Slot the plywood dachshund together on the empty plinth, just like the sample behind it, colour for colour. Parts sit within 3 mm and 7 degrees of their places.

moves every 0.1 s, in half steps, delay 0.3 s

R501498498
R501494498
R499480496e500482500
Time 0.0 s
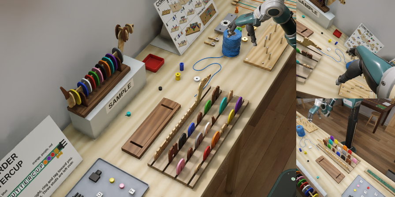C546 R577768586500600500420500559096t515488623i521606624m504606625r487607622l472604602e649783579

R499462496e500464500
R501450496e498452501
R501446498e495452504
R501450498e497454503
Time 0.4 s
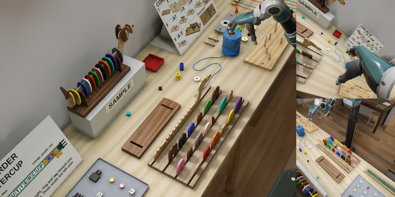C546 R577765586500600500420500559096t515488623i521606624m504606625r487607622l472604602e649781579

R501458498e500458500
R501470496e510464497
R501484496
hold
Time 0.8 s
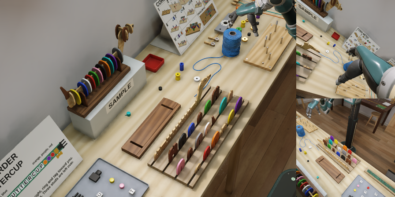C546 R577754586500600500420500559096t515488623i521606624m504606625r487607622l472604602e648771579

hold
hold
hold
hold
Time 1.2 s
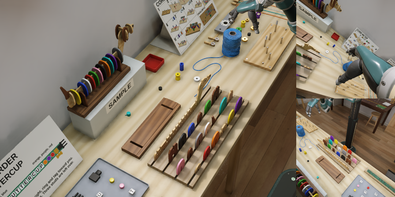C546 R578752586500600500420500559096t515488623i521606624m504606625r487607622l472604602e649767579

B501504500
B502512500
B504522500
B506532500
B508540500
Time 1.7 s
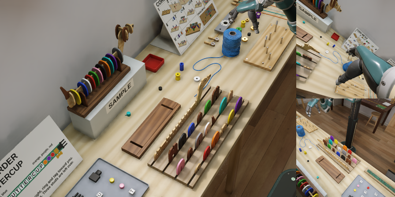C546 R577751586500600500420500559096t515488623i521606624m504606625r487607622l472604602e648767579

B509547500
B511553500
B512558500
B512562500
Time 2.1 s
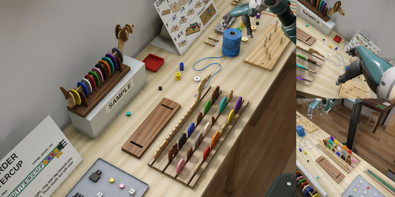C546 R568751577500600500420500559096t515488623i521606624m504606625r487607622l472604602e639766570

B512566501
B513568501
B513568500
B513567500
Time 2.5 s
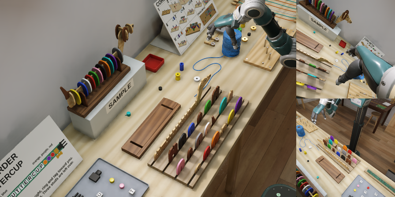C546 R550751561500600500420500559096t515488623i521606624m504606625r487607622l472604602e621766554

B513565500
B512562500
B511558500
B510552500
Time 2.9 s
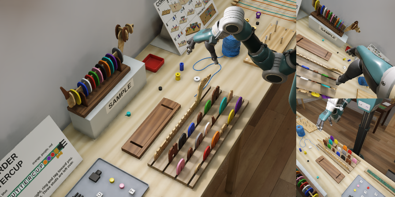C546 R529751541500600500419500559096t515488623i521606624m504606625r487607622l472604602e600767534

B509546500
B508538500
B506530500
B504521500
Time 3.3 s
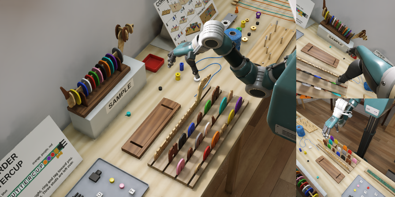C546 R510751524500600500419500559096t515488623i521606624m504606625r487607622l472604602e582767517

B502513500
hold
hold
hold
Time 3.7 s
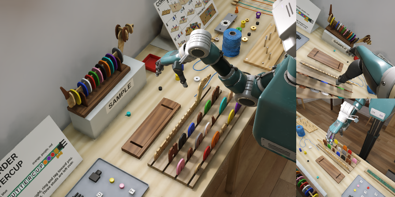C546 R500751514500600500419500559096t515488623i521606624m504606625r487607622l472604602e571767508

hold
hold
hold
hold
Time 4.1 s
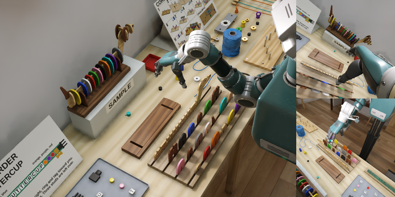C546 R500751514500600500419500559096t515488623i521606624m504606625r487607622l472604602e571767507

Ri501500500r500495501
Rm501500500r500472499l501485506
Ri502500500m502500500r501440477l505454502
Rr502441452l507436478
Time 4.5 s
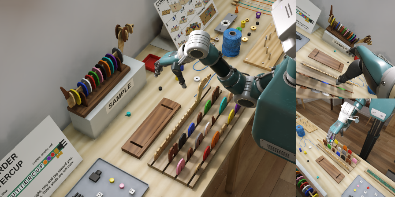C546 R499751514500600500419500559096t515488623i521606624m504606625r487607622l472604602e570767507

Rr504464447l506451454
Rr502491466l504479458
Rl501499479
Rr500501497l500501493
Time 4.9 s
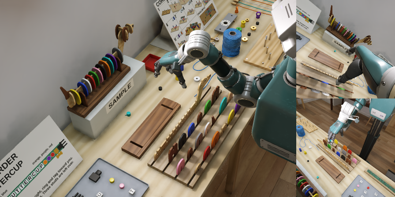C546 R499751514500600500419500559096t515488623i523605624m506606625r488549601l474559604e570767507

R500504494i501497501r500500499l501501496
R501516481t500507502i500494502m500496500r500500498e515502508
R500532465t500501500i500496501m500499500r500500499e529502519
R501548448500498500500t500504501i500495500m500495500e537504518
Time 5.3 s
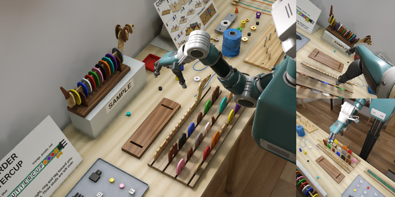C546 R499751514500600500419500559096t515488623i523606624m506606625r490540567l478538563e570767507

R502558437t500506500i500492499m500492500
R502564430500498500500t500512501i500490500m500488500
R502564430500496500500t500513500i500489500m500488500
R503564434t500511500i500489500m501488500
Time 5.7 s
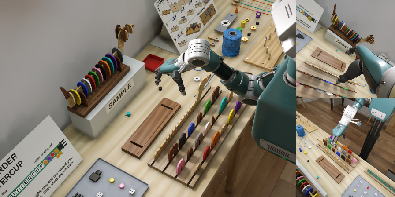C546 R499758508500600500419500559096t515491624i523600626m506604625r490540566l479539560e575767509

R504564436500498500500t500511500i500493500m501488500
R504566436500498500500t500512500i500491500m500488500
R501558441t500511500i500490500m500488500
R500540458500498500500t500509500i500495500m500495500
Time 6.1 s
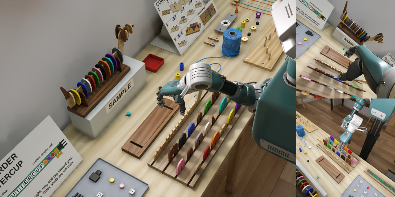C546 R500771494500600500418500557068t515505624i523586626m506589625r490540566l479539560e582773502

R499520475t500502500i500495500m500496500e507502496
R501508489t500502500
Rt500508498i500494499m500494498r500500499l500500499
Rt500501500i500499500m500499500r500500501l500501500
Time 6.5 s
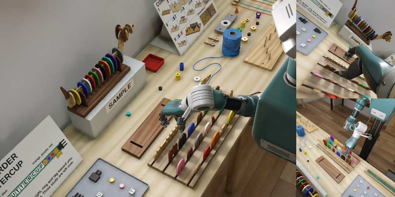C546 R500783483500600500417500556043t515518625i523576625m506575625r490540566l479539560e587777496

Rl500500501
Rt500497501r500500501l500500501
hold
R501498496
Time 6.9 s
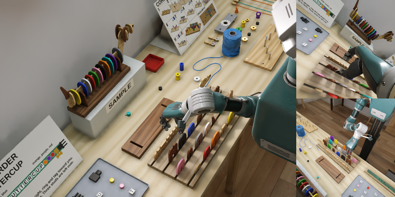C546 R500784482500600500417500556034t515523624i523572625m506572624r490540565l479539559e587776496

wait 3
R499512496t500501500m500499500
R499528496t500502500i500498500m500498500
R499546496t500507499i500497499r500500499l500500499
R498556494t500503500i500498500m500498500
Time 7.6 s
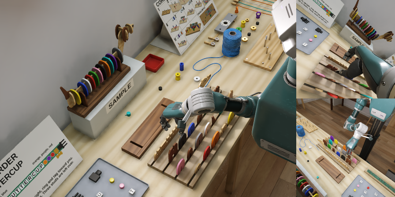C546 R500784482500600500417500556038t515520625i523573625m506573625r490540566l478539560e587776496

R498564494t500507499i500497500m500497500
R497564497t501514497i500493499m500492498r500500498l501500498
R497564497t499500500i500499500m500499500r500500501l501500500
R499562496t500508498i500496499m500495499r500500499l501500499
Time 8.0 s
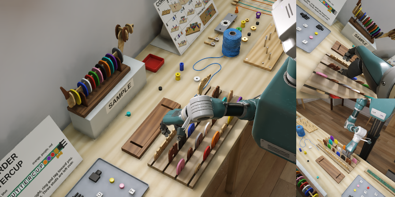C546 R499794481501600500417501556032t515525624i523571625m506571625r490540566l478539559e591777495

R499562498t499494502i500501501m500501501r500500501l500500501e517502501
R500558500t500502500i500499500m500498500
R500544500t500495502i500500501m500501501r500500501l500500501
R501526498
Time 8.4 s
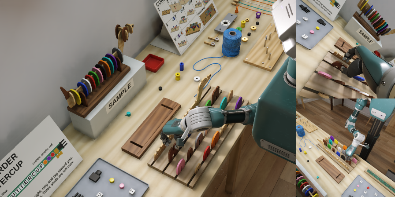C546 R499807481501600500417501556020t515532623i523567625m506566625r490540565l479539559e596779493

hold
hold
hold
R500502500i500499500m500499500
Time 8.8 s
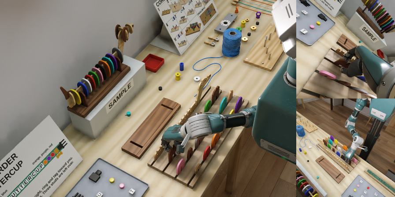C546 R499816481501600500417501556023t515528625i523566626m506566625r490540566l479539559e598779493

R498506501t500504500i500496500m500497500
Rt500506498i500497499m500498499
Rt501516496i499493498m500494498r500500498l500500498
Rt500501500i500499500m500498500r500500501l501500500
Rt500498501i501499501r500500501
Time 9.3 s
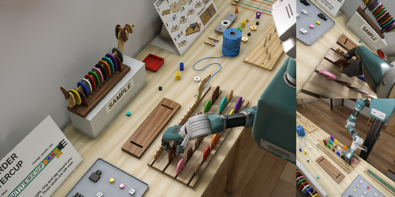C546 R499817482501600500417500556021t515529625i523564626m506565625r490540566l479539559e598779493

Rt499498502i501498501m500497501r500500501l500500501
Rt500502500i500495500m500496500
Rt500504500i500494500m500495500
Rt500505500i500494500m500495500
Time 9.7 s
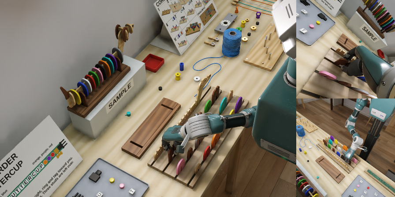C546 R499816482500600500417500556013t515534624i524562626m506562625r490540566l479539559e598779493

Ri500494500m500495500
Rt500499500i500499499m500495500
Rt501508497i499495498m500497498
Rt503526488i497487494m499490494r500501498l501500498
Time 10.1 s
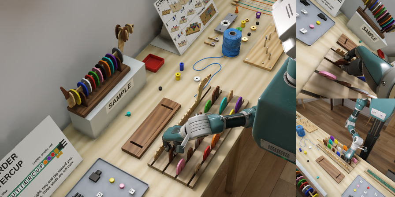C546 R499816482500600500417500556004t515537625i524556626m506556625r490540566l478539559e598779493

Rt506541477i495481491m498484489r500500497
Rt506543474i494478489m498481488r500500497l501501497
Rr500500497
Rt506541475r500500497l501500497
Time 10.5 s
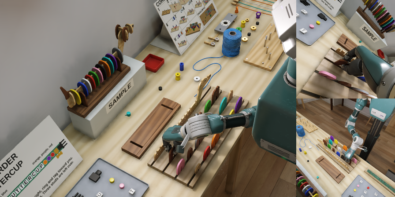C546 R499816482500600500417500556001t515538624i525554625m507554625r490540565l479539559e598779493

R501496498r500500497l500500498
R501480498r500500497l500500498
R501458498500498500500r500500497l500500498
R497430497500490500500
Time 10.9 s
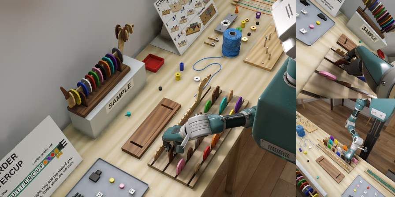C546 R499816482500600500417500556000t515540624i524554625m506554624r490540561l479540555e598779493

R496412499500480500500r500501498l500501498e475486535
R490412503500472500500
R485426507500466500500
R476454509500462500500r499501499l500501499
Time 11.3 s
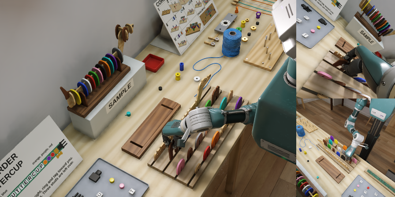C546 R498806482500600500415500552000t515540624i524554625m506554624r490540558l479540553e597778495

R471478513500462500500
R469494514499462498500
R468498512500462500500i494478488r500501499
R467500514500462500500
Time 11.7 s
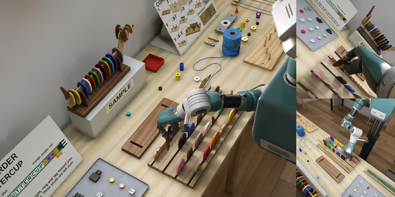C546 R494793484500600500404500529000t515540624i524554625m506554624r490541557l478541552e591774504

R467498514500464500500
R467498514500464500500
R469498514498462501500
R469498514498462501500
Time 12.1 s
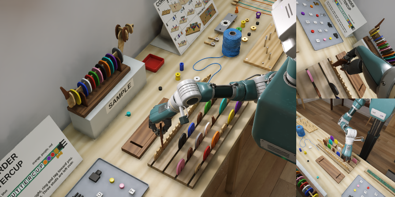C546 R487793487501600500400501502000t515540624i524554625m506554624r490542556l478542551e587769512

R467498514501464502500
R468500512501464502500
R468498512500462500500
R469498514500462500500
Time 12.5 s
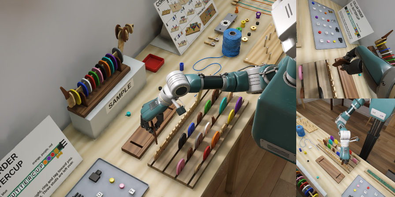C546 R480792491501600500403501475000t515540624i524554625m506554624r490542556l478542551e581763518

R467500514500464500500
R467502514500464500500
R466502512500462500500
R467514514501462502500
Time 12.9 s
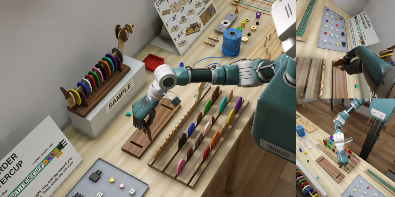C546 R473792494501600501414501450000t515540624i524554625m506554624r490542556l478542551e573758521

R469530514501464502500
R469552516500466500500
R471562513500472500500
R481554508501482502500
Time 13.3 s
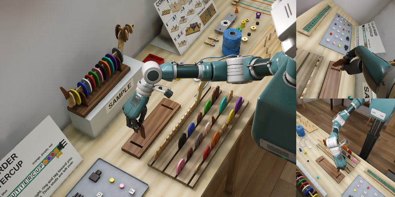C546 R466795498500600500430500428000t515540624i524554625m506554624r490542556l478542551e563752521

R492534502501492502500
R502516499
hold
R501500498
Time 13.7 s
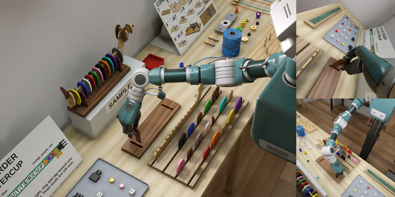C546 R461806500500600500444500417000t515540624i524554625m506554624r490542556l478542551e553749515

hold
hold
hold
hold
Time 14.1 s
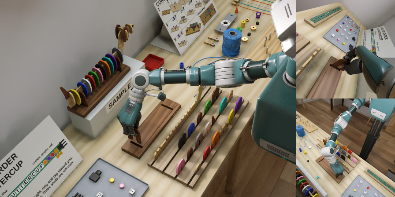C546 R461808500500600500444500417000t515540624i524554625m506554624r490542556l478542551e552749514

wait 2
R501504498
R503508497498502499500
R505514496494502500500
R505516496494502500500
R505514496496502499500
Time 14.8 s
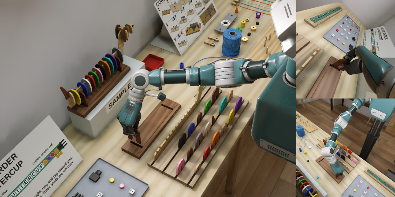C546 R461808500500600500444500417000t515540624i524554625m506554624r490542556l478542551e552749514

R503508497498502499500
hold
hold
hold
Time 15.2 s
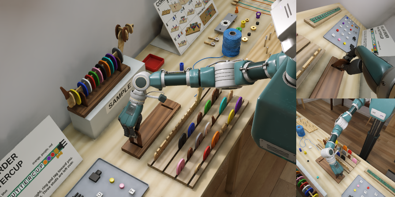C546 R462811500501600496443497418000t515540624i524554625m506554624r490542556l478542551e552750513

R501500498
R501504498
R501508496
R501508496
R501508498
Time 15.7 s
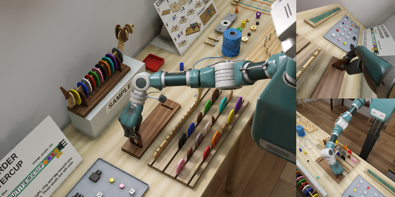C546 R462812500501600495442497418000t515540624i524554625m506554624r490542556l478542551e552751512

R501508498
R501512498500500500500
R503514497
R501498498
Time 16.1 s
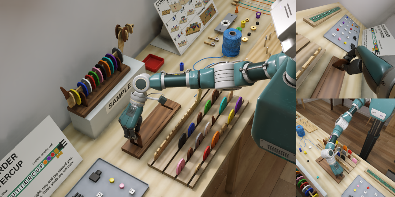C546 R462813500501600495442497418000t515540624i524553625m506554624r490542556l478542551e552751512

R505498496
hold
hold
hold
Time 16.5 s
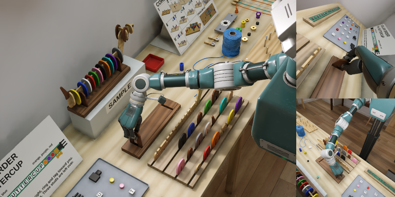C546 R461813500501600495442497419000t514540624i524553625m506554624r490542556l478542551e551750511

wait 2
R503502497
R503506497
R501510498
R501512498
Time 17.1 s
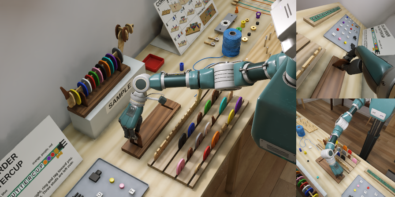C546 R462814500501600495442497418000t514540624i524553625m506554624r490542556l478542551e551751511

R501510498
R501510498
R501512498
R501512498
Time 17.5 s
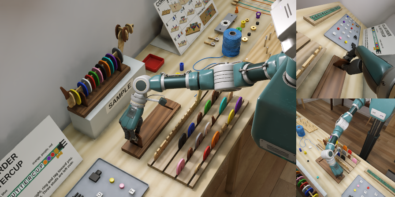C546 R462816500501600495442497418000t514540624i524553625m506554624r490542556l478542551e551751511

hold
hold
hold
R504512499
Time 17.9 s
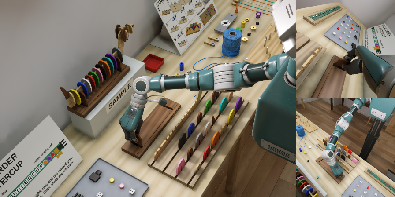C546 R462816500500600495442496418000t515539624i524553625m506554624r490542556l478542551e550751510

hold
hold
R504508499
R504506499
R504504499
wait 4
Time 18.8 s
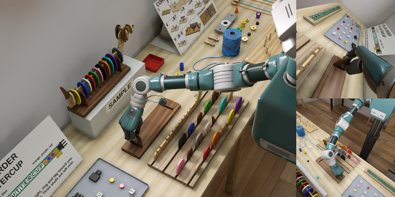C546 R462816500501600495442496418000t515539624i524553625m506554624r490542556l478542551e550751510

hold
hold
R502500499
R501498498
R501496498
R501494498
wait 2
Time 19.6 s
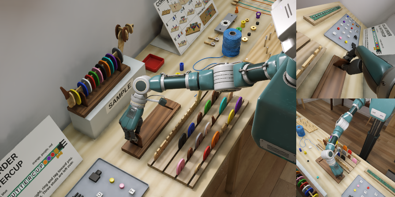C546 R462816500501600495442497418000t515539624i524553625m506554624r490542556l478542551e551751510

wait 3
R501500498
R503502497t505532483i496483492m499485492
Rt501512496i499494498m500495498
Rt500499500i501500500m501500500
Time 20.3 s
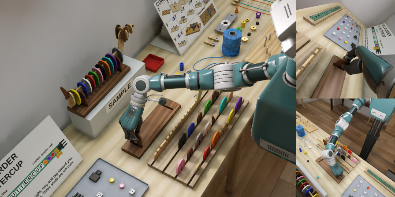C546 R462816500501600495442497418000t514539624i524553625m506554624r490542556l478542551e551751511

Rt501499500i502501500m501501500
Rt500499500i501502500m500502500
R501500498t500499499i500502499m500502499
Rt500495500i501506500m500506500r500499501l500499501
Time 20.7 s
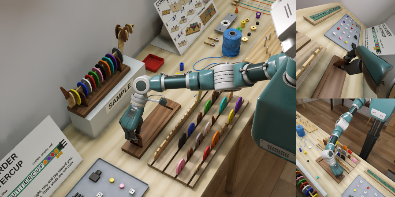C546 R462816500501600495442497418003t514537624i524555626m506555625r490542556l478542551e551751511

Rt500490500i500509500m500510500r500497503l500499504
Rt501492501m500508501r500499506l500499503
Rr500499505l501499506
Rl501499504
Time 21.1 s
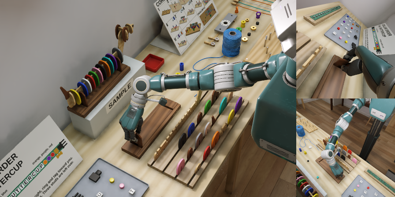C546 R462816500501600495442497418010t514534624i524559625m506559624r490542557l478541552e551751511

Rr500500502l501499504
Rt500501500r500500502l500500502
Rr500500502
Rr500500502l500500501
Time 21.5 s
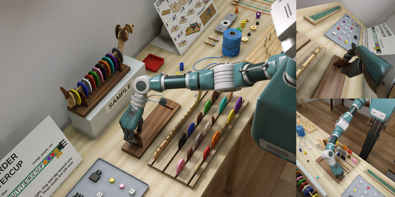C546 R462816500501600495442497418023t515527625i524565625m506566625r490540562l479539558e551751511

Rr500500502
hold
hold
hold
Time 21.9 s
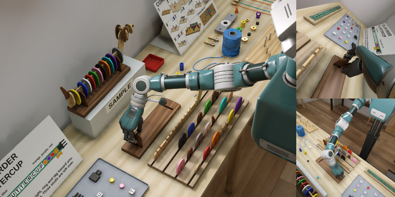C546 R462816500501600495442497418022t515528625i524565625m506566625r490540565l479539559e551751510

R501480498
R504458499
R511436503500506500500
R523426508502512499500m500499500
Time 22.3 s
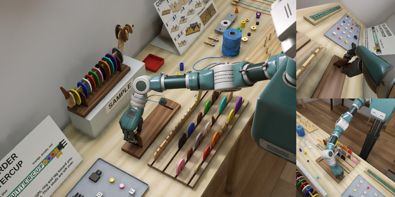C546 R462816500501600495442497418022t515528625i524565625m506566625r490540566l479539560e551751510

R542426515504518501500
R554432521506524500500t500501500m499500500
R562448527504530501500i500499500m500499500
R566464532502532501500
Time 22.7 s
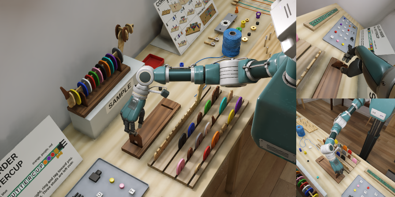C546 R465802502500600496438498422022t515528625i524565625m506565625r490540566l479539560e557752516

R569482534501534502500
R569490536501536502500
R573494534499536502500
R574494532499536502500
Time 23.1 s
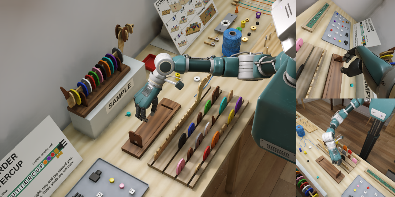C546 R479793509499600500422499437020t515529625i524564625m506564625r490540566l479539560e575754526

R574494532499536502500
R572494533500536500500
R571494533500536500500
R569494534501536502500
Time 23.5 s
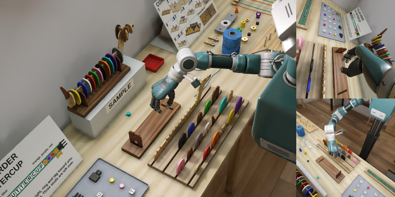C546 R494791516496600500408497460020t515529625i524564625m506564625r490540566l479539560e595756530

R569494534499536502500
R571494533499534502500t500501500
R571496535501534502500i500499500m500499500
R570498538501536502500
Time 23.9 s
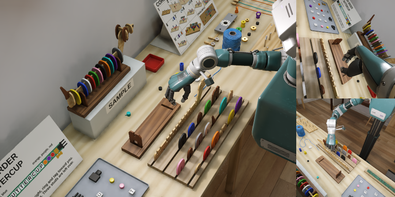C546 R509790524495600500401495486020t515529625i524564625m506564625r490540566l479539560e613754531

R571496535501536502500
R571494535501536502500
R571494535501536502500
R570498538501536502500
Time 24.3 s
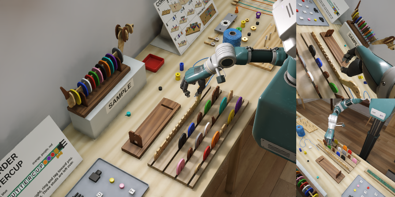C546 R523789532493600501401493512018t515530625i524563625m506563625r490540566l479539560e631749530

R564506546501532502500
R556516554501530502500t500501500
R549528565501528502500
R542536565502524501500e523492485
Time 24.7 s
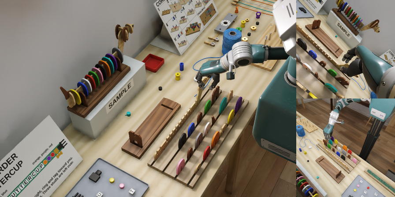C546 R538788541491600503407491537018t515530625i524563625m506563625r490540566l479539560e646742527

R530550552502516499500
R516560533502510499500
R504554513
R501536502
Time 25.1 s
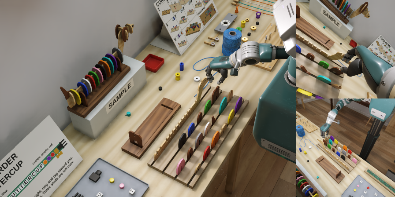C546 R548795554491599505416489553017t516531625i524563625m506563625r490540566l479539560e653738523

R499516498
hold
hold
hold
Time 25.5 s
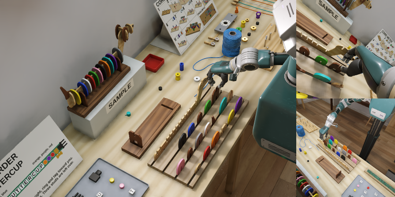C546 R549805557491599506418489556017t516531625i524563625m506563625r490540566l479539560e652743520

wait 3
R501508498
R501518496
R501528496
R503534495
R502538493
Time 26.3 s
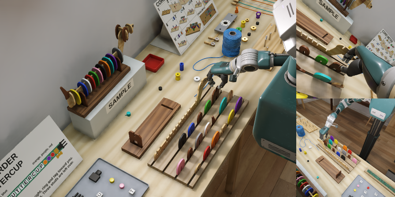C546 R549806557491599506417489555017t516531625i524563625m506563625r490540566l479539560e652744519

R502536493
R500528494
R499514498
R499506498
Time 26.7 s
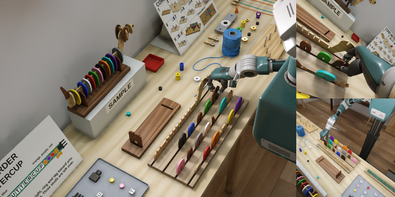C546 R550814557491599506417489555017t516531625i524563625m506563625r490540566l479539560e651747517

hold
hold
Rt499503500i500497500m500498500
Rt499505500i500495500m500495500
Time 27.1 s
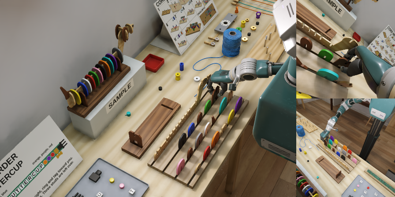C546 R550817557491599506417489555017t516531625i524563625m506563625r490540566l479539560e650750516

Rt500505500i500495500
Rt500505500i500495500m500495500
Rt500505500i500495500m500495500
Rt500505500i500495500m500495500
Rt500501500i500496500m500495500
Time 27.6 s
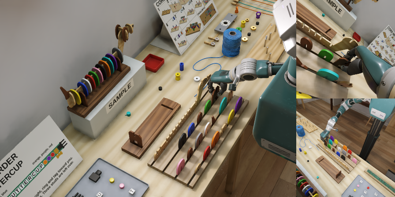C546 R550817557491599506417489555008t515536625i524559625m506559625r490540566l479539560e650750515

Rt501507497i499497498m500498498
Rt502518493i498493497m499494496r500501498l500500498
Rt503529487i497489495m499490494r500500497l501500497
Rt503528487i497487495m499488494
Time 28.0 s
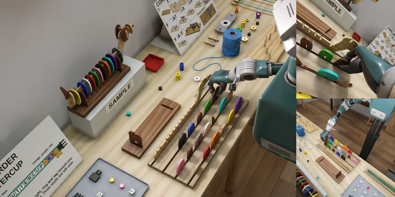C546 R550817557491599506417489555003t515537625i524555626m506555626r490540566l479539560e650750516

Ri497486494m499487493r500500497l501501497
Rr500500497
Rl500500498
Rr500500497l500500498
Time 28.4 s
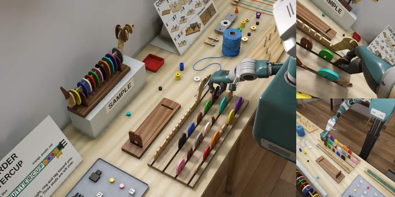C546 R550817557491599506417489555000t515540624i523555626m506555625r490540563l479539557e650750515

R501496498
R501478498r500501497l500501498
R501458498
R502432493
R501414489r500501498l500501498
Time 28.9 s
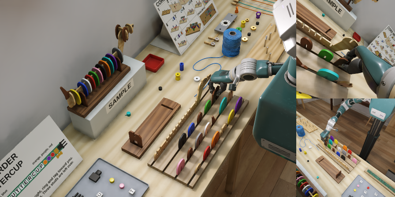C546 R550817557491599506417489555000t515540624i523555625m505555625r490540559l479540554e650750515

R495410485500498500500
R487424477500492500500
R471450465500480500500t503526488i497485494r499502499
R456476453500470500500
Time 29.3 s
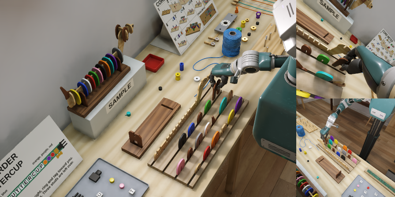C546 R550804556491599506418489556000t515540624i523555625m505555625r490541557l479541552e653743519

R448490447500466500500
R445494443500464500500
R445496443500462500500
R448498445500462500500
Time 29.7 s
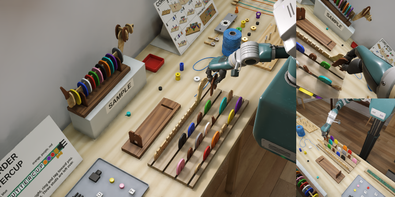C546 R545793549490599505411489545000t515540624i523555626m505555625r490543556l478542551e652737525

R452498460500462500500
R457498475498462501500
R461500495498464501500
R462502507500464500500
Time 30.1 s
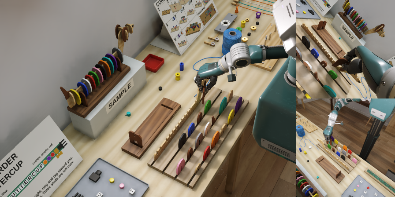C546 R533792538490599503402490519000t515540624i523555626m505555625r490543556l478542551e644740530

R462500512501464502500
R462500513501462502500
R464500511500462500500
R464500511500462500500
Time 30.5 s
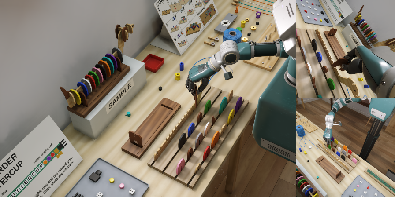C546 R525792536490600500401490493000t515540624i523555626m505555625r490543556l478542551e634740534

R464500511500464500500
R464502511500464500500
R464502513501462502500
R462504513501462502500
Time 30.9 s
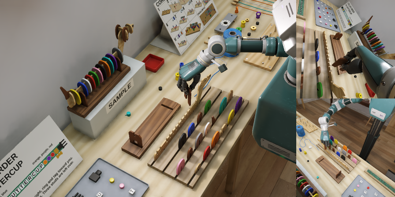C546 R517793539490599497407490466000t515540624i523555626m505555625r490543556l478542551e623743537

R462502513500464500500
R462502513502464499500
R462514518502464499500
R458532521500468500500
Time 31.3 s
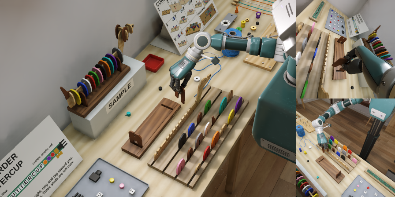C546 R509794542491599494419489442000t515540624i523555626m505555625r490543556l478542551e608746538

R459554523500474500500
R465566521502480499500t502525488i497485493
R479556513502488499500
R493536504
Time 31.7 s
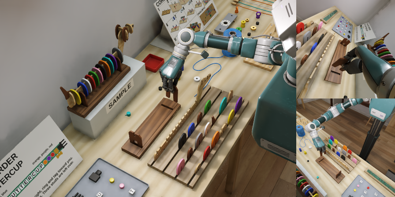C546 R500797547493599491436489424000t515540624i523555626m505555625r490543556l478542551e590746537

R502516499
hold
hold
hold
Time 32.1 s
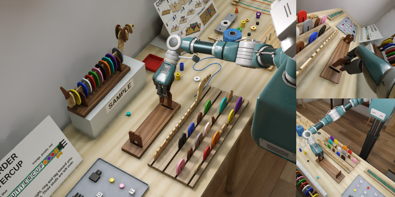C546 R495809550494599490444489418000t514540624i522555625m505555625r490543556l478542551e575745533

hold
hold
hold
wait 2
R501502498499498498500
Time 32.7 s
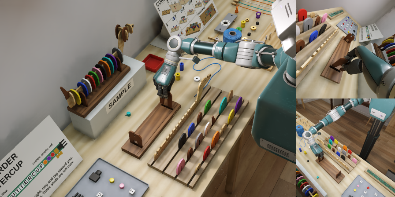C546 R495809550494599491444489418000t514540624i521555625m505555625r490543556l478542551e575745533

R501506498
R501508498501498496500
R502508499501498496500
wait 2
R503502495
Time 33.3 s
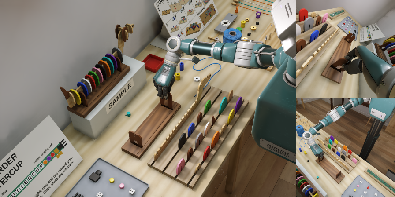C546 R495811550496599491445490417000t514540624i521555625m505555625r490543556l478542551e573745533

R503506497
R503508497
R501508496
R501508496
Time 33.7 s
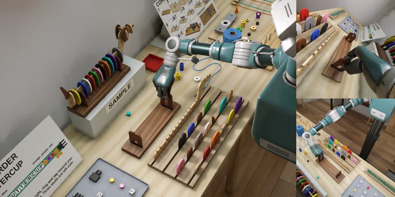C546 R495812551497600491445490417000t514540624i521555625m505555625r490543556l478542551e571744532

R501508496
R501506498
R503508497
R501508498
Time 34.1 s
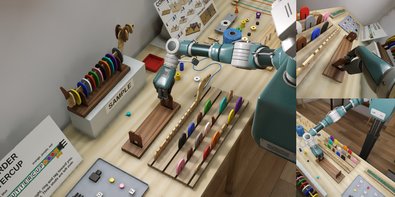C546 R495814550497599491445490417000t514540624i521555625m505555625r490543556l478542551e570745532

R501508498
hold
hold
Rt501519492i499489495m500491495
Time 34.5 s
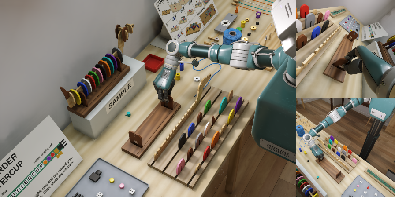C546 R496816551497600491445490417000t514540624i521555625m505555625r490543556l478542551e568745531

Rt500507498i500496499m500497499
Rt500499500i500501500m500501500
Rt500499500m500501500
Rt500498500i499502500m500502500
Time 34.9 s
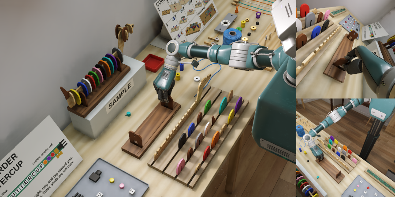C546 R496816551497599491445490417000t514540624i522555625m505555625r490543556l478542551e568744531

Rt500498500i499502500m500502500
Rt500494500i500506500m500506500r500499501l500499501
Rt501492500i501507500m500507500r500499502
Rt501494500i502506500m501505500r500498506l501498505
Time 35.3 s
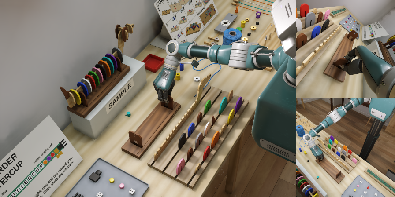C546 R495817551497600491445490417005t514537624i522557626m505557625r490543556l478542551e568744530

Ri502503500m501503500r500499504l501499504
Rr500498507
Rr500499505l501498503
hold
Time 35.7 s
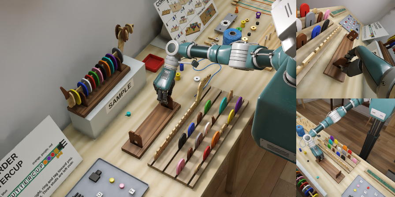C546 R495817551497600491445490417018t514530624i522564625m505563625r490542558l478540552e568744531

Rr500500502l500499502
Rl500500501
hold
Rl500501501
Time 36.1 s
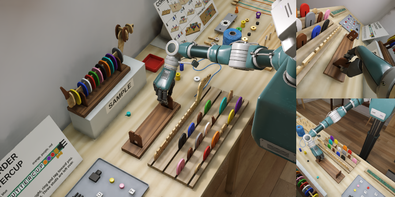C546 R495817551497600491445490417020t515530624i523564625m506564625r490540565l479538557e568744531

R502498493
R502496493l500501501
hold
hold
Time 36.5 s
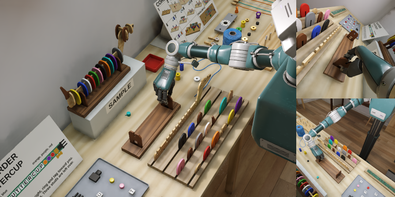C546 R495817551497600491445490417020t515530624i523564625m506564625r490540566l479538558e568744531

hold
R502480493
R502458493
R505440494500504500500
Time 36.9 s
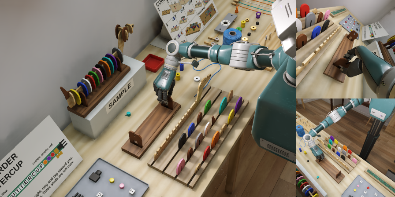C546 R496816551497600491445490417020t515530624i523564625m506564625r490540566l479539559e568745531

R506434492500510500500
R508446485502520501500e563504521
R510466478502530501500
R513478473501534502500
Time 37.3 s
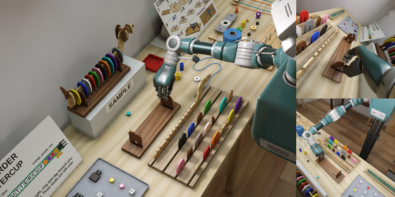C546 R496807550497600491444491418020t515530624i523564625m506565625r490540566l479539559e574745533

R513478475501536502500m500501500
R513482475501536502500i500499500m500499500
R511484474501536502500
R513492473500536500500
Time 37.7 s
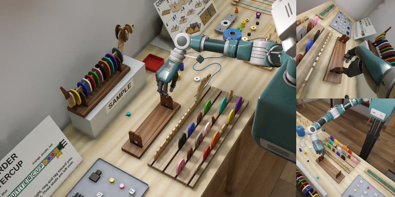C546 R498800546494600493428491432020t515530624i523564625m506565625r490540566l479539559e588747536

R513496475502536499500
R513500475501534498500
R513500475499534498500
R513502475499536498500
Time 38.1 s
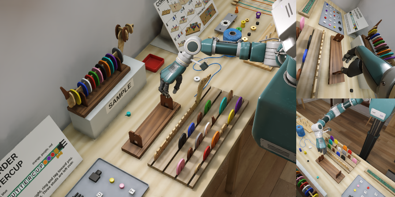C546 R501798541493600496412492453019t515530624i523564625m506564625r490540566l479539559e601749536

R514500477500536500500
R514500477500536500500
R514500477500536500500m500501500e524506491
R512500478499536498500m500500501
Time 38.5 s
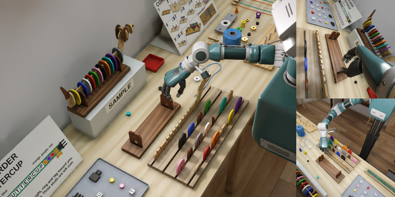C546 R503798537493600498403493477019t515530624i523563625m506564625r490540566l479539559e610750535

R512500478499536498500
R513502475501536498500
R513502475501534498500
R514502477502534499500
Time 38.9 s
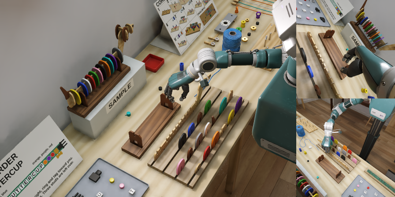C546 R506798533493600500400493503019t515530624i523563625m506564625r490540566l479539559e615752533

R513504479500536500500
R514520483499536498500
R514538490499536498500
R514556492501534498500
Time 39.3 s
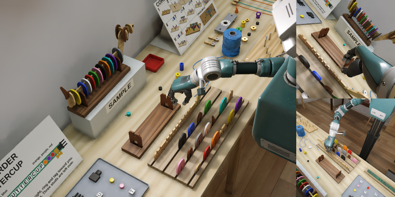C546 R509799529494600502404494528019t515530624i523563625m506564626r490540566l479539559e617757527

R513566494501528498500
R510576497501518498500
R506580500500508500500
R502564499
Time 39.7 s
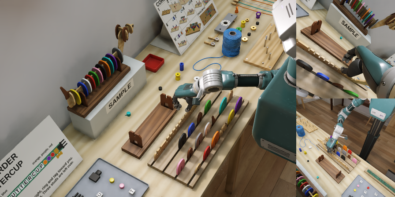C546 R512808527496600502414495551019t515530624i523563625m506564626r490540566l479539559e618765518

R501540498
R501516498
R501504496
hold
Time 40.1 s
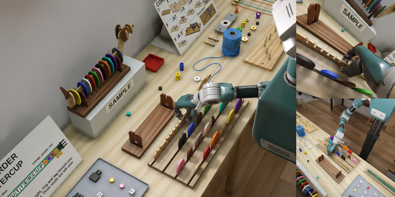C546 R513822527496600502417496556019t515530624i523563625m506564626r490540566l479539559e618769511

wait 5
R499500498
R498500501
hold
hold
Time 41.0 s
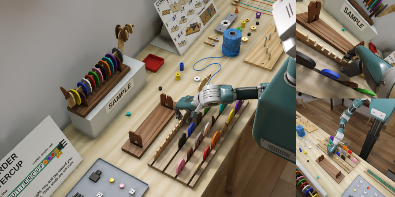C546 R513824527496600502417496556019t515530624i523563625m506564626r490540566l479539559e618770511

hold
R499502496t501502500i500499500m500498499
R499504496t501509498i500496499m500495498r500500499l500500499
Rt500504500i500495500m500494500r500500501l500500501
Rt500503500i500495500
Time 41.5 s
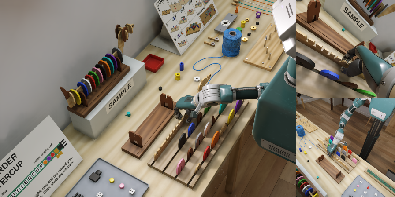C546 R513824528496600502417496556019t515530624i523563625m506564626r490540566l479539559e618770511

Rt500501501i500496500m500496501r500500501l500500501
Rt500502501i500495500m500495500
Rt500503500i500495500m500494499
Rt500505500i500495500m500495500
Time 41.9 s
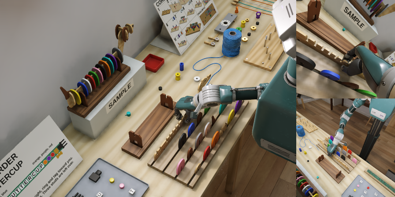C546 R512824527496600502417496556009t515535624i523558625m506558626r490540567l479539560e618770510

Rt500505498i500497499m500498498
Rt502522491i498491496m499491495r500500498l501500498
Rt505537480i496484491m499483489r500500497l501500497
Rt506542475i495480489m498479487
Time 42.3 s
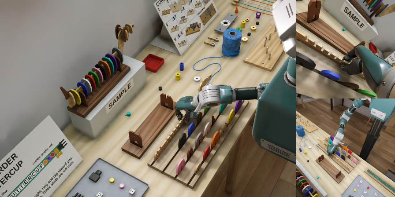C546 R512824527496600502417495556003t515536625i524554626m506554626r490540567l478539560e618770510

Rr500500497l501500497
Ri495479489r500500497
Rl500500498
Rr500500497l500500498
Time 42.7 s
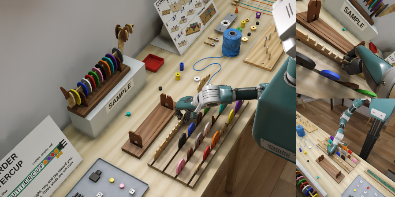C546 R512825527496600502417496556000t515539623i524554625m506554625r490540564l479539557e618770510

R499496498
R499488498r500501497l500501498
R501474498
R501460496
R497448497m497479486r500501498l500501498
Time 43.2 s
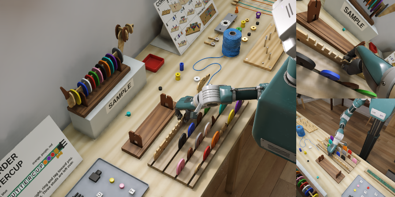C546 R512824527496600502417496556000t515539623i524554625m507554625r490540560l479539554e618770510

R496444499e494488523
R494442502
R494442500
R491442498r500501499l500501499
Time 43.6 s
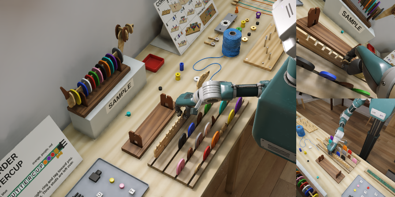C546 R512817527496600502417495556000t515539623i524554625m507554625r490541558l479540553e618769512

R489444497
R487446498
R481456499
R474464504
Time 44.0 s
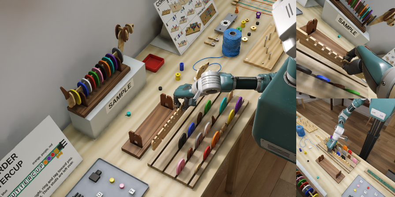C546 R511805528496600502417495556000t515539623i524554625m507554625r490541557l478541551e616767516

R462478507
R453488510
R448494509502500499500
R447498510
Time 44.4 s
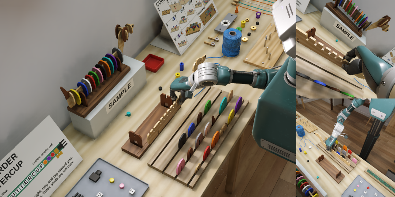C546 R507796528496600502417495556000t515539623i524553625m507554625r490542556l478542550e610766518

R447500512
R450502513
R453510512t507539477m497478486r499501500
R461518510
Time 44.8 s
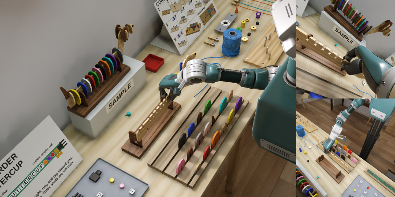C546 R496795531497600503417496556000t515539623i524553625m507554625r490542556l478542550e599766519

R475520506
R486512502
R496506499
hold
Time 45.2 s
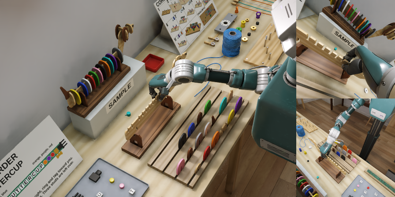C546 R486797534497600503417496556000t515539623i524554625m507553625r490543556l478542550e590766518

hold
hold
hold
hold
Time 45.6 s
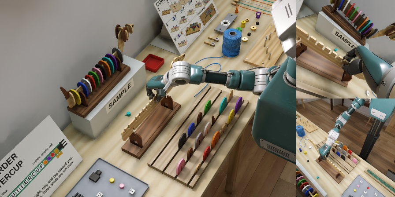C546 R484799535496600503417495556000t516539623i524554625m507553625r490543556l478542550e588766517

hold
R501500498
R501502498502500501500
R503504497506498505500
R503504497506496505500
R503504497505498503500
hold
R501500498502500501500
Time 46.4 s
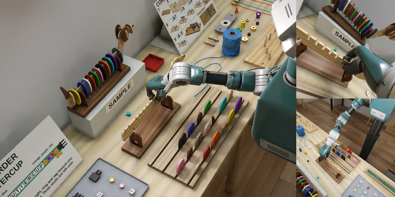C546 R484800535495600505417493555000t516539623i524554625m507553625r490543556l478542550e590766517

hold
R501498498
hold
hold
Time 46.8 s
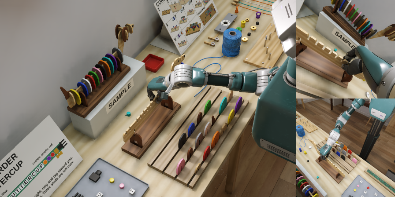C546 R484801535494600507417491554000t516539623i524554625m507553625r490543556l478542550e591767517

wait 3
R499502498498498501500
hold
hold
R501502498
R501506498
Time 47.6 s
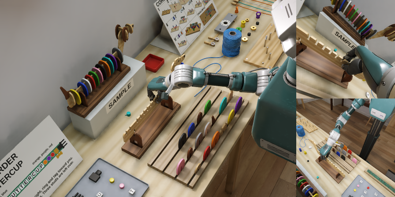C546 R484801535493600507416491554000t516539623i524554625m507553625r490543556l478542550e591767517

R503508497
R501508496
R501508496
R501508496
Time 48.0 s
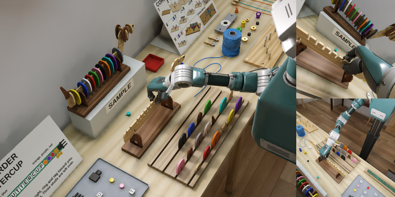C546 R484802535493600506416491554000t516539623i524554625m507553625r490543556l478542550e591767517

R501508498e501496504
R499508498
R499506498
R499508498
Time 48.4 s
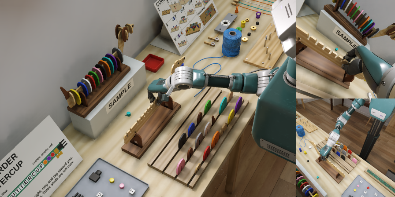C546 R485804535493600506416491554000t516539623i524554625m507553625r490543556l478542550e592767516

R499508498
R501508498
R501508498
R501508498
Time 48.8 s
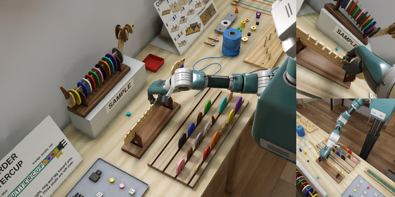C546 R485806535493600506416491554000t516539623i524554625m507553625r490543556l478542550e592767516

R499508498
R499508496
R499508496
R499508496
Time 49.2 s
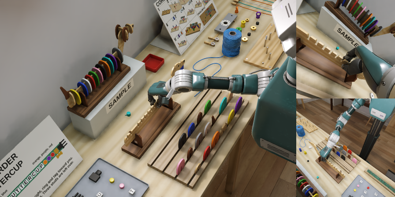C546 R485808535493600506416491554000t516539623i524554625m507553625r490543556l478542550e592768516

R501508498
R501508498
R501508498
R501508496
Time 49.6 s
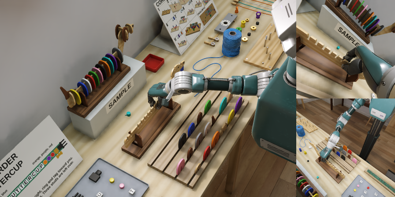C546 R484810535493600506416491554000t516539623i524554625m507553625r490543556l478542550e592768515

R501506496
hold
hold
hold
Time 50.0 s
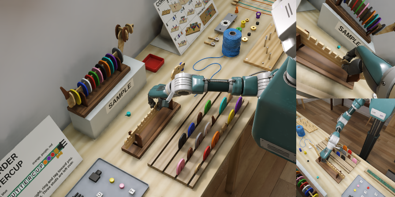C546 R484812535493600506416491554000t516539623i524554625m507553625r490543556l478542550e592768514

Rt505539477
R499502498t502521491i498489495m499488493
Rt501500500i500499500m500499500
Rt500499500i500501500m499501500
R501502498t500499500i499502500m498502500
Rt500499500i499502500m499502500
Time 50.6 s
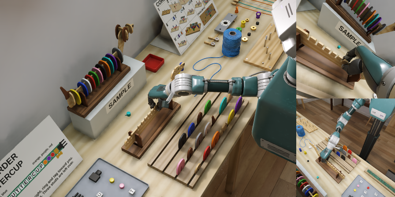C546 R484812535493600506416491554000t516538624i524554625m508553625r490543556l478542550e592768514

Rt500499500i500503500m500503500
Rt500493500i500508500m500509500r500499502l500498503
Rm500508500r500498506l500499503
Rt499495500r500499505l501498506
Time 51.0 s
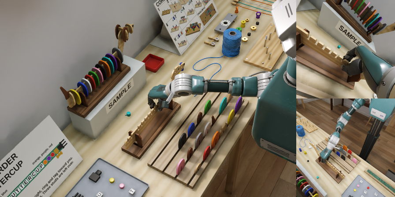C546 R484813535493600506416491554005t516536624i523556625m506556625r490543556l478542550e592768514

Rr500499503l501499503
Rr500500502l501498503
Rr500500502l501499503
Rr500501503
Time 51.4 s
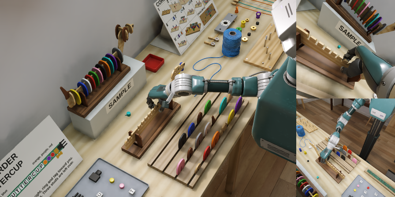C546 R484813535493600506416491554019t515530624i524564625m506564625r490541561l478540555e592768514

Rr500500502
Rr500500502l500500501
R501488496l500500501
R501468496r500499501
R508448491502500499500
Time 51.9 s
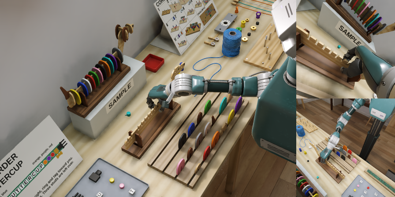C546 R484813535493600506416491554020t515529624i524564625m506564625r490541564l479539558e592768514

R517434480505500496500r500499501
R531436464510500493500
R545448447515502487500
R558470435520502484500e517506493
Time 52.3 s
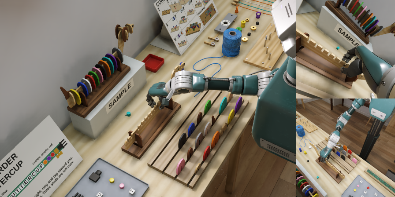C546 R485807534493600507416491554020t515529624i524564625m506564625r490540566l479539559e592768515

R562492427523502480500
R562508423527502479500
R563516418529502479500
R563516418529502479500
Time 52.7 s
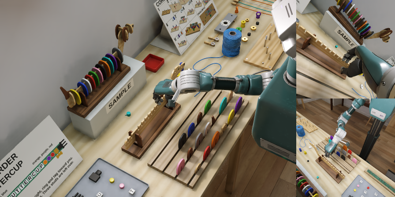C546 R494796525501599517416491553020t515529624i524564625m506564625r490540566l479539559e595768515

R563514418529502477500e499518469
R564520420525502478500i500501500
R559530426521502481500
R548548438517502487500
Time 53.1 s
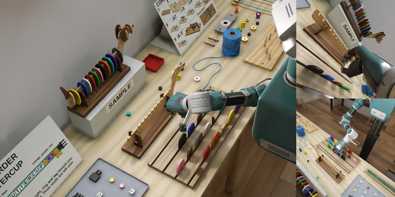C546 R508798510514592536416493553020t515529624i524564625m506564625r490540566l479539559e598772508

R533566457510502493500
R518568476505500496500
R507552489e509502495
R503528497
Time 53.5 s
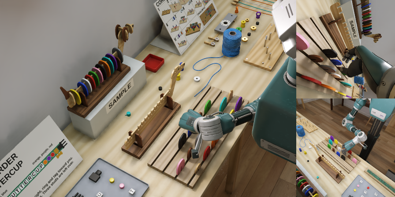C546 R520804496526583549416495553020t515529624i524565625m506564625r490540566l479539559e599776501

R501512498
hold
hold
hold
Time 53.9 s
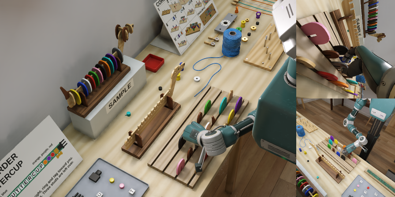C546 R523815494527581551416495553020t515529624i524565625m506564625r490540566l479539559e602777499

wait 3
R502498499499500498500
Rt500502500i500498500m500497500
Rt500504500i500496500m500495500
Rt500504500m500495500
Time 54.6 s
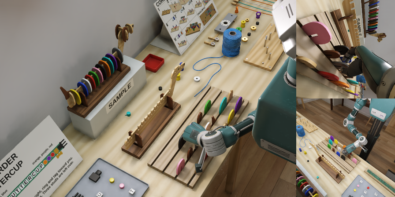C546 R523816493527582551416495553020t515529624i524565625m506564625r490540566l479539559e602777498

R499500498t500504500i500496500m500495500
Rt500504500i500496500m500495500
Ri500496500m500495500
Rt500504500i500495500m500495500
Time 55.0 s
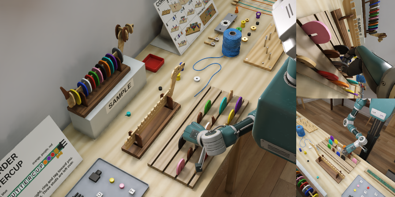C546 R523815494528582551415496553012t515533624i524561625m506559625r490540566l479539559e602777499

Rt500504500i500495500m500495500
Rt500499500i500495500m500499499
Ri500495500m500500499
Rt501512496i499496498m499494497r500500499l500501499
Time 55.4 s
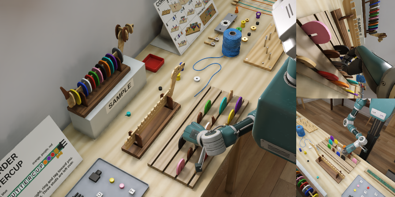C546 R523815494528582551416496553004t515536624i524556625m506554626r490540566l479539559e602777499

Rt503524491i498493496m499489495r500500497l500500498
Rt504531487i497490494m499486493l501500497
R501496498t504528487i497488494r500500497l501500497
R501480498t503527488m498486492r500500497
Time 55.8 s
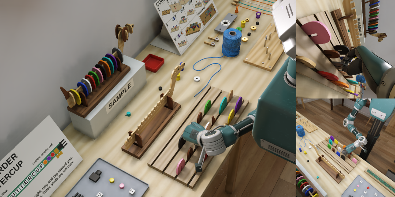C546 R523815494528582551416496553002t515536624i524553626m506553625r490540566l479539559e602777499

R503460497i497488495l500500498
R501434498500496500500r500500497l500500498e500500500
R499416502500492500500e508506485
R497410511500484500500r500501497l500501498e515508479
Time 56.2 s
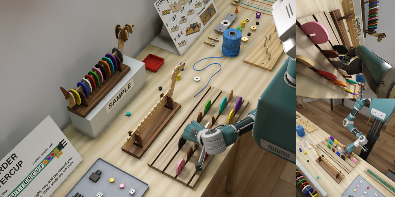C546 R523813494528582551416496553000t516538624i524554625m509553625r490540562l479539556e602777499

R496420520500478500500e517504488
R490442530500472500500
R488466537502468499500m497485492r500501498l500501498
R485484540502466499500
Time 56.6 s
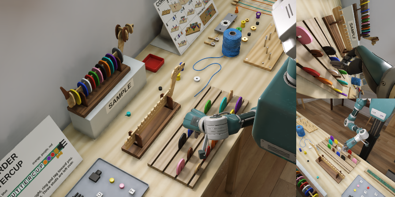C546 R523796495524582552411496546000t516538624i523554625m508553625r490540559l479540553e603778497

R485492540500466500500
R487492539501464502500
R487492541501464502500m501487493r500501499l500501500
R488492543500464500500
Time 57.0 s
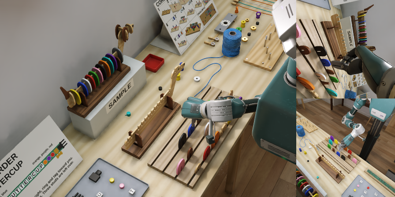C546 R519790504511582557403497524000t515538624i523554625m504552625r490541557l478541551e607775504

R489492545500464500500
R489492545498464501500
R488492543498464501500t500527488m496486492r500501500
R488492543501464502500
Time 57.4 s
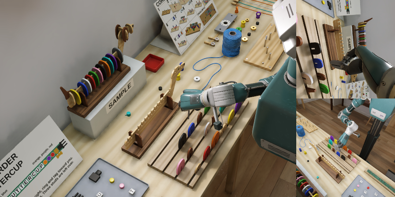C546 R516788513496581558400496498000t517538624i523554625m508552625r490542556l478542551e615766517

R487494546501464502500
R487494546498464501500
R487494546498464501500
R488494543500464500500i498489495m496486491
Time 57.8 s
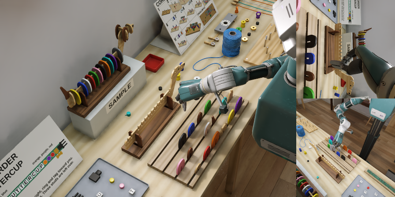C546 R513787523481581555404496472000t517538624i523554625m509552625r490543556l478542551e621754529

R486492544500464500500
R486492544500464500500
R485492546500464500500
R485492548500464500500
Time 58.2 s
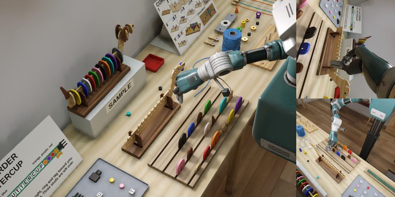C546 R509785533468582548414496448000t516538624i524554625m507552625r490543556l478542551e624740539

R486492550498464501500
R484502551498466501500
R483514547500468500500
R487518533500476500500
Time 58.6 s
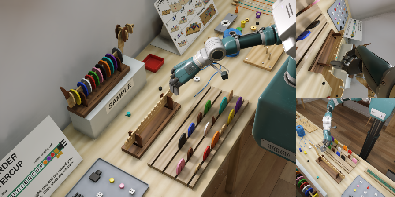C546 R506784543457582538430496428000t516538624i524554625m505552625r490543556l478542551e622728545

R491516519501486502500
R498508507
R500502500
Rt500527488
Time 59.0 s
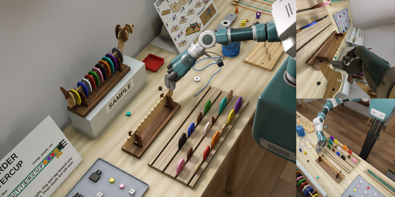C546 R502787552450582528446496416000t516538624i524554625m505552625r490543556l478542551e616729546

hold
hold
hold
hold
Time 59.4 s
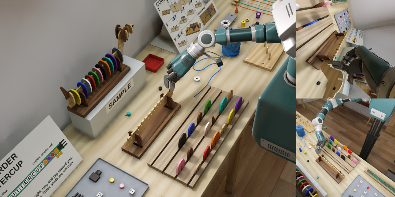C546 R502788553449581528447496415000t515538624i524554625m505552625r490543556l478542551e615731546

hold
hold
R503498495
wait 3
R499500496500498500500
R499500496502496501500
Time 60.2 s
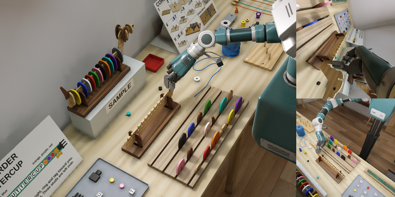C546 R502788553449581528447496415000t515538624i524554625m505552625r490543556l478542551e615731546

R499500496502496501500
R501500496502496501500
R501500496502496501500
R499500496505496503500
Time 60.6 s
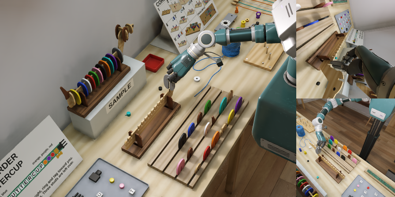C546 R502788553448581528448496414000t515538624i524554625m505552625r490543556l478542551e615731546

R499500496505496503500t499526488
R499500496503496503500
R501500496502496501500
hold
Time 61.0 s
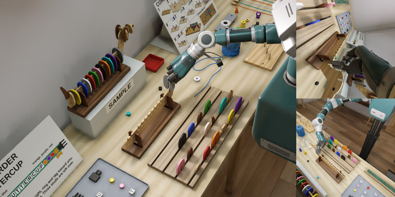C546 R502788553446580528451498413000t515538624i524554625m505552625r490543556l478542551e615731546

R499502496
R499506496
R501510496
R501510498
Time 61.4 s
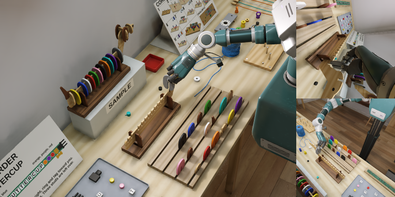C546 R502788553445579528453498412000t515538624i524553625m505552625r490543556l478542551e615732545

R499510498
R499510498
R501510498
R501510498
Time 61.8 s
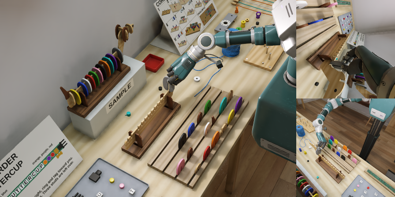C546 R502791553445579528453498412000t515538624i524553625m505552625r490543556l478542551e614733545

R501510498
R501510498
R501510498
R501512496
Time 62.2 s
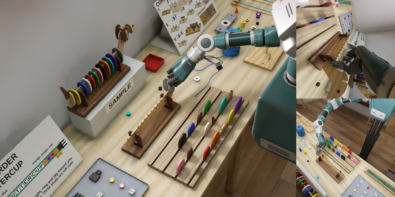C546 R502793553445579528453498412000t515538624i524553625m505552625r490543556l478542551e614734544

R501512496
R501510496e496500499
R501510498
R499510498
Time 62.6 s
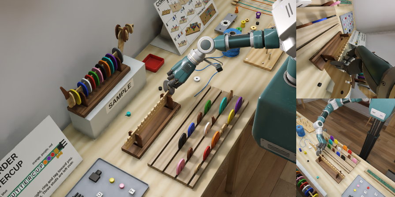C546 R502796553445579528453498412000t515538624i524553625m505552625r490543556l478542551e614735544

R499510496
R499508496
R501510498
R501510498
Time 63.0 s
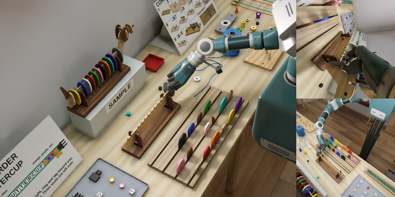C546 R502798553445579528453498412000t515538624i524553625m505552625r490543556l478542551e613736544

R501510496
R499508496
R499508498
R499510498
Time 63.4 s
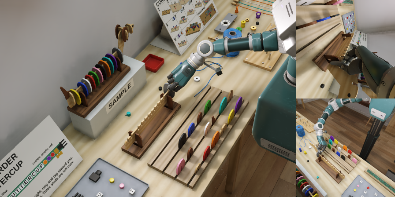C546 R502801553445579528453498412000t515538624i524553625m505552625r490543556l478542551e613737543

R501510498m499484490
R501510498
R501508498
R501504496m498486491
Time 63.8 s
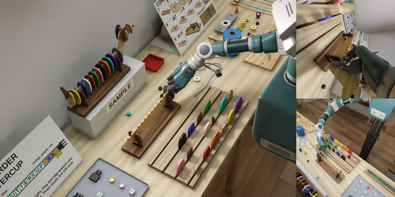C546 R502803553445579528453498412000t515538624i524553625m505552625r490543556l478542551e612738542

hold
hold
Rm500484490
hold
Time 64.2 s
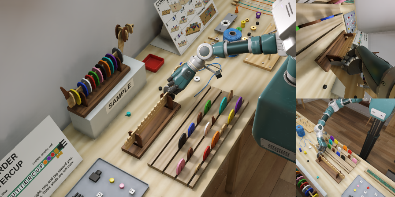C546 R502805553445579528453498412000t514538624i524553625m506552625r490543556l478542551e612739542

hold
R499502498
hold
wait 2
Rt500514495i498494498m500492496
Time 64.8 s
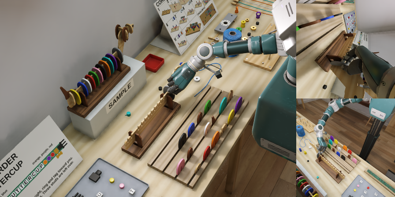C546 R502805553445579528453499412000t514538624i524553625m505552625r490543556l478542551e611739542

Rt499500500i500499500m500499500
Rt500499500i500501500m500501500
Rt500499500i500502500m500502500
Rt500499499i500502499m500502499
Rt500497500i500503500m500502500
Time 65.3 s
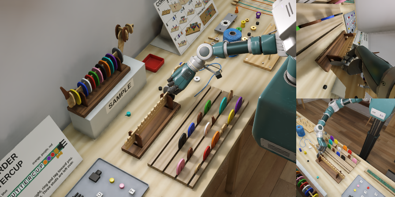C546 R502805553445579528453498412001t514537624i524554625m505553625r490543556l478542551e611740542

Rt500496500i500503500m500503500
Ri500502500
Rt499496500m500501500
hold
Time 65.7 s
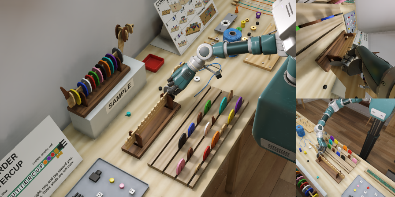C546 R502805553445579528453499412005t514535624i524556625m505555625r490543556l478542551e611740542

hold
hold
hold
hold
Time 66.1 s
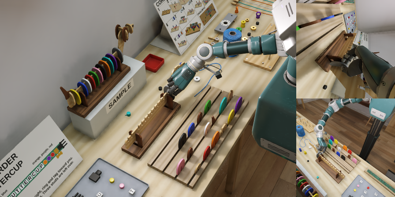C546 R502805553445579528453498412010t514533624i524558625m505558625r490543556l478542551e611740542

R510482491
R520466482500502500500
R535458471496508499500t500500501m500501500r500500501l500500501
R545460463491516498500t501502501i500501501m500502500r500499502l501498503
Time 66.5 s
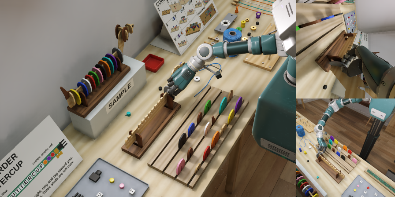C546 R502805553445579528453498412010t514532623i524558625m505557625r490543556l478542551e611740542

R549470462489526497500r500498506l501497504e557454508
R549480462487532498500i499502501m501502500r500499504l500499504
R547490469485534498500t501501500l500499503
R546496480484534496500t501500500m501502500r500500502
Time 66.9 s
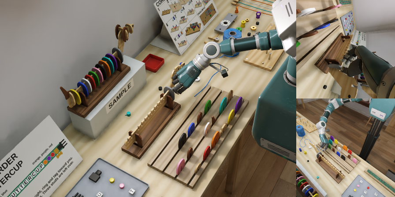C546 R508798548447580529447496415012t513531624i524558625m505558625r490543557l478541552e620733543

R543500489484534496500l500500502
R541500492484534496500t500499500i500501500r500500502l500500502
R542502494482534497500r500500502
R542502494482534497500i500501500m500501500l500500502
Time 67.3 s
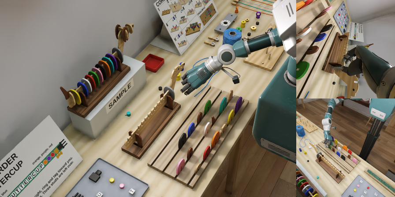C546 R519795543456584532429490431012t515533625i523560626m506560625r490541562l478539556e630724544

R543500496484534496500r500500502
R543500496485534498500t500499500i500501500r500499502l501500501
R543500497485534498500
R544502499484534496500i500501500m500501500
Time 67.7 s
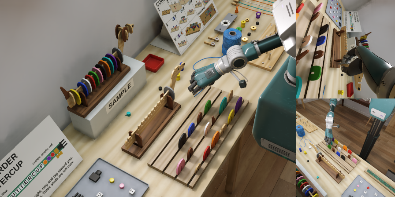C546 R528796542466589531414484452014t515532625i523561626m507561625r490541564l478539558e638721542

R542502500484534496500
R541502498484534496500t500499500i500501500
R543502497484534496500
R543500497486534496500m500501500e524478491
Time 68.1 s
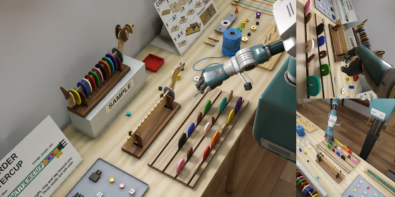C546 R537796542475593528405482476016t515531625i523562626m507562625r490540566l479539559e646720538

R541502498486534496500
R542502500484534496500t500499500i500501500
R542502500484534496500
R542502500484534496500
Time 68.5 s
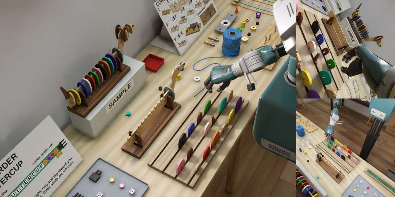C546 R547797542484596522401483502018t515531625i523563626m507563625r490540566l479539559e652717535

R542502500485534498500
R544504499487534498500
R549514498486532496500e539512463
R555526496486530496500e548534444
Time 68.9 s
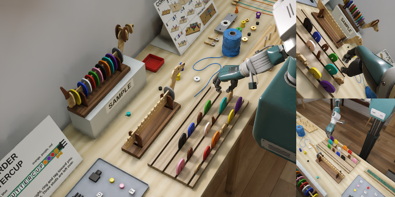C546 R556798542491599514405487528019t514530625i523564626m507564625r490540566l479539559e655712534

R551548495491522497500e541550442
R540566494495514497500
R522558496498506499500
R507538496
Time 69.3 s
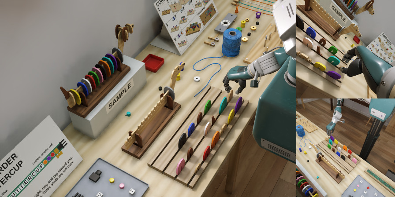C546 R566800543495600505414493550019t514530625i524564626m507564625r490540566l479539559e662713527

R499518496
hold
hold
R499500498
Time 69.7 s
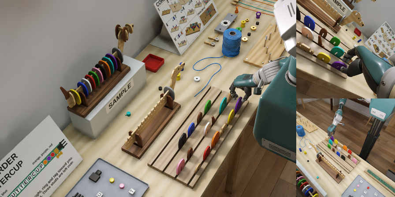C546 R572812542496600503417495556019t514530625i524564626m507564625r490540566l479539559e665723520

Rt501504500i500496500m500497500
Rt501507500i500494500m500495500
Ri500494500
Rt500506500i500494500m500495500
Rt500506500i500494500m500495500
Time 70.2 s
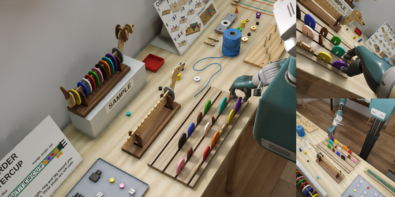C546 R572813542496600503417495556016t515531625i524562626m507562625r490540566l479539559e665724519

Rt500505500i500493500m500495500
Rt500501499i500498499m500495500
Rt500509497i499495498m499497499
Rt502520492i498491496m499494496r500500497l500500498
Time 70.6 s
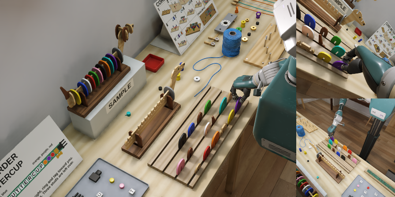C546 R572813542496600503417495556004t515537625i524556626m507557626r490540566l479539559e665724519

Rt503530487i497487494m499490493
Rt504531486i496485494m499488493l500500497
Ri496485493r500500497
Rl501500498
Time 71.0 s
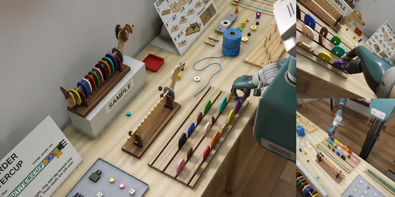C546 R572813542496600503417495556001t515539625i524554626m506555625r490540565l479539558e665724519

Rt504528487i497484493r500500497l501501498
R498500499r500500497l501501498
hold
Rr500500497l500500498
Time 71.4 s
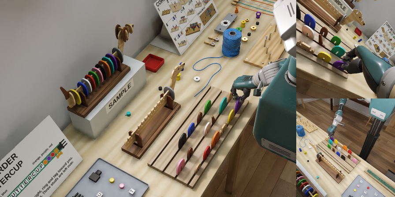C546 R572813542496600503417495556000t515540624i524554626m505555625r491540562l479539556e665724519

hold
Ri494484493r499501498l499500498
Re506508492
Re512524471
Rr500501499l500501499e514538456
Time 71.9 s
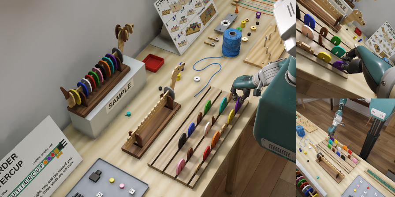C546 R572813542496600503417495556000t515540625i526554626m505555625r491540558l479540553e665724519

Re514544450
Re511548447
Rr500502499e506548444
Re501550441
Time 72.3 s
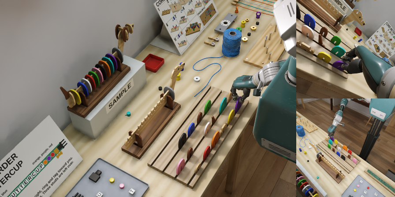C546 R572813542496600503417495556000t515540624i526554626m505555625r490541557l478541552e667729514

Re497552440
Ri494483492l500501500e492554438
R499494498e489548443
R498478499
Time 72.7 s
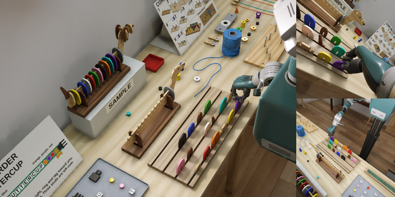C546 R572813542496600503417495556000t515540624i526554626m505555625r490543556l478541551e668739502

R498456499
R494432495500496500500
R486414489500492500500
R474412483500484500500
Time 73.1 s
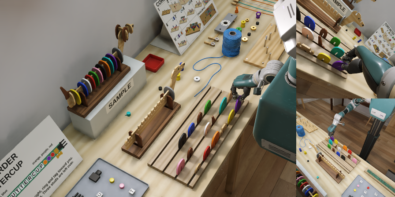C546 R572810542496600503417495556000t515540625i526554626m505555625r490543556l478542551e666749491

R461422480500478500500t505529486m500487493
R450446488500472500500
R443468498500468500500
R440484503500466500500
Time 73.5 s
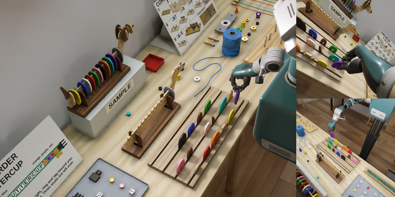C546 R568793539495600503413495549000t515539624i526553625m506555625r490543556l478542551e669742497

R439490506500464500500e455470580
R437494504498464501500e450482571
R437492504498464501500
R439492504500464500500
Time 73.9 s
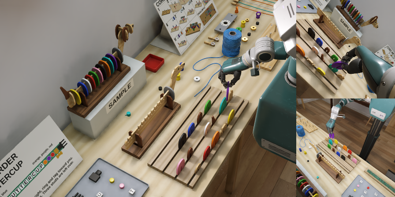C546 R557786539495600502404495527000t515540624i526553625m508556625r490543556l478542551e664735514

R439492506501464502500e441510541
R439494504501464502500t506529486i494483492
R438492502501464502500
R440492503501464502500
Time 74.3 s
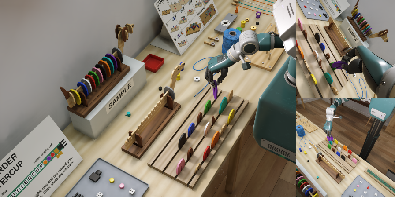C546 R544785541496600500400496501000t515540624i526553625m508556625r490543556l478542551e652731529

R440492503498462501500i503485494m498489494
R439492504500462500500
R439492504501464502500
R439492504501464502500t501529486i497483492
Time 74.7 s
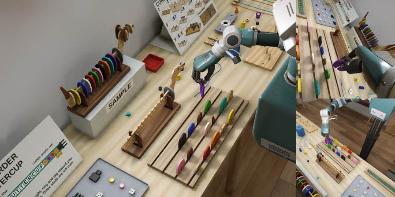C546 R531784542495600499403495475000t516539625i517554625m507554624r490543556l478542551e638739534

R438492502500464500500
R436492503500464500500t499529486m499490495
R438492502500464500500
R438490502502464501500
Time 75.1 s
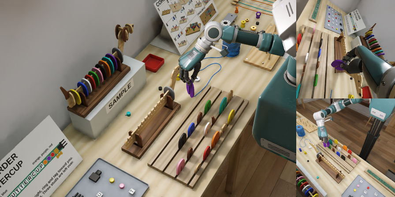C546 R518783544495600497414494450000t519540625i523555626m506554624r490543556l478542551e619745537

R439494504502466501500t498529487m499491496
R434504503500468500500
R434514501500472500500
R446516500502480499500
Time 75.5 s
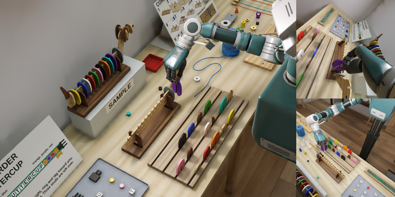C546 R504781545496600497430495429000t519540624i521555626m506553624r490543556l478542551e599746538

R468512499502490499500t497528486
R489506497
hold
R501498498501500502500
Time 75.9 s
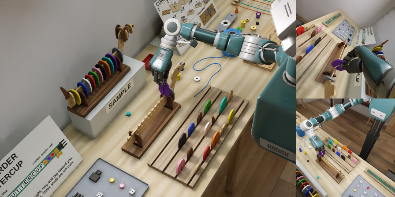C546 R492784545497600495444495417000t518540625i521555626m506554625r490543556l478542551e579743537

hold
Rt496528487
hold
hold
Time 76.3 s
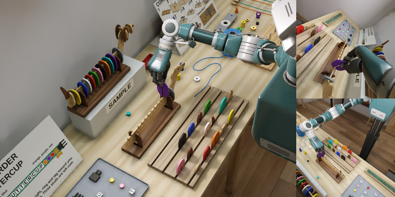C546 R491785546496600496445494417000t517540625i521555626m506554625r490543556l478542551e577742536

hold
hold
R503498497t496528486i499483493m500490494
hold
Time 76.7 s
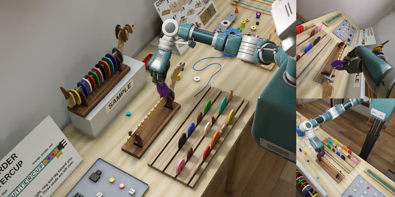C546 R491785546496600496445494417000t516540625i521555626m506554625r490543556l478542551e577742536

hold
Ri498485494m498488494
Rt506526488i499489495m498485492
R501498496t514522491i500495497m498482490
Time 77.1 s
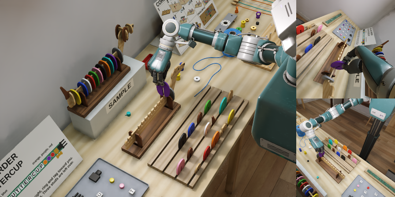C546 R491785546496600496445494417000t511540624i522553625m507556625r490543556l478542551e577742536

Rt516515495i500499499m499486492
Rt517512497i500501501m499487493
Rt519512497
Rt517510498m499487494
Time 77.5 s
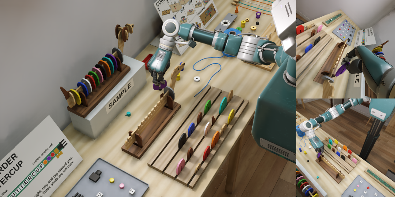C546 R491784545496600496445494417000t500547620i523547623m503559627r490543556l478542551e577742536

Rt515510498i498494497m498488494
Rt513510497
Rm498487493
Rm499490495
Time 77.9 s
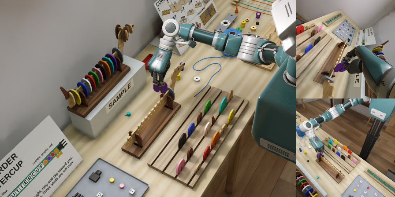C546 R491784545496600496445494417000t509543623i524553626m507558627r490543556l478542551e577742536

Rt504515495m500493496
Rm500496498
hold
Rt501515495
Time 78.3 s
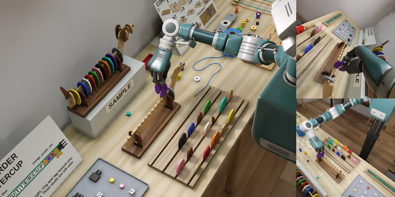C546 R491784545496600496445494417001t517538625i523554626m506553624r490543556l478542551e577742536

Ri499492497
R501500498499498498500
R501500498499498496500
R499500496500496492500
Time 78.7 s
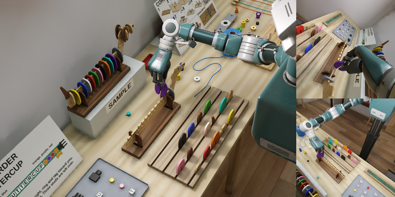C546 R491784545496600496445494417001t516538625i523554626m506554624r490543556l478542551e577742536

R499500496498494488500
R499500496497492489500
R499500496497492489500
R499502496498492488500
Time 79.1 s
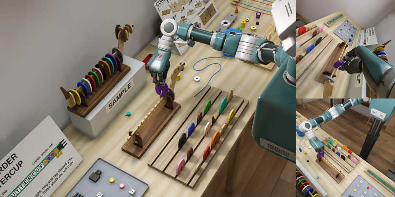C546 R491785546501600495446496416001t516538625i524554626m506554624r490543556l478542551e575741536

R499502496498492486500
R499500496497494490500
R501498496498496494500
hold
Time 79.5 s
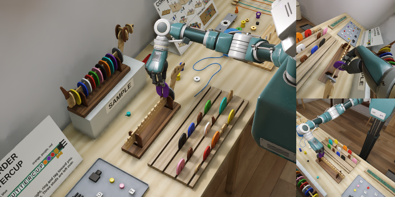C546 R491786545510599493451499413001t516538625i524554626m506554624r490543556l478542551e568738535

hold
hold
hold
hold
hold
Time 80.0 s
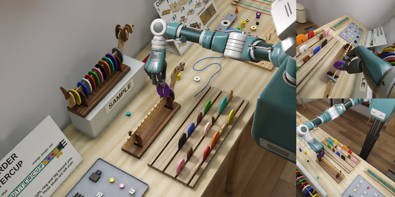C546 R492785545514599492453499412001t516538625i524554626m506554624r490543556l478542551e564736534

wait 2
R501498496500502500500
R501498496502506499500
R501498498502506501500
R503498497501506502500t501515495m500496498
R503500497501506502500
R501500498502508501500
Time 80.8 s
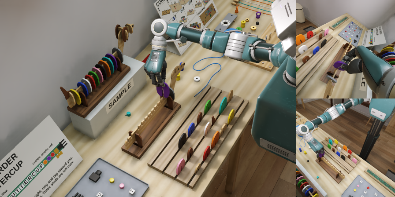C546 R491785545514599492451500413001t516538625i524554626m506554624r490543556l478542551e565736534

R499498498503508503500
R501498498501506502500
hold
hold
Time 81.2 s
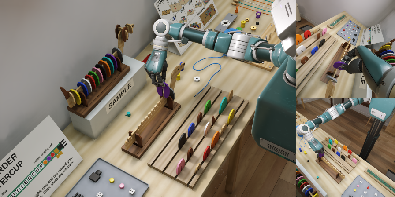C546 R491786545512599492447500415001t515539625i524554626m506555625r490543556l478542551e567738535

R501504496
R501508496
R501510496
R501510496
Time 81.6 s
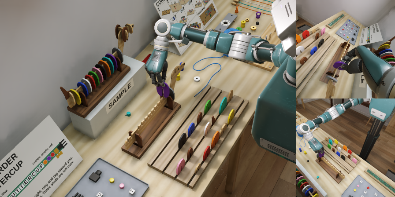C546 R491786546511599492445499416001t515539625i524554626m506555625r490543556l478542551e569738535

R501510498
R501510498
R501510498
R501512498
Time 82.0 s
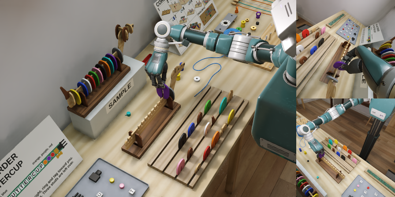C546 R491788545511599492445499416001t515539625i524554626m506555625r490543556l478542551e568739535

R501510498
R501510498
R501510496
R499510496
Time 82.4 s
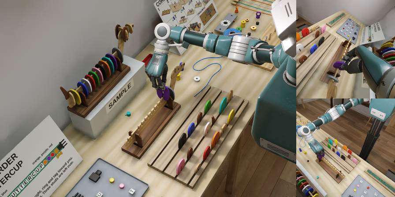C546 R491791546511599492445499416001t515539625i524554626m506555625r490543556l478542551e568739534

R499510498
R501510498
R503510495i497491497
R503510495
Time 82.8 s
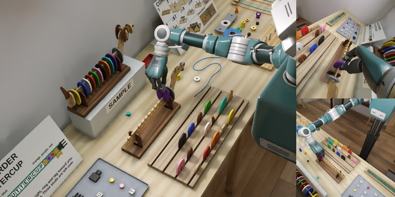C546 R491793546511599492445499416001t515539625i524554626m506555625r490543556l478542551e567740533

R501510496
R501510498
R501510496
R503510495
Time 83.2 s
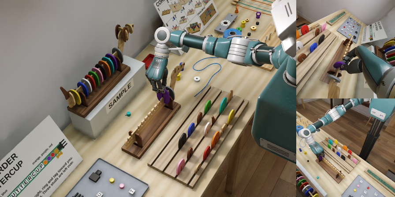C546 R491796546511599492445499416001t515539625i523554626m506555625r490543556l478542551e567740533

R503510495
R501510498
R499510498
R499508496
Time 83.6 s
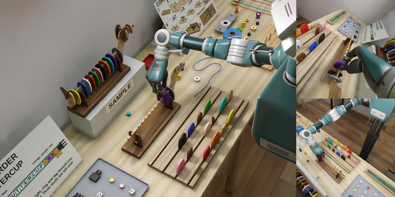C546 R492798545511599492445499416001t515539625i523554626m506555625r490543556l478542551e566741532

R501508496
R503510495
R501512498
R501510498
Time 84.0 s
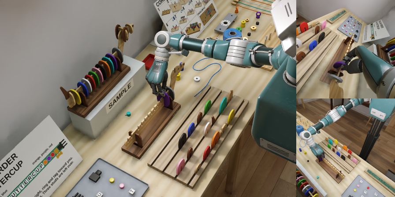C546 R491800545511599492445499416001t515539625i523554626m506555625r490543556l478542551e565741531

hold
hold
hold
R501498496502508501500
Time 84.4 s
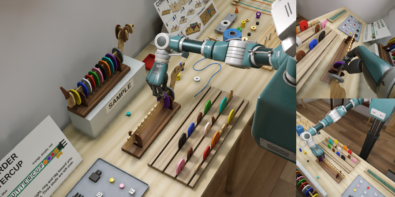C546 R491803546511599492445499416001t515539625i523554626m506555625r490543556l478542551e565742531

R501498496501512502500
R503498497500510500500
hold
hold
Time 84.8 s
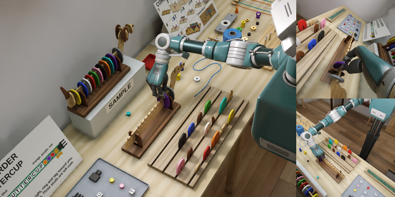C546 R491803545511599492442500418001t515539625i523554626m506555625r490543556l478542551e566742531

Rt502512496i499494498m500496499
Rt501504499i500498499m500499500
Rt500499500i500501500m500501500
Rt500498500
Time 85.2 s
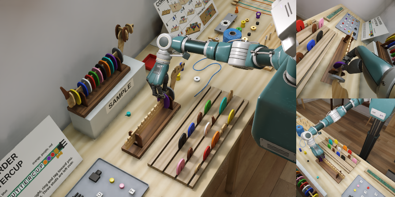C546 R491803545511599492440500420001t515539625i523554626m506555625r490543556l478542551e568743531

Rt500498500i499502500m500502500
Rt500498500i499502500m500503500
Rt500497500i500504500m500504500
Rt500497500i500504500r500499501l500499501
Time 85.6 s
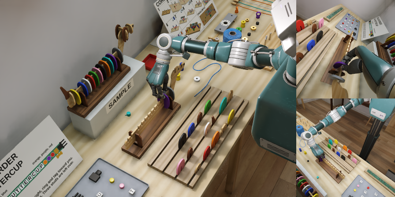C546 R491803545511599492440500420005t515536625i524555626m506557625r490543556l478542551e568743531

Rm500501500r500499502l500500503
Rt501500499m500499500r500498506l500499504
Ri501500499r500499504l501498506
Rr500498506l501499503
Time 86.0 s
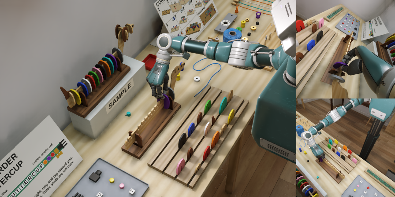C546 R491803545511599492440500420011t514534625i523559626m506561625r490543556l478542551e568743531

Rr500499505
Rl500500502
hold
R501496496r500500501
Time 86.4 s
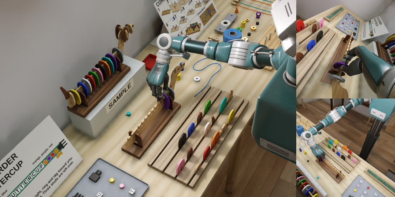C546 R491803545511599492440500420011t515534624i524560625m506559625r490541562l478540557e568743531

R501480496
R503464495500502500500l501499501
R512454486501510502500
R525456474502518501500
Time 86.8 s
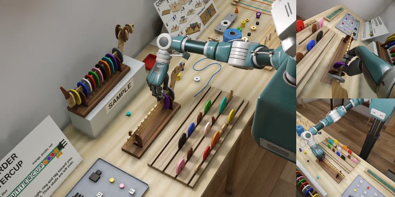C546 R491803545511599492440500420011t515534624i524560625m506559625r490540566l478540559e568743531

R540468465502526501500e587524518
R545484463502532501500m500501500
R550498472502536501500
R548502486502536501500t500499500i500501500
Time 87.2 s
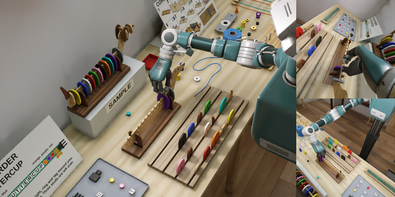C546 R495794542509599492433500426011t515534624i524560625m506559625r490540566l479539560e576745534

R549504496502536501500
R548506500502534501500m500501500
R549504502502534501500t500499500
R549504502502536501500t500499500i500501500m500501500
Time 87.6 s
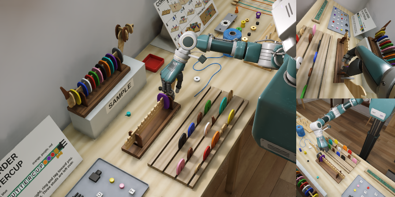C546 R505793538506600492416501445012t515534624i524560625m506560625r490540566l479539560e596750535

R551504502503536503500
R551504502503536503500t500499500m500501500
R551504502504534501500
R549504502504534501500t500499500i500501500m500501500
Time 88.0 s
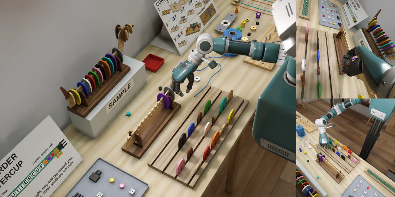C546 R515794539503600493405501469014t515533624i524561625m506561625r490540566l479539560e613750535

R549504502502536501500
R549504502502536501500t500499500i500502500m500501500
R548504500504536501500
R548504500504536501500t500499500m500501500
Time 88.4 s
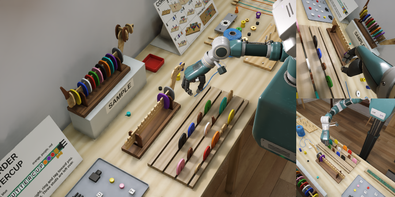C546 R525795540500600496400500494015t515532624i524562625m506562625r490540566l479539560e628747533

R548506500502534501500t500499500
R548506500502534501500t500498500i500501500m500501500
R550506500505536503500t500499500
R552508499504536501500t500499500m500501500
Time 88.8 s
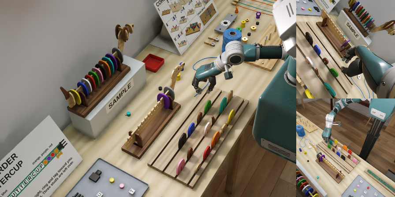C546 R535796541498600498402498520018t515531624i524563625m507563625r490540566l479539560e640743529

R556520498504532501500
R556532498502528501500
R546550494502520501500
R536562493502512499500
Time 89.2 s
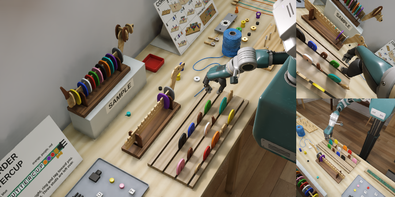C546 R546798542496600501410496544020t515529624i524564625m507564625r490540566l479539560e651742522

R519554494501506498500
R505536496
R498516499
R499506498500500500500
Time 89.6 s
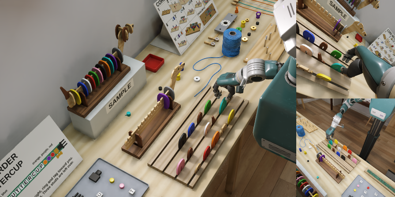C546 R555809541496600503417495555020t515529624i524564625m507564625r490540566l479539560e657746511

hold
hold
Rt500505500i500496500m500495500
hold
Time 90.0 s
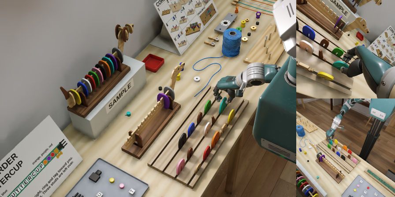C546 R555812541496600503417495556020t515529624i524564625m507564625r490540566l479539560e657749509

Rm500495500
Rt500504500i500496500m500495500
Rt500504500i500496500m500495500
Ri500496500m500495500
Rt500504500i500496500m500495500
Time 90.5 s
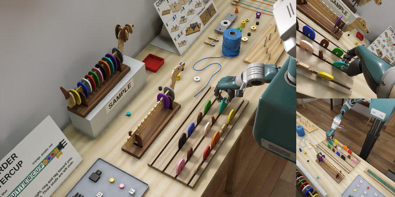C546 R555812541496600503417495556012t515534624i524561625m507560625r490540566l479539560e657749509

Rt500499500i500496500m500499500
Ri500496500
Rt500502499i499498500m500498499
Rt501509498i499499499m499495498
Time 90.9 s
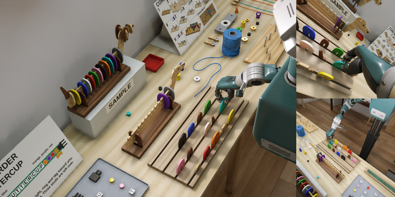C546 R555812541496600503417495556004t515536625i524556625m507555626r490540566l479539560e657749509

Rt501514496i499497498m499493497r500500497l500500497
Rt502517494i499495497m499492496l501500497
Rt502515495i498494498r500500497
Rr500500497l501501497
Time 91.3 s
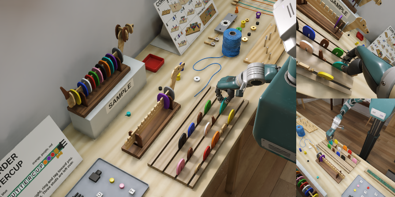C546 R555812541496600503417495556003t515536624i524554626m507554626r490540566l479539560e657749509

R498498499t501514495r500500497
hold
Rr500500497l500500498
hold
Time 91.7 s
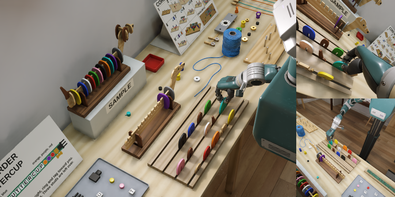C546 R555812541496600503417495556001t515538624i523555625m506554626r490540562l479539556e657749509

hold
R499482498r500501498l500501498
R498460499
R495434497500496500500
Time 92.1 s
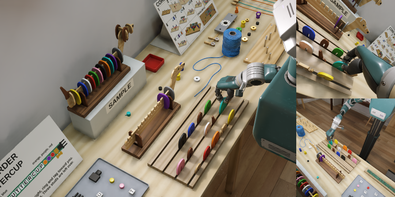C546 R555812541496600503417495556001t515538624i523555625m506554626r491540559l479540553e657749509

R488416495500492500500r499501499l500501499
R478412490500486500500
R469420486500480500500
R461442489500472500500r500502499
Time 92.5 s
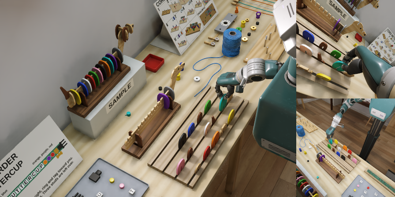C546 R555805541496600503417495555001t515538624i523555625m506554625r491541557l479541552e658745512

R455466495500468500500
R450484500500466500500
R448492501500464500500
R449494498500464500500
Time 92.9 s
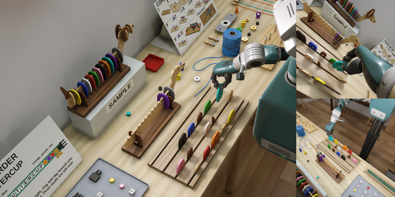C546 R549789539496600502410495542001t515538624i523555625m506554625r490542556l478542551e656736523

R449494498500464500500t500513495
R451494498499464502500
R452492500499464502500
R451490498500464500500
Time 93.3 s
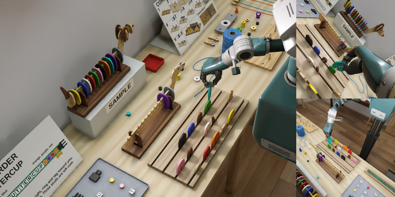C546 R538786540496600502402496518001t515538624i523555625m506554625r490543556l478542551e646733532

R449490497500464500500
R449490497501464502500
R449492497501464502500
R449490498500464500500
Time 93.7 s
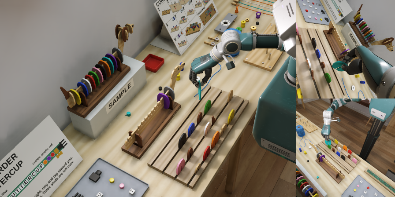C546 R528785540495600500400495492001t514538624i523555625m506554625r490543556l478542551e635738536

R450490500500464500500
R452490500500466500500
R451494498500466500500
R451492498501464502500
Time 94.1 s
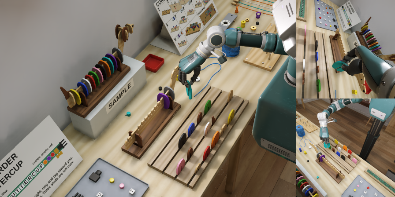C546 R517783540495600498406495466001t514538624i523555625m506554625r490543556l478542551e621743538

R449494498501464502500
R449494498502464499500
R448496499502464499500
R443502498500466500500
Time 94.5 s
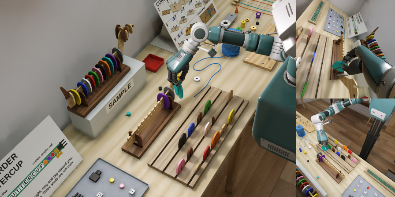C546 R507782541495600497418494443001t514538624i523555625m506554625r490543556l478542551e605745539

R441512499500470500500
R453514497502478499500
R469512495502488501500
R486506496
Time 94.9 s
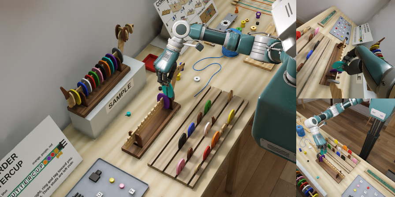C546 R495782541496600496436494424001t514538624i523555625m506554625r490543556l478542551e586743538

R497502497500498500500
R501498498500500500500
hold
hold
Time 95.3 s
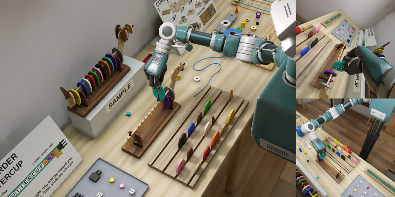C546 R488785541497600496444495417001t514538624i523555625m506554625r490543556l478542551e576742536

Rt500512496i500494498m499491496
hold
hold
hold
hold
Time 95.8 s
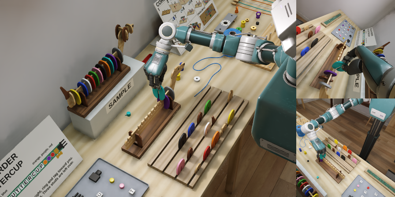C546 R488785541497600496444495417001t514538624i523555625m506554625r490543556l478542551e575742536

hold
R503498495
hold
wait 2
R501500498500498500500
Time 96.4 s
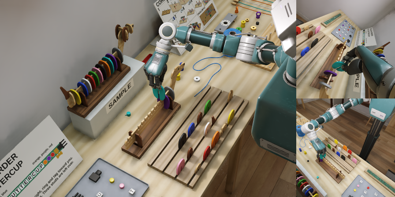C546 R488785541497600496444495417001t514537624i524554625m506553626r490543556l478542551e576742536

R503500495499496502500
R506500492499496502500
R508502491499496502500
hold
R503500495500498500500
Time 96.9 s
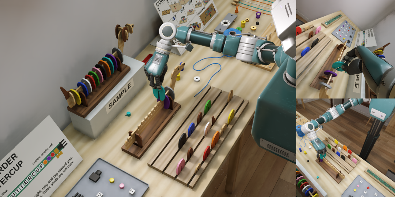C546 R488785540496600495446493416001t514537624i524554625m506553626r490543556l478542551e576742536

R501500496
R501506496
R501510496
R501512496
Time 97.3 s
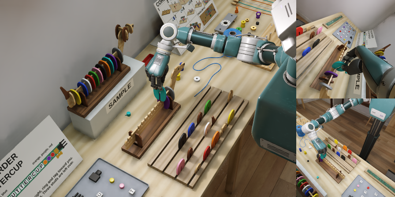C546 R489785540495600494448493415001t514537624i524554625m506553626r490543556l478542551e577743536

R499510498
R499510498
R501508496
R503510495
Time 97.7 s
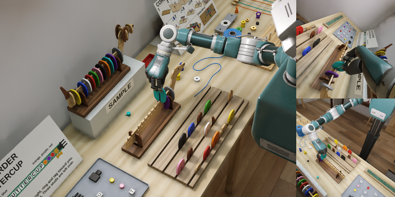C546 R489788540495600494448493415001t514537624i524554625m506553626r490543556l478542551e576743535

R501510498
R501512498
R501512496
R501512496
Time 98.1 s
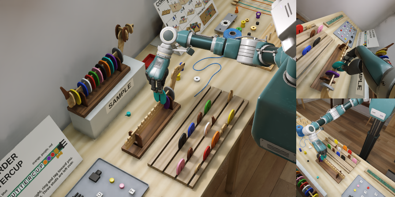C546 R489790540495600494448493415001t514537624i524554625m506553626r490543556l478542551e576744535

R501510496
R501510496
R501510496
R501510498
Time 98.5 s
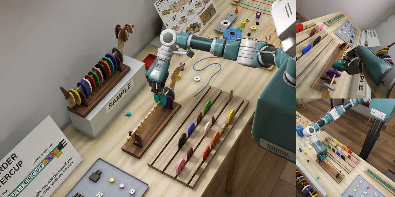C546 R489793540495600494448493415001t514537624i524554625m506553626r490543556l478542551e576745534

R501510498
R501510498
R499510496
R499508496
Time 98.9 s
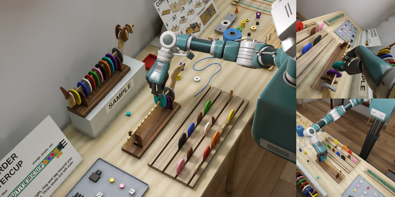C546 R489795539495600494448493415001t514537624i524554625m506553626r490543556l478542551e576745534

R501508498
R501510498
R501512496
R501510496
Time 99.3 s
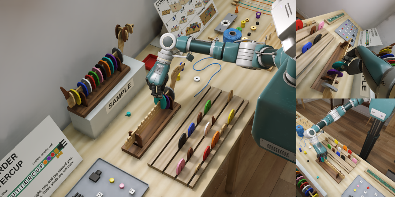C546 R489797539495600494448493415001t514537624i524554625m506553626r490543556l478542551e575746533

R501510498
R501510498
R501508498
R501504498
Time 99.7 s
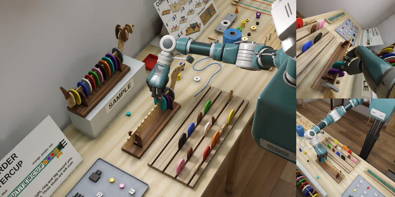C546 R489800539495600494448493415001t514537624i524554625m506553626r490543556l478542551e575747532

hold
hold
hold
Rt500506498i499497499m500496498
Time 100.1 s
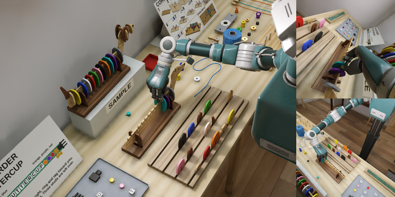C546 R489801540495600494448493415001t514537624i524554625m506553626r490543556l478542551e574747532

Rt500501500i500499500m500499500
Rt500499500i500501500m500501500
Rt500499500i500502500m500502500
Rt500499500i500503500m500502500
hold
Rt500499500m500501500
Rt501500500i500501500m500503500r500498502l500499502
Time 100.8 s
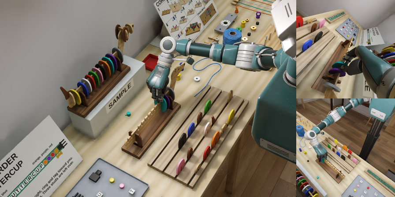C546 R489801540495600494448493415005t514535625i524556625m506555626r490543556l478542551e574747532

Rr500499504l500499503
Rt501501500r500498507l501497504
Rl501498505
Rm500500499r500500504l500500503
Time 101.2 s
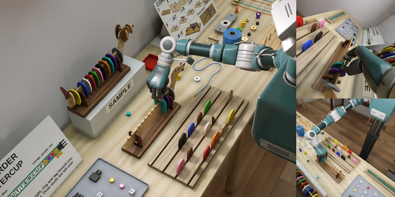C546 R489801540495600494448493415008t514535625i524558625m506557626r490542557l478541552e574747532

Rr500500502l500500503
R501488496r500500502
R501468496l500500502
R510454491501506502500l500500502
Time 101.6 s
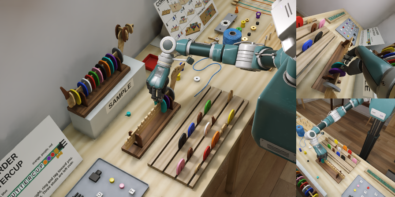C546 R489801540495600494448493415008t515535625i524558625m506558625r490541563l479539557e574747532

R525452478500514500500r500499501
R540464467500524500500e576510517
R549478460500532500500
R550492458499536498500t500499500i500501500
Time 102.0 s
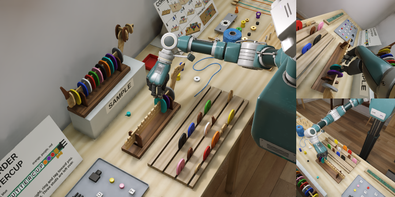C546 R490795539495600495445493417008t515535625i524558625m506558625r490541565l478539559e577747533

R542498460499538498500
R537502464498538501500m501501500
R538504466498538501500t500499500
R538506468500538500500t500499500i500501500m500502500
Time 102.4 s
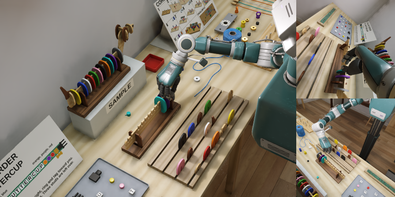C546 R500791531495600496427494432008t515535625i524558625m506558625r490540566l478539560e595749536

R538506468500538500500
R538508466499538498500t500499500i500502500
R538508466499536498500
R536506466500536500500t500498500m500501500
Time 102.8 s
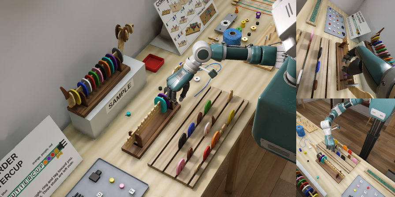C546 R508792525493600498411493454011t515534625i524559625m506560625r490540566l478539560e610751534

R536506466500538500500
R536508466499538498500i500501500m500502500
R536508466499538498500
R536508466499538498500t501499500i500502500
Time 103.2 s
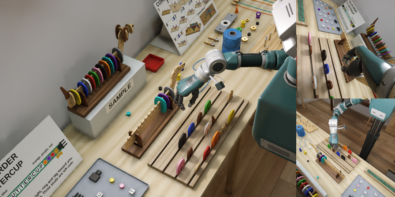C546 R515793518493600499402493480013t515533625i524561625m506561625r490540566l478539560e622752531

R536506468500538500500
R536506468502536499500t500498500m500501500
R536506468501536498500t500499500
R536508468499538498500t500499500i500501500m500502500
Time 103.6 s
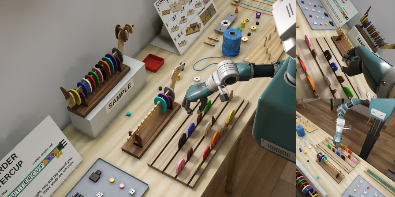C546 R523795512494600500400494508016t515531625i524562625m506562625r490540566l478539560e630756523

R536508468500538500500t500499500
R542514465502536499500i500501500
R545528461501532498500
R543546462501524498500
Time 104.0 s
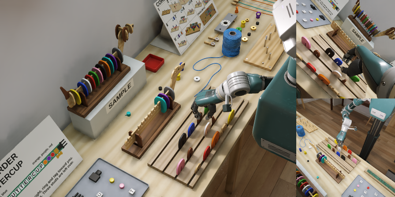C546 R531797506494600501406494534018t515530625i524563625m506564625r490540566l478539560e636762512

R536566468499516498500
R525566478500510500500
R511548488
R501526496
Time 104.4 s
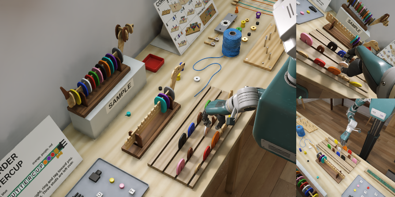C546 R540804499496600503415495553020t515529625i524564625m506564625r490540566l478539560e644766496

hold
hold
R499500498
hold
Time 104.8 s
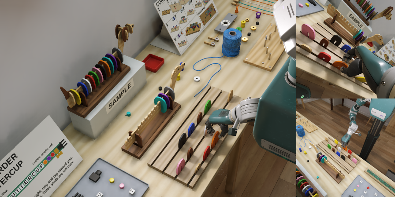C546 R542813497496600503417495556020t515529625i524564625m506564625r490540566l478539560e647766490

Rt500506500i500495500m500496500
hold
Rt500506500i500494500m500496500
Rt500506500i499494500m500495500
Rt500505500i500494500
Rt500505500i500494500m500495500
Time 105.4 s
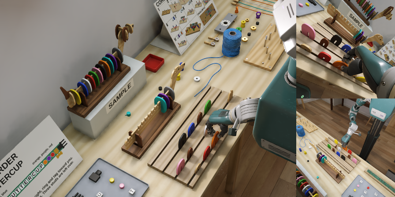C546 R542813497496600503417495556011t515534625i524560626m506561625r490540566l478539560e647766490

Rt500501499i500499499m500495500
Rm500495500
Rt500507498i499495498m500499499
Rt501514496i499493498m500499498r500501498l500500498
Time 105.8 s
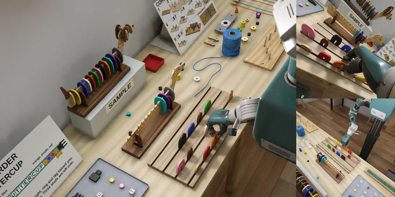C546 R542813497496600503417495556003t515537625i525555626m506556625r490540566l478539560e647766490

Rt502519494i498491498m500496497r500500497l501500497
Ri497491497m500494497
Ri497490497r500500497l501501497
Rr500500497
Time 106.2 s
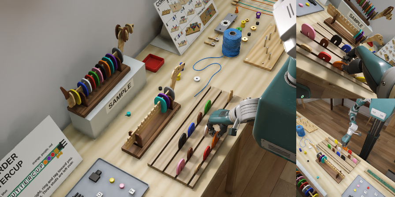C546 R542813497496600503417495556002t515539625i525555626m506556625r490540565l478539559e647766490

Rl500500498
R498502501r500500497l500500498
hold
Rr500501497l500501498
hold
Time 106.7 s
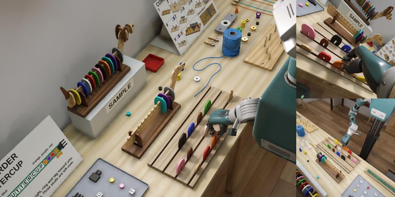C546 R542813497495600503417495556001t515539625i524555626m507556625r490540561l479540555e647766490

hold
R498482499r499501499l500501498
R498458499
R492430502500496500500
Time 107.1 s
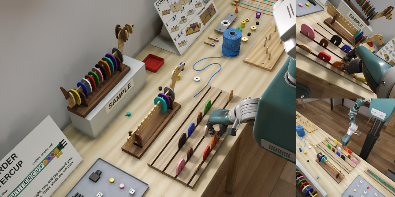C546 R542813497495600503417495556001t515539625i524555626m507556625r490541558l479541553e647766490

R489416505500492500500m499493496r500501499e480496544
R482412510502484499500
R477420513501478498500
R467444516499470498500
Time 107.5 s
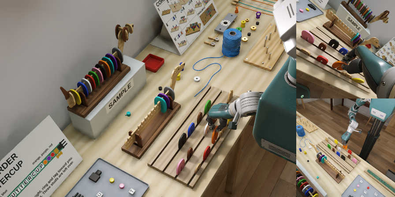C546 R541803497495600503416495554001t515539625i524555626m507556625r490542557l478541551e646766492

R462468520500466500500
R457484523500464500500
R457488525498464501500
R456490526498464501500
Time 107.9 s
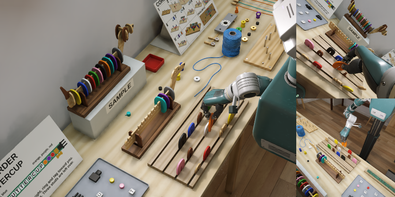C546 R536788501496600502408495538001t515539625i524555626m506556625r490542556l478542551e639765505

R454492526501464502500
R453496525501464502500
R455496524500464500500
R457494523500462500500
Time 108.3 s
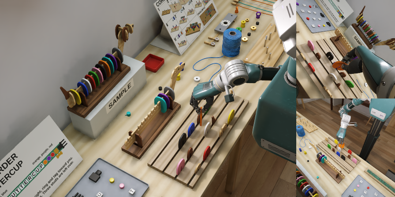C546 R526786507495600501401495513001t515539625i524554626m506556625r490542556l478542551e632760518

R457492523498462501500
R457492523498464501500
R457492523501464502500
R457492523501464502500
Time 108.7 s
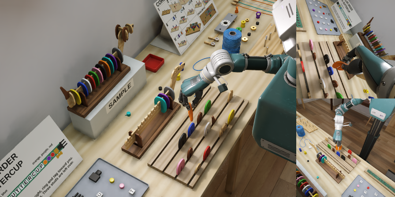C546 R517785512495600500401495485001t515539625i524554626m506556625r490542556l478542551e623756527

R457494523500464500500
R455494524500464500500
R455492524501462502500
R457490523501462502500
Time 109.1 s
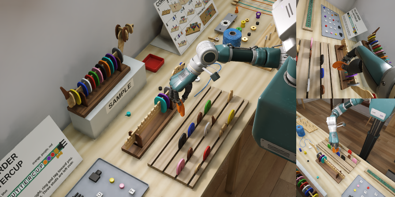C546 R507784518495600498408495460001t515539625i524554626m506556625r490542556l478542551e612753533

R459492523500464500500
R457492523500464500500
R455494524500464500500
R453504533502468501500
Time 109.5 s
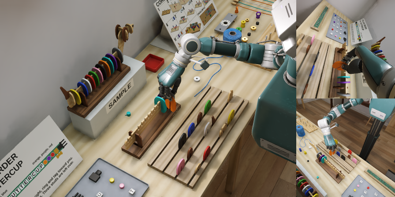C546 R498783523496600497423495437001t515539625i524554626m506556625r490542556l478542551e598751535

R456514540502476501500
R467516535500484500500
R480510523500492500500
R493504511
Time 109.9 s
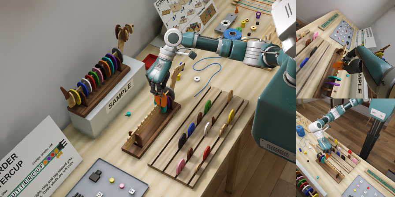C546 R488783530496600496440495420001t515539625i524554626m506556625r490542556l478542551e582747535

hold
hold
hold
hold
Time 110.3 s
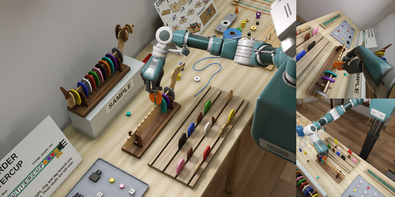C546 R484785535497600495444494417001t515539625i524554626m506556625r490542556l478542551e574744534

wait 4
R503498495
hold
hold
hold
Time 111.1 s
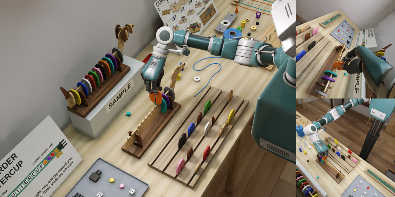C546 R485785535497600496444494417001t515539625i524554626m506556625r490542556l478542551e574744534

hold
R501498498499502498500
R502500499497502497500
R502500499497504497500
R500500500498504499500
R499500498498504499500
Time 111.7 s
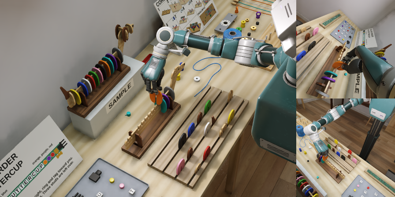C546 R485785535497600495444495417001t515539625i524554626m506556625r490542556l478542551e574744534

R501502498498504499500
R502502499499504496500
R502500499499504498500
hold
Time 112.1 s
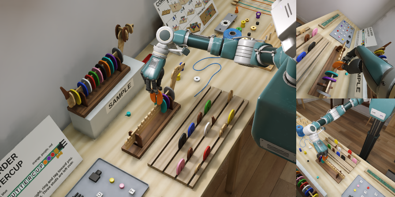C546 R485785535498600493442493419001t515539625i524554626m506556625r490542556l478542551e573744534

R501502496500500500500
R501506496
R501510498
R501510498
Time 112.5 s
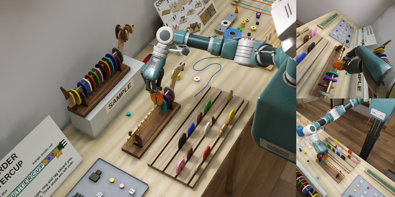C546 R485786536499600492439493421001t515539625i524554626m506556625r490542556l478542551e574744534

R501510498t502515495m499494497r500501500
R501508498
R501510498
R501510498
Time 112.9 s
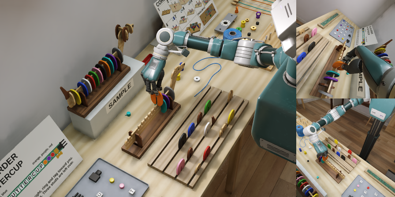C546 R485788536500600492440494421001t515539625i524554626m506556625r490542556l478542551e573744534

R499510496
R499510496
R501510498
R501510498
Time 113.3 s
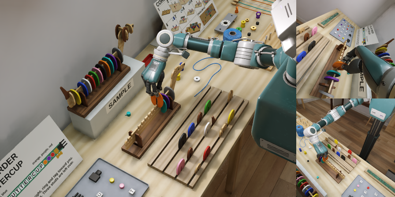C546 R485790536500600492440493420001t515539625i524554626m506556625r490543556l478542551e573745533

R501510498
R501510496
R501510496
R501510498
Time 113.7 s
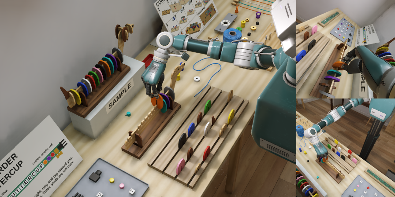C546 R485792536500600492440493420001t515539625i524554626m506556625r490543556l478542551e573746532

R501510498
R501510498
R501510498
R499510498
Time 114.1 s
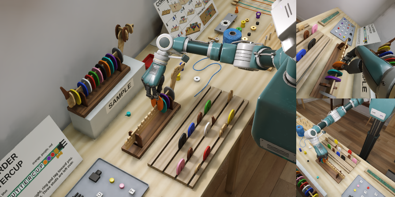C546 R485795536500600492440494420001t515539625i524554626m506556625r490543556l478542551e573746532

R499510496
R501510496
R501510498
R501510498
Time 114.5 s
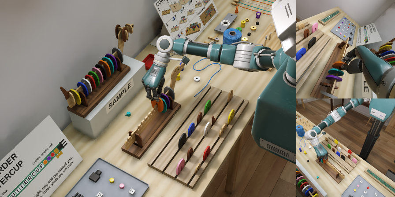C546 R485797536500600492440493421001t515539625i524554626m506556625r490543556l478542551e572747531

R501510498
R501510498
R501508498
hold
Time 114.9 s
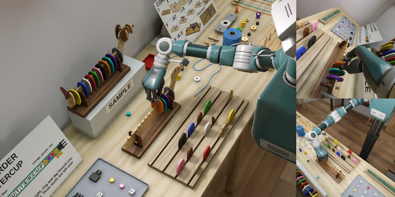C546 R485800536500600492440493421001t515539625i524554626m506556625r490543556l478542551e572747530

hold
hold
Rt501508498i499495498m500497499
Rt500501500i500499500m500499500
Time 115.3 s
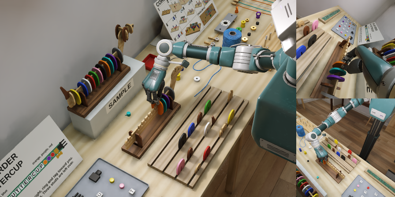C546 R485802536500600492440493420001t515539625i524554626m506556625r490543556l478542551e572748530

Rt500499500i500501500m500501500
Rt500499500i500502500m500502500
Rt500498499i500503499m500503499
Rt500498500i500503500m500503500
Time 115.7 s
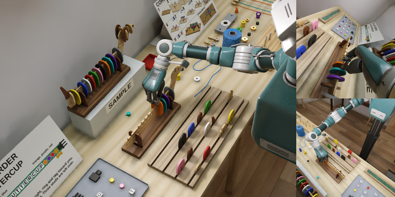C546 R485802536500600492440493420003t514538625i524555627m506556625r490543556l478542551e572748530

Rt500497500i500503500m500503500
Rm500501500
Rm500498500
Rm500497500
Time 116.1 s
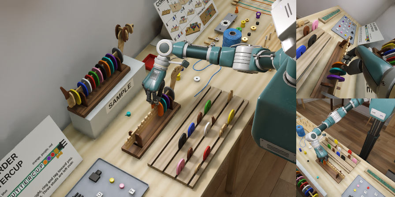C546 R485802536500600492440493420008t514536625i524558626m506559625r490543556l478542551e572748530

hold
Rt501499500
hold
hold
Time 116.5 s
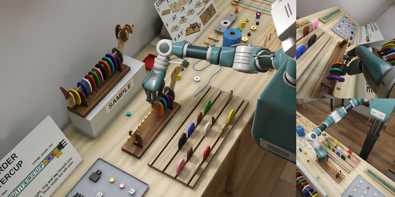C546 R485802536500600492440494420009t514534625i524559626m506558625r490543556l478542551e572748530

R501480498
R503462495500502500500
R509452487500510500500i500502500r500499502l500499501
R514458477500518500500t500501499i500501499m500501500r500500504l501497503
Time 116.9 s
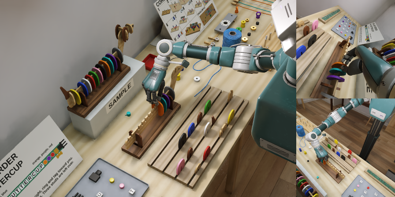C546 R485802536500600492440494420009t515534625i524559626m506558625r490543556l478542551e572748530

R520470469502526499500i500500499r500499504l500498505
R524484461502532499500r500497504e561516507
R524494461500534500500m501501500r500497504l500500503
R521500465500534500500t500499500m501502500r500499505l500501503
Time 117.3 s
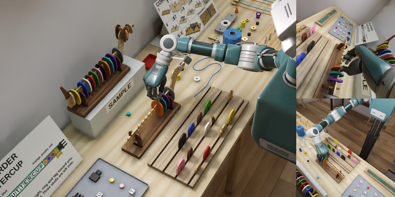C546 R487793533499600492433494426010t515534624i524560626m506558625r490542559l479539553e577748532

R517504468500536500500
R516506470502536499500t500498500i500501500r500500502l501500502
R516508470502536499500r500500501
R516508470502534499500m500501500
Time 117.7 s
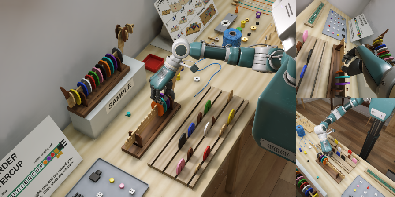C546 R492792526498600494417495445010t515534624i524560625m507560625r490540564l478540557e590752533

R518506470501534502500i500501500l500500501
R518506470501536502500t500499500i500501500m500501500
R518506470502536499500
R515506468502536499500i500501500m500501500
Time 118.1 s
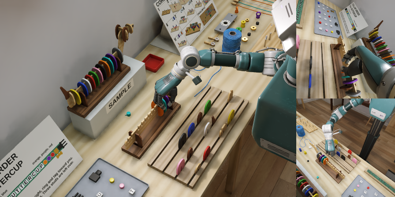C546 R495793521497600496405495468013t515533624i524561625m507561625r490540566l479539559e599755531

R515506468502534499500
R517506468502534499500t500499500i500502500m500502500
R516504470502536499500
R516504470502536499500t500498500
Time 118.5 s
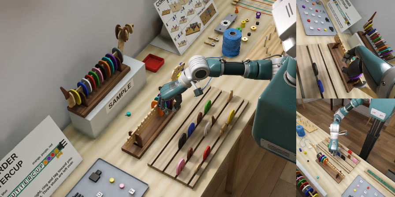C546 R498795515495600497400495494015t515532624i524562625m507562625r490540566l479539559e605760526

R516506470502536499500
R516508470502534499500i500501500m500501500
R518508470502534499500
R518510470502534499500t500499500
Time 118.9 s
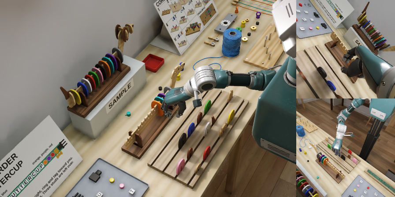C546 R502796509495600500402495520018t515531624i524563625m507563625r490540566l479539559e608766518

R519520465502534499500
R520534463502530499500
R519556465502520499500e518518457
R515570473502512499500
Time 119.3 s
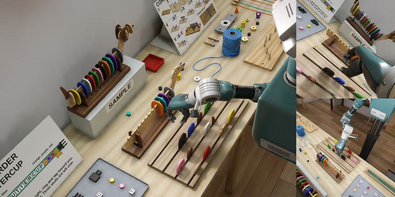C546 R506798503495600502410495543020t515530624i524564625m507564625r490540566l479539559e609772508

R510560484
R504538493500502500500
R501518498
hold
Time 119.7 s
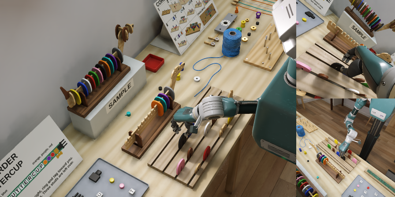C546 R509810497496600503417495555020t515529624i524564625m507564625r490540566l479539559e612777498

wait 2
Rt500504500i500496500m500496500
hold
Ri500495500m500496500
Rt500503500i500495500m500495500
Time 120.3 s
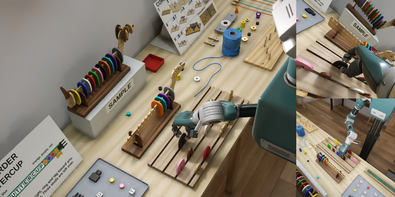C546 R509813497496600503417495556020t515529624i524564625m507564625r490540566l479539559e613777496

Rt500503500i500495500
Rt500503500i500495500m500495500
Rt500503500i500495500m500495500
Rt500503500i500495500m500495500
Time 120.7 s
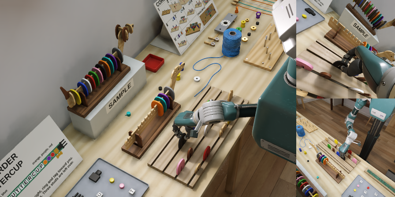C546 R509813497496600503417495556011t515533624i524559625m507559625r490540566l479539559e613777496

Rt500499500i499498500m500497500
Rt501505499i499498499m499499499
Rt501512496i498496498m499497498r500500497l500500497
Rt502516495i498495497m499496497l501500497
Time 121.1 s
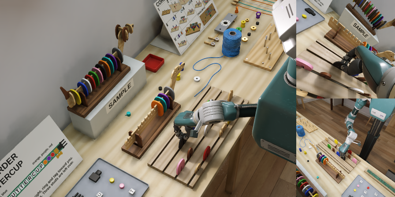C546 R509813497496600503417495556004t515535624i525554626m507554625r490540566l479539559e613777497

Rt501514495i498494497m500495497r500500497
Ri499492498m500493497r500500497l501501498
Ri499492498r500500497l500500498
Rm499493497l500500498
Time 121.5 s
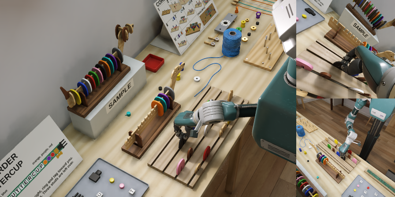C546 R509813497496600503417495556002t515537624i523554625m506554625r490540564l479539557e613777497

Rr500500497l500500498
R499490498
R501470496i498493497r500501497l500501498
R499444498500498500500
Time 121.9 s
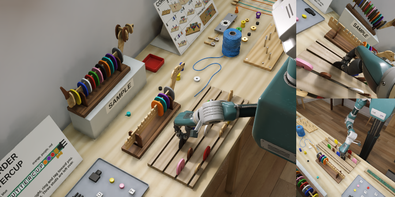C546 R509813497496600503417495556001t515537624i524553626m507553625r490540561l479540555e614777497

R498422501500494500500
R495412506502488499500r499501499l500501498e474486539
R492412509501480498500
R487430512499472498500
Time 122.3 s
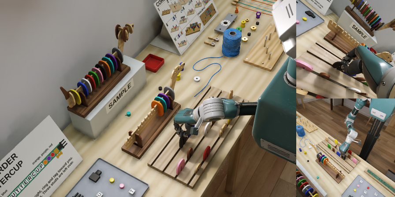C546 R509807497495600503417495555001t515537624i524553626m506553625r490541558l479541553e612777497

R482458516500468500500r500501499
R480480518500466500500
R479488521500464500500
R479492521500462500500
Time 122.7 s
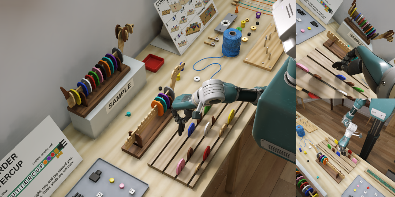C546 R507790499496600503410495543001t515537624i524553625m506553625r490541557l478542551e607774506

R479492519498462501500
R480492516498464501500
R480492516501464502500
R482494516501464502500
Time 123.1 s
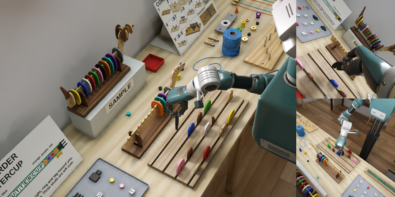C546 R503787504496600502402495519001t515537624i524553625m506553625r490542556l478542551e605768516

R480492518500464500500
R480492518500464500500
R480492518500462500500
R480492518498462501500
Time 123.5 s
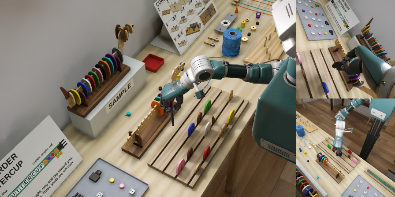C546 R499786508495600500400495492001t515537624i524553625m506553625r490542556l478542551e603762524

R479492521498464501500
R479492519500464500500
R480492518500464500500
R480492518501464502500
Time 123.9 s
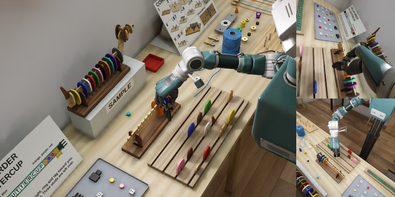C546 R494785512495600498406495465001t515537624i524553625m506553625r490542556l478542551e598757530

R480494518501464502500
R480494518500462500500
R479492519500462500500
R476498526500466500500
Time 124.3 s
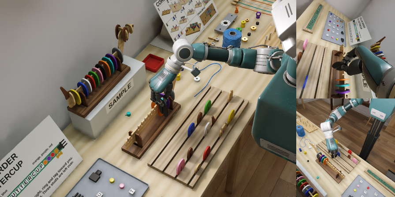C546 R490783517496600497419495442001t515537624i524553625m506553625r490542556l478542551e590752532

R475510541500474500500
R476518547502482499500
R484516536502488499500
R491508517
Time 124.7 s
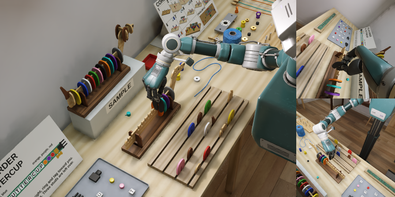C546 R485783522496600496437494423001t515537624i524553625m506553625r490542556l478542551e579748533

R497502505
hold
hold
R501500498
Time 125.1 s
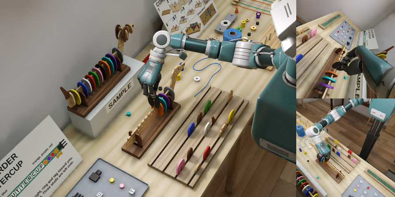C546 R482786530497600495445495417001t515537624i524553625m506553625r490542556l478542551e571744532

hold
hold
hold
R501498496501500502500
R501500498499502502500
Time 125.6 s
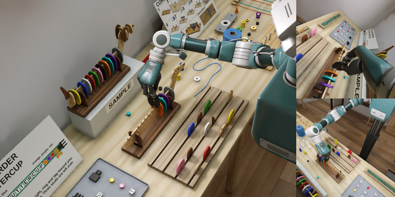C546 R482786530497600496444495417001t515537624i524553625m506553625r490542556l478542551e571744532

R503500497499504504500
R503502497499504504500
R501500496499504502500
hold
R501502498
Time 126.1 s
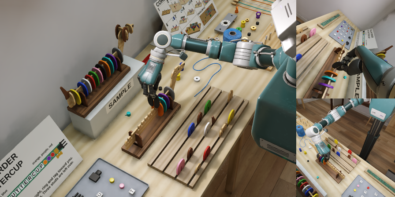C546 R482786530495600495443493418001t515537624i524553625m506553625r490542556l478542551e573745532

R501506498
R502510499
R499510498
R501510498
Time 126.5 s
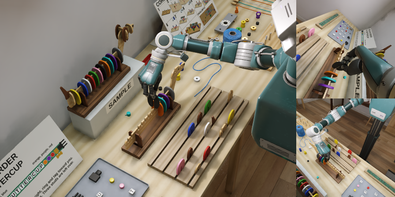C546 R482787530494600495442492419001t515537624i524553625m506553625r490542556l478542551e573746532

R501510496
R501510498
R501510498
R501510496
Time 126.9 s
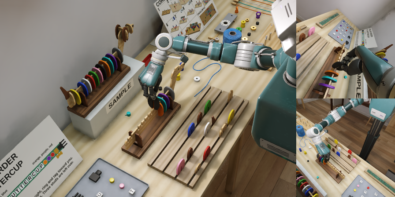C546 R482789530494600494442492419001t515537624i524553625m506553625r490542556l478542551e573747532

R499510496
R499510496t500513496i499494498r500501500
R501510496
R501510496
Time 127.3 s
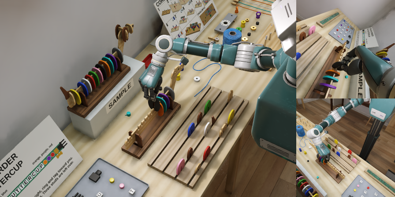C546 R482791530494600494442492419001t515537624i524553625m506553625r490542556l478542551e573747531

R501510498
R501512498
R501512496
R501510496
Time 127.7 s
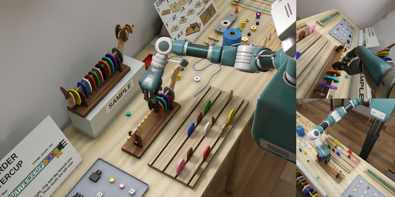C546 R482794530494600495442492419001t514537624i524553626m506554625r490543556l478542551e573748531

R501508498
R501508498
R501510498
R501510498
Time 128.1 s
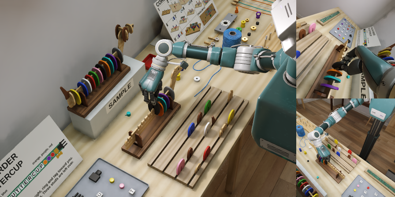C546 R482796530494600495442492419001t514537624i524553626m506554625r490543556l478542551e573749530

R501510498
R499510498
R499510496
R501508496
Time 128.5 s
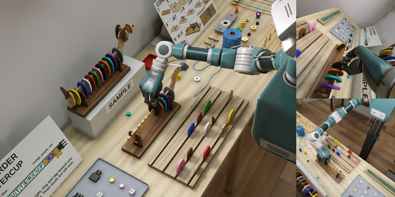C546 R482799530494600494442492419001t514537624i524553626m506554625r490543556l478542551e573749529

hold
hold
hold
Rt501507498i499497499m500496498
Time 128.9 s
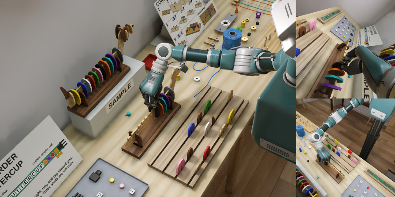C546 R482801530494600495442492419001t514537624i524553626m506554625r490543556l478542551e572750529

Rt499500500i500499500m500499500
Rt500499500i500501500m500501500
Rt500498500i500502500m500502500
Rt500498500i500503500m500503500
hold
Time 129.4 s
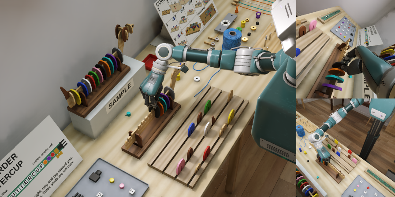C546 R482801530494600495442492419002t514536624i524553626m507554625r490543556l478542551e572750529

Ri500503500m500503500r500499501l500499501
Rt501501500i500503500r500498504
Rl500499504
Rr500499507l501499504
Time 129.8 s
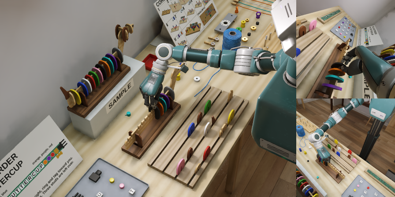C546 R482801530494600495442492419008t514534624i524556626m507557626r490543556l478542551e572750529

Rl501499506
Rr500499504
Rr500500502l500500503
R499488498r500500502l500500502
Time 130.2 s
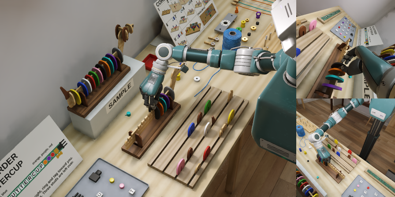C546 R482801530494600495442492419009t515534624i524559626m507559625r490541561l478540554e572750529

R499470498
R503458489500506500500
R508456470500514500500
R517464453502522499500
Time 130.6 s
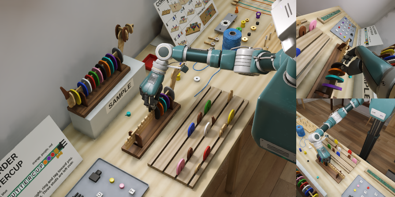C546 R482800530494600495442492419009t515535624i524559626m507559625r490540565l479540558e572750529

R522476441502530499500
R524490441500536500500m500501500
R523500445498538501500e553520497
R520506450498536499500t500499500i499501500
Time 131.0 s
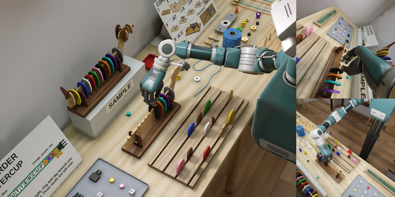C546 R483792525494600496435493424009t515535624i524559626m507559625r490541566l479539559e578751530

R519508451499536498500
R519508451499536498500t500498500i500502500m500501500
R517506451500536500500
R517506451500536500500m500502500
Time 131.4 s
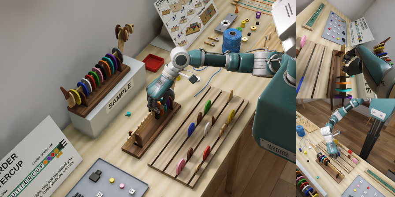C546 R488791514493600497417493444010t515535624i524559626m507559625r490541566l479539559e590755530

R516506449500536500500
R517506451500536500500t500499500i500501500
R517508453499538498500
R517508453499538498500t500499500i500502500m500501500
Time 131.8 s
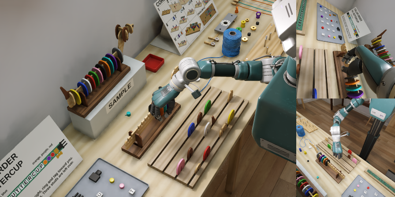C546 R491793505493600499406493468013t515533624i524561626m507561625r490541566l479539559e596761525

R517508453500536500500
R517506453500536500500t500499500m500501500
R517506453501536498500
R515508454501536498500t500498500i500501500m500501500
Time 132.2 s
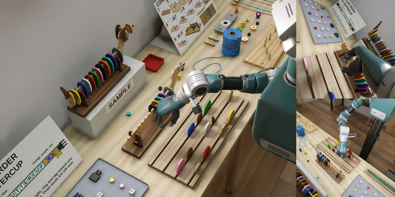C546 R495795495494600500400494494015t515532624i524562626m507562626r490541566l479539559e600768516

R515508452502536499500
R516508449500536500500m500502500
R516508449500536500500
R518516449499534498500
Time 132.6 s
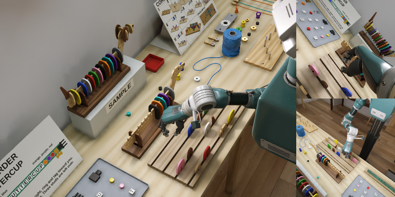C546 R498796486495600501402494520017t514531624i524563626m507563626r490541566l479539559e601775503

R519530444501530498500
R518550449502522499500
R515568458502514499500
R511568474500508500500
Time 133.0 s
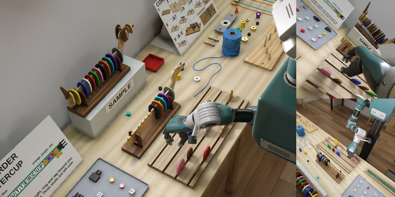C546 R502798476495600502411495545019t514530624i524564626m507565626r490541566l479539559e601780488

R506550486e513500496
R503528495
hold
R501502498
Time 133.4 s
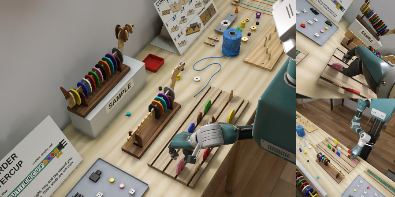C546 R505811468496600503417495556020t514530624i524564626m507565626r490541566l479539559e605782478

hold
hold
Rt501506500i500493500m500494500
hold
Ri500492499m500494500
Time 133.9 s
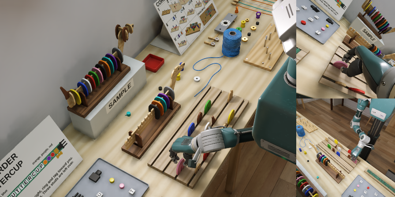C546 R505814467496600503417495556020t514530624i524564626m507565626r490541566l479539559e606782479

Rt500505500i500492499m500494500
Rt500504500i500493500m500494500
Rt500503500i499496500m500494500
Rt500503499m499498499
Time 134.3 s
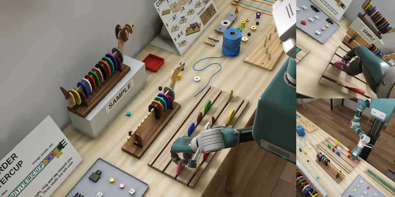C546 R505814467496600503417495556007t515535624i524556626m507559626r490541566l479539559e606782479

Rt501509497i498495498m499497498r500500499l500500499
Rt501515495i498493497m499496497r500500497l500500497
Rt502516494i498492496m500494496l501500497
Rt502516495i498491497m500493497r500500497
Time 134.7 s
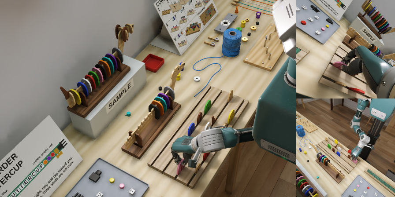C546 R505814467496600503417495556003t515536625i524553626m506554626r490541566l479539559e606782479

Ri498491497r500500497l501501498
Rl500500498
R499500498t501515495r500500497l500500498
Rr500500497l500500498
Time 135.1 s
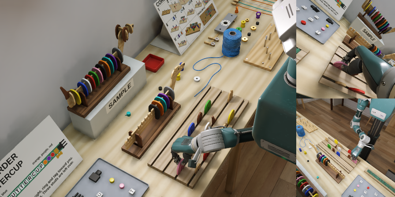C546 R505814467496600503417495556001t515538624i524554626m507554625r490540563l479539556e606782479

hold
R499500498r500501497l500501498
hold
R499498498
R501482496r499501499l500501499
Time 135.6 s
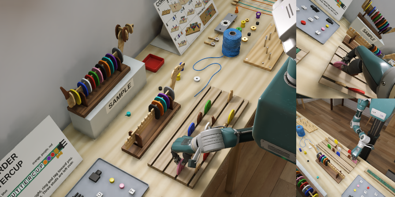C546 R505814467496600503417495556001t515537625i524553626m507554626r490541558l479540553e606782479

R501460498
R501434502500496500500
R498416509502490499500r500501499
R494410514502482499500
R489418520500476500500e461492545
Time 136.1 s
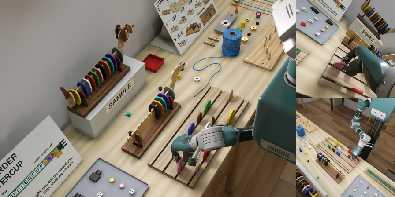C546 R505810467496600503417495556001t515537625i524553626m507554626r490542557l478541551e605782479

R484442530500472500500e467484571
R480468537499466498500
R479484540499464498500
R480490537500464500500
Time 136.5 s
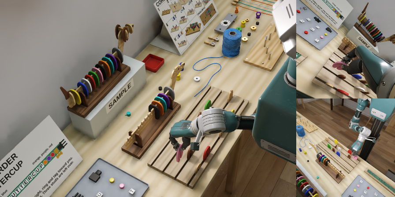C546 R504793470495600503411494546001t515537625i524553626m507554626r490543556l478542551e599781484

R478492538501462502500
R477492540500462500500
R477492540500464500500
R476492539498464501500
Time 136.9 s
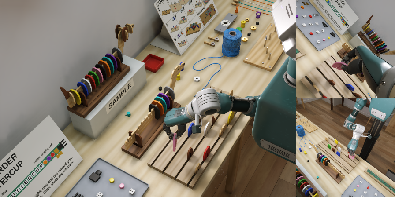C546 R500788479496600501403495522001t515537625i524553626m507554626r490543556l478542551e596777499

R478492538498462501500
R479492540500462500500
R479492540501464502500
R479492540501464502500
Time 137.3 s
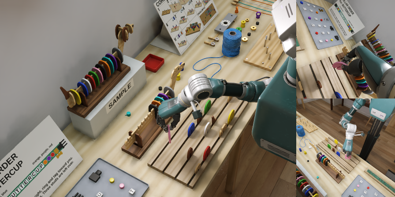C546 R495787488495600500400495495001t515537625i524553626m507554626r490543556l478542551e594771511

R479492540500464500500
R476492539500462500500
R478492538500462500500
R480492537500464500500
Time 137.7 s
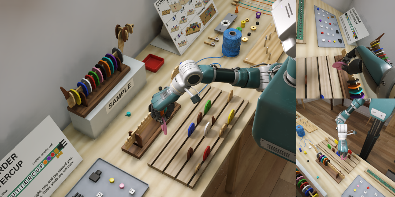C546 R490785497495600499405495468001t515537625i524553626m507554626r490543556l478542551e591764521

R480492539500464500500
R479494542500462500500
R479494542500462500500
R479496542500464500500
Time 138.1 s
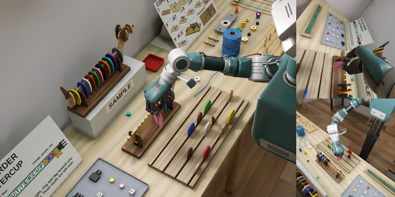C546 R485784505496600498417495444001t515537625i524553626m507554626r490543556l478542551e584757527

R482506551500472500500
R484518559501478502500
R490520549501486502500
R494514529t503515495i498491496
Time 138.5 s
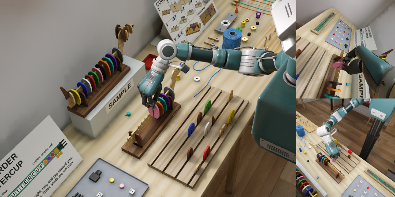C546 R481783515497600496435495424001t515537625i524553626m507554626r490543556l478542551e575750529

R499506511502498499500
R501500502
hold
hold
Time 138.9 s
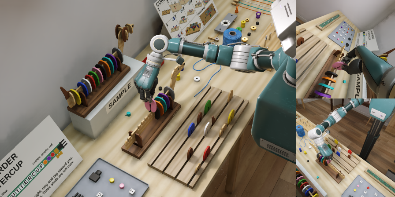C546 R478787525496600495444494417001t515537625i524553626m507554626r490543556l478542551e569747530

R501500498500500500500
hold
hold
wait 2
R501498496501504502500
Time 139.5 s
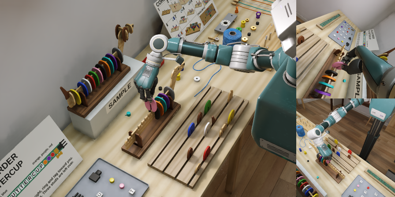C546 R478787526497600496445495417001t515537625i525552626m507554626r490543556l478542551e569746530

R501498496501506502500
R501500496502506501500
R499500496502506501500
R499500498501506502500
R501500498501506504500
R501500496503506503500
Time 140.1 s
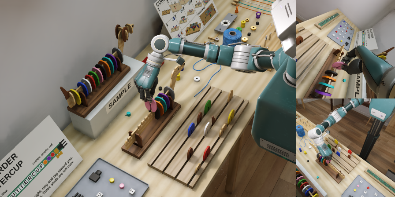C546 R478787526496600496442494419001t515537625i525552626m507554626r490543556l478542551e570747530

hold
R501498496
R501502496
R501506498
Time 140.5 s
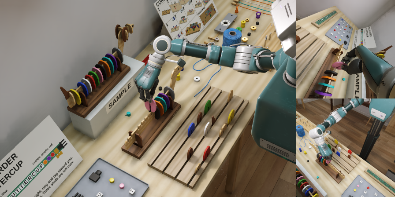C546 R478787526494600498438494421001t515537625i525552626m507554626r490543556l478542551e572748530

R501510498
R501510498
R501510496
R501510496
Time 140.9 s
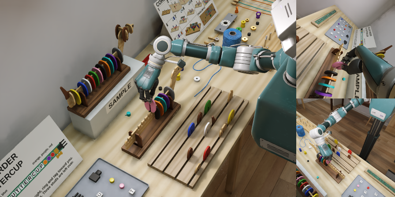C546 R478788526494600498438495422001t515537625i525552626m507554626r490543556l478542551e572748530

R501512498
R501512498
R501510498
R501508498
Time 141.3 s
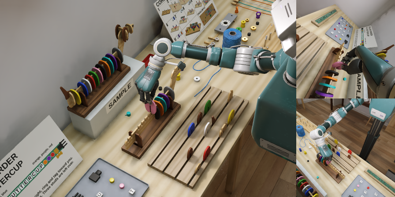C546 R478790525494600498438495422001t515537625i525552626m507554626r490543556l478542551e572749529

R499508498
R499508498
R499508496
R501510496
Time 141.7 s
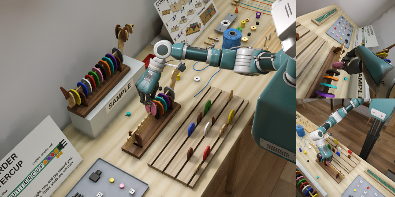C546 R478793526494600498438495422001t515537625i525552626m507554626r490543556l478542551e572750528

R501512496
R501510498
R501510498
R501510496
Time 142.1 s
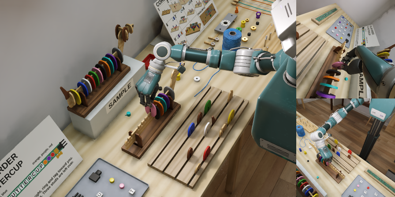C546 R478795526494600498438495422001t515537625i525552626m507554626r490543556l478542551e572750528

R501510496
R501510498
R501510498
R501510496
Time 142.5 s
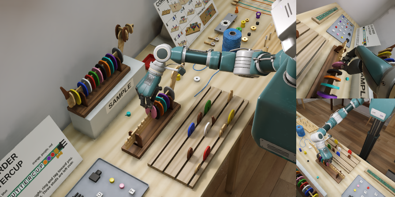C546 R478797525493600498438494422001t515537625i525552626m507554626r490543556l478542551e572751527

R501508496
R501508498
R499506498
hold
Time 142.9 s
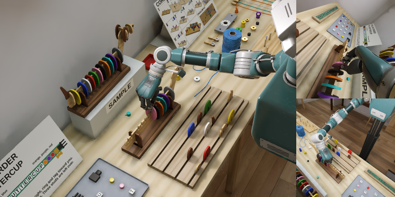C546 R478800525494600498438495422001t515537625i525552626m507554626r490543556l478542551e572752527

Rt504516495
hold
hold
Rt501508497i498496498m499497498
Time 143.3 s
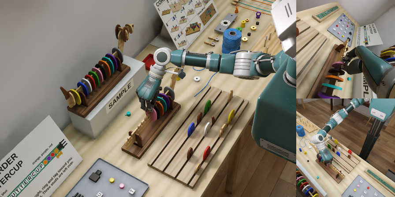C546 R478801525494600498438495422001t515537625i525552626m507554626r490543556l478542551e572752526

Rt499500500i500499500m500499500
Rt500499500i500501500m500501500
Rt500498500i500501500m500502500
Rt500498500i500502500m500502500
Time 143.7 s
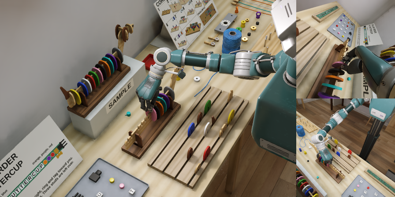C546 R478801525494600498438495422001t516537625i525553626m507554626r490543556l478542551e572752526

Rt500498500i500503500m500503500
Rt500497500i500503500m500503500
Rt500500499i499504499r500500503l500499501
Rr500499504l501498505
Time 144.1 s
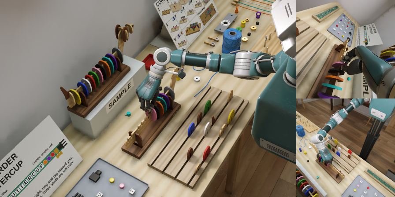C546 R478801525494600498438495422006t515535625i525555626m507556626r490543556l478542551e572752526

Rr500498507l500499504
Rt500501500m500500499r500499504l500499503
Rr500501503l500500502
Rr500500502
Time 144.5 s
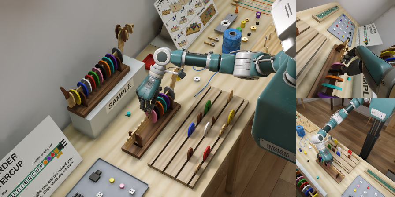C546 R478801525493600498438495422010t515534624i524558625m507559626r490542558l478541553e572752526

Ri500499500r500500502l500500502
hold
R501488498r500500502l500500502
R501470498
R510456499500506500500r500499501
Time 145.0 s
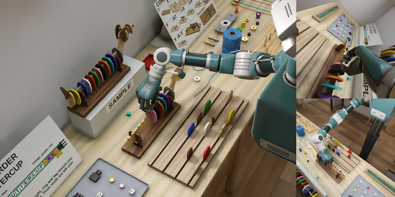C546 R478801525494600498438495422009t515535624i524559625m507559625r490541564l478540557e572752526

R526454503500514500500l501499501
R545464510500522500500
R555474515498530501500
R557488514498534501500i500501500e579506518
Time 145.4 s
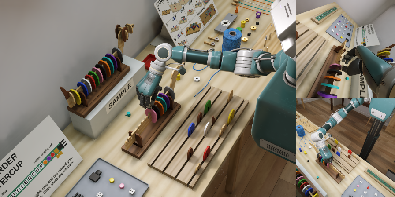C546 R479795526493600498436495424009t515535624i524558625m507559625r490541566l478540559e573751528

R552500512498534499500
R547506509499534498500t500499500m500501500
R544506508500536500500i500501500
R544506508500536500500t500498500i500501500m500502500
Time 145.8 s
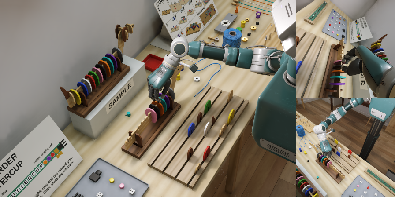C546 R490790529493600499421494439009t515535624i524559625m507559625r490540566l479539559e588753532

R545508510500536500500t500499500
R544508508499534498500t500499500i500501500
R544508508498534499500
R542508508498536501500t500499500i500502500m500501500
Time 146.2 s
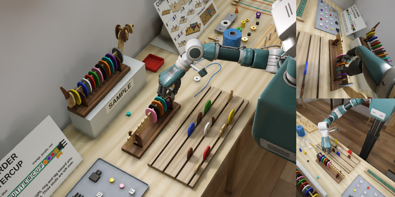C546 R499792532493600500408494462012t515533624i524560625m507560625r490540566l479539559e603754532

R545508510500536500500
R544508508500534500500t500498500
R545508510500534500500t500499500
R545510510499536498500t500499500i500501500m500501500
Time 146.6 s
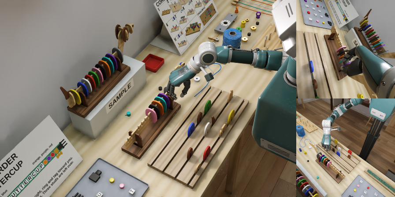C546 R509794534493600501401493487014t515532624i524561625m507561625r490540566l479539559e615755530

R542510508499536498500t500499500
R542510508499536498500i500501500m500502500
R542508508500536500500t500499500
R544510508500534500500t500499500i500501500
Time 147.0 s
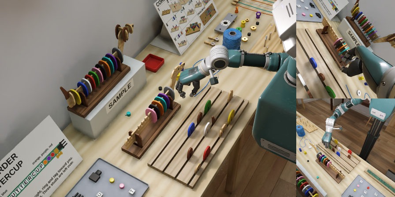C546 R518796537494600502401494513016t515531624i524562625m507562625r490540566l479539559e625755527

R545510510499534498500
R545520511499532498500
R548536513500528500500
R547554511500520500500
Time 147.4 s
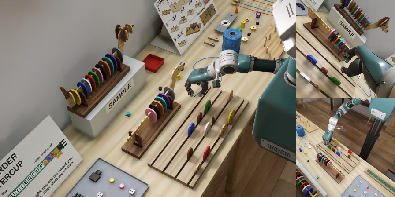C546 R527798539495600502407494537019t515530624i524563625m507564625r490540566l479539559e633757521

R538568507499514498500
R524564503501508498500
R510546499
R503524497
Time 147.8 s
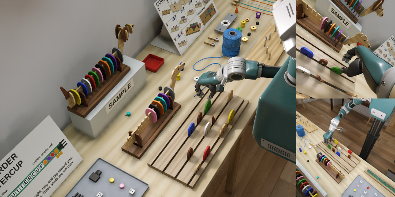C546 R537807542495600502416495554019t515530624i524564625m507564625r490540566l479539559e641758514

hold
hold
hold
R499500498t500505500i500496500m500496500
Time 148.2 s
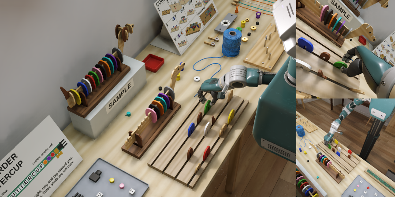C546 R539815542496600503417495556019t515530624i524564625m507564625r490540566l479539559e642761509

hold
Rt500505500m500495500
Rt500505500i500496500m499495500
Rt500505500i500496500m500495500
Rt500505500i500496500m500495500
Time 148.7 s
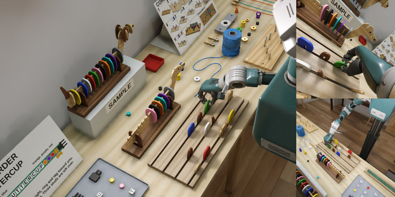C546 R539815542496600503417495556012t515534624i524561625m507561625r490540566l479539559e642761509

Rt500505500i500496500m500495500
Rt500500499i500496500m500501500
Rt501505499i499499500m499498499
Rt501510496i499498498m499496497r500500498l500501499
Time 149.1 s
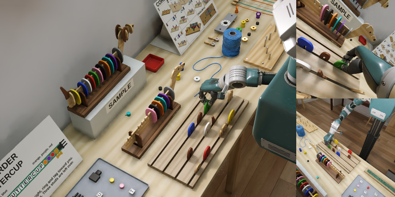C546 R539815542496600503417495556004t515538625i524557625m507556626r490540566l479539559e642761509

Rt502516495i498496498m499493497r500500497l500500497
Rt502516494i499494497m500492496l501500497
Rt501514495r500500497l501500497
R501488496r500500497l501501498
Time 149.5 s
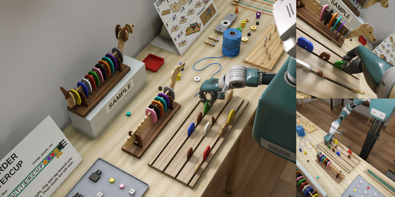C546 R539815542496600503417495556002t515539624i524556625m506556625r490540565l479539559e642761509

R501468496i498494498l500500498
R499444496500498500500r500500497l500500498
R496422495500494500500
R489412491500488500500r500501497l500501498
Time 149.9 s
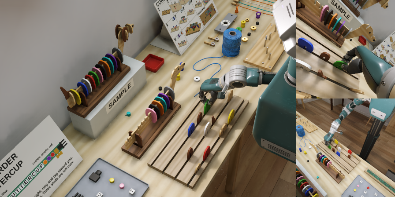C546 R539814542496600503417495556001t515540624i524556625m507556625r490540561l479540555e642761509

R479414487500482500500
R467432487500474500500
R458456485500468500500r500501498l500501498
R453476483498466501500
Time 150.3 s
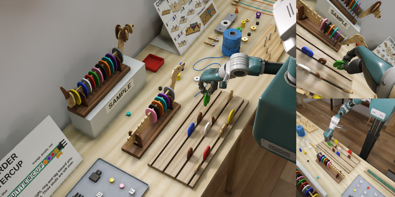C546 R538798541496600503414495551001t515540624i523556625m507555625r490540558l479540553e643756515

R452484479498464501500
R452488479500464500500r499502499l500501500
R452490479501464502500
R450492480501464502500
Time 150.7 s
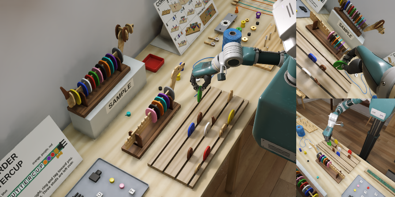C546 R529790538496600502405495530001t515540624i523556625m507555625r490541556l478541551e637752524

R449490478500464500500
R449490478498464501500
R452490479498464501500
R452492479501464502500
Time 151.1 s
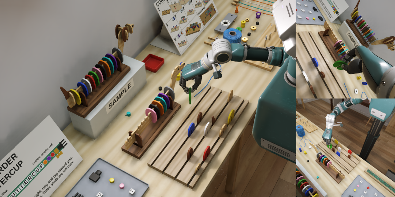C546 R518788535495600501400495504001t515540624i523556625m507555625r490543556l478542551e627751529

R452490479501464502500
R450490480500462500500
R448490480500462500500
R449492482500464500500
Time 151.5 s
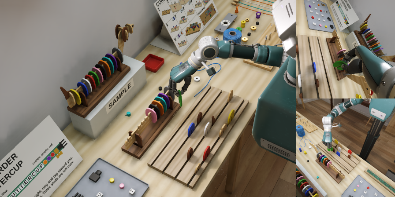C546 R508786530495600499403495477001t515540624i523556625m507555625r490543556l478542551e615752533

R450490480500464500500
R452490479500464500500t500513495
R451490477501464502500
R452490479501464502500
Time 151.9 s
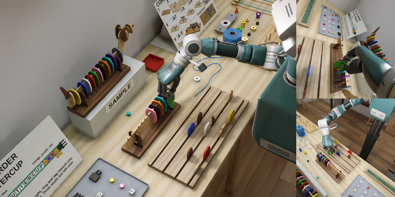C546 R497785527496600498413495452001t515540624i523556625m507555625r490543556l478542551e600752534

R452490479500464500500
R450498480500466500500
R447512483500470500500
R453522489500478500500
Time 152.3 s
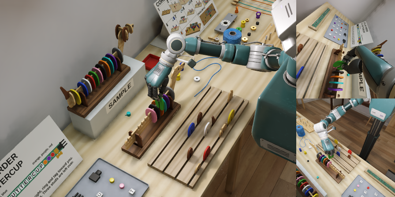C546 R486783523496600496428495430001t515540624i523556625m507555625r490543556l478542551e585750533

R467522493500488500500
R484516496502494501500
hold
hold
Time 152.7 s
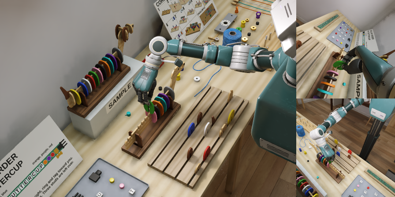C546 R476786521497600495443494418001t515540624i523556625m507555625r490543556l478542551e569746530

R501500498
hold
hold
hold
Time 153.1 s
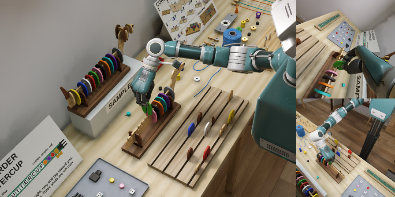C546 R475787521496600496445495417001t515540624i523556625m507555625r490543556l478542551e566746528

hold
R501500498498500501500
R501504498496498501500
R502504499497496503500
R502504499497496503500t499513496i500494498
R504502499497498503500
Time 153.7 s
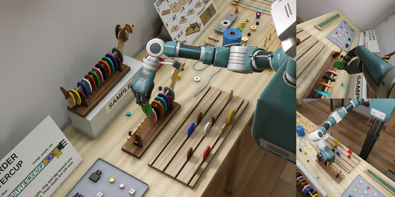C546 R475787521496600496445494417001t515540624i523556625m507555625r490543556l478542551e566746528

hold
R501500498
R501506498
R501510498
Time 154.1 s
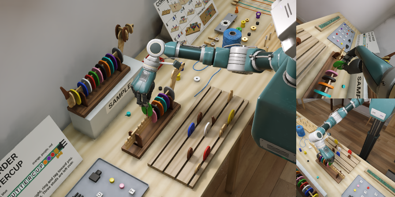C546 R475789521495600493447491416001t514539624i524556625m507555625r490543556l478542551e566747528

R501512498
R501510498
R501512496
R501510496
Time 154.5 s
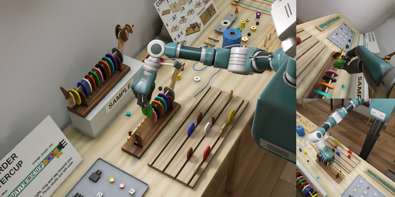C546 R475790521494600492447491416001t514539625i524555625m507555625r490543556l478542551e567747528

R501510496
R501510496
R501512496
R501510498t501514495i499496499
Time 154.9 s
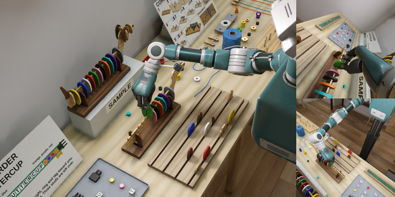C546 R475792521494600492447491416001t514539625i524555625m507555625r490543556l478542551e566748527

R501510498
R501510498
R499510498
R499510498
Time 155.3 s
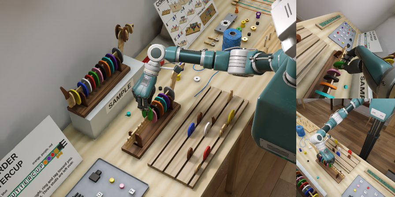C546 R475795521494600492447491416001t514539625i524556625m507555625r490543556l478542551e566749526

R499508498
R501508498
R501510496i498495498
R501512496
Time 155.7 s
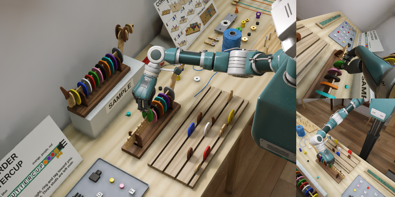C546 R475797521494600492447491416001t515539625i524556625m507555625r490543556l478542551e566749526

R501510498
R501510498
R501510498
R501508498
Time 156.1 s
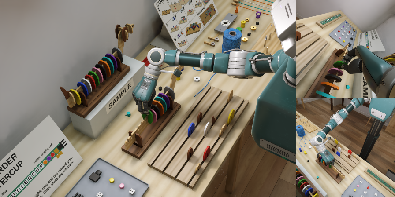C546 R475800521494600492447491416001t514539625i523556625m507555625r490543556l478542551e566750525

hold
hold
hold
Rt500507498i500497499m499496499
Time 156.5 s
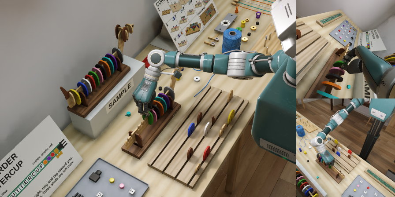C546 R475802521494600492447491416001t514539625i523556625m507555625r490543556l478542551e565750524

Rt501500500i500499500m500499500
Rt500499500i500501500m500501500
Rt500499500i500502500m500502500
Rt500499500i500503500m500503500
Rt500498500
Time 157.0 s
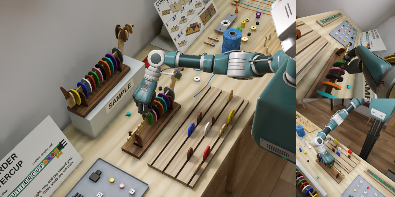C546 R475802521494600492447491416003t514539625i524556625m507556626r490543556l478542551e565750524

hold
Rt500498500i500499500r500498504l501498503
Ri500499500r500499504l500499502
Rl500499502
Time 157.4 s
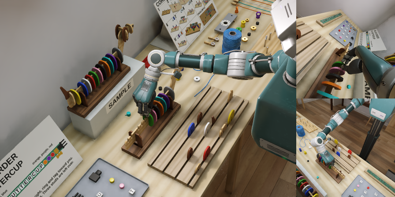C546 R475802521494600492447491416007t515537625i524559625m507559626r490543556l478542551e565750524

Rr500500502l500500502
hold
hold
R501480496r500499501
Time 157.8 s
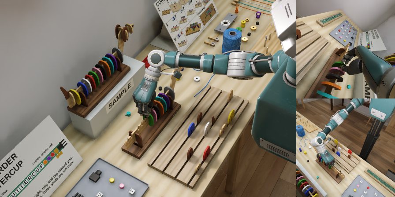C546 R475802521494600492447491416009t515535625i524558625m507559626r490542560l478541554e565750524

R505460494l500499501
R517450487500510500500r500500502l501499502
R531456478500520500500r500500502l501499503
R547472467499528498500r500500502
R555484461499534498500i500501500r500500502l500500502
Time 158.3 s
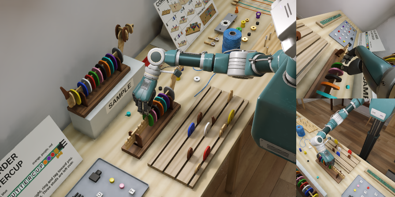C546 R475798521494600493447491416009t515535625i524558625m507559626r490541561l478540555e566750525

R553496461499538498500r500500502l500500502
R546502465500538500500t500499500m500501500r500500502
R541506469499538498500i500501500
R541508469499538498500t500498500i500501500
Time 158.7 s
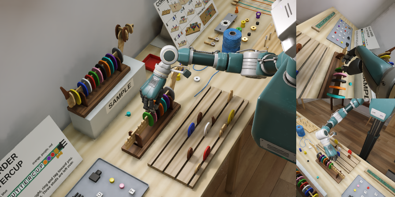C546 R484792515494600494432491428009t515535625i524558625m507559626r490541564l479539558e581754528

R541508469499538498500i500501500m500501500
R540508467499536498500i500501500
R541508469502536499500i500501500m500501500
R539510470502538499500t501499500i500501500m500501500
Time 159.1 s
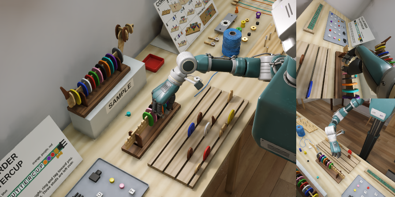C546 R493793509493600496414492449011t514534625i524560625m507560626r490541566l479539560e596759527

R539508470499538498500i500501500
R539508470499538498500i500501500m500501500
R539508470501538498500t500499500i500501500m499501500
R540508467501538498500i500501500m499501500
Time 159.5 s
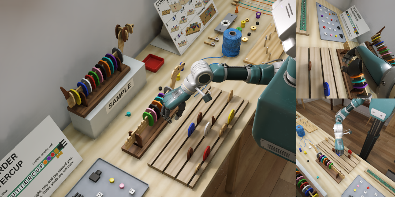C546 R502795503493600498404492474013t515533625i524561625m507561626r490541566l479539560e608763522

R540508467500538500500t500499500i500501500m500501500
R541510469500538500500i500501500m500501500
R539510470501536498500t500499500i500501500m500502500
R539510470501536498500i500501500e526520442
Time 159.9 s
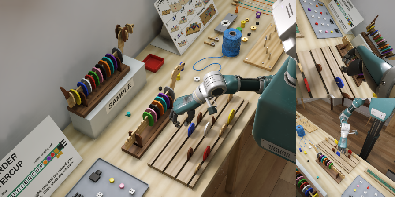C546 R510796497494600500400494502015t515532625i524562625m506562626r490541566l479539560e616769513

R539510470501538498500t500498500i500501500
R539512470501536498500i500501500
R544524466501532498500
R546540465502528499500
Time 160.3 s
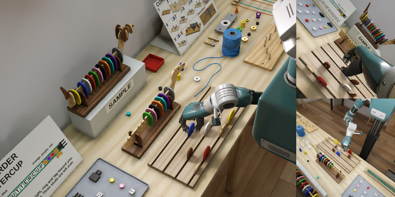C546 R518798491494600501404494529018t515531625i524563625m506564626r490541566l479539560e623774500

R541560471502520499500
R531572478499512498500
R517560488
R505538496500502500500
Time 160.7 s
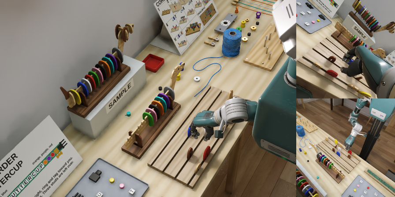C546 R527803485495600503414494551020t515529625i524564625m506564626r490541566l479539560e631776486

R499518498
hold
R499500498
hold
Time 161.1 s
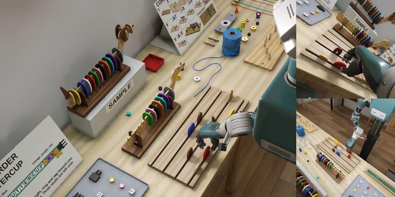C546 R532815483496600503417495556020t515529625i524564625m506564626r490541566l479539560e636775480

hold
hold
R498500499
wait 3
Rt500508500i500495500m500494500
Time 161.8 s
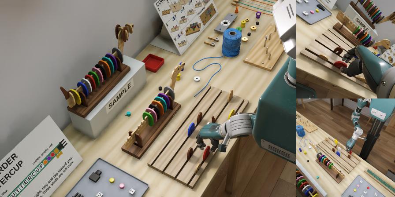C546 R532816483496600503417495556020t515529625i524564625m506564626r490541566l479539560e636775480

hold
Rt500507499i500495500m500494499
Rt500507499i500494500m500494499
Rt500506500i500495500m500494500
Rt500504500i500494500
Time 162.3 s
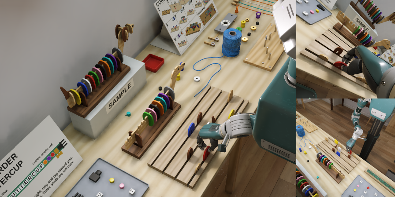C546 R532816483496600503417495556009t515535625i524560626m506559626r490541566l479539560e636775480

Rt500503499i500498499m500499499
Rt501509496i499496498m500497497r500500499l500500499
Rt502515494i498495497m500495496r500500497l500500497
Rt502516494i498493497m500493496l501500497
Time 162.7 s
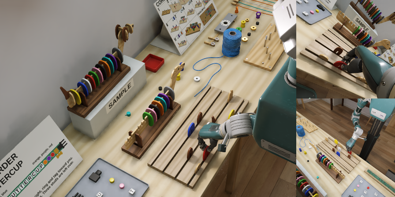C546 R532816483496600503417495556003t515538626i524556626m506555627r490541566l479539560e636775480

Rt502514495r500500497
R499488498m499493497r500500497l501501498e499498511
R501470498l500500498
R499446498500498500500t501514495r500500497l500500498
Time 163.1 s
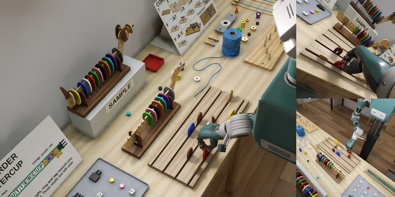C546 R532816483496600503417495556001t515539624i523556625m507556625r490541563l479539557e636775480

R494422500500494500500r500501497l500500498
R487410504500488500500
R479412506500480500500r500501497l500501498
R471432513502472499500
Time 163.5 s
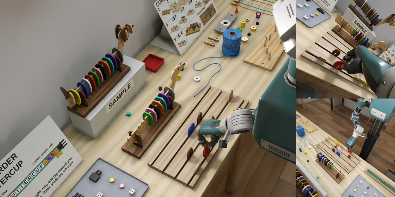C546 R532808483496600503417495555001t515539624i523556625m506555625r490541560l479540555e636775482

R460458518500468500500
R454478520500466500500r500501499l500501499
R453486523500464500500
R453490523500462500500
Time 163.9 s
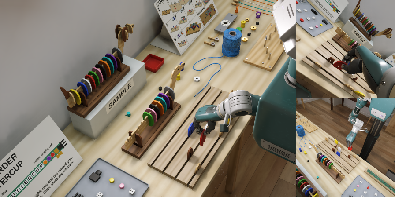C546 R527792485495600503409494541001t515539624i523556625m506556625r490542557l479541552e628776489

R453492523500462500500
R452494521500464500500
R452492521500464500500
R452490521498464501500
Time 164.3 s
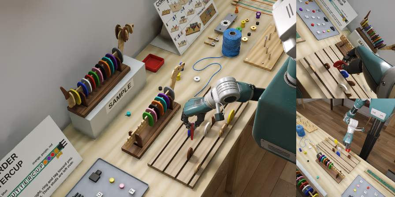C546 R517789490495600501401495515001t515539624i523556625m506556625r490542556l478542551e618774502

R454490522498464501500
R456492521501462502500
R454492522501462502500
R454492522500464500500
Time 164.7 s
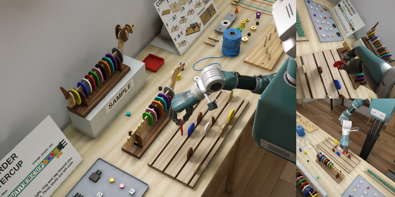C546 R506787495495600500401495489001t515539624i523556625m506556625r490542556l478542551e609769513

R452490521500464500500
R451490519500464500500
R452490521498464501500
R452490521498462501500
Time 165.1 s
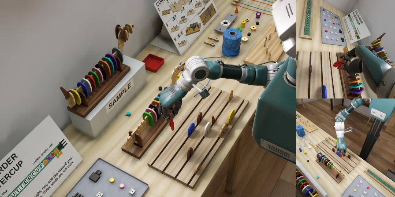C546 R497786500496600499407495462001t515539624i523556625m506556625r490542556l478542551e599764522

R452490521501462502500
R452490521501464502500
R452490521500464500500
R453500525500468500500
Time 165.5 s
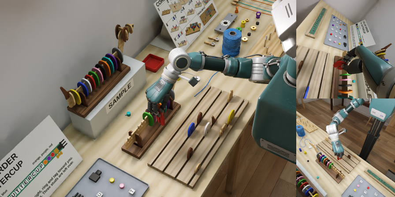C546 R486784505496600496421495439001t515539624i523556625m506556625r490542556l478542551e586758526

R456516534501472502500
R465526536501480502500
R477524528502490501500
R489516514502496499500
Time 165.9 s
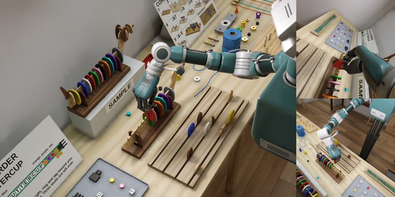C546 R476784511497600495439494421001t515539624i523556625m506556625r490543556l478542551e571752526

R497506503
hold
hold
hold
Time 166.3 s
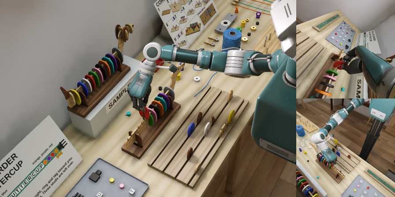C546 R472788516497600495445494417001t515539624i523556625m506556625r490543556l478542551e563748525

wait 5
R503498495
hold
hold
hold
hold
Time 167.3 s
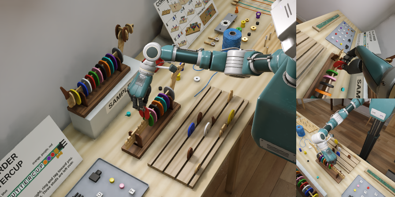C546 R472788516497600496445495417001t515539624i523556625m506556625r490543556l478542551e563748525

R501500496499500502500
R501502496495500506500
R499504498495500506500
R499504498497500503500
hold
R501502496
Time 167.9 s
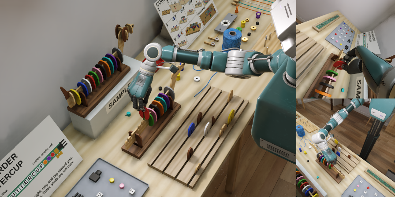C546 R472789516495600494445492417001t515539624i523556625m506556625r490543556l478542551e564749525

R501504498
R501508498
R501510496i499494498l500500499
R501510496
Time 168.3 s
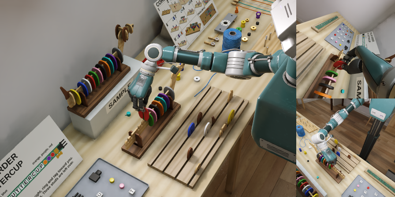C546 R471789516494600493445490417001t515539624i523556625m506556625r490543556l478542551e564749524

R501510498
R501510498
R501512496
R499512496
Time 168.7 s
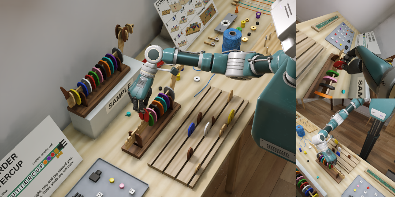C546 R471791515494600493445490417001t515539624i524556625m506556625r490543556l478542551e564750524

R499510498
R501508498
R501510498
R501510496
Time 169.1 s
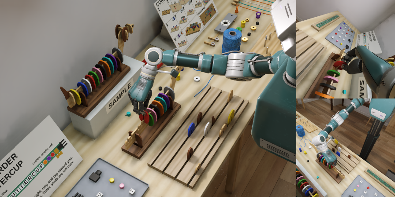C546 R471794515494600493445490417001t515539624i524556625m506556625r490543556l478542551e564750523

R501510496
R501508496
R501508498
R501510498
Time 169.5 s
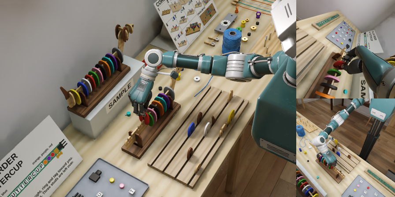C546 R471796516494600493445490417001t515539624i524556625m506556625r490543556l478542551e564751522

R501510498
R501510496
R501508496
R501510496
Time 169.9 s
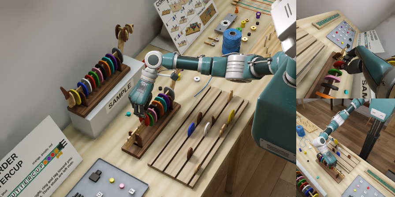C546 R471798516494600493445490417001t515539624i524556625m506556625r490543556l478542551e564751522

R499510498
R501510498
R501498498
hold
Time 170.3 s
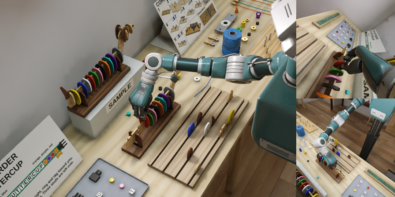C546 R471800515494600493445490417001t515539624i524556625m506555625r490543556l478542551e563752521

hold
hold
hold
hold
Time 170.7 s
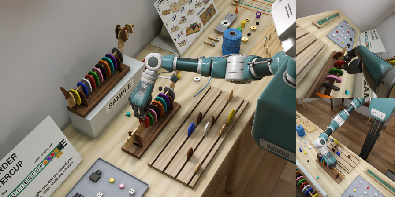C546 R471801515494600493445490417001t515540624i524556625m506556625r490543556l478542551e563752521

R502498499
R502496501502498499500
R502496501
R502496499
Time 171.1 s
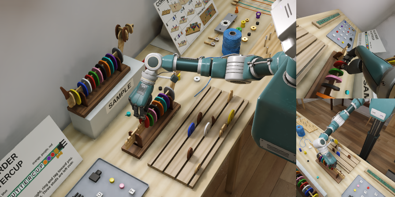C546 R471801515494600493445490417001t515540624i524556625m506556625r490543556l478542551e563752521

hold
R501500498
R501504498
R501506496
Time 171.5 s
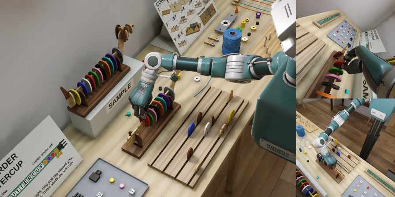C546 R472800516494600493446491417001t515540624i524556625m506556625r490543556l478542551e563751522

R501506496
R501506496
R501506498
hold
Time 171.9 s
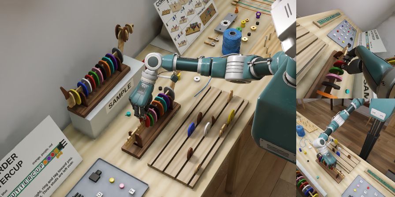C546 R472801516494600493446491417001t515540624i524556625m506556625r490543556l478542551e563752521

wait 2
Rt501509497i499496499m500495498
Rt500502500i500499500m500499500
Rt500499500i500501500m500501500
Rt500499500i500501500m500502500
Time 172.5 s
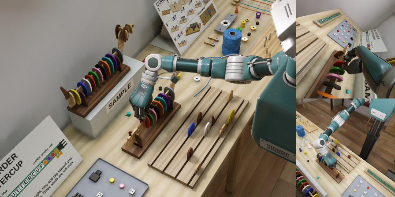C546 R472802516494600493446491417001t515540624i524556625m506556625r490543556l478542551e563752521

Rt500498499i500502499m500502499
Ri500502500m500502500
hold
Rt500498500r500499502l500499502
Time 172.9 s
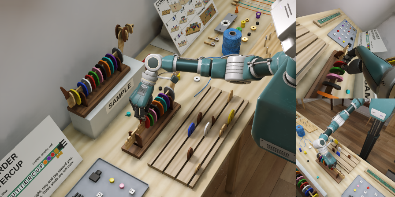C546 R472802516494600493446491417005t515538625i524557626m506557626r490543556l478542551e563752521

Rr500497503l500499503
Rr500498506l501498506
Rr500500504
Rr500500504l501499504
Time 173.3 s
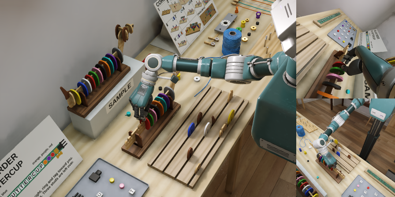C546 R472802516494600493446491417008t515536624i524559626m506559626r490542557l478541551e563752521

hold
R501492498r500500502
R501476496l500500501
R505458496502504499500r500500501
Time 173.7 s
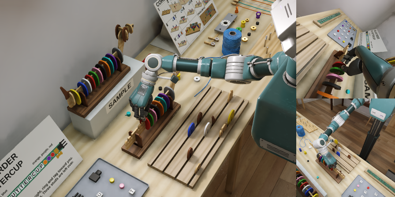C546 R472802516494600493446491417009t515535624i524559626m506559626r490541562l479539557e563752521

R522452496502512499500i500499500r500500502l500500501
R540458494500522500500l500500501
R555474494499530498500
R558490493499534498500t500499501i500501500l500500501
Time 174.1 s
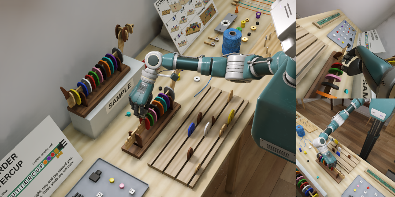C546 R472798516494600494445492417009t515535624i524559626m506559626r490541564l479539558e564751522

R555500494499536498500
R551506495499538498500m500501500
R547508496500538500500t501499500
R546508494500536500500i500501500m500502500
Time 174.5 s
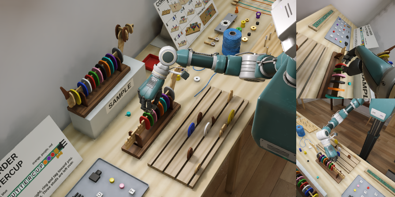C546 R482792516494600495429492430009t514535624i524559626m506559626r490540566l479539559e579756526

R546508493499536498500m500501500
R546506493499538498500t500499500m500501500
R545508491500538500500i500501500
R546508493500536500500t500498500m500501500
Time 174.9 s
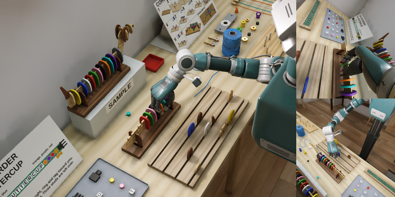C546 R492793515493600497413492451011t515534625i524560626m506560626r490541566l479539560e595760526

R548508492499536498500t500499500
R546506494499536498500t500498500i500501500m500501500
R546508493501536498500t500499500m500501500
R544508493501538498500i500502500m500501500
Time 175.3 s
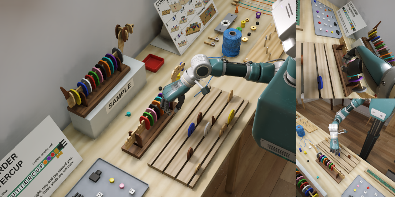C546 R502795514493600498403493477013t515533625i524561626m506561626r490541566l479539560e608763522

R544508493500538500500m500501500
R546508494500536500500t500499500m500501500
R546510494501536498500m500501500
R544508493501538498500t500498500i500501500m500501500
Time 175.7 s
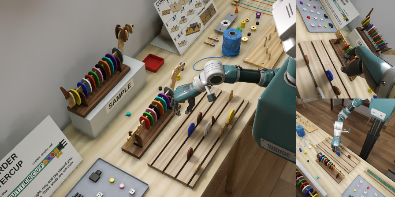C546 R511796513494600500400494503016t515531625i524562626m506562626r490541566l479539560e619766516

R544508493501538498500m500501500
R546514494499536498500
R551528495499532498500
R553544495502526499500
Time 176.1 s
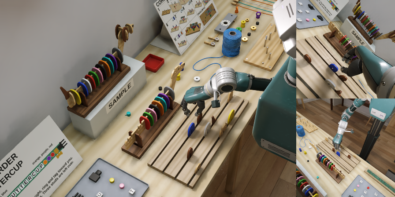C546 R521798513494600501405494530018t515530625i524563626m506563626r490541566l479539560e628769507

R546562494502518499500
R534570494502510499500
R515556495
R503534497
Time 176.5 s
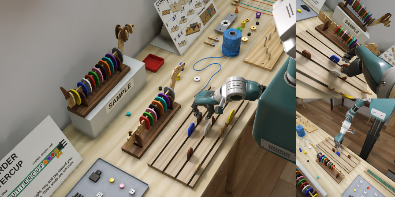C546 R531804512495600502415495552020t515529625i524564626m506564626r490541566l479539560e637771495

R498514499
hold
hold
hold
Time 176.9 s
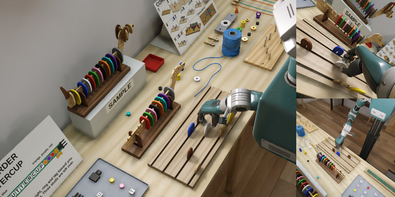C546 R536815512495600503417494555020t515529625i524564626m506564626r490541566l479539560e641770489

R499500498
hold
hold
R498500499
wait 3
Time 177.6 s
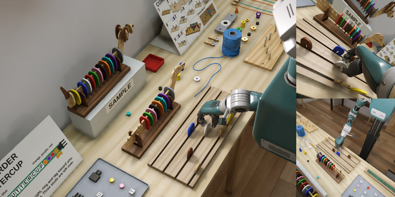C546 R536816512496600503417494555020t515529625i524564626m506564626r490541566l479539560e641770489

Rt500505500i500495500m500495500
Rt500506500i500493500m500494500
Rt500506500m500494500
Rt500506500i500493500m500494500
Rt500505500i500493500m500494500
Rt500505499i500493499m500494499
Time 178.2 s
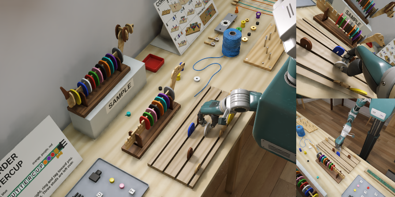C546 R535816512496600503417494555013t515532625i524560626m506560626r490541566l479539560e641770489

Rt500503499i499497499m500498499
Rt501509497i498496498m499497498r500500499l500500499
Rt502515494i498494497m499496497r500500497l501500497
Rt502516494i498493497m499494497
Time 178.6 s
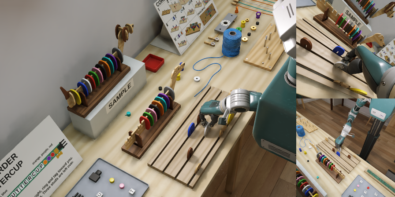C546 R535816512496600503417494555003t515536625i525554627m507554626r490541566l479539560e641770489

Ri498492497m500493497r500500497
R499494498i498491497r500500497l501500497
R499476498
R498452499r500500497
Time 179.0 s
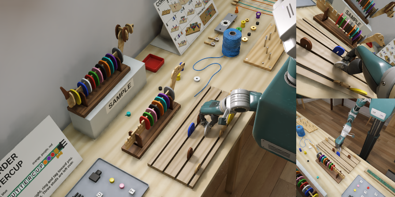C546 R536816512496600503417494555001t515538624i524554626m506555625r490541564l479539557e641770489

R495428497499496498500r500500497l500500498
R489414497499490498500
R478410496500482500500
R467420495500476500500m499493496r500501498l500501499
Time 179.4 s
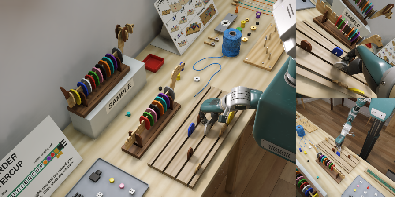C546 R535811512495600503417494555001t515538624i524554626m507555626r490540560l480539555e641770490

R459446496500470500500
R453470497500466500500
R451486498500464500500r499501499l500501499
R450490494500464500500
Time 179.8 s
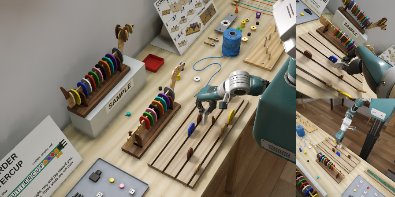C546 R531793512495600503411495545001t515538624i524553626m507555626r490540558l479539553e635769500

R450490494500464500500
R448490495498464501500r500501499l500501499
R448490495498464501500
R448490495499462502500
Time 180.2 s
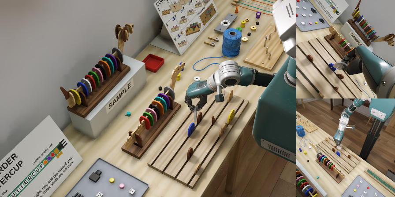C546 R521789511495600502402495521001t515538624i524553626m506554625r490542557l479541552e625767511

R448492495501462502500
R451492496500464500500
R448490495500464500500
R448490495500464500500
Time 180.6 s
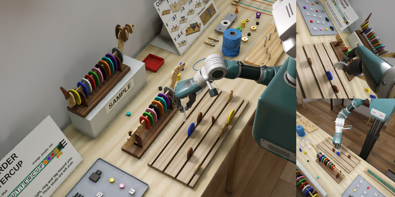C546 R510787511495600500400495494001t515538624i524553626m506554625r490542556l478542551e614765519

R448492495501464502500
R448492495499464502500
R446490493498464501500
R446490493500464500500
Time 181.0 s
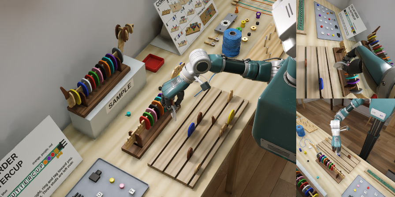C546 R499786510496600499405495468001t515538624i524553626m506554625r490542556l478542551e601762524

R448490493500464500500
R450490492500462500500
R448490495501462502500
R446496495501466502500
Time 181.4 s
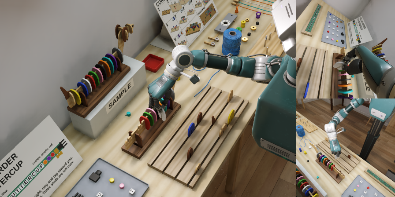C546 R488784510496600497417495444001t515538624i524553626m506554625r490542556l478542551e587758526

R444512500501470502500
R447524503500476500500
R462526505500486500500
R480520504502494499500
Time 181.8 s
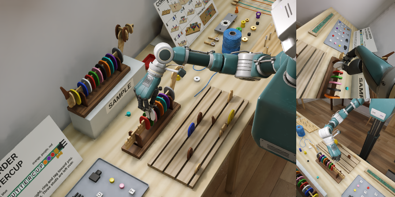C546 R476783509496600496435494424001t515538624i524553626m506554625r490542556l478542551e571753525

R496510501502498501500
hold
hold
hold
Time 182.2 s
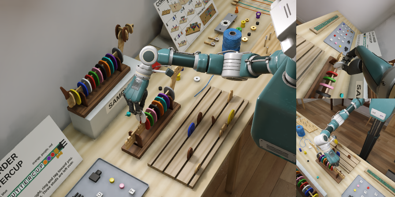C546 R468788510497600495444495417001t515538624i524553626m506554625r490542556l478542551e560749522

hold
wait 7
R501498498498502501500
R503500497496504501500
R503502497497506503500
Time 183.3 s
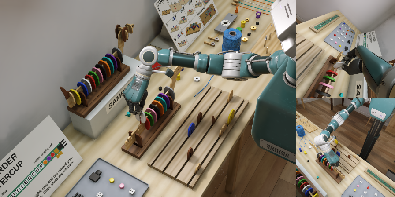C546 R468788510497600496445495417001t515538624i524553626m506554625r490542556l478542551e560749522

R501502498497506503500
R502500499497506503500
R502500499
R502500499498502501500
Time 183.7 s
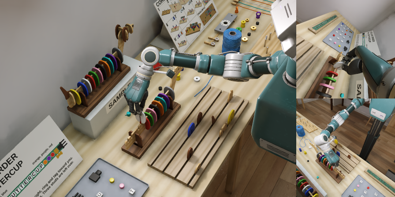C546 R468789510495600494442492419001t515538624i524553626m506554625r490542556l478542551e561750522

R501500498
R501504496
R501508496
R501510496
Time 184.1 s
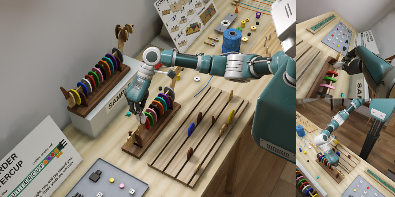C546 R468789511494599492440490420001t515538624i524553626m506554625r490542556l478542551e563751522

R501512498
R501512498
R501512498
R501510496
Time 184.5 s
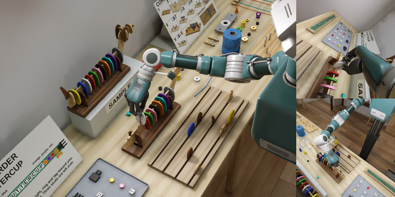C546 R468791511494599492440490420001t515538624i524553626m506554625r490542556l478542551e563751522

R501510496
R501508496
R501508498
R499508498
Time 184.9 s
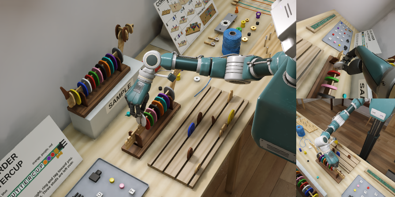C546 R468793510494599492440490420001t515538624i524553626m506554625r490542556l478542551e563752521

R499510498
R501510496t502514495i497491496m499493497r500501500
R501510496
R501510498
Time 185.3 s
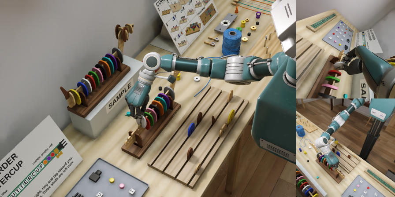C546 R468795511494599492440490420001t515538624i524553626m506554625r490542556l478542551e563752520

R501510498
R503510495
R503510495
R501510498
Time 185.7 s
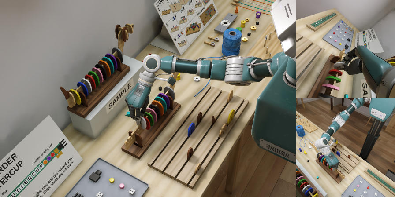C546 R468798511494599492440490420001t515538624i523553626m506554625r490543556l478542551e563753520

R499510498
R499510498
R501508498
hold
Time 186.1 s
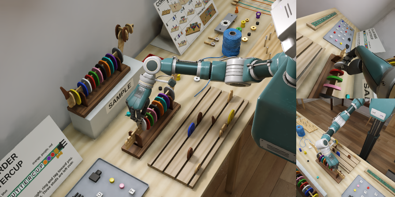C546 R468800510494599492440490420001t515538624i523554626m506554625r490543556l478542551e563753519

hold
Rt502513496i499492497m500494497
Rt501506499i500496499m500497499
Rt500499500i500501500m500501500
hold
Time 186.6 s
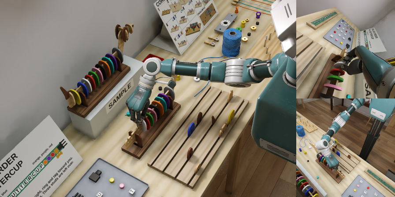C546 R468802510494599492440490420001t515538624i523553626m506554625r490543556l478542551e562754519

Rt500499500i499502500m500502500
Rt500498500i499502500m500502500
Ri500502500m500502500
hold
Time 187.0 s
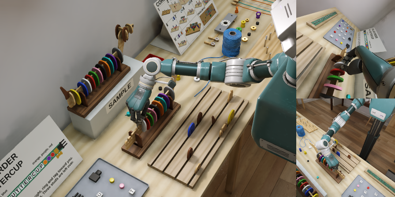C546 R468802511494599492440490420004t514536625i523555626m506555626r490543556l478542551e562754519

Rt501500500i500503500m500502500r500498503l500499503
Ri500502500r500497504
Rr500498507l501498506
Ri501500500l500499504
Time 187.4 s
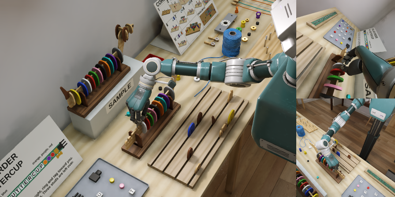C546 R468802511494599492440490420008t514534625i523557626m506558626r490543556l478542551e562754519

Rr500499503l500500503
Rr500500502l500500502
Rr500500502
Rr500500503l501499502
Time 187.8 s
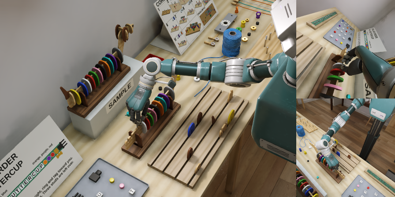C546 R468802511494599492440490420009t515534625i523559626m506559626r490541562l479540556e562754519

R501486498r500500502
R503468497
R512456498502508499500l500500501
R522454497502516499500
R537466497500524500500
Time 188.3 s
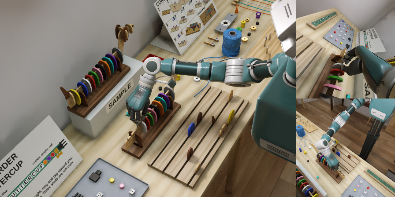C546 R468800511494599492440490420009t515534625i524559626m506559626r490540566l479539559e563754519

R546480499500530500500i500501500
R548496500499534498500
R544502499499536498500
R539506497499536498500t500499500m500501500
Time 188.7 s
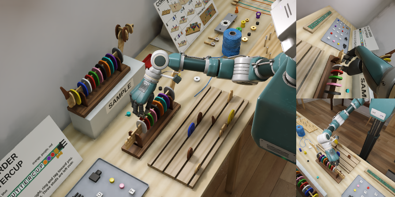C546 R474792511493600493430490429009t515535625i524559626m506559626r490540566l479539560e570755522

R537506497499536498500
R537506497499536498500i500501500
R537508497501536498500
R536508495502534499500t500499500i500502500m500501500
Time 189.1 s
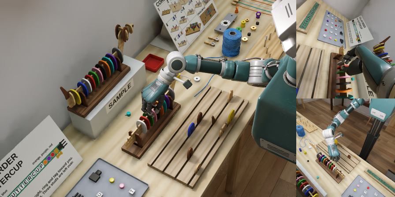C546 R483792511493600495414491449010t515534625i524559626m506560626r490540566l479539560e584760523

R537508497502534499500i500500499
R537508497499536498500t500498500i500501500m500502500
R534508496499536498500t500499500m501500500
R532506497501536498500t500499500i500502500m500501500
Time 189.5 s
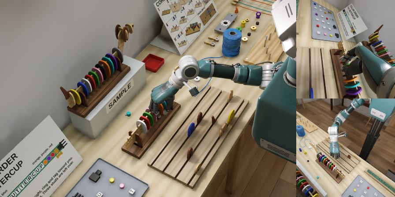C546 R491794511492600497404492473012t515533625i524561626m506560626r490540566l479539560e595764521

R535506498502536499500i500501500
R535506500502536499500t500499500i500501500m500502500
R537508499501534498500m500501500
R535508498499534498500t500498500i500501500m500502500
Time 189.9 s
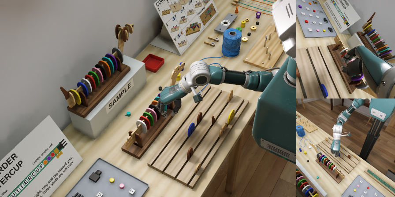C546 R498795511493600499400493499015t515532625i524562625m506561626r490540566l479539560e604768517

R535508498499536498500t500499500m500500499
R535508498501536498500t500498500i500502500m500501500
R535508498501536498500t501500500i500501500
R537518497501532498500t500499500i500501500m500502500
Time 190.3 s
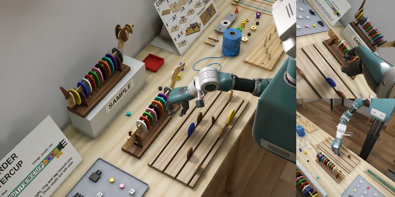C546 R506797512493600500403494525017t515531625i524563626m506563626r490540566l479539560e611771510

R544534499501528498500m500501500
R542554500502522499500t500499500
R532572501502514499500
R518566499
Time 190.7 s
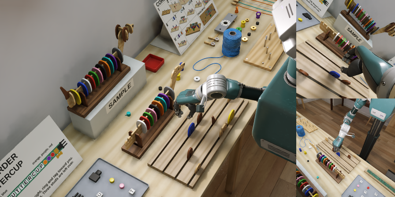C546 R513800512495600502412495548019t515530625i524564626m506564625r490540566l479539560e616775501

R508546498500502500500
R501524498e506498500
hold
hold
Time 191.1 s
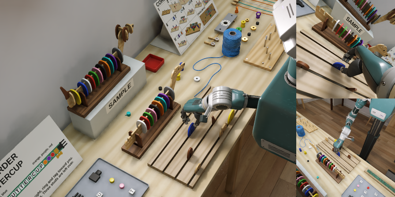C546 R519813513496600503417495555021t515529625i524564626m506565625r490540566l479539560e624776494

hold
Rt500505500i500495500m500496500
Rt500506500i500494500m500495500
Rt500506500i500494500m500495500
Rt500505500i500494500m500495500
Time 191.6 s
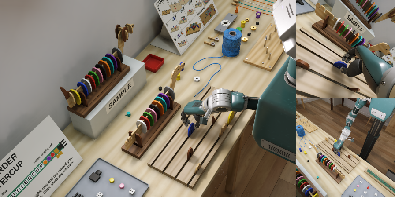C546 R519815513496600503417495556020t515529625i524564626m506564625r490540566l479539560e624776494

Rt500505500i500494500m500495500
Rt500505500i500494500m500495500
Rm500494500
Rt500503499i499497499m500499499
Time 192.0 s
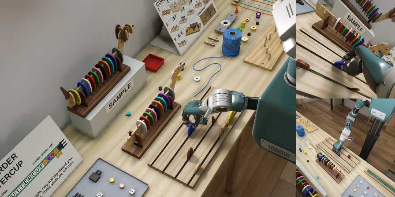C546 R519815513496600503417495556007t515536625i524557626m506558626r490540566l479539560e624776494

Rt501509497i498495498m500497498r500500499l500500499
Rt502515495i498493497m500496497r500500497l500500497
Rt502517494i498491497m499494497l501500497
Rr500500497
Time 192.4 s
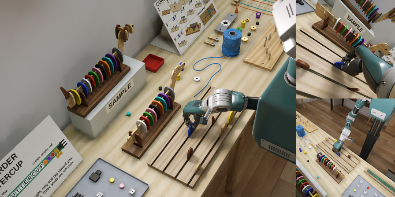C546 R519815513496600503417495556003t515536625i524554626m506555626r490540566l479539560e624776494

Rm499493496r500500497l501501498
Rl500500498
Rm500493497r500500497l500500498
R501494498r500500497l500500498
R501476498
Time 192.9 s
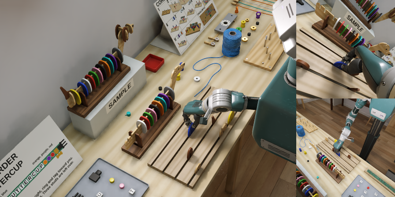C546 R519815513496600503417495556001t515538625i524554626m506555625r490540562l479540556e624776494

R501454496r500501497l500501498
R497428497500496500500
R491412497500490500500
R484408496500482500500r499501499l500501498
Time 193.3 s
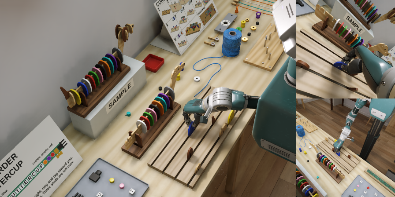C546 R519812513496600503417495556001t515538625i524554626m506555625r490540559l479540554e624776494

R477420494499476498500
R470446492499470498500
R464470490500466500500r500501499
R462486491500464500500
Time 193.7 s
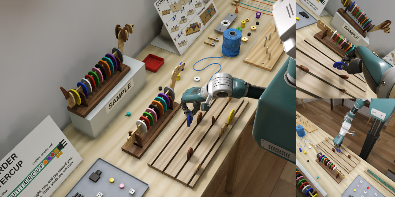C546 R517795512495600502412494548001t515538625i524554626m506555625r490541557l479541552e620774500

R461490489500464500500
R460492491501464502500
R458492492501462502500
R457490490500462500500
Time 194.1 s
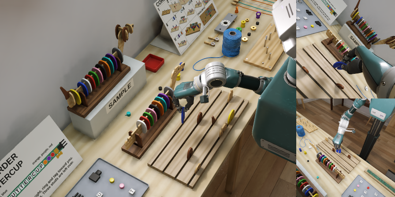C546 R509789511496600501403495525001t515538625i524554626m506555625r490542556l478541551e613771509

R457490490500464500500
R459490489498464501500
R461490489498464501500
R459490489501464502500
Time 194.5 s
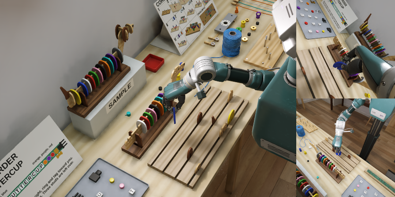C546 R500787509495600501400495498001t515538625i524554626m506555625r490542556l478541551e605768516

R457490490501464502500
R460492491500464500500
R462492491500464500500
R462492491500464500500
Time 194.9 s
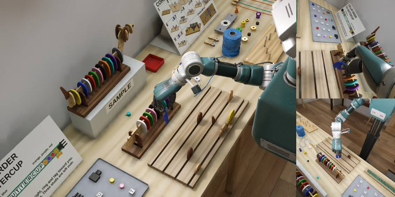C546 R492785508495600499404495472001t515538625i524554626m506555625r490542556l478541551e595764521

R460492491500464500500
R458492492500464500500
R458492492500464500500
R460490491500464500500
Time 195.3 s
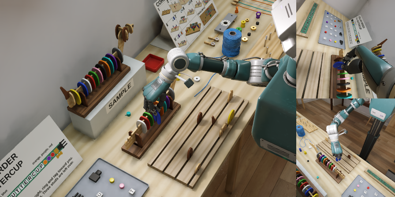C546 R483784506496600498415495447001t515538625i524554626m506555625r490542556l478541551e584760524

R460494491501464502500
R455510495501468502500
R454524499500476500500
R465524502500486500500
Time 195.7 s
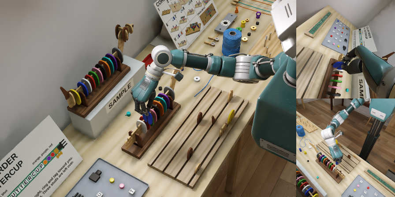C546 R474782505497600497432495427001t515538625i524554626m506555625r490542556l478541551e571754524

R482518501500492500500
R496510499
R499502498501500502500
hold
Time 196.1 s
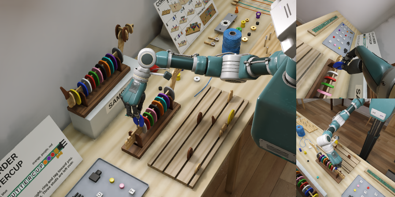C546 R466787505497600496444495417001t515538625i524554626m506555625r490542556l478541551e559749520

hold
hold
hold
hold
hold
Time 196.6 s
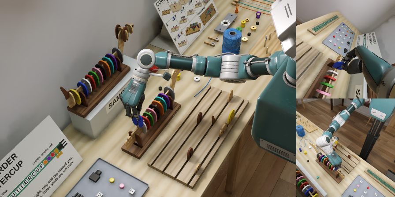C546 R465788506497600496445494417001t515538625i524554626m506555625r490542556l478541551e558749520

R499500498500502500500
R499500498498506499500
R499500496498506499500
R499500496498506501500
R497500497498506501500
R498502499
R499502498500502500500
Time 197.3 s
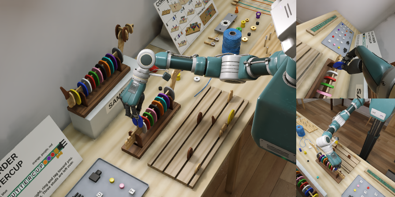C546 R465788506497600494442494419001t515538625i524554626m506555625r490542556l478541551e558749519

R499500498500502500500i497490496r500501500
R501504498
R501508496
R501512496
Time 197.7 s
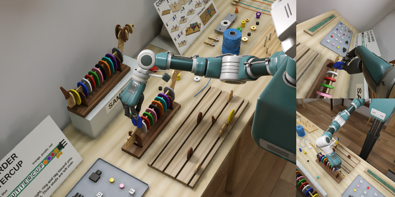C546 R464788506497600494440493420001t515538625i524554626m506555625r490542556l478541551e558750519

R501510498
R501510498
R499510498
R499512498
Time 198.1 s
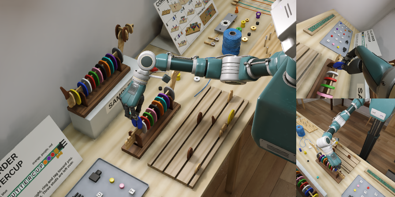C546 R464790506497600493439493421001t515538625i524553626m506555625r490543556l478541551e558750519

R501510498
R501510498
R501510498
R501510498
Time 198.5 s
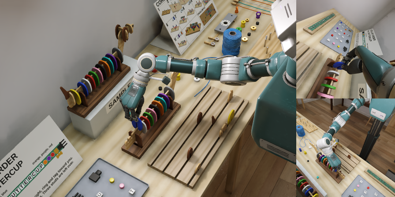C546 R464792506497600493439493421001t514538625i524553626m506555625r490543556l478541551e558751518

R501510498
R501510498
R501510496
R501510496
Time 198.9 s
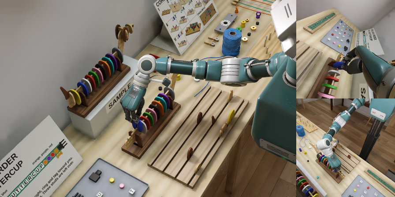C546 R464795506497600493439493421001t514538625i524553626m506555625r490543556l478541551e558751518

R501510496
R501510498
R501510498
R501512496
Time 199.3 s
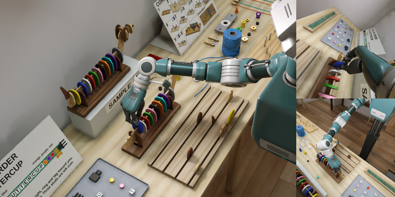C546 R464797506497600493439493421001t514538625i524553626m506555625r490543556l478541551e558752517

R499512496
R499510496
R501508498
Ri498491497
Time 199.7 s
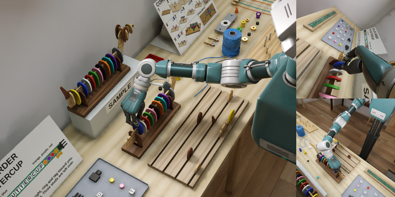C546 R464799506497600493439493421001t514538625i524553626m506555625r490543556l478541551e558752516

hold
hold
Rt502514495i498492497m499494497
Rt501506498i499496499m500497499
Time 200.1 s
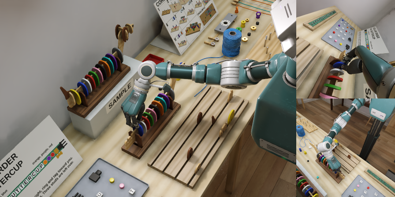C546 R464802506497600493439493421001t514538625i524553626m506555625r490543556l478541551e558753516

Rt500499500i500501500m500501500
hold
Rt500499500i500502500m500502500
Rt500498500i500503500m500502500
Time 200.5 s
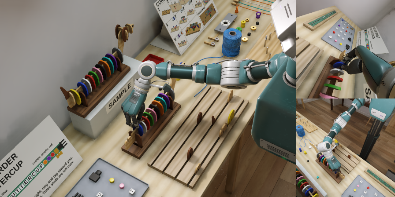C546 R464801506497600493439493421002t514537625i524554627m506555626r490543556l478541551e558753516

Rt500497500i499504500m500504500
Rm500503500
Rt501499500i500503500m500501500r500498503l500500503
Rt501501499i500501499r500497504l500499503
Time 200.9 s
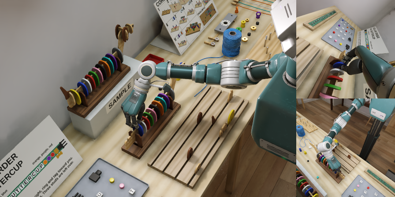C546 R464801506497600493439493421007t514535625i524556626m506557626r490543556l478541551e558753516

Ri501500499r500498506l501498506
Rl500499504
Rl500500503
Rr500500502l500500502
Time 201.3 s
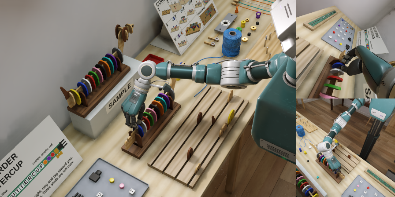C546 R464801506497600493439493421010t515534624i523559626m506559626r490541559l478541553e558753516

Rr500500502
Rr500500502l500500502
R501484496r500500502l500500501
R501466498l500500501
R520454502500506500500l501499501
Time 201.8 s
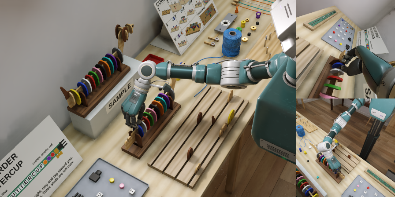C546 R464801506497600493439493421009t515535624i524559625m506559626r490540564l478540558e558753516

R544452508500514500500r500500501
R571466514500524500500
R586482516500530500500
R588496513499534498500
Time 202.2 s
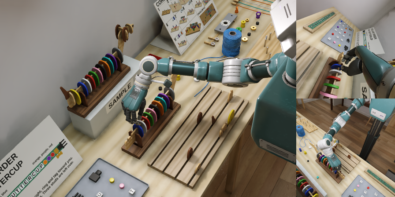C546 R467795506496600494437493422009t515535624i524559625m506559626r490540566l479539559e560753518

R581500513499534498500t500499501i500501500m500501500
R574506511499536498500
R572508512500536500500t500499500
R572508512502536499500t500499500i500501500m500501500
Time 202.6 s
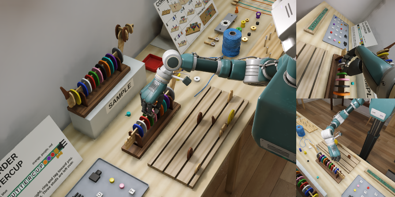C546 R484791510495600495422493438009t515535624i524559625m506559626r490540566l479539560e581759523

R572506512501538498500m500500499
R572508512499538498500t500499500i500501500m500501500
R569508513500536500500
R571508512502536499500t500499500i500502500m500502500
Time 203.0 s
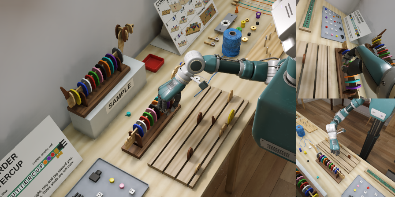C546 R499792513494600497408493461012t515534624i524560625m506560626r490540566l479539560e601762524

R571506512501536498500i500501500m500501500
R572508512501538498500t500498500i500502500m500501500
R571508512502538499500t500499500i500501500
R572508512502536499500t500498500i500501500m500501500
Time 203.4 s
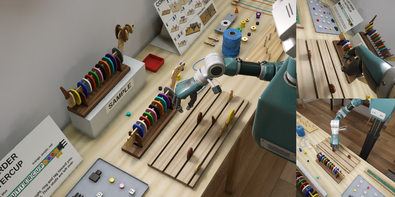C546 R514794516494600498401494487014t515533624i524561625m506561625r490540566l479539560e619762521

R572508512499536498500t500499500
R571508512499538498500t500498500i500501500m500502500
R571506512501538498500t500499500m500501500
R571506512501536498500i500501500m500502500
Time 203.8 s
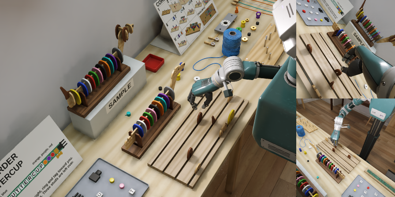C546 R530796520494600500401494514017t515531624i524563625m506562625r490540566l479539560e636760515

R573510514501534498500i500501500m500501500
R575522515502530499500
R577536514502524499500
R566552511501516498500
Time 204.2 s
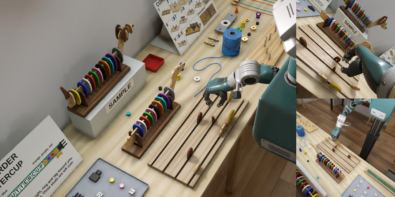C546 R545797523495600501409495540019t515530624i524564625m506564625r490540566l479539560e650758505

R548566506501510498500
R526562505500506500500
R510546499
R501526498
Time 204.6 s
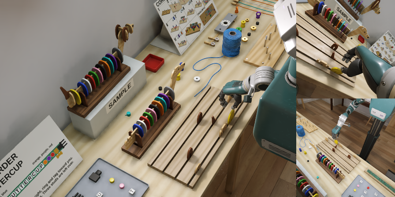C546 R560806526496600503416495554020t515530624i524564625m506564625r490540566l479539560e662753493

hold
hold
hold
hold
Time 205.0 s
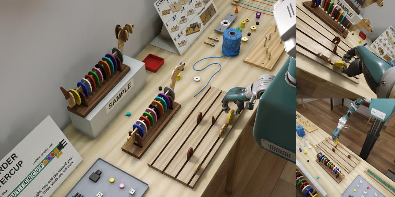C546 R562814526495600503417495556020t515530624i524564625m506564625r490540566l479539560e663754488

hold
R498500501
R496500501
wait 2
Rt500502500i500498500m500499500
Rt500505500i500495500m500495500
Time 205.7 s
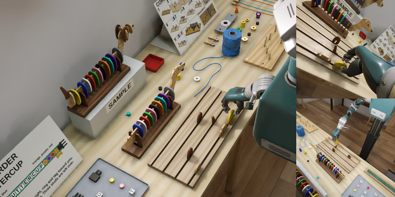C546 R562814527495600503417495556020t515530624i524564625m506564625r490540566l479539560e662754488

Ri500495500
Rt500505500i500494500m500495500
Rt500505500i500494500m500495500
Rt500505500i500494500m500495500
Rt500505500i500494500m500494500
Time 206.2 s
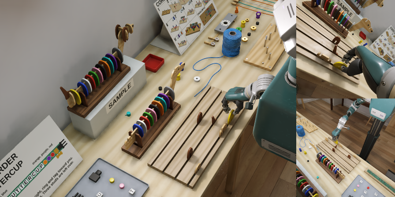C546 R562814527495600503417495556012t515534624i524560626m506561625r490540566l479539560e662754488

Rt500500499i499499500m500494500
R499500498t501505498i499497498m500498498
Rt501512496i498495497m499497497r500500498l500500498
Rt502518494i498493497m499496497r500500497l500500497
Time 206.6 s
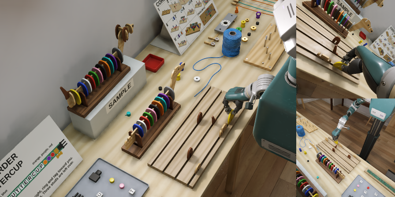C546 R562814527495600503417495556003t515537625i525555626m507556626r490540566l479539560e662754488

Rm499494497l501500497
Rt502515495i498492498r500500497l501500497
Rt502514495i499491497r500500497
Rl500500498
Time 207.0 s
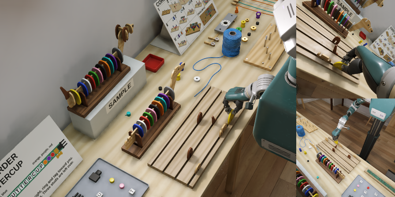C546 R562814527495600503417495556002t515538624i524554625m506555625r490540565l479539558e662754488

Rr500500497l500500498
R499486498
R498466499r500501497l500501498
R493440498502498499500
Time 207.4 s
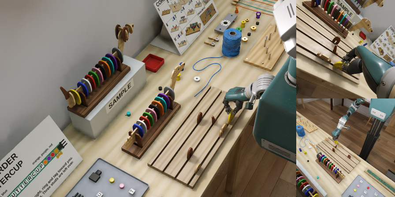C546 R562814527495600503417495556001t515539624i524554626m506555625r490540561l479539555e662754488

R489420497499494498500
R479412492499486498500i497493497r499501498l500501499
R467414487500480500500
R448434480500474500500
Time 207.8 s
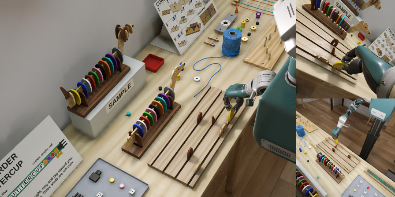C546 R561807527495600503417494555001t515538624i525554626m506555625r490541558l479540553e663753490

R432460475500470500500r500501499l500501499
R422480476500466500500
R417492475500464500500
R415494473500464500500
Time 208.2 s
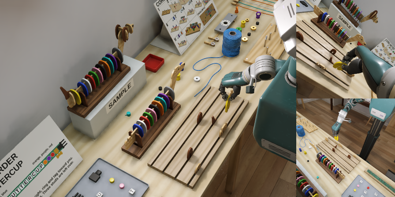C546 R555791524495600503410495544001t514539624i523554626m506555625r490542557l479541552e661748504

R414492472498464501500
R414490472499462502500
R414492470499462502500
R416494469500464500500
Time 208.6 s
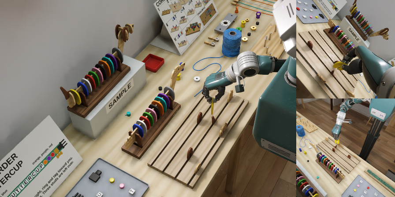C546 R538788519496600502402495520001t514539624i523554626m506555625r490542556l478542551e645752517

R418494470500464500500
R418492470501464502500
R418492470499464502500
R418492470498464501500
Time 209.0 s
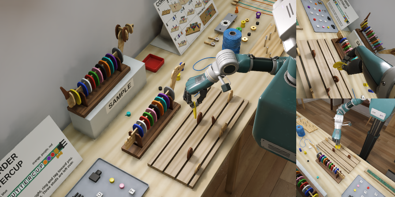C546 R520786514495600500400495493001t514539624i523554626m506555625r490542556l478542551e625758524

R416492471500464500500
R416492471501464502500t501514495i499492497r500501499
R418492470501464502500
R420492470501464502500
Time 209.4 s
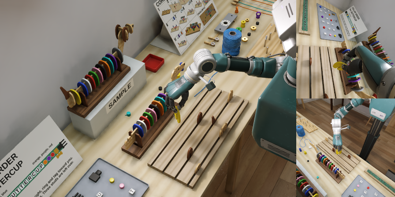C546 R502785508496600498406495467001t514539624i523554626m506555625r490542556l478542551e605760527

R419490468500464500500
R417490468500464500500
R418492470501464502500
R419500474501466502500
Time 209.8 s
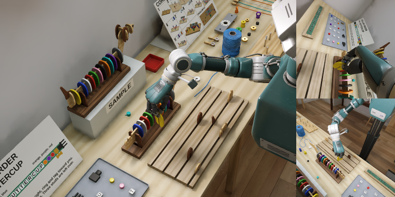C546 R485784502496600498418495443001t514539624i524554626m506555625r490543556l478542551e583757526

R421510480500470500500
R438516487500478500500
R463518494501488502500
R487514500501494502500
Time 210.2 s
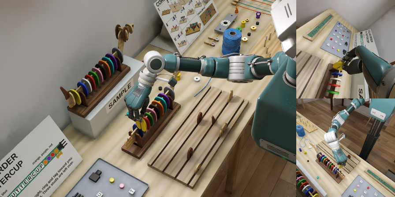C546 R467783497497600496436495424001t514539624i524554626m506555625r490543556l478542551e562751521

hold
R501500498
hold
hold
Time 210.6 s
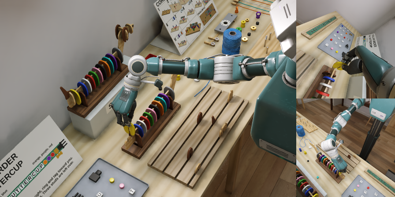C546 R458786495497600496445495417001t514539624i524554626m506555625r490543556l478542551e551746516

hold
hold
R501498498
hold
R503498497
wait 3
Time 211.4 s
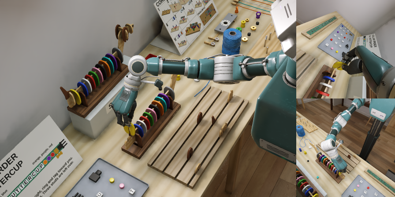C546 R458786496497600496445495417001t514539624i524554626m506555625r490543556l478542551e551746516

R501500498500502500500
R501500498500504500500
R501500498498506501500
R501500498498506501500
R501500498498506501500
R501500498498506501500
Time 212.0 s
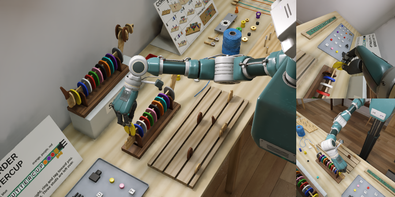C546 R458787495497600496444495417001t514539624i524554626m506555625r490543556l478542551e552747516

R501500498498506501500
hold
R501502496
R501506496
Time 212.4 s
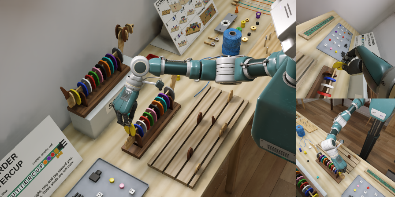C546 R458787496496600494440493420001t514539624i524554626m506555625r490543556l478542551e553748516

R501510496
R501510496
R501510496
R501510498
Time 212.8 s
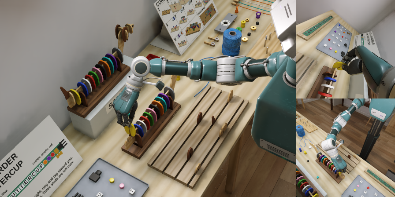C546 R458787495496600493439492421001t514539624i524554626m506555625r490543556l478542551e553749516

R501510498
R501510498
R501510498
R501510498
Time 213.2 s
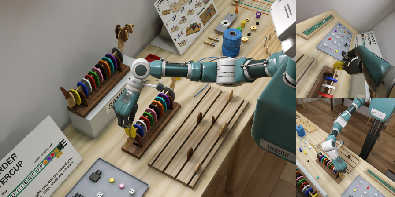C546 R458790495496600493439492421001t514539624i524554626m506555625r490543556l478542551e554749515

R501510496
R501510498
R499510498
R499510498
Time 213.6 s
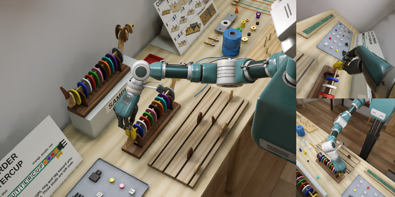C546 R459792495496600493439492421001t514539624i524554626m506555625r490543556l478542551e554750515

R501510498
R501512498
R501512498
R501512498
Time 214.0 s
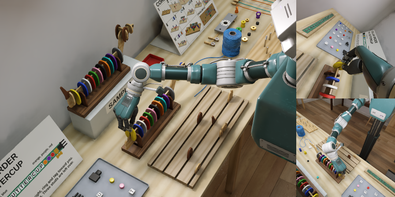C546 R458795495496600493439492421001t514539624i524554626m506555625r490543556l478542551e553750514

R501510498
R501510496
R501510496
R501510496
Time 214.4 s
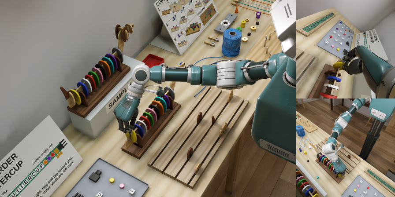C546 R458797496496600493439492421001t514539624i524554626m506555625r490543556l478542551e554751514

R501510498
R501510496
R501510496
R501510496
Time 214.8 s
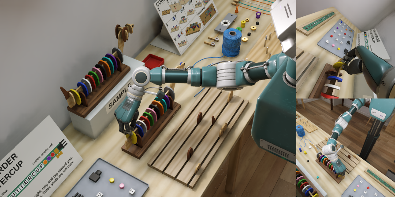C546 R458800495496600493439492421001t514539624i524554626m506555625r490543556l478542551e554752513

R501508498
R501504498
hold
hold
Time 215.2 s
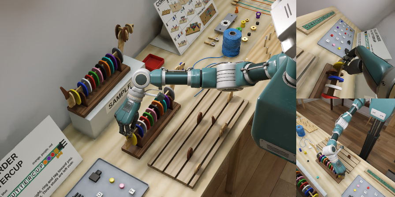C546 R458802495496600493439492421001t514539624i524554626m506555625r490543556l478542551e553752512

Rt502512496
Rt501506499i499497499m500497499
Rt500499500i500501500m500501500
hold
Rt500499500i500502500m500502500
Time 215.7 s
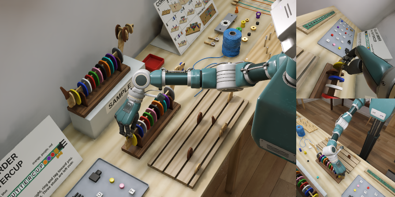C546 R458803495496600493439492421001t514538624i524554626m506555625r490543556l478542551e553752512

Rt500498500i500502500m500502500
Rt500497500i500503500m500503500
Ri500503500
Rt501499500i500503500r500498504l500499504
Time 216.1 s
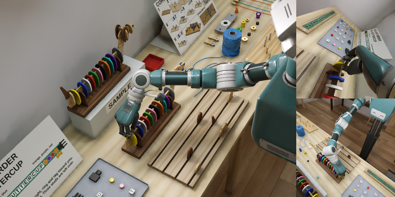C546 R458803495496600493439492421005t514536625i524556626m506557626r490543556l478542551e553752512

Rl500499503
Rr500498507l501498506
Rl500499503
Rr500500504l500500503
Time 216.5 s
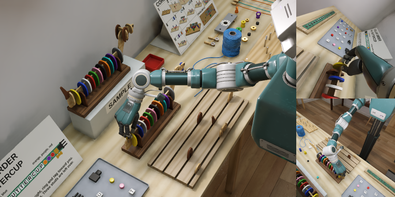C546 R458803495496600493439492421011t514534625i524559626m506560626r490542558l478541553e553752512

Rr500500502l500500502
Rr500500502
Rr500499502l501499502
R501486498r500500502
R503466497r500500501
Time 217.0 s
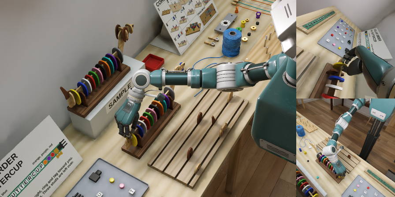C546 R458803495496600493439492421011t515534625i524560626m506560626r490541564l478540558e553752512

R519454492500508500500
R540452486500516500500
R562466485502526499500
R573480486502532499500
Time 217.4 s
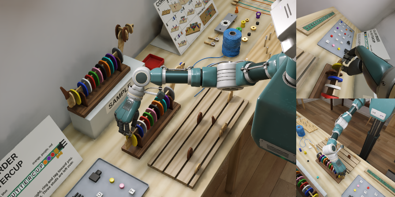C546 R459798495496600494439492421011t515534625i524560626m506560626r490540566l479539559e554752513

R578494502499534498500t500499500
R576502525499534498500
R576508546500534500500i500501500m500501500
R577508554500534500500i499500500
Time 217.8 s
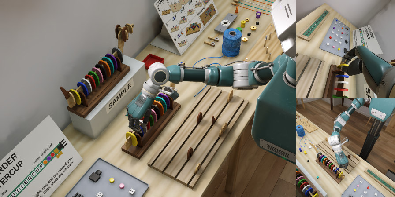C546 R472792493495600495424493435011t515534625i524560626m506560626r490540566l479539559e569758518

R579510556499534498500t501499500i500501500
R581512553499534498500t501500500
R582512551501534498500t500499500i500501500m500501500
R580510551502532499500
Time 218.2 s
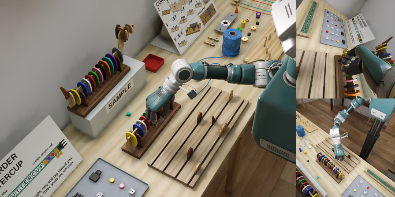C546 R488793503494600496411493456012t514533625i524560626m506561626r490540566l479539559e589762523

R578508552500532500500t500499500i500501500m500501500
R578508552499534498500e588486494
R578508552501534498500t500499500i500501500m500501500
R576508552502534499500
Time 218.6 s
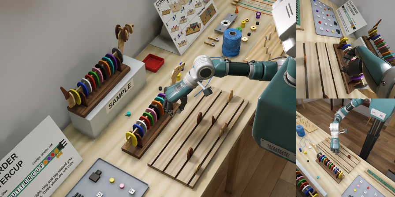C546 R505796515493600498403493479014t515532625i524561626m506561626r490540566l479539559e610761525

R576508552502534499500t500499500i500501500m500501500
R576508552501534498500
R576508552501534498500t500499500i500501500m500501500
R577510554499534498500
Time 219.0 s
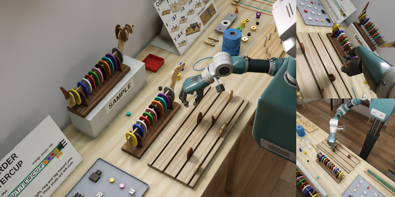C546 R522797527493600500400493504016t515531625i524562626m506562626r490540566l479539559e628757523

R577508554500532500500t500499500i500501500m500501500e564472477
R577508554502532499500i500500499
R576512552501532498500t500499500i500501500m500501500
R576518550501530498500
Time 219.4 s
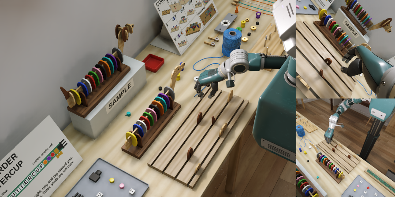C546 R538799539494600501404495528018t515530625i524563626m506563626r490540566l479539559e644750521

R575530547502524499500
R573542543502518499500
R562556533501512498500
R544566522499508498500
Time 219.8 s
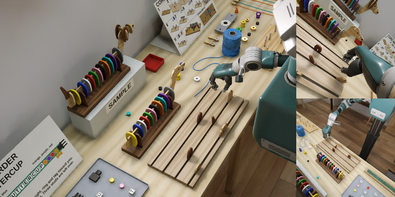C546 R554802550495600502413495549020t515530625i524564626m506564626r490540566l479539559e655746515

R524560511500504500500
R507542504
R499522498
hold
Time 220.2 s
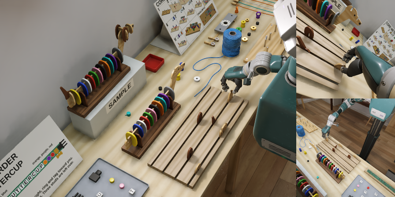C546 R566815557496600502417495556020t515529625i524564626m506564626r490540566l479539559e660745509

hold
hold
Rt500505500i500495500m500495500
Rt500507500i500494500m500494500
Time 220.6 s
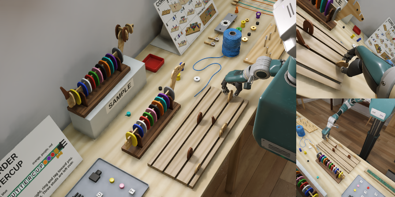C546 R566819557496600503417495556020t515529625i524564626m506564626r490540566l479539559e659747508

Ri500494500
Rt500506500i500494500m500494500
Rt500506500i500494500m500494500
Rt500506500i500493500m500494500
Rt500503499i500497499m500498499
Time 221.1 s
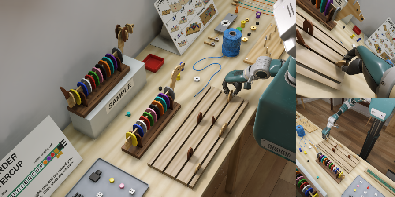C546 R566819557496600503417495556008t515536625i524559626m506559626r490540566l479539559e659747508

Rt501509497i499496498m500497498r500500499l500500499
Rt502515494i498495497m500495496r500500497l500500497
Rt502517493i498493497m500493496
Rt502515494r500500497l501500497
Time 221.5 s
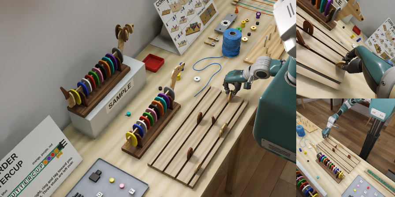C546 R566819557496600503417495556003t514537626i525554626m506555626r490540566l479539559e659747508

Rt502515495i498491497m499491497r500500497l501501498
Rm499491496l501501498
R498498499r500500497l500500498
Rt502516494m499492496l500500498
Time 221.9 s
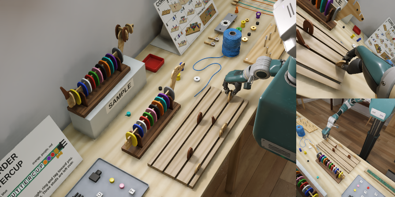C546 R566819557496600503417495556001t515539624i524555626m507556625r490540562l479539556e659747508

Rr500501497l500500498
R499500498
hold
Rr499501498l500501499
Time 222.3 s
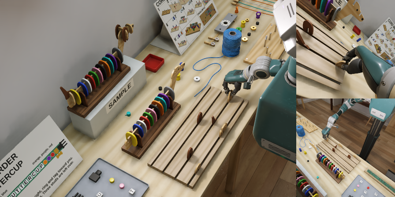C546 R566819557496600503417495556001t515539625i524554626m507555626r490540559l479540553e659747508

R499486498
R499466496
R496442493500498500500
R490422488500494500500r500502499l500501499
R480414483500488500500
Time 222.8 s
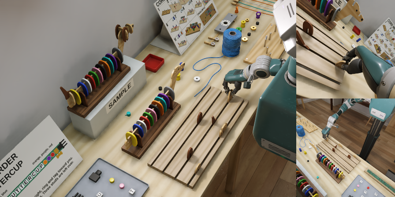C546 R566817557496600503417495556001t515539625i524554626m506555626r490542557l479541552e659747508

R470418476499482498500
R457436467499476498500
R444456458500472500500
R434474453500470500500
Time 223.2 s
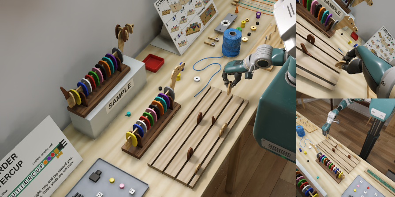C546 R563801555495600503414495551001t515539625i524554626m506555626r490543556l478542551e662739512

R427484451500470500500
R422488450500468500500
R419488451501468502500
R419488451499468502500
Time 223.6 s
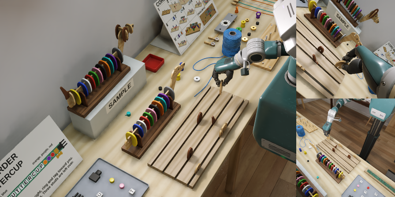C546 R551793546496600502405495532001t515539625i524554626m506555626r490543556l478542551e657734522

R422490450498468501500
R423488452500468500500
R423488452501468502500
R420490449499468502500
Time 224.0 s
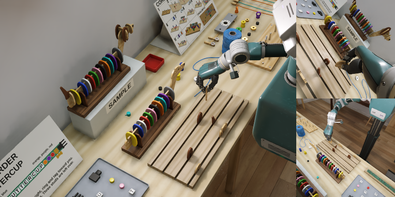C546 R534791537495600501401495509001t515539625i524554626m506555626r490543556l478542551e644740529

R418490449500468500500
R416488450500468500500
R418488449501470502500
R420488449501470502500
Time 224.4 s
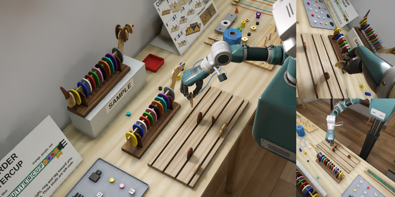C546 R518789527495600499401495486001t515539625i524554626m506555626r490543556l478542551e627749531

R422486450500468500500
R420486451500468500500
R421488453498468501500
R422488450499468502500
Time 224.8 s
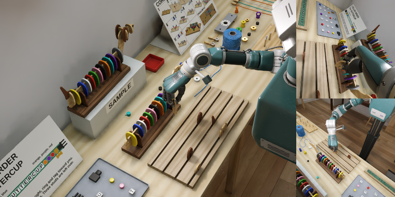C546 R500787517495600499407495464001t515539625i524554626m506555626r490543556l478542551e607755531

R422488450501470502500
R424490448501470502500
R424490448500468500500
R422492448500468500500
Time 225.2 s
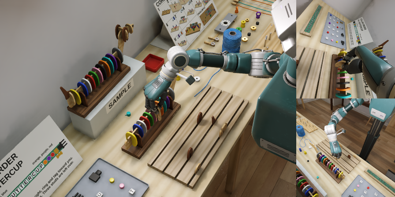C546 R483784507496600497418495443001t515539625i524554626m506555626r490543556l478542551e586755529

R420494451501470502500
R429512457501474502500
R440536468501480502500
R460544479500486500500
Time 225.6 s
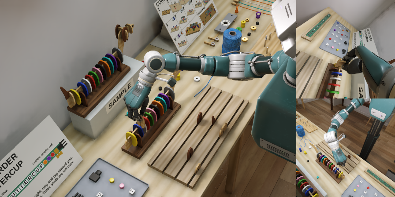C546 R467783497497600496433495426001t515539625i524554626m506555626r490543556l478542551e565751523

R478534488502492499500
R490518495
R498506499501500502500
hold
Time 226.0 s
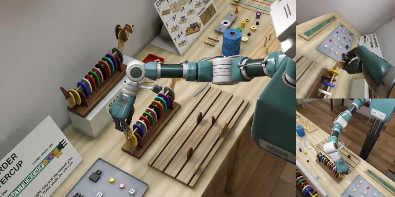C546 R455790491497600495444495417001t515539625i524554626m506555626r490543556l478542551e550746514

hold
hold
hold
hold
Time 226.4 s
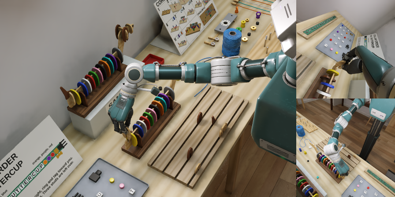C546 R455791491497600496445495417001t515539625i524554626m506555626r490543556l478542551e548746513

hold
R501500496501502502500
R503502495499502504500
R503502497499502504500
R501502498499502502500
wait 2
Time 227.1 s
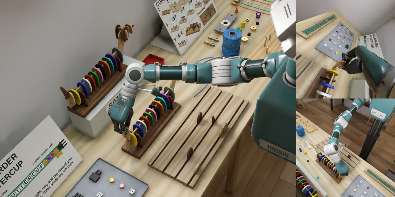C546 R454791491495600495444494417001t515539625i524554626m506555626r490543556l478542551e549747513

R501504498
R501508498
R501512498
R501510498
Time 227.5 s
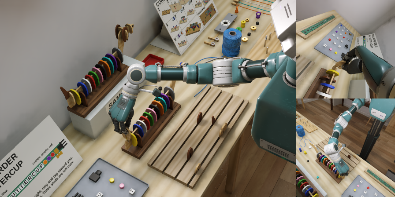C546 R454792491494600495443492418001t515539625i524554626m506555626r490543556l478542551e550748513

R501510498
R501510496
R501510496
R501510496
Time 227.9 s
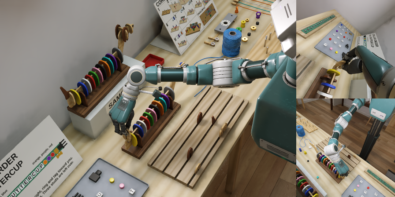C546 R455794491494600495443492418001t515539625i524554626m506555626r490543556l478542551e550748512

R501510498
R501512498
R501512498
R501510498
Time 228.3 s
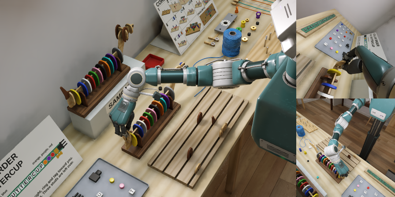C546 R455796491494600495443492418001t515539625i524554626m506555626r490543556l478542551e550749512

R501510498
R501510498
R501510498
R501508498
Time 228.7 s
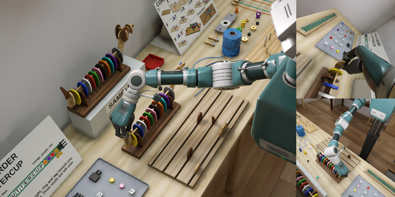C546 R455799491494600495443492418001t515539625i524554626m506555626r490543556l478542551e550749511

Rt503516494
hold
hold
hold
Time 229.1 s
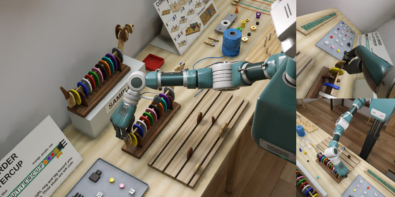C546 R455801491494600495443492418001t515539625i524554626m506555626r490543556l478542551e550750510

Rt502514495i498493497m499493497
Rt501506498i499497499m500497499
Rt500499500i500501500m500501500
hold
Rt500499500i500502500m500502500
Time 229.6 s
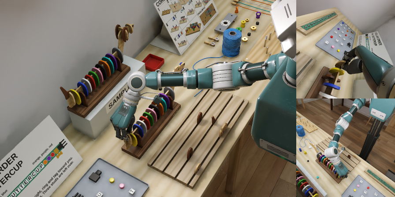C546 R455801491494600495443492418001t515539625i524554626m506555626r490543556l478542551e550750510

Rt500498500i500502500m500502500
Rt500497500i500503500m500503500
hold
Rt500499500r500498503l500498504
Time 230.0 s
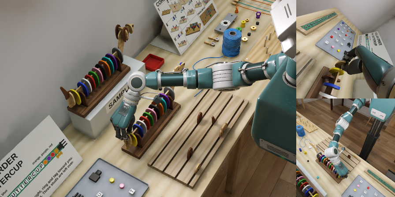C546 R455801491494600495443492418005t515537625i524556626m506556626r490543556l478542551e550750510

Rr500499503l500499503
Rm500500499r500498506l501498506
Rr500499503l501499504
Rr500500502l500500503
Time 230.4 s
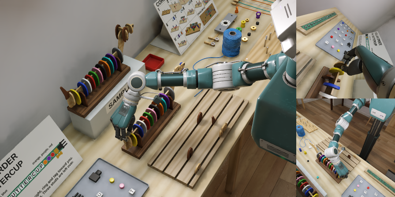C546 R455801491494600495443492418010t515534625i524559626m506559626r490543556l478541551e550750510

Ri500500499r500498503l500500502
Rr500498503
Rr500499503l500500502
Rr500500502l501500501
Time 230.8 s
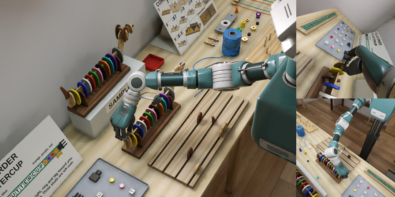C546 R455801491494600495443492418010t515534625i524559626m506559625r490541561l478540557e550750510

Rl501500501
R501500496
hold
Rr500501501
hold
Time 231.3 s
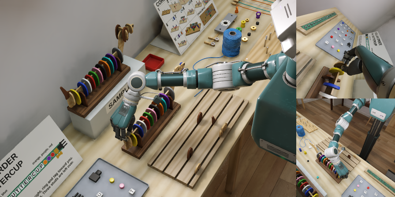C546 R455801491494600495443492418010t515534625i524559625m506559625r490540565l479539559e550750510

hold
R503480497
R505460496500502500500
R515448493501508502500
R531448486500514500500
R555462481500524500500
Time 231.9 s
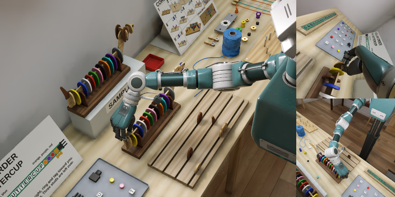C546 R455800491494600495443492418010t515534625i524559625m506559625r490540566l479539559e550750511

R571480481500530500500
R580496488498534501500
R577500500498536501500
R572506512500536500500
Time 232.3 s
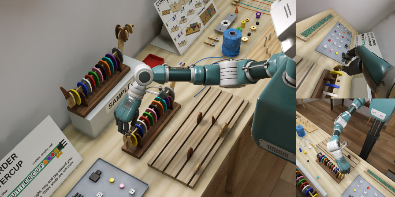C546 R461790489493600496435492424010t515534625i524559625m506559625r490540566l479539559e558753516

R568510519500536500500t500499499i500501500m500501500
R569514521498536501500
R571512520498536501500
R571512520500536500500t500499500
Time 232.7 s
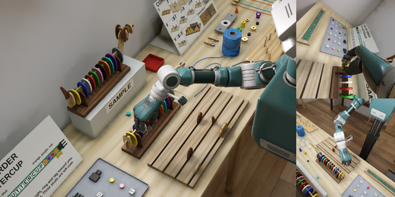C546 R477790489491600497418491443010t515534625i524559625m506559625r490540566l479539559e578760520

R570512519500536500500i500501500m500501500
R570514519500534500500
R572512518500534500500t500499500m500501500
R572512518500536500500
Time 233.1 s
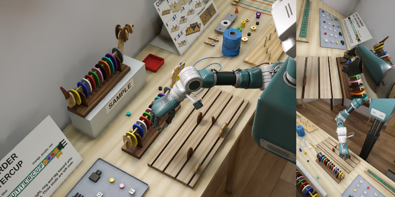C546 R492792494490599498406490467012t515533624i524560625m506560625r490540566l479539559e597764521

R572510518500536500500i500501500m500501500
R572510518500536500500
R570510519500536500500t500499500i500501500m500501500
R570512519502536499500
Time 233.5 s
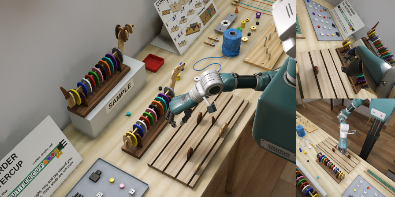C546 R507795499489599500401489492014t515532624i524561625m506561625r490540566l479539559e615766517

R571512520502534499500i500501500m500501500
R571512520500534500500
R571514520500536500500t500499500i500501500m500501500
R570518519500534500500
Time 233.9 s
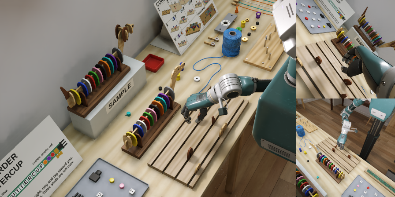C546 R522797503489599503402489519015t515532624i524562625m507562625r490540566l479539559e631765511

R568526517500530500500
R566542518500524500500
R563558515499516498500
R550572508501510498500
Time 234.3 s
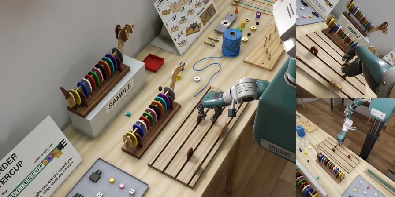C546 R537800508490599505410488543017t515531624i524563625m507563625r490540566l479539559e646762502

R534578502502506499500
R518562497500504500500
R506538498
R499516498
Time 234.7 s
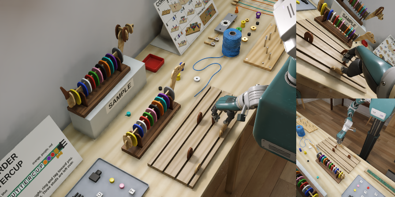C546 R550811512491599506416489554018t514530624i524563625m507563625r490540566l479539559e657757493

hold
hold
hold
hold
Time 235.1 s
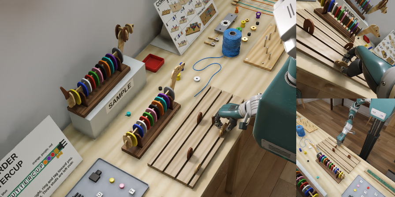C546 R552821512491599506417489555018t514530624i524563625m507563625r490540566l479539559e658759488

R496500499
R496500501
hold
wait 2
Rt501504500i500496500m500495500
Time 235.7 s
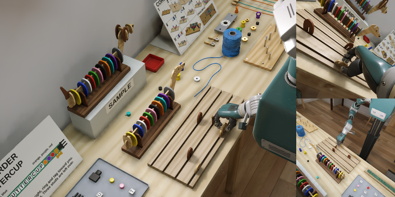C546 R552821512491599506417489555018t514530624i524563625m507563625r490540566l479539559e658759488

hold
Ri500496500
Rt500503500i500496500m500495500
Rt500503500i500496500m500495500
Rt500503500i500496500m500495500
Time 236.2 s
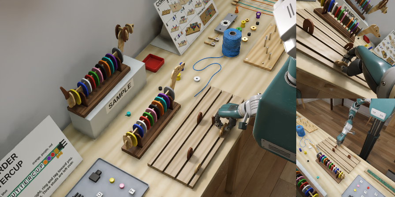C546 R552821512491599506417489555011t515534624i524560625m507559625r490540566l479539559e658759489

Rt500504500i499495500m500495500
Rt500499500i499495500m499500500
Rt500501500i500498500m500499499
Rt500507498i499499499m499497498r500500499
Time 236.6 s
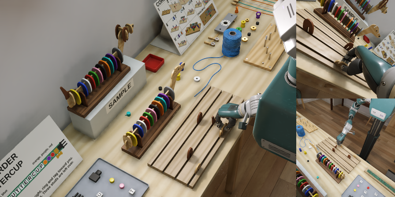C546 R552821512491599506417489555004t515536624i524555625m507555626r490540566l479539559e658759489

Rt501514496i499497498m500494497r500500497l500500497
Rt501516495i498495498m499493497
Rt502514495i499494498r500500497
R498488499i499493497m499492496r500500497l501500498
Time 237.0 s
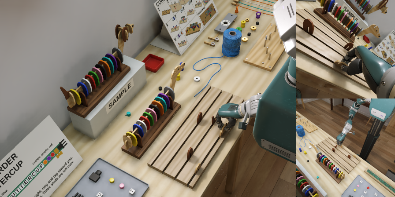C546 R552821512491599506417489555003t515536624i524554626m506554625r490540566l479539559e658759489

R498468499l501501498
R498444499500498500500t501513495r500500497l501501498
R494420502500494500500r500500497l500500498
R488408510500488500500
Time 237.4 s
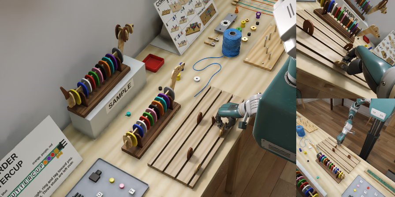C546 R552819512491599506417489555001t515538624i524554625m506554625r490540562l479539556e658759489

R482408518500482500500i498494498m500492497r500501497l500500498
R478424523500474500500
R472446531500468500500
R467464537500464500500r500501498l500501499
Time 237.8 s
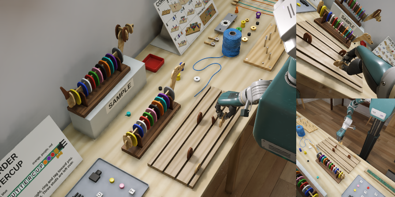C546 R551802513490599506414489550001t515537624i524554625m506553625r490540559l479540553e659754497

R464474540500464500500
R464476540500464500500
R463476538500464500500r499501499l500501499
R463474538500464500500
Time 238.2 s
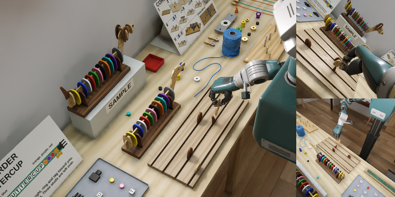C546 R545792520489599503405489529001t515537624i523554625m507553626r490542557l479541552e656742518

R463474538501464502500
R466474539501464502500
R468474539498464501500
R468474539498464501500
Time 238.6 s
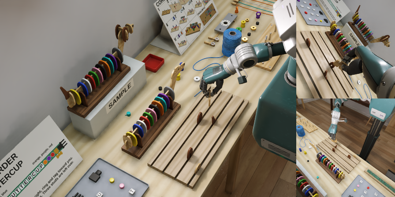C546 R537787529489599501401489503001t515537624i523554625m507553626r490542556l478542551e648729533

R465476538500462500500
R463476538500462500500
R463476538500462500500
R465476538501464502500
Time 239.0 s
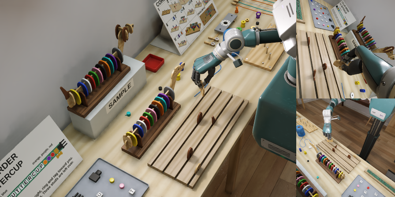C546 R530782538489599498403489477001t515537624i523554625m507553626r490542556l478542551e640728538

R465474538501464502500
R465472536500464500500
R465472536500462500500
R463474536502462499500
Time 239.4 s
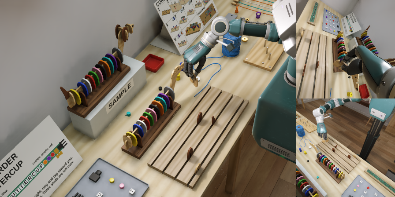C546 R522777547490599495413488452001t515537624i523554625m507553626r490542556l478542551e627735541

R463476538502464499500
R462484541502466499500
R457498546500470500500
R458508540500478500500
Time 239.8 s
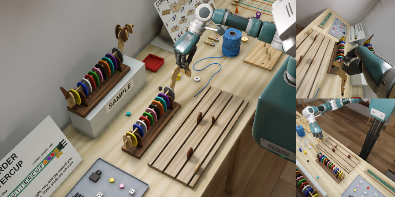C546 R515772555491599492429488430001t515537624i523554625m507553626r490542556l478542551e609737544

R471510528502488499500
R487508512
R497502503
R501500498502500499500i499494498m499492496r500501500
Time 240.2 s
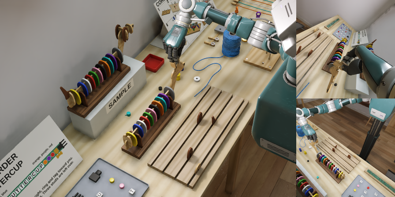C546 R506772564493599490444487418001t515537624i523554625m507553626r490542556l478542551e588733545

R501498498
hold
hold
hold
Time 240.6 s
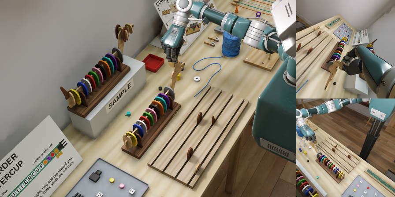C546 R505773566493599491445489417001t515537624i524554625m507553626r490543556l478542551e583732544

R501498496
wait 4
R502498493
hold
R503498495
hold
hold
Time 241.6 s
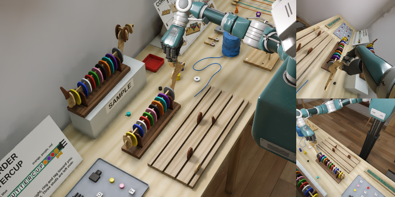C546 R505773566494599491445489417001t515537624i524554625m507553626r490543556l478542551e584732544

hold
hold
Rt500513496i499495498m499491495
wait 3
R501498498501498502500
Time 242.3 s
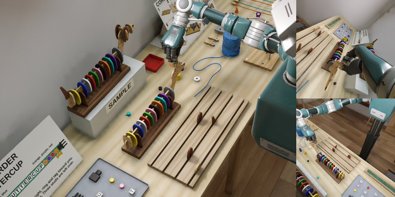C546 R505773565494599491445489417001t515537624i524554625m507553625r490543556l478542551e584732544

R501500498501496504500
R501500498501496504500
R501500496501496502500
R501500496501496502500
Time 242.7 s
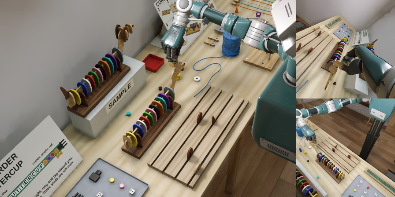C546 R505773566493599491446488417001t515537624i524554625m507552625r490543556l478542551e584732544

R501500496501496502500
hold
R501500498
R501504498
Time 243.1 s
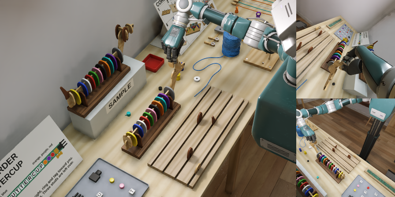C546 R505773566491599491448488415001t515537624i524554625m507552625r490543556l478542551e584732544

R501508496
R500510494
R501510496
R501510496
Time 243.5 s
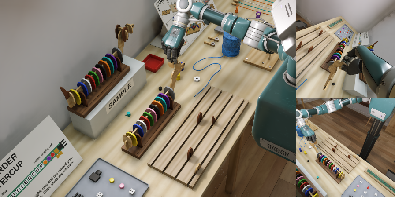C546 R505774566491599491449487415001t515537624i524554625m507552625r490543556l478542551e583732544

R501510496
R501510496
R501510498
R501510498
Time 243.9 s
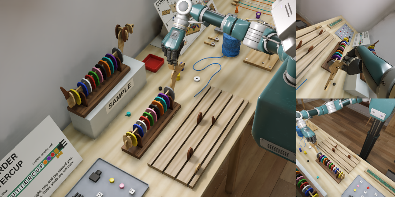C546 R505776565491599491449488415001t515537624i524554625m507552625r490543556l478542551e583733544

R501510498
R501510498
R501508496
R501508496
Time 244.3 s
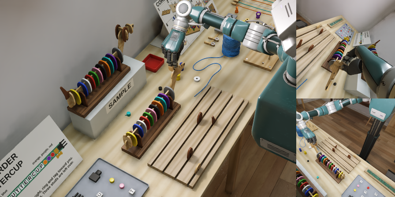C546 R505779566491599491449488415001t515537624i524554625m507552625r490543556l478542551e583734543

R501508496
R501508498
R501508498
hold
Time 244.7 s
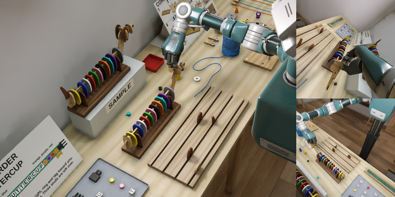C546 R505781566491599491449488415001t515537624i524554625m507552625r490543556l478542551e582734543

hold
hold
Rt500508498i500498499m499495498
R501498496t500501500i500499500m500499500
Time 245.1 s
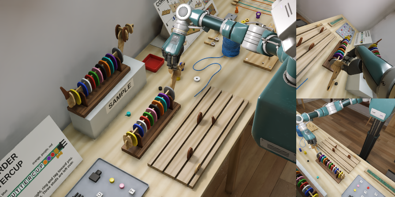C546 R505783566491599491449488415001t515537624i524554625m507552625r490543556l478542551e582735542

Rt500499500i500501500m500501500
Rt500499500i500502500m500502500
Rt500498499m500502499
Rt500498500i500503500m500503500
Rt500498500m500502500
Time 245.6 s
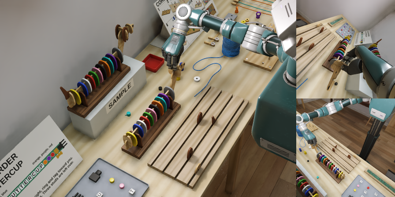C546 R505783566491599491449488415003t515535625i524554626m506553626r490543556l478542551e582735542

Rt500499500i500503500m500503500r500499501l500500501
Rt500501500m500503500r500499502l500499501
Rr500498506l501498505
Rr500499504l500499503
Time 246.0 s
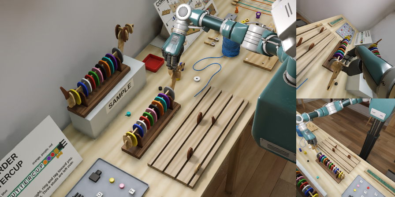C546 R505783566491599491449488415009t515533625i524557625m506556625r490543556l478542551e582735542

Rl501498506
Rr500498503
R501490496r500498504l501499504
R502472493
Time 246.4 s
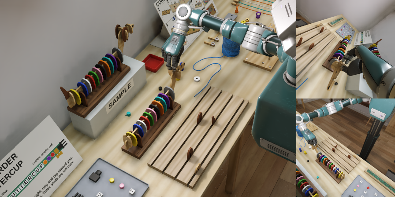C546 R505783566491599491449488415010t515534625i524559625m506559625r490541560l478540554e582735542

R507460481500508500500r500500502
R519460459500518500500l500500501
R531472436500528500500r500501501e597520504
R533484421500534500500r500501501
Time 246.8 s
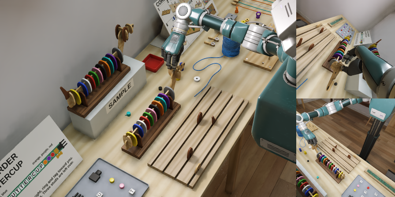C546 R505780565491599491449488415010t515534625i524559625m506559625r490539564l479539559e583734543

R527496415499538498500t500499500i500501500m500501500
R517508418498538499500
R510516422498538499500
R508520422498538501500
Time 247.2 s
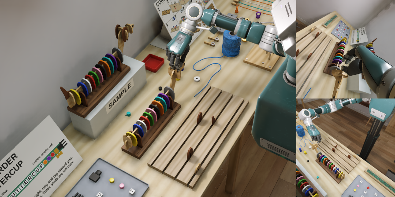C546 R510774555490599493434488425010t515534625i524559625m506559625r490540565l479539560e601738543

R508518422500538500500t500499500i500501500m500501500
R510520424499538498500
R510520424498538499500m500501500
R510522422498538501500
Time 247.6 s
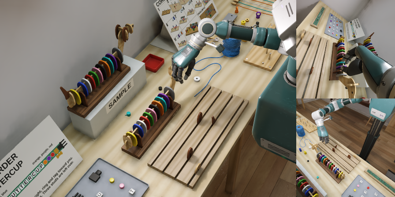C546 R513777538489599496416489447012t515533625i524560625m506560625r490540566l479539560e616740541

R508520422500538500500t500499500i500501500m500501500
R506520423499538498500
R507518425499538498500t500499500m500501500
R509518426500538500500
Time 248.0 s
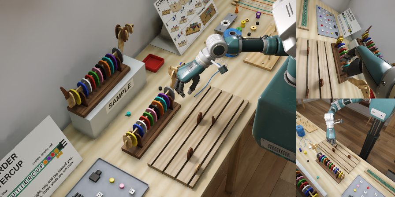C546 R515781523489599498405489471014t515532625i524561625m506561625r490540566l479539560e624743537

R510518428500538500500t500499500i500501500m500501500
R507520427499538498500
R505520425499538498500t500499500m500501500
R505522425501538498500
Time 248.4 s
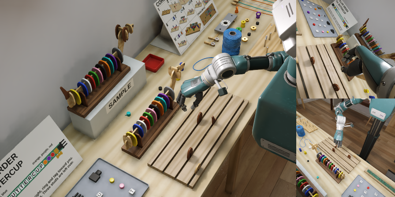C546 R516785507489599500401489498016t515532625i524562625m506562625r490540566l479539560e624753529

R509522426502538499500t500499500i500501500m500501500
R511520426502538499500
R510528428501534498500
R509546433499526498500
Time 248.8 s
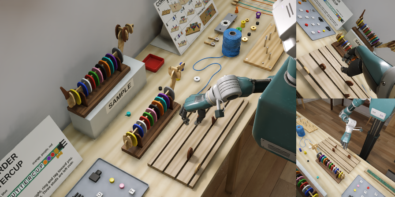C546 R518790493491600502404491526017t515531625i524563625m506563626r490540566l479539560e621768512

R509566439500518500500
R509576445502512499500e519510451
R508584452502510499500
R507590460500506500500
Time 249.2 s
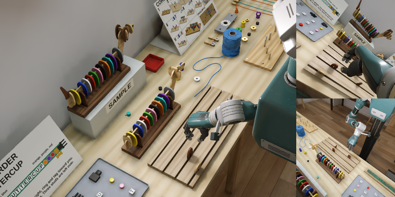C546 R520796478492600504413491548019t515530625i524564625m506564626r490540566l479539560e619777493

R504582472500504500500
R503556489
R499530498e502500506
R500512500
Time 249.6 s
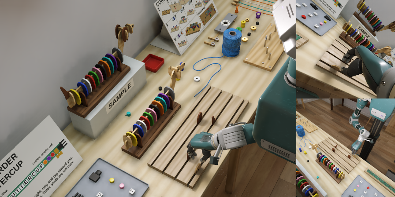C546 R522814468493600505417491555019t515530625i524564625m506564626r490540566l479539560e623779483

hold
hold
hold
hold
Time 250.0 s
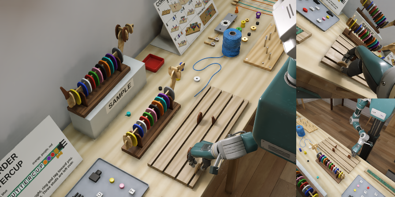C546 R522822467493600505417491556019t515530625i524564625m506564626r490540566l479539560e623779482

hold
R498502501
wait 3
Rt500506500i500495500m500494500
hold
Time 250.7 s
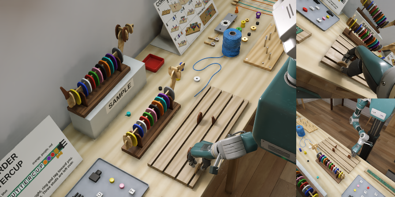C546 R522822467493600505417491556019t515530625i524564625m506564626r490540566l479539560e623779482

Rt500506500i500495500m500494500
Rt500506500i499495500m500494500
Rt500505500i500495500m500494500
Rt500505500i500495500m500494500
Rt500502499i500497500m500498499
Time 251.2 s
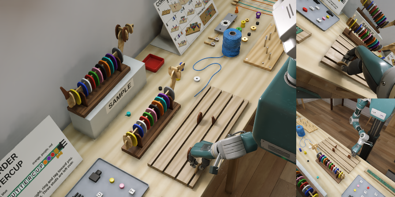C546 R522822467493600505417491556007t515536625i524559625m506558626r490540566l479539560e623779482

R499500498t501508497i499498499m499496498l500500499
Rt502514495i498496498m499494496r500500497l500500497
Rt502517494i498494497m499492496l501500497
Rr500500497
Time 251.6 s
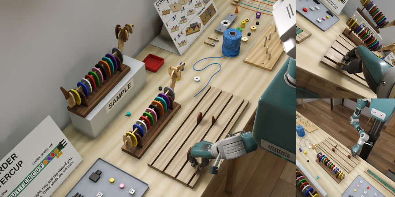C546 R522822467493600505417491556003t515537625i524555626m507555626r490540566l479539560e623779482

Ri499493497r500500497l501501497
hold
Rr500500497
Rr500500497l500500498
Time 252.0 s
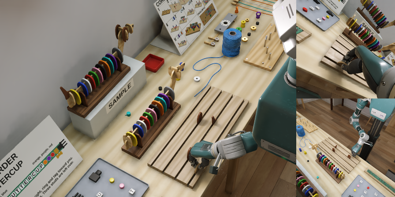C546 R522822467493600505417491556001t515539624i523555625m506554626r490540563l479539557e623779482

R499490498
R501472498r500501497l500500498
R502448501500498500500
R503428510500494500500
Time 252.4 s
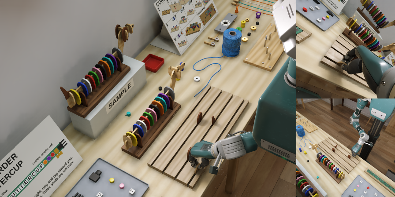C546 R522822467493600505417491556001t515539625i524555625m506554626r490540559l479540554e623779482

R507418523500490500500r500501499l500501499
R508418533500486500500e497488551
R507430546500480500500
R504452563499472498500r499501499l500501499
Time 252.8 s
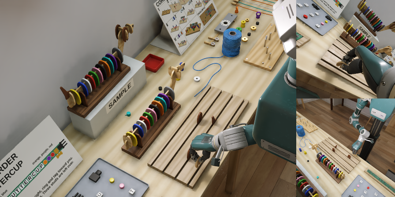C546 R522810469493600505416491553001t515539625i524555625m506554626r490541557l479540552e623779484

R504468576499466498500
R504474582500464500500
R504476582500464500500
R504478582500464500500
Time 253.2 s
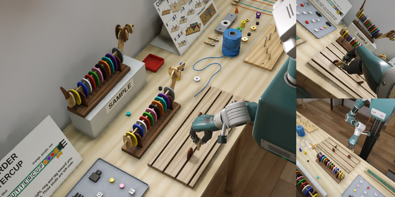C546 R524797480492600503408492538001t515539624i524555625m506554626r490542556l478541551e624774497

R504478582498464501500
R504478582498464501500
R502480583500464500500
R503478585500464500500
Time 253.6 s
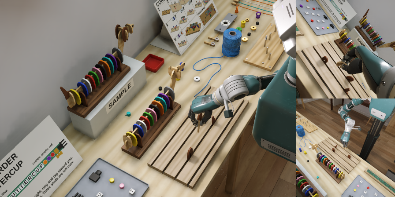C546 R525792498492600502401492513001t515539624i524555625m506554626r490542556l478542551e629760520

R504476584498464501500
R504476582498464501500
R502478583498464501500
R504478582500462500500
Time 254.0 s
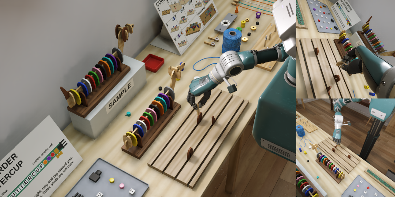C546 R525788516492600499401492486001t515539624i524555625m506554626r490542556l478542551e633740536

R506476582500462500500
R505474580500462500500
R503474580498462501500
R503476580500464500500
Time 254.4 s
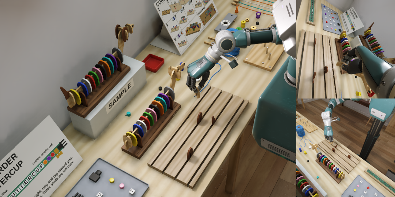C546 R526783535492600497408492461001t515539624i524555625m506554626r490542556l478542551e632729542

R501478581500464500500
R500476584500462500500
R493480580500464500500
R476488572502470499500
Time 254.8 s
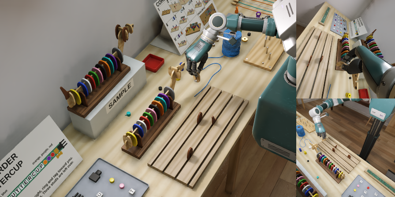C546 R527778552493600494422491438001t515539624i524555625m506554626r490542556l478542551e624730544

R456498561502476499500
R436508551501482498500
R436514538503488497500
R456516520
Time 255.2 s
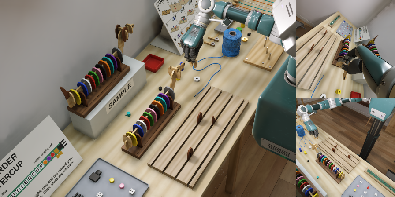C546 R524775569494599492439490422001t515539624i524555625m506554626r490542556l478542551e607731547

R479512506504498499500
hold
R501500498
Rt501515495m499491496r500501500
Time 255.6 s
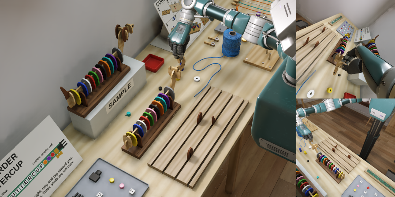C546 R512778577495600491445490417001t515539624i524555625m506554626r490542556l478542551e583728546

hold
hold
hold
hold
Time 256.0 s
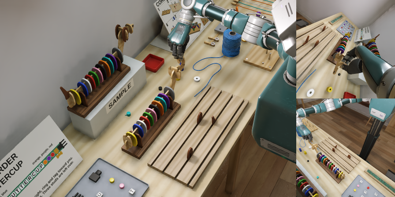C546 R512779577495600492445491417001t515539625i524555625m506554626r490543556l478542551e581727545

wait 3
R502498493
hold
R503496495
hold
hold
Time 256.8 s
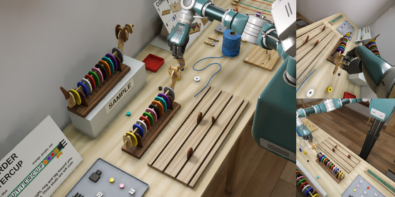C546 R512779577495600492445491417001t515539625i524555625m506554626r490543556l478542551e582727545

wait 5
Rt500515494m500492495
hold
R503500495502496501500
R502500493503494503500
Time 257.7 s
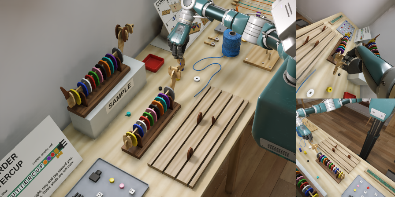C546 R512778577495600492445491417001t515539625i524555625m506554626r490543556l478542551e582727546

R502500493503494503500
hold
hold
R501500496
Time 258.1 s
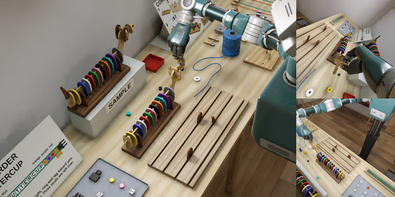C546 R512779576494600493447491415001t514539624i524555625m506554625r490543556l478542551e582728545

R501504496
R503508495
R503510495
R501510496
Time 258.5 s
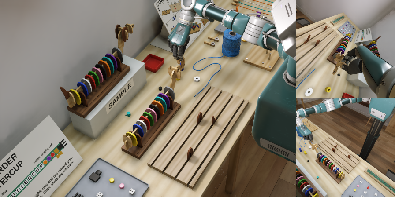C546 R512779576494600494448492415001t514539624i524555625m506554625r490543556l478542551e582728545

R500510494
R500510494
R501508496
R501508496
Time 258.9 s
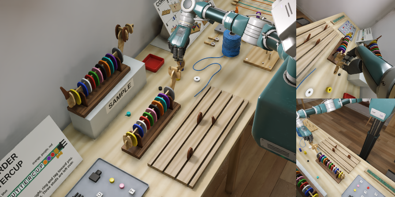C546 R512781576494600494448491415001t514539624i524555625m506554625r490543556l478542551e582729545

R501508496
R503508495
R503510495
R503510497
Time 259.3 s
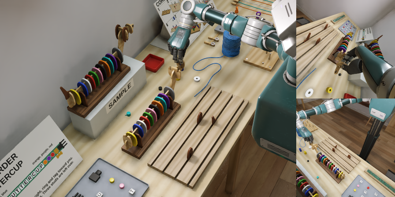C546 R512784576494600494448491415001t514539624i524555625m506554625r490543556l478542551e581729545

R501510498
hold
hold
R503498495502500499500
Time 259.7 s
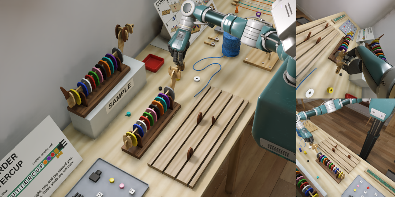C546 R512786576494600494448491415001t514539624i524555625m506554625r490543556l478542551e581730544

hold
hold
hold
R501498496500504500500
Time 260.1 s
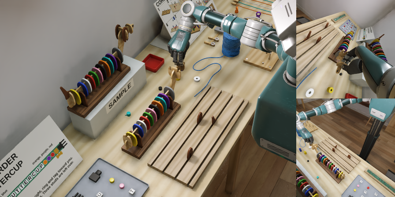C546 R512787576494600494448492415001t514539624i524555625m506554625r490543556l478542551e580730544

R501496496500508500500
R501496498
hold
hold
hold
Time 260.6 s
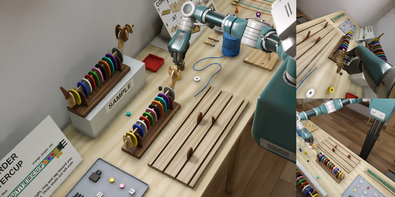C546 R512787576494600494446492416001t514539624i524555625m506554625r490543556l478542551e582731544

hold
Rt501511496i499495498m500494497
Rt500504499i500498499m500498499
Rt500499500i500501500m500501500
Rt500499500i500502500
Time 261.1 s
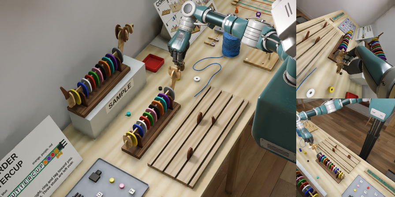C546 R512787577494600494445492417001t514539624i524555625m506554625r490543556l478542551e582731544

Rt500498500i500502500m500502500
Rt500498500i500503500m500502500
Ri500502500
Ri500501500m500502500r500499501l500499501
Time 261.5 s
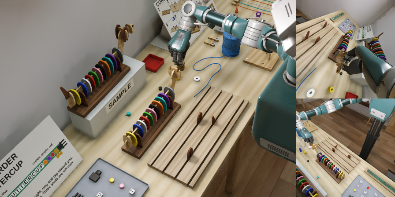C546 R512787577494600494445492417004t514537625i524556625m507556626r490543556l478542551e582731544

Rr500500503
Rt501500500r500498506l501498505
Rr500499504l501499504
Rr500497504l501498504
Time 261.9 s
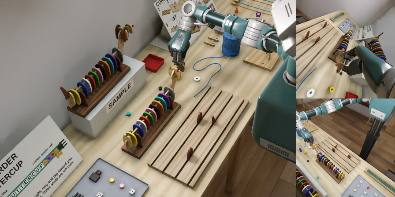C546 R512787577494600494445492417008t514535625i524558625m507558626r490543556l478542551e582731544

Rr500498504l501498503
R501496496r500499504
R502480493r500500502l500500502
R505462490500502500500r500501501
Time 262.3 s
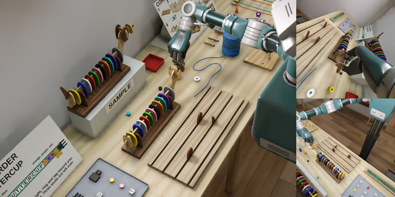C546 R512787577494600495445492417009t515535625i524558625m507559626r490541562l479540555e582731544

R518456482500510500500r500501501e556498512
R533462471500520500500l500501501
R548474458500528500500r500500501
R552484451498534501500t500499500i500501501m500501500
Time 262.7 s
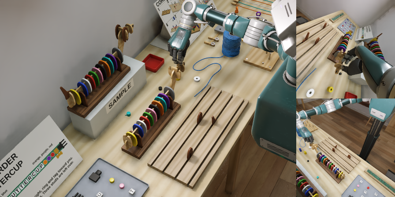C546 R512783576494600495445492417009t515535625i524558625m507559626r490540565l479538558e584730545

R538498451498536501500
R520506454498536501500i500501500
R506512458498536501500t500499500
R503514461500536500500t500499500i500501500m500501500
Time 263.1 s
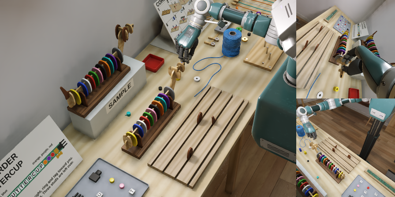C546 R521777569493600496430493429009t515535625i524558625m507559626r490540566l479539559e606732546

R506514463500536500500
R507514462500536500500t500499500i500502500m500501500e546482493
R506514463500536500500
R503514461500536500500t500499500m500501500
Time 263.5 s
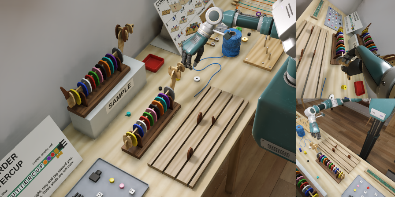C546 R524779561493600497414492450011t515534625i524559625m507560626r490540566l479539559e621732544

R503514461498536501500
R506514463498534501500t500499500i500501500m500502500
R506514463500534500500
R504514463500536500500t500498500i500501500
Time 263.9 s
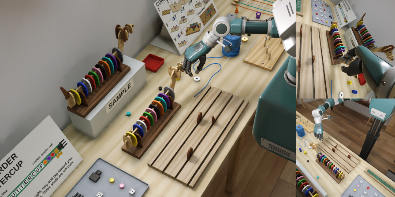C546 R525783554493600499404493474013t515533625i524561625m507561626r490540566l479539559e629728543

R504514463500536500500
R503514461500536500500i500501500m500501500
R503514461500536500500
R504514463500536500500t500499500i500502500
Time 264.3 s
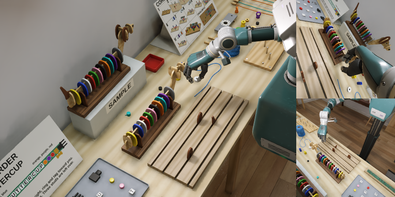C546 R526786547493600501400493499016t515532625i524562625m507563626r490540566l479539559e634727541

R504514465499536498500
R504516465499536498500m500501500
R504522465500534500500
R504532465500530500500
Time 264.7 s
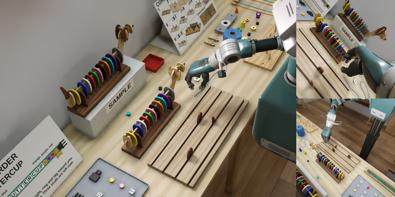C546 R526789539493600502403493525018t515530625i524563625m507564626r490540566l479539559e635733538

R506554465500524500500e495548470
R508574464502516499500
R508586470502510499500
R506584477500506500500
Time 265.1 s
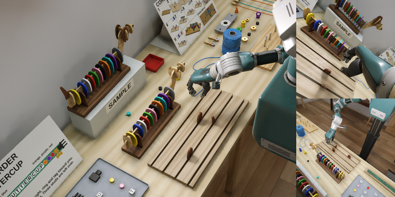C546 R527794533494600503412493547020t514530625i524564625m507564626r490540566l479539559e634743533

R505564488500504500500
R505538494
R503516497
hold
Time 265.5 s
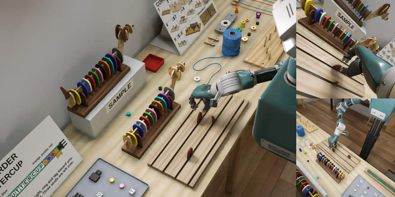C546 R529811527494600504417493555020t514530625i524564625m507564626r490540566l479539559e634753525

hold
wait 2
R498498501
hold
hold
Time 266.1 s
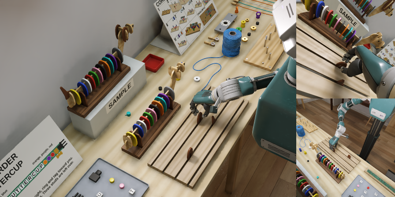C546 R529816527494600504417493556020t514530625i524564625m507564626r490540566l479539559e634755523

hold
Rt501504500i500497500m500496500
Rt501506500i500495500m500494500
Rm500494500
Rt500505500i500495500m500494500
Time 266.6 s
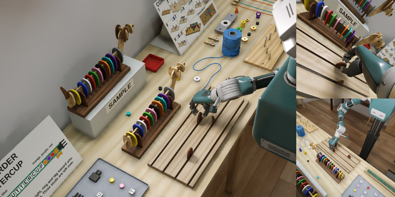C546 R529816527494600504417493556020t514530625i524564625m507564626r490540566l479539559e634755523

Rt500505500i500495500m500494500
Rt500505500i500495500m500494500
Ri499495500m500496499
Rt500502499i499497500
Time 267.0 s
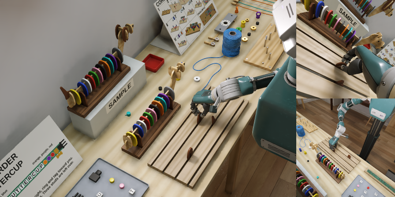C546 R529816527494600504417493556007t515536625i524559625m507557626r490540566l479539559e634755523

Rt500508497i499497498m499495497r500500499
Rt501514495i499496498m499493497r500500497l500500498
Rt502518494i499494497m499492496l501500497
Rt502516494r500500497
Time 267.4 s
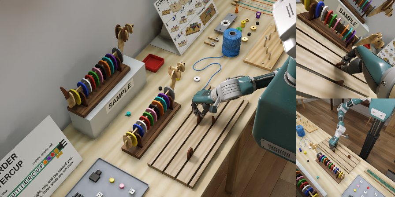C546 R529816527494600504417493556003t515537625i524555626m507554626r490540566l479539559e634755523

Rr500500497l501501497
Rr500500497
Rt501515495r500500497l500500498
R499496498r500500497l500500498
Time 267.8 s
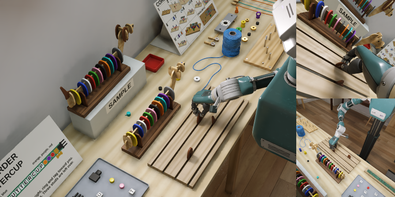C546 R529816527494600504417493556001t515539624i524555625m507554626r490540563l479539556e634755523

R500480500
R500460500r500501497l500501498
R498438501
R496422501
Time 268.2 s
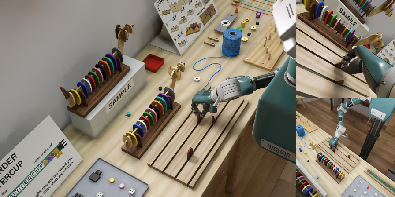C546 R529815527494600504417493556001t515538625i524555625m507554626r490540559l479540554e634755523

R495412506r500501499l500501499e496464535
R491412513
R482418530
R473424544r500501499
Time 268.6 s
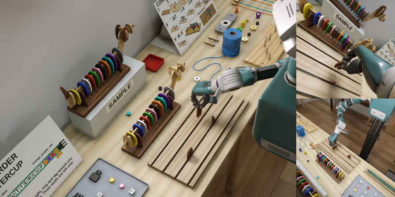C546 R528801528494600504417493556001t515538625i524555625m507554626r490541557l479541552e634751526

R467430552
R469434555500498500500
R472434559
R472434559
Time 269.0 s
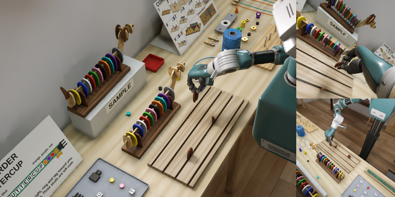C546 R524785535494600504417493556001t515538625i524555625m507554626r490542556l478542551e630745533

R467434558
R465442557
R463460559
R463482559
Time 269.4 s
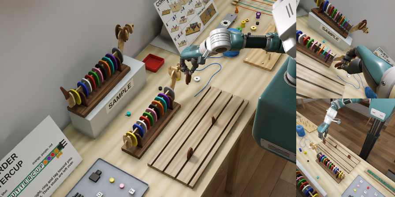C546 R518771548494600504417493555001t515539625i524555625m507554626r490542556l478542551e624740539

R472500546
R483508526
R495506510
hold
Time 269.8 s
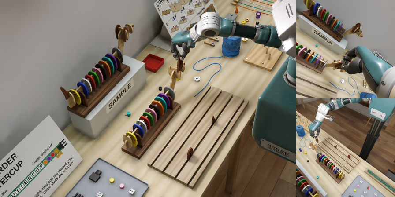C546 R510765561494600503417494555001t515539625i524555625m507554626r490542556l478542551e615739542

hold
hold
hold
hold
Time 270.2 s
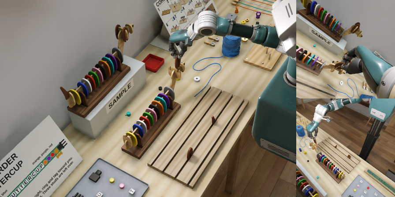C546 R509766564494600504417493555001t515539625i524555625m507554626r490542556l478542551e612739542

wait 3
R501498496
hold
R501498496
hold
hold
R501498496502498499500
R500500494
R498500494504498499500
R498502494504496499500
R500502494504496499500
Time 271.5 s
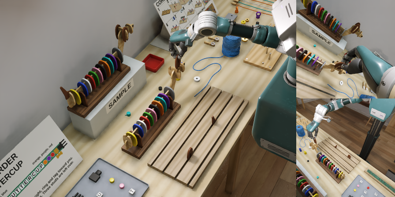C546 R509766563494600504416493554001t515539625i524555625m507554626r490542556l478542551e613739542

R503502495504498499500
R501500496504498499500
hold
R499500496
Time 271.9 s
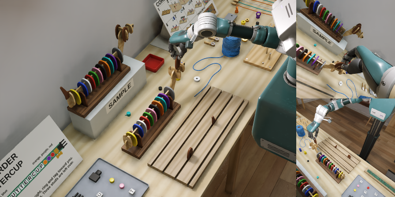C546 R509767563495600507415492552001t515539625i524555625m507554626r490542556l478542551e613739542

R501504496
R501508496
R501510498
R501510498
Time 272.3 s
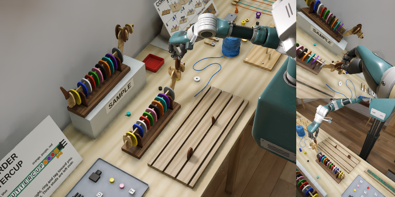C546 R509767563496600508415492552001t515539625i524555625m507554626r490542556l478542551e613739542

R501510496
R500510494
R500510494
R501510496
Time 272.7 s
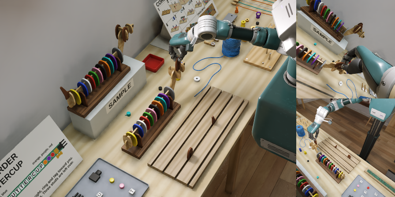C546 R509769563495600508415492552001t515539625i524555625m507554626r490542556l478542551e613740541

R501510498
R500510500
R499510498
R499510496
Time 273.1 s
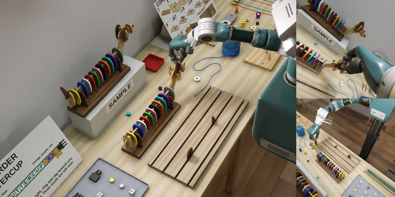C546 R509772562496600508415492552001t515539625i524555625m507554626r490542556l478542551e613741541

R501510496
R501510498
R501510498
R501510498
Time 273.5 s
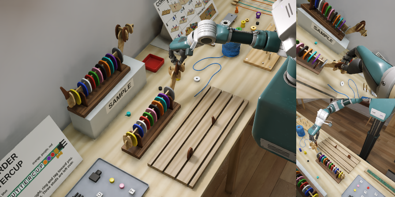C546 R509774563495600508415492552001t515539625i524555625m507554626r490542556l478542551e613742540

R501510498
R501508498
R499508496
R499508496
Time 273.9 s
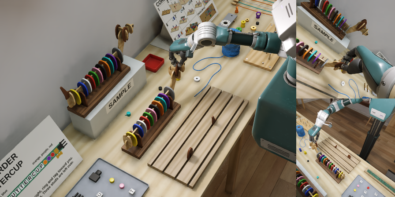C546 R509776563495600508415492552001t515539625i524555625m507554626r490542556l478542551e614743540

R501510496
R501510496
R501510498
R501510498
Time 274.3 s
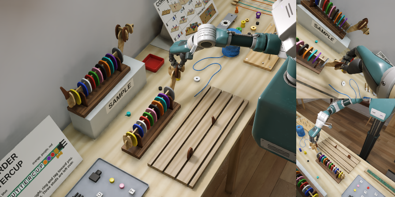C546 R509779563496600508415492552001t515539625i524555625m507554626r490542556l478542551e614743539

R501510498
R499506498
R499502498
hold
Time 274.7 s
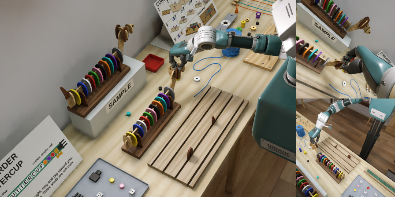C546 R509781563496600508415492552001t515539625i524555625m507554626r490542556l478542551e614744539

hold
Rt500508498i499497499m499496498
Rt500501500i500499500m500499500
Rt500499500i500501500m500501500
Rt500499500i500502500m500502500
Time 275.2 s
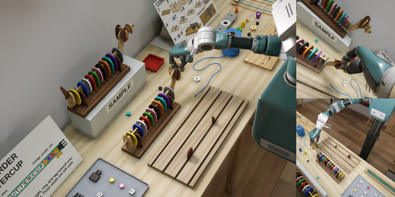C546 R509782563496600508415492552001t515539625i524555625m507554626r490542556l478542551e614744539

Rt500498500i500503500m500503500
Rt500498500i500503500m500503500
Rt500497500m500504500
Ri500501500
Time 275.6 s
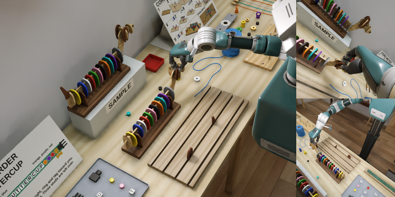C546 R509782563495600508415492552005t515536625i524556625m507555626r490542556l478542551e614744539

Rm500501500
Ri500499500
hold
hold
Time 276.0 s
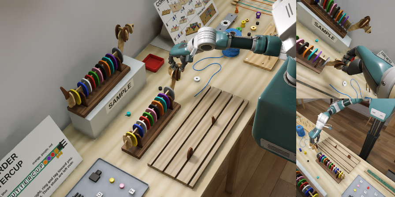C546 R509782563495600508415492552011t515533625i524559625m507559626r490542556l478542551e614744539

R500480494
R503464489e503482510
R511458467t500501500m500501500r500499502l500499501
R520468440i500501500r500497503l500499504
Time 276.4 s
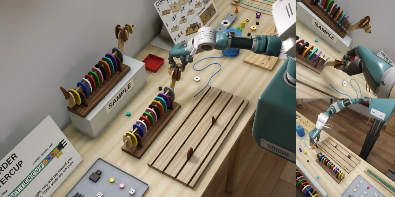C546 R509782563496600508415492552010t515533625i524558625m507559626r490542556l478542551e614744539

R524484420498502501500t500500499r500499506l500499503
R522500412i500502500m500501499r500499504l501499506
R512514407r500500503
R504522403498502499500t500498500i500502500m500502500r500500502
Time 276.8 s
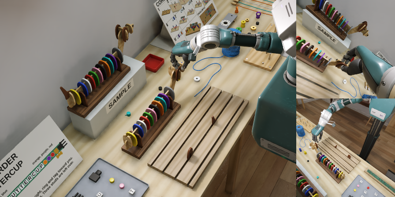C546 R511774555495600508415492552010t515534625i524559625m507560626r490540559l478540553e616742540

R502526403r500500502l500500502
R503526405t500498500i500502500r500500502
R505526407498502501500r500500502l500499501
R503526407t500498500i500502500m500502500r500500502
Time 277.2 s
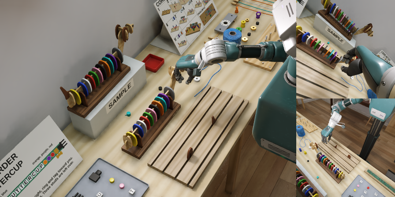C546 R514777535495600506416492553013t515533624i524561625m507561625r490540563l479540558e617747536

R503528405t500499500
R500530404t500498500i500502500e478542463
R502528403498502501500t500499500
R503526407t500499500m500501500
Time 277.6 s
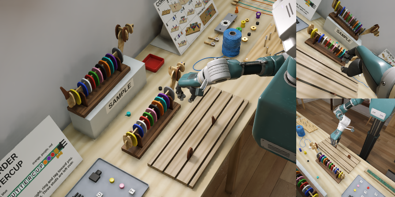C546 R514783516495600505416493554017t515531624i524563625m507563626r490540565l479539559e614756529

R503536413t500499500
R502548422
R503564434e503526461
R502574445498500501500
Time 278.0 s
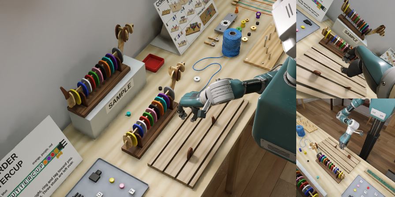C546 R515789497494600505417493555019t515530624i524564625m507564626r490540566l479539559e609765520

R504584459
R503584470
R503564482e512506486
R502540491
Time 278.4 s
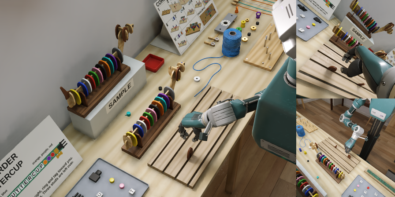C546 R515803484494600504417493555020t515529624i524564625m507564626r490540566l479539559e609771511

R500518500
hold
hold
hold
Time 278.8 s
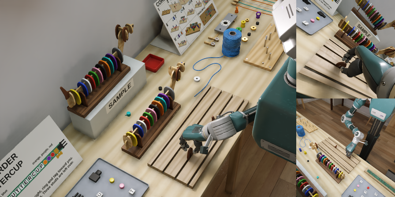C546 R516815481494600504417493555020t515529624i524564625m507564626r490540566l479539559e612773507

Rt500505500i500495500m500494500
hold
Ri499495500m500494500
Rt500504500i499495500m500494499
Rt500504500i500495500m500494500
Rt500504500i500495500m500494500
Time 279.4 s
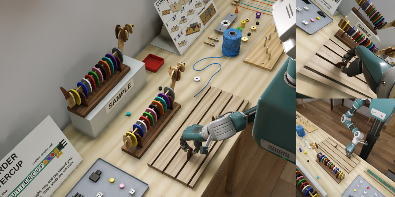C546 R516815481494600504417493555013t515532624i524561625m507560626r490540566l479539559e612773507

Rt500504500i500494500m499495500
Rt500503499i500499499m499498498
Rt501508497i499497498m499496497r500500499l500501499
Rt502514495i499496497m500494496r500500497l501500497
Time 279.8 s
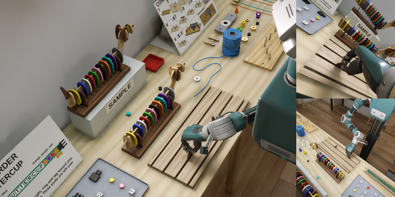C546 R516815481494600504417493555004t515536625i524555626m507554626r490540566l479539559e612773507

Rt502515495i498494498
Rm499493497r500500497l501500497
Rr500500497l500500497
hold
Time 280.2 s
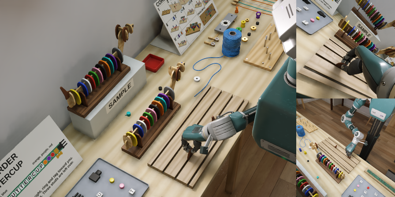C546 R516815481494600504417493555002t515537624i524554625m506554625r490540565l479539558e612773507

Rr500500497l500500498
Rr500500497l500501498
hold
hold
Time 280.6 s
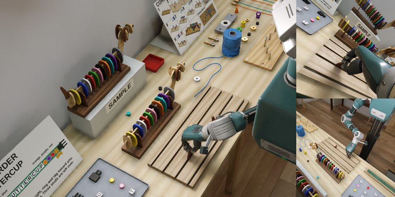C546 R516815481494600504417493555001t515538624i523554625m506554626r491540561l479539554e612773507

R499502498t501513495r499501498l500501499
hold
R501500498
Rr500502499l500501499
R501496498
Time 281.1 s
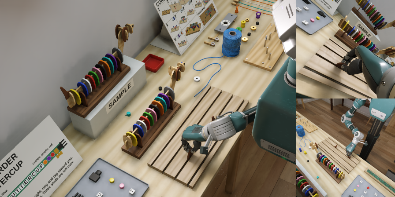C546 R515816482494600504417493555001t515538624i523554625m506554625r490540557l479540552e612773507

R499482498
R498460501
R499434504
R499414511e479490521
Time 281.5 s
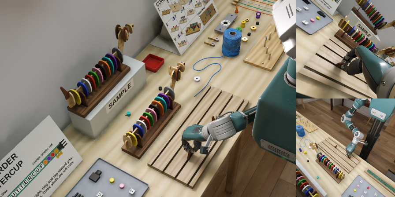C546 R516815482494600504417493555001t514537624i523554625m506554625r490542556l478542551e612773507

R496408522
R494414535
R495430552
R495442566
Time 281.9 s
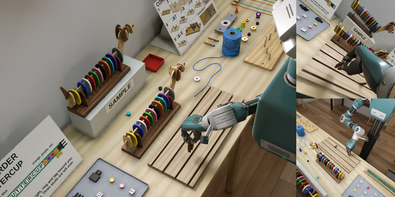C546 R515800484494600504417493555001t515538624i523554625m506554625r490542556l478542551e610772509

R493450575e501462552
R491456580
R489458581t500512496i499493497
R489458581
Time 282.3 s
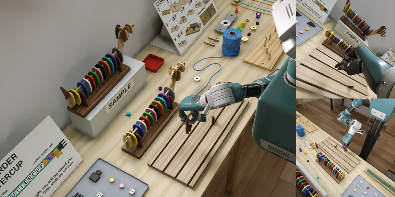C546 R514786496494600504417493555001t515538624i523554625m506554625r490542556l478542551e607768517

R489456581
R491458582
R493458581
R496456583
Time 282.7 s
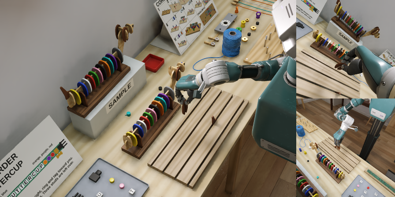C546 R512777513494600504417493555001t514537624i523554625m506554626r490542556l478542551e608760527

R494454583
R491456582
R487460581
R483468582
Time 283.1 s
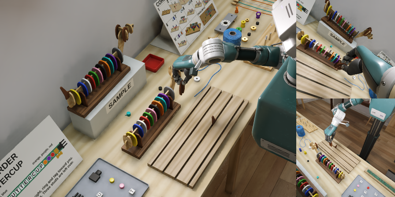C546 R510769531494600503417493555001t514537624i523553625m506554626r490542556l478542551e609752534

R479482584
R477496584
R476510580
R478518571i499495498m500492496
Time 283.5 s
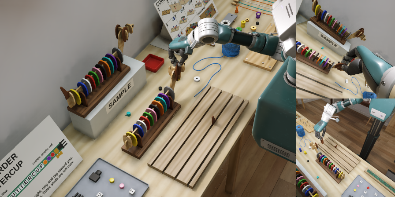C546 R507761550494600503417494555001t514537624i523553625m506554626r490542556l478542551e608745539

R485522546
R492522521
R497514503
hold
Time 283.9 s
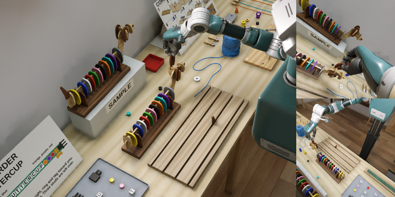C546 R502764566494600503417494555001t514537624i523554625m506553625r490542556l478542551e604743540

hold
hold
hold
hold
hold
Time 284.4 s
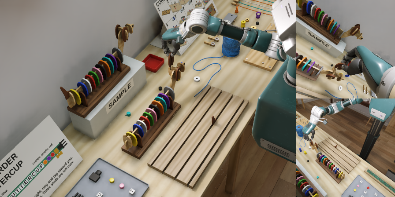C546 R501766568494600504417493555001t514537624i523554625m506553625r490542556l478542551e603744540

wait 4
R499498496502502499500
hold
R499498496504504499500
R499498498506504498500
hold
hold
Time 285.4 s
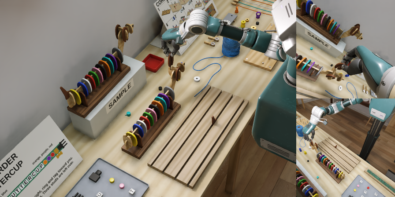C546 R501766568495600505418493556001t514537624i523554625m506553625r490542556l478542551e603744540

R501502498
R501506498t502513496
R501510498
R501512498
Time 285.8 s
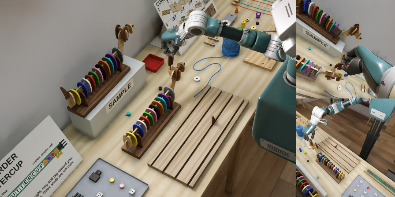C546 R501766568495600507418492557001t514537624i523554625m506553625r490542556l478542551e602744540

R501512496
R499510496e504498501
R499508496
R499506498
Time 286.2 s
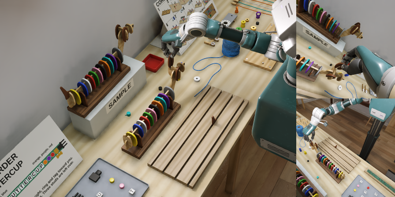C546 R501769568495600507418492557001t515538624i523554625m506553625r490542556l478542551e603745539

R501510498
R501510498
R501508498
R499508496
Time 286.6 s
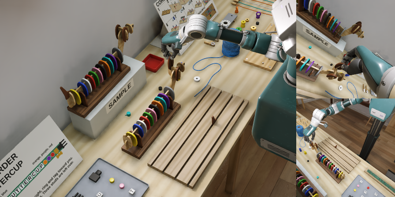C546 R501771568495600507418492557001t515538624i523554625m506553625r490542556l478542551e603745539

R501512496
R501516496
R501516498
R501512498
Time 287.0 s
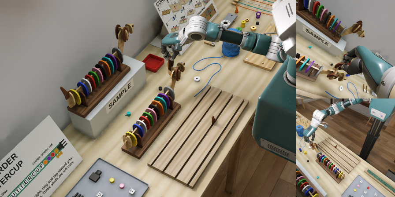C546 R501772568495600507418492557001t515538624i523554625m506553625r490542556l478542551e603745539

R501510496
R501510496
R501508496
R501508498
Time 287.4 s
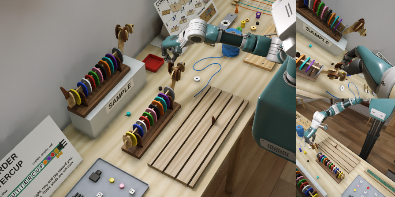C546 R501776568495600507418492557001t515537624i523554625m506553625r490542556l478542551e604746538

R501510498
R501510498
R501510496
R499510498
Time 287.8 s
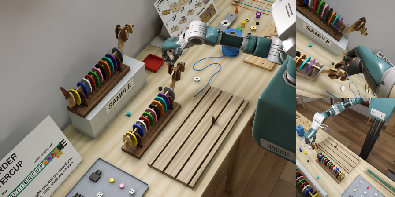C546 R501778568495600507418492557001t515537624i523554625m506553625r490542556l478542551e604747538

R499508498
hold
hold
R501498496501496502500
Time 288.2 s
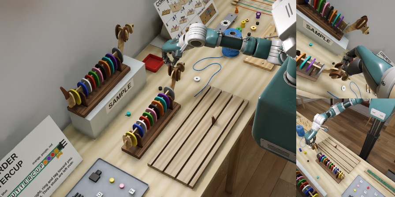C546 R501781568495600507418492557001t515537624i523554625m506553625r490542556l478542551e604748537

R501498498501494502500
hold
R499500498500498500500
hold
hold
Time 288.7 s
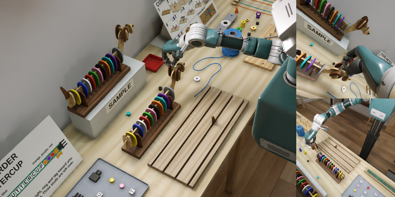C546 R501781568494600507417492555001t515538624i523554625m506553625r490542556l478542551e605748537

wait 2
Rt500506498i499497499m500496498
Rt499500500i500499500m500499500
Rt500499500i500501500m500501500
Rt500498500i500502500m500502500
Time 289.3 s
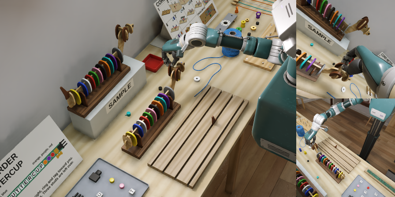C546 R501781568494600506417492555001t515538624i523554625m506553625r490542556l478542551e605748537

Rt500498500i500502500m500502500
Rt500497500i500502500m500502500
hold
Rt500497500
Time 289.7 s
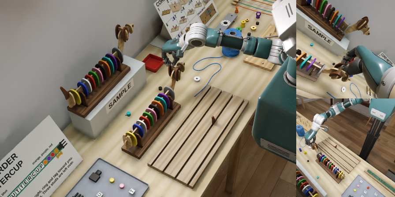C546 R501781568494600506417492555004t515536624i524556625m506555626r490542556l478542551e605748537

hold
hold
hold
R503482497t500498501
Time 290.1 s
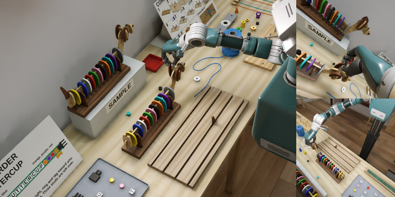C546 R501781568494600506417492555008t515535624i524558625m506557626r490542556l478542551e605748537

R507466494t500497501i500501500m500501500
R518456482t500499501i500502500m500503500r500499502l500499502
R535460464499500498500i500503500m500504499r500499504l501497503
R552472449r500497505l501498505
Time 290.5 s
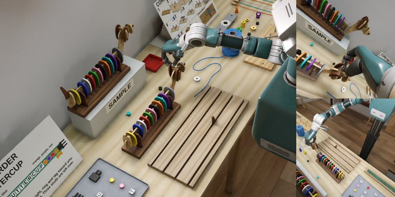C546 R501780568495600506417492555009t514533624i524558625m506557626r490542556l478542551e605747537

R559486440498500499500i500503500m500503500r500499506l500499503
R560506434t501499499l500500502
R558522435498500499500i500502500m500502500r500501503l500500502
R554536436r500500502
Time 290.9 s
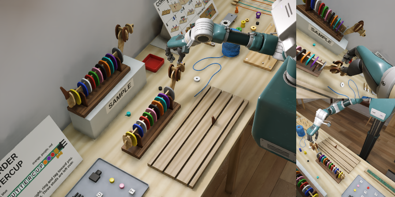C546 R508772562495600507417492555013t514532625i524560625m506561625r490541560l479539554e611745539

R552540436498500499500t500498500i500502500m500502500r500500502l500500502
R552544436497500497500m500501500l500500502e556490485
R554546438t500498500i500502500m500502500
R552546438498502499500m500501500
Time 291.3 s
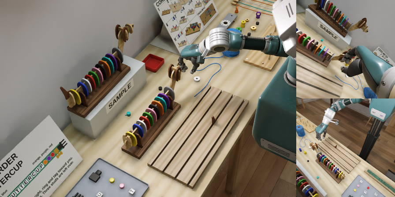C546 R520776549495600505417493555016t515531624i524563625m506563625r490540564l479539557e625744536

R551544439t500498500i500501500m500501500
R547548442498500499500i500501500m500501500
R542554446
R535566458
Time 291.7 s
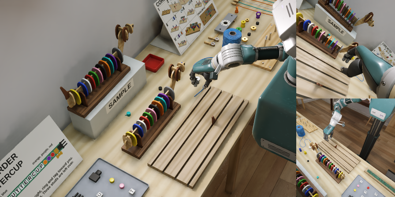C546 R531786537496600503417495556020t515529624i524565625m507565625r490540566l478539559e636743532

R530570468
R521556479
R511534486
R504514493
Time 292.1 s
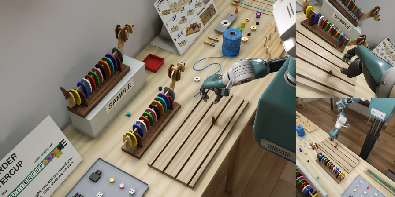C546 R540797526497600502417496556022t515528624i524565625m507566625r490540566l478539559e644744526

R501504496
hold
hold
hold
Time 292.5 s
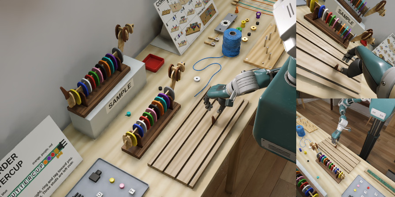C546 R543806523497600502417496556022t515528624i524565625m507566625r490540566l478539559e646746522

hold
hold
R500500500
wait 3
Rt500499501i500502501m500499500
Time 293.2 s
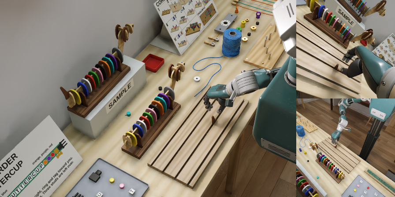C546 R543806524497600502417496556022t515528624i524565625m507566625r490540566l478539559e646746522

Rt500490502i499512502m499492494
Rt500477502i497526502m498479476
Rt500466500i495533499m499478459
Rt500469497i493528496m500487462
Ri495516496m501498473
Ri496506498m501500490
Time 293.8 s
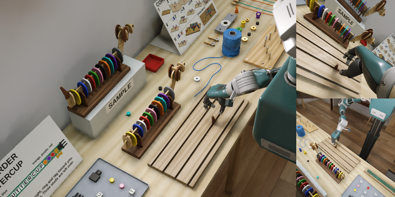C546 R543806524497600502417496556038t515514626i522584628m506550610r490540566l478539559e646746523

Rm501500495
Rm500500498
R499502498t500506501i499495501m500501498
R499508498t500507502i500492502
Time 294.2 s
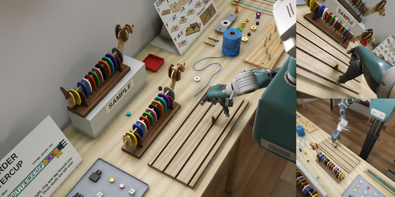C546 R543806524497600502417496556070t515489623i516605624m506543576r490540566l478539559e646746523

R499516498t500512503i500488503m500500498r500500498l501500499
R501526498t500505500i500494500m501500500r500500501l501500501
R501532496t500509500i500492500m500500501r500500501
R501532496t500506499i500492499m500500501l500500501
R501530496t500509499i500490499
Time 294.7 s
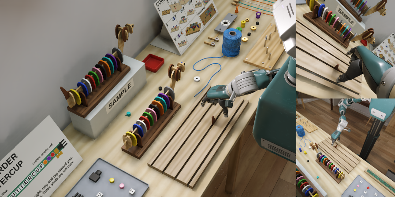C546 R543808524497600502417496556061t515495625i515598626m506543574r490540565l479539559e646747522

R501530496t500509500i500489500
R501530498t500510500i500488500
R501530498t500511500i500487500
R501526498t500509500i500488500e497506497
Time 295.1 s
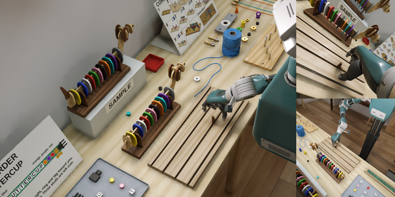C546 R543814524497600502417496556045t515505625i515587625m506543575r490540566l479539560e646750519

R499518498t500509500i500493500
R499510498t500509500i500495500
Rt500500499
Rt501504499i501491499m500500499r500500499l500500499
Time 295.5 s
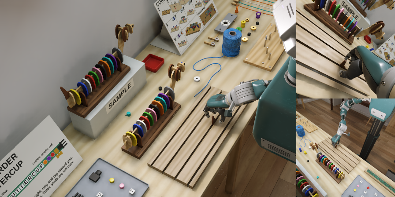C546 R543821523497600502417496556025t515517625i515572625m506543574r490540566l479539560e646752517

Rt500504500i500498500m500501500r500500499l500500499
Rt500504500r499500500l501500500
Rt500504500r500500501l500500501
Rt500503499i500496499r499500500l500500501
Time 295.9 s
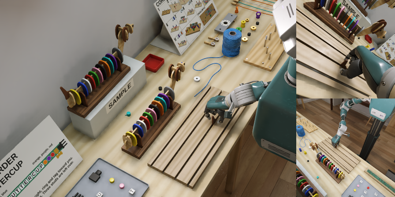C546 R543822523497600502417496556017t515522624i515566625m506543574r490540566l479539560e645753517

Rt500501500i499500500m500499500r501500500
Ri500501500
hold
hold
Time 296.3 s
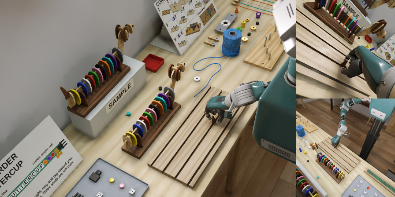C546 R543822523497600502417496556011t515528624i515564625m506544574r490540566l479539560e645753517

R499498498499500498500r499500500
R498500499t500502500i500498500
Rt500504500i500496500
R499500498500502500500t500504500i500496500
Rt500504500i500496500
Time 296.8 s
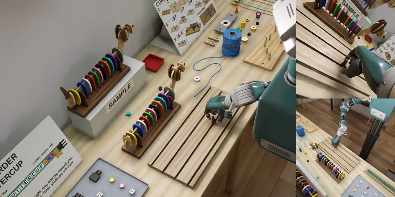C546 R543822523497600502417497556012t515528624i515566625m506543574r491540566l479539560e645753517

Rt500504500i500495500
hold
Rt500504500i501495500
Rt500504500i501495500
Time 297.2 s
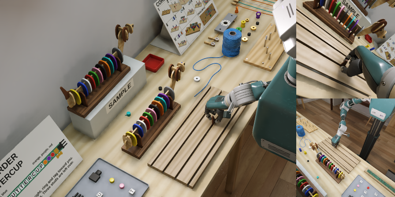C546 R543822523498600502417497556006t515532624i516562625m506543574r490540566l479539560e645753517

Ri501495500
Rt499504500i500495500
Rt500502499i500497499
Rt500507498i501493497m500500498r500500498l500500498
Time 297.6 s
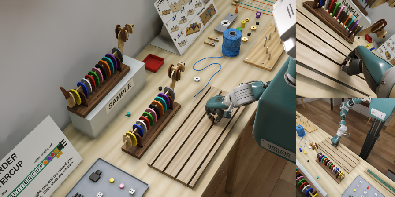C546 R543822523498600502417497556000t515536624i516556626m506543574r490540566l479539560e645753517

Rt501509496i502489495m500500497r500500497l501500497
Rt501511496i501493496m500500497
Rm500500497r500500497l501501497
Rm500500497r500500497
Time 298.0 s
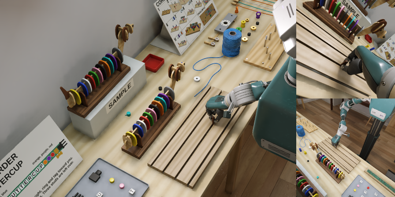C546 R543822523498600502417497556000t515536625i516553626m506543574r490540566l479539560e645753517

Rt501508498i502491497m500500497l500500498
R499496496m500500497r500500497l500500498
R499478496
R497456497i501490496m500500497r500501497l500501498
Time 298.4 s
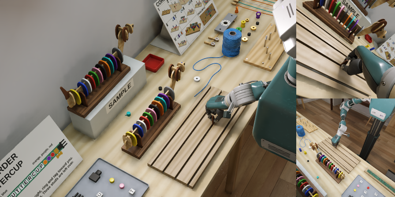C546 R543822524498600502417497556000t515538623i516555625m506543570r490540562l479540556e645753517

R487432491
R474418483m500500497r500501498l500501498
R460416477
R450424471
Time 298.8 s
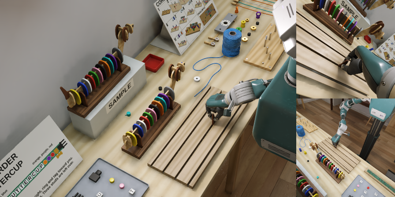C546 R543818523498600502417497556000t515538624i517555626m506543567r490540559l479540554e645752518

R437442463m500501498r500501499l500501499e432538504
R426460455
R417472454
R415478454m500501500r500501499
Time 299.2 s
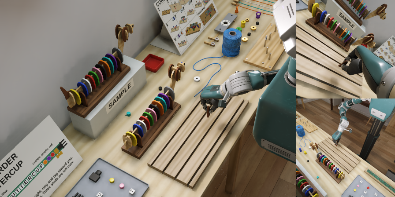C546 R535801519497600502417497556000t515538624i516554625m506543564r490541557l478541552e639754521

R413480455
R413480455
R413480455
R415482454
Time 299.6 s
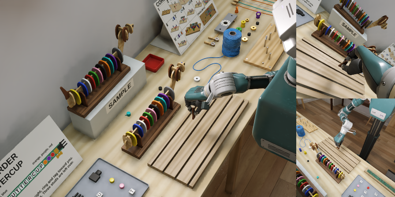C546 R519794511498600502417497556000t515538624i516554625m506545563r490542556l478542551e619765518

R415480453e401506476
R415476453
R413476453
R414478451
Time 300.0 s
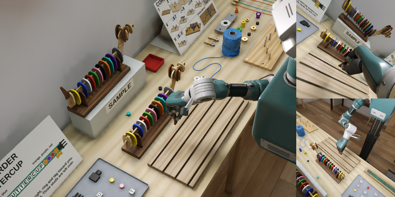C546 R500791502498600502417497556000t515538624i516554625m507545563r490543556l478542551e597771511

R412478451
R415478454
R415480459
R415486467
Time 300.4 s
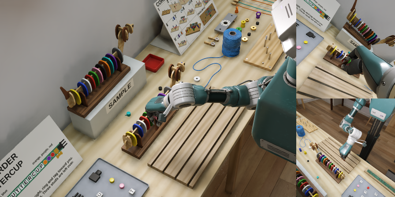C546 R482786492498600502417497556000t515538624i516554625m507545563r490543556l478542551e576770505

R419502489e436462490
R427516514e451458517
R453524523
R477524515
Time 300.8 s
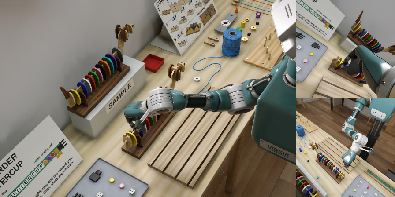C546 R464782484498600502417498556000t515538624i516554625m507545563r490543556l478542551e558765496

hold
R502504499
hold
hold
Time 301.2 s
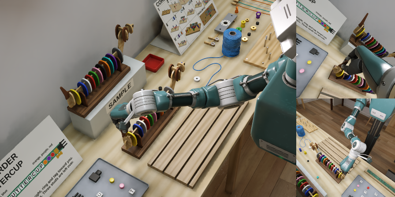C546 R452787487498600502417498556000t515538624i516554625m506545563r490543556l478542551e551759498

hold
hold
hold
Rt502508497i501491497
hold
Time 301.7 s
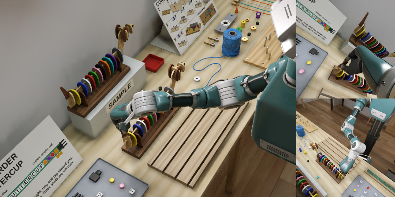C546 R452787487498600502417497556000t515538624i516554625m507545563r490543556l478542551e551759498

hold
hold
hold
R501500498e497492505
R499502498501502498500
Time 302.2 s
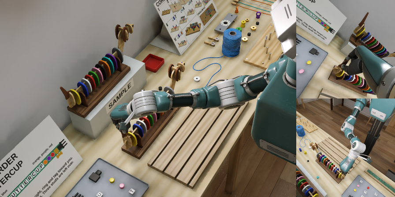C546 R452787487498600502417497556000t515538624i516554625m507545563r490543556l478542551e551759498

R500504500e490486509
R499506498501502496500e489486514
R500504500501502496500
R500504500501504496500
hold
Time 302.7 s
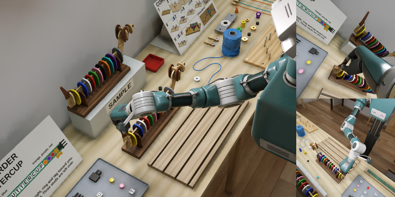C546 R452788487499600502418498557000t515538624i516554625m506545563r490543556l478542551e551758499

R499500498
R501502498
R501506498
R502510499
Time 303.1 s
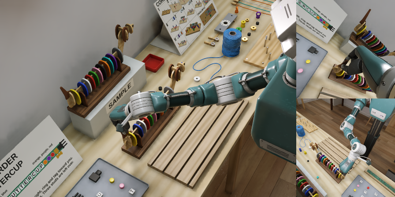C546 R452789487502600503419500559000t515538624i516554625m507545563r490543556l478542551e549756500

R500512500
R499512498
R501510496
R501510496
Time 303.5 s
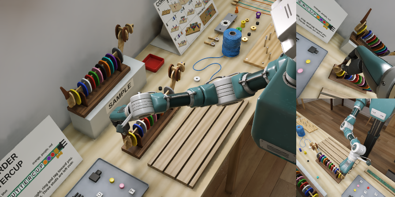C546 R452790487502600503419500559000t515538624i516554625m506545563r490543556l478542551e549757499

R501510498
R501510498
R501510498
R501510498
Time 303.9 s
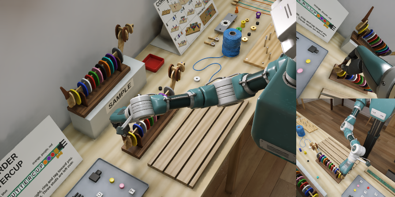C546 R452793487502600503419500559000t515538624i516554625m507545563r490543556l478542551e550757499

R502508499
R502506499
hold
hold
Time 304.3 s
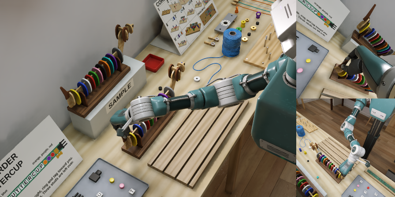C546 R452795487502600503419500559000t515538624i516554625m507545563r490543556l478542551e550758498

hold
Rt501504499i501495498
Rt500501500i500499500
Rt500499500i500501500
R501500498t500499500i500502500
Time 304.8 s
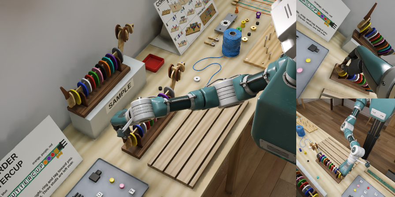C546 R452796488502600503419500559000t515538624i516554625m506545563r490543556l478542551e550758498

Rt500498500i500502500
Rt500497500i499503500
Rt500492500i499509500m500500502r500498502l500499501
Rt500493500m500498506r500498506l501498505
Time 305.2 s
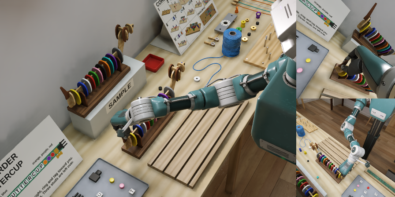C546 R452796488502600503419500559000t515536624i516556625m507545563r490543556l478542551e550758498

Rm500499504r500500505l500499503
Rm500499507r500499504l501498505
Rm500500505r500500502l500499504
Rm500500505r500500502
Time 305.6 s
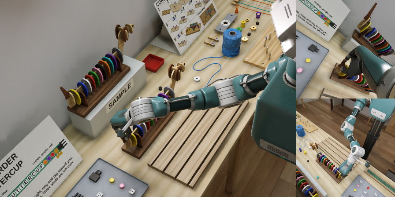C546 R452796488502600503419500559010t515529624i515564625m507544567r490541559l478540554e551758498

Rr500500502l500500502
Rm500500502r500500502l501500502
Rr500500502
Rr500500502
hold
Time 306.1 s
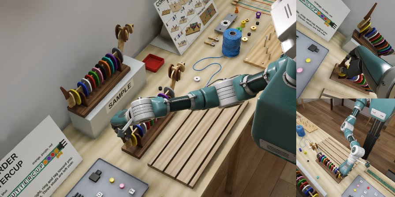C546 R452796487502600503419500559012t515528624i515565626m507544573r490541563l478539559e551758498

R499490498
R499470498
R503444497t500499501i500501500e487482512
R511424495
R525418493t500495500i500505500
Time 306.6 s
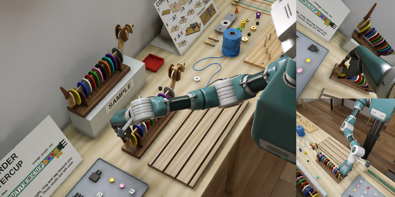C546 R452795488502600503419500559011t515528624i515565626m507544574r490541566l479539560e550758498

R545428491t500493500i500507500
R569448492t500497500i500503500
R586472495t500494500i500506500
R594488501499498498500t500497500i499503500e557522535
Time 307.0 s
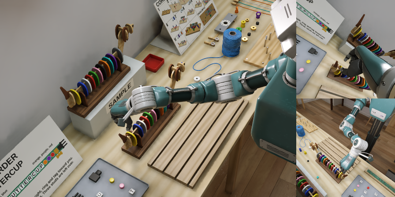C546 R455779487501600503419499559015t515525625i515568626m507544574r490541566l479539560e549755501

R599494504t500492500i499508500
R600492505t500498500i500502500e563512544
R599494504499498498500t500494500i500506500e562502552
R599494504t500498500i500502500
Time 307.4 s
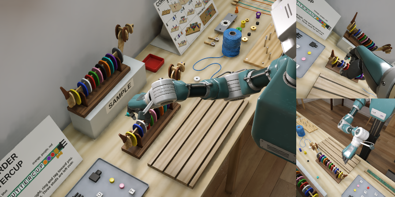C546 R473773486501600503418499558024t515520625i515574626m507544574r490541566l479539560e558759507

R601494503501498498500t500492500i500507500
R589494503501498498500t500497500i500502500
R563496500499498498500t500493500i500507500
R533498498t500490500i500510500
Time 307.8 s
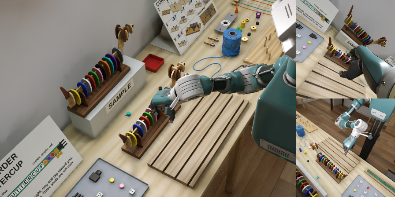C546 R494772488501600503418499557032t515514625i515580626m507544574r490541566l479539560e571761516

R511500497t500485500i500515500
Rt500482499i500517499
R501500498t501485498i501514498
hold
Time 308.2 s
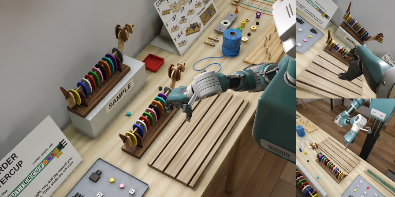C546 R505771488501600503417500556046t515505625i515589626m507544574r490541566l479539560e581762519

Ri500503499
hold
hold
hold
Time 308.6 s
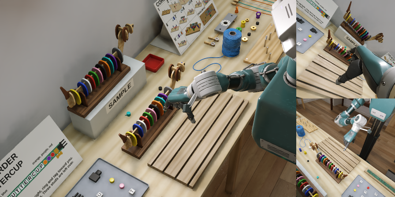C546 R505771489502600503417500556071t515488623i516605624m507544574r490541566l479539560e581762519

hold
R504506513503500503500e522492516
R510514533507500508500
R519524555510500514500
R526532572512498517500
R528534579512498519500
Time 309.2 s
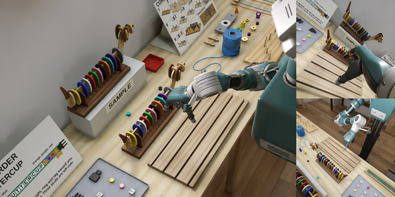C546 R505772491500600504417498556071t515488623i515604624m507544574r490541566l479539560e583762521

R524534580512500519500
R522534579512500519500e600460528
R522534581514500519500
R527534582515500521500
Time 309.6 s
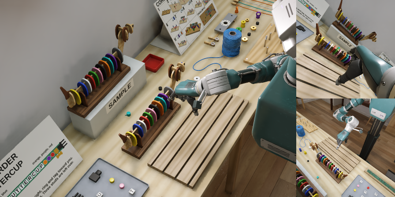C546 R510778507488599512418483555071t515487623i515604624m507544574r490541566l479539560e602758528

R528534579513498521500
R526534580512498519500
R522534581511500516500e552464505
R518538582507500510500
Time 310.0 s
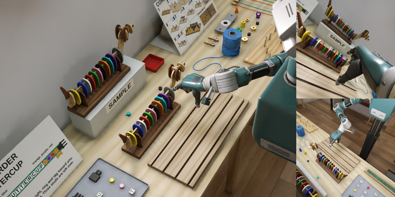C546 R515786525475594521421467552071t515487623i515604624m507544574r490541566l479539560e622750532

R517538578504500505500
R513528559
R508514533
R503506511
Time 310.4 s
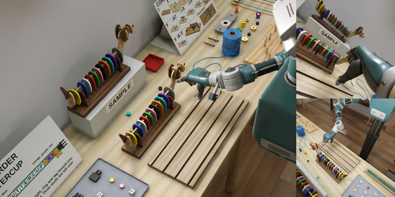C546 R519793543466590526424457549071t515487623i515604624m507544574r490541566l479539560e633743533

R502502501
hold
hold
R499498498
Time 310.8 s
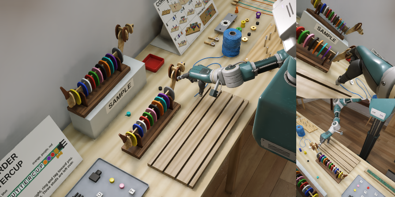C546 R520797549465590527425456549071t515487623i515604624m507544574r490541566l479539560e635741534

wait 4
R502498499
R503500503
R504500505
R504500505
R504498505
R504498505
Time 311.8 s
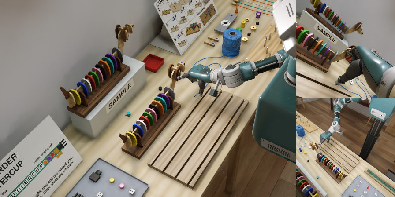C546 R520797550465590527425456549071t515487623i515604624m507544574r490541566l479539560e635741534

R503498503
R502500501
R502500499
R502498499
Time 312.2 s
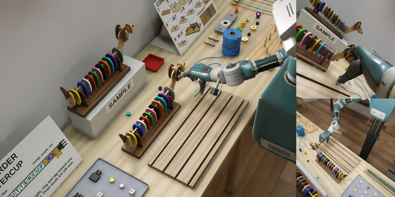C546 R521797552465590527425456549071t515487623i515604624m507544574r490541566l479539560e636740534

hold
hold
hold
hold
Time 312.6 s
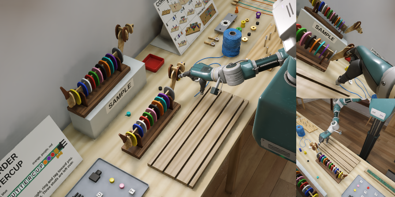C546 R522797553465590527425456549071t515487623i515604624m507544574r490541566l479539560e636740534

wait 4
R504498493
R509498489
R514498492
R515498495
R518498503
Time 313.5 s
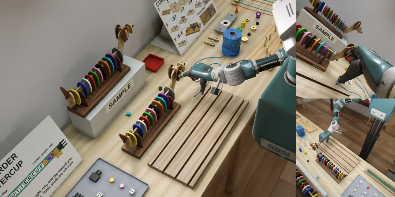C546 R522797552465590527425456549071t515487623i515604624m507544574r490541566l479539560e636740534

R518498511
R516498518
R513500521
R503500518
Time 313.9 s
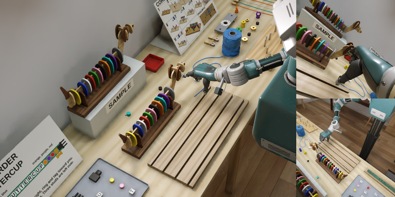C546 R525796552465590527425456549071t515487623i515604624m507544574r490541566l479539560e639738534

R495498512e496492507
R492498507
R490498503
R493500498
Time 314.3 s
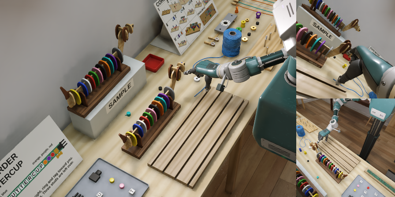C546 R527797557465590527425456549071t515487623i515604624m507544574r490541566l479539560e640735534

R494500495
hold
hold
R501498496
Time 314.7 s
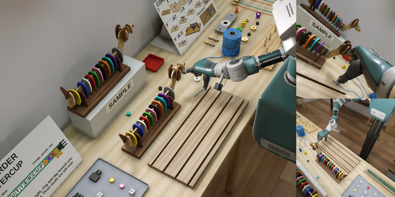C546 R525797558465590527425456549071t515487623i515604624m507544574r490541566l479539560e639735535

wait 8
R499500496
R498500494
hold
R498498494
R498498494
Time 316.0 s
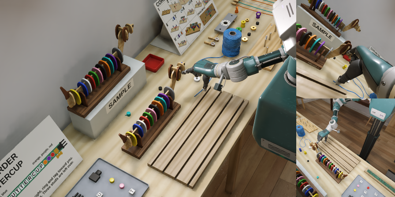C546 R525797557465590527425456549071t515487623i515604624m507544574r490541566l479539560e638736535

R498498494
hold
R499498496
R499498496
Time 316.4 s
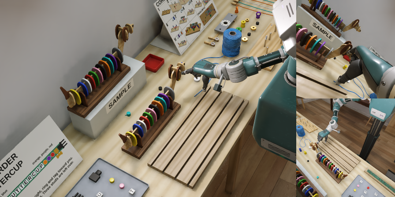C546 R525797557465590527425456549071t515487623i515604624m507544574r490541566l479539560e638736535

hold
R499498496
hold
hold
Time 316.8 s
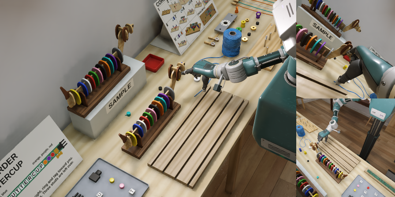C546 R524797556465590527425456549071t515487623i515604624m507544574r490541566l479539560e638736535

hold
hold
hold
hold
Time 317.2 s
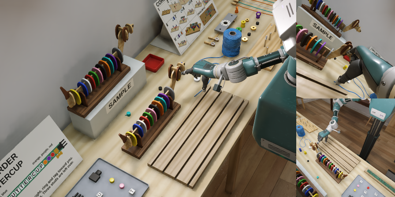C546 R524797556465590527425456549071t515487623i515604624m507544574r490541566l479539560e638737535

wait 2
R503500497
R507498496
R511494495
R517490493
R528484488
R539476484
R548468479
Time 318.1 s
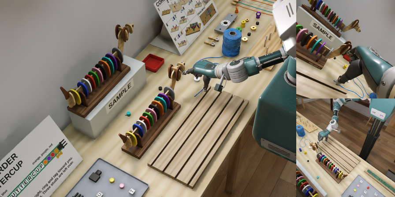C546 R526796556465590527425456549071t515487623i515604624m507544574r490541566l479539560e639736535

R556462477
R559456474
R558456472
R553460474
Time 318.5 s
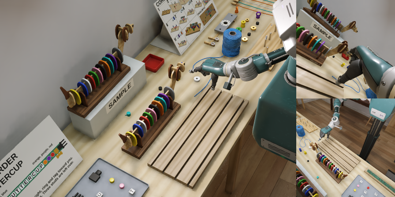C546 R535791553465590527425456549071t515487623i515604624m507544574r490541566l479539560e645728536

R544466479
R533476484
R524484489
R514492492
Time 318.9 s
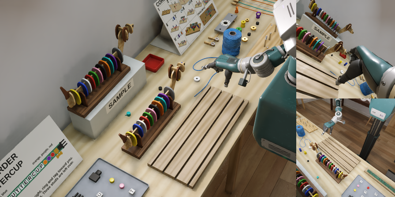C546 R547782548465590527425456549071t515487623i515604624m507544574r490541566l479539560e650708538

hold
hold
hold
hold
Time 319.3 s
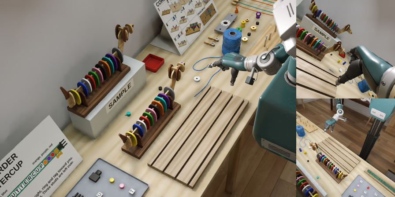C546 R551779546465590527425456549071t515487623i515604624m507544574r490541566l479539560e649696539

hold
hold
hold
hold
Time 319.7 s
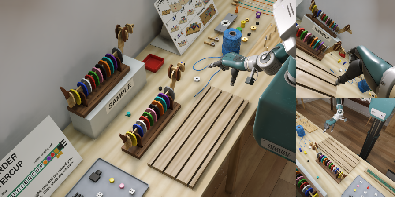C546 R551779546465590527425456549071t515487623i515604624m507544574r490541566l479539560e649696539

hold
hold
hold
hold
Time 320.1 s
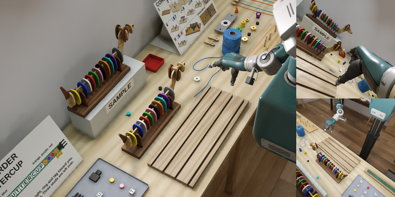C546 R551779546465590527425456549071t515487623i515604624m507544574r490541566l479539560e649696539

done
